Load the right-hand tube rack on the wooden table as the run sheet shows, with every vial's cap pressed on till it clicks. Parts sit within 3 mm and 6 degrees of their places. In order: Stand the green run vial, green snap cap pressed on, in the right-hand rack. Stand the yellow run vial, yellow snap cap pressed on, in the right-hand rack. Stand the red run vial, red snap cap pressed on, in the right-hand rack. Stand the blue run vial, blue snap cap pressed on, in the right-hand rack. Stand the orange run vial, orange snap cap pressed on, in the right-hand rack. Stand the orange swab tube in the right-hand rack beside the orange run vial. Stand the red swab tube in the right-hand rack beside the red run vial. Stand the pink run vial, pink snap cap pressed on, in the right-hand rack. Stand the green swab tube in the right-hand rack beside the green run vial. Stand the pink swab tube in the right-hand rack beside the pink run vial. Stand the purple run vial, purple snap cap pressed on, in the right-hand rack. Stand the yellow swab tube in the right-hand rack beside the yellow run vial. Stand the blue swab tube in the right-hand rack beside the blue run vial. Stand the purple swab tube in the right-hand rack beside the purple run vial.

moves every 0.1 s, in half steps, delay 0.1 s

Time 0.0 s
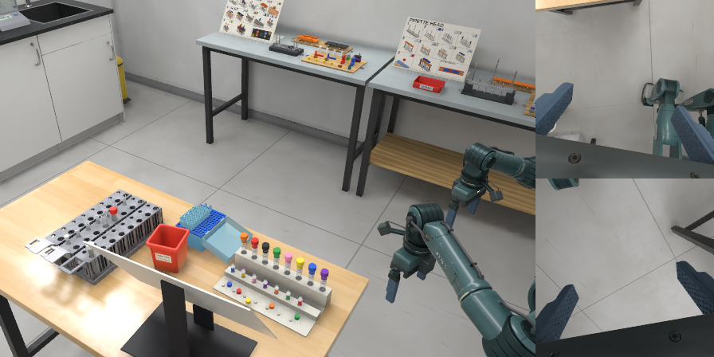C534 R650715525500600499423499437110e709692558 L592713453500600499577501564110e615672384

hold
R500496500 L500496500
R500486500e500486500 L500486500e500486500
R500472500e500472500 L500472500e500472500
R500460500e500460500 L500460500e500460500
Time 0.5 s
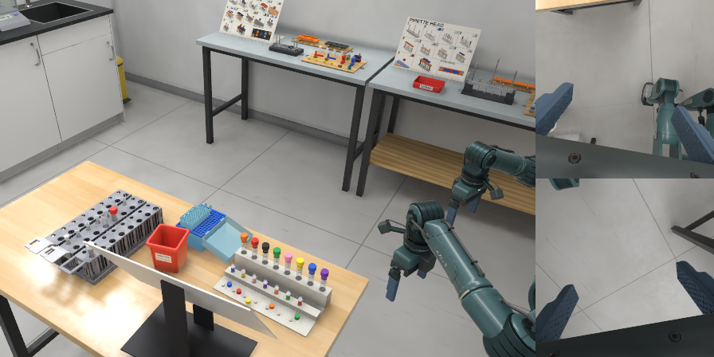C534 R650712525500600499423499437110e709689558 L592709453500600499577501564110e615669384

R500452500e498454499 L500450500e502454501
R500450500e498454499 L500450500e502452501
R500452500e498456499 L500454500e502454501
R500460500e500460500 L500460500e500460500
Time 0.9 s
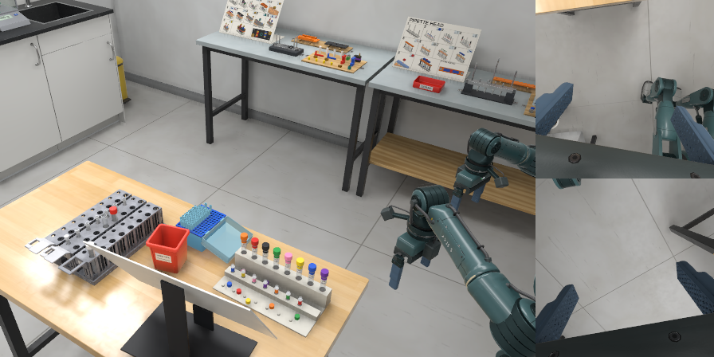C534 R650702525500600499423499437110e709679557 L592699453500600499577501564110e616659384

R500462500e500460500 L500462500e500462500
R500464500e500462500 L500464500e500462500
R500462500e500462500 L500462500e500462500
R500462500e500462500 L500462500e500462500
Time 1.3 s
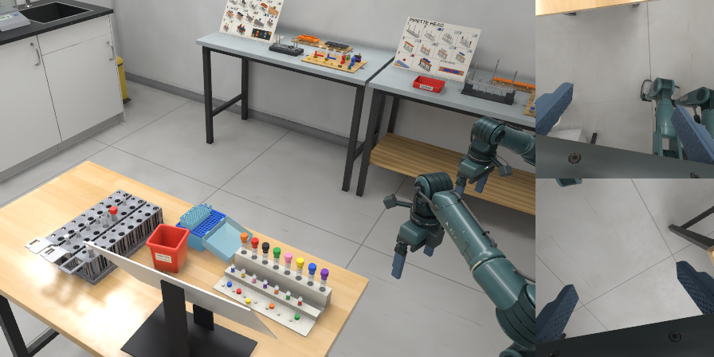C534 R650694525500600499423499437110e709671557 L592691453500600499577501564110e616651384

R500462500e500462500 L500462500e500462500
R500462500e500462500 L500462500e500462500
R500464500e500462500 L500464500e500462500
R500464500e500462500 L500464500e498464499
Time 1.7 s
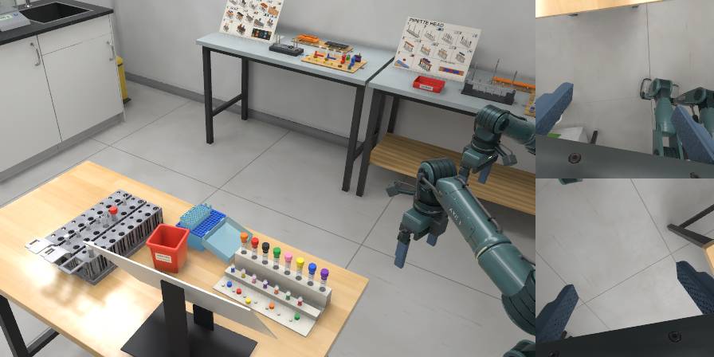C534 R650685525500600499423499437110e709663557 L592683453500600499577501564110e616642384

R500466500e502464501 L500468500e498466499
R500476500e501472503 L500476500e497472498
hold
hold
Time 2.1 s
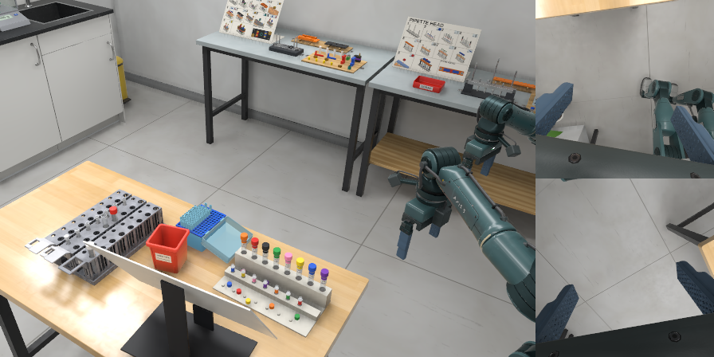C534 R650680525500600499423499437110e709657558 L592678453500600499577501564110e615637383

R500500500
hold
hold
hold
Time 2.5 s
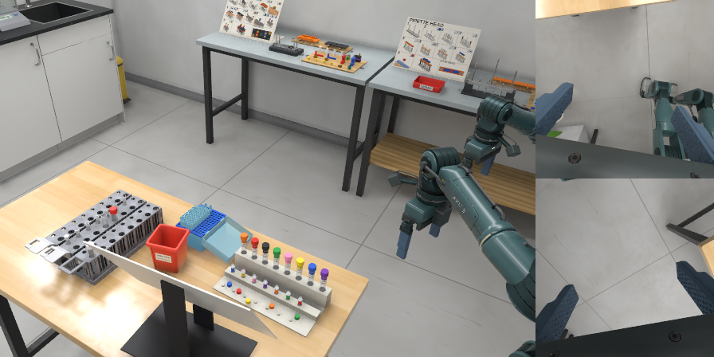C534 R650680525500600499423499437110e709657558 L592678453500600499577501564110e615637384

B500499501
B501498502
B502497504
B503496505
B503495507
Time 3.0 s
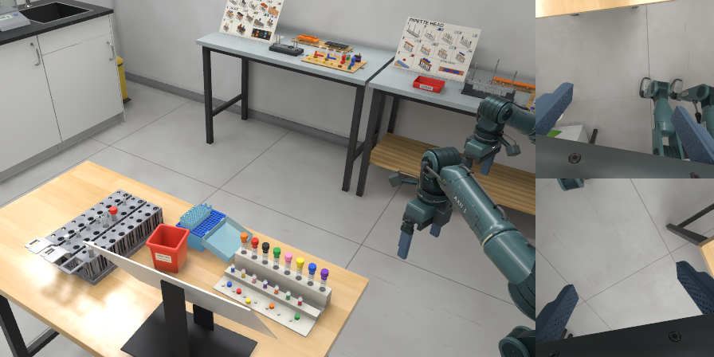C534 R649680525500600499423499436110e709657558 L593678453500600499577501564110e616637384

B504493508
B505492510
B505490512
B506489513
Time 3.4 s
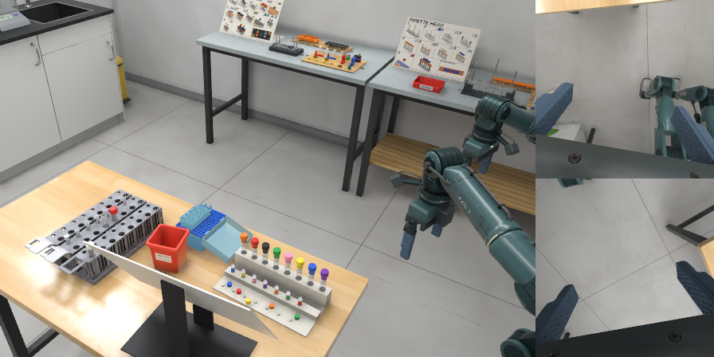C534 R649680527500600499425499434110e707657562 L594678452500600499575501567110e620637384

B507488514
B507487516
B508486518
B509485519
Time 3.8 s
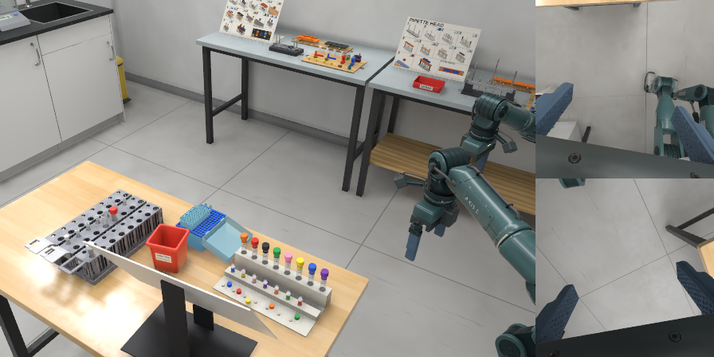C534 R648680529500600499428499430110e704657567 L597678452500600499571501570110e626637385

B510484520
B510482522
B511481524
B512480525
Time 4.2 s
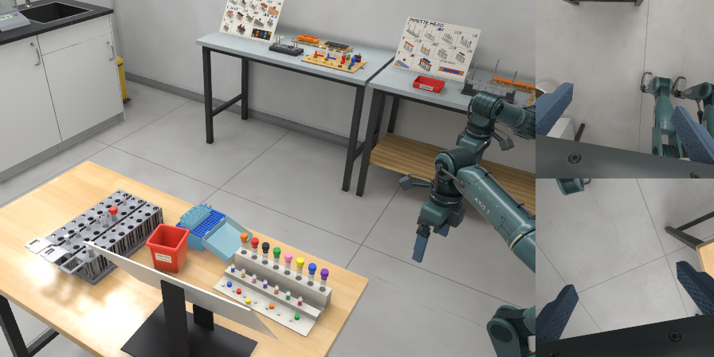C534 R646680532500600499432499426110e701657572 L600678452500600499567500574110e631637386

B513479526
B513478527
B513477529
B514476530
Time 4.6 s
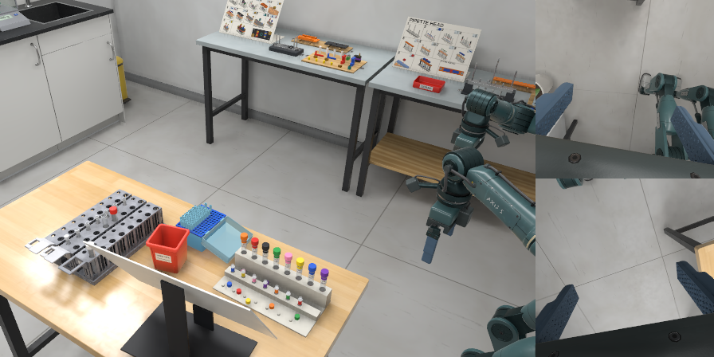C534 R644680536500600499439499420110e694657581 L605678452500600499560501580110e643637390

B515474531
B516474532
B516473534
B517472535
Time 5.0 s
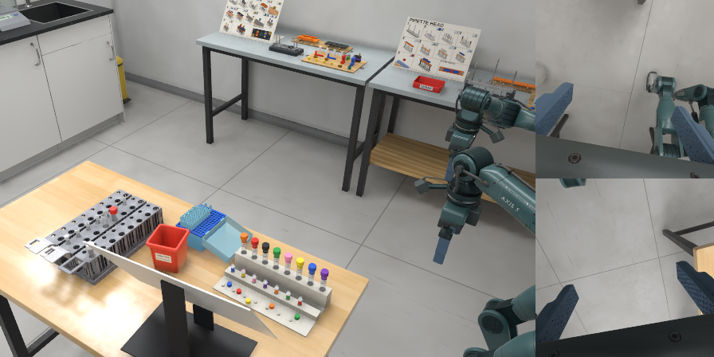C534 R641680539500600499446499416110e688657588 L609678453500600499554501584110e651637393

B517471536
B518470538
B519469538
B520468540
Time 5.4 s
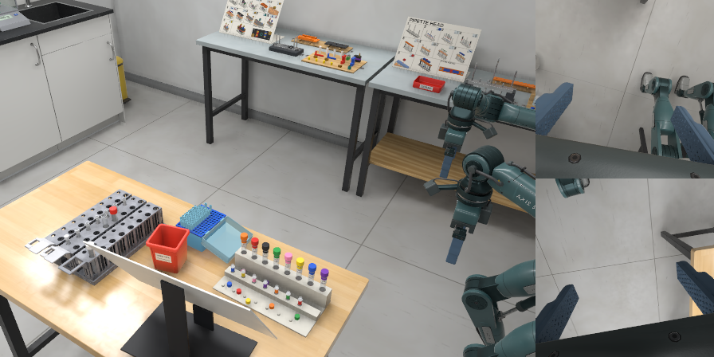C534 R636680544500600499457500410110e676657599 L615678454500600499543500590110e666637401

B520468540
B520467541
B520466542
B521466543
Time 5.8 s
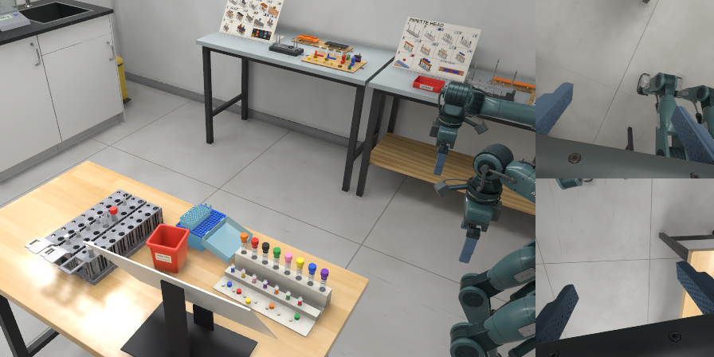C534 R631680548500600499469500405110e664657607 L621678456500600499531500595110e678637410

B521465544
B522464545
B522463546
B523463546
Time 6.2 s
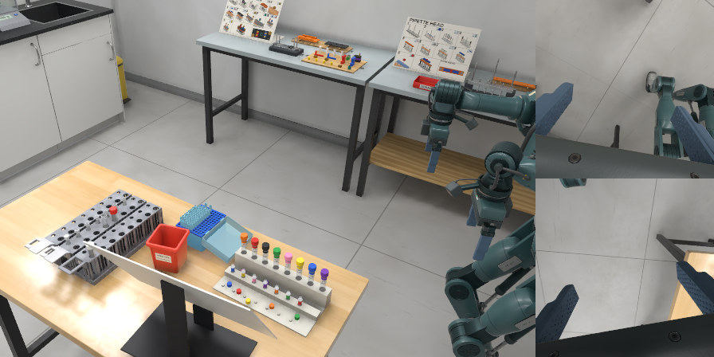C534 R625680552500600499482499402110e650657615 L628678459500600499518500598110e690637421

B523463547
B524462548
B524462549
B524461549
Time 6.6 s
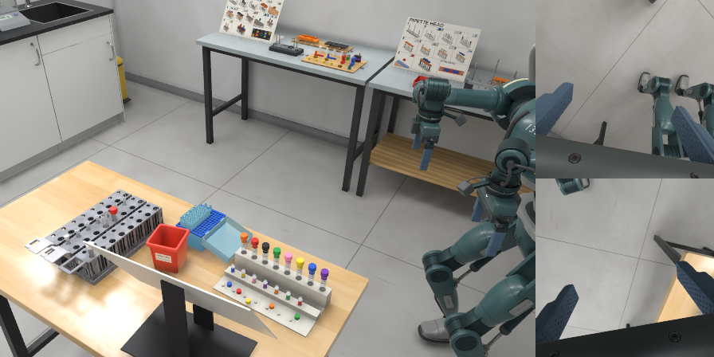C534 R618680554500600499496499400110e634657621 L634678464500600500504500600110e701637434

B524461549
B524460549
B524460550
B525460551
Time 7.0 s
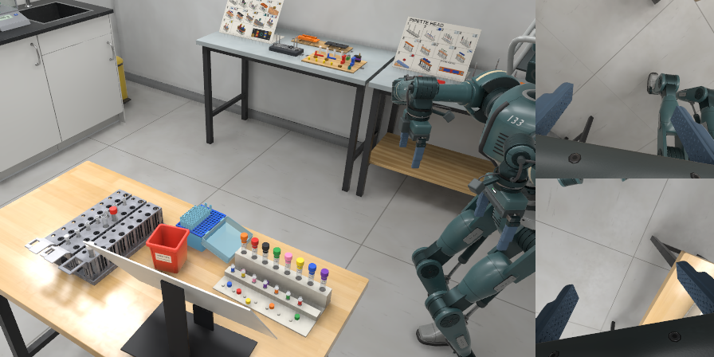C534 R611680557500600500510499401110e616657624 L640678469500600500489500599110e710637450

B525460551
B525460551
B526459551
B526459551
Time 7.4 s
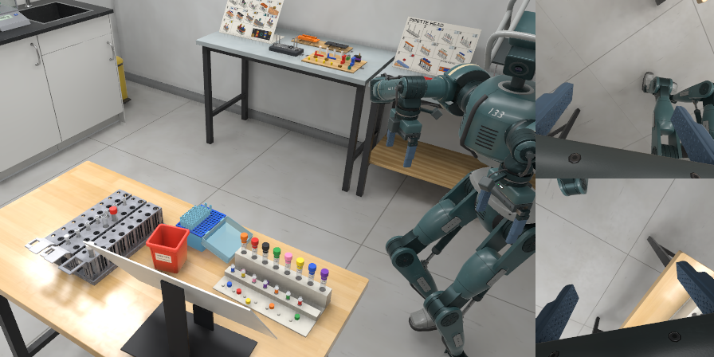C534 R603680557500600500526500403110e598657625 L645678475500600500474500597110e717637467

B525459551
B525459552
B525459552
B525459552
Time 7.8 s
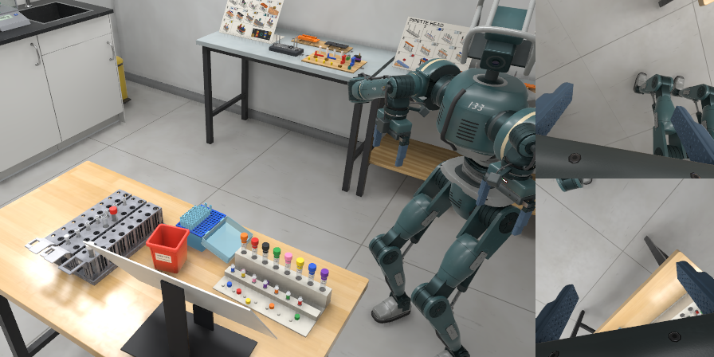C534 R595680557500600500540499408110e579657623 L649678482501600500460500592110e721637485

B526459552
B526459551
B525459551
B525459551
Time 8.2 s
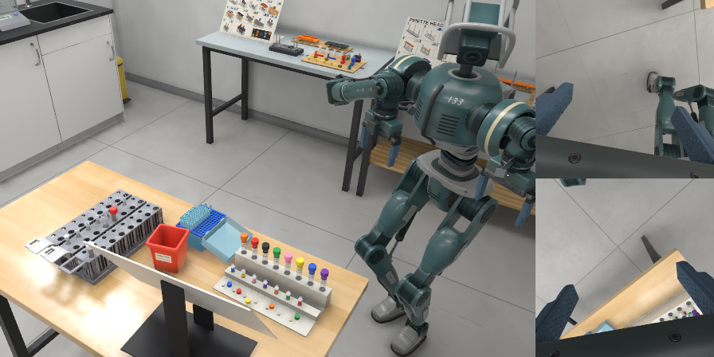C534 R586680555501600500554499416110e561657618 L651678490501600500446500584110e723637504

B525459551
B525460550
B525460551
B525461550
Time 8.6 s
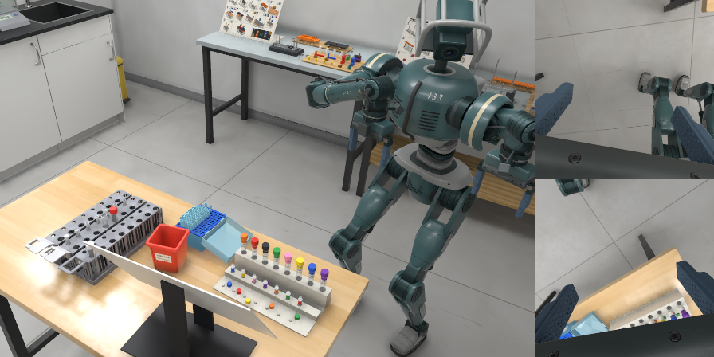C534 R579680552501600500566499425110e544657611 L653678498501600500434500575110e721637523

B524461549
B524461549
B523461548
B523462548
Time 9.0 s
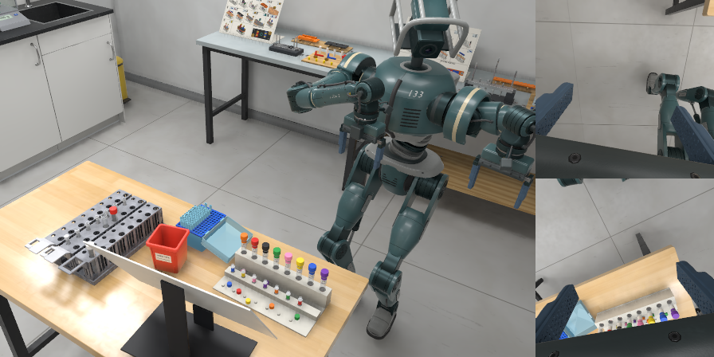C534 R572680549501600500576499435110e529657602 L653678505501600500424500565110e718637540

B523462547
B523463546
B523463546
B522464546
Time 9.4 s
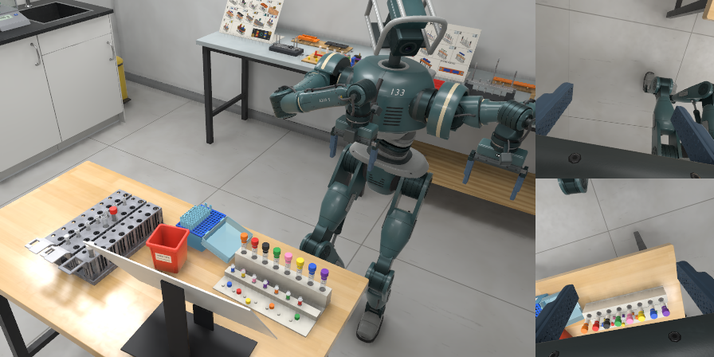C534 R566680544501600500584499446110e516657591 L653678513501600500415500553110e711637556

B521465544
B521465543
B521466542
B521467542
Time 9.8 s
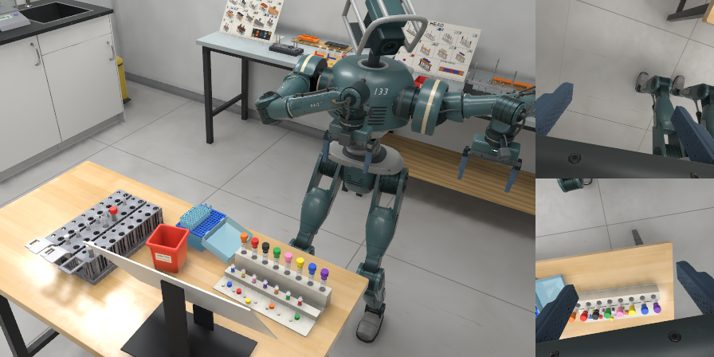C534 R561680540501600500591499458110e506657579 L651678519501600500409501542110e704637570

B520468541
B519468540
B518469539
B518470538
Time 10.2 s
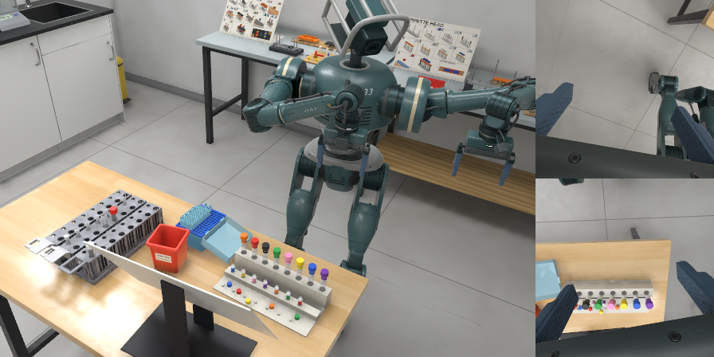C534 R557680534501600500595499469110e498657567 L649678525501600500405501531110e695637582

B518471536
B517471535
B516472534
B516473533
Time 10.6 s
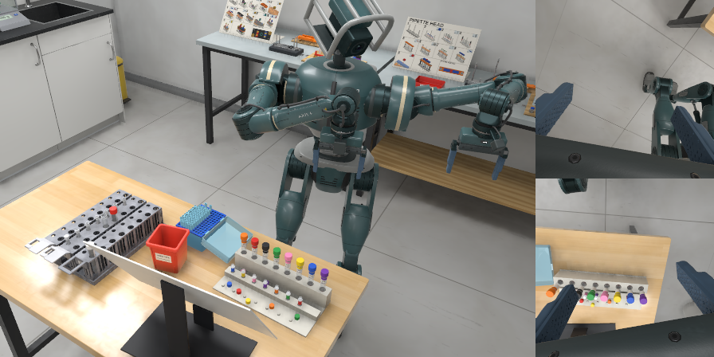C534 R554680530501600500598499479110e492657556 L647678530501600500402501520110e686637591

B516475532
B515476531
B514477529
B513477528
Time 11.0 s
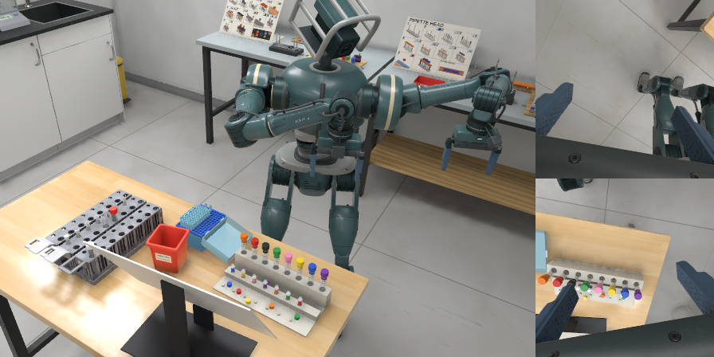C534 R553680525501600500599499487110e489657548 L645678534501600500401501512110e680637597

B512478527
B512480525
B511481523
B511482522
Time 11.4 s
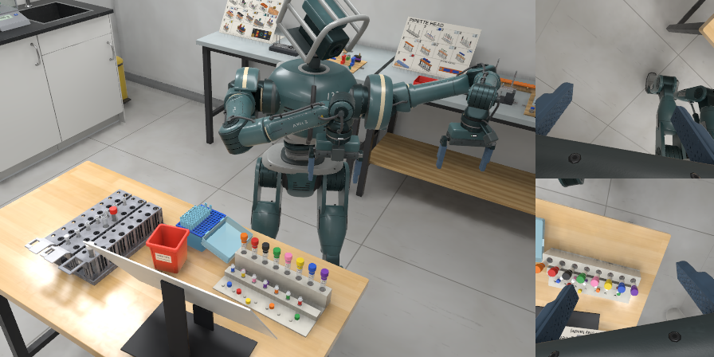C534 R551680521501600500600499496110e485657537 L642678537501600500400501504110e671637604

B510483521
B509484520
B508485518
B508487517
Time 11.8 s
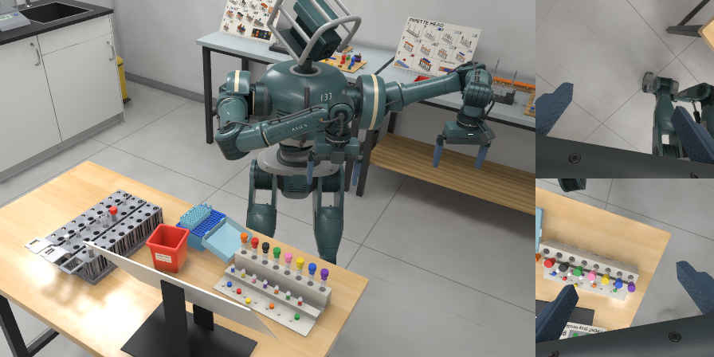C534 R550680518501600500600499502110e483657530 L640678540500600501400501498110e665637608

B507488515
B506489514
B506490512
B505491511
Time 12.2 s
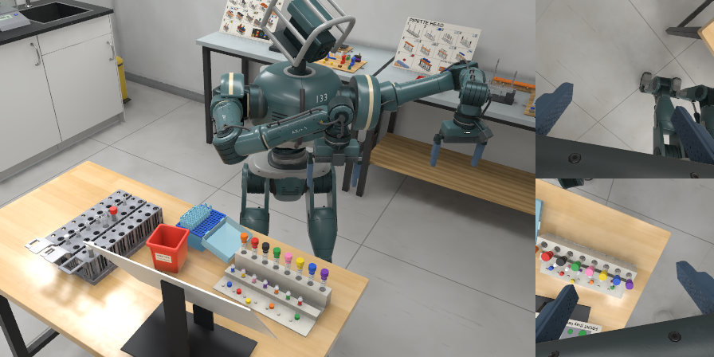C534 R549680516501600500600499506110e482657525 L638678542501600501400501494110e660637611

B504493509
B503494507
B503495505
B502496504
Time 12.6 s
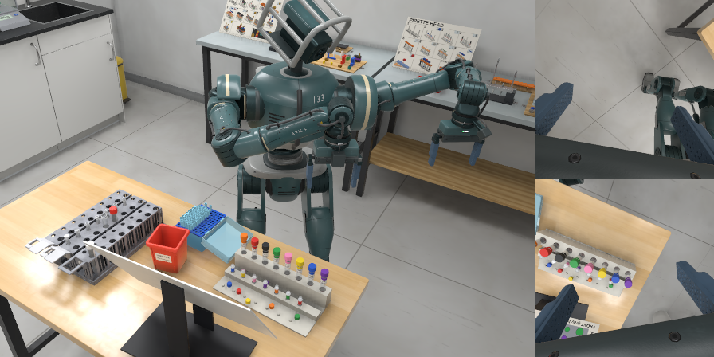C534 R549680515501600500600499508110e482657522 L637678542500600501400501491110e658637612

B501498503
hold
hold
hold
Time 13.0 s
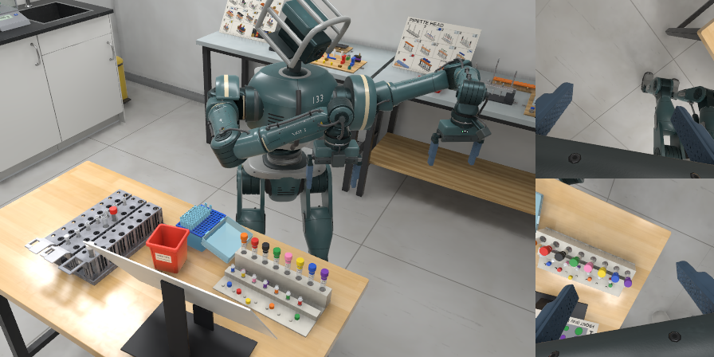C534 R549680515501600500600499509110e482657521 L637678543500600501400501491110e657637613

hold
R490514486500480500500e482490498
R479528470500456500500e462480497
R467540455500432500500e449472498
R461546446500418500500e445472500
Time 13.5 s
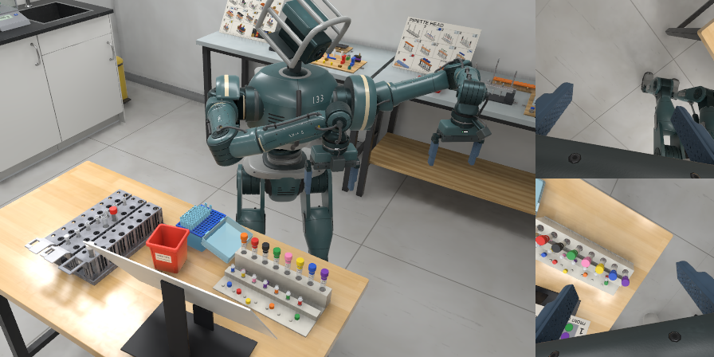C534 R547683512500600500597500524110e478655521 L637678543500600501400501491110e657637613

R454548442500410500500e450488501
R450544441500408500500
R448542445500408500500
R448536447500408500500
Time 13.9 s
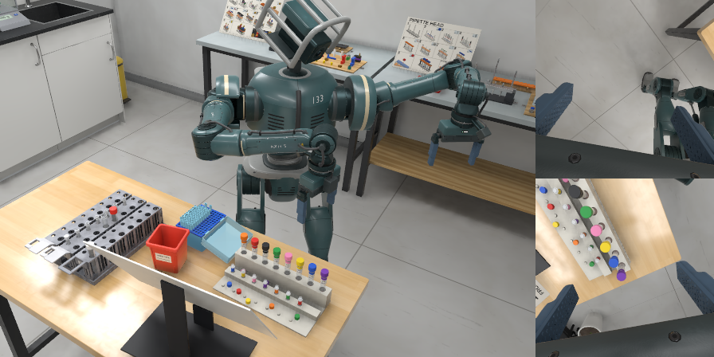C534 R537693500500600501563499577110e467653521 L637678543500600501400501491110e657637613

R446532451500408500500
R447528454500408500500e465512503
R442524453498408499500e465508503
R438520455498408499500e463508505
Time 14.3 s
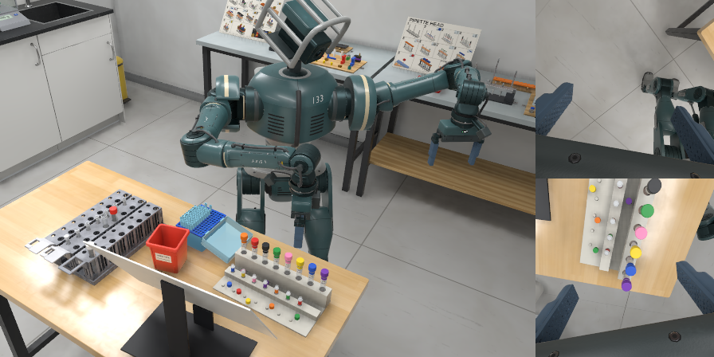C534 R524701487500600501492499600110e458658521 L637678542500600501400501491110e657637613

R438516460500408500500e465506506
R438510460499406502500
R436508463499408502500
R434508467500412500500
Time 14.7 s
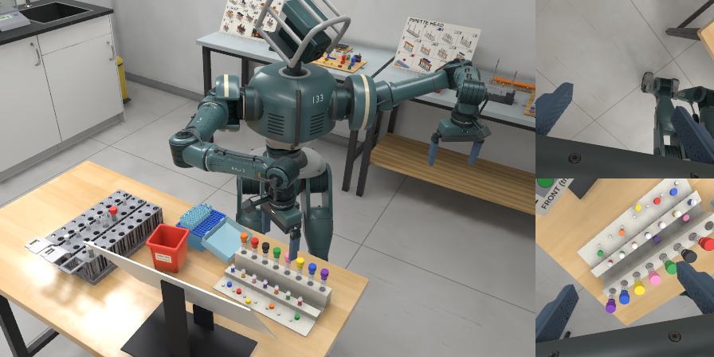C534 R511704478499600500431499573110e451660523 L637678543500600501400501491110e657637613

R445504474500428500500
R463502483500450500500
R484500492500474500500
R495500497
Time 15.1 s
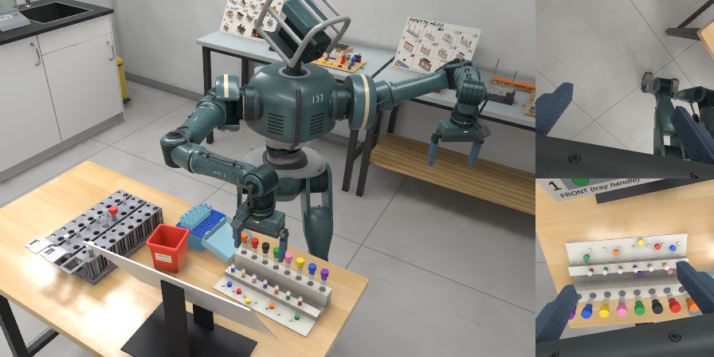C534 R501705473499600500406499534110e447660524 L637678543500600501400501491110e657637613

hold
hold
R517512499
R537526495
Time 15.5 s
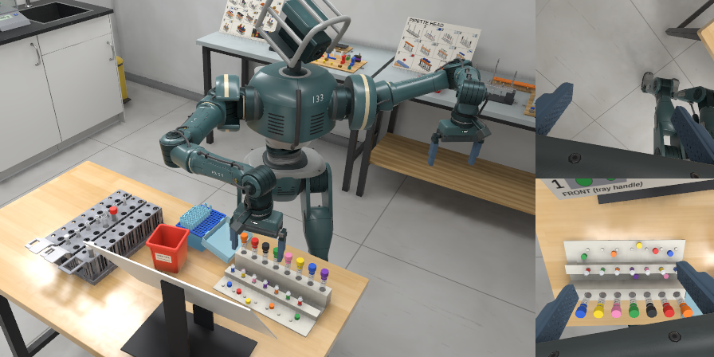C534 R502706473500600500406499533110e448661524 L637678543501600501400501491110e657637613

R556550491499510502500
R567568489497520501500
R573582490498522499500e563532491
R570586491498520499460e569534492
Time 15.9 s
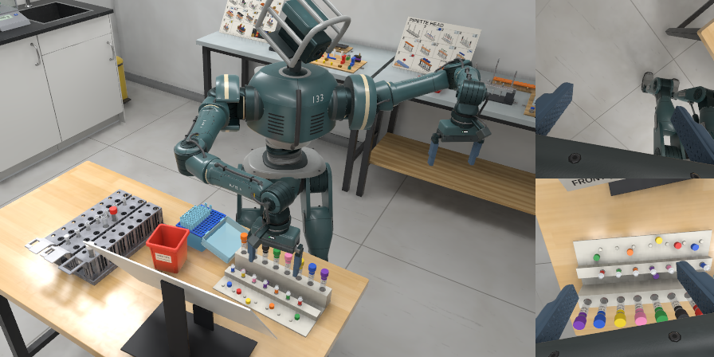C534 R515719471499600500410499543110e460666521 L637678543501600501400501491110e657637613

R565590492500518500460e569540500
R556592491498514499460e567544503
R543598492498508499460e559544507
R530598493498504499460
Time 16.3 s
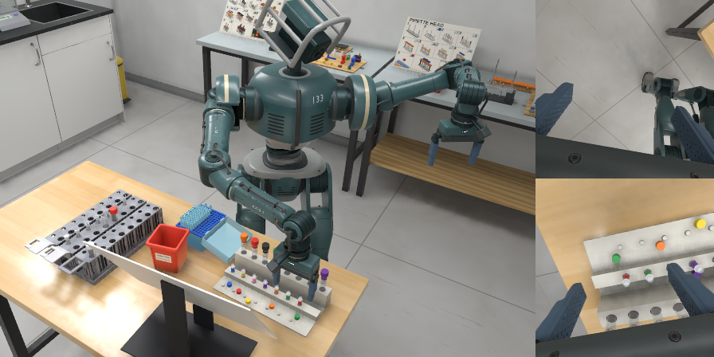C534 R527739469499600500415499552082e474675522 L637678543501600501400501491110e657637613

R517582496498502499460
R506556499500500500460
R500528500499498502460
R500510500497500501467
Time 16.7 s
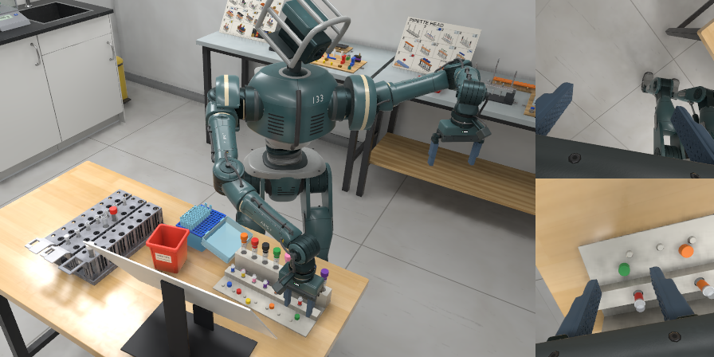C534 R529752469499600500415499553046e481682524 L637678542501600501400501491110e657637613

hold
R498500499500500500500
hold
hold
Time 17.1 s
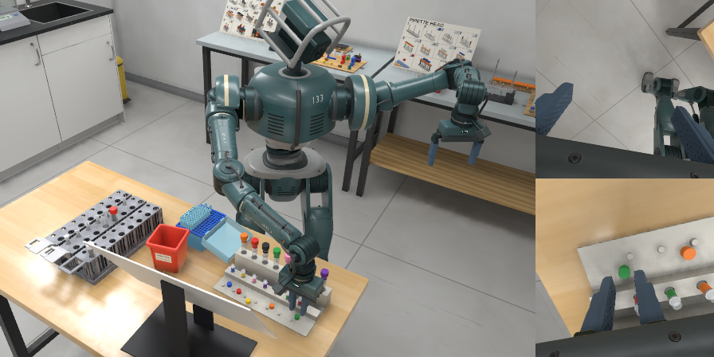C534 R529752468499600499415499553022e480682524 L637678543501600501400501491110e657637613

R500502500
R500512500
R500526500
R500530500
R500526500501500498478
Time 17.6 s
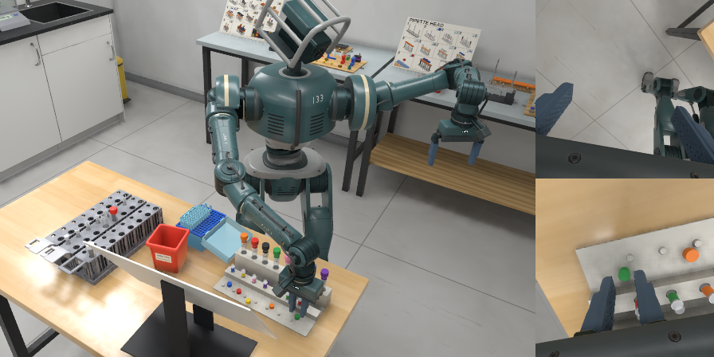C534 R529756468499600499415499553022e482684525 L637678543501600501400501491110e657637613

R501514498
R500506500500500500500
hold
hold
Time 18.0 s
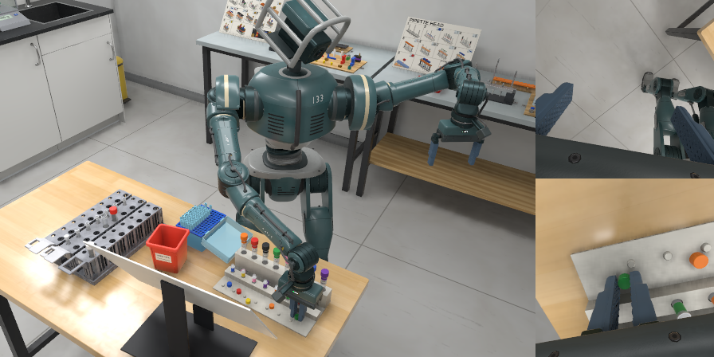C534 R529758468499600500415500553013e483685525 L637678543500600501400501491110e657637613

hold
R499480502
R497456505
R488434518
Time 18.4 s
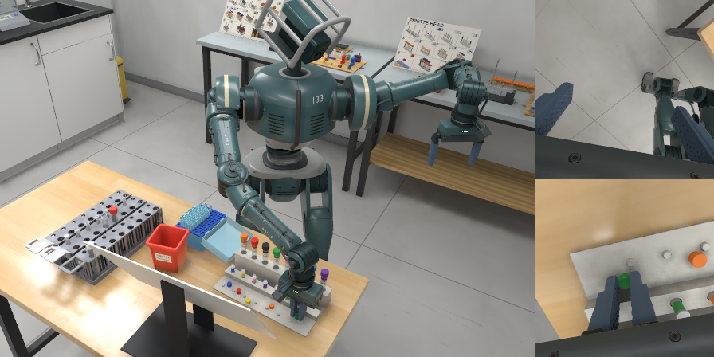C534 R529756469499600499415500553013e480683524 L637678542500600501400501491110e657637613

R481430540
R475446553
R473470556
R481498540
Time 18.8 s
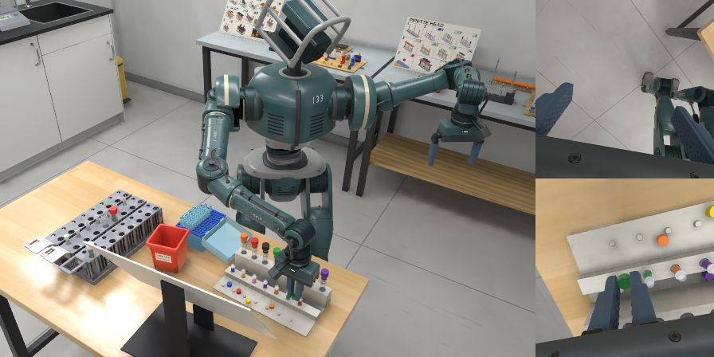C534 R525743477499600499415500553013e463679523 L637678543500600501400500491110e657637613

R490516522e482502502
R498516511
hold
hold
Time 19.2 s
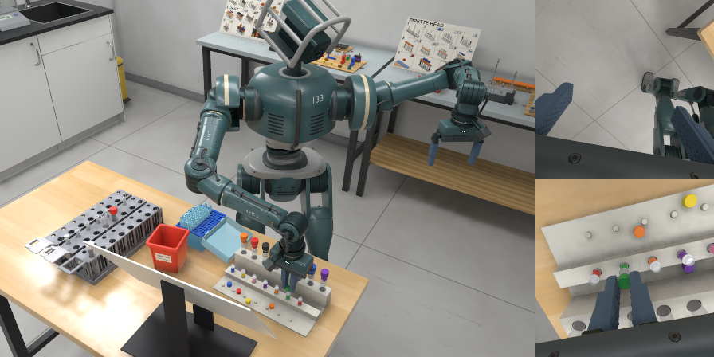C534 R523745482499600500415500553013e461680523 L637678542500600501400501491110e657637613

hold
R501502498
R499506497
R499510497
R498516499
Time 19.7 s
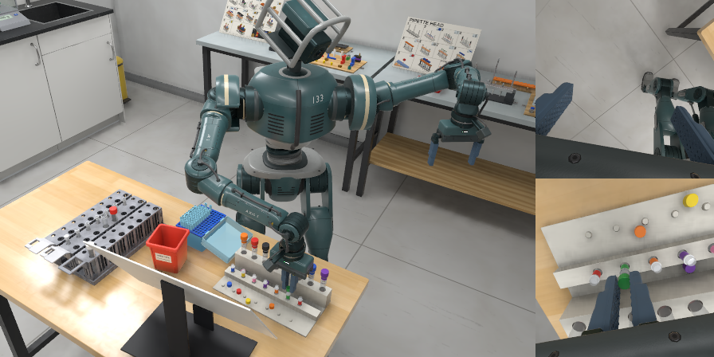C534 R523746481499600500415500553013e461680523 L637678543500600501400501491110e657637613

R500514500
R502508501
hold
R500500500
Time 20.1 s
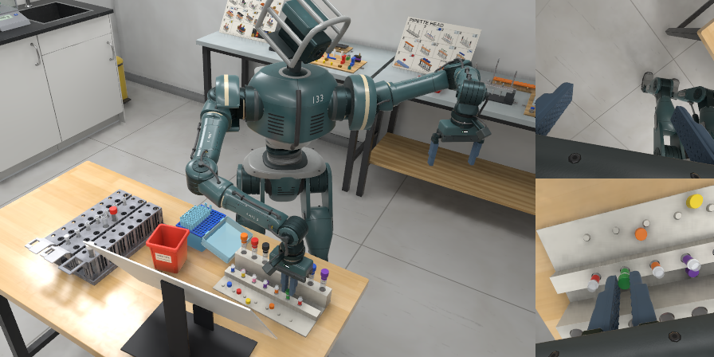C534 R523748481499600500415500553013e462681523 L637678543500600501400501491110e657637613

hold
R500502500
R500506500
R500510500
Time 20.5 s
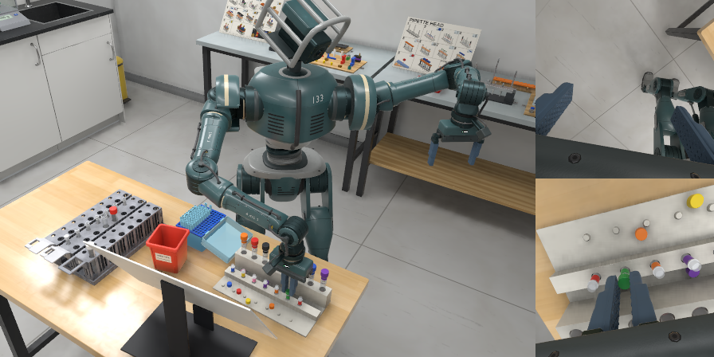C534 R523749481499600500415500553013e462681523 L637678543500600501400501491110e657637613

R500512500
R500512500
hold
hold
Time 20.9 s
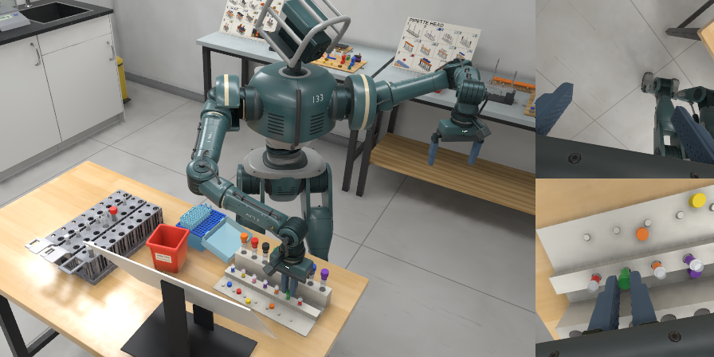C534 R523749481499600499415500553013e462682523 L637678543501600500400501491110e657637613

R497490501
R497466501
R494438501
R484422506
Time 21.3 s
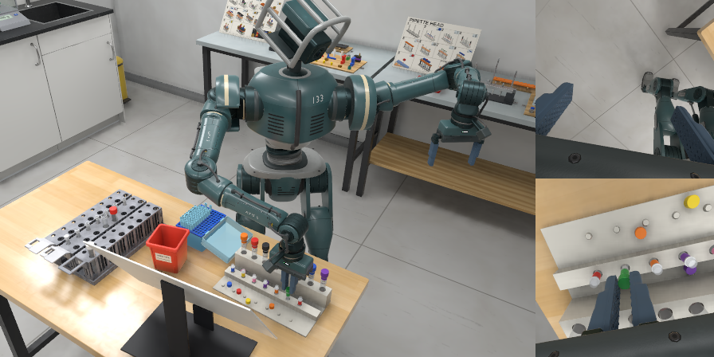C534 R523742481499600499415500553013e460679523 L637678542500600501400501491110e657637613

R464420515
R444424524
R426436533e418466516
R416448538502504501500e410468525
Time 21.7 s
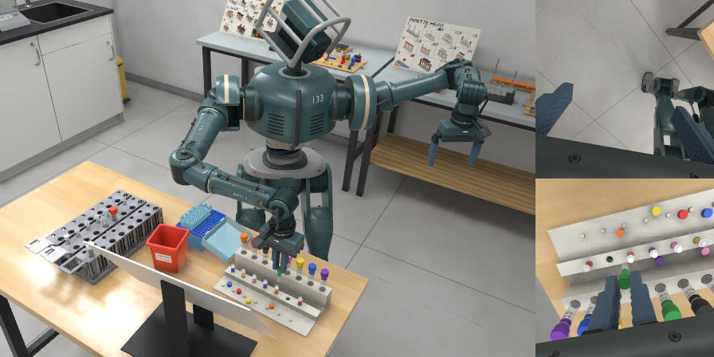C534 R512726486500600499415500553013e447671524 L637678542500600501400500491110e657637613

R409464546502522501500
R404472550502542501500
R395478556502552501500
R389482561503552499500
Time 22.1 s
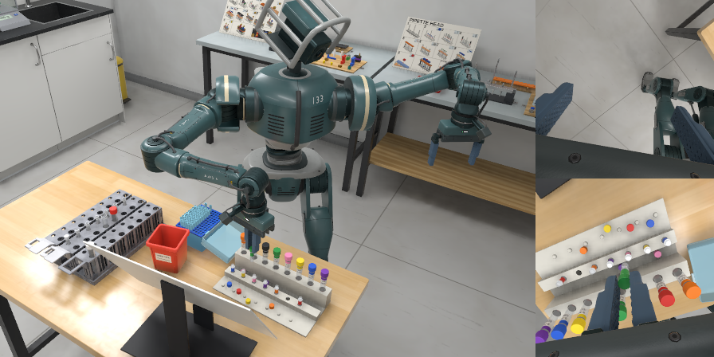C534 R491719497499600499431500572013e426668534 L637678542500600501400500491110e657637613

R387488565503546499500
R386492566502538501500
R386494569502534501500
R387494572502534501500
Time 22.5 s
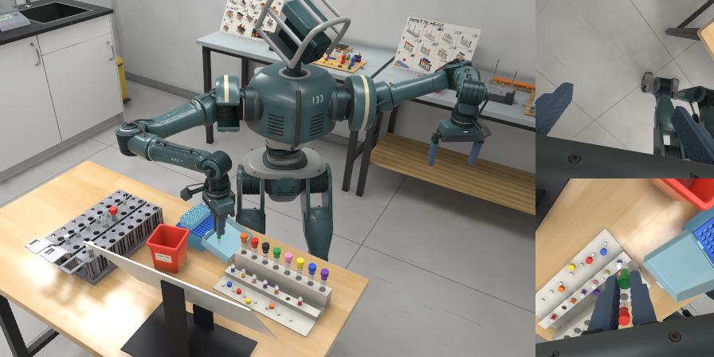C534 R467717511499600500455500589013e406667554 L637678542500600501400500491110e657637613

R389494571502534501500
R388496573502534501500
R390494574500534500500
R393492576500534500500
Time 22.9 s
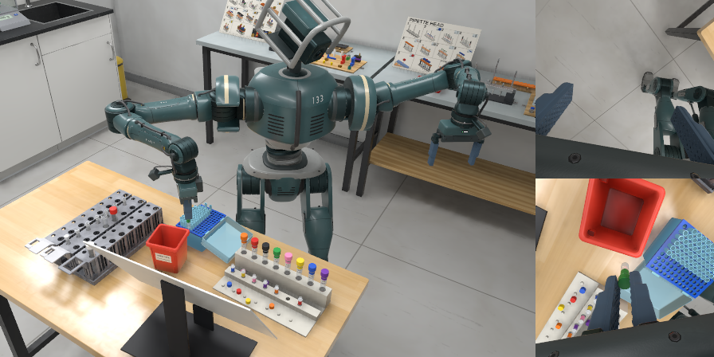C534 R443715526499600499479500598013e394663583 L637678542500600501400500491110e657637613

R397494579503534499500
R396496580502534501500e501480646
R397496581502534501500
R399496582500534500500
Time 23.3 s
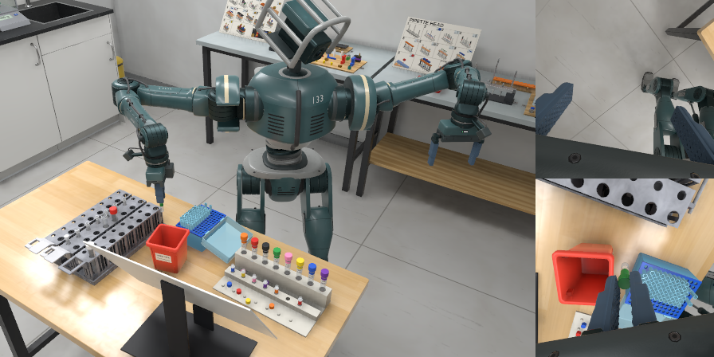C534 R421714544499600500504500600013e394658613 L637678543500600501400500491110e657637613

R400496585502532501500
R400494585502534501500e544494609
R401496586502540501500
R406500587500544500500
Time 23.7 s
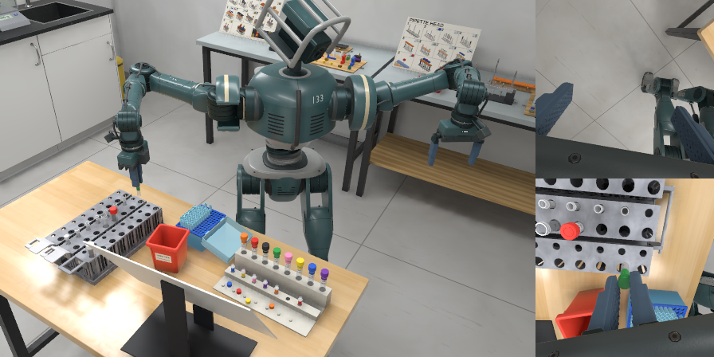C534 R400713562500600500530500595013e403656637 L637678543500600501400500491110e657637613

R416506582500540500500
R427516572502530501500e533502545
R435536563502516501500e524512532
R446552553
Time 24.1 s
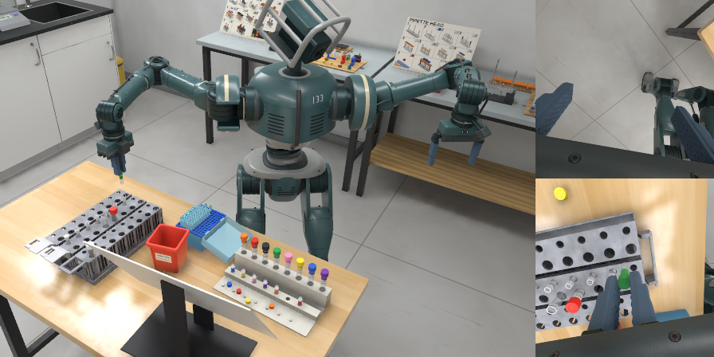C534 R386716576500600501550499587013e409655646 L637678543500600501400500491110e657637613

R467554533
R487544513
R496526502
hold
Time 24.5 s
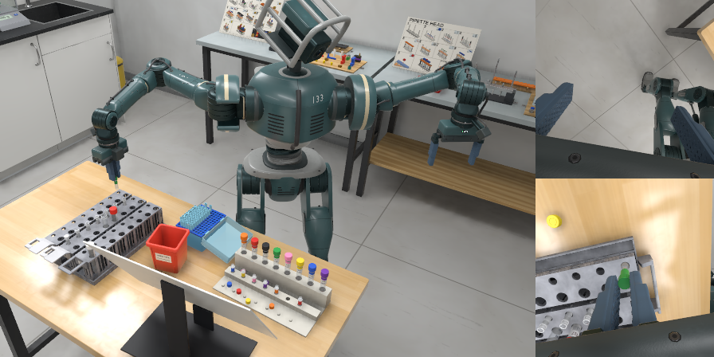C534 R379727583500600501550499586013e411658649 L637678542500600501400501491110e657637613

hold
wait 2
R499500497
R494502484
R487502468
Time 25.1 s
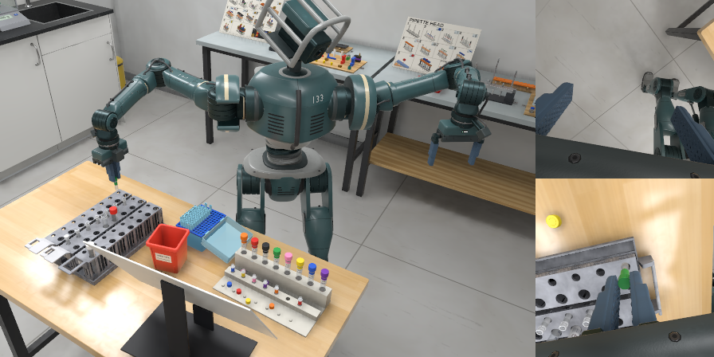C534 R379727581500600501550499586013e410658648 L637678543500600501400501491110e657637613

R484502459
R484502461
R489506476499502502500
R495508492
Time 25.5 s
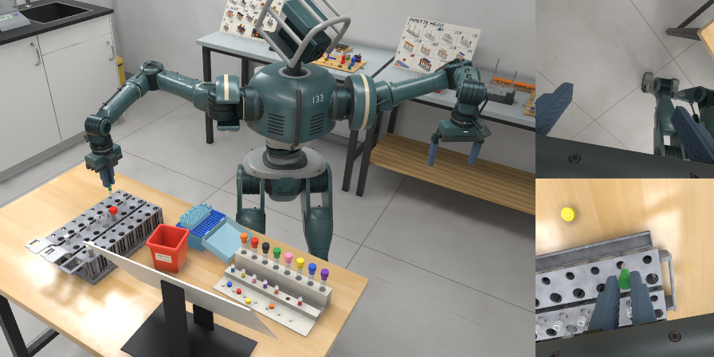C534 R376727574500600501551499586013e405658641 L637678542501600501400501491110e657637613

R500510500
R500512500
R500508500
hold
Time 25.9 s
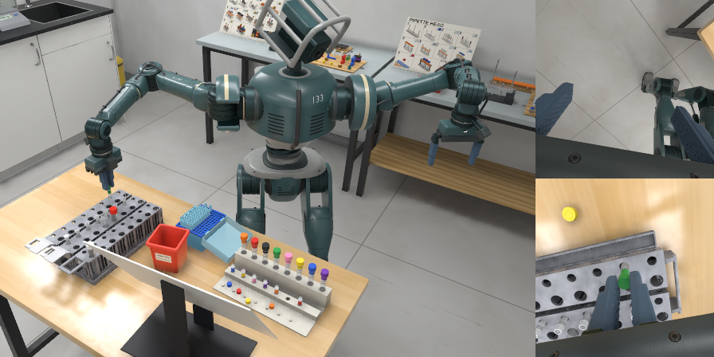C534 R376730574500600501551500586013e405659641 L637678542501600501400501491110e657637613

hold
R501484503
R505472508
R515476521
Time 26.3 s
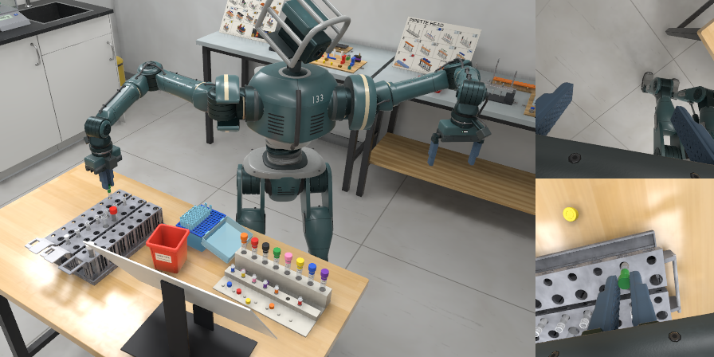C534 R376727574499600500551500586013e406658642 L637678542501600501400501491110e657637613

R523488534
R521502537
R516508530e521502526
R509508515e512506515
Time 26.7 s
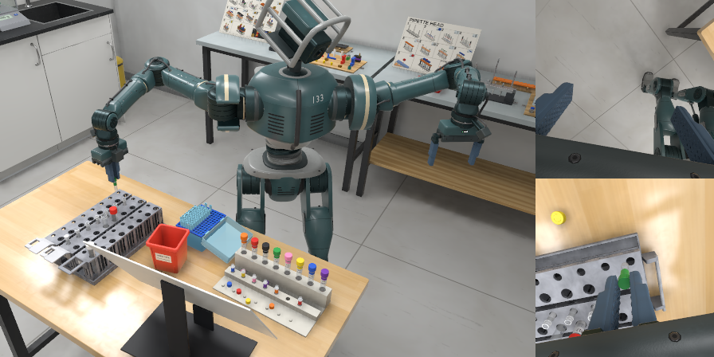C534 R380726581499600500551500586013e410656648 L637678543500600501400501491110e657637613

Re504504505
hold
hold
R500500500
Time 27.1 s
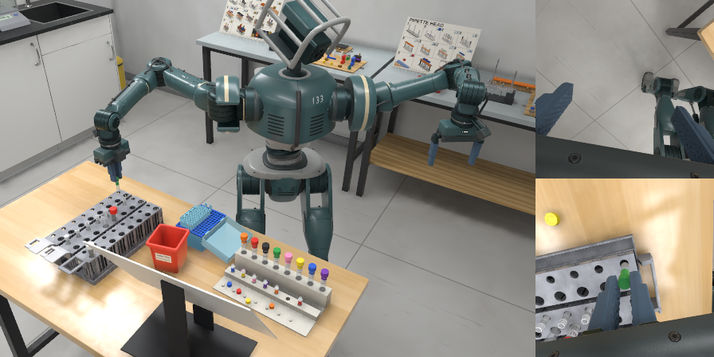C534 R381726582499600501551500586013e412657649 L637678543501600501400501491110e657637613

R500504500
R499508497
R499514497
R500518500
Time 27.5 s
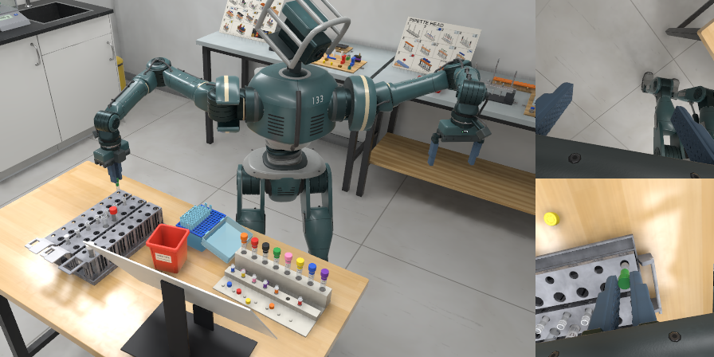C534 R381728582500600501551500586013e411658649 L637678543501600501400501491110e657637613

R500514500
hold
hold
hold
R500514500
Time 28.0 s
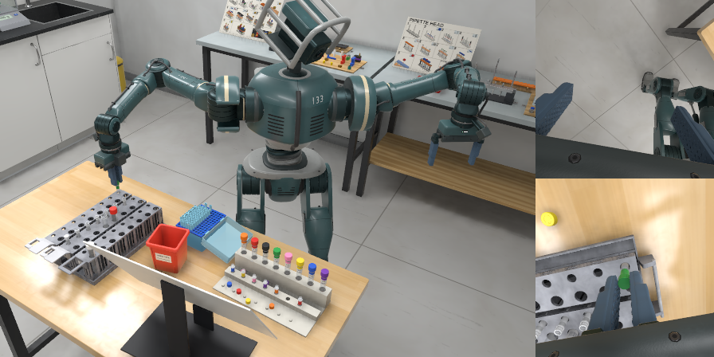C534 R381730582499600501551500586013e411658649 L637678543500600501400501491110e657637613

R502528501500500500514
R500522500500500500509
R500508500
hold
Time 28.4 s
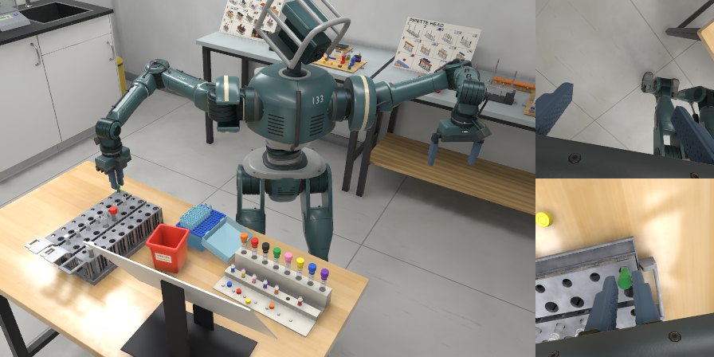C534 R381734582500600501551500586022e410659648 L637678543500600501400501491110e657637613

R501496498
R501476498
R507456493
R528450471
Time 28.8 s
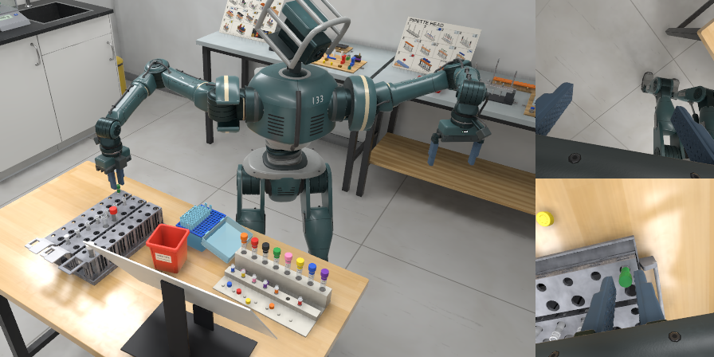C534 R381730581499600501551500586022e411657648 L637678542501600501400501491110e657637613

R554456447500498500500e482494476
R568472432500494500500e472504465
R576484427500486500500
R580494423501464498500
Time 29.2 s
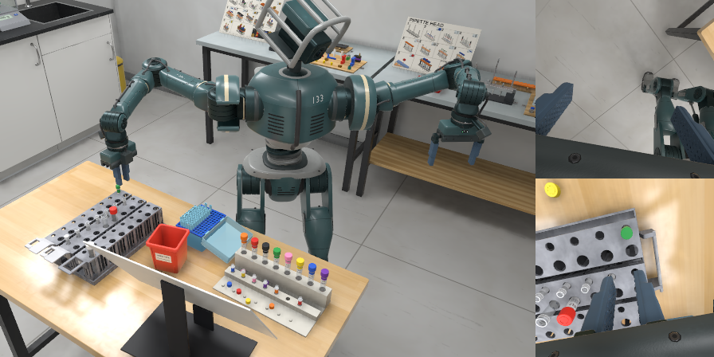C534 R393722570499600501548500588022e405656641 L637678543501600501400501491110e657637613

R585498419501444498500
R591504414500438500500e453512403
R596508407500444500500e455518382
R600510405498452499500
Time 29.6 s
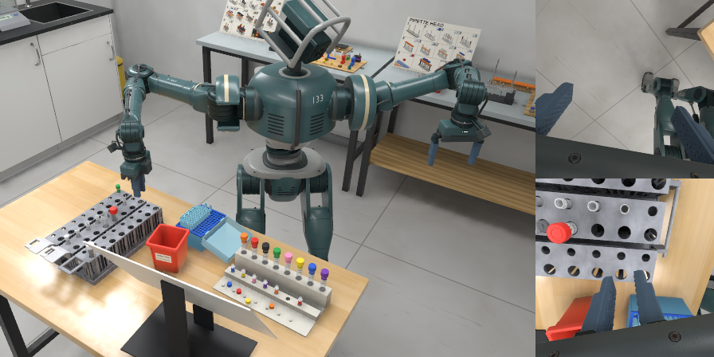C534 R411722552499600501512499599022e396658621 L637678543501600501400501491110e657637613

R603510407498456499500
R604510410498460499500
R604512410501460498500
R604512410501460498500
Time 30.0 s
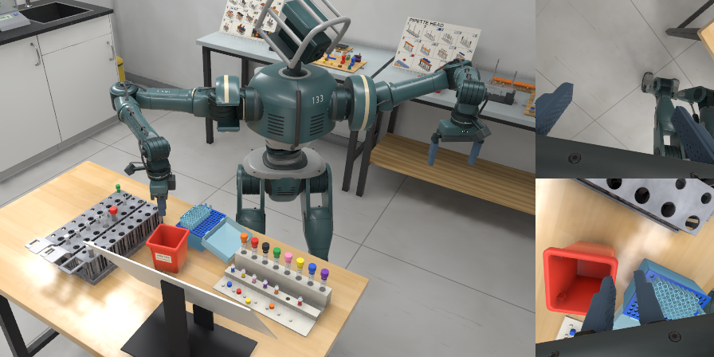C534 R433725532499600501480499598022e393662589 L637678543501600501400501491110e657637613

R604512410498460499500
R605512411498460499500e550516361
R606512414498460499500e564510368
R609510413498460499500e575508377
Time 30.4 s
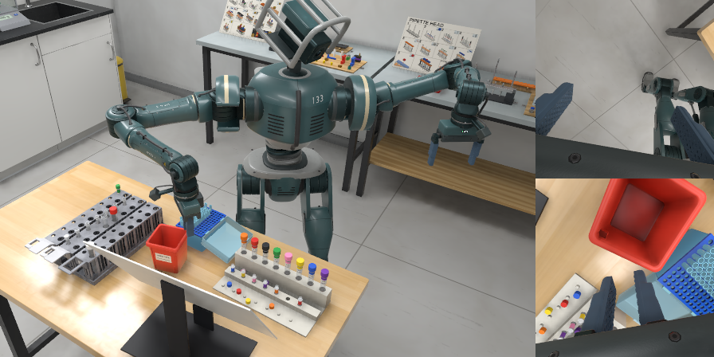C534 R456727512499600501452499588022e403666559 L637678543501600501400501491110e657637613

R606512414498458499500
R601514418498450499500
R592520424498444499500
R582530432498456499500
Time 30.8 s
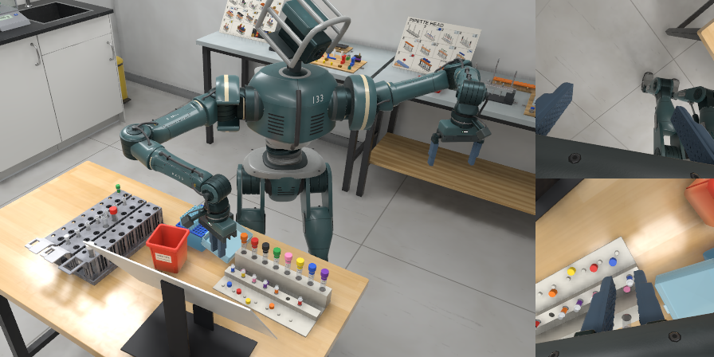C534 R478730495499600501425499566022e421669538 L637678542501600501400501491110e657637613

R572544440498476499500
R558566451497490501500
R543582463
R523574479e536530488
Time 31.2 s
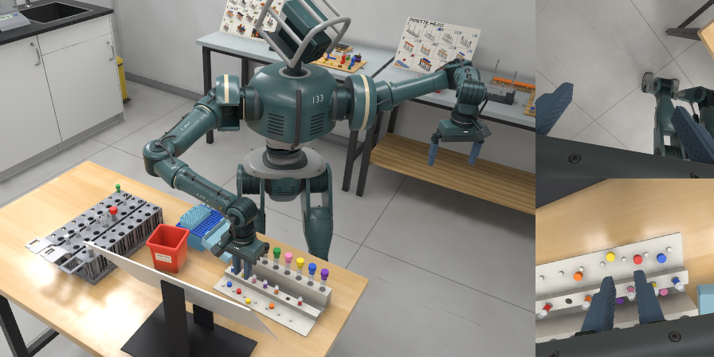C534 R493741483499600500415499552022e437676529 L637678543501600501400501491110e657637613

R505554492e518518495
R497530498
hold
R497502498
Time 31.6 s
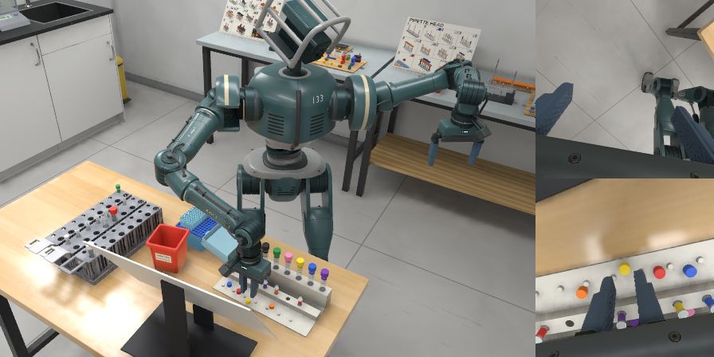C534 R495751481499600500415499553022e439678528 L637678543501600501400501491110e657637613

R498500499
hold
hold
R500508500
R500522500
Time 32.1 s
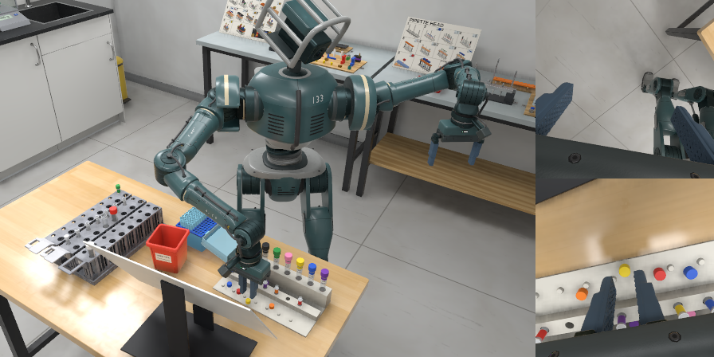C534 R495752481499600499415500553022e439679529 L637678543501600501400501491110e657637613

R500530500
R500530500
R500522500500500500478
hold
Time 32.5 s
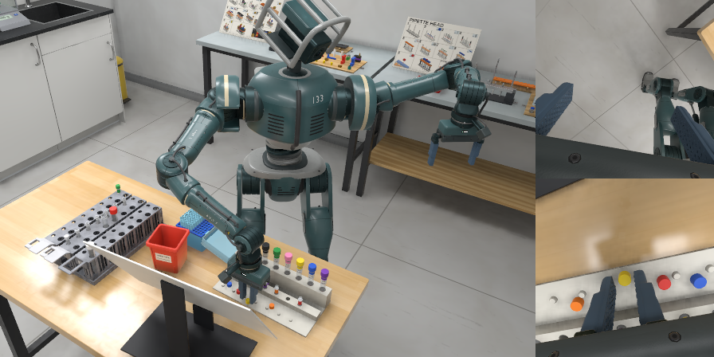C534 R495758481499600500415499553017e441682529 L637678543501600501400501491110e657637613

hold
hold
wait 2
R500478504
R499452513
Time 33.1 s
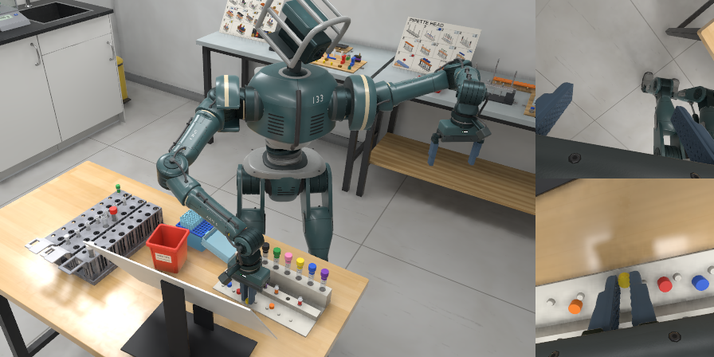C534 R495757481499600500415499553013e440681529 L637678543500600501400501491110e657637613

R492438538
R486440565
R484452580
R483466577
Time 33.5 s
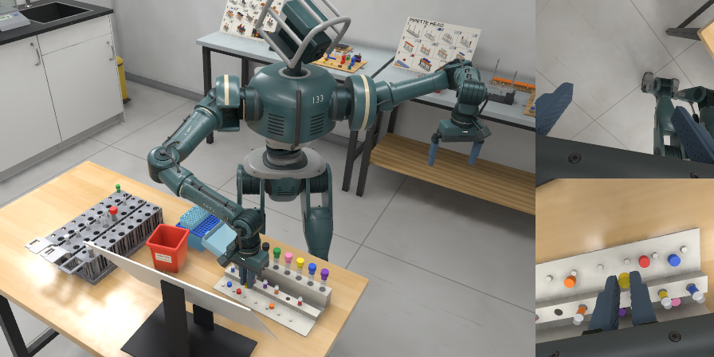C534 R493745491499600499415500553013e430676533 L637678543500600501400501491110e657637613

R487492556503500499500
R494514532
R499516513e496498502
R500506504e501494498
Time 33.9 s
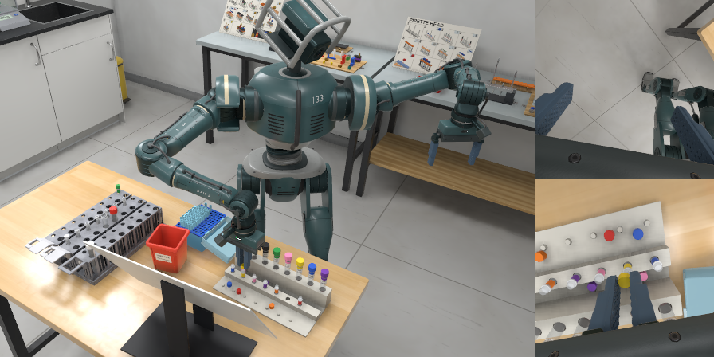C534 R491744501499600500415500553013e426675536 L637678543500600501400501491110e657637613

hold
hold
hold
R500504500
R499508502
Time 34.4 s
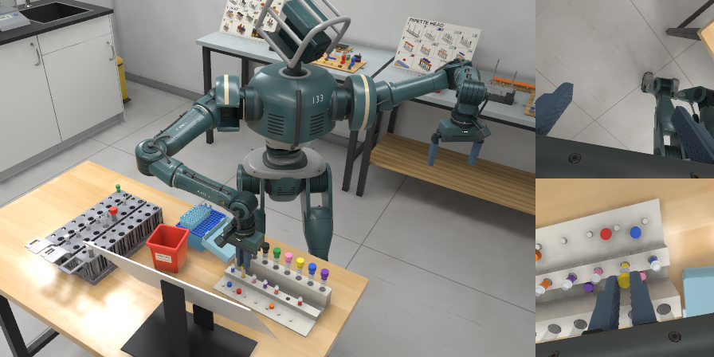C534 R491744502499600500415499553013e426675535 L637678543500600501400501491110e657637613

R499514502
R500516500
R500512500
hold
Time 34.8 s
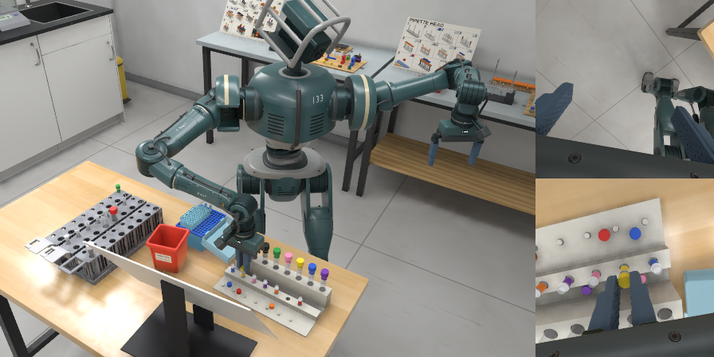C534 R491747502499600500415500553013e426676536 L637678543500600501400501491110e657637613

hold
hold
R500504500
R500508500
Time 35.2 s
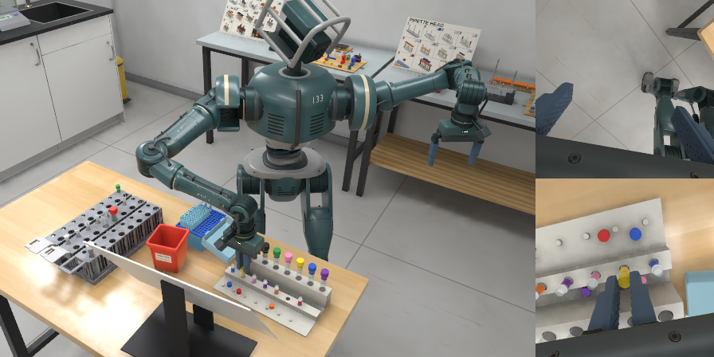C534 R491748502499600500415500553013e426676536 L637678543500600501400501491110e657637613

R500512500
R500512500
R500512500
hold
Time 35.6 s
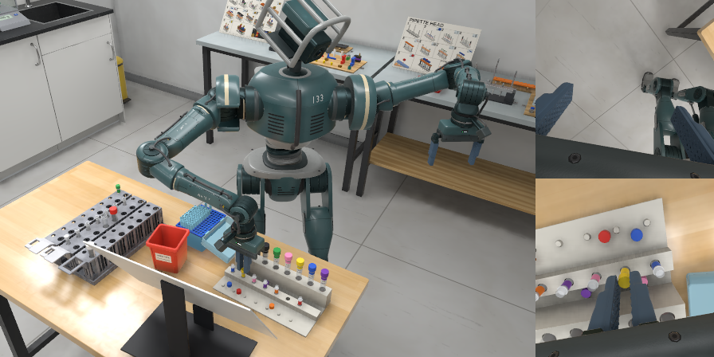C534 R491748501499600499415500553013e426677536 L637678543500600500400501491110e657637613

hold
hold
hold
hold
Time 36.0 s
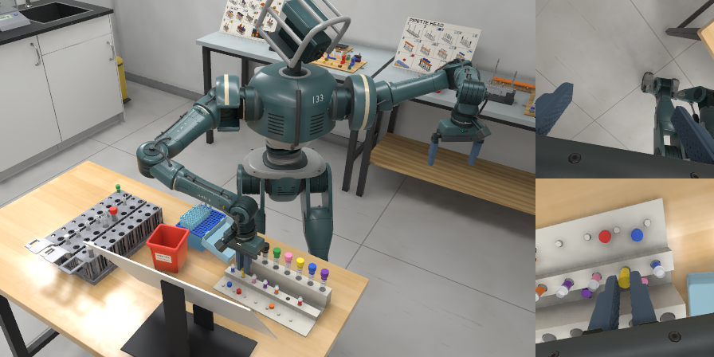C534 R491748501499600500415500553013e426677536 L637678543500600500400501491110e657637613

hold
hold
hold
hold
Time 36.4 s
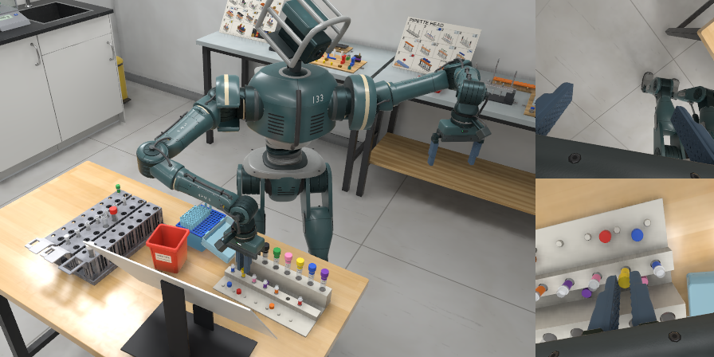C534 R491748501499600500415500553013e426677535 L637678543500600500400501491110e657637613

hold
hold
hold
R498490503
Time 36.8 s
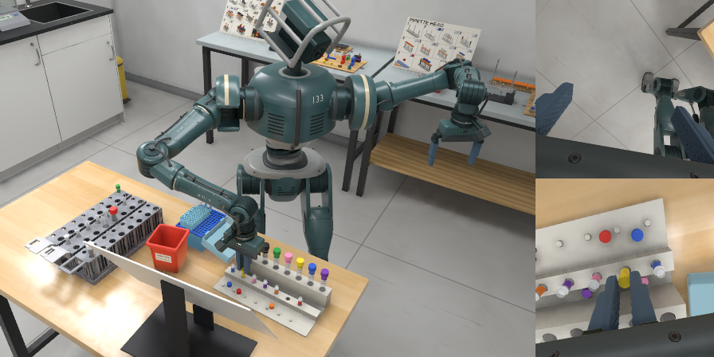C534 R491748501499600500415500553013e426677535 L637678543500600501400501491110e657637613

R498464503
R492434505
R482418510
R461416520
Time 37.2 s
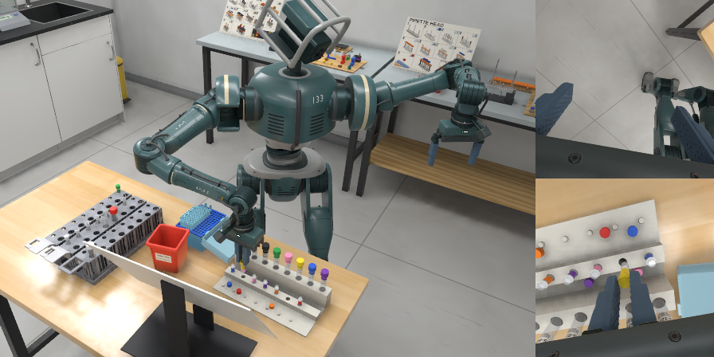C534 R489736503500600499415500553013e423672537 L637678543500600501400501491110e657637613

R443420530
R427434539502504501500
R420448543502512501500
R413460546500534500500
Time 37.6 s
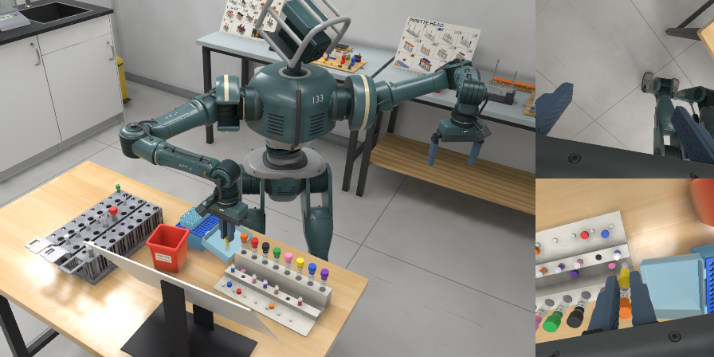C534 R475722510499600500417500556013e410666549 L637678543500600501400500491110e657637613

R409468548500556500500
R399476554502564501500
R388480559503562499500
R382484562502556501500
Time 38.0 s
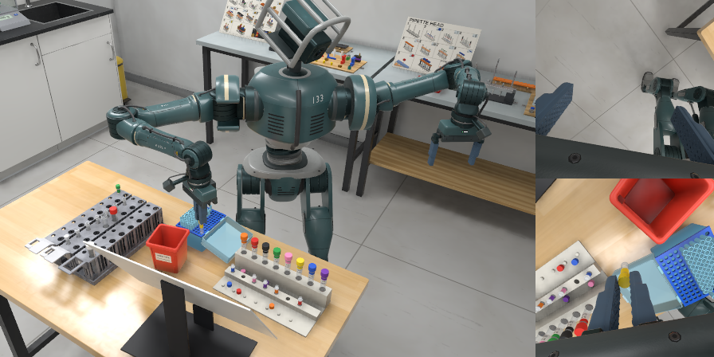C534 R453716522500600500448500585013e397663572 L637678542500600501400500491110e657637613

R382488562502550501500
R379490562502546501500
R379490562500544500500e493498636
R380488563500544500500e507504626
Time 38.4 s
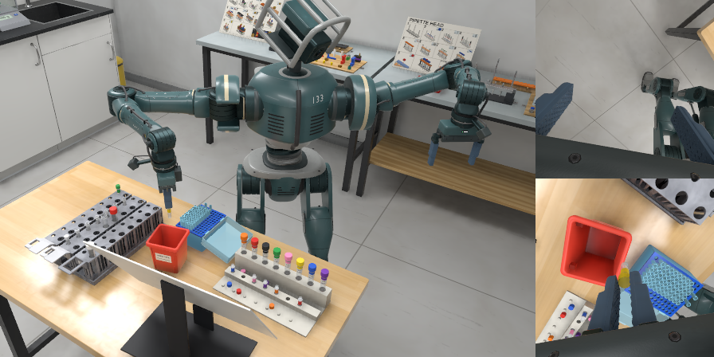C534 R430714534500600500477500597013e392661594 L637678542500600501400500491110e657637613

R380486563500546500500e515506612
R378486564502546501500e524500599
R378488564502546501500e525500583
R382492562501550503500e523500567
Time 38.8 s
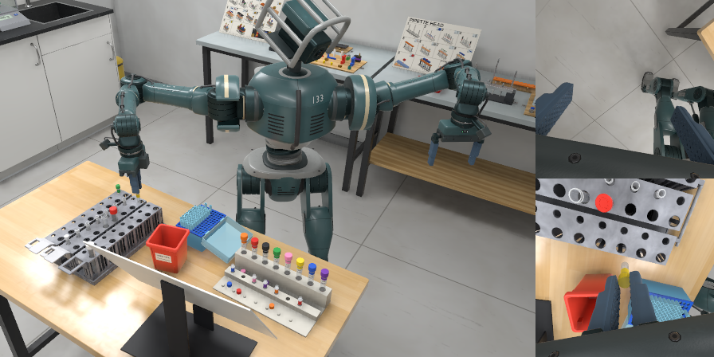C534 R405711547500600500511500599013e395662620 L637678543500600501400500491110e657637613

R388496559501556503500e521500552
R401506550502550501500e516500539
R412518543502538501500
R426542538502520501500
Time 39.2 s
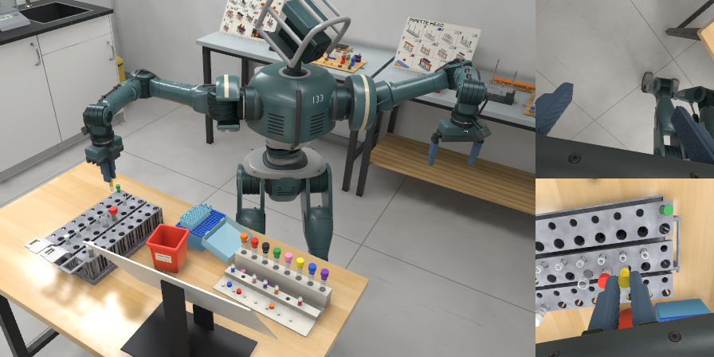C534 R380712561500600501548499588013e400662633 L637678543500600501400500491110e657637613

R436562533
R461564520499500502500
R486552507
R497530501
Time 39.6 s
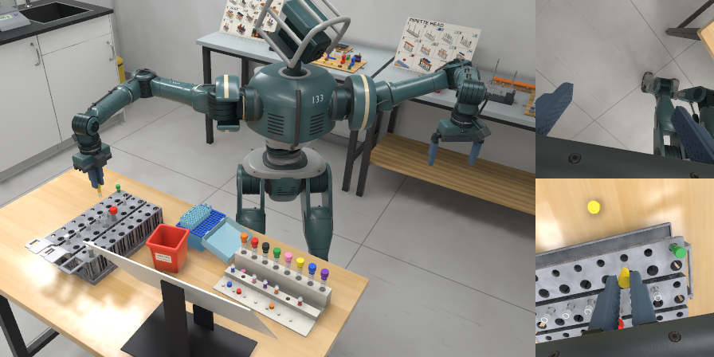C534 R371724566500600501551499586013e401662634 L637678543500600501400501491110e657637613

hold
hold
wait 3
R502504501
R503510499
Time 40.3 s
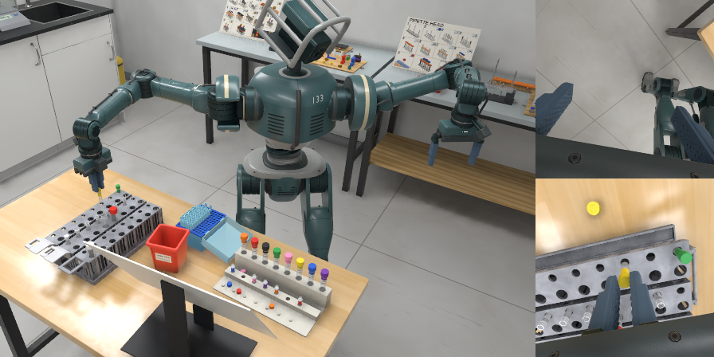C534 R371725565500600501551500586013e401662634 L637678543500600501400501491110e657637613

R503518499
R500520500
R500514500
hold
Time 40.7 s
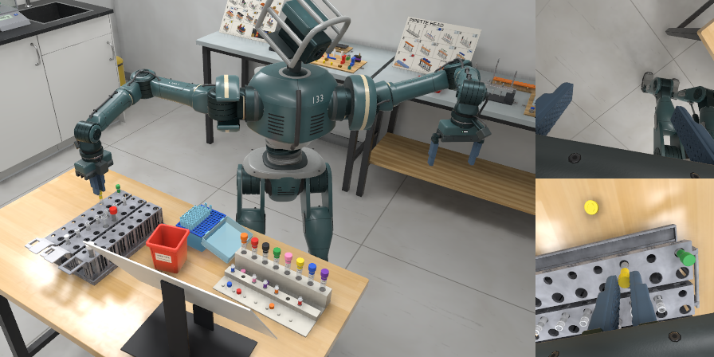C534 R371729566500600501551499586013e401662634 L637678542501600501400501491110e657637613

hold
hold
R500514500
R500528500500500500515
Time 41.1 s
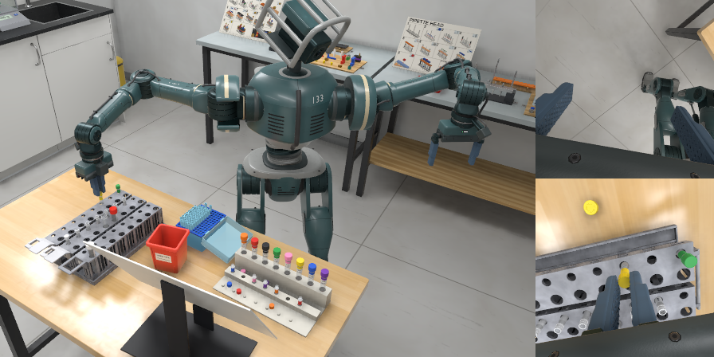C534 R371730565500600501551500586013e401662633 L637678543500600501400501491110e657637613

R500524500500500500509
hold
hold
R500494500
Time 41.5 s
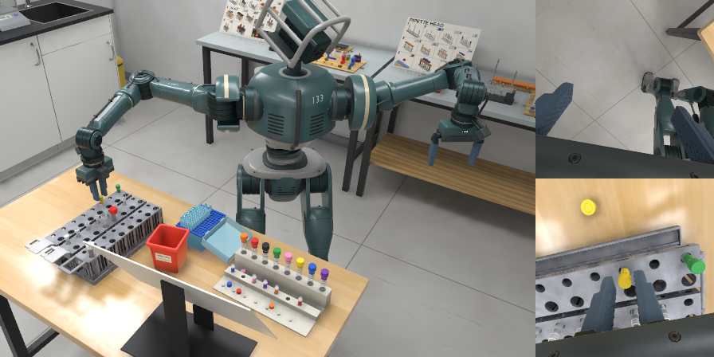C534 R371733565500600501551500586022e400663633 L637678543500600501400501491110e657637613

R502478501
R507460497
R529454481e500500500
R556458462
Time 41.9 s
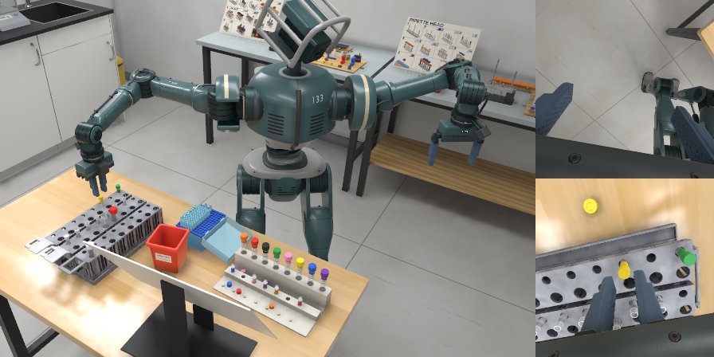C534 R374726564500600501551500586022e401662634 L637678543501600501400501491110e657637613

R575472451500498500500
R584486444501492498500
R584494444501468498500
R584500447500446500500e480504454
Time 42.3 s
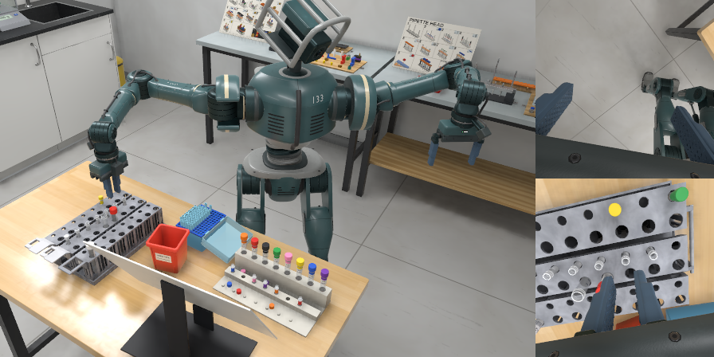C534 R391722553500600501542499591022e398661627 L637678543501600501400501491110e657637613

R595504442500438500500e480506442
R604506434500440500500e476502423
R609508430500446500500e480500406
R611510429498454499500e483502394
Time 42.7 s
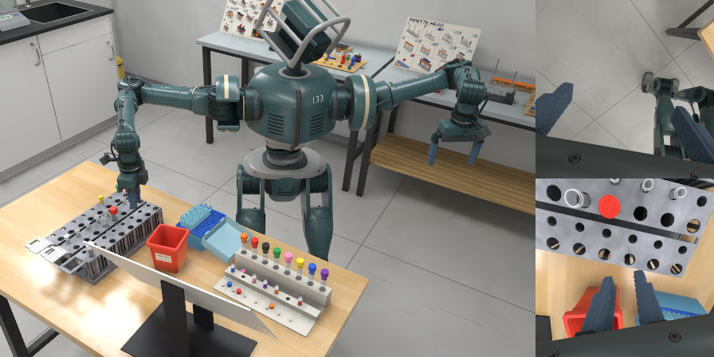C534 R412723539499600501499499600022e393662611 L637678543501600501400501491110e657637613

R609512430499458497500
R609512430501458498500
R609510430500458500500
R608510429498460499500
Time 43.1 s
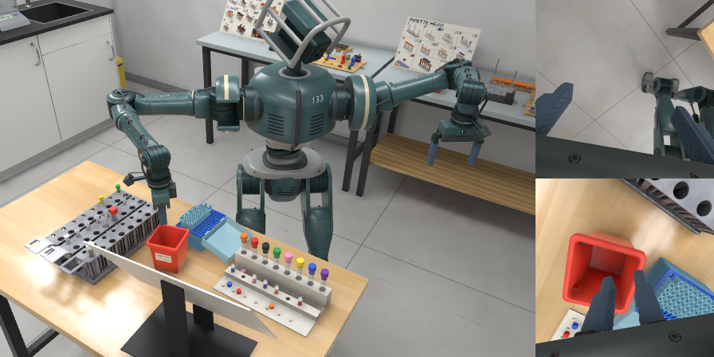C534 R436726524499600501468499595022e393663584 L637678542501600501400501491110e657637613

R609512430498460499500e535502372
R609512430498458499500
R608510432500456500500
R606512433500454500500
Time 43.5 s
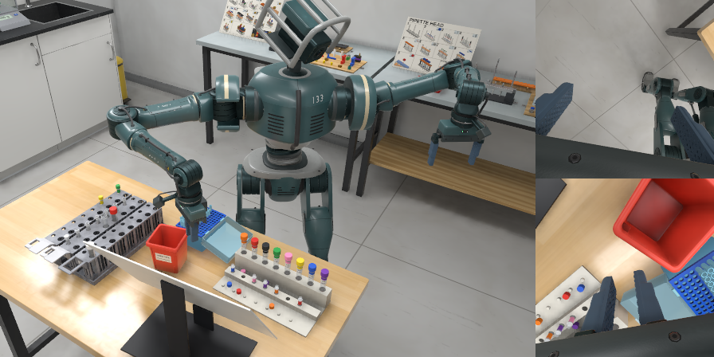C534 R459728509499600501441499581022e403664558 L637678543501600501400501491110e657637613

R597516439498446499500
R584522447498442499500
R576534452498460499500
R573548454498484499500e569518442
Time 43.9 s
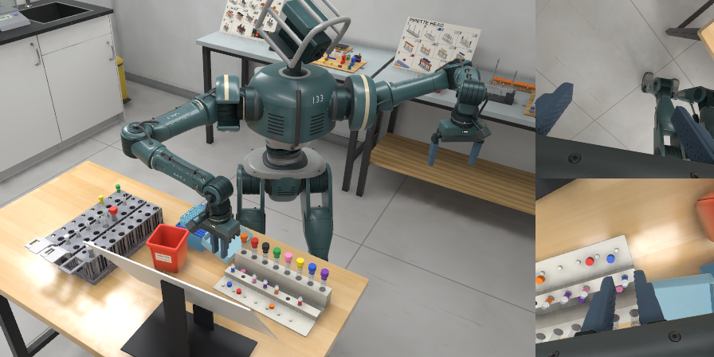C534 R478733496499600500416499554022e418667540 L637678543501600501400501491110e657637613

R558568461
R542578472
R521570485
R508552495
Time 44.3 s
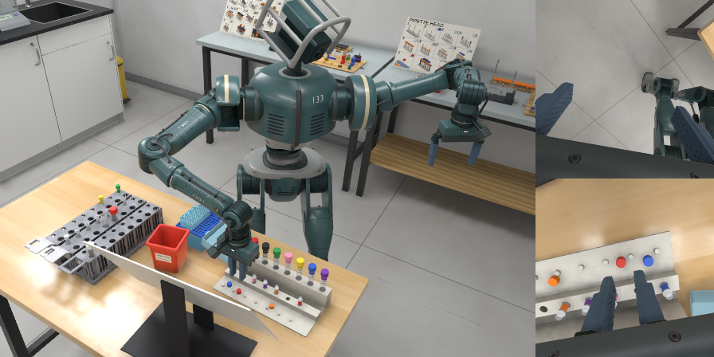C534 R488748490499600500415499553022e429673533 L637678542501600501400501491110e657637613

R500528500
R499510502500500500500
R498500499
hold
R498500499
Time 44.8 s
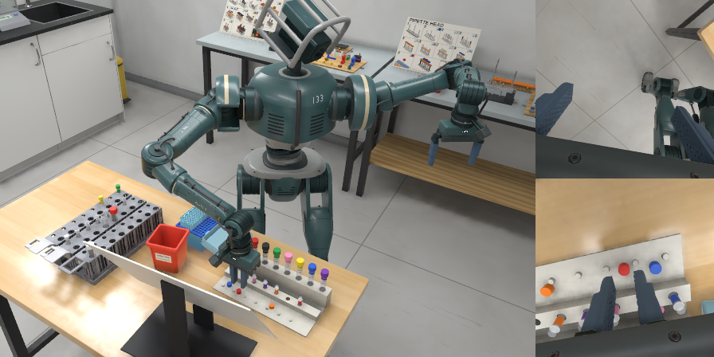C534 R488751490499600500415499553022e430675533 L637678543501600501400501491110e657637613

R499512497
R498526496
R498532499
R500528500500500500478
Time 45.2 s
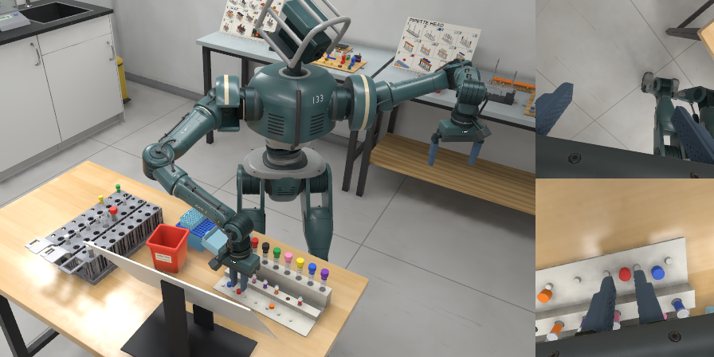C534 R488755490499600500415499553022e431676533 L637678543500600501400501491110e657637613

R500516500
hold
hold
hold
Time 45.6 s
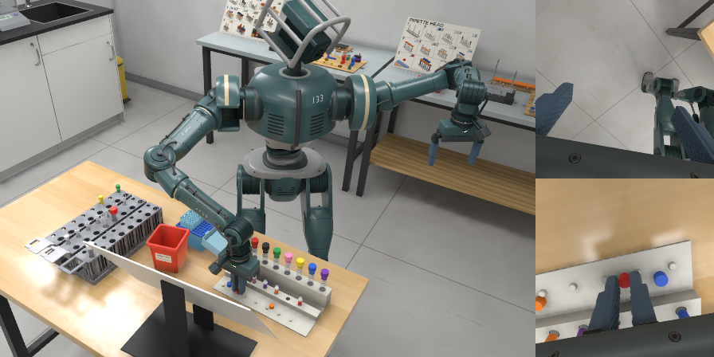C534 R488758490499600500415499553013e431678533 L637678543500600501400501491110e657637613

hold
R506482499
R517460496
R545450486
R570454476
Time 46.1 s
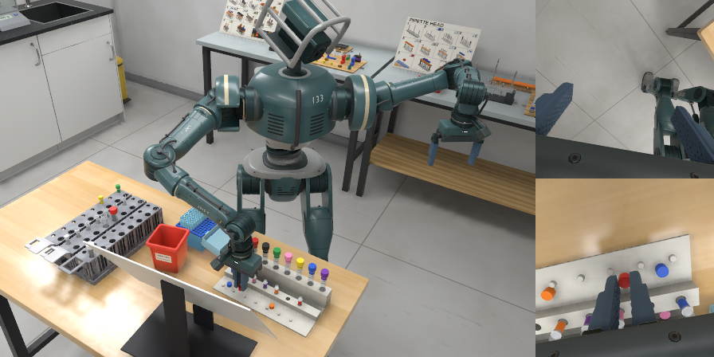C534 R492751489499600500415500553013e433676531 L637678543501600501400501491110e657637613

R588462471
R595468471
R598476470e591490470
R595480471
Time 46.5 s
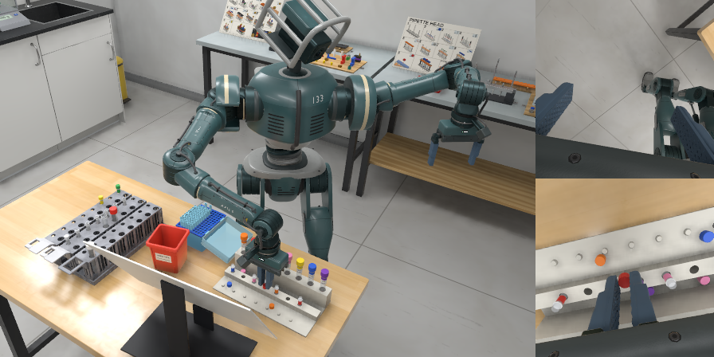C534 R512744482499600500415499553013e451674524 L637678543501600501400501491110e657637613

R592486469
R585494472
R562506481
R535516490
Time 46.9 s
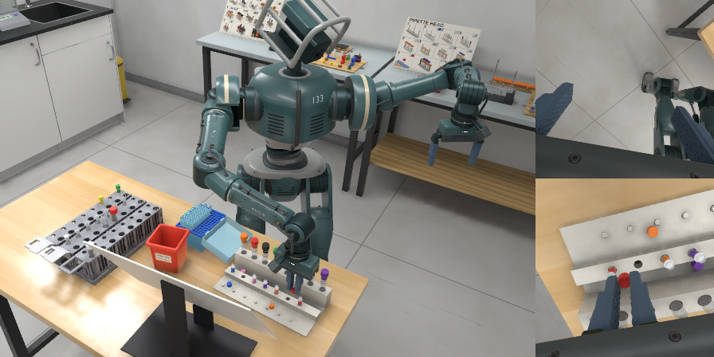C534 R529743477499600500415499553013e470675521 L637678543501600501400501491110e657637613

R513514494
hold
hold
hold
R499502502
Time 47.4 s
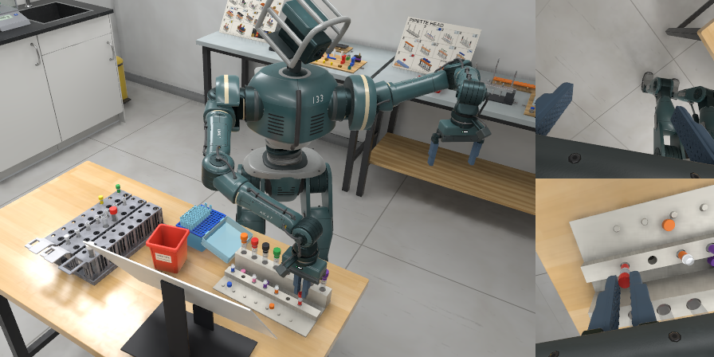C534 R531744476499600500415499553013e473676522 L637678543501600501400501491110e657637613

R499506502
R500510500
R500516500
R500514500
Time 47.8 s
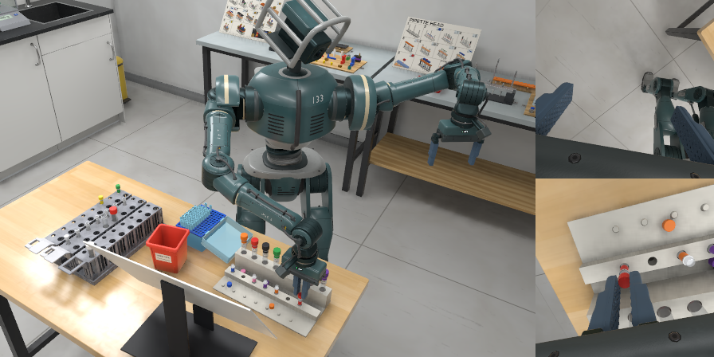C534 R531746476499600500415499553013e473677522 L637678543500600501400501491110e657637613

hold
hold
R500500500
hold
R500504500
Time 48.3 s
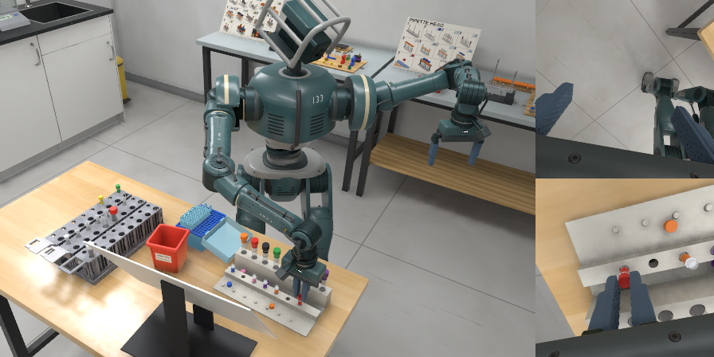C534 R531747476499600500415499553013e473678522 L637678543500600501400501491110e657637613

R500508500
R500512500
R500512500
R500514500
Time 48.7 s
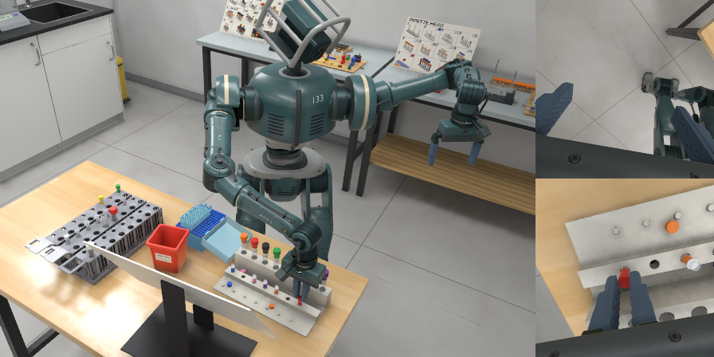C534 R531748476499600500415500553013e473678522 L637678543501600500400501491110e657637613

hold
hold
hold
R498492503
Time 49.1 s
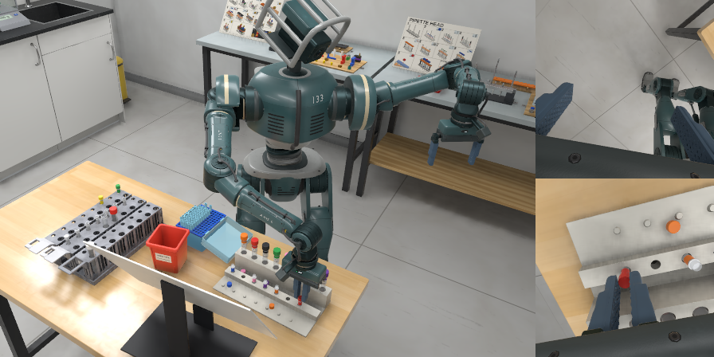C534 R531748476499600499415500553013e474678522 L637678543501600500400501491110e657637613

R495466504
R490438505
R477422514
R453424525e433456497
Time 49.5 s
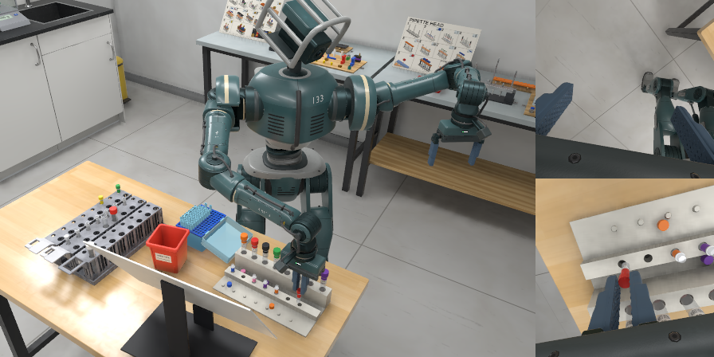C534 R530739477499600500415500553013e471675521 L637678542500600501400501491110e657637613

R429436533e409460505
R415450540503506499500e398470515
R407462545503514499500
R400470547502532501500
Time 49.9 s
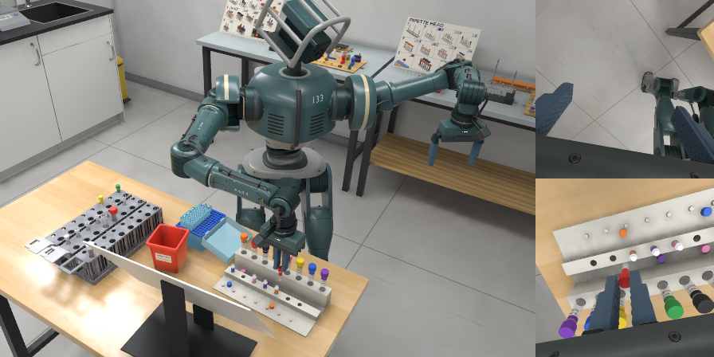C534 R512725486500600499418500557013e447666524 L637678543500600501400500491110e657637613

R391476551502550501500
R383480555502554501500
R378482559502546501500e388486570
R378484559502538501500
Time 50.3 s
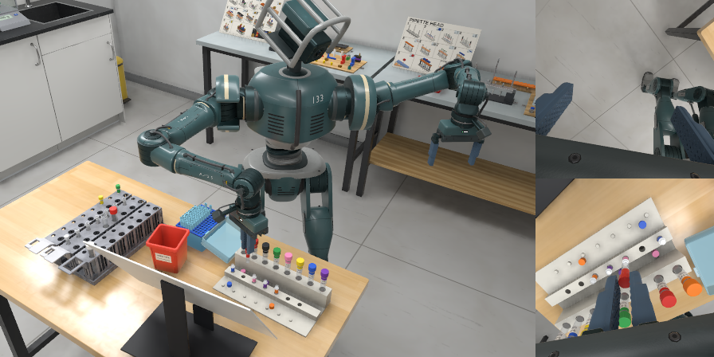C534 R487721497499600499442500582013e423664536 L637678542500600501400500491110e657637613

R380488560503536499500
R380488560503534499500
R378488559502534501500
R379486558502532501500
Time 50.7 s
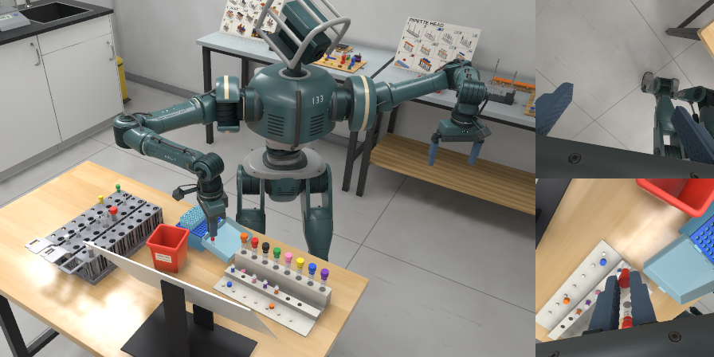C534 R462718510500600500464500593013e404663557 L637678543500600501400500491110e657637613

R377488558500532500500
R378488559500532500500
R380488560502534501500
R381486559502534501500
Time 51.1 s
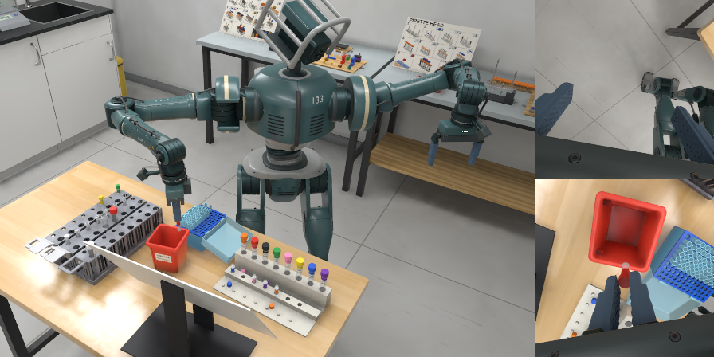C534 R436715523500600500488500599013e393662584 L637678543500600501400500491110e657637613

R378486559502532501500
R379486558502532501500
R382488557502532501500e506502597 Le502500501
R382488557500532500500e511506586
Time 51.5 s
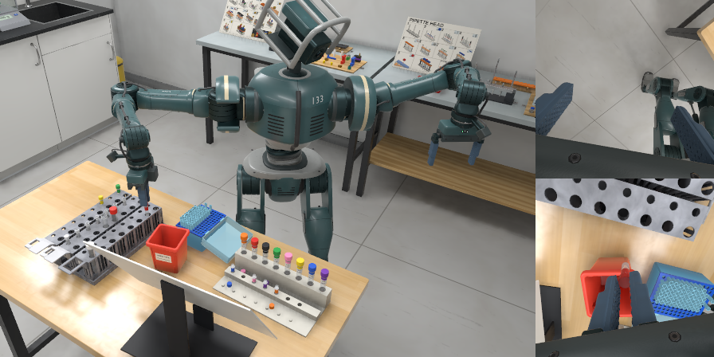C534 R410712535500600501512499599013e393662608 L637678543500600501400500491110e657637613

R382490557500534500500e514506574
R381492559501540503500e515502562
R385494557501544503500e515500548
R395504551502538501500e510498535
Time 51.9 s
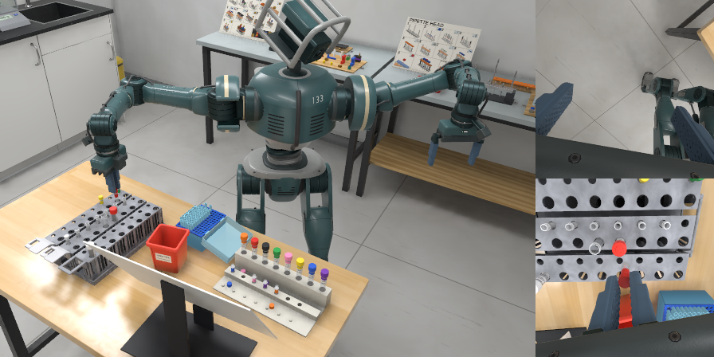C534 R385710548500600501539499592013e396662622 L637678543500600501400501491110e657637613

R407518545500528500500e509502523
R421542537499514502500
R436560530
R462564518
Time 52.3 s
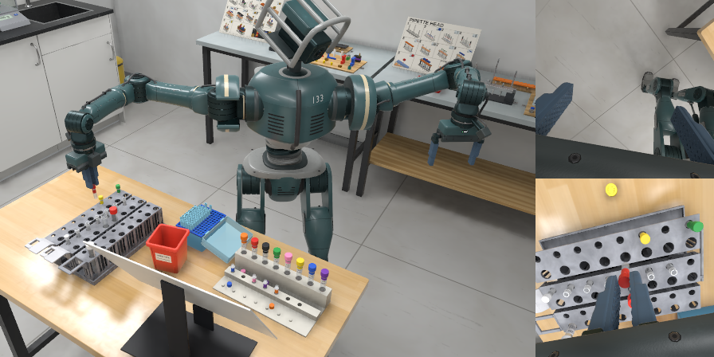C534 R368718556501600500551499586013e397663626 L637678543500600501400501491110e657637613

R483552508
R496528502
R500508500
hold
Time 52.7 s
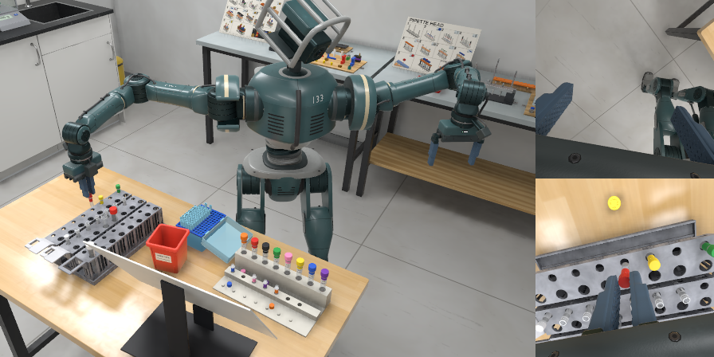C534 R366725557500600500551500586013e397663626 L637678543500600501400501491110e657637613

hold
R500502500
R498506499
R498512499
R501518498
R501518498
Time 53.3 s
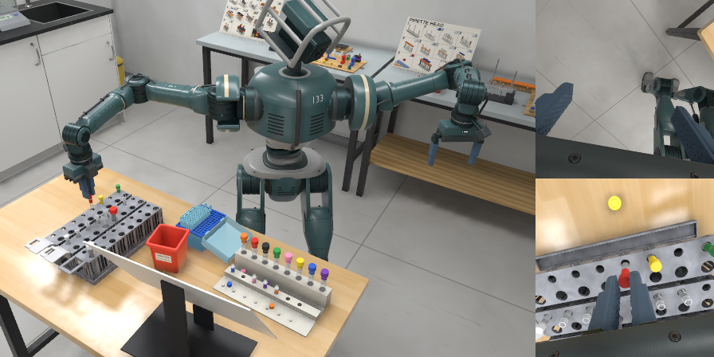C534 R366727557500600500551500586013e397663625 L637678543500600501400501491110e657637613

hold
R500502500
hold
hold
R500514500
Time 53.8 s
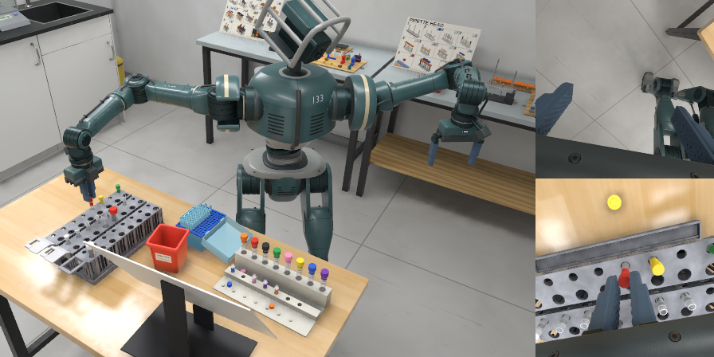C534 R366729557500600500551500586013e397663625 L637678543500600501400501491110e657637613

R500528500500502500514
R500522500500500500509
hold
R500500500500500500500
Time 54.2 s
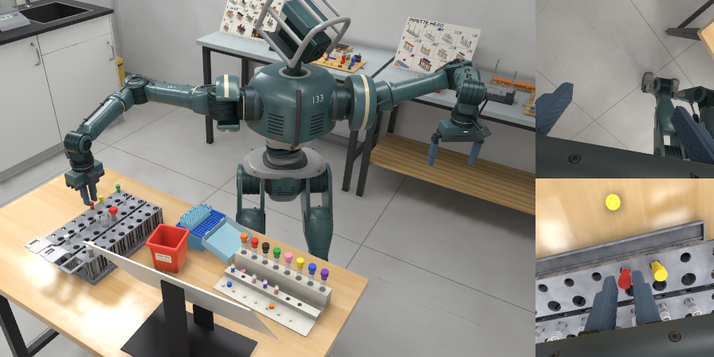C534 R366733557500600500551500586022e397663624 L637678542501600501400501491110e657637613

R500496500
R503478499
R510458495
R536454481
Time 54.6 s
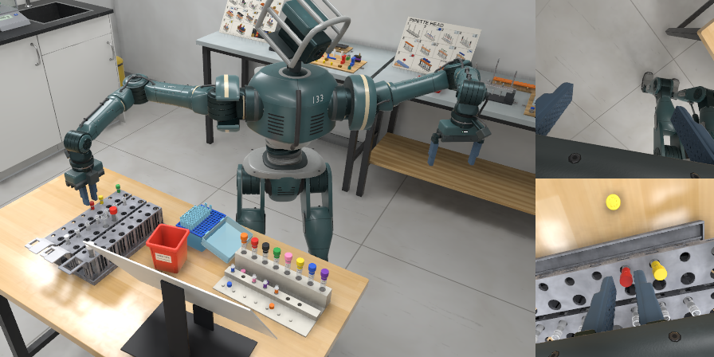C534 R366729557500600500551500586022e397663625 L637678542501600501400501491110e657637613

R562460466e497500493
R580474457502494501500e495506485
R587488454500484500500
R590498453501462498500
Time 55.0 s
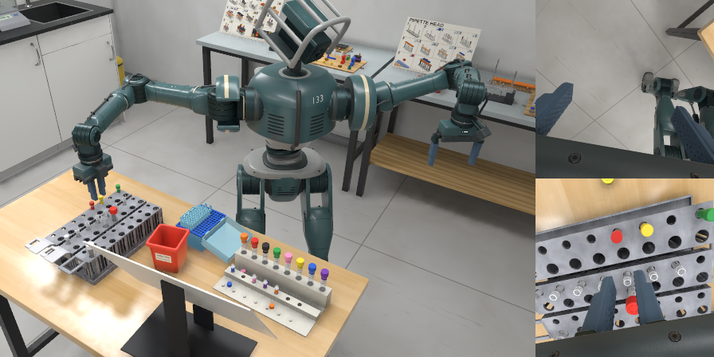C534 R380722550499600501548500588022e396663622 L637678543501600501400501491110e657637613

R593502453501442498500
R601504446500434500500
R611508443500436500500
R616510439501444498500
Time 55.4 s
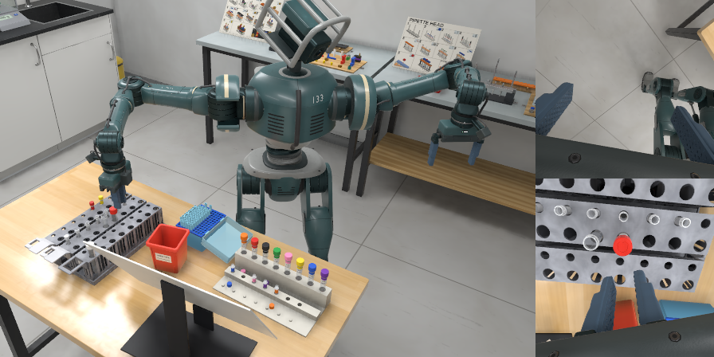C534 R401723539499600501510499600022e393662611 L637678543501600501400501491110e657637613

R618512438499450497500
R618514438498454499500
R620514440500454500500
R619512441500454500500
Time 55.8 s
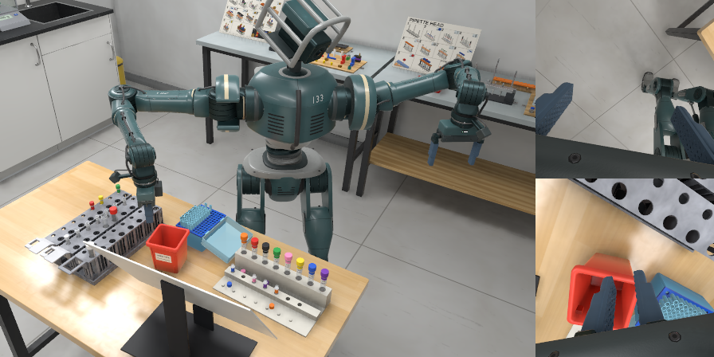C534 R423725527499600500476499597022e392662595 L637678543501600501400501491110e657637613

R618510438498454499500
R617512437498454499500e541502374
R614516438501452498500e553502377
R606516442500444500500e559502390
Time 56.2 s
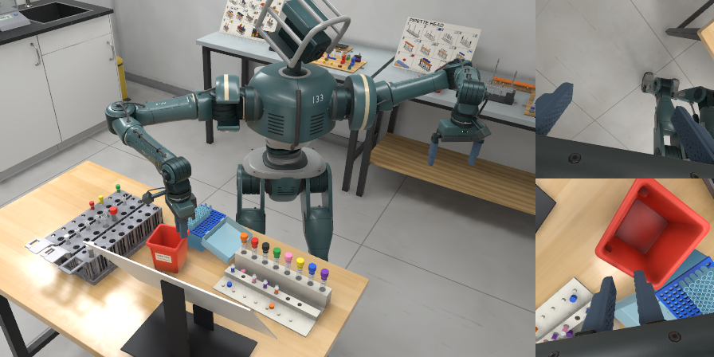C534 R452728512499600500441499581022e401663561 L637678543501600501400501491110e657637613

R596522450498440499500e559506409
R586532456498456499500
R578546460498476499500
R564564467500490500500
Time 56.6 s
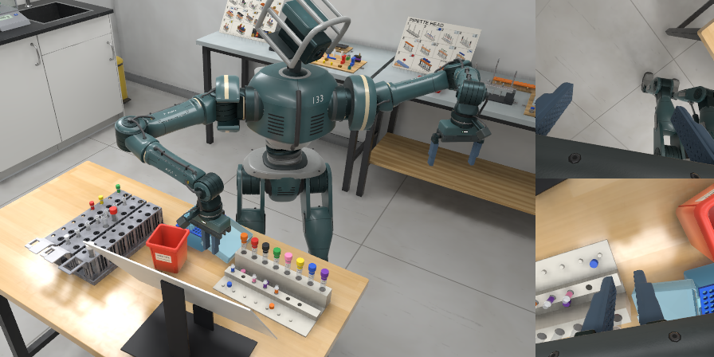C534 R472734501499600500417499555022e414666544 L637678543501600501400501491110e657637613

R547578475
R526572486
R509554494
R501528498
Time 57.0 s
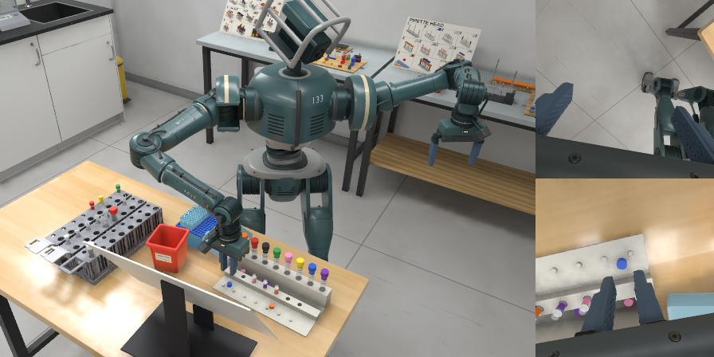C534 R481749497498600501415498553022e422673538 L637678542501600501400501491110e657637613

R500510500498500499500
hold
R497500501
hold
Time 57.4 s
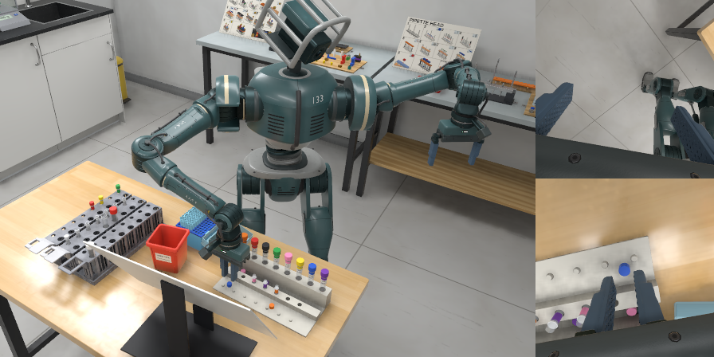C534 R481751497499600500415499553022e422674538 L637678543500600501400501491110e657637613

hold
R500508500
R500522500
R500532500
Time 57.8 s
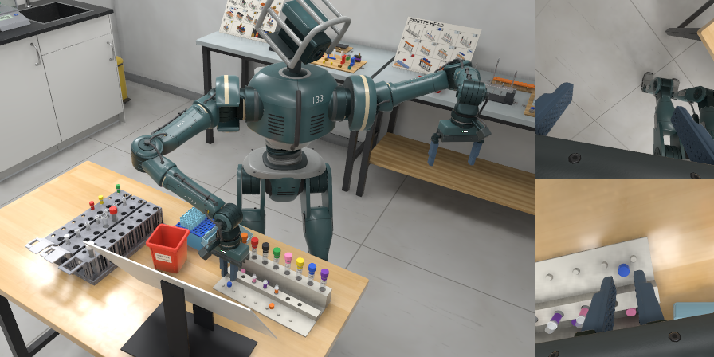C534 R481752497499600500415499553022e422675538 L637678543500600501400501491110e657637613

R500530500
R500522500500500500478
R500512500
hold
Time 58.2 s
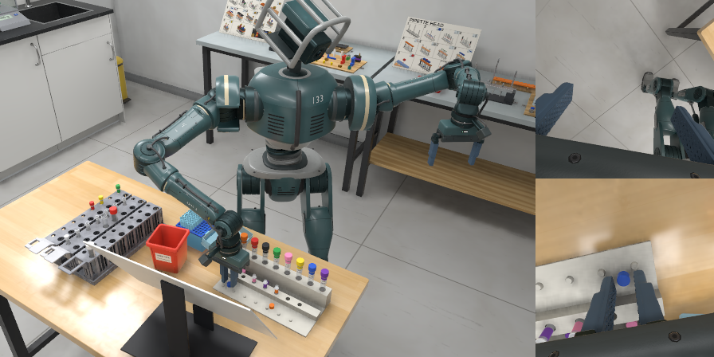C534 R481758497499600500415499553015e423677537 L637678543500600501400501491110e657637613

R500500500
hold
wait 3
R500482500
R501462503
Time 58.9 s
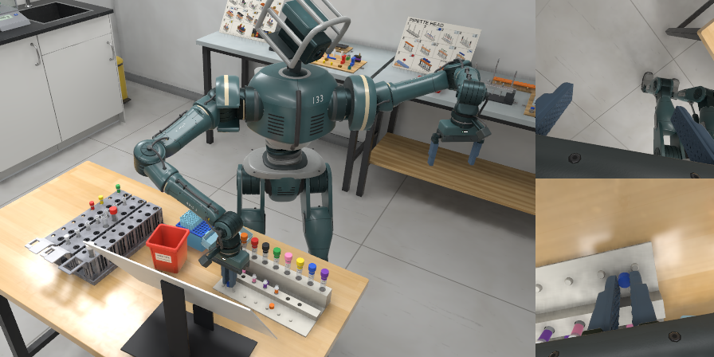C534 R481758497499600500415499553013e423676538 L637678543500600501400501491110e657637613

R503442514
R507436526
R509446537
R509468544
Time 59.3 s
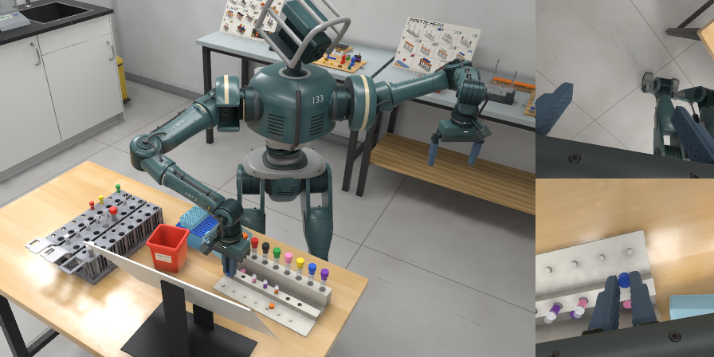C534 R482746500499600499415499553013e420672539 L637678543500600501400501491110e657637613

R507492533
R502510518
R502512508
hold
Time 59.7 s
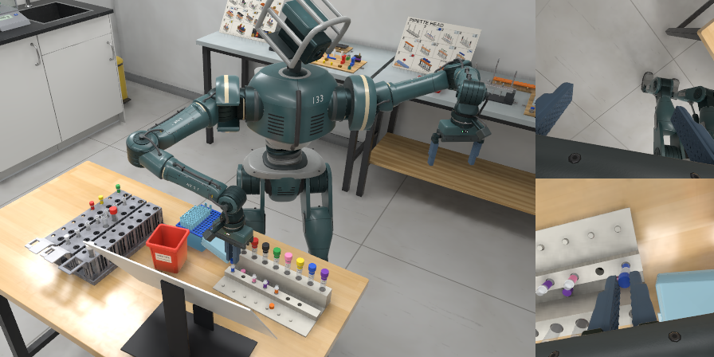C534 R483744507499600500415499553013e418672541 L637678543500600501400501491110e657637613

hold
hold
R498502499
R498504499
R498510499
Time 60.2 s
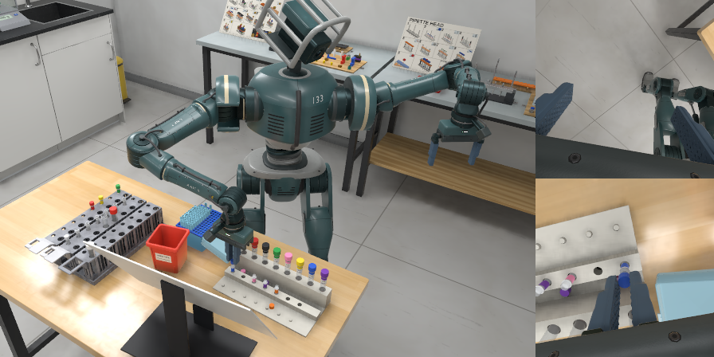C534 R483745507499600500415499553013e418672541 L637678543501600501400501491110e657637613

R500514500
R500514500
hold
hold
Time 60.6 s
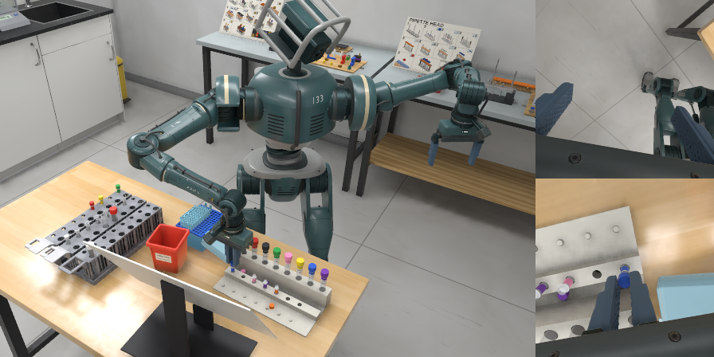C534 R483747507499600500415499553013e419673540 L637678543500600501400501491110e657637613

hold
R500504500
R500510500
R500512500
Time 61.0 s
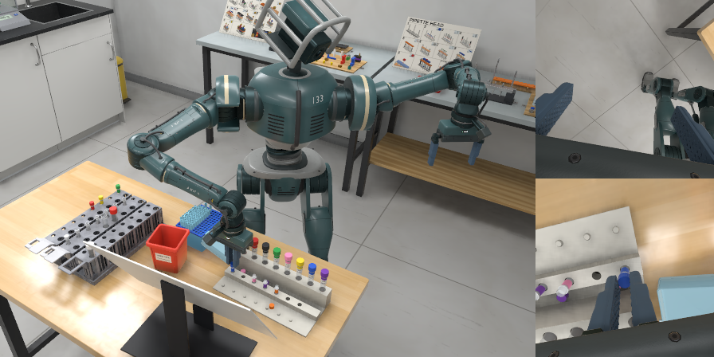C534 R483748507499600500415499553013e419673540 L637678543500600501400501491110e657637613

R500510500
R500510500
hold
hold
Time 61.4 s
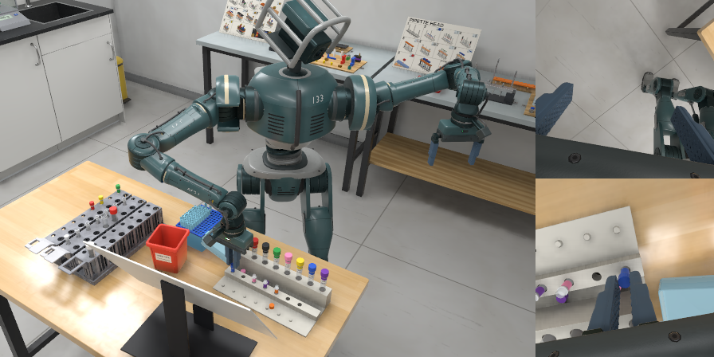C534 R483748506499600500415499553013e419674540 L637678543500600501400501491110e657637613

R499488502
R497464501
R496434500
R488418504
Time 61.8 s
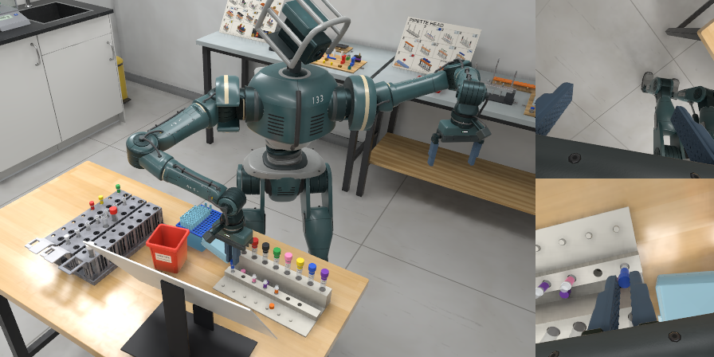C534 R482741507499600500415499553013e418671541 L637678542500600501400501491110e657637613

R469412511
R447414516e456460543
R428428520e449466557
R415442521500504500500e443476570
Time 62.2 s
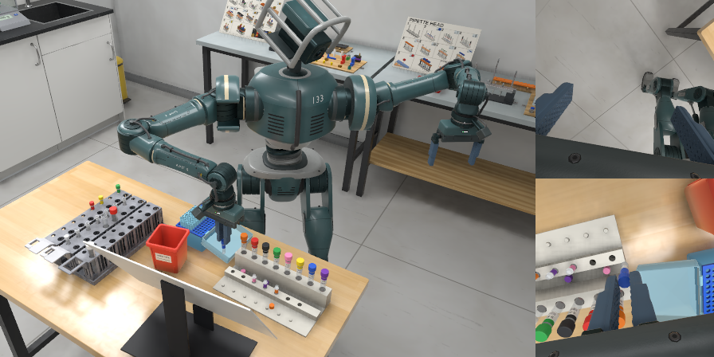C534 R472723509499600499415500553013e409663550 L637678543500600501400501491110e657637613

R411458523500526500500e450486577
R411468523502550501500e454490578
R397476526502564501500
R385480530500564500500
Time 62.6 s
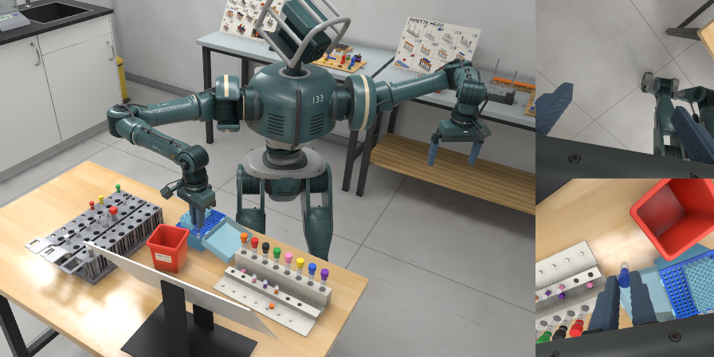C534 R452716515499600500435499576013e398661568 L637678542500600501400500491110e657637613

R376486534500558500500
R372490536502552501500
R370494535502548501500
R370496535500546500500
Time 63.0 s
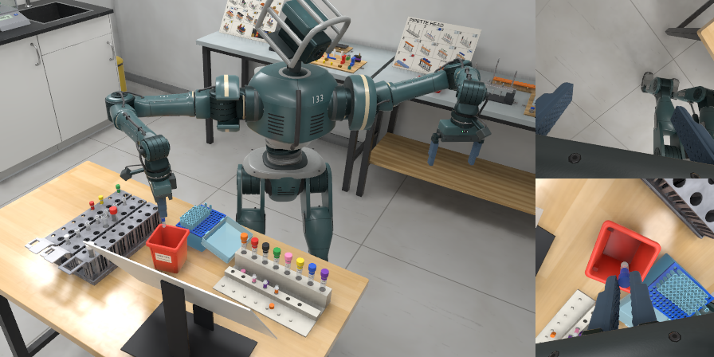C534 R425713522500600500470500595013e392662590 L637678543500600501400500491110e657637613

R370496535500546500500
R371494533501546503500e502506563
R370494532501546503500e503510550 Le500502500
R372494532500546500500e504508538
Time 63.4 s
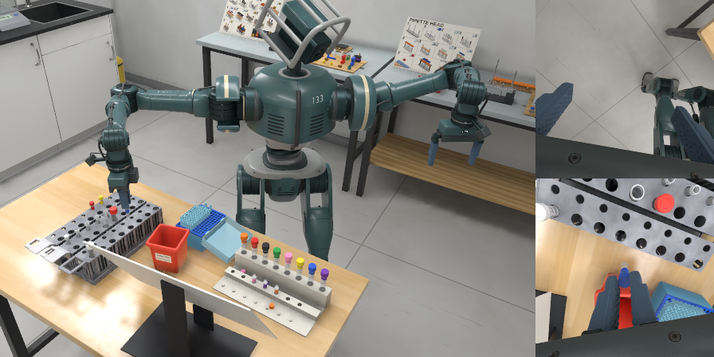C534 R397712530500600501504499600013e392663605 L637678543500600501400500491110e657637613

R375496531500552500500e503502525
R381500530501556503500e501498513
R393506526501552503500e501500506
R407516523501542503500
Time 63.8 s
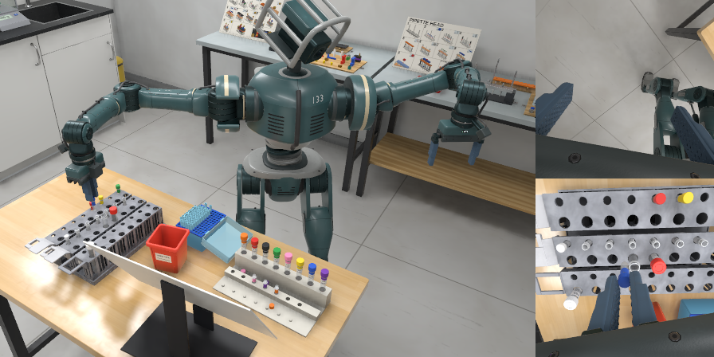C534 R372712537500600501542499591013e393663609 L637678543500600501400500491110e657637613

R417536522502524501500
R426554519500508500500
R452558512499502502500
R479548503
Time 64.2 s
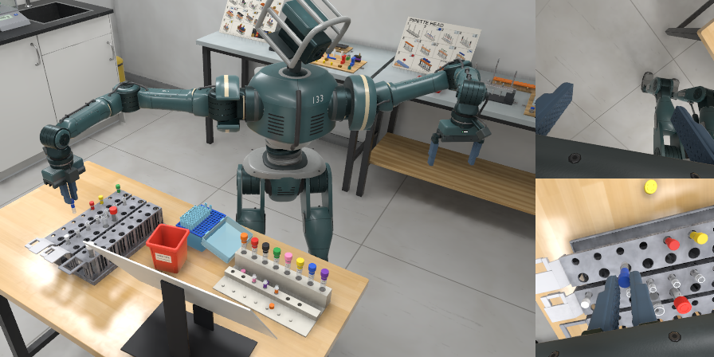C534 R357722541501600501552499585013e393663607 L637678542500600501400501491110e657637613

R498528499
R501510498
hold
hold
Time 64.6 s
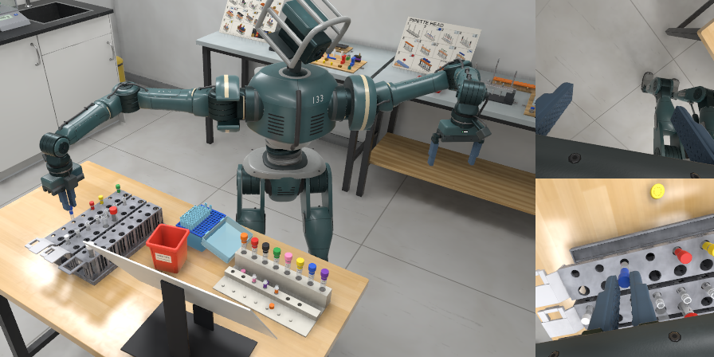C534 R356725541500600501552500586013e393663607 L637678543500600501400501491110e657637613

hold
hold
hold
R501500498
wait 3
R500502500
R500506500
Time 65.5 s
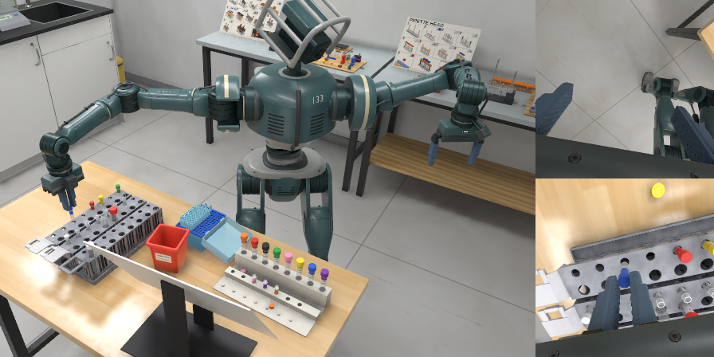C534 R356725541500600501552500586013e393663606 L637678543501600501400501491110e657637613

R500512500
R500518500
R500516500
R500510500
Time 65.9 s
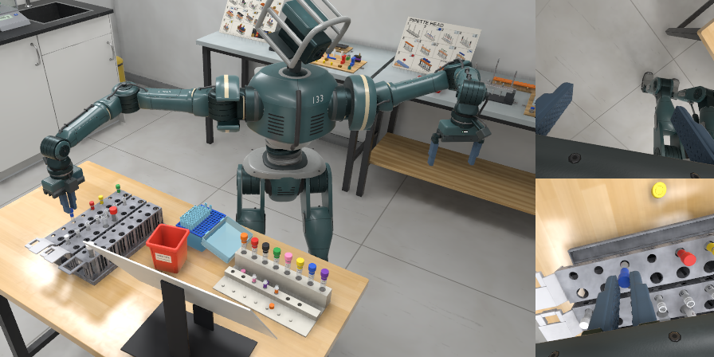C534 R356729541500600501552499586013e392663606 L637678543501600501400501491110e657637613

R500502500
hold
hold
hold
R500516500
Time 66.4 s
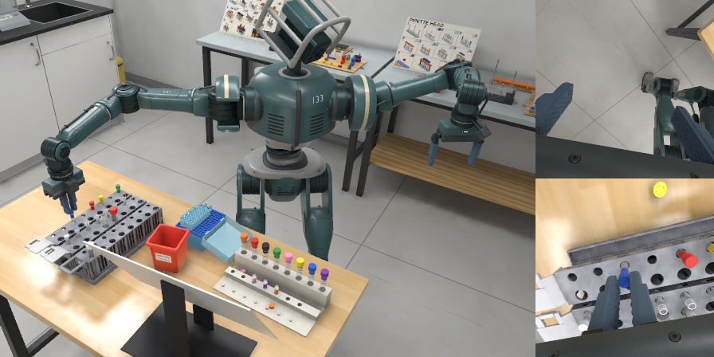C534 R356729541500600501552499586013e392663606 L637678543500600501400501491110e657637613

R500530500500500500515
R500524500500500500509
hold
hold
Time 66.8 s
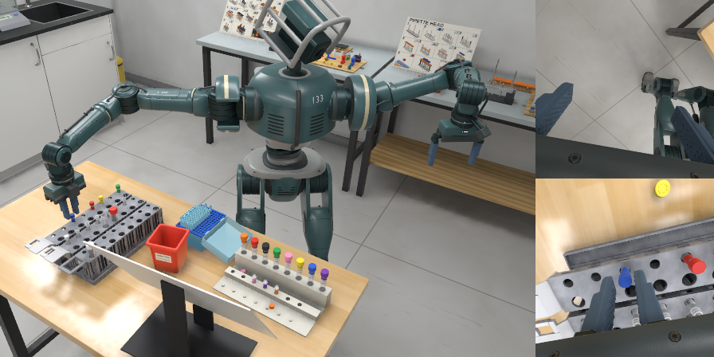C534 R356733541500600501552499586022e392663605 L637678542500600501400501491110e657637613

R500496500
R503480499
R509462497
R536460485
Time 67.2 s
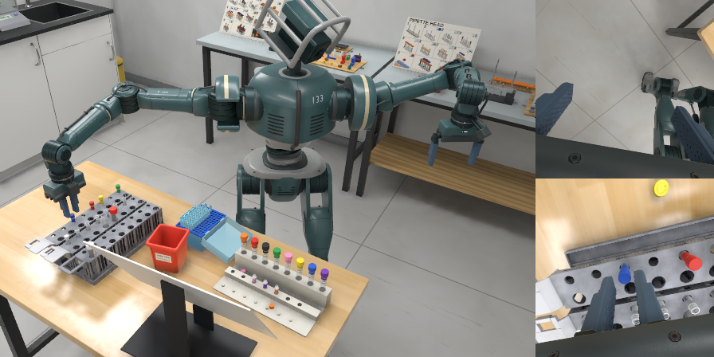C534 R357729541500600500552500586022e392662606 L637678543501600501400501491110e657637613

R567468474
R589480465500498500500
R600490463500492500500
R612498456501472498500
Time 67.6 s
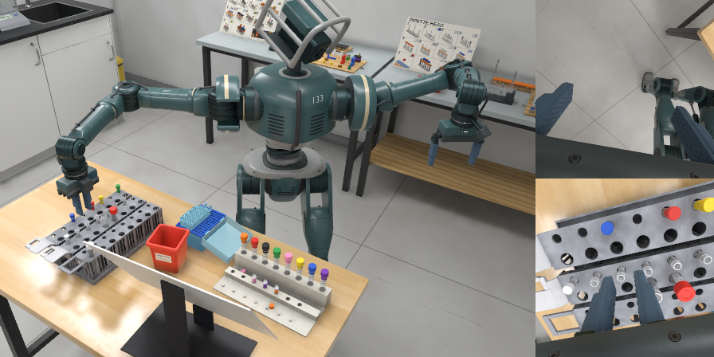C534 R375724534499600500550500587022e393662607 L637678543501600501400501491110e657637613

R621502452501454498500
R625504450501452498500
R624506452500460500500
R625508450500468500500
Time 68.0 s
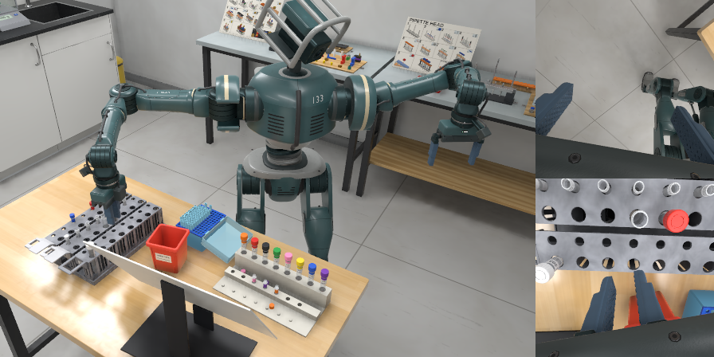C534 R401725523499600501520499598022e392662597 L637678543501600501400501491110e657637613

R625508450501472498500
R628508449501472498500
R628506449498472499500e519502405
R628504449498472499500e527498399 Le501498498
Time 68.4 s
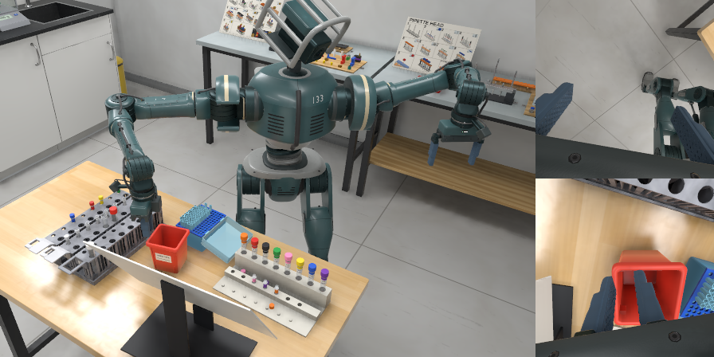C534 R428726512499600501499499600022e395663578 L637678543501600501400501491110e657637613

R625504450498472499500e537498395
R625506450500472500500e548502393
R625508450501472498500e558504395
R625508450501472498500e569502397
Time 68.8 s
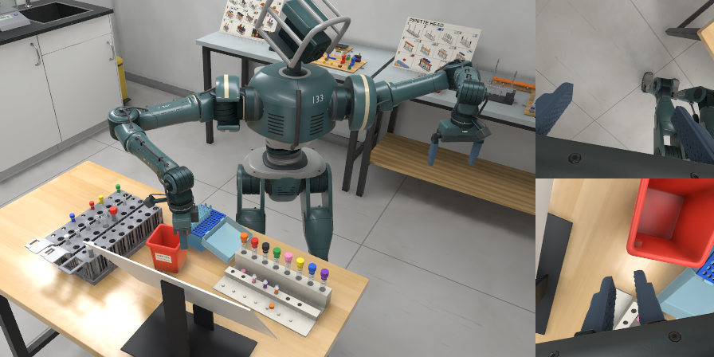C534 R455728501499600501478499598022e405663555 L637678542501600501400501491110e657637613

R626510448498472499500
R627508447498472499500
R626510448498470499500
R622512451498462499500
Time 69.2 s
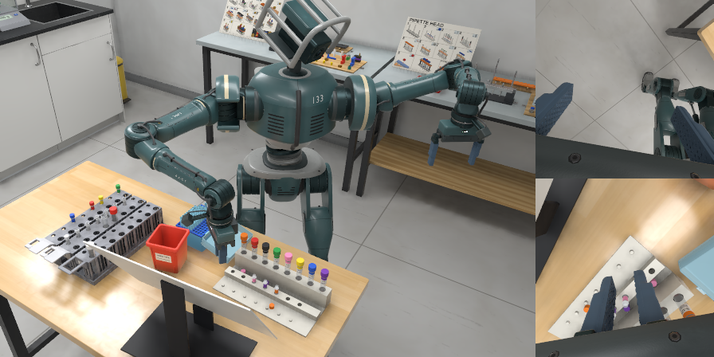C534 R482730490499600501458499591022e424665535 L637678542501600501400501491110e657637613

R619518453500456500500
R608532455500468500500e606518450
R595548459498486499500e598520463
R571568467498496499500
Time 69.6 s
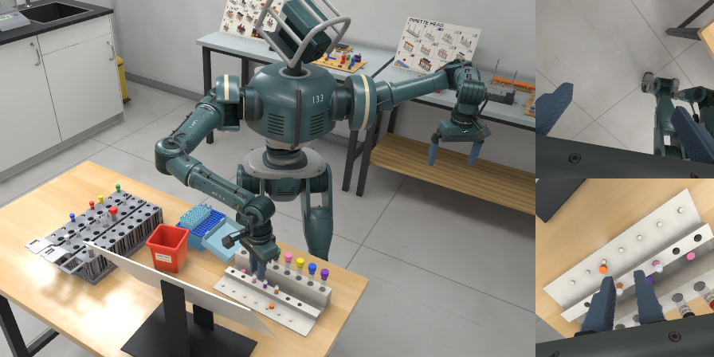C534 R506736481499600501439499579022e447668524 L637678542501600501400501491110e657637613

R548582477
R523576486
R506556494
R497530498
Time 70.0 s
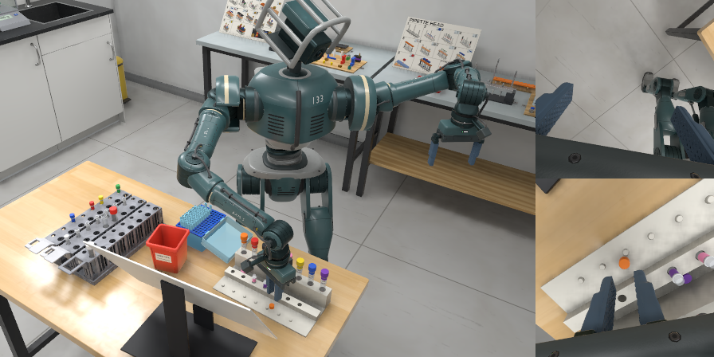C534 R513751478499600501438499579022e457677523 L637678542501600501400501491110e657637613

hold
hold
R500500500
R500502500
R499514502
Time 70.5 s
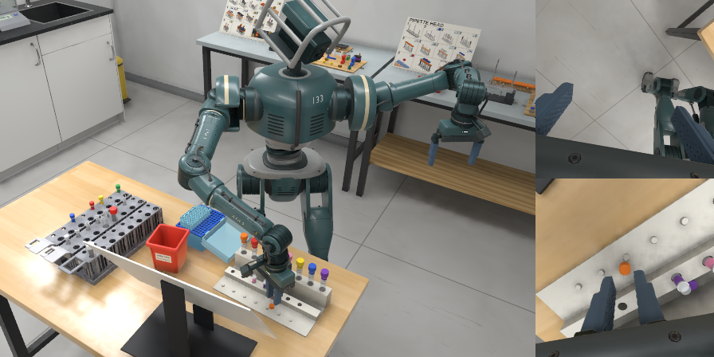C534 R513752478499600500438499579022e457677523 L637678543501600501400501491110e657637613

R498528503
R499532502
R500528500500500500478
R500516500
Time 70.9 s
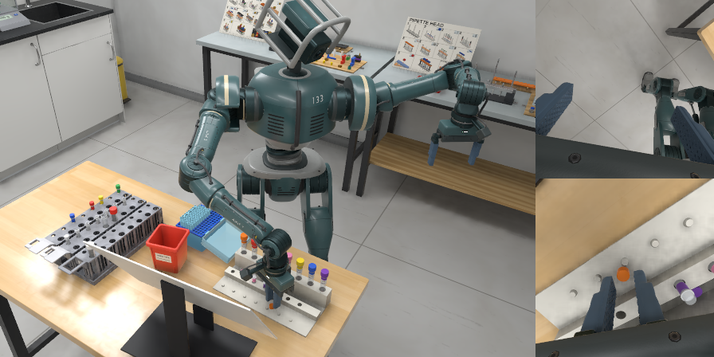C534 R513757478499600501438499579022e458681524 L637678543500600501400501491110e657637613

hold
hold
hold
hold
R500476500
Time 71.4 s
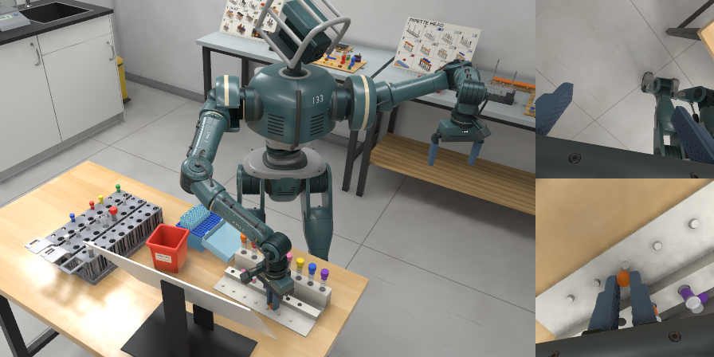C534 R513759478499600500438499579013e458681524 L637678543500600501400501491110e657637613

R501450503500498500500
R503434509500492500500
R504436519500484500500
R505452525500474500500
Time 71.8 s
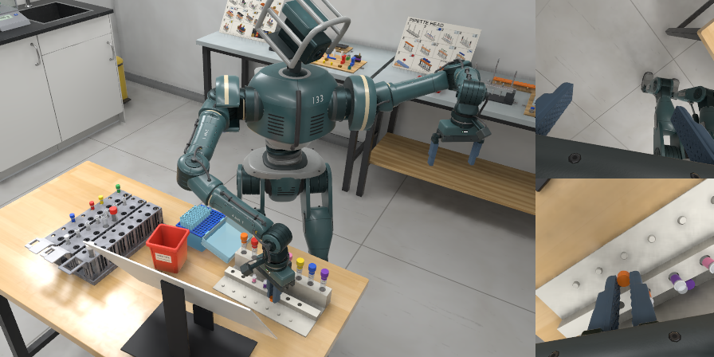C534 R513748479499600500435499576013e454675523 L637678543500600501400501491110e657637613

R508470529500466500500e486478500
R509486527500462500500e490484501
R509494523500466500500
R505512518502478501500
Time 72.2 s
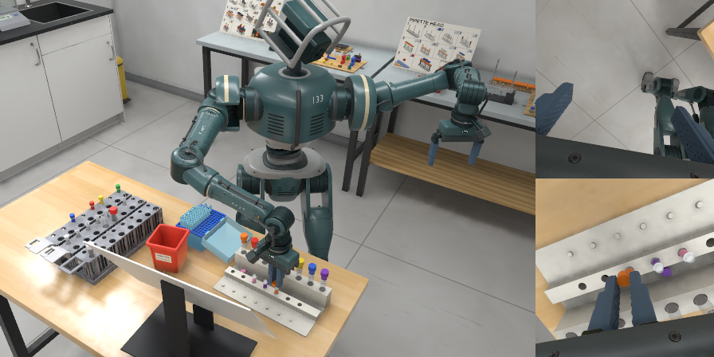C534 R514743484499600499420500561013e452672523 L637678543500600501400501491110e657637613

R503522514
R503518509
R503506502
hold
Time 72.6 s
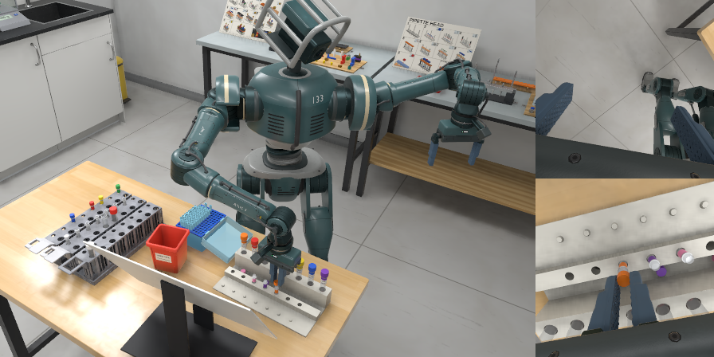C534 R516746488499600500415499553013e452674523 L637678542500600501400501491110e657637613

hold
hold
R500504500
R500508500
R500514500
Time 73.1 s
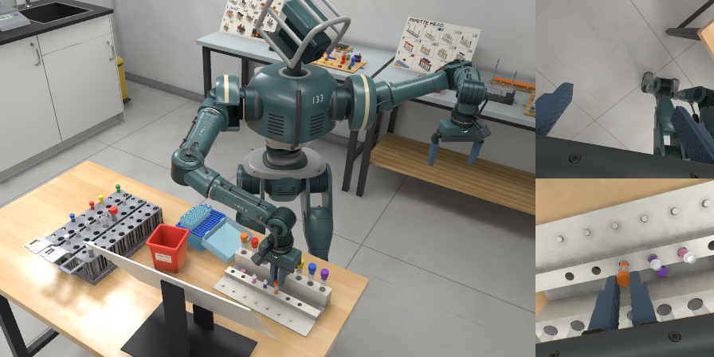C534 R516746487499600500415499553013e452674523 L637678543500600501400501491110e657637613

R500516500
hold
R500502500
R500500500
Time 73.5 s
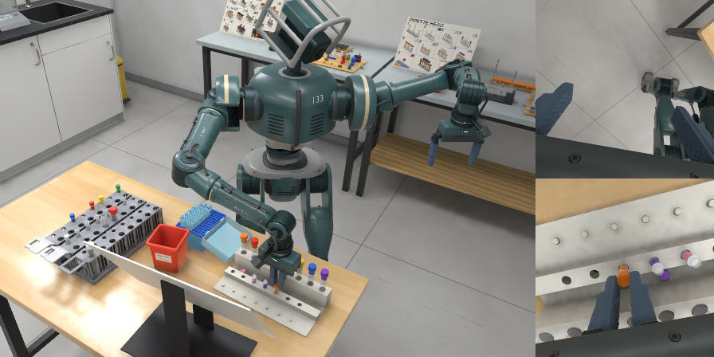C534 R516749487499600500415499553013e452675523 L637678543500600501400501491110e657637613

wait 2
R500506500
R500510500
R500512500
R500512500
hold
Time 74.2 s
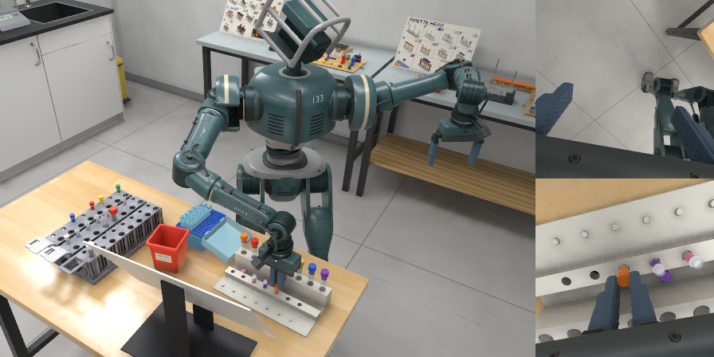C534 R516749487499600500415499553013e453676524 L637678543501600501400501491110e657637613

R499514502
hold
hold
hold
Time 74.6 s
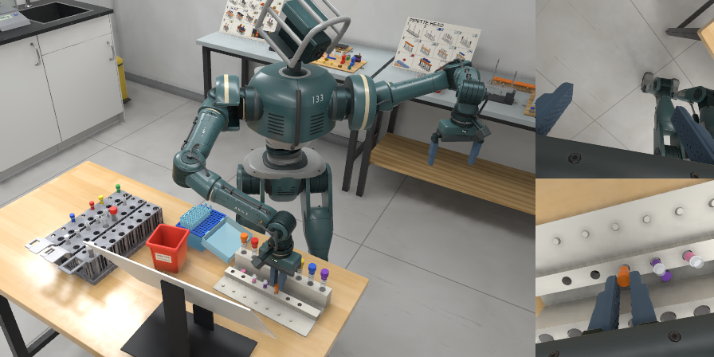C534 R516749487499600499415499553013e453676523 L637678543500600500400501491110e657637613

hold
hold
R499490502
R497466501
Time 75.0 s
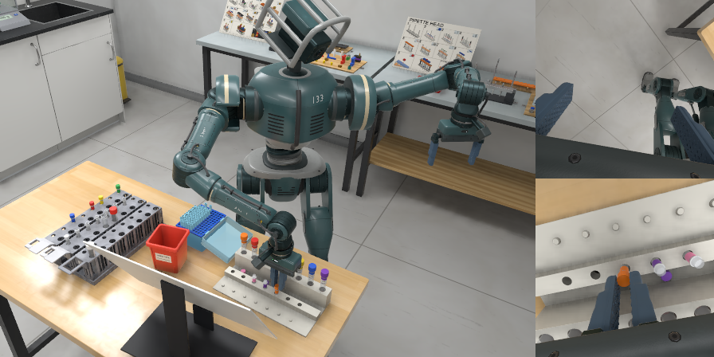C534 R516749487499600500415499553013e453676524 L637678543500600501400501491110e657637613

R492436502
R481418504
R457416511e447452511
R435422515e436454518
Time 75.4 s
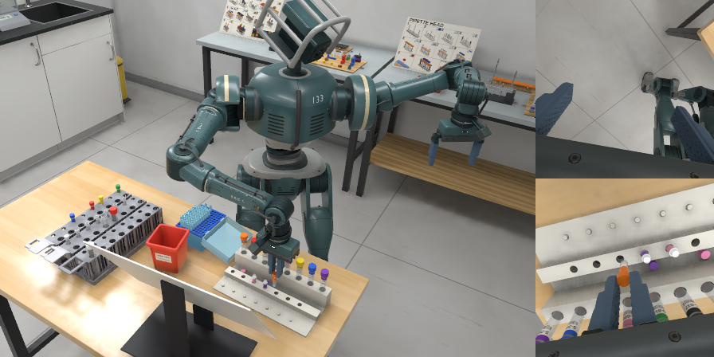C534 R513735488499600500415500553013e449670524 L637678543500600501400501491110e657637613

R417436522e421464530
R407450526500504500500e413472539
R398464529501528498500
R391470529503552499500
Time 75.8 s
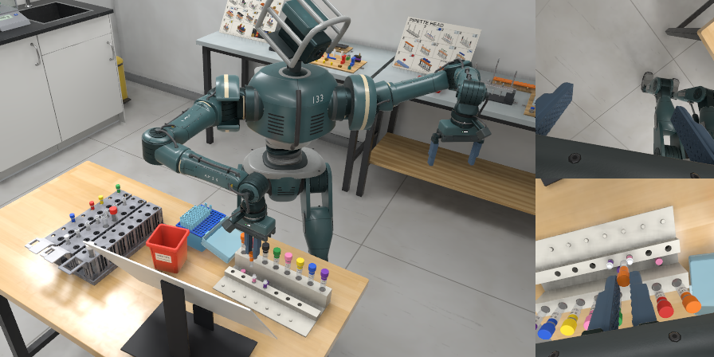C534 R495722493500600499417500556013e433662530 L637678543500600501400500491110e657637613

R380478532502558501500
R374484533502554501500
R370488535502546501500
R368492534502538501500e428494596
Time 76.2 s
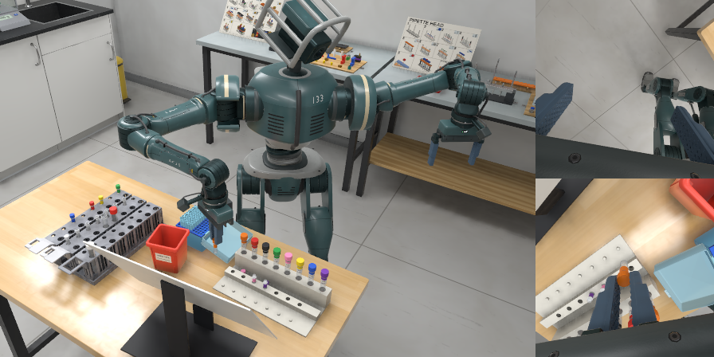C534 R465718501500600500449500586013e408661550 L637678543500600501400500491110e657637613

R370494535500536500500
R372494536500536500500
R371494538501536503500
R372494536501534503500
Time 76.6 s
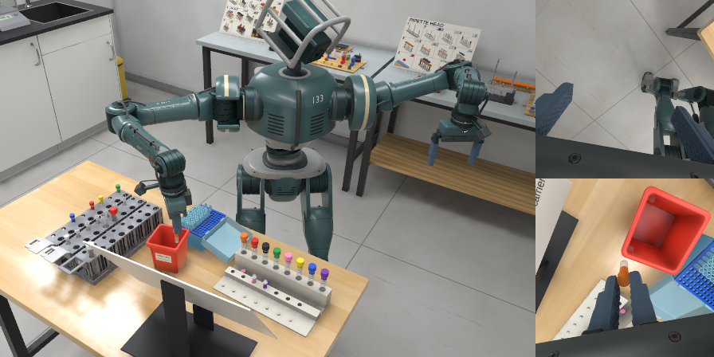C534 R437716509500600500473500596013e397661572 L637678543500600501400500491110e657637613

R370494535502536501500
R370494535500536500500
R368492534500536500500
R368492534500536500500
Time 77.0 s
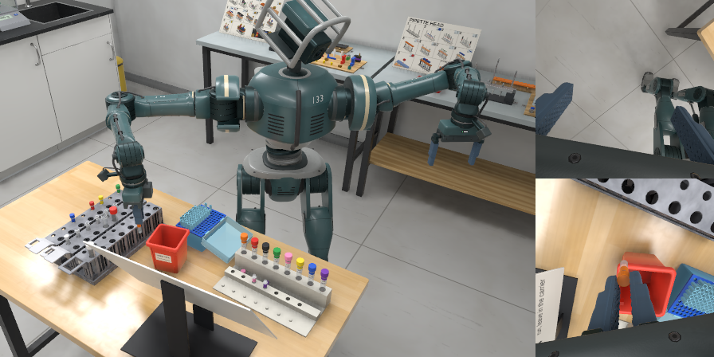C534 R413715516500600500496500600013e393662586 L637678542500600501400500491110e657637613

R370494535502536501500
R372494536501536503500
R372494536501540503500e499506528
R374496533499544502500e500508514 Le500502500
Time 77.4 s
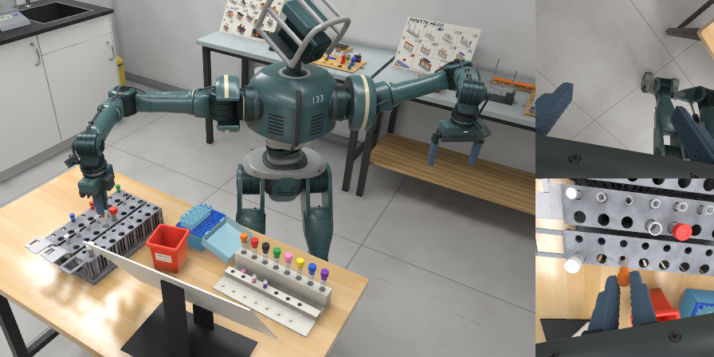C534 R382713524500600501527499596013e392662599 L637678543500600501400501491110e657637613

R386504529500544500500
R399514527500536500500
R410536525501522503500
R423552519
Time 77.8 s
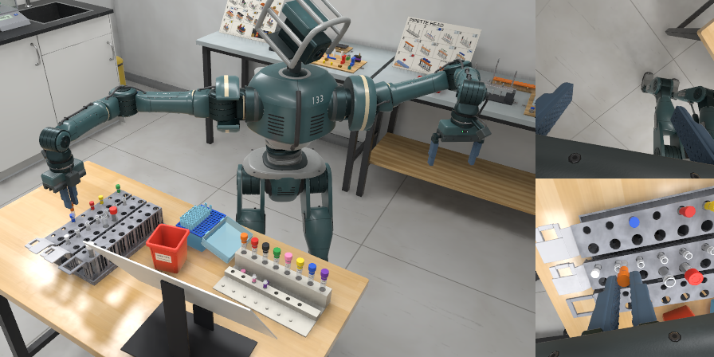C534 R359717531501600501551499586013e392663598 L637678543500600501400501491110e657638612

R453558510
R479550503
R496528500
hold
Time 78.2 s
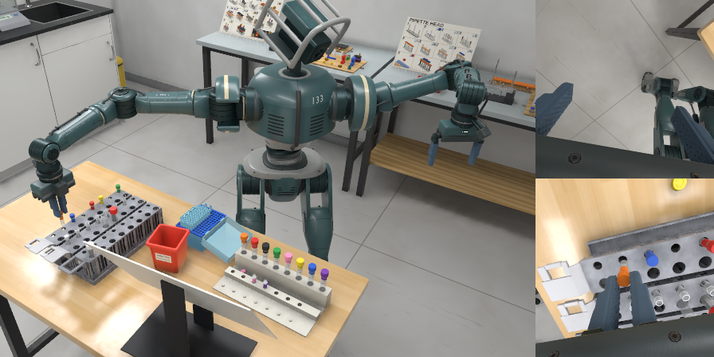C534 R352726533500600501551499586013e392663596 L637678542500600501400501491110e657638612

R501502498
hold
hold
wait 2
R501504498
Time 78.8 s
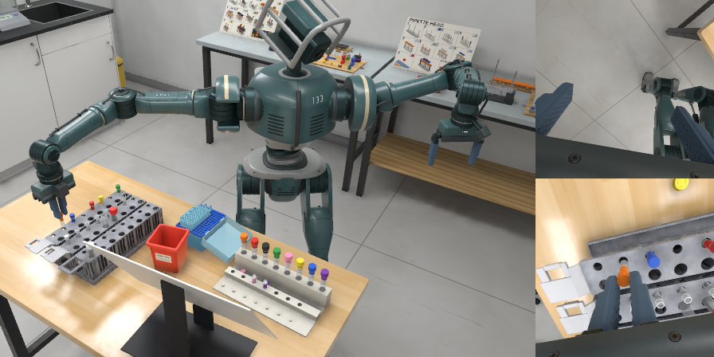C534 R353726532500600501551500586013e392663596 L637678543500600501400501491110e657638612

R499508497
R499514497
R500518500
R500514500
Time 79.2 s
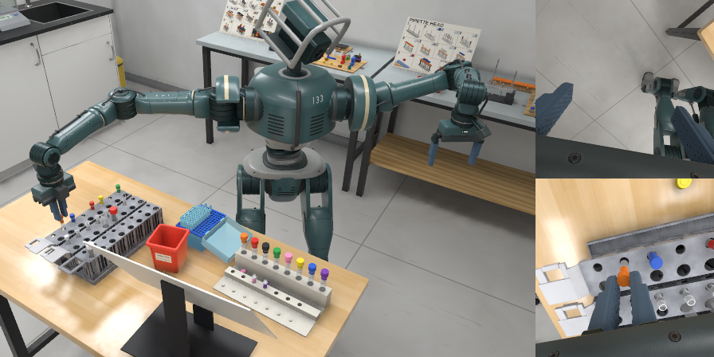C534 R353729532500600501551499586013e392663595 L637678543501600501400501491110e657638612

hold
hold
hold
R500514500
R500528500500500500515
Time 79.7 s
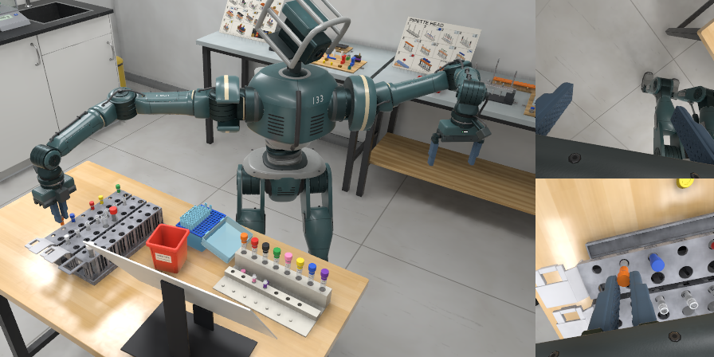C534 R353730532500600501551500586013e392663595 L637678543500600501400501491110e657638612

R500522500500500500509
R500508500
hold
R500498500
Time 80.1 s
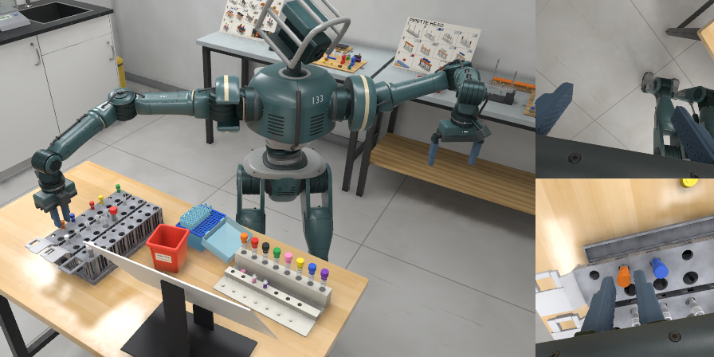C534 R353734532500600501551499586022e392663594 L637678543500600501400501491110e657638612

R501482498
R506464499
R528460497
R555468495
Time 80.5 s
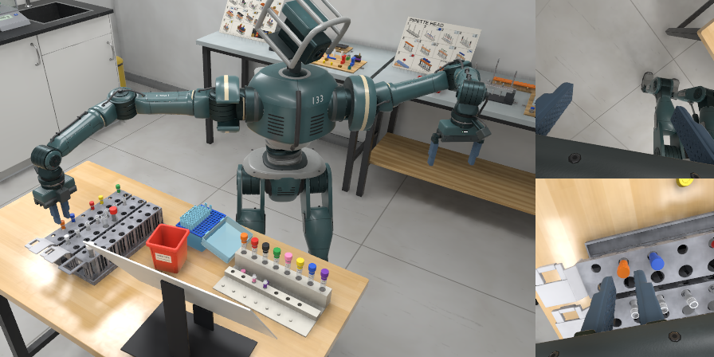C534 R355728532500600501551500586022e392662596 L637678543501600501400501491110e657638612

R583478494
R597482494500496500500
R603488492501472498500
R603490492501448498500
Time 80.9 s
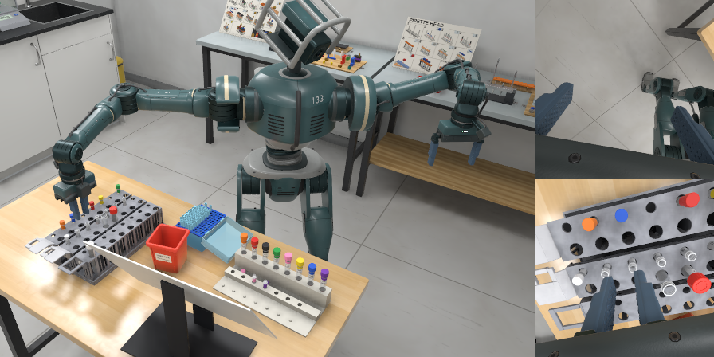C534 R374724530499600500544500590022e392662603 L637678543501600501400501491110e657638612

R611494491501438498500
R625494488501438498506
R634494489501442498500
R635494490501450498500
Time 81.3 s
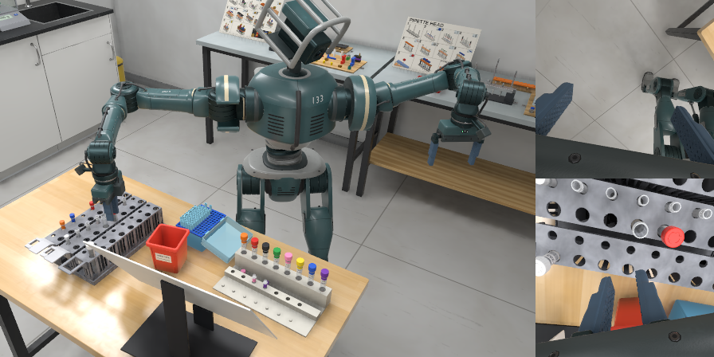C534 R400722528499600501501499600028e392661602 L637678543501600501400501491110e657638612

R636496488499454497500
R636496488499456497500
R635496487501456498500
R633496486500456500500
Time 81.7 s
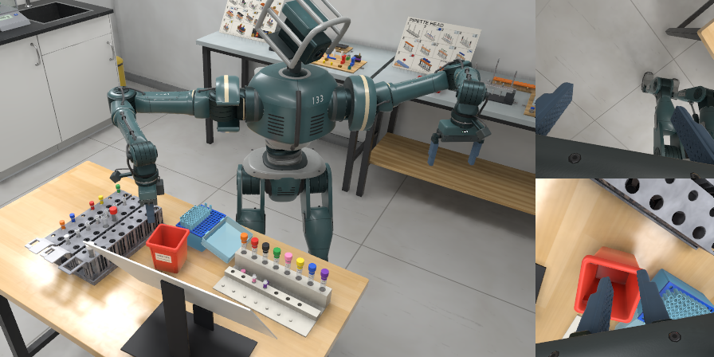C534 R429721525499600500469499595028e392662590 L637678543501600501400501491110e657637612

R633494486500456500500e517502404 Le500498500
R631494489501458498500e527496396
R634494489501456498500e539494385
R632498490501450498500
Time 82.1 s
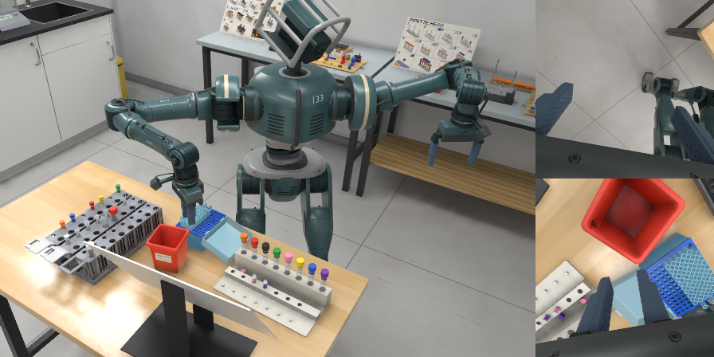C534 R457720522499600500440499580028e398662568 L637678543501600501400501491110e657637613

R616498490500444500500
R599502490499444497500
R594510491499464497500
R591518492e568504425
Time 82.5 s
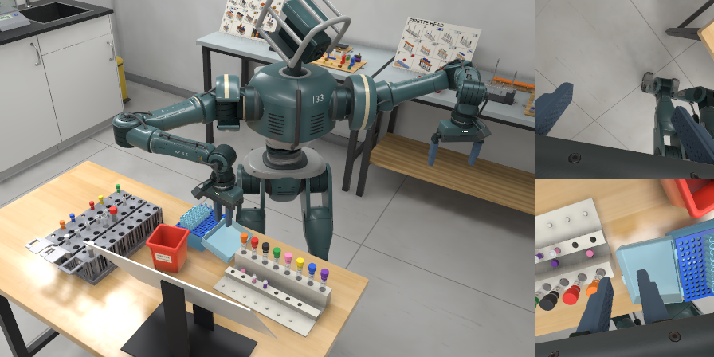C534 R480721520499600500415499553028e411663548 L637678543501600501400501491110e657637613

R568528494
R535530497
R513522499
hold
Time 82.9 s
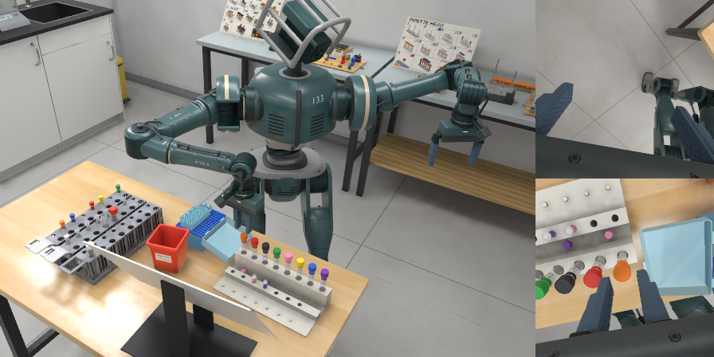C534 R490726519499600500415499553028e418665540 L637678543501600501400501491110e657637613

hold
hold
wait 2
R499500502
hold
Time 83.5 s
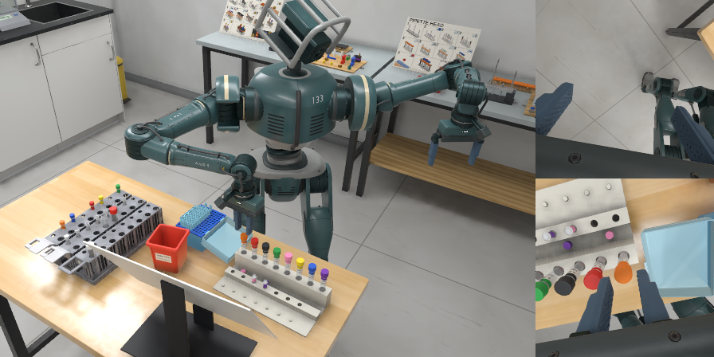C534 R490726519500600500415500553028e418665540 L637678543500600501400501491110e657637613

hold
hold
R501506498
R502520497
R504530498
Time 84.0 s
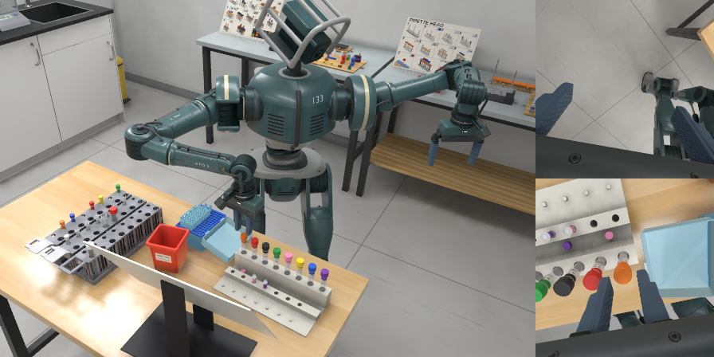C534 R490728519499600500415500553028e418666540 L637678543500600501400501491110e657637613

R503534499
R500526500500500500472
hold
hold
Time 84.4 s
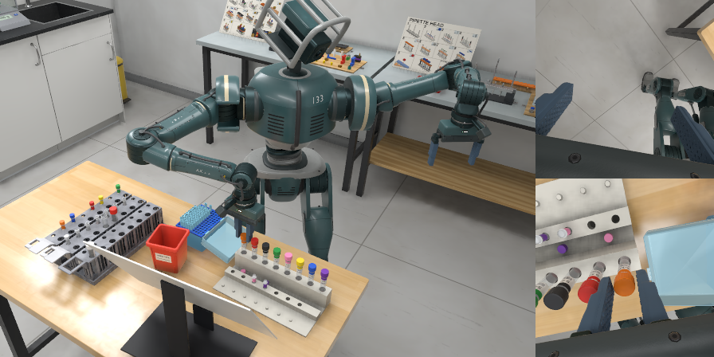C534 R490733519499600500415499553021e419668539 L637678543500600501400501491110e657637613

hold
hold
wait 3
R500476500
R500450500
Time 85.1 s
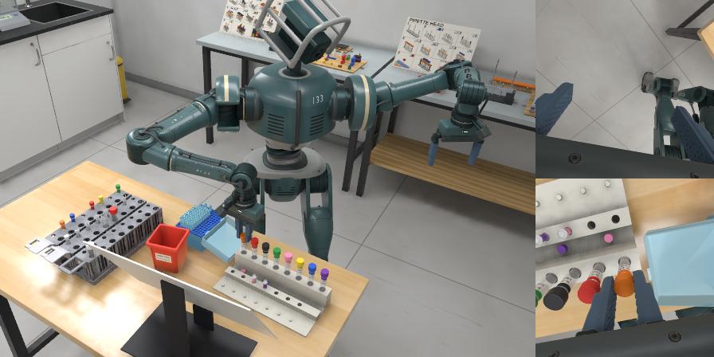C534 R490733519499600500415499553020e419668540 L637678543500600501400501491110e657637613

R498428499
R493416500
R472410503
R449410505
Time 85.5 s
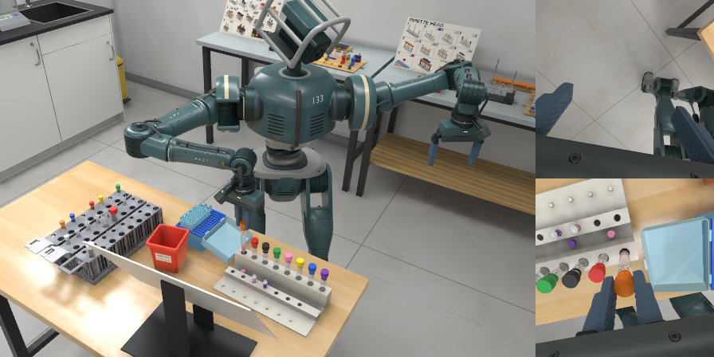C534 R489717519500600500415500553020e416661542 L637678542500600501400501491110e657637613

R427424505e450470556
R412442507502504501500e443476570
R406462506502522501500
R403472506500544500500
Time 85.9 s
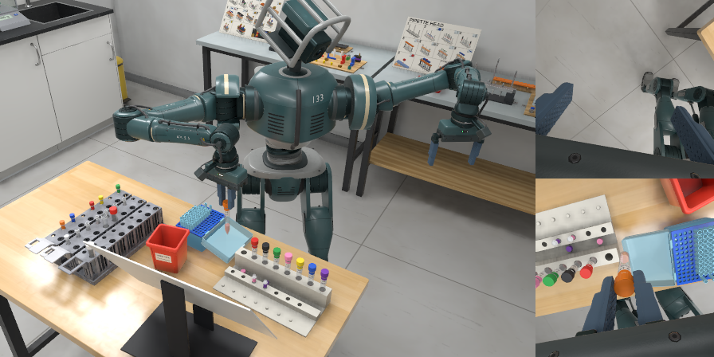C534 R473702520500600500417500556020e405656556 L637678543500600501400500491110e657637613

R393480507500560500500
R380486508501564503500
R370490509501560503500
R366494509502554501500
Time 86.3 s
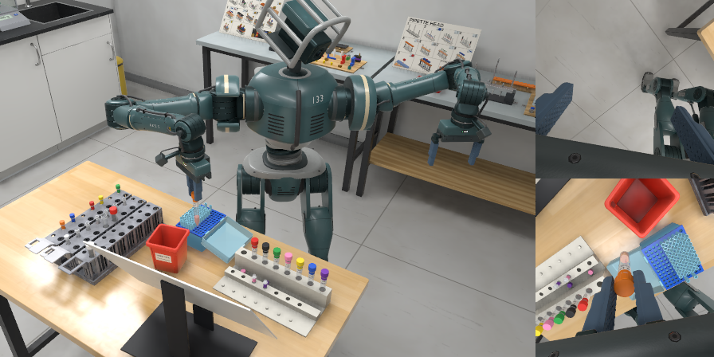C534 R449698522500600500447500585020e395659576 L637678543500600501400500491110e657637613

R366496509500550500500
R366496509499546502500
R363496509501546503500
R363498509502546501500
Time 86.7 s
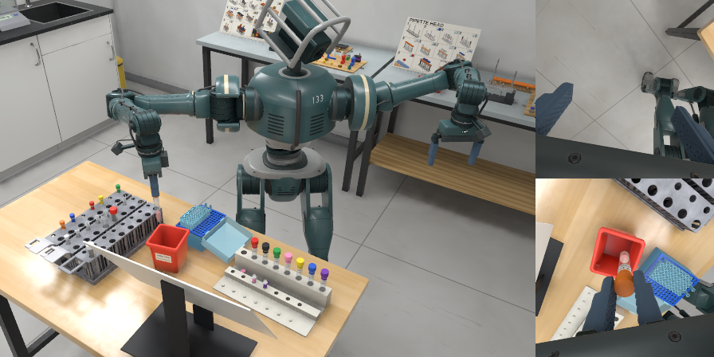C534 R420697524500600500481500598020e392661593 L637678543500600501400500491110e657637613

R363500509499546502500
R366498509499546502500e499508523
R367498507501550503500e498506511
R371502507501556503500e498502499
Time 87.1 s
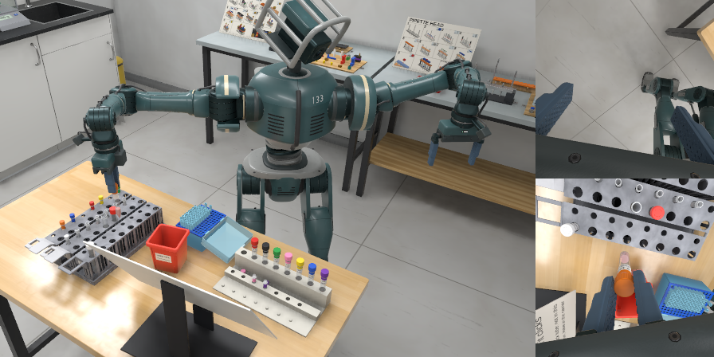C534 R391696527501600501516499599020e392663599 L637678543500600500400501491110e657638613

R386508507501554503500e499498494
R401518505499546502500e499498490
R411538502499526502500e499498487
R421556501e499498487
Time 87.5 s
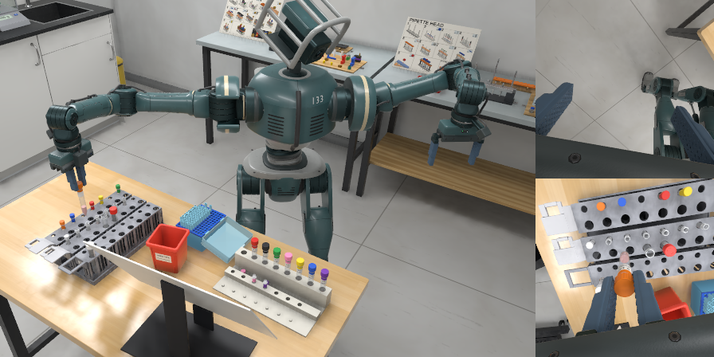C534 R368699529501600500550499586020e392662597 L637678543500600501400501491110e657637613

R450558501e499500490
R478550498e499500497
R495530497e500500500
Re500500500
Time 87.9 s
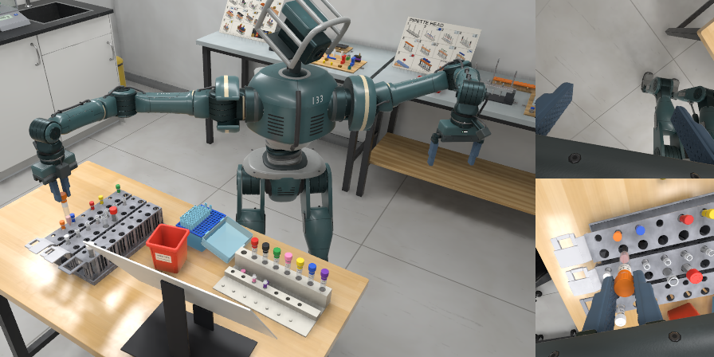C534 R358710530500600501551499586020e392662596 L637678543500600501400501491110e657637613

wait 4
R501500498
hold
R501500498
hold
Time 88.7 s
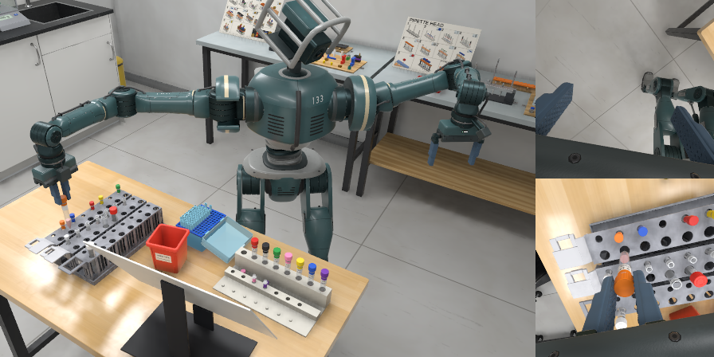C534 R358711529500600500551500586020e392662596 L637678543501600501400501491110e657637613

hold
R500504500
R502518501
R502532501
R500542500
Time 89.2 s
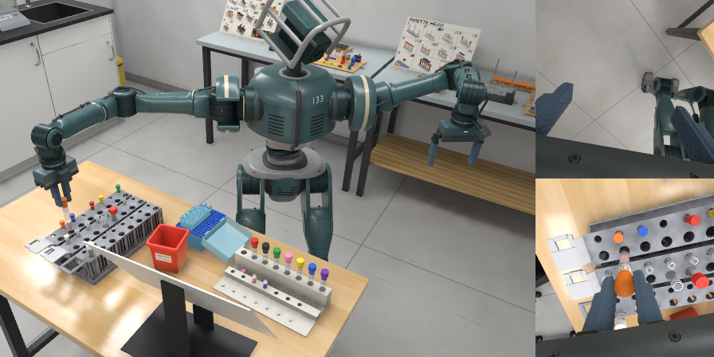C534 R359714529500600500551499586020e392662597 L637678543501600501400501491110e657637613

R500550500
R500562500
R500568500
R500556500
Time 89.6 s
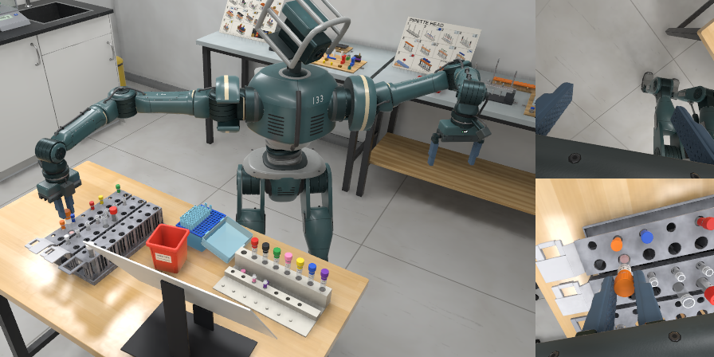C534 R359727529500600501551499586020e392662596 L637678543500600501400501491110e657637613

R500538500
R500518500
R500506500
hold
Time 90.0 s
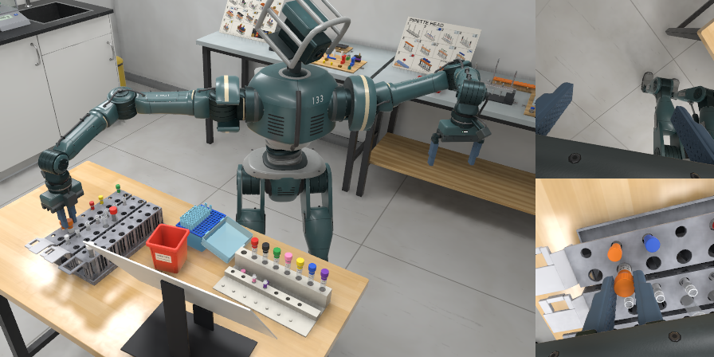C534 R359732529500600500551500586020e392662595 L637678543500600501400501491110e657637613

hold
R500500500500500500514
R500500500500500500507
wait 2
R500490500
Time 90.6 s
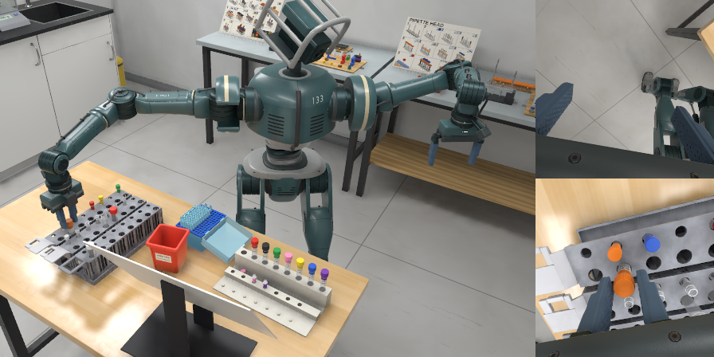C534 R359732529500600500551500586027e392662595 L637678543500600501400501491110e657637613

R500472500
R517460499
R545464496
R574472493
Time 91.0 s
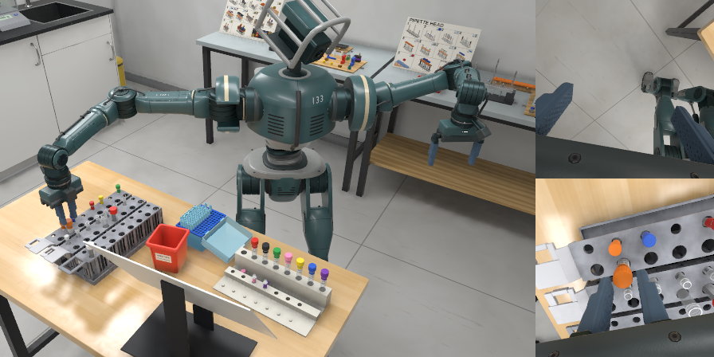C534 R361726529500600500551500586027e392662598 L637678543501600501400501491110e657637613

R594480491
R604486491501486498500
R603492488501458498500
R607494489500438500500
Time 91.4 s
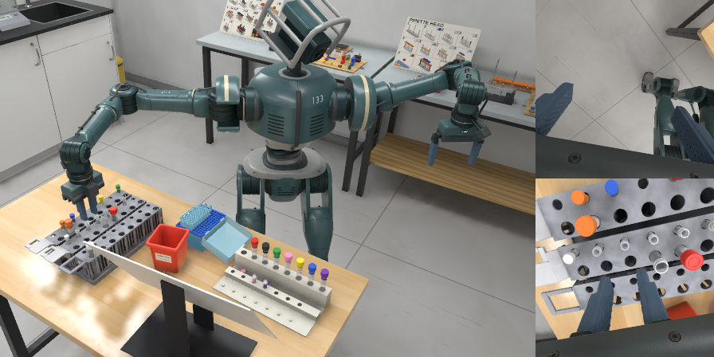C534 R381722527500600500544500590027e392661601 L637678543501600501400501491110e657637613

R619496489500434500500
R631496489501440498500
R636498485501450498500
R638498485501454498500
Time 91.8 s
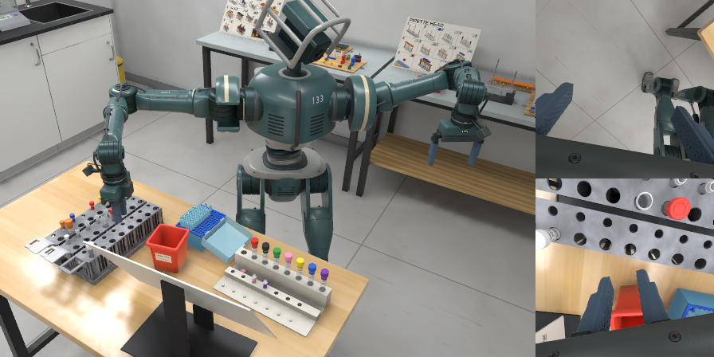C534 R407721524499600500500500600027e392661596 L637678543501600501400501491110e657637613

R636498485501456498500
R636498485501456498500
R636498485500458500500e518502409 Le501500498
R636498485500458500500
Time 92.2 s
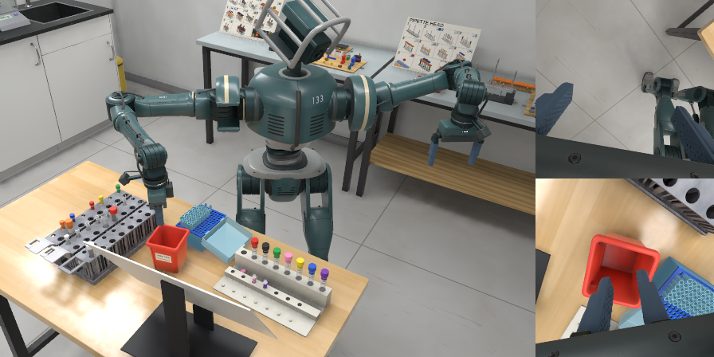C534 R432721521499600501472499596027e393663585 L637678543501600501400501491110e657637613

R634496484499458497500
R635498487501456498500
R633496486501454498500e562498385
R626496486501448498500e571496394
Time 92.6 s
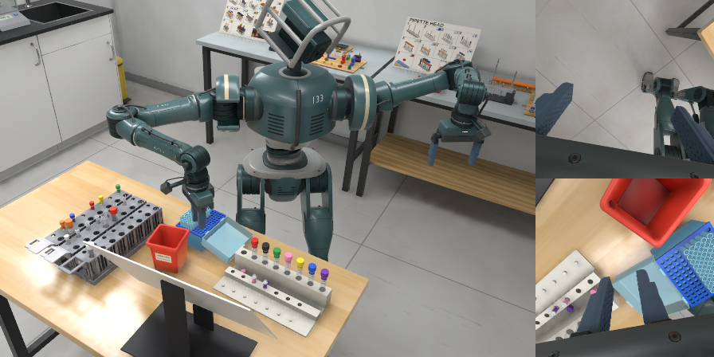C534 R465720518499600500440499580027e405663556 L637678543501600501400501491110e657637612

R610498488498442499500
R599506490498452499500
R597516489
R580526490501494498500
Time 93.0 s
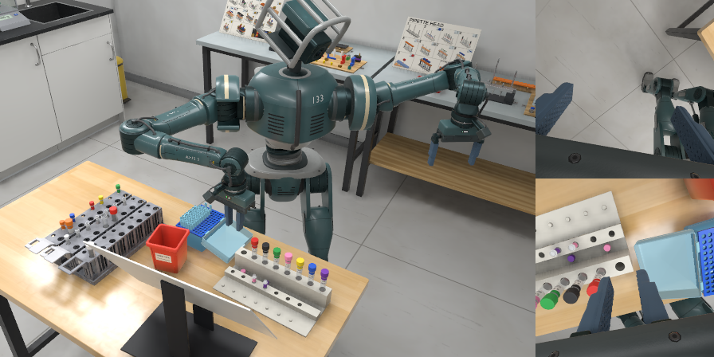C534 R489720515499600500415499553027e420664538 L637678543501600501400501491110e657637612

R552534493
R524530496
hold
hold
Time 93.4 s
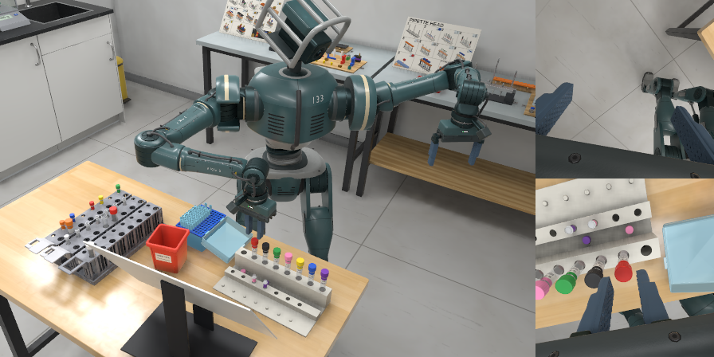C534 R499726514499600501415499553027e427667534 L637678543501600501400501491110e657637612

R500500500
hold
R500508500
R500522500
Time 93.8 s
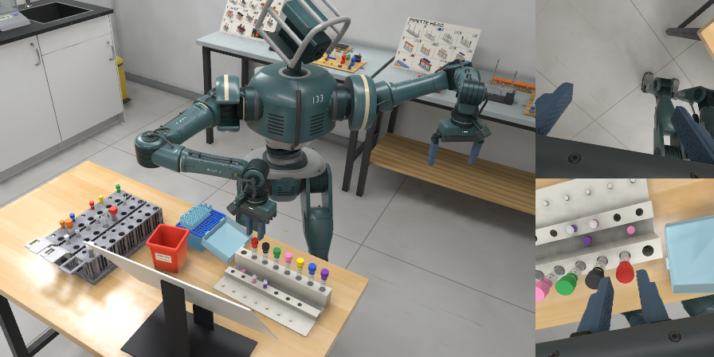C534 R499727514499600500415499553027e427667534 L637678543500600501400501491110e657637612

R499532502
R500530500
R500522500500500500473
R500510500
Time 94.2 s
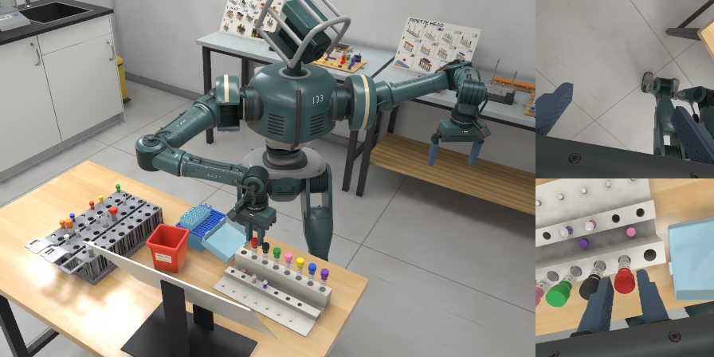C534 R499733514499600501415499553025e427670534 L637678543500600501400501491110e657637612

hold
hold
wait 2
R500476500
R500450500
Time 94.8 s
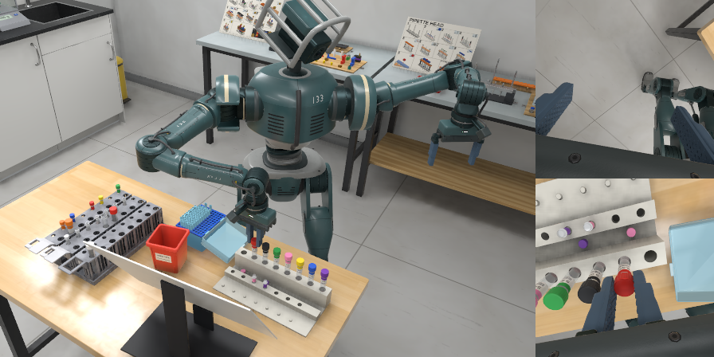C534 R499733514499600501415499553020e427670534 L637678543500600501400501491110e657637612

R497428501
R491418503
R471414508
R448418514500502500500
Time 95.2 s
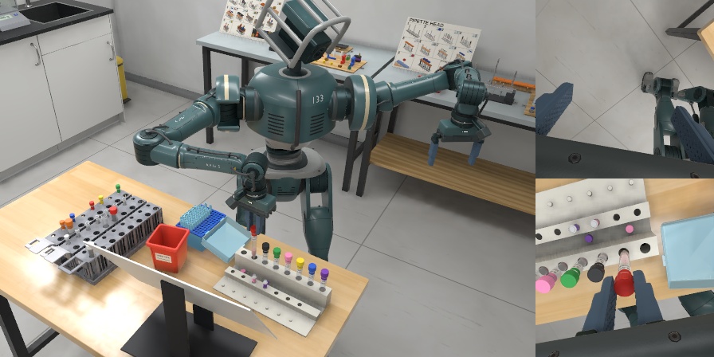C534 R497717514500600500415500553020e424663535 L637678542500600501400501491110e657637612

R429436518500512500500
R417454522500524500500e436480561
R404470526502542501500e428486578
R395478530502556501500e430494590
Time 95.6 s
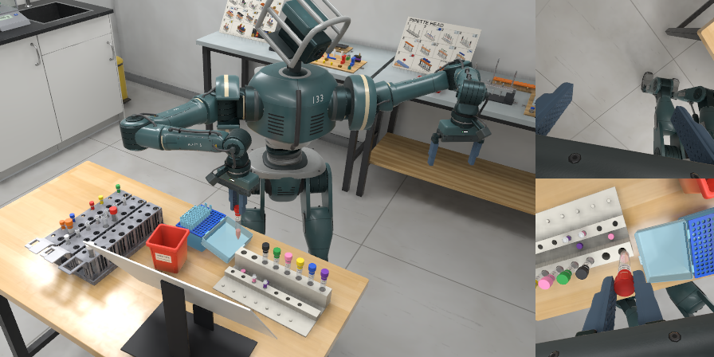C534 R481704519500600500422500563020e410658549 L637678542500600501400500491110e657637612

R385484535502556501500e427502610
R376484537500550500500
R372486539502546501500
R372488539501546503500
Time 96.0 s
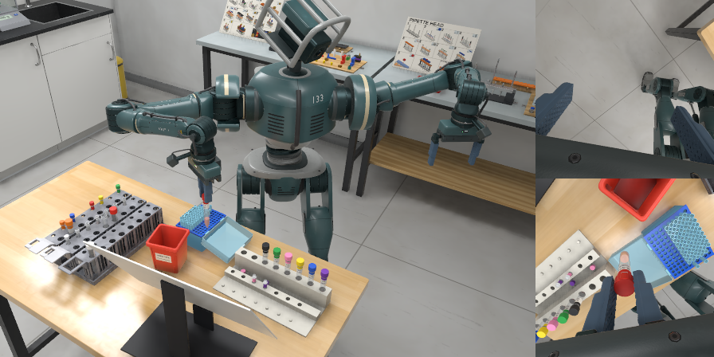C534 R456701526500600500453500588020e396659575 L637678543500600501400500491110e657637612

R372488539501546503500
R372488539502544501500
R372486539502544501500e496516609
R372486539499546502500e505516596
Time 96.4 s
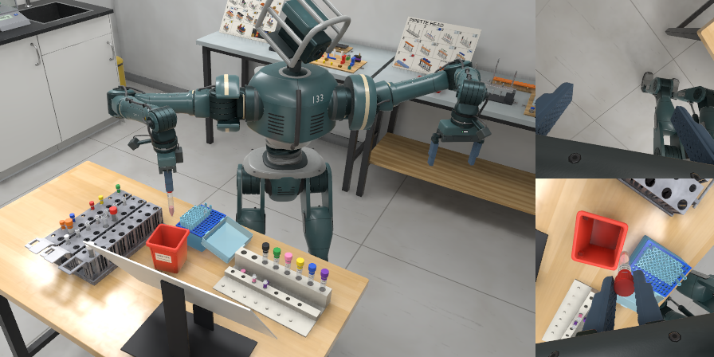C534 R429698535500600501484499599020e392662600 L637678543500600501400500491110e657638612

R371486541499546502500
R371488541502546501500e510490573
R377494539502552501500e515464565 Le501498498
R385498535501558503500e516446556
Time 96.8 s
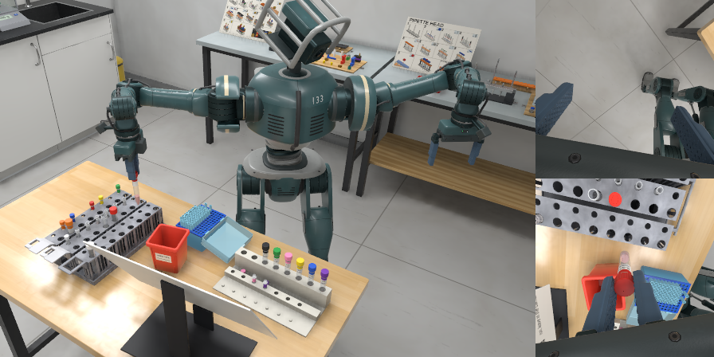C534 R402695544501600501519499598020e395660617 L637678543500600501400501491110e657637612

R398506532501550503500e514458538
R411518528499538502500e510482525
R420544524499520502500
R431562522
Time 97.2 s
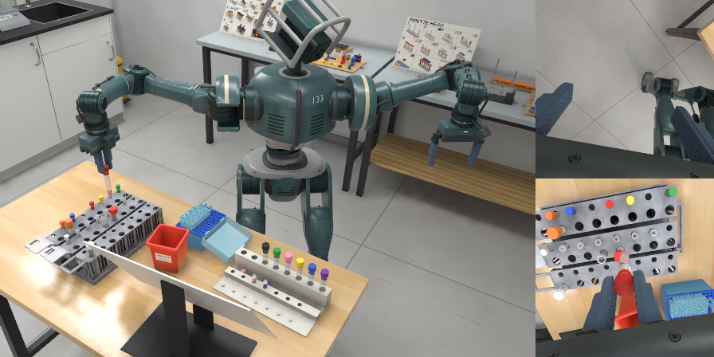C534 R381698551501600500550499586020e397655624 L637678543500600501400501491110e657637612

R457564515
R481552507
R496530502
hold
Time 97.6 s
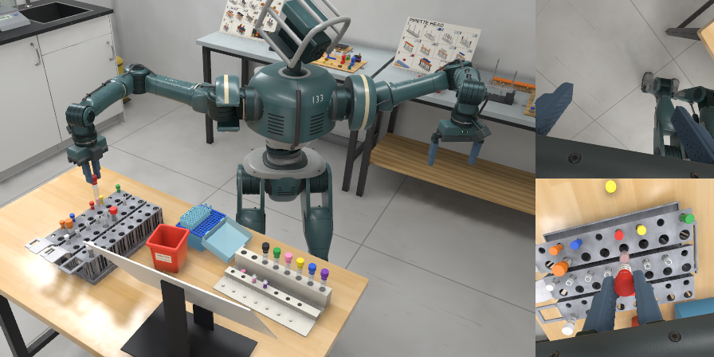C534 R373709554500600501551500586020e397655625 L637678543500600501400501491110e657638612

hold
hold
R501508498
R502522497
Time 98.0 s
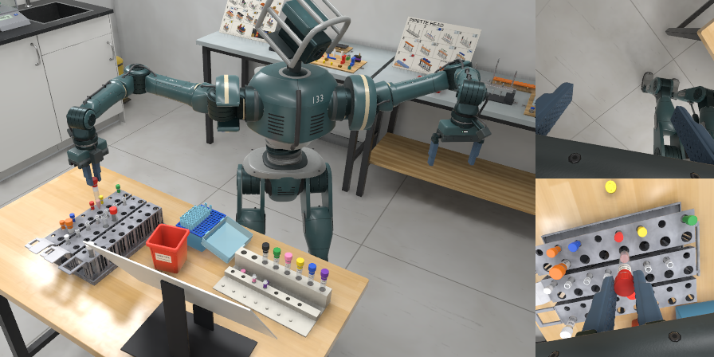C534 R373711554500600500551500586020e397655625 L637678543500600501400501491110e657638612

R500536496
R499544497
R500556500
R499568502
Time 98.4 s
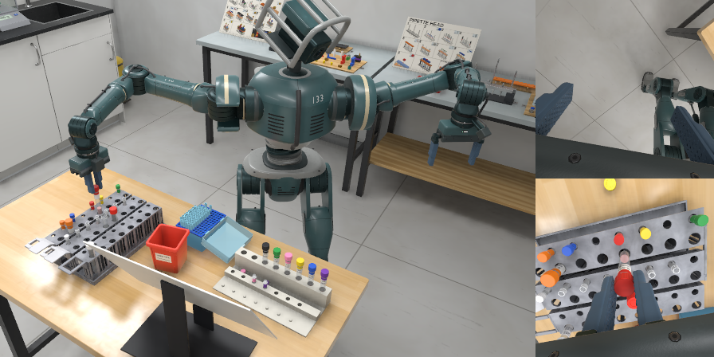C534 R374721553500600501551500586020e397655624 L637678543500600501400501491110e657638612

R499566502
R500550500
R500530500
hold
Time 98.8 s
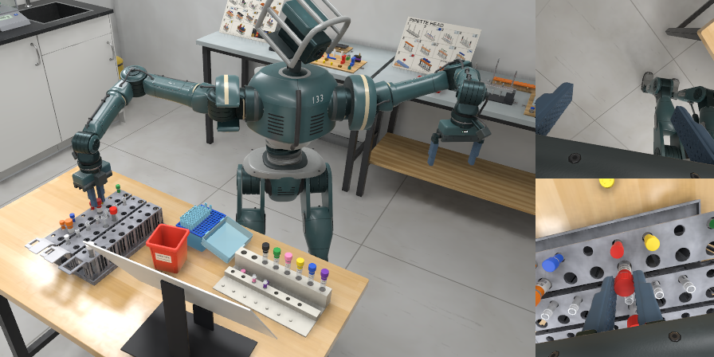C534 R373732554500600501551500586020e396655622 L637678542500600501400501491110e657638612

R500502500
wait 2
R500500500500502500515
R500500500500502500507
hold
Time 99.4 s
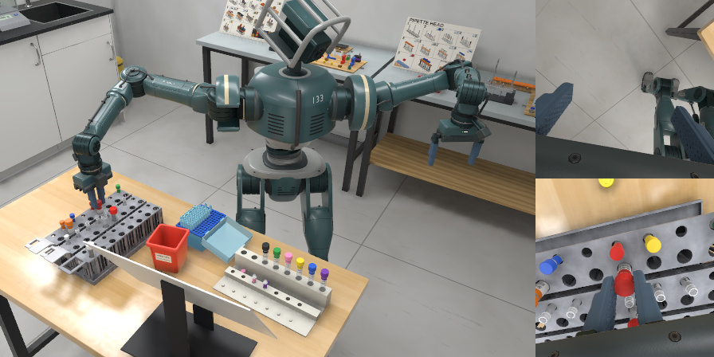C534 R373732554500600500551500586022e396655622 L637678543500600501400501491110e657638612

hold
R503488499
R504466498
R524456492
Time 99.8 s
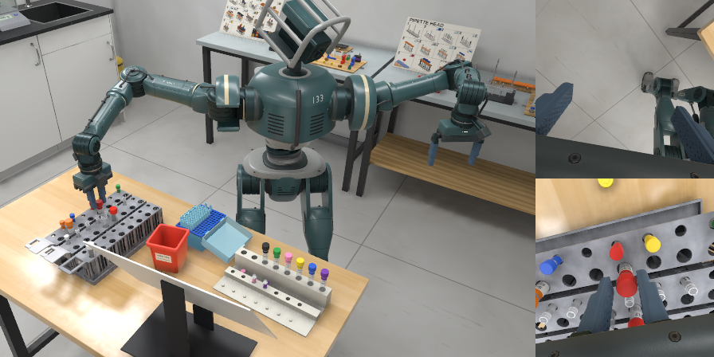C534 R374730553500600500551500586027e396655623 L637678542501600501400501491110e657638612

R556458479
R582472469501494498500e497504493
R594486465501484498500e494508484
R596494467502468497500
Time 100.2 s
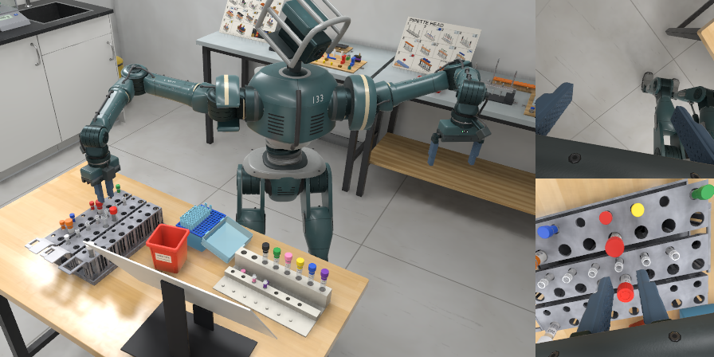C534 R387722549500600501549499587027e396655621 L637678543501600501400501491110e657638612

R597498468502448494500
R606504461502436494495
R618510455502434494500
R626512453502438494500
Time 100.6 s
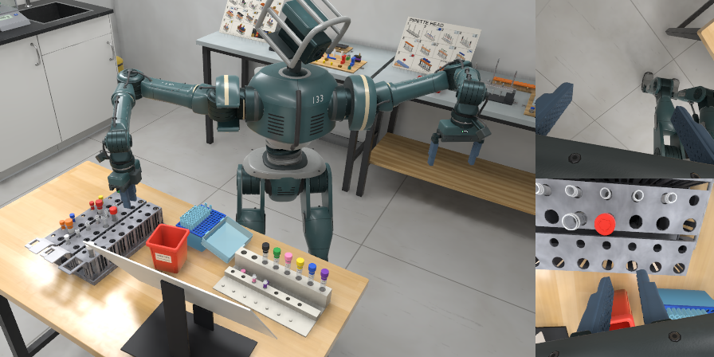C534 R408723541502600502512497599023e393657610 L637678543501600501400501491110e657638612

R629514455502444494500
R629514455500450496500
R629512452499452494500
R627512451502452494500
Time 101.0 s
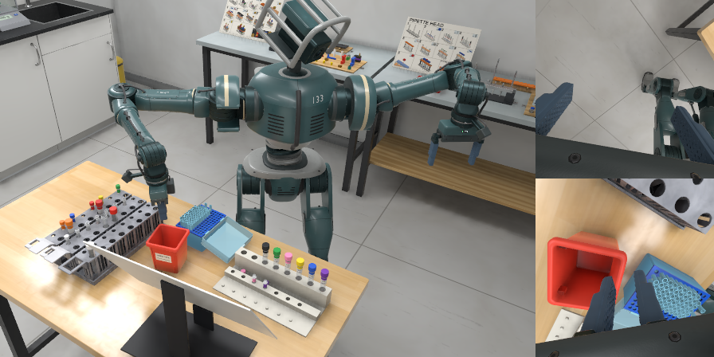C534 R436725530504600505471497596022e393662587 L637678543501600501400501491110e657638612

R630514453502450494500e535526365
R629514452500448496500e550526368
R623514453499444494500e560522377
R612520460502444494500e567524393
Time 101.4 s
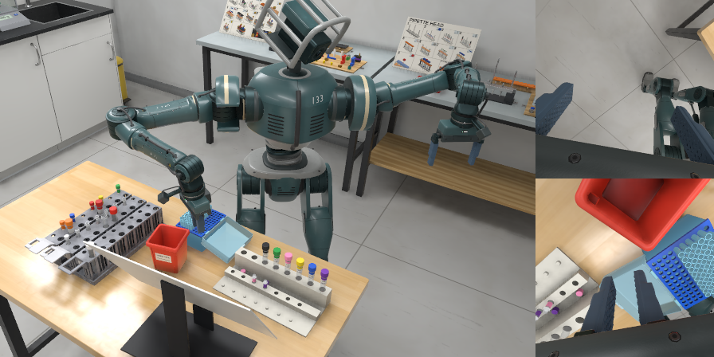C534 R464728520505600508437497578022e403668559 L637678543501600501400501491110e657637612

R597522465500446496500e566526412
R586536470500460496500e562528430
R580554473
R560562477
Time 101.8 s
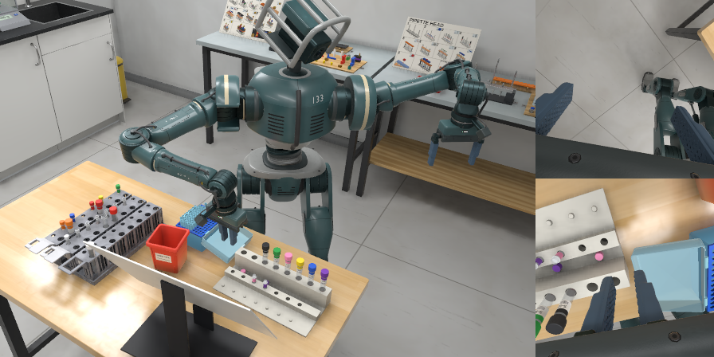C534 R484735513505599511415499553022e417674542 L637678543501600501400501491110e657637612

R535558487
R510540495
R500520500498500499500
hold
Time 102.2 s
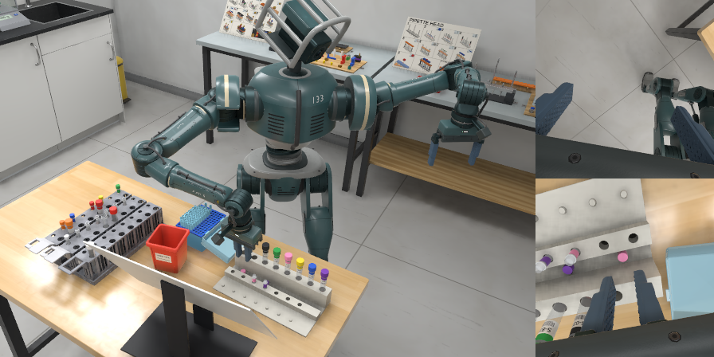C534 R491745510505599511415499553022e422679539 L637678543501600501400501491110e657637612

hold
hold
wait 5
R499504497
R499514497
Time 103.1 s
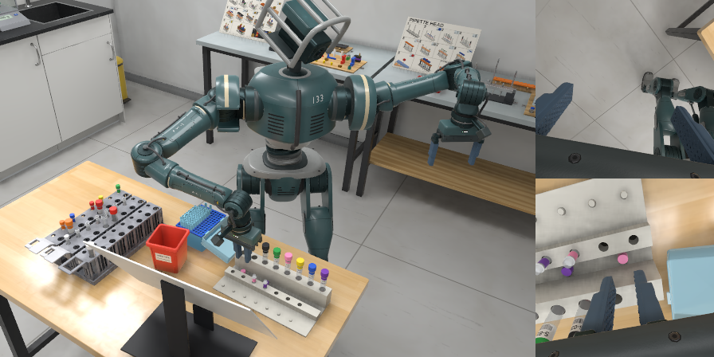C534 R491745510506599510415499553022e422679539 L637678543500600501400501491110e657638612

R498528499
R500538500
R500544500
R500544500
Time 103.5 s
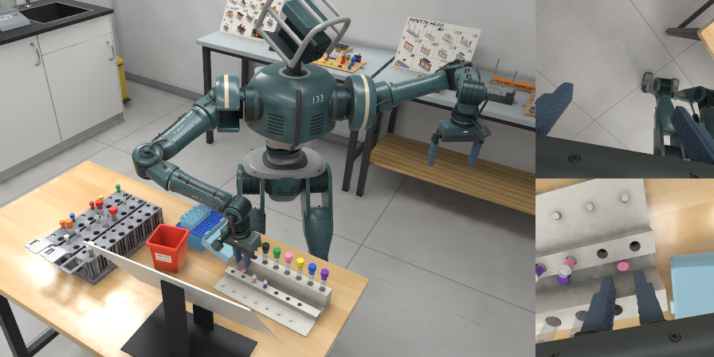C534 R491752510506599510415499553022e423682540 L637678543500600501400501491110e657638612

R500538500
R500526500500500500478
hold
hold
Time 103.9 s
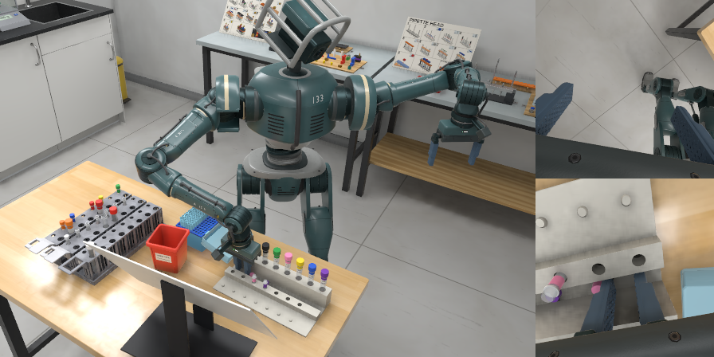C534 R491759510506599511415499553014e424685540 L637678542500600501400501491110e657638612

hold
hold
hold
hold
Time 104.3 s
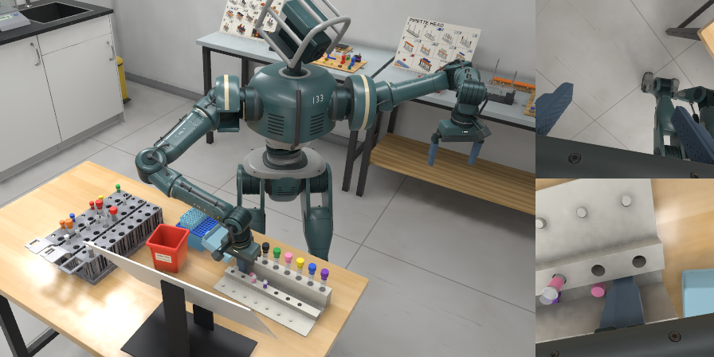C534 R491759510506599511415499553000e424685540 L637678543500600501400501491110e657638612

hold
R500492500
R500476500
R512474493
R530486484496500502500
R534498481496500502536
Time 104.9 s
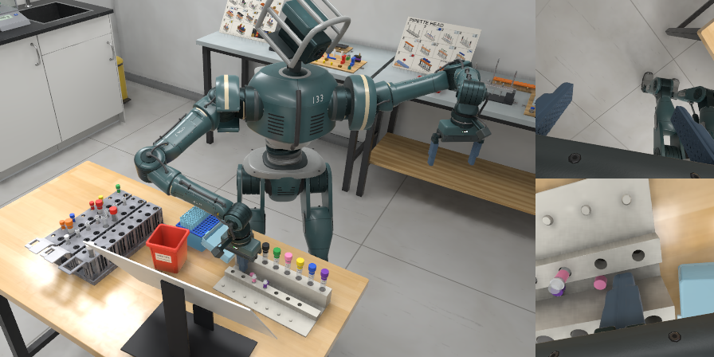C534 R491755509506599510415499553000e424683539 L637678543501600501400501491110e657638612

R518500490
hold
hold
hold
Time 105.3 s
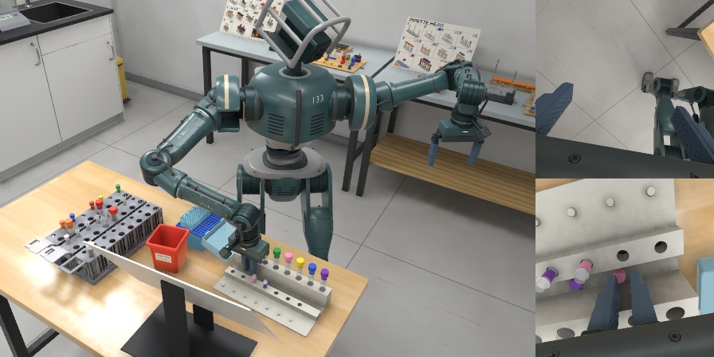C534 R496755507505599509415499553023e428684537 L637678543501600501400501491110e657638612

hold
hold
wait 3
R500510500
R500524500
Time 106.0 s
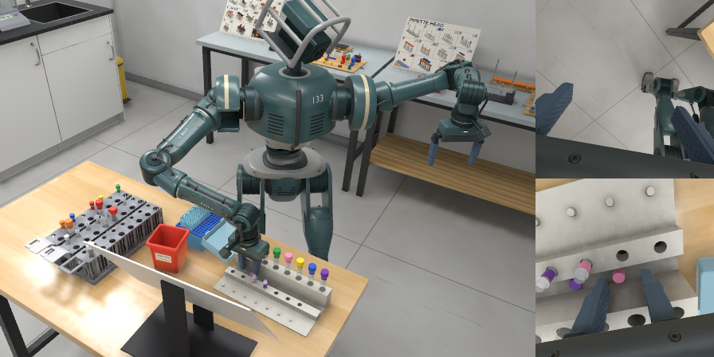C534 R496755507505599509415500553036e428684537 L637678543500600501400501491110e657638612

R500526500500500500464
R499514497
hold
R500500500
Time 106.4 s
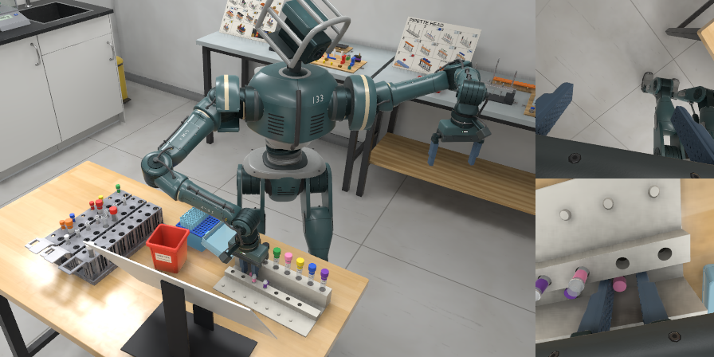C534 R496759507505599509415499553022e428686537 L637678542500600501400501491110e657638612

hold
hold
hold
hold
R500478500
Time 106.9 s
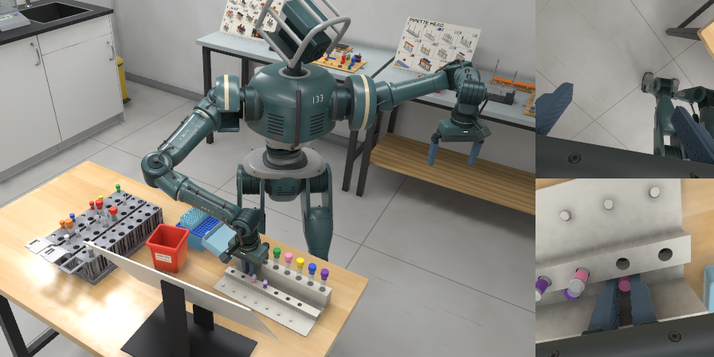C534 R496759507505599509415500553013e428686537 L637678543500600501400501491110e657638612

R501454498
R504432486
R509428475
R514444459
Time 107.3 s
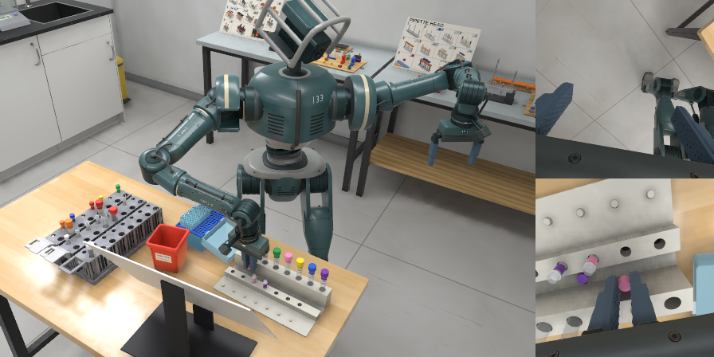C534 R496746504505600509415500553013e428681535 L637678543501600501400501491110e657638612

R514470452
R511500462
R504520479
R502520494
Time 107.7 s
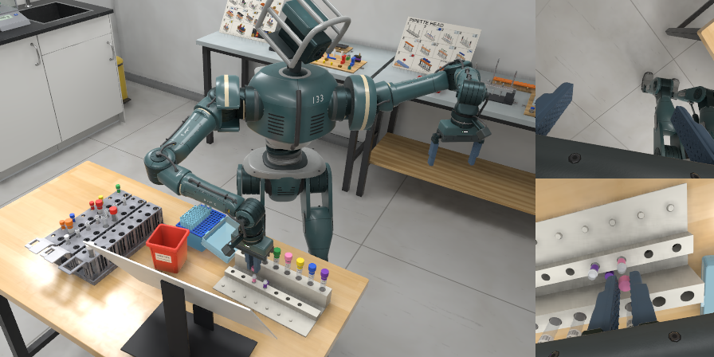C534 R499745497505599509415499553013e433681532 L637678542501600501400501491110e657638612

hold
hold
hold
R498502499
R499504497
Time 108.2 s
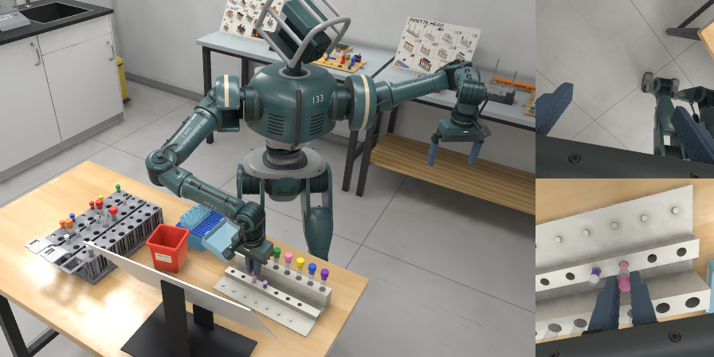C534 R499746496505600509415500553013e433681532 L637678543501600501400501491110e657638612

R499510497
R500516500
R500514500
hold
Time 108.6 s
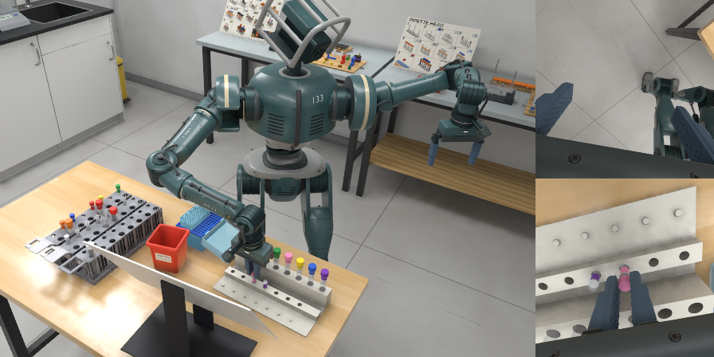C534 R499748496505599509415499553013e434682532 L637678543501600501400501491110e657638612

hold
R500500500
hold
R500504500
R500508500
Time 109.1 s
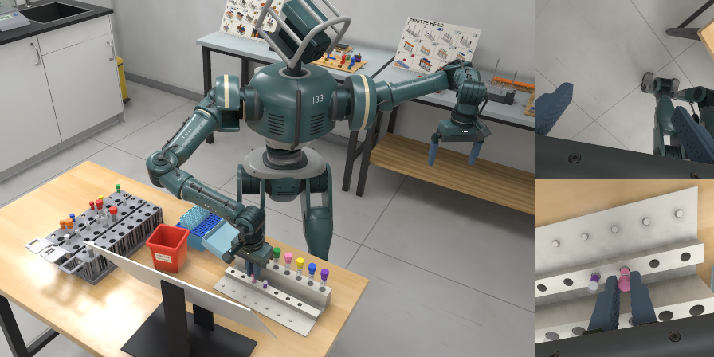C534 R499748496505600509415500553013e434682532 L637678543500600501400501491110e657638612

R502510501
R502510501
R500510500
hold
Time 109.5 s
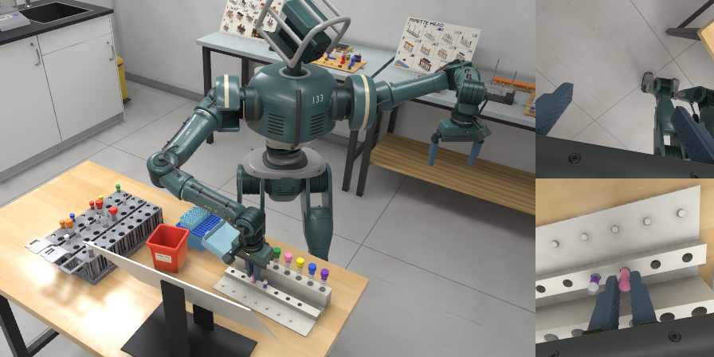C534 R499749496505600509415500553013e434683532 L637678543500600501400501491110e657637612

R499510502
hold
hold
hold
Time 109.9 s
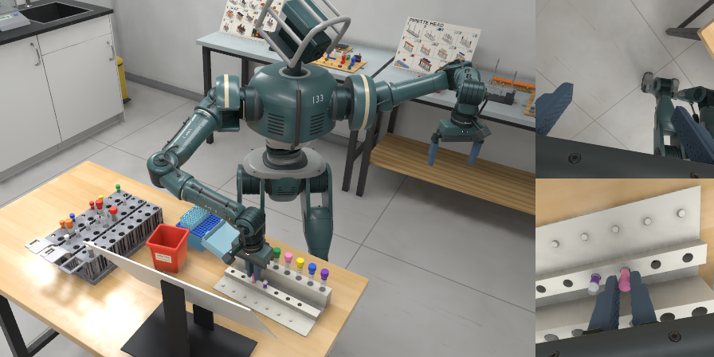C534 R499749496505600509415500553013e434683532 L637678543500600501400501491110e657638612

R499488502
R497462501
R491432499
R478416500
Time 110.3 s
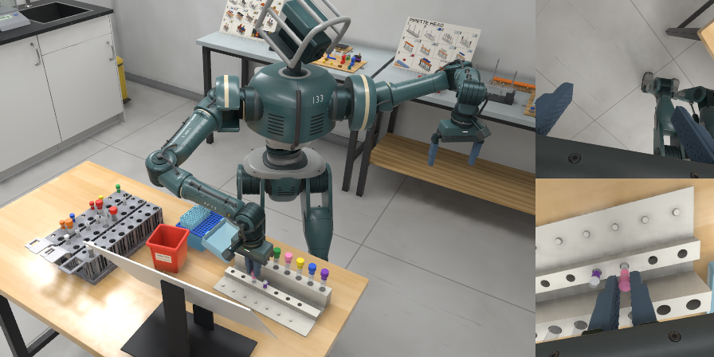C534 R498742496505600509415500553013e432680532 L637678542500600501400501491110e657638612

R454414497
R432422499
R415436500e441462536
R404450497502508501500e438466544
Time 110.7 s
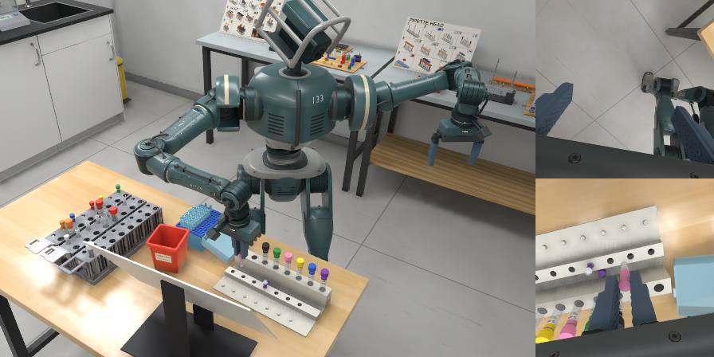C534 R487727496505600508415500553013e425674535 L637678542500600501400501491110e657638612

R394464498502532501500
R390474500500554500500
R378478504500560500500
R367482507500556500500
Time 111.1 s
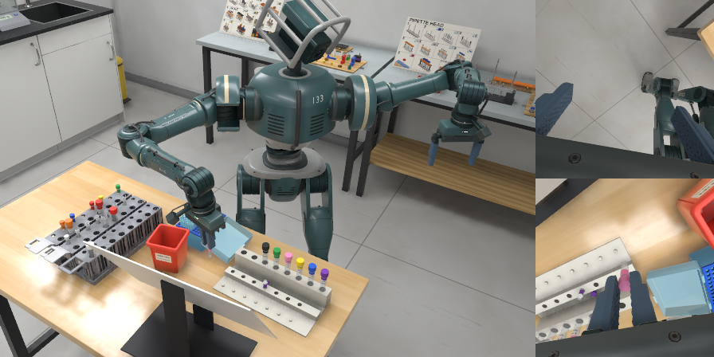C534 R461719496508600506437500577013e408668551 L637678543500600501400500491110e657638612

R361488508502550501500
R362492511502542501500
R366494516500540500500
R365492520500540500500
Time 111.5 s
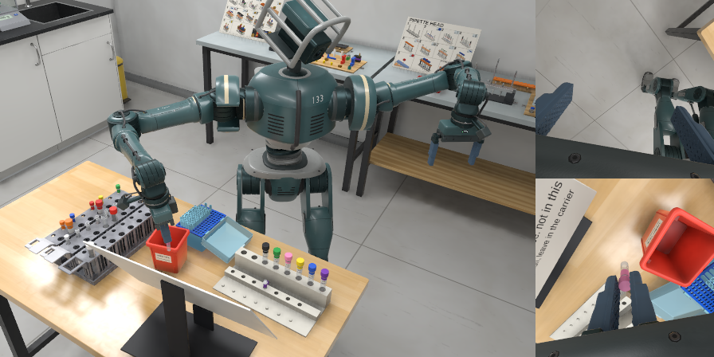C534 R431716499510599504466500594013e399666567 L637678542500600501400500491110e657638612

R366492523500538500500
R367494526501538503500
R366494530501540503500
R368492534500540500500
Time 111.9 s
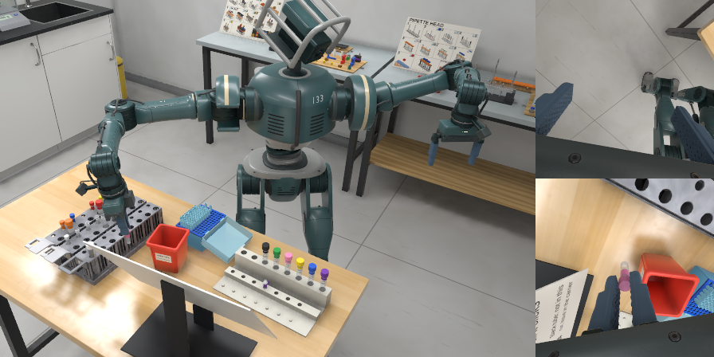C534 R402715505510599501495499600013e394663579 L637678542500600501400500491110e657638612

R369492537500538500500
R369494541499540502500
R369496544501544503500
R375498543501548503500
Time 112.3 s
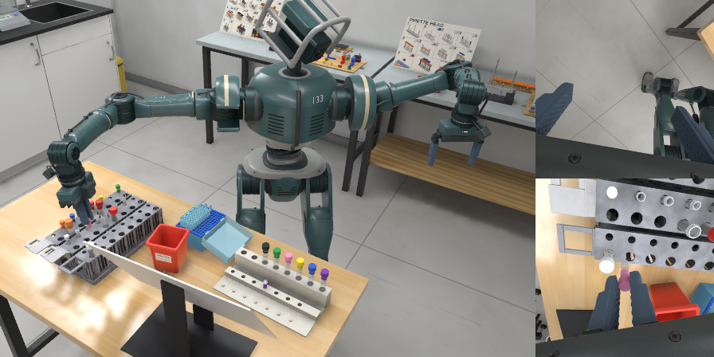C534 R374713513510599498525499597013e393662586 L637678543500600501400500491110e657638612

R387504542500546500500
R403514540500540500500
R415532536501524503500
R427550529501508503500
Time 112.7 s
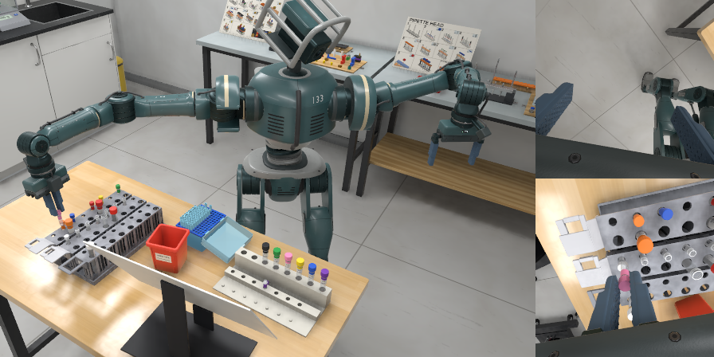C534 R353717522510599495551499586013e393662585 L637678543500600501400500491110e657638612

R454556520
R480552509
R494530501
hold
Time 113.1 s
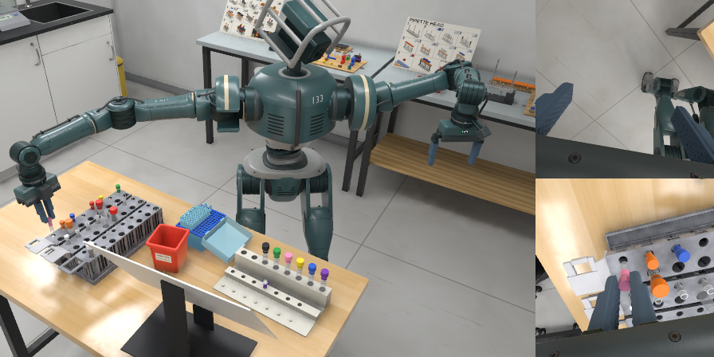C534 R346726525509599495551499586013e394665581 L637678543500600501400501491110e657638612

hold
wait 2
R501502498
R501506498
R501512498
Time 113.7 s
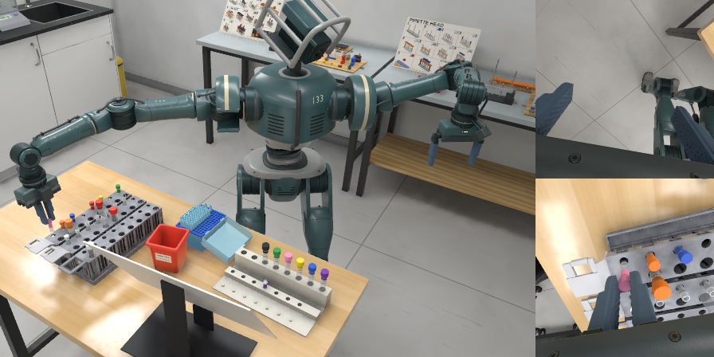C534 R346727525509600495551499586013e394665581 L637678543500600501400501491110e657638612

R500518500
R500518500
hold
hold
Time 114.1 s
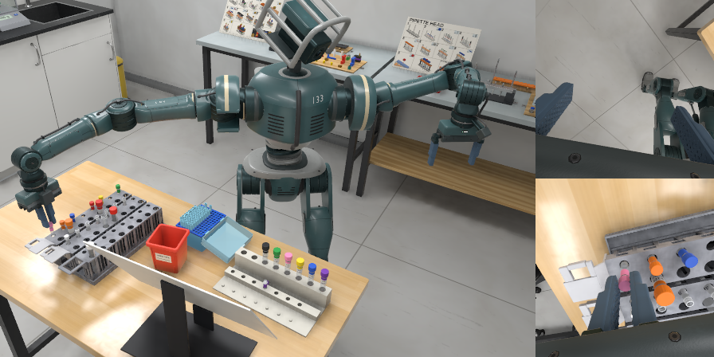C534 R346730525509600496551499586013e394665581 L637678543501600501400501491110e657638612

hold
R500516500
R500528500500500500514
R500522500500500500509
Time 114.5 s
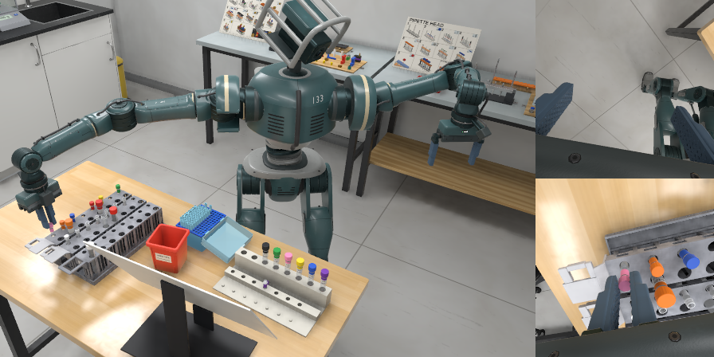C534 R346732525509600496551499586013e394666580 L637678543500600501400501491110e657638612

R500508500
hold
R501496498
R501478498
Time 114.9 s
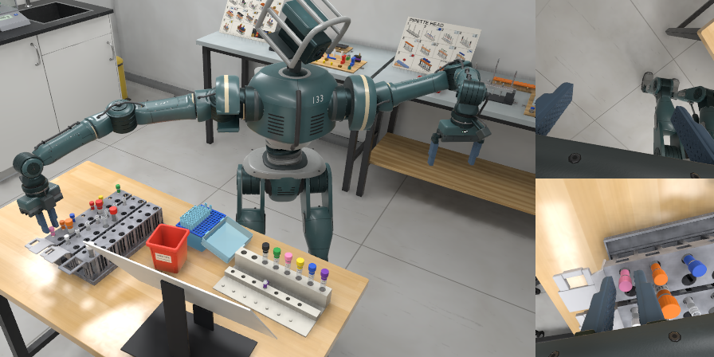C534 R346734525509600496551499586022e394666580 L637678543500600501400501491110e657638612

R507456497
R533446497
R564450494
R588462490
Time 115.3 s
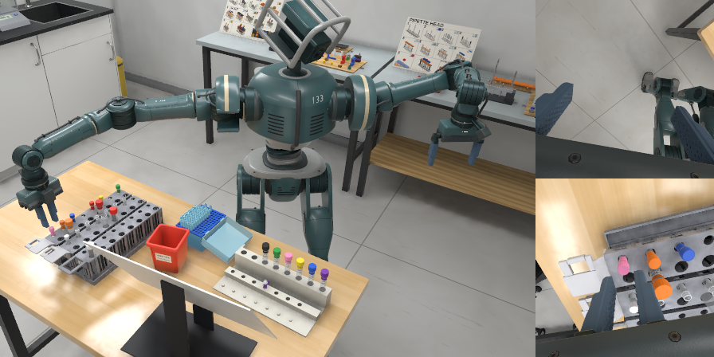C534 R351725524509600495551500586022e393662587 L637678542501600501400501491110e657638612

R599474488500496500500
R606484487500476500500
R613488487499452502500
R621492486499444502500
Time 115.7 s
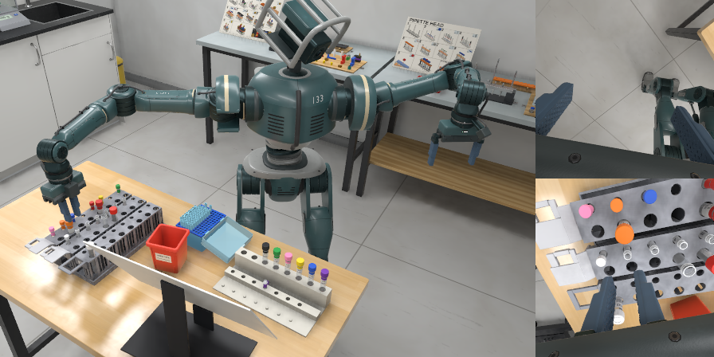C534 R372720521508600496541500591022e392658595 L637678543501600501400501491110e657638612

R631496485499448502506
R634500484501454503500
R634502484502460501500
R634502484500462500500
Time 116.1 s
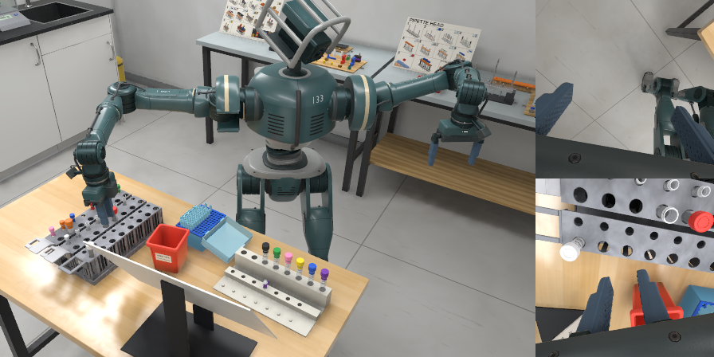C534 R399719518506600498505501600028e392659593 L637678543501600501400501491110e657637612

R634500484500464500500
R633500486499466502500
R635500487499466502500
R633498486499466502500e519528419
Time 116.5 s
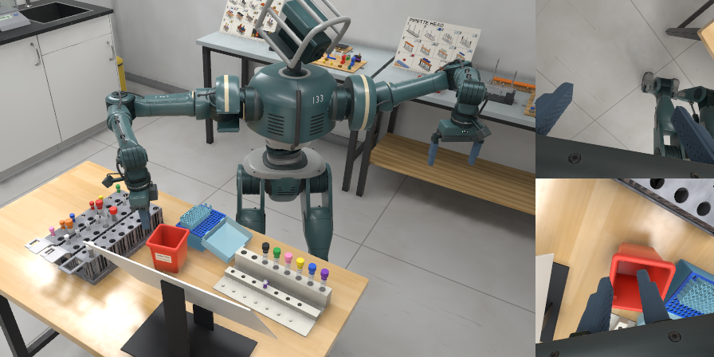C534 R428719515505600499479502598028e394664581 L637678543501600501400501491110e657638612

R632498483500464500500e528524409
R634500484502464501500e542530398
R631500485501466503500e554532394
R631502485499466502500e561524399
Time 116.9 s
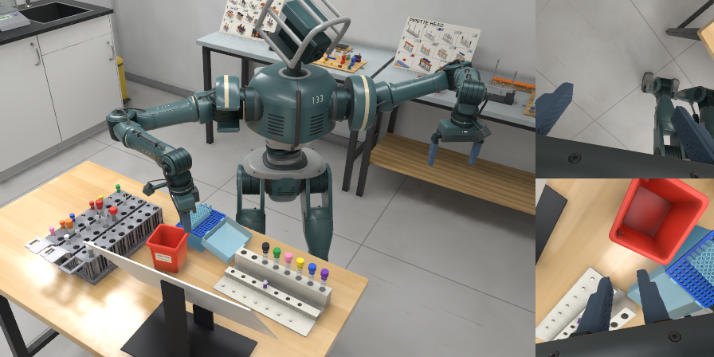C534 R457718511503600501454501589028e402671560 L637678543501600501400501491110e657637612

R630502484499464502500e575524399
R630500484499464502500e587518402
R627500484499462502500
R620502484499454502500
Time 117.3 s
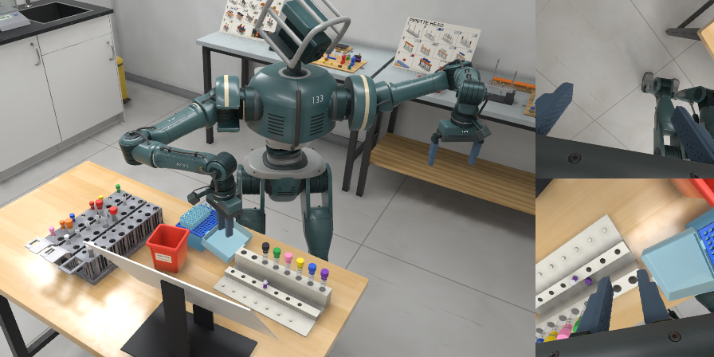C534 R484719508501600501432500574028e420674539 L637678542501600501400501491110e657638612

R610508485499452502500
R603516488499468502500
R595522490
R568530491
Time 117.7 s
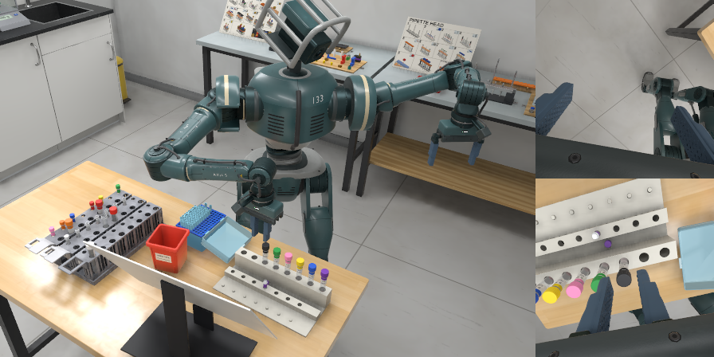C534 R508721505499600500415499553028e440677528 L637678543501600501400501491110e657638612

R535532494
R511522498
hold
hold
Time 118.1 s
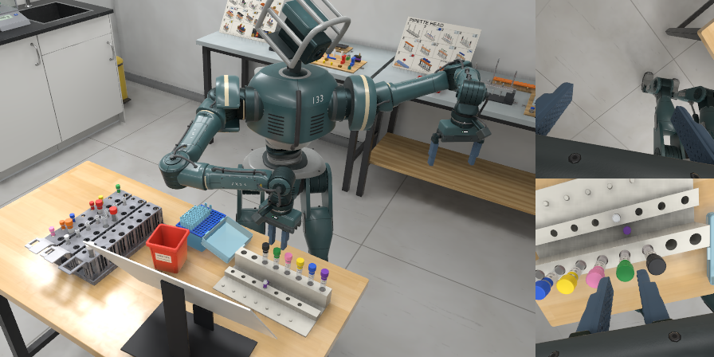C534 R515726504499600500415499553028e444679527 L637678542501600501400501491110e657638612

hold
R498508499
R498522499
R497532501
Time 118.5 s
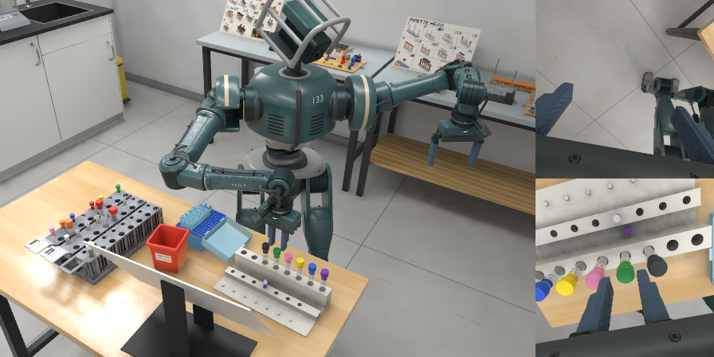C534 R515728504499600500415499553028e444680527 L637678543500600501400501491110e657638612

R497534501
R498524499500500500472
R500512500
hold
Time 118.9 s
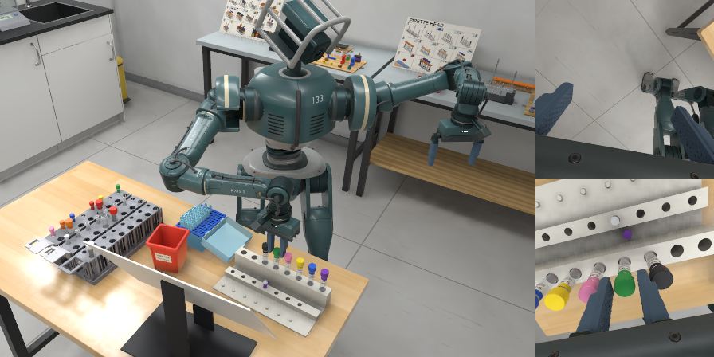C534 R515733504499600500415499553021e444683528 L637678543500600501400501491110e657638612

hold
hold
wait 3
R500476500
R499450502
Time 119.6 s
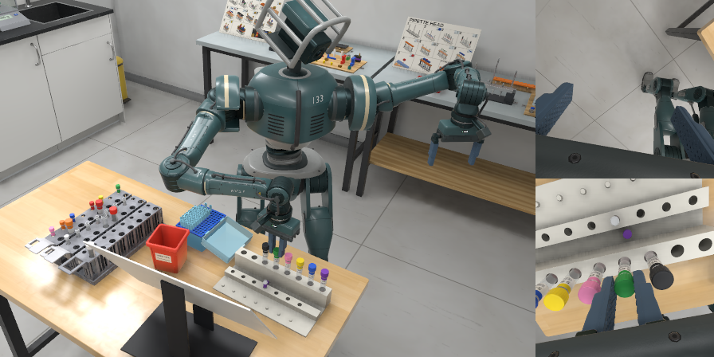C534 R515733504499600500415499553020e444682528 L637678543500600501400501491110e657638612

R499424502
R497412501
R494402498e497440491
R486396500e484410495
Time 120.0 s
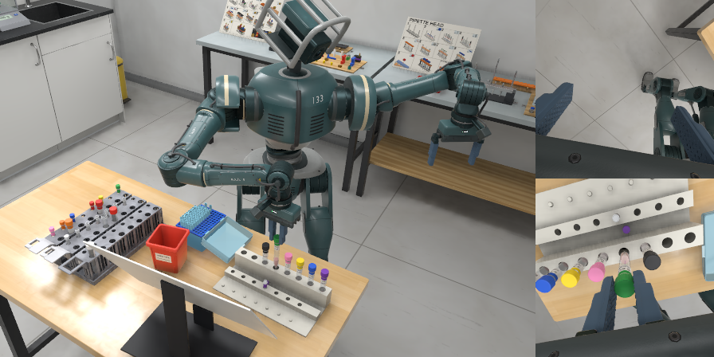C534 R514716504499600500415500553020e444673526 L637678543500600501400501491110e657638612

R473396504e475402503 Le500500500
R460400507500502500500e464412515
R441420510500514500500e449434527
R424444515500530500500e435452539
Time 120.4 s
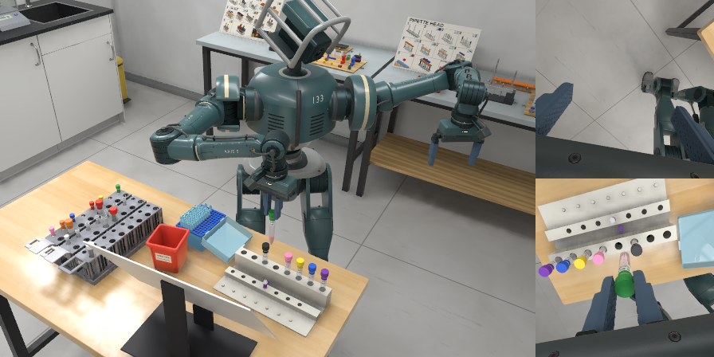C534 R507695505500600499416500555020e436654529 L637678543500600501400501491110e657638612

R399472523502538501500e411472557
R379492529502542501500e398494572
R370504535502542501500e397508586
R370506540502542501500
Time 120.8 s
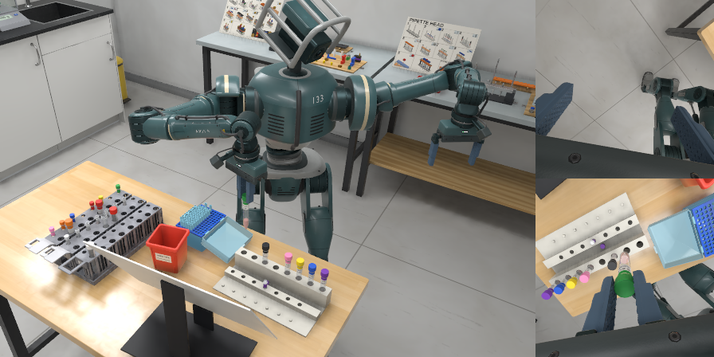C534 R485690510500600500435500576020e416652543 L637678543500600501400500491110e657638612

R374506544502540501500
R376506548500540500500
R376508556500540500500
R377508561502542501500
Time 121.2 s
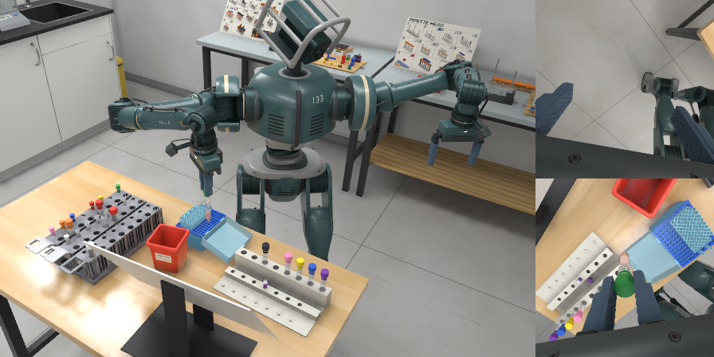C534 R461691519500600500457500590020e402655561 L637678542500600501400500491110e657638612

R380508568502542501500
R382506572501540503500
R386506574501540503500
R388508578502542501500
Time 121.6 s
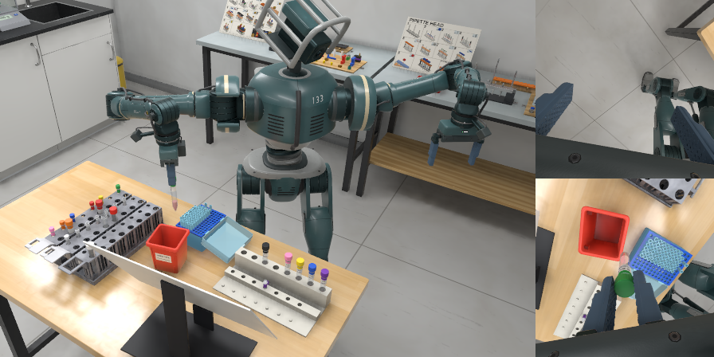C534 R432692535500600500490500599020e392662598 L637678543500600501400500491110e657638612

R392508582502540501500e514506640
R396508587502542501500e530480641 Le500498500
R401508591502548501500e545452641
R406510590501552503500e556444624
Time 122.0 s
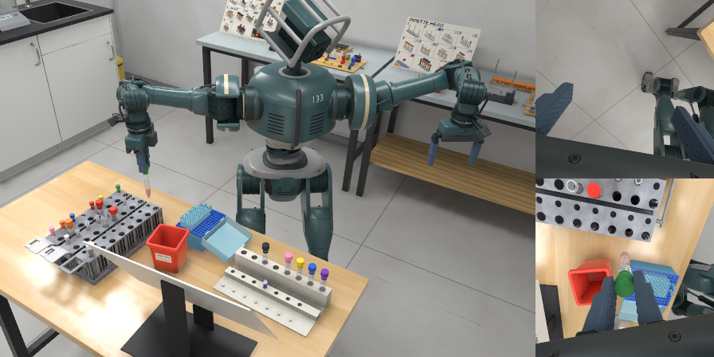C534 R412694551501600501517499599020e395662620 L637678543500600501400501491110e657637612

R420514584499546502500
R431524577500536500500
R441542569500520500500
R451558561
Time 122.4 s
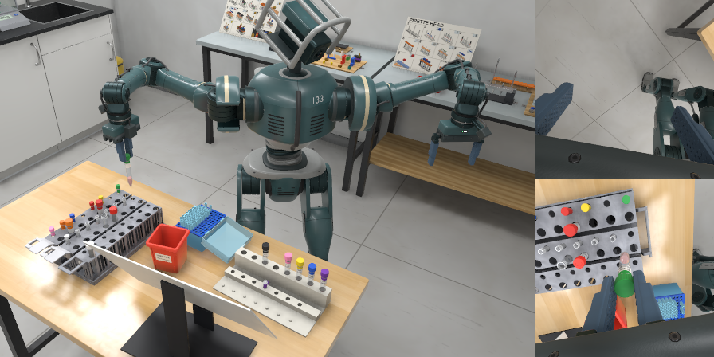C534 R393699571501600500550499587020e409655645 L637678543500600501400501491110e657638612

R469558540
R486550517e508516510
R495530504
hold
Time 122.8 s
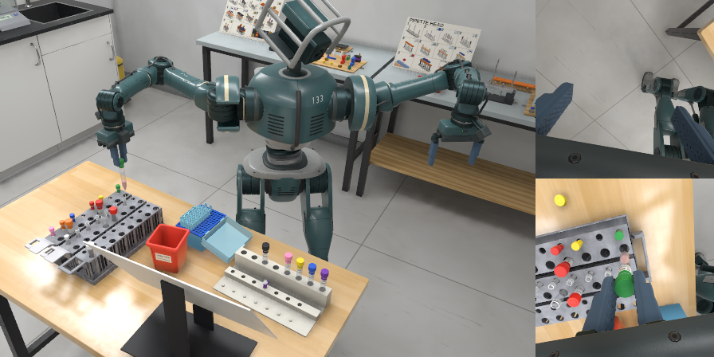C534 R387710578501600501551499586020e412658649 L637678543500600501400501491110e657637612

hold
hold
R501508498
R501524498
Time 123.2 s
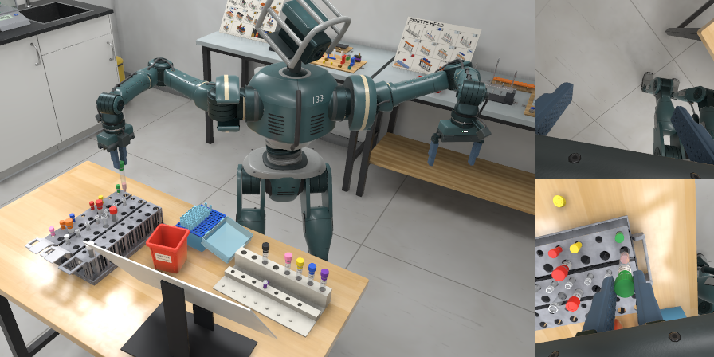C534 R387711578500600500551499586020e412658649 L637678543500600501400501491110e657637612

R503538499
R501546498
R501554498
R501566498
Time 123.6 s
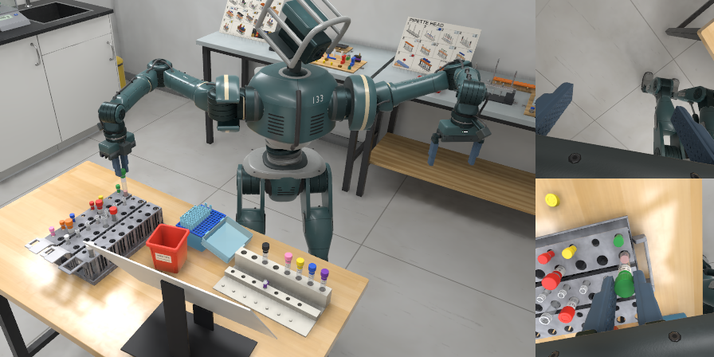C534 R388719578501600501551499586020e411659649 L637678543500600501400501491110e657637612

R500564500
R500550500
R500528500
R500512500
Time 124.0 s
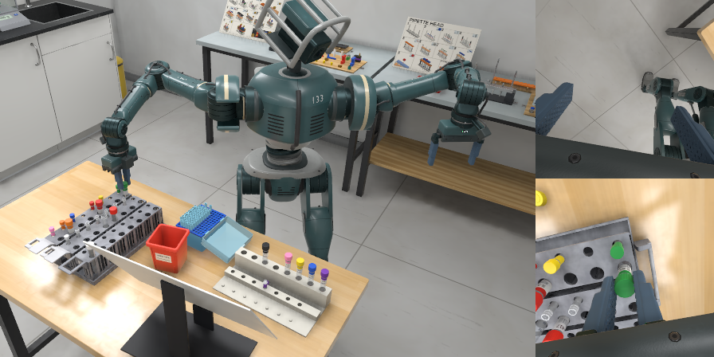C534 R388732578500600501551499586020e410660648 L637678543500600501400501491110e657637612

hold
hold
R500500500500502500515
R500500500500502500507
hold
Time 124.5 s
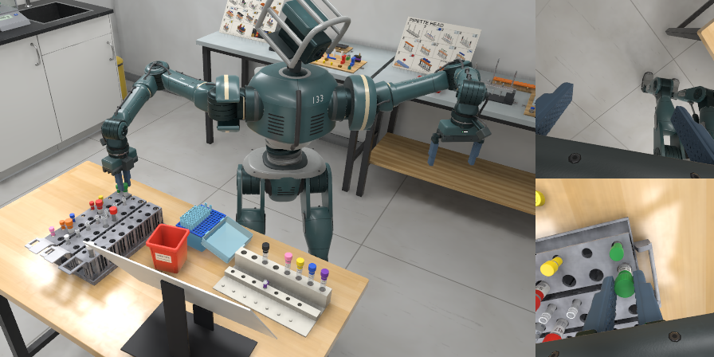C534 R388732578501600500551499586025e410660648 L637678543501600501400501491110e657637612

hold
R500490500
R500472500e504496505
R513462487e498498496
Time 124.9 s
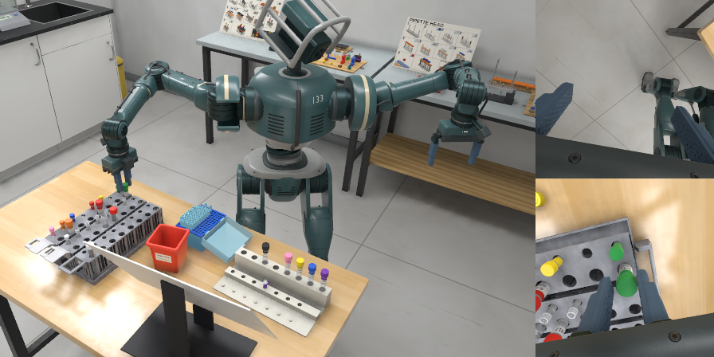C534 R388730578500600500551499586027e410660648 L637678543501600501400501491110e657637612

R530466465e486498484
R550474442e472500465
R564480427e461502446
R572486422500486500500e457500434
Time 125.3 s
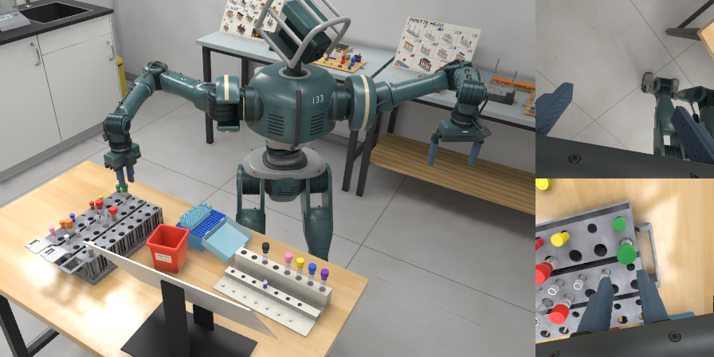C534 R395723569500600500551500586027e405660641 L637678543501600501400501491110e657638612

R576490423500462500500e456502424
R584492421500446500500e456506410
R593494415500442500500e456510391
R601496410500446500500
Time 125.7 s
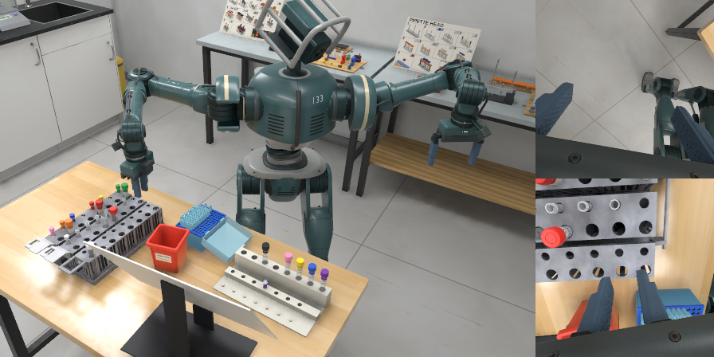C534 R413721552500600501525499597027e396661622 L637678543501600501400501491110e657637612

R607496412500452500500
R612496415498458499500
R613498421498462499500
R614500426501462498500
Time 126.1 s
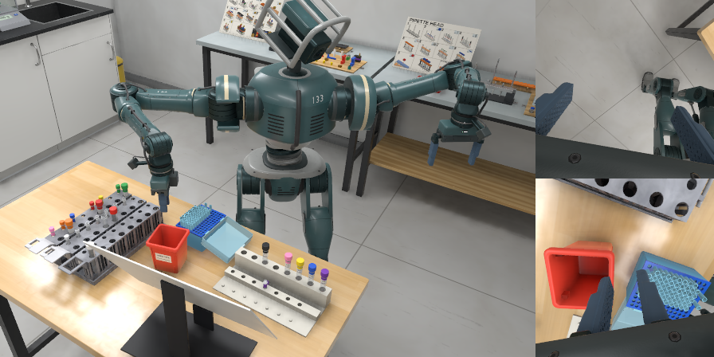C534 R436720533499600500491499600027e392662590 L637678542501600501400501491110e657637612

R617498430501460498500
R621498435498460499500
R622498441498462499500e563502367
R622498443498462499500e572496378
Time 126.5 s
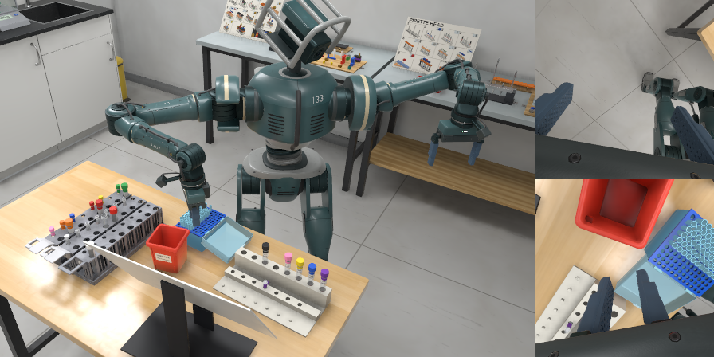C534 R461720519499600501462499593027e403664559 L637678542501600501400501491110e657637612

R625498447498460499500e586500386
R628498454498460499500e596500395
R628498457500458500500
R623498461500454500500
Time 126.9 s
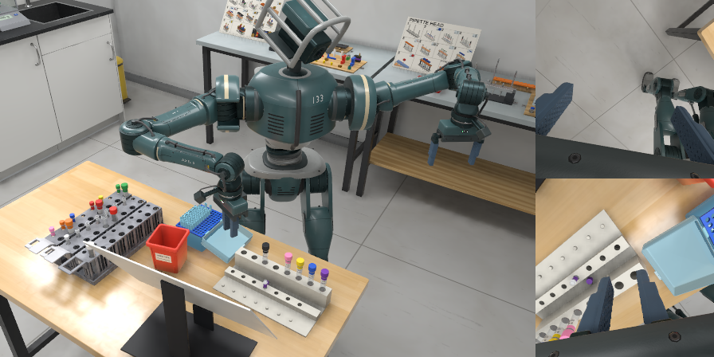C534 R488720508499600500437499578027e423663536 L637678542501600501400501491110e657638612

R614500467498448499500
R607508474498456499500
R605516477499476497500
R585526483e580510473
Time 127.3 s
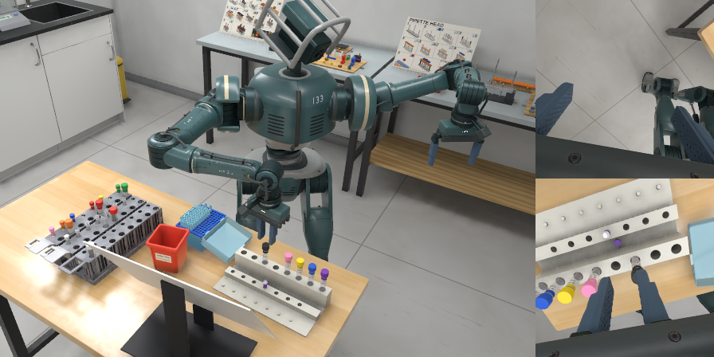C534 R513721501498600500416498554027e445665525 L637678543501600501400501491110e657637612

R553534489498500499500
R523530494
R507516497
hold
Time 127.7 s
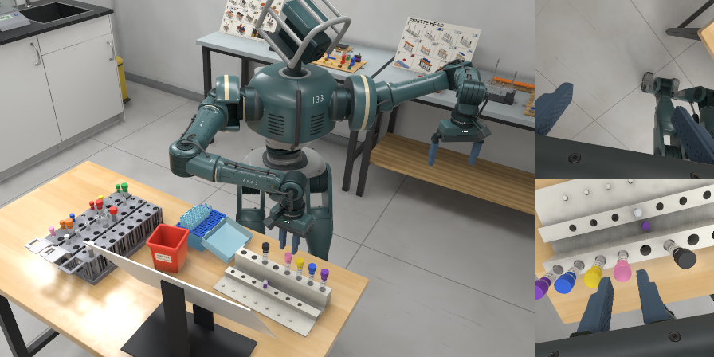C534 R523727499499600500415499553027e452667523 L637678543501600501400501491110e657637612

hold
hold
R500506500
R501520498
R499530497
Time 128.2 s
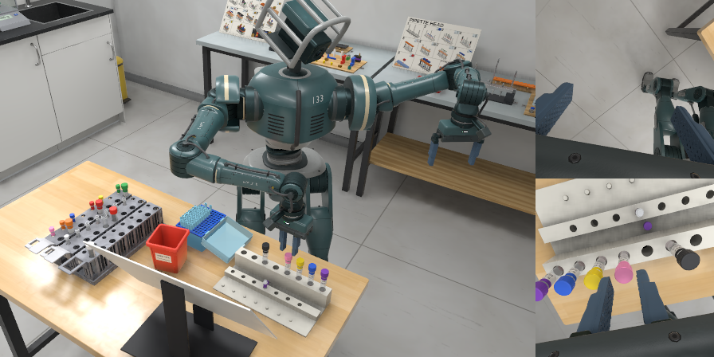C534 R523728499499600500415499553027e452668523 L637678543500600501400501491110e657637612

R498532499
R500524500500500500473
hold
hold
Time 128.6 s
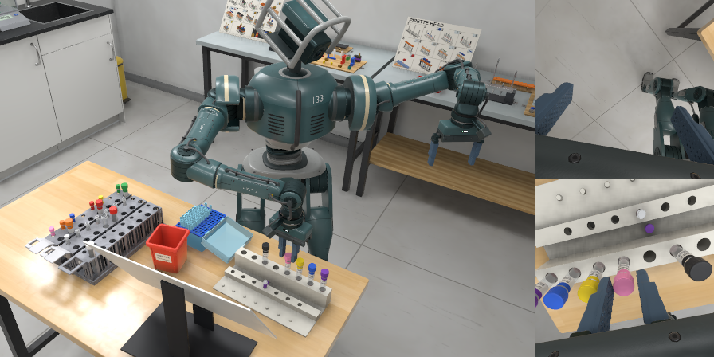C534 R523733499499600500415499553022e452671523 L637678543500600501400501491110e657637612

hold
hold
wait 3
R499476502
R497448501
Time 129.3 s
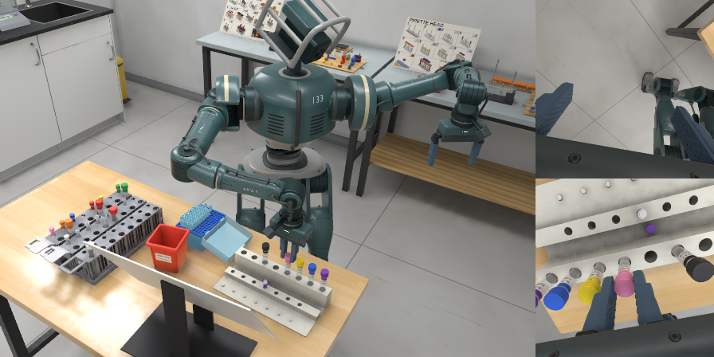C534 R523733499499600500415499553020e452670523 L637678543500600501400501491110e657637612

R497424501
R490416501
R467414503
R442418505500502500500
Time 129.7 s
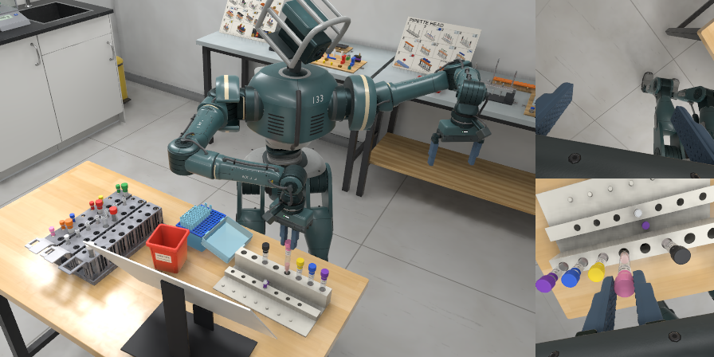C534 R521717499499600500415500553020e448662523 L637678543500600501400501491110e657637612

R420436510500512500500e432466525
R406456513502524501500e421474534
R389472514502538501500e407486547
R375482517502546501500e399500561
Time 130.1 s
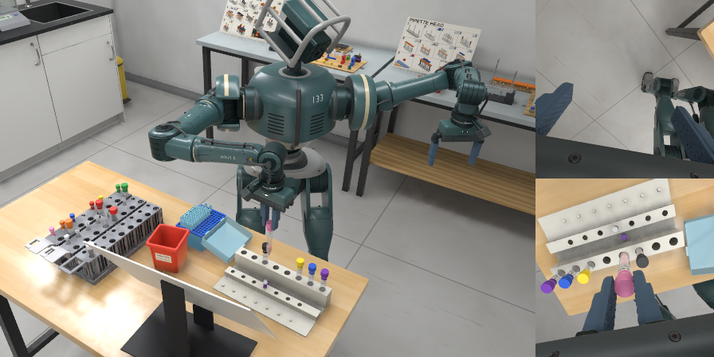C534 R503704501499600500422500563020e431657531 L637678543500600501400500491110e657638612

R366488516500544500500e397502574
R362492515502540501500e404502583
R363490516502538501500e415502588
R363490516500536500500e422506595
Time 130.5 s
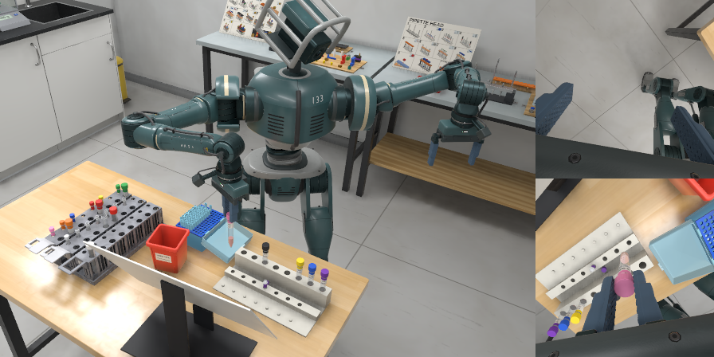C534 R474702505500600500446500584020e410657548 L637678543500600501400500491110e657637612

R362492518500536500500e433508597
R362492518502536501500e446506594
R363492516502536501500
R366492516501536503500
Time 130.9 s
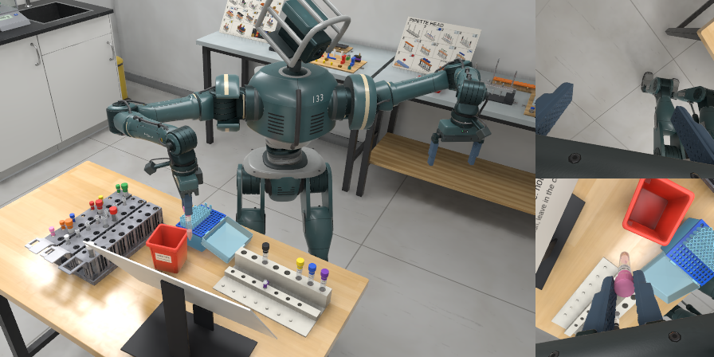C534 R445700509500600500470500596020e398659569 L637678543500600501400500491110e657638613

R363490516499536502500
R365490517500536500500
R365490517500536500500
R365490517501536503500
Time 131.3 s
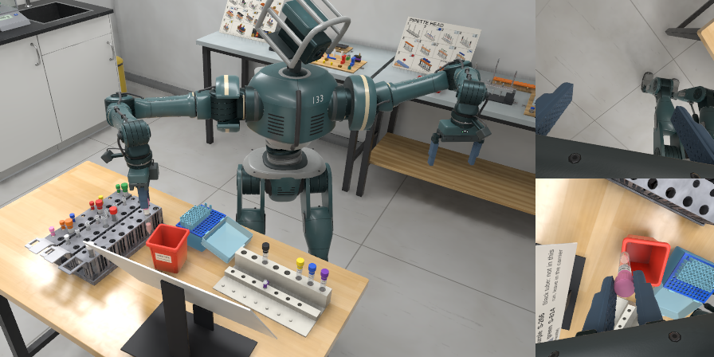C534 R416697513501600500497500600020e393660583 L637678543500600501400501491110e657637612

R362488518501536503500
R362488515499536502500
R364492515500542500500
R367496514502546501500
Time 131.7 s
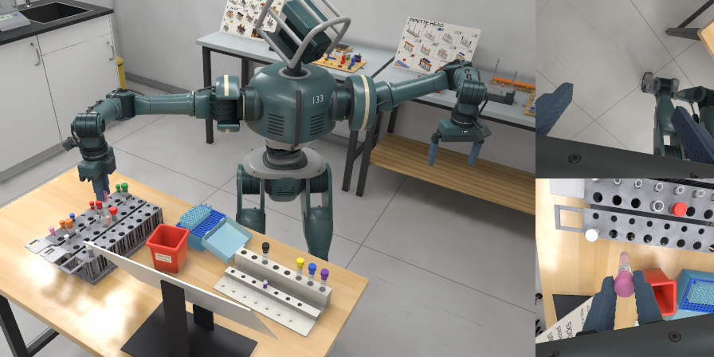C534 R386695517501600500524500597020e393661589 L637678543500600501400500491110e657637612

R380506513501542503500
R394520510501534503500
R409542508499520502500
R427562505
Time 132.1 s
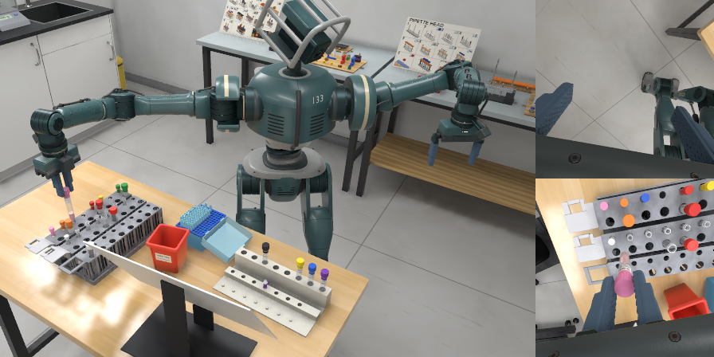C534 R362698520501600501550499586020e393661585 L637678543500600501400500491110e657637612

R455564504
R481554500
R497530498
R501510498
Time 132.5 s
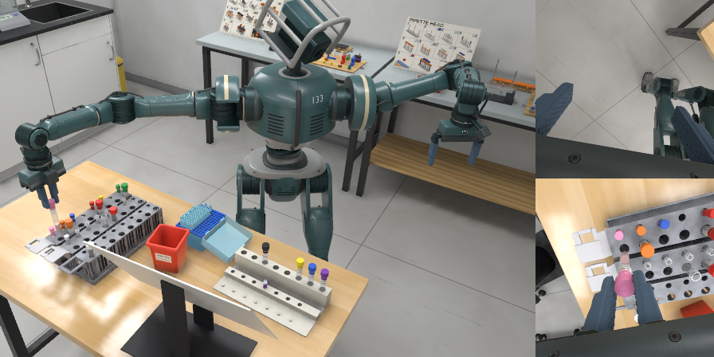C534 R353710521501600501551499586020e393662584 L637678543500600501400501491110e657637612

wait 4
R501500498
hold
R501500498
hold
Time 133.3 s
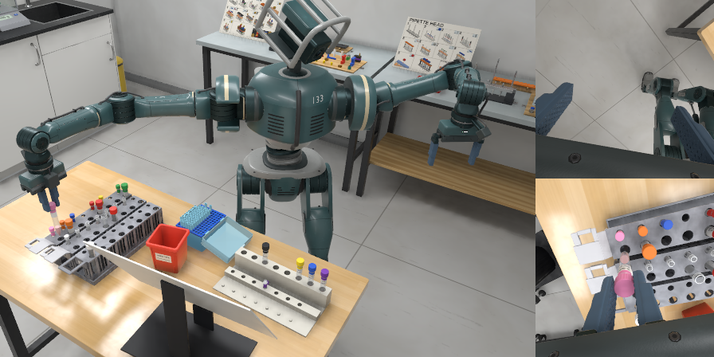C534 R354710521500600500551499586020e393662584 L637678543501600501400501491110e657637612

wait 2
R500508500
R501522503
R500538504
R498546503
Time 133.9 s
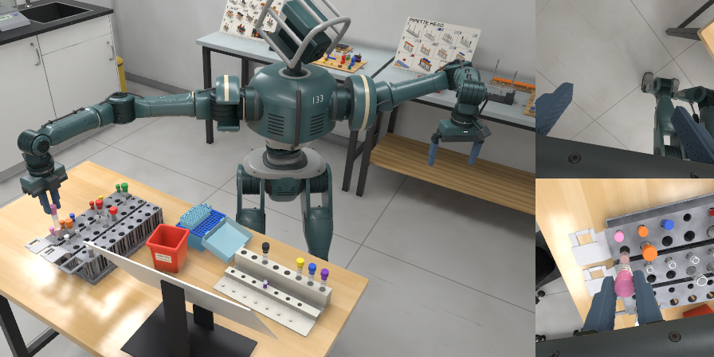C534 R354715521500600501551499586020e393662585 L637678543500600501400501491110e657637612

R499554502
R500568500
R501568498
R501552498
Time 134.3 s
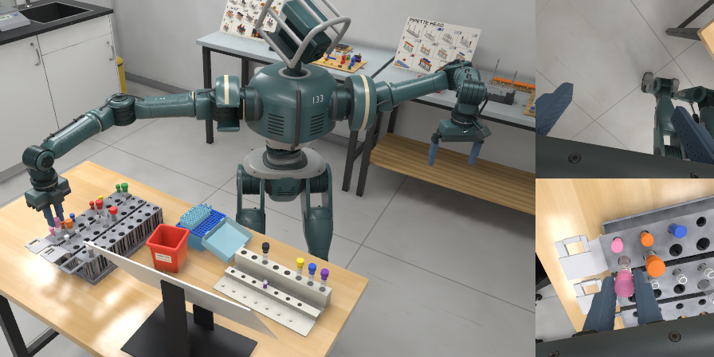C534 R354728521501600501551499586020e393663584 L637678543500600501400501491110e657637612

R500532500
hold
hold
hold
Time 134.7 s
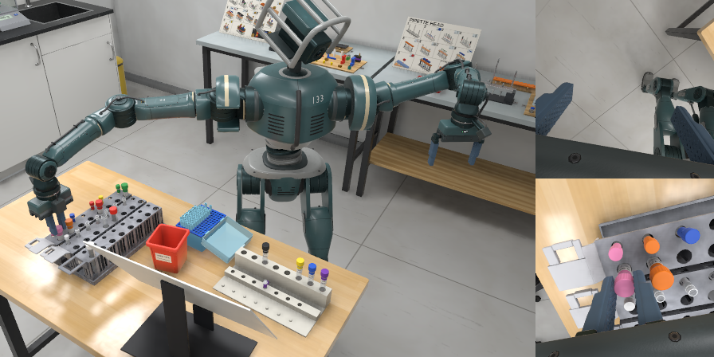C534 R354732521500600500551499586020e393664584 L637678543500600501400501491110e657637612

R500502500502500501515
R500502500502500501507
hold
hold
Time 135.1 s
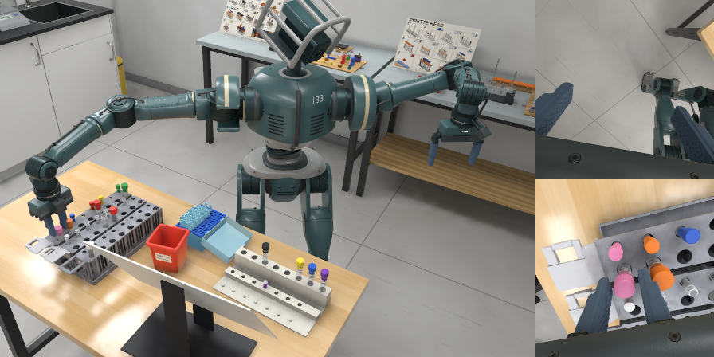C534 R354732521500600501551499586027e393664583 L637678542500600501400501491110e657637612

R500496500
R503478499
R510458499
R539454494
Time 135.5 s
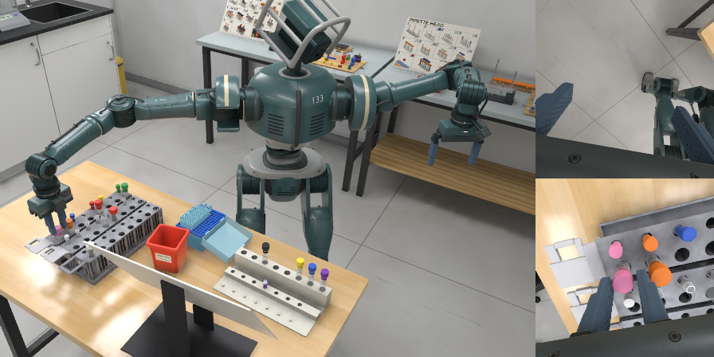C534 R355728521500600501551499586027e393663585 L637678542501600501400501491110e657637612

R571460489
R595474485500496500500
R606486483499486497500
R613498483500464496500
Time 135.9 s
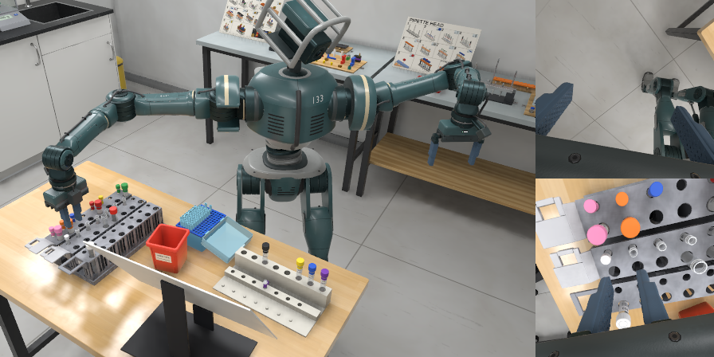C534 R373722518500600501547500588027e392661590 L637678543501600501400501491110e657637612

R618502483502444494508
R628506483502440494500
R636508481502446494500
R641510481502454494500
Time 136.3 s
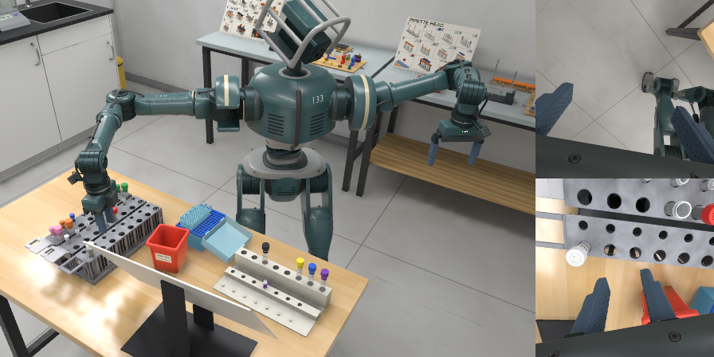C534 R396722515502600502514498599035e393662589 L637678543501600501400501491110e657637612

R639510480502458494500
R635510483500460496500
R635510483500462496500e516512434
R635510483502462497500e523512424
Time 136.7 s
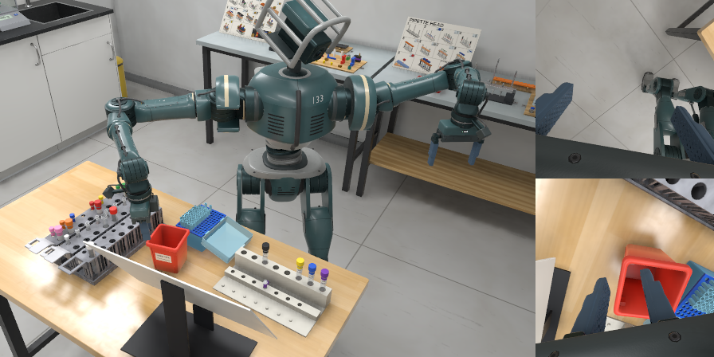C534 R429725510504600504479497598035e395665576 L637678543501600501400501491110e657637612

R635510480500462496500e533516416
R635512480500462496500e540518412
R635512483500462496500e549514410
R635510483500460496500
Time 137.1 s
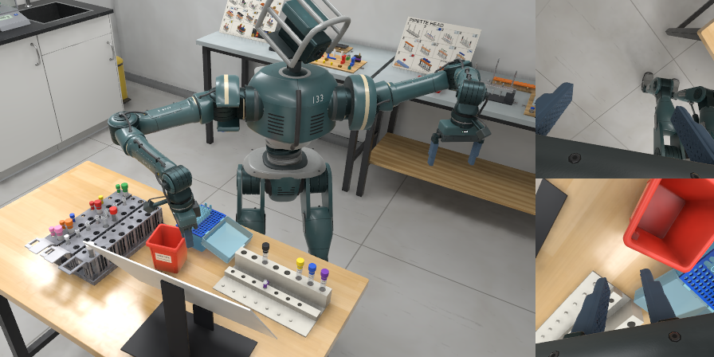C534 R458727506505600506452497588035e404668557 L637678543501600501400501491110e657638612

R635510483500460496500
R633514482500456496500
R630516484500452496500
R617518485500454496500
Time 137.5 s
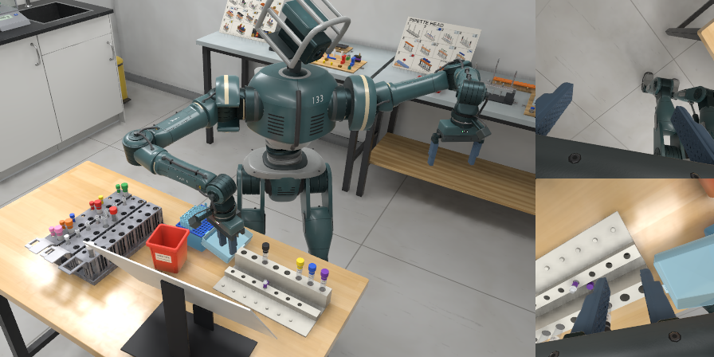C534 R487730502506599509426498567035e421673539 L637678542501600501400501491110e657637612

R602526485500462496500
R588544485499478497500e578520457
R575560487e567524470
R549558491
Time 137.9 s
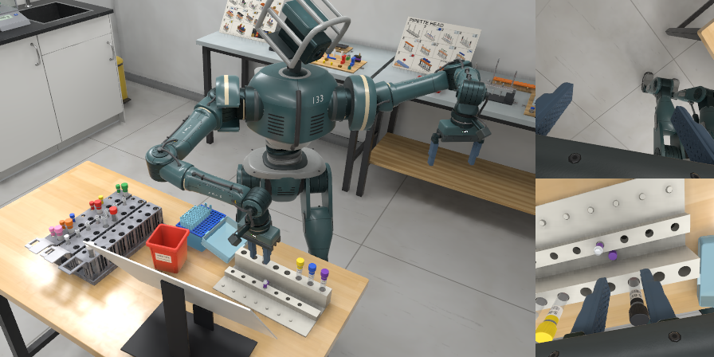C534 R507739499505599511415499553035e438677529 L637678543501600501400501491110e657637612

R519550496
R503530499
hold
hold
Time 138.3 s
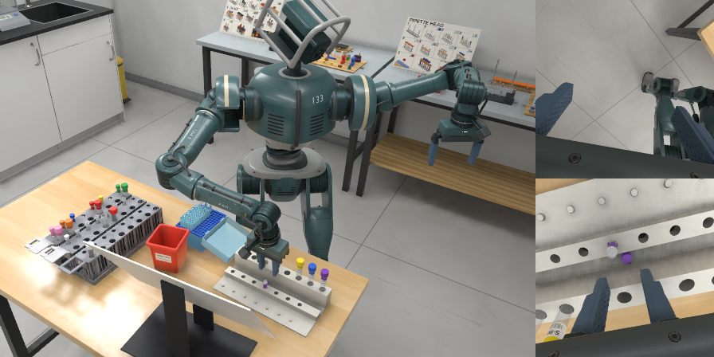C534 R509746499505599510415499553035e441681528 L637678543501600501400501491110e657637612

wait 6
R498502499
R499504497
R500514496
R502528497
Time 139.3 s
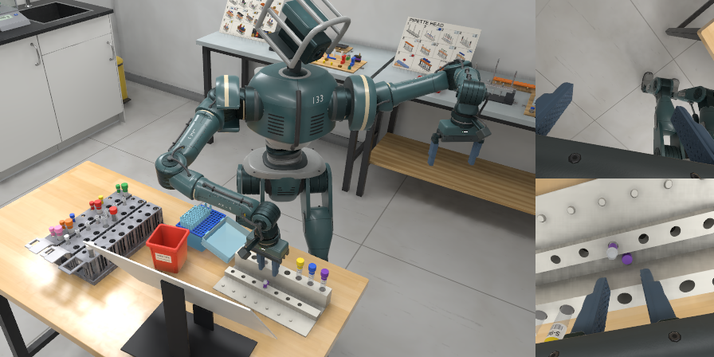C534 R509746498506599510415500553035e441681529 L637678543500600501400501491110e657637612

R500540500
R500544500
R500542500
R500536500
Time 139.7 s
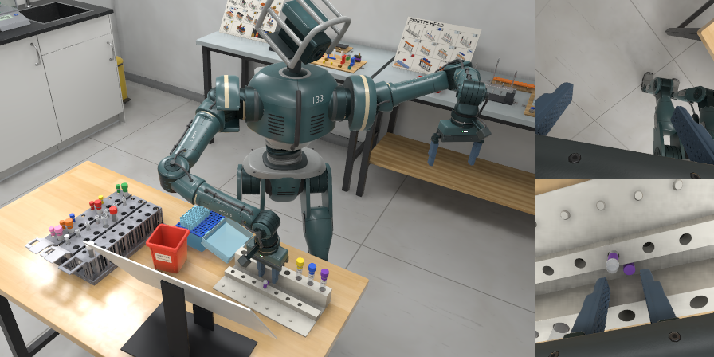C534 R509754498506599510415499553035e442686529 L637678543501600501400501491110e657637612

R500524500500500500465
R500510500
hold
R500500500
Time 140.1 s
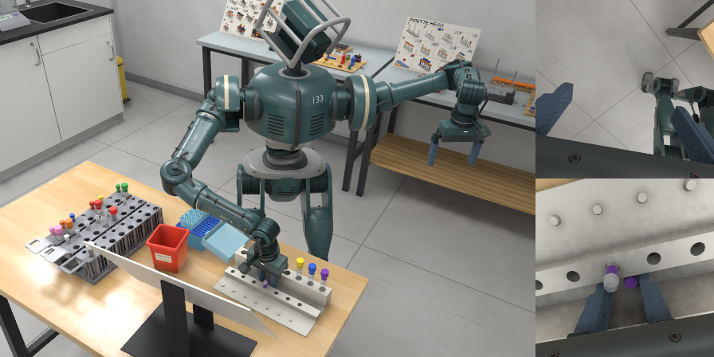C534 R509759498506599510415499553022e443687530 L637678543500600501400501491110e657637612

hold
hold
hold
hold
R500482500
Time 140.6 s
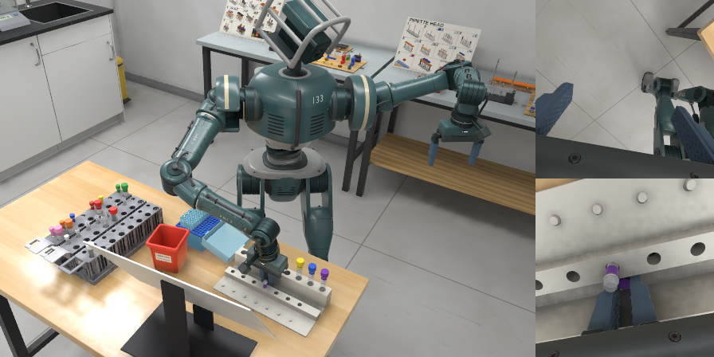C534 R509759498506599510415499553013e443687530 L637678543500600501400501491110e657637612

R499460497
R497440493
R494434487
R491448477
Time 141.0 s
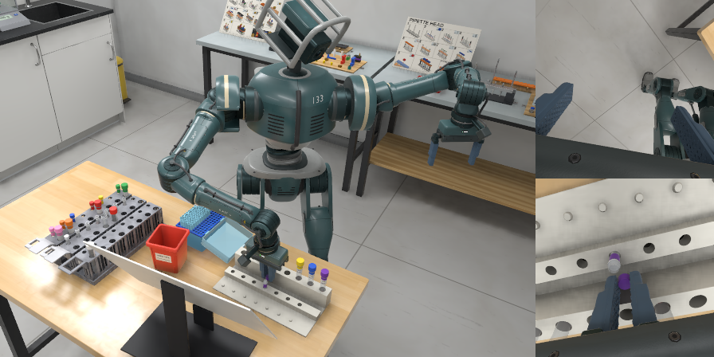C534 R509747496506599510415500553013e441682529 L637678543500600501400501491110e657637612

R487470472
R489494476
R494512487
R499514494
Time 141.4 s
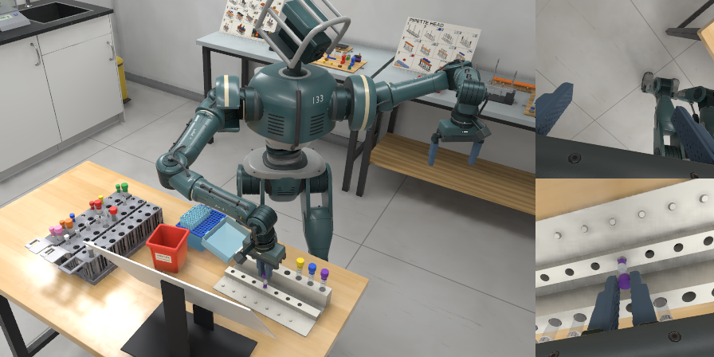C534 R507745492506599510415499553013e442681528 L637678543501600501400501491110e657637612

hold
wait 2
R500502500
R502504501
R503508499
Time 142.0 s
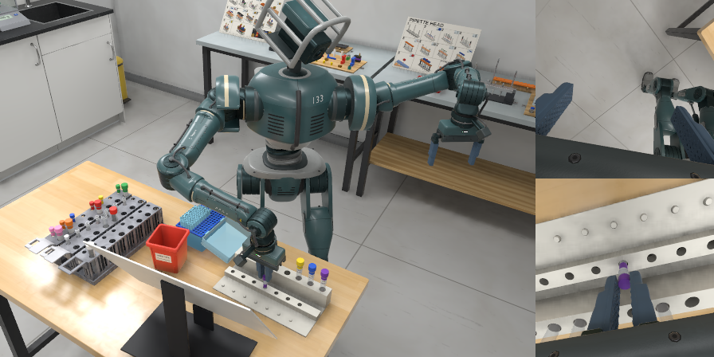C534 R507746492506599510415499553013e442681528 L637678543500600501400501491110e657637612

R501514498
R500514500
hold
hold
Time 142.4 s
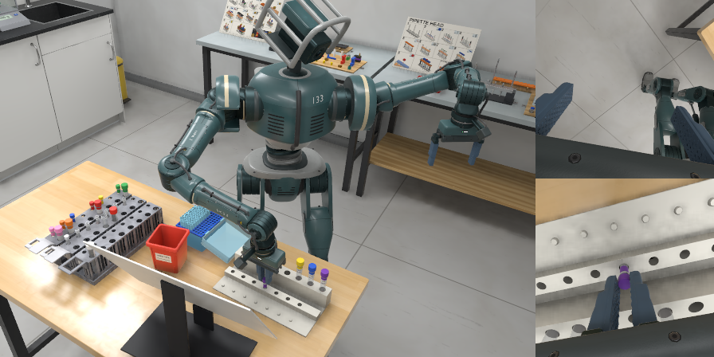C534 R507748492506599510415499553013e442683528 L637678542501600501400501491110e657637612

hold
R500504500
R500510500
R500512500
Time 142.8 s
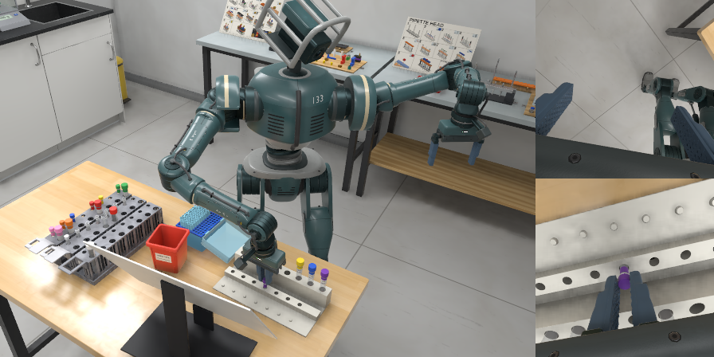C534 R507749492506599510415499553013e442683528 L637678543500600501400501491110e657637612

R500512500
hold
hold
R499488502
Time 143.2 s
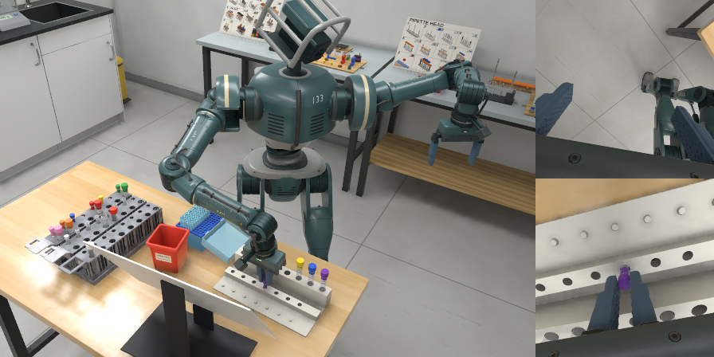C534 R507749491506599510415500553013e443683528 L637678543500600501400501491110e657637612

R498462503
R493432503
R483416508
R463414521
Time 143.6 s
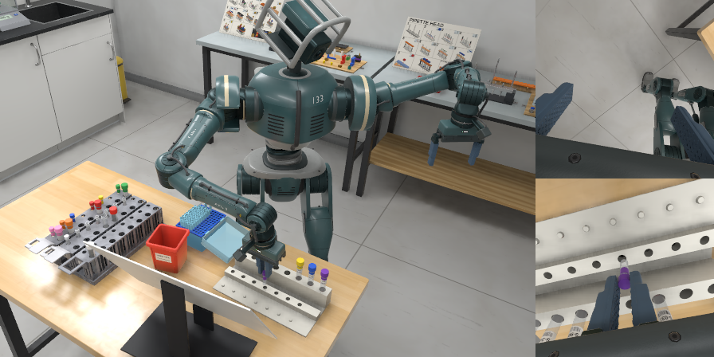C534 R506739492506599510415500553013e441680528 L637678543500600501400501491110e657637612

R441422536e437458524
R426436545
R418452549503508499500
R411464552503532499500
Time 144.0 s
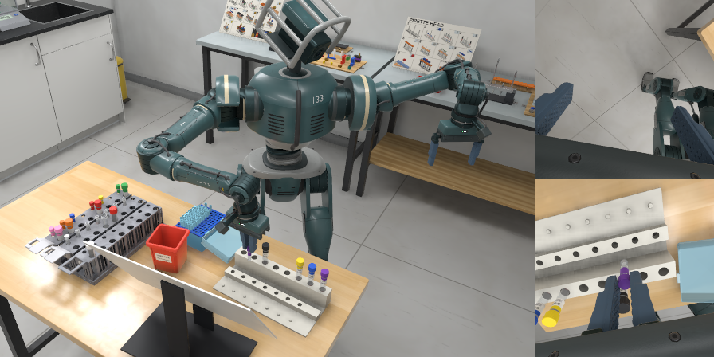C534 R491723501506599510417500555013e424671536 L637678543500600501400500491110e657637612

R405472555502554501500
R396478561502560501500
R390484567500556500500
R383490570500550500500
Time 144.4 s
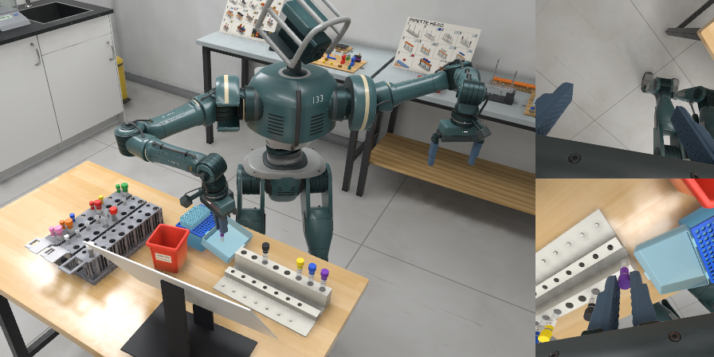C534 R472718512509599507440500580013e409669550 L637678542500600501400500491110e657637612

R382494572503544499500
R383494570503540499500
R385494571502540501500
R385494571502540501500
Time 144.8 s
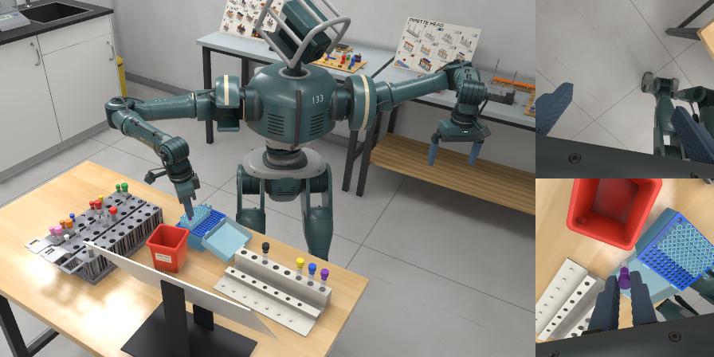C534 R444716529511599503473500596013e393662588 L637678542500600501400500491110e657637612

R384492573502538501500e498472646
R386492574500538500500e514480640
R385492571500540500500e524486632
R385492571502540501500
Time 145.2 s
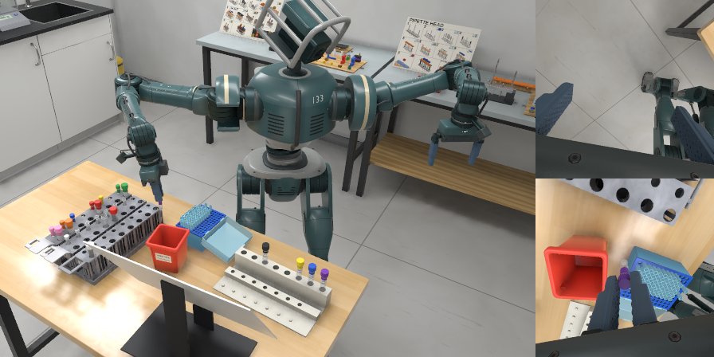C534 R419714545512599500502500600013e395656618 L637678543500600501400500491110e657637612

R385492571502540501500
R386494574502544501500
R388498573500548500500
R399504564500546500500e530498553
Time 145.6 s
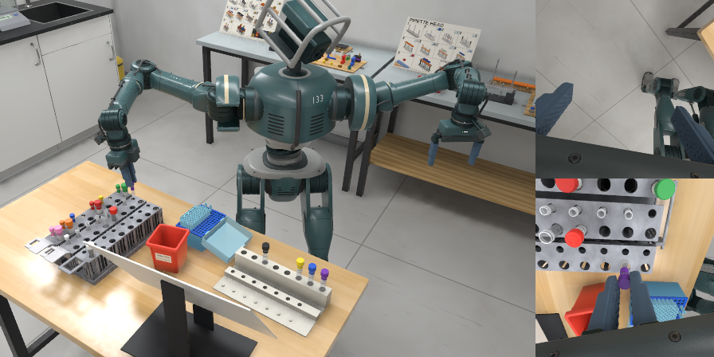C534 R395713561512599496534500594013e403653637 L637678543500600501400500491110e657637612

R412514555502540501500e520504535
R422532550502524501500
R433550545
R457556529
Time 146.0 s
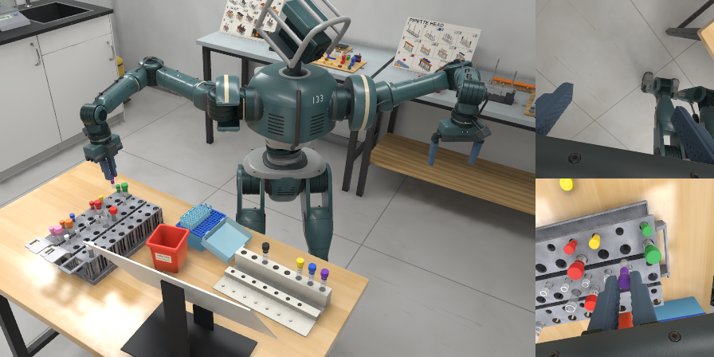C534 R378720572512599494551499586013e406655642 L637678543500600501400501491110e657637612

R482550512501500503500
R496530502
hold
hold
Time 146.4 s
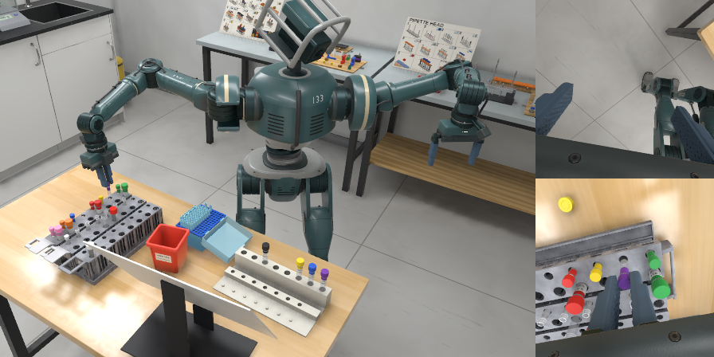C534 R376726574510599495551499586013e406656641 L637678543500600501400501491110e657637612

hold
R501502498
R501506498
R499510497
R498516499
R500516500
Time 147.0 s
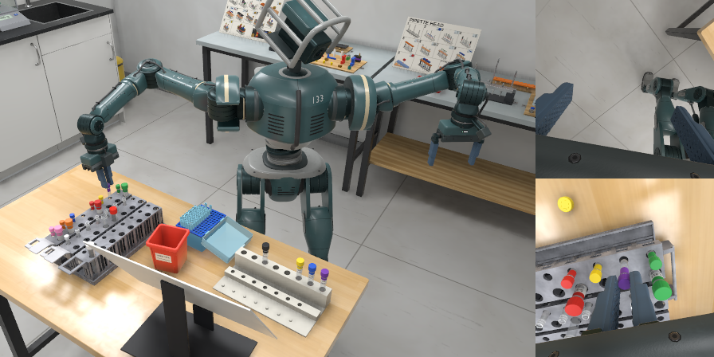C534 R376728573510599495551499586013e405656641 L637678543500600501400501491110e657637612

hold
hold
hold
R500516500
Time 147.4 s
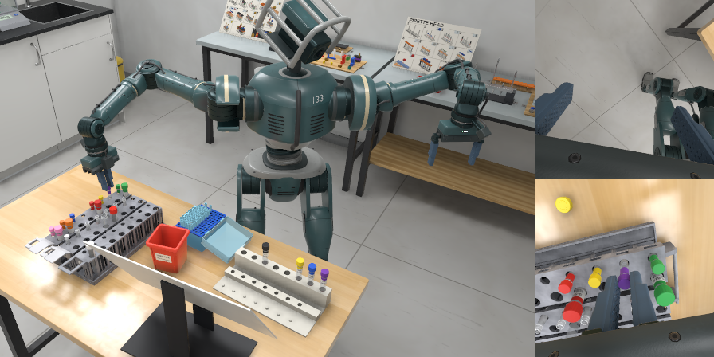C534 R376730573510599495551499586013e405656641 L637678543500600501400501491110e657637612

R500528500500500500515
R501522498500500500509
hold
R500500500
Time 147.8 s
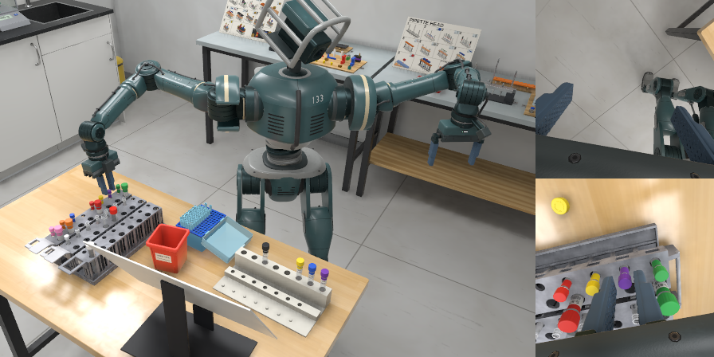C534 R376734573511599495551499586022e404657640 L637678543501600501400501491110e657637612

R500496500
R500476500
R506456494
R529448478
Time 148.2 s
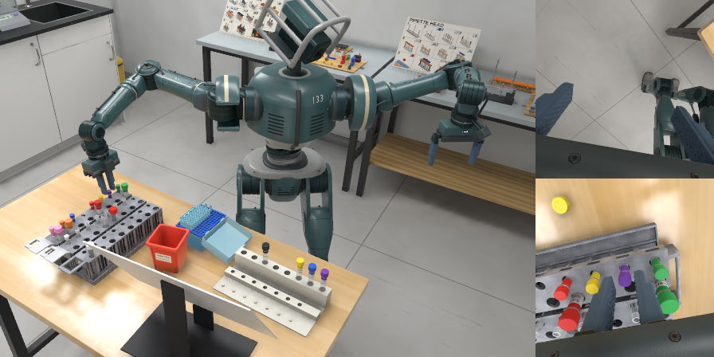C534 R376730573510599495551499586022e405656640 L637678542501600501400501491110e657637612

R552452460e498494496
R572462447e491498485
R585474438500496500500e484496473
R592484435499474502500e477500459
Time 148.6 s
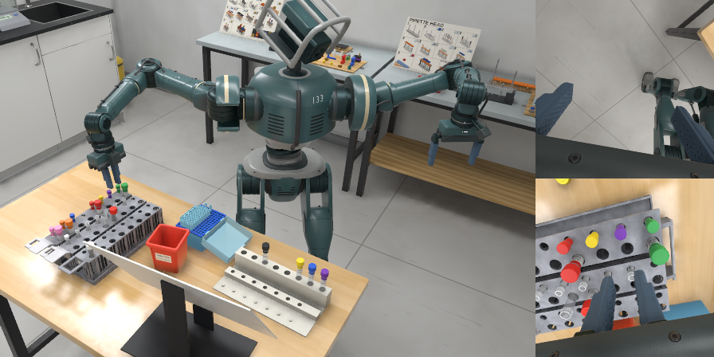C534 R388721564510599495551499586022e403654637 L637678543501600501400501491110e657637612

R595490430498450503500e470504443
R601494429498444503500e466510431
R609496427501448503506e463516414
R613498428499456502500
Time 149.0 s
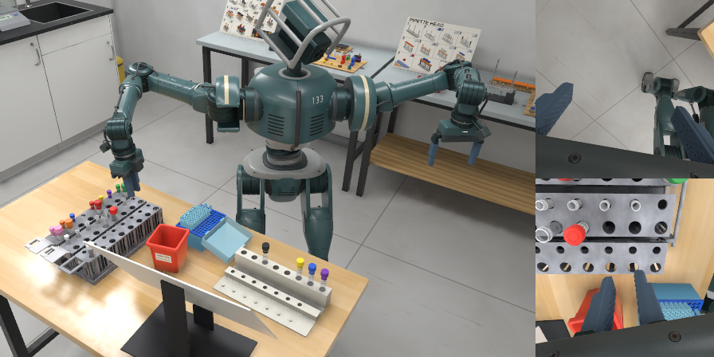C534 R409719549509600497520501598023e396656623 L637678543501600501400501491110e657637612

R617502430499462502500
R618500431499464502500
R620500432498464503500
R621500435498466503500
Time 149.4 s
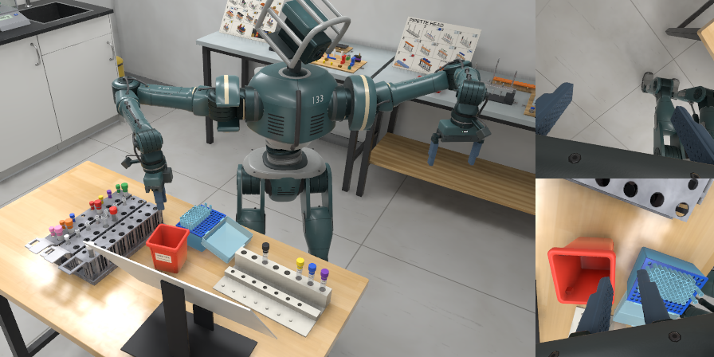C534 R434719534507600499491501600028e392660595 L637678543501600501400501491110e657637612

R620500437499466502500
R621500438499466502500
R620500440499466502500e554518358
R622500443499466502500
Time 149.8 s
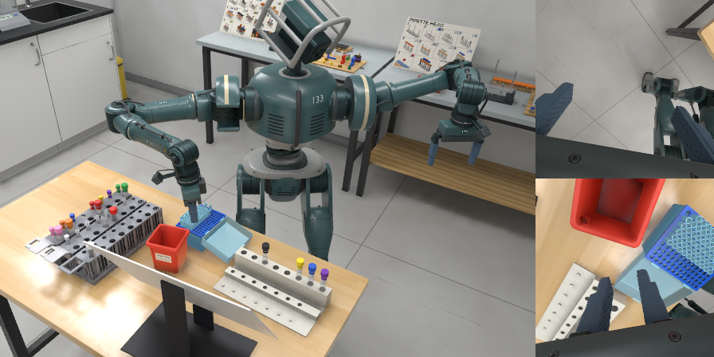C534 R460719520505600500466501594028e400666564 L637678543501600501400501491110e657637612

R623498446498464503500
R626500448499464502500
R625500450499466502500
R626500453499464502500
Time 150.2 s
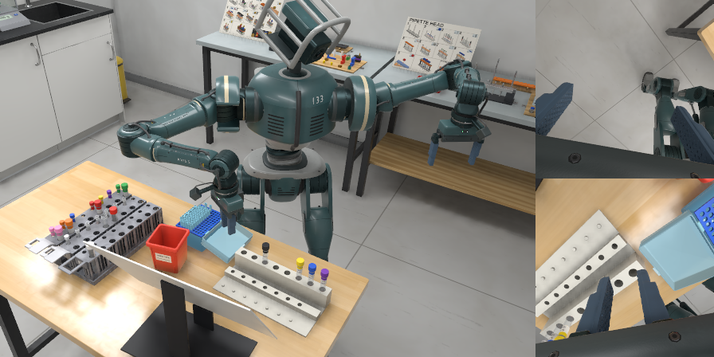C534 R486719509503600501443500582028e420669538 L637678543501600501400501491110e657637612

R625500454498462503500
R619504460498454503500e616496439
R612508463498450503500e611490453
R605514466497466501500
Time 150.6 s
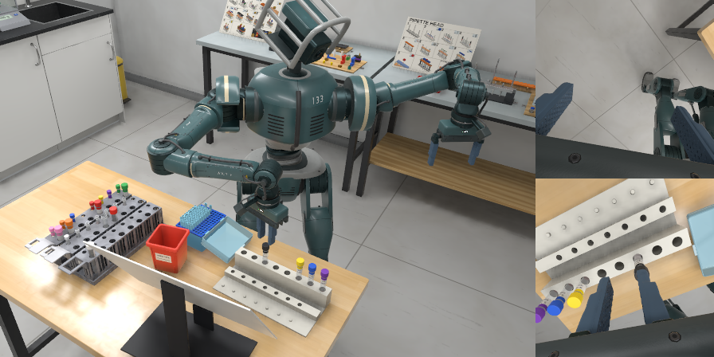C534 R513719500499600501421499561028e446668524 L637678542501600501400501491110e657637612

R595522471
R566530479
R535534487
R510524495
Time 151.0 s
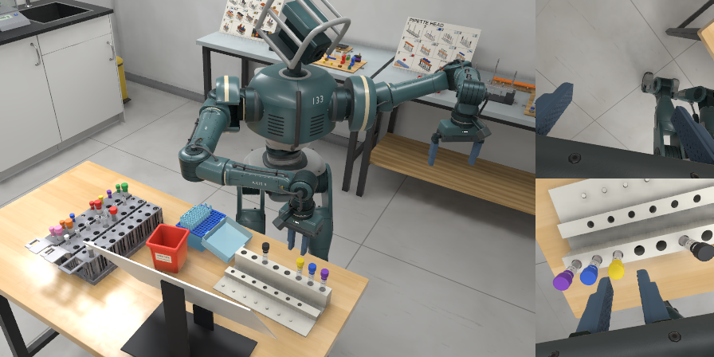C534 R530724494499600500415499552028e461671521 L637678543501600501400501491110e657638612

R501510498
hold
hold
R498502499
R498516499
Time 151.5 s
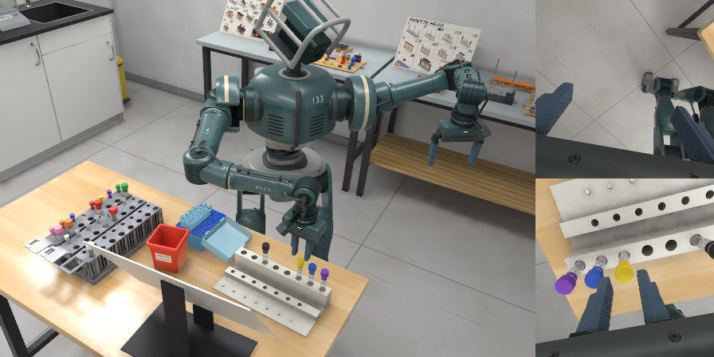C534 R531726494499600500415499553028e461671521 L637678543501600501400501491110e657638612

R498530499
R500536500
R501530498500500500472
R500518500
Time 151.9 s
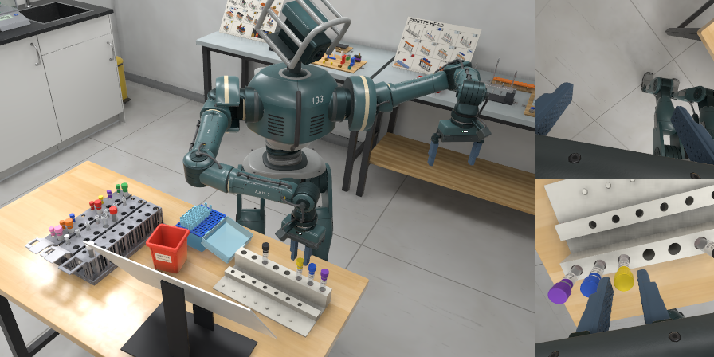C534 R531732494499600500415499553028e461675522 L637678542500600501400501491110e657638612

hold
hold
R500502500
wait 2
R500478500
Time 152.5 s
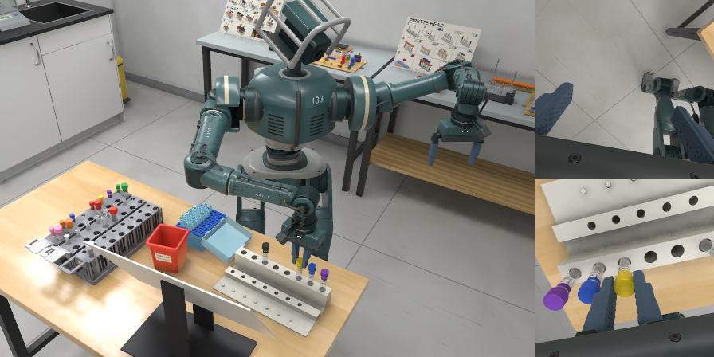C534 R531733494499600500415499553020e461675522 L637678543500600501400501491110e657638612

R500450500
R498424499
R493412503
R475408510e473454501
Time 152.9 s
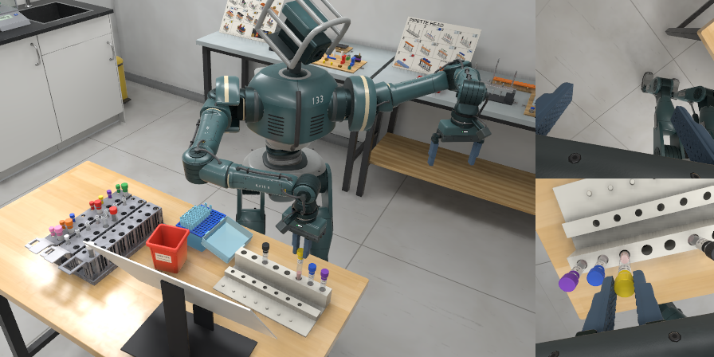C534 R530719494499600500415500553020e460669521 L637678543500600501400501491110e657638612

R450412518e452452505
R428424527
R413442534502504501500
R406454539502522501500
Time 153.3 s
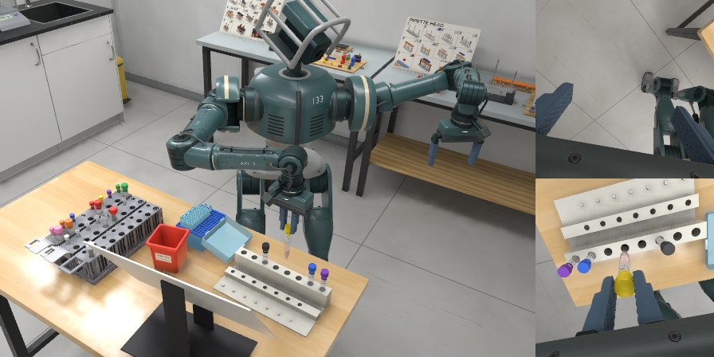C534 R516703499500600499416500554020e446661524 L637678542500600501400501491110e657638612

R398468544502540501500
R387476546502552501500
R376482548502556501500e386496569
R369488551502552501500e389496583
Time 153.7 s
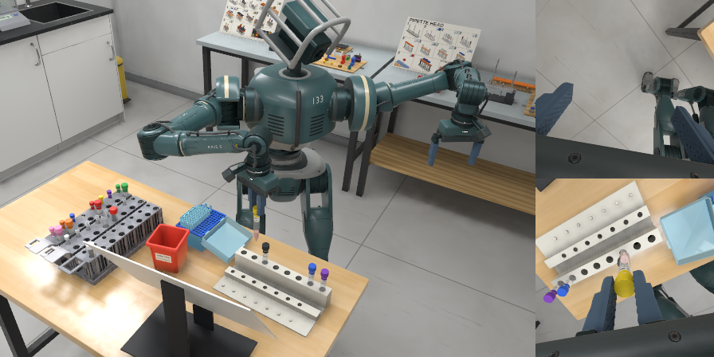C534 R492697509499600500439500579020e424659535 L637678542500600501400500491110e657638612

R371492552502544501500e391496599
R370496554502540501500
R372496555502538501500
R372498558502536501500
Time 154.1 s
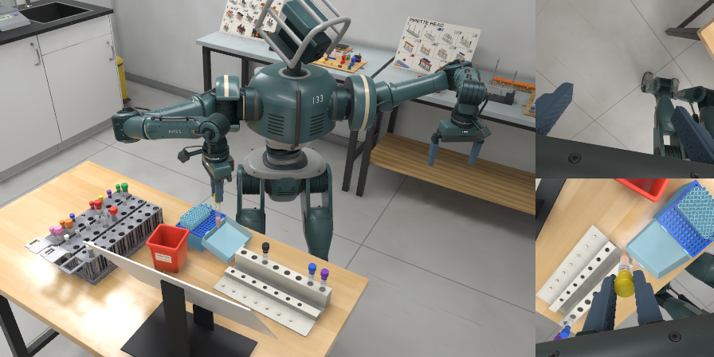C534 R465695520500600500465500594020e403659558 L637678542500600501400500491110e657638612

R372498558502538501500
R370496557500538500500
R372496555500538500500
R373496556502536501500
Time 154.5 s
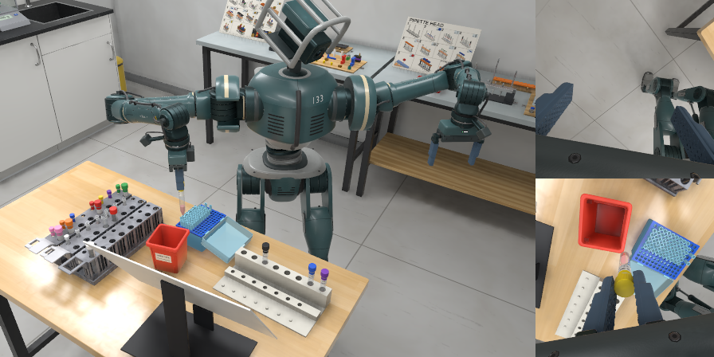C534 R438695533500600500492500600020e393660589 L637678543500600501400500491110e657638612

R373496556502538501500
R374498559502538501500
R375498560502538501500e518484612
R377500561500544500500e527462601
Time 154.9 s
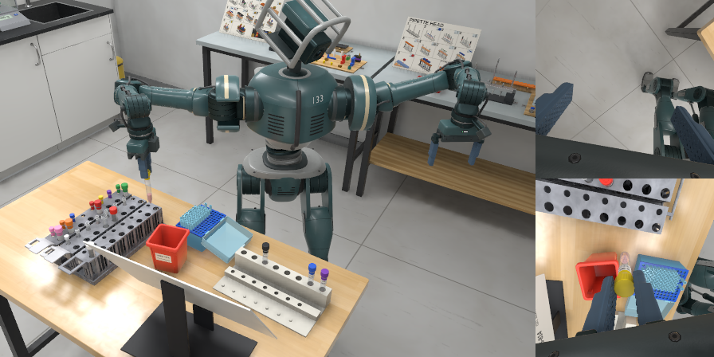C534 R411694545501600501520499598020e394659615 L637678543500600501400500491110e657637612

R379500558499548502500e530458586
R389508554501542503500e525478561
R400522547501534503500
R417548539500520500500
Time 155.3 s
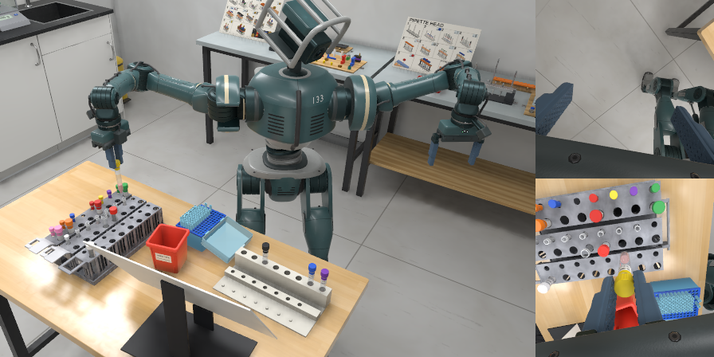C534 R390695556500600501546499589020e399654628 L637678543500600501400500491110e657637613

R434566531
R461566520
R483552508
R497530501
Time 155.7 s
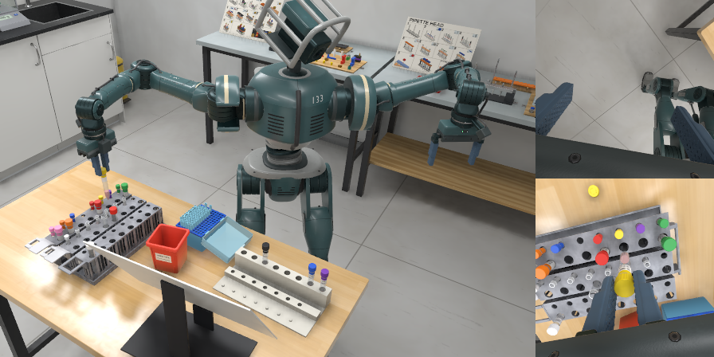C534 R378709562501600501551499586020e401654633 L637678543500600501400501491110e657637612

R500510500
hold
hold
R500502500
R500516500
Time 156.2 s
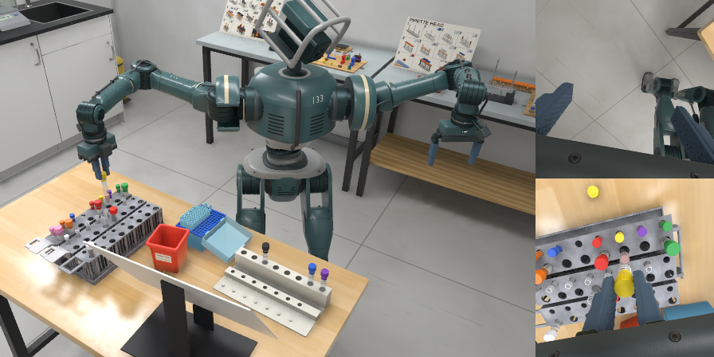C534 R378710562500600501551499586020e401654633 L637678543500600501400501491110e657637612

R500534500
R501544498
R501550498
R500560500
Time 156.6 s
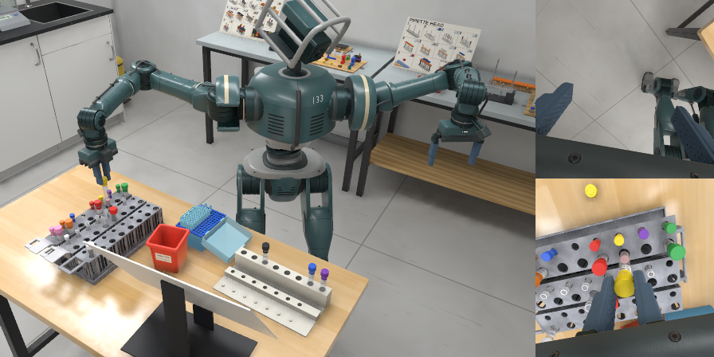C534 R378716562501600501551499586020e401654633 L637678543500600501400501491110e657637612

R500568500
R500558500
R500540500
R500520500
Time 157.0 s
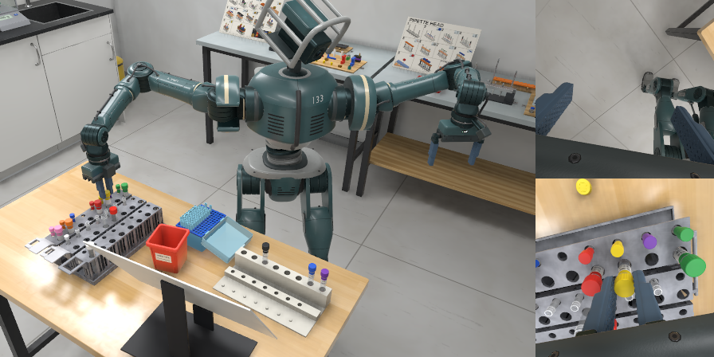C534 R378730562501600501551499586020e400655631 L637678542501600501400501491110e657637612

hold
hold
hold
R500502500500500500514
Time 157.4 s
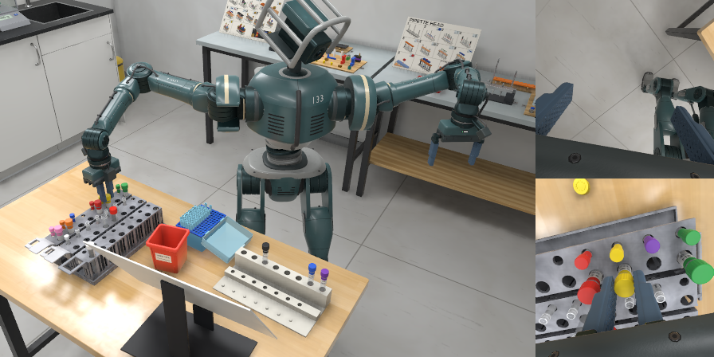C534 R378732562501600501551499586020e399655630 L637678543500600501400501491110e657637612

R500502500500500500507
hold
hold
R500488500
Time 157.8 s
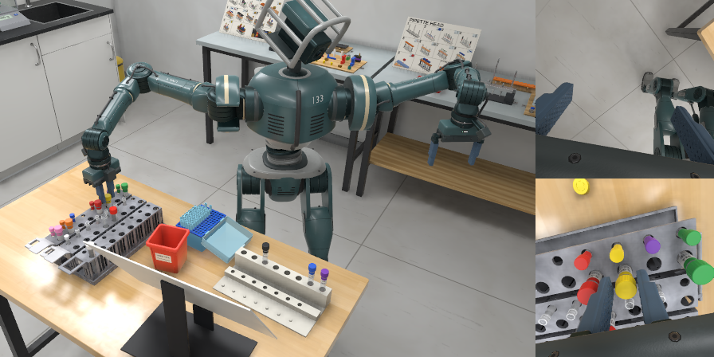C534 R378732562501600501551499586027e399655630 L637678543500600501400501491110e657637612

R501470498
R517462492
R544466481
R567474467e495502490
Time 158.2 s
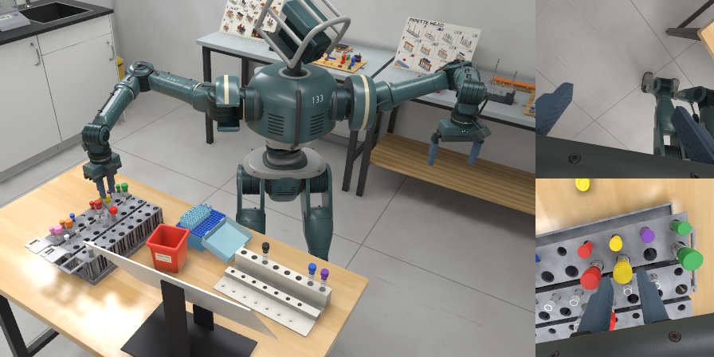C534 R382725560501600501551499586027e400654631 L637678543501600501400501491110e657637612

R585480457e489506476
R596486450500486500500e484508466
R605490449500462500500e480506449
R612492449500448500500e479510434
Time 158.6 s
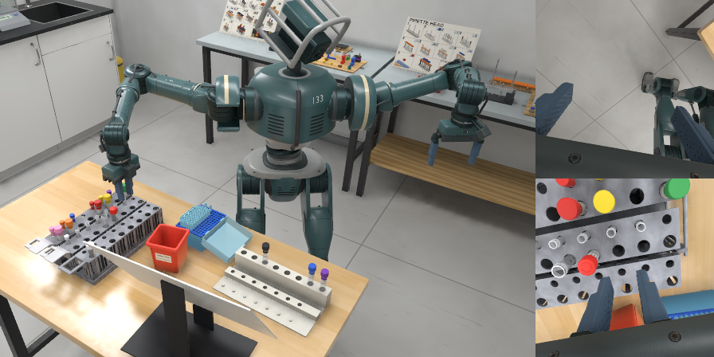C534 R402722550500600501540499592027e397656624 L637678543501600501400501491110e657637612

R620494447500446500500e476514423
R624498444500452500500e478518402
R625500443501460498500
R625500443501464498500
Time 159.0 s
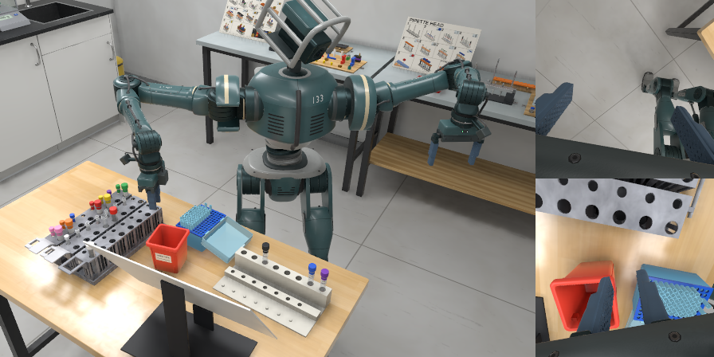C534 R428721538499600501505499600027e392659603 L637678543501600501400501491110e657637612

R627498444498464499500
R624498444498466499500
R624498444501466498500
R625498443501466498500e552520357
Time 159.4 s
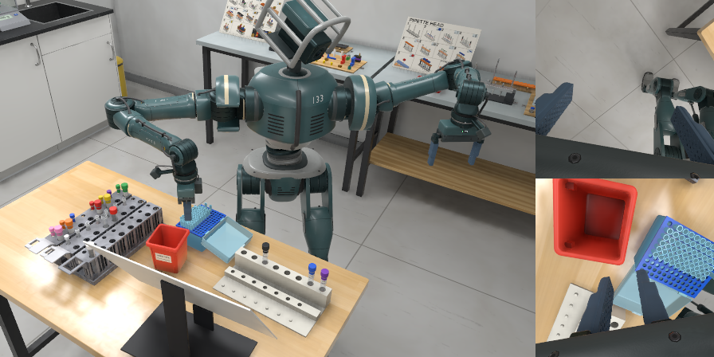C534 R455721526499600501479499598027e397665572 L637678543501600501400501491110e657637612

R625498443498466499500
R624496444498466499500
R626496446500464500500
R627496444500464500500
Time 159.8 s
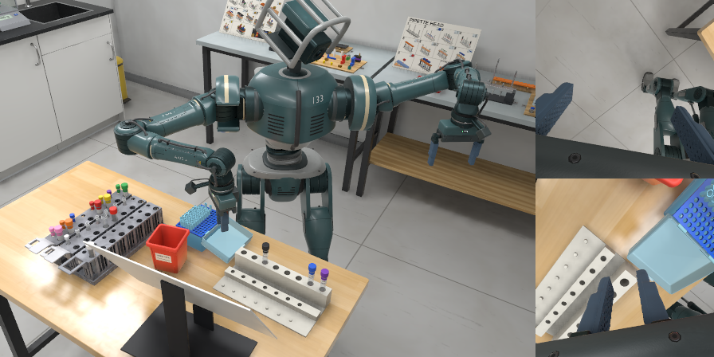C534 R482720514499600501455499589027e414668544 L637678543501600501400501491110e657637612

R626498446498466499500e611502410
R626498446498466499500e617498423
R627498447498464499500e621496435
R622500448499458497500
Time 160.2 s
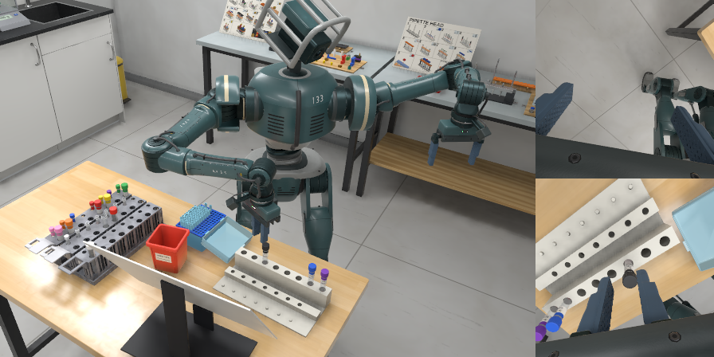C534 R509720502498600501434498575027e439668527 L637678543501600501400501491110e657637612

R612502451499448497500
R603508455498456499500
R599516457498478499500
R580524464498494499500
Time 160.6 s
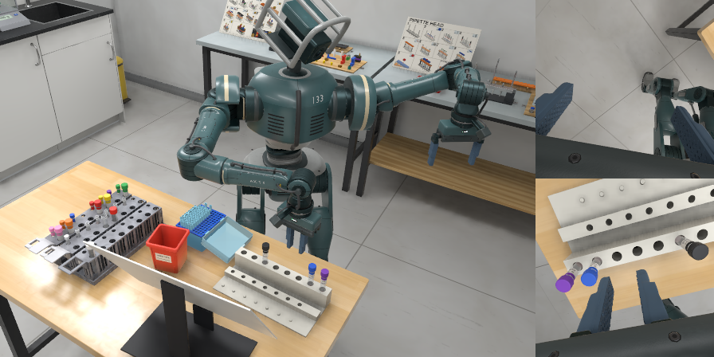C534 R532721492499600501415498553027e463669521 L637678543501600501400501491110e657637612

R548534477
R520530487
R506516494
hold
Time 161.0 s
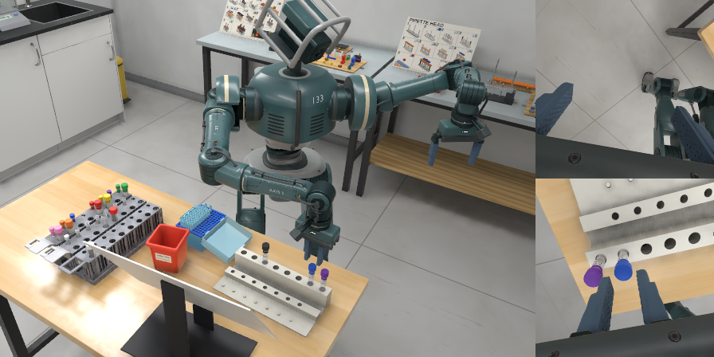C534 R539726489499600501415499553027e472671521 L637678542501600501400501491110e657637612

hold
hold
R497508498
R496520495
R496530495
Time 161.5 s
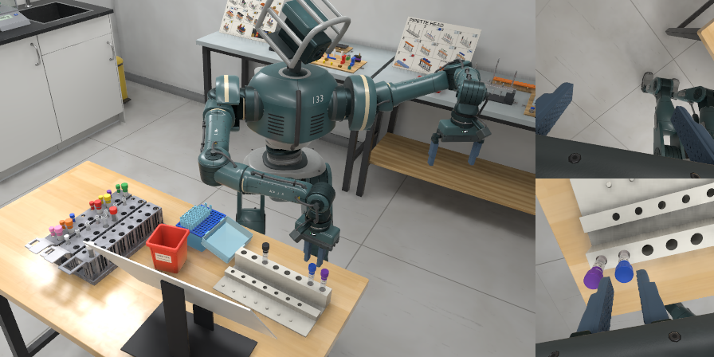C534 R539728489499600500415499553027e471672521 L637678543500600501400501491110e657637612

R499532497
R500524500500500500473
R500512500
hold
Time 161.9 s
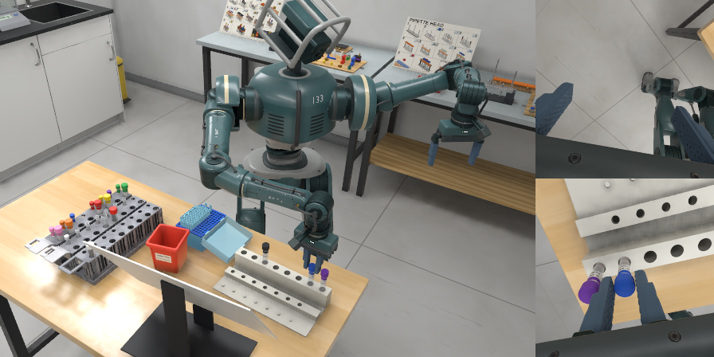C534 R539733489499600500415499553021e471675521 L637678543500600501400501491110e657637612

hold
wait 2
R500476500
R500450500
R499426502
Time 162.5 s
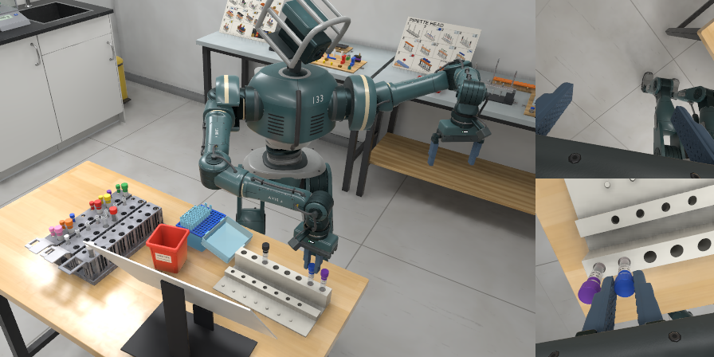C534 R539730488499600500415499553020e471673521 L637678542500600501400501491110e657637612

R492416505
R470412507
R445418512
R421436518500508500500e420466506
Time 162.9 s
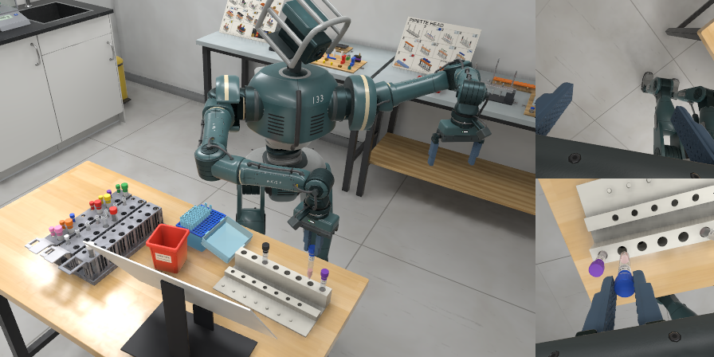C534 R534712490499600500415500553020e464665521 L637678543500600501400500491110e657637612

R407456526500520500500
R391472532502534501500
R378480533502544501500
R370488535502544501500
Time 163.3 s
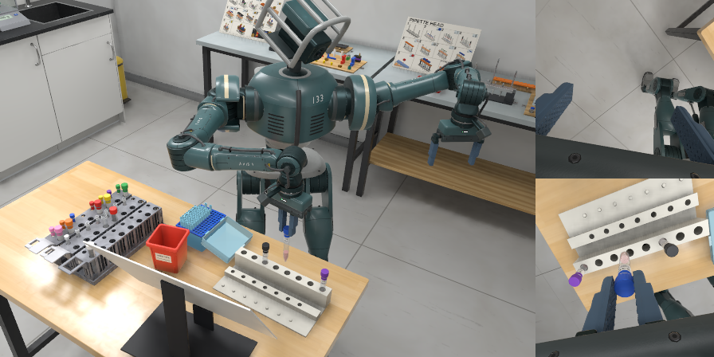C534 R514703495500600499426500567020e442662525 L637678542500600501400500491110e657637612

R369492537503538499500
R367494536502534501500
R366494535502534501500e391494580
R369494537502534501500
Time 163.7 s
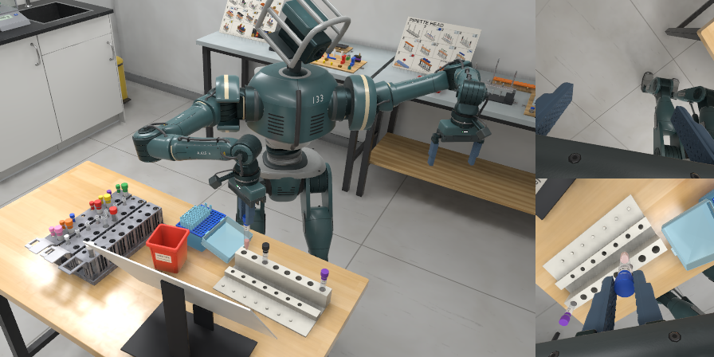C534 R485701503500600499447500585020e418662540 L637678542500600501400500491110e657638613

R371492538502534501500
R368492538502534501500
R367492536502534501500
R369492537502534501500
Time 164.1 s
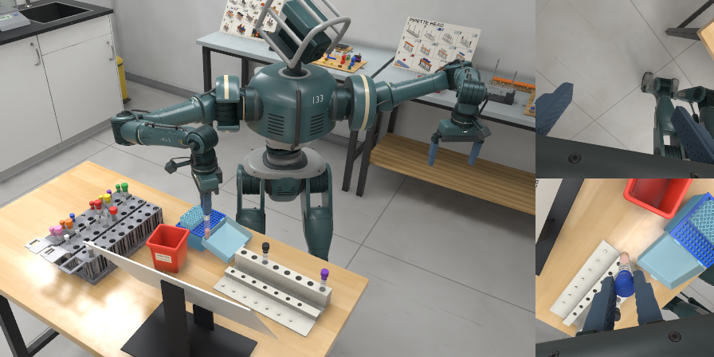C534 R457699511500600500470500596020e401662562 L637678542500600501400500491110e657638612

R370490535502534501500
R370490535500532500500
R367492536500532500500
R369492537502534501500
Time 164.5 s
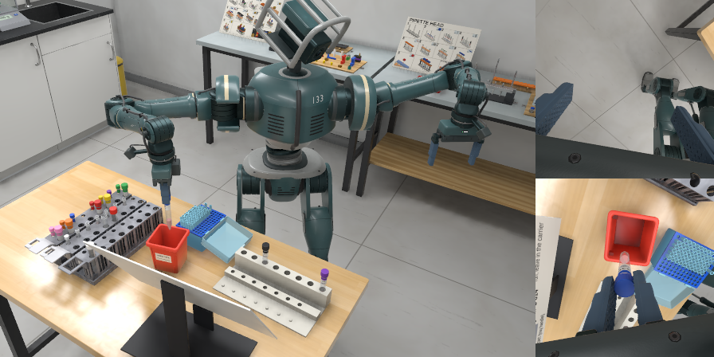C534 R429697519500600500495500600020e393661585 L637678542500600501400500491110e657638612

R370490535501534503500
R370490535499532502500
R369492537500534500500e497502556
R370496535500540500500e500506540
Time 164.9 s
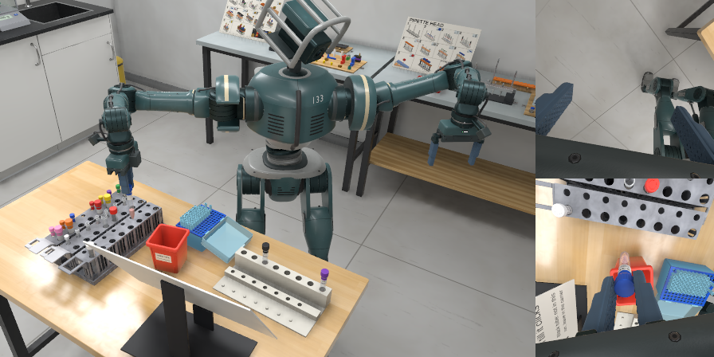C534 R401695527500600500519500598020e392660600 L637678543500600501400500491110e657638612

R374500533501544503500
R385508530501540503500
R399522527501530503500
R415544521500516500500
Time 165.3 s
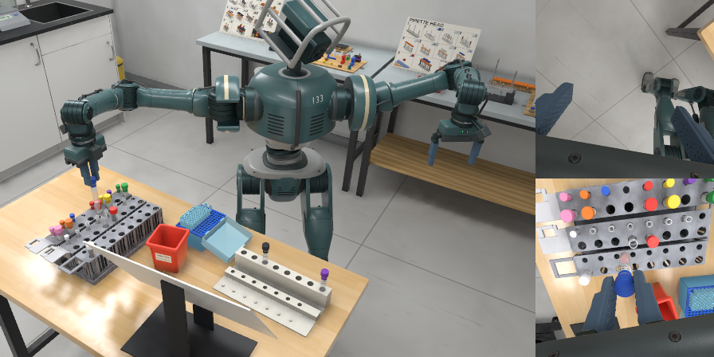C534 R376696534501600501547499588020e392660605 L637678543500600501400501491110e657638612

R430562517500506500500
R456564509
R482554502
R497530501
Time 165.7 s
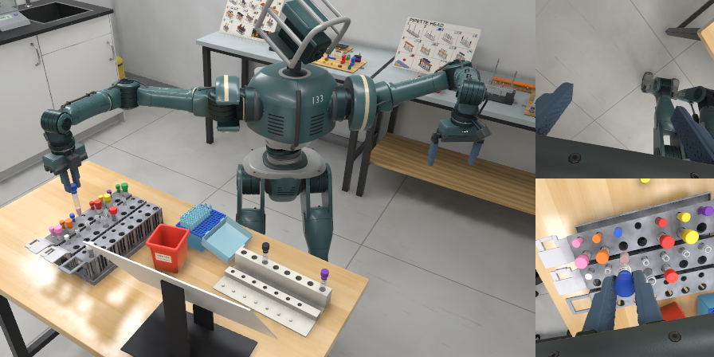C534 R363708538501600501551499586020e393659606 L637678543500600501400501491110e657638612

hold
R501502498
hold
R501502498
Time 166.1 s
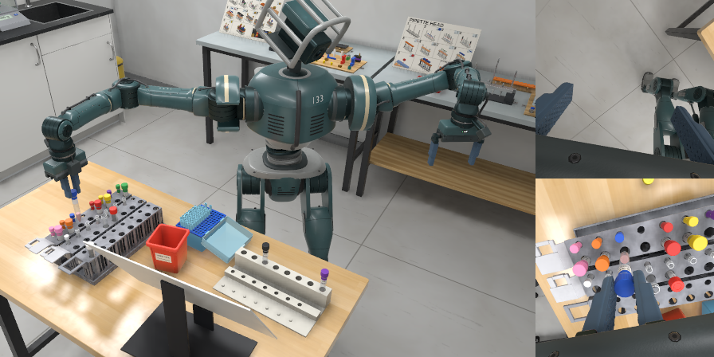C534 R363711537500600501551499586020e393659606 L637678543500600501400501491110e657637612

R502514501
R504530500
R503544499
R500550500
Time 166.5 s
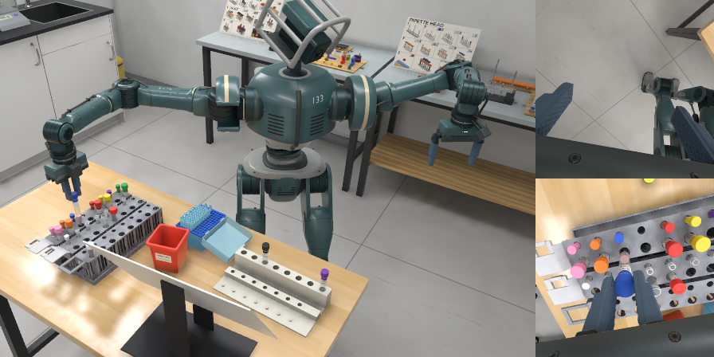C534 R363715537501600501551499586020e393659606 L637678543500600501400501491110e657637612

R500560500
R501568498
R501558498
R500540500
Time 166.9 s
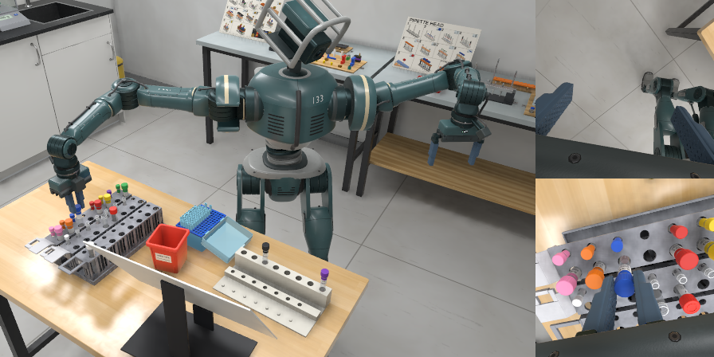C534 R363728537501600501551499586020e392659605 L637678543500600501400501491110e657637612

R500520500
hold
hold
hold
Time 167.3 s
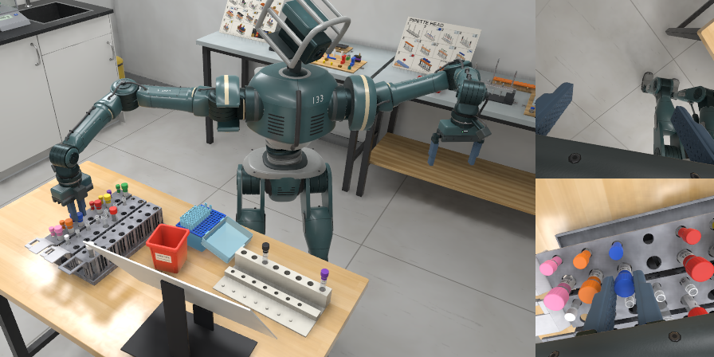C534 R363732537500600501551499586020e392660604 L637678543500600501400501491110e657637612

R500500500500500500515
R500500500500500500507
hold
hold
R500490500
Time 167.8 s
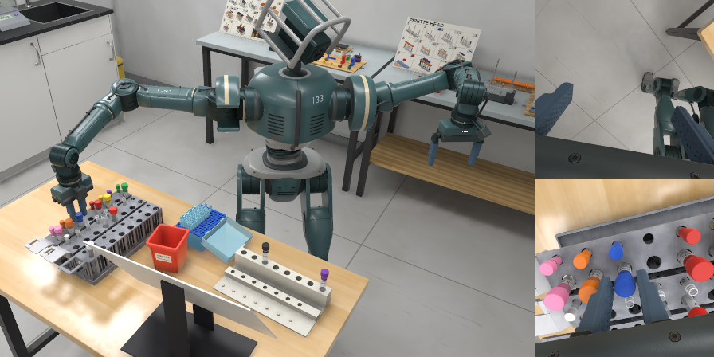C534 R363732537500600501551499586027e392660604 L637678543500600501400501491110e657637612

R500472500
R517462496
R545464486
R573472476
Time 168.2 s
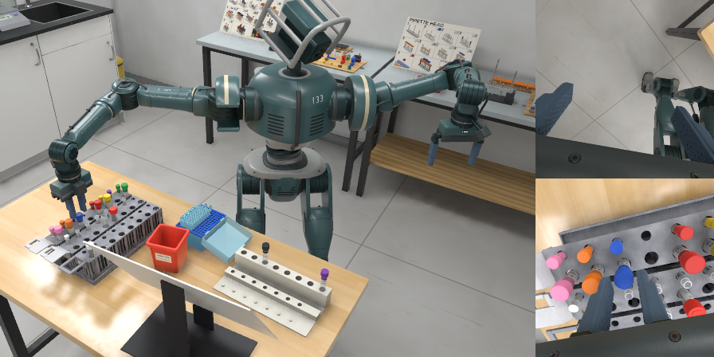C534 R366726537500600501551499586027e393659606 L637678543501600501400501491110e657637612

R592480472
R605488470500488500500
R611492469500466500500
R619494467500450500500
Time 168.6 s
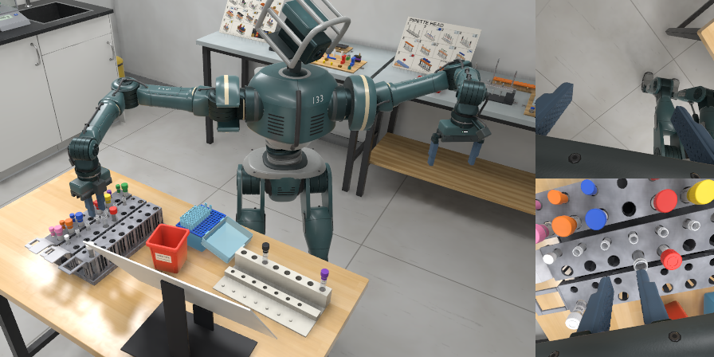C534 R386722531500600501545500589027e392659604 L637678543501600501400501491110e657637612

R627494463501448498500
R630496460501456498500
R632498462500462500500
R631500463500466500500
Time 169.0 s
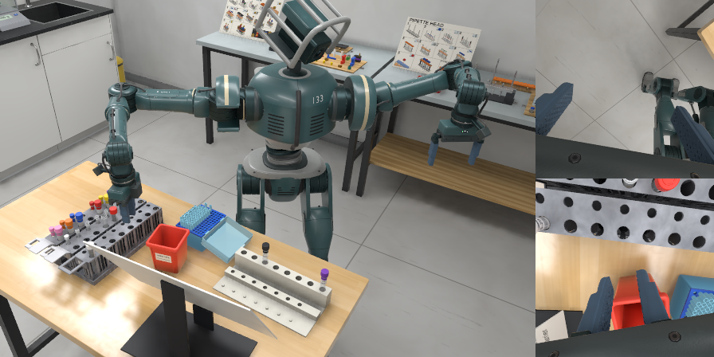C534 R413721522499600501512499599027e392661592 L637678543501600501400501491110e657637612

R631500463501468498500
R632500462501468498500e522516400 Le500500500
R632498462498468499500e532510395
R629496459498470499500
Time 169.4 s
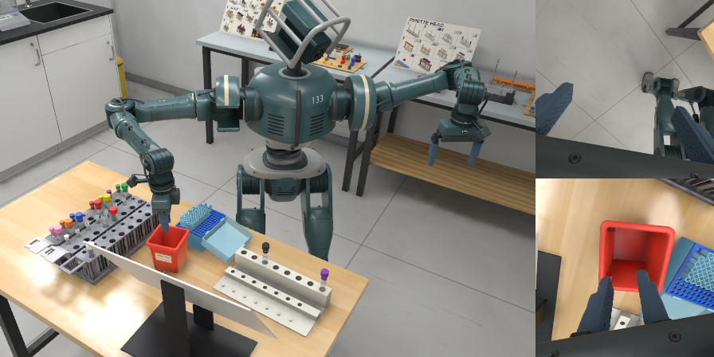C534 R441721514499600501487499599027e397664571 L637678542501600501400501491110e657637612

R630498460501468498500
R630500460501468498500
R632500462498468499500
R633498464498468499500e590502401
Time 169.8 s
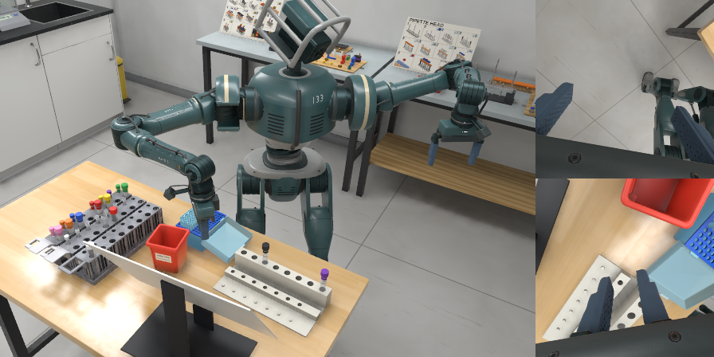C534 R469721506499600501464499593027e411668547 L637678542501600501400501491110e657637612

R633496464500468500500
R631496463500470500500
R629498462498468499500
R629498462498468499500
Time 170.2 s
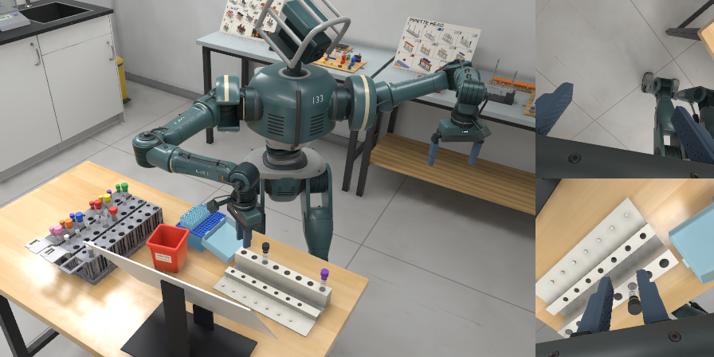C534 R498720498499600501444498583027e434668529 L637678542501600501400501491110e657637612

R632498462498468499500
R629500462498462499500e623492465
R621502464499452497500
R610508466498458499500
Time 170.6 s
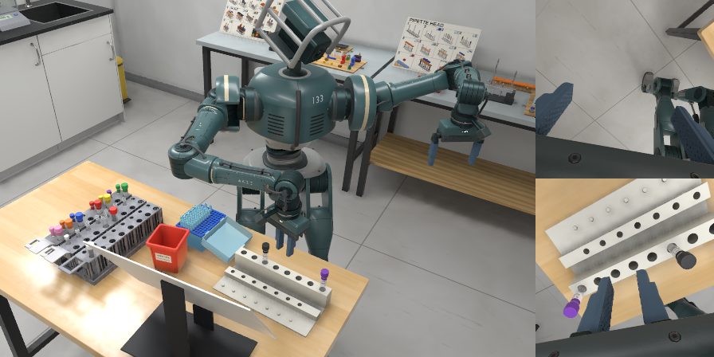C534 R526720490499600501423499564027e461667521 L637678542501600501400501491110e657637612

R604516467498478499500
R583524475
R550532485
R523530491
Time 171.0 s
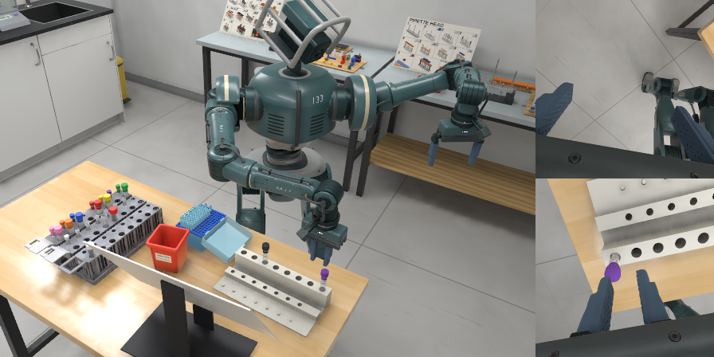C534 R546724484499600501415499552027e482669522 L637678543501600501400501491110e657637612

hold
R499504497
hold
hold
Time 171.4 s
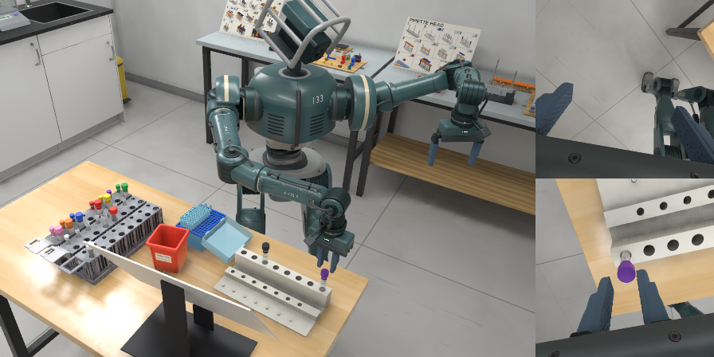C534 R547727484499600500415499553027e483670522 L637678543501600501400501491110e657637612

R497508501
R496520502
R496530502
R497532501
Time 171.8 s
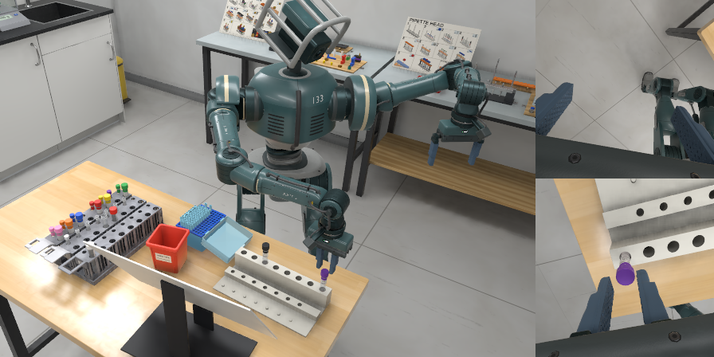C534 R547729484499600500415499553027e482671522 L637678543500600501400501491110e657637613

R499526497500500500473
hold
hold
hold
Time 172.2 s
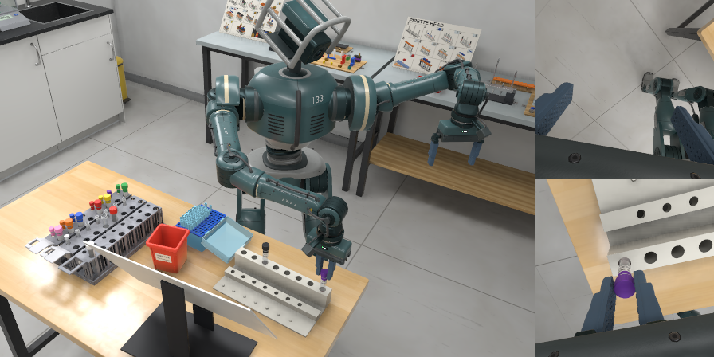C534 R547733484499600500415499553020e483674522 L637678543500600501400501491110e657637612

hold
hold
R500476500
R497448501
R496424500
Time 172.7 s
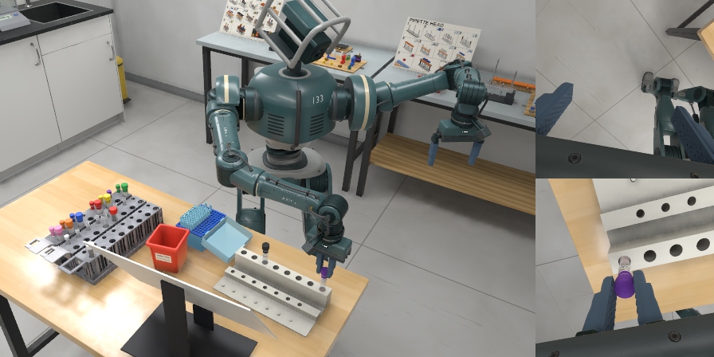C534 R547728484499600500415499553020e482672522 L637678542500600501400501491110e657637612

R491414503
R469412511
R443420518500502500500e433462493
R420440524500510500500e413472494
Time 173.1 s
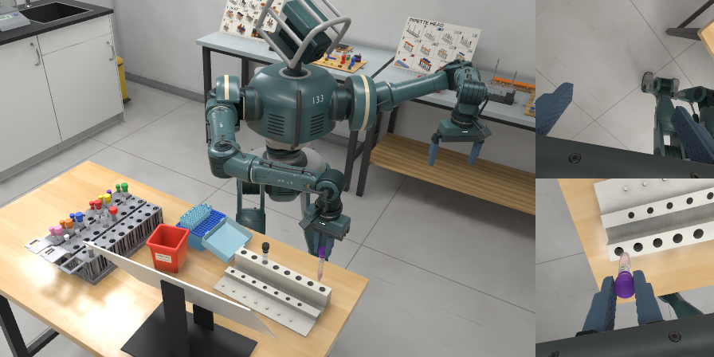C534 R540710486499600499415500553020e474663520 L637678543500600501400500491110e657637612

R407456530502522501500e403482502
R390472538503536499500e388494511
R376480544502544501500e372500525
R369488548502542501500e372504536
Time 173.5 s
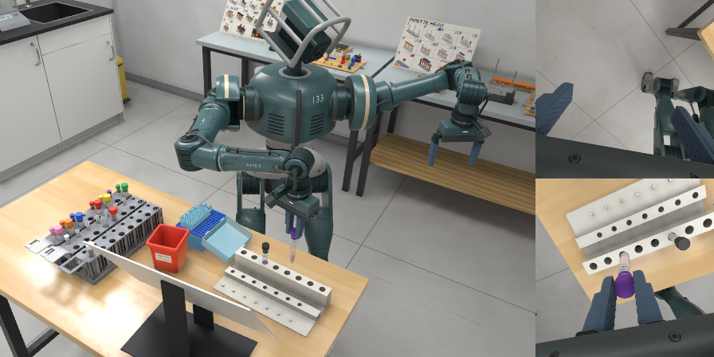C534 R517703493500600499430500571020e450661523 L637678542500600501400500491110e657638613

R369492551502538501500e376504548
R371494552503534499500e378504559
R373492553503534499500e384502573
R372492558502534501500e391498584
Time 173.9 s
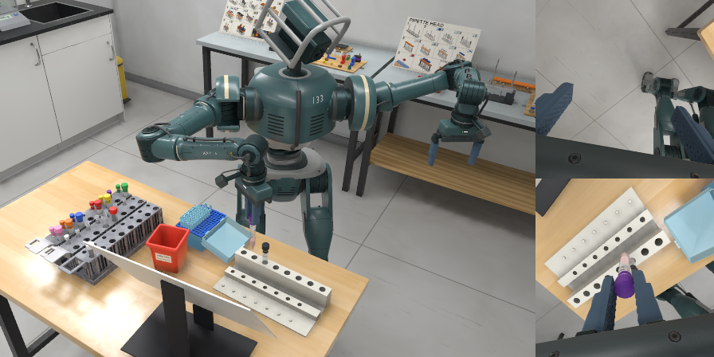C534 R490701504500600500450500587020e423662536 L637678542500600501400500491110e657637613

R373494561502534501500
R376492563502534501500
R375492564502534501500
R377492566502534501500
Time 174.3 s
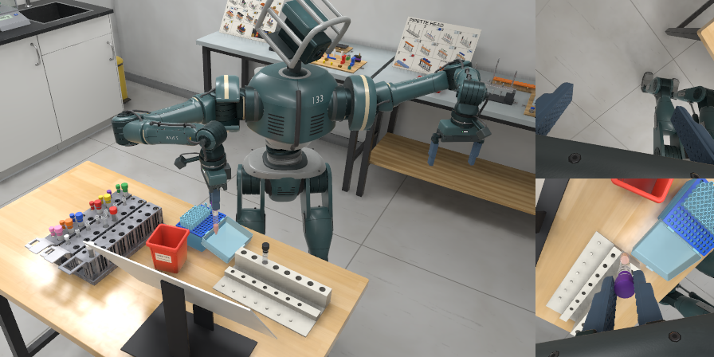C534 R463699517500600499473500596020e403662559 L637678542500600501400500491110e657637612

R378492567502534501500
R380492568502534501500
R380492568503534499500
R381492570502534501500
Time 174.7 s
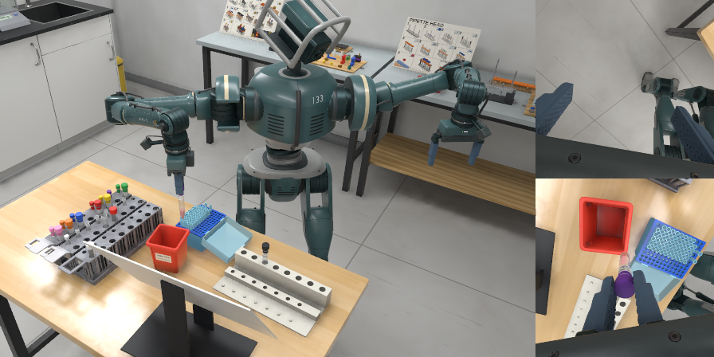C534 R438697532500600500498500600020e393660589 L637678543500600501400500491110e657637612

R382490572502532501500e498498639
R384490573500532500500e511504634
R385492575500534500500e525490623
R385496578502540501500e535462618
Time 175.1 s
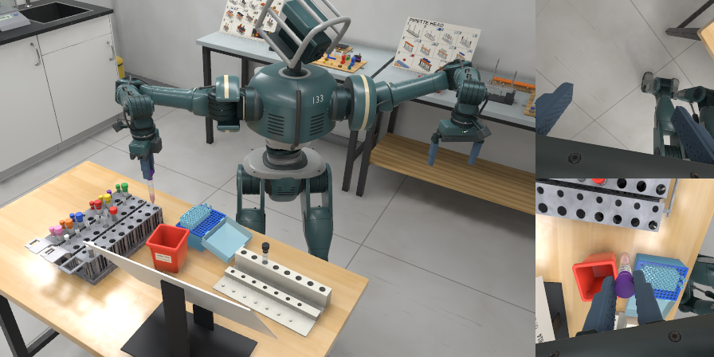C534 R413695548501600500522500597020e395659618 L637678543500600501400500491110e657637612

R391498577502544501500e543446606
R401506572501540503500e541462584
R413518565501530503500e534486562
R425544557500518500500e527498546
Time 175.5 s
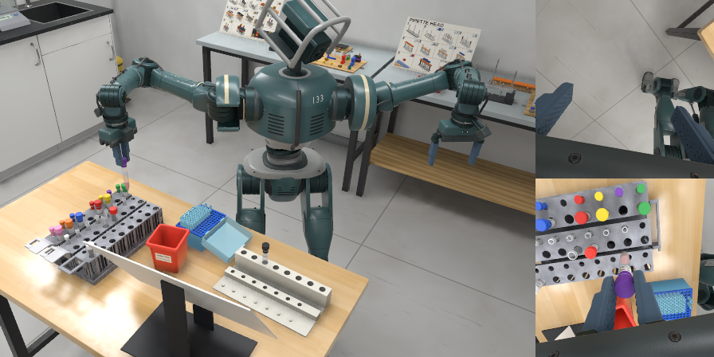C534 R392697563500600501548499587020e403652637 L637678543500600501400500491110e657637612

R438564548e520506532
R462564530
R485552512
R499530502
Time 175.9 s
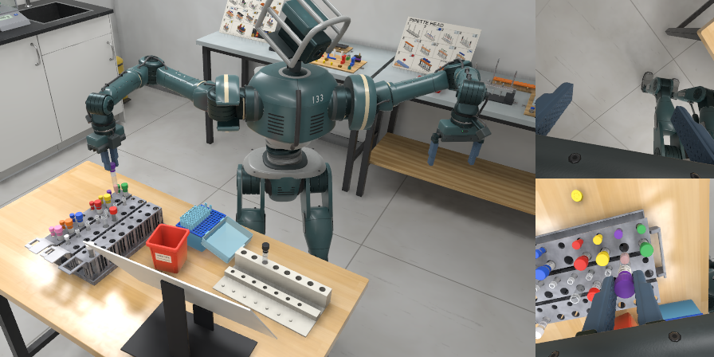C534 R383709570501600500551499586020e406653642 L637678543500600501400501491110e657637612

hold
hold
hold
R500508500
R499524502
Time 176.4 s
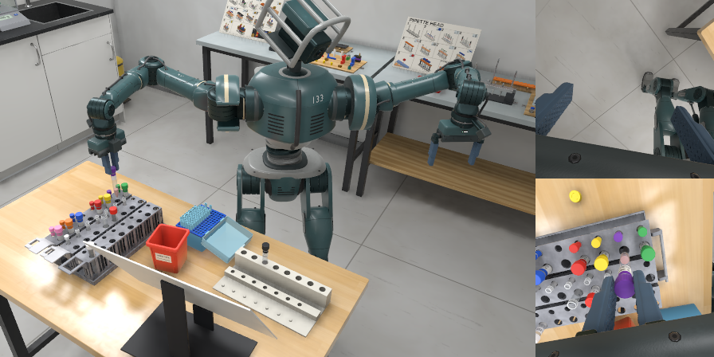C534 R383711570500600501551499586020e406653642 L637678543500600501400501491110e657637612

R499538502
R498546499
R499554497
R501566498
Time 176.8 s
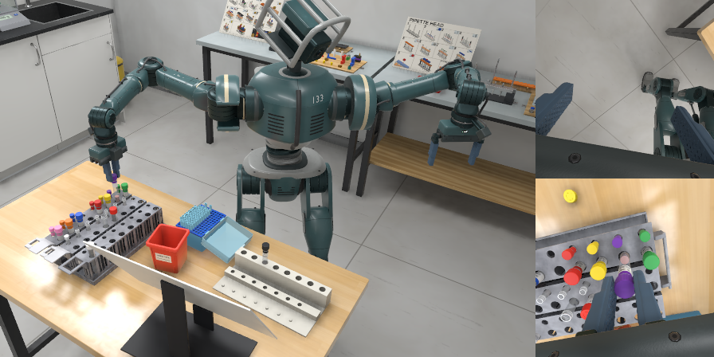C534 R383721570501600501551499586020e405654641 L637678543500600501400501491110e657637612

R500564500
R500550500
R502530501
R502512501
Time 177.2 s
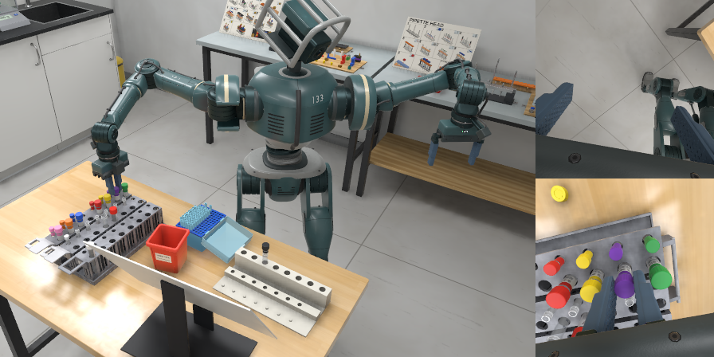C534 R383732570501600501551499586020e404655639 L637678542500600501400501491110e657637612

hold
hold
R500500500500500500514
R500500500500500500507
hold
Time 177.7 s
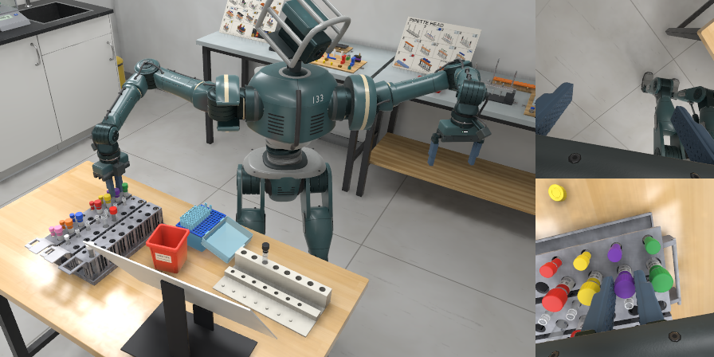C534 R383732570500600500551499586029e404655639 L637678543500600501400501491110e657637612

hold
R500488500
R500464500e504500505
R499442497e506496509
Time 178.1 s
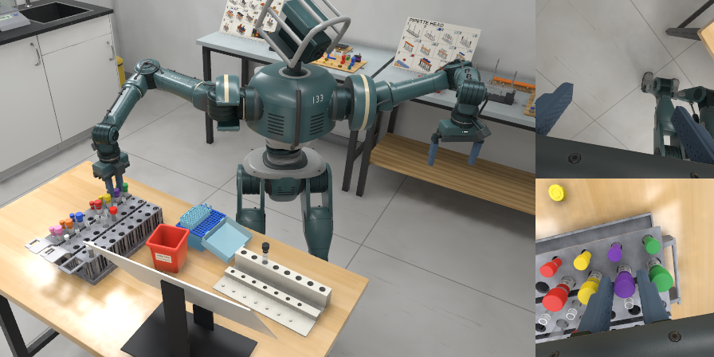C534 R383730570500600501551499586027e405655640 L637678542501600501400501491110e657637612

R497426493e503492502
R484426480502494501500e493492488
R465440458502486501500
R449460439500478500500
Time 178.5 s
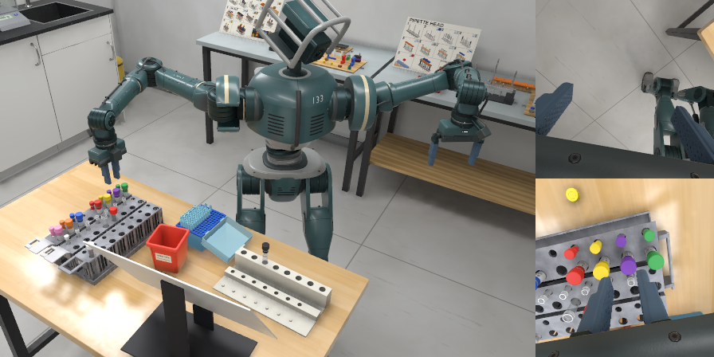C534 R380715567500600501548499587027e403654637 L637678543500600501400501491110e657637612

R441474429500474500500
R449484436500476500523
R462490452500484500500
R476494470499490502500
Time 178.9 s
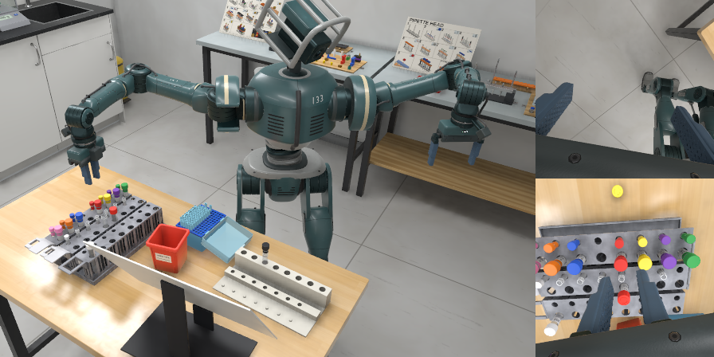C534 R369710554500600501533499594032e396655622 L637678542501600501400501491110e657637612

R489498488
hold
hold
hold
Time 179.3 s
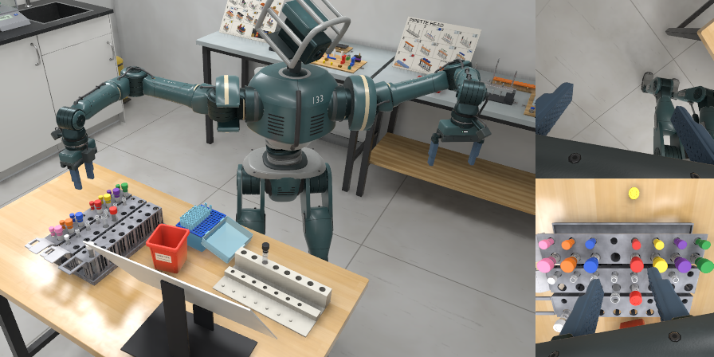C534 R367710551500600501530500595050e396655621 L637678543500600501400501491110e657637612

hold
hold
hold
hold
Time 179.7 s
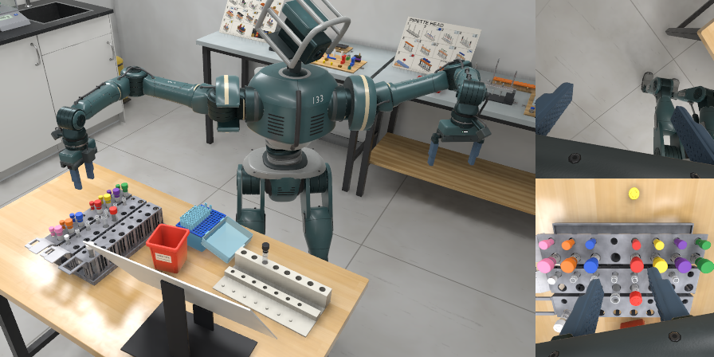C534 R367710551500600500530500595050e396655621 L637678543500600501400501491110e657637612

hold
hold
hold
hold
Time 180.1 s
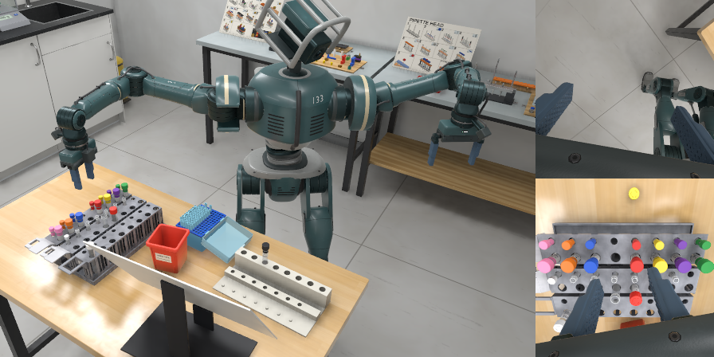C534 R367710551500600500530500595050e396655621 L637678543500600501400501491110e657637612

done
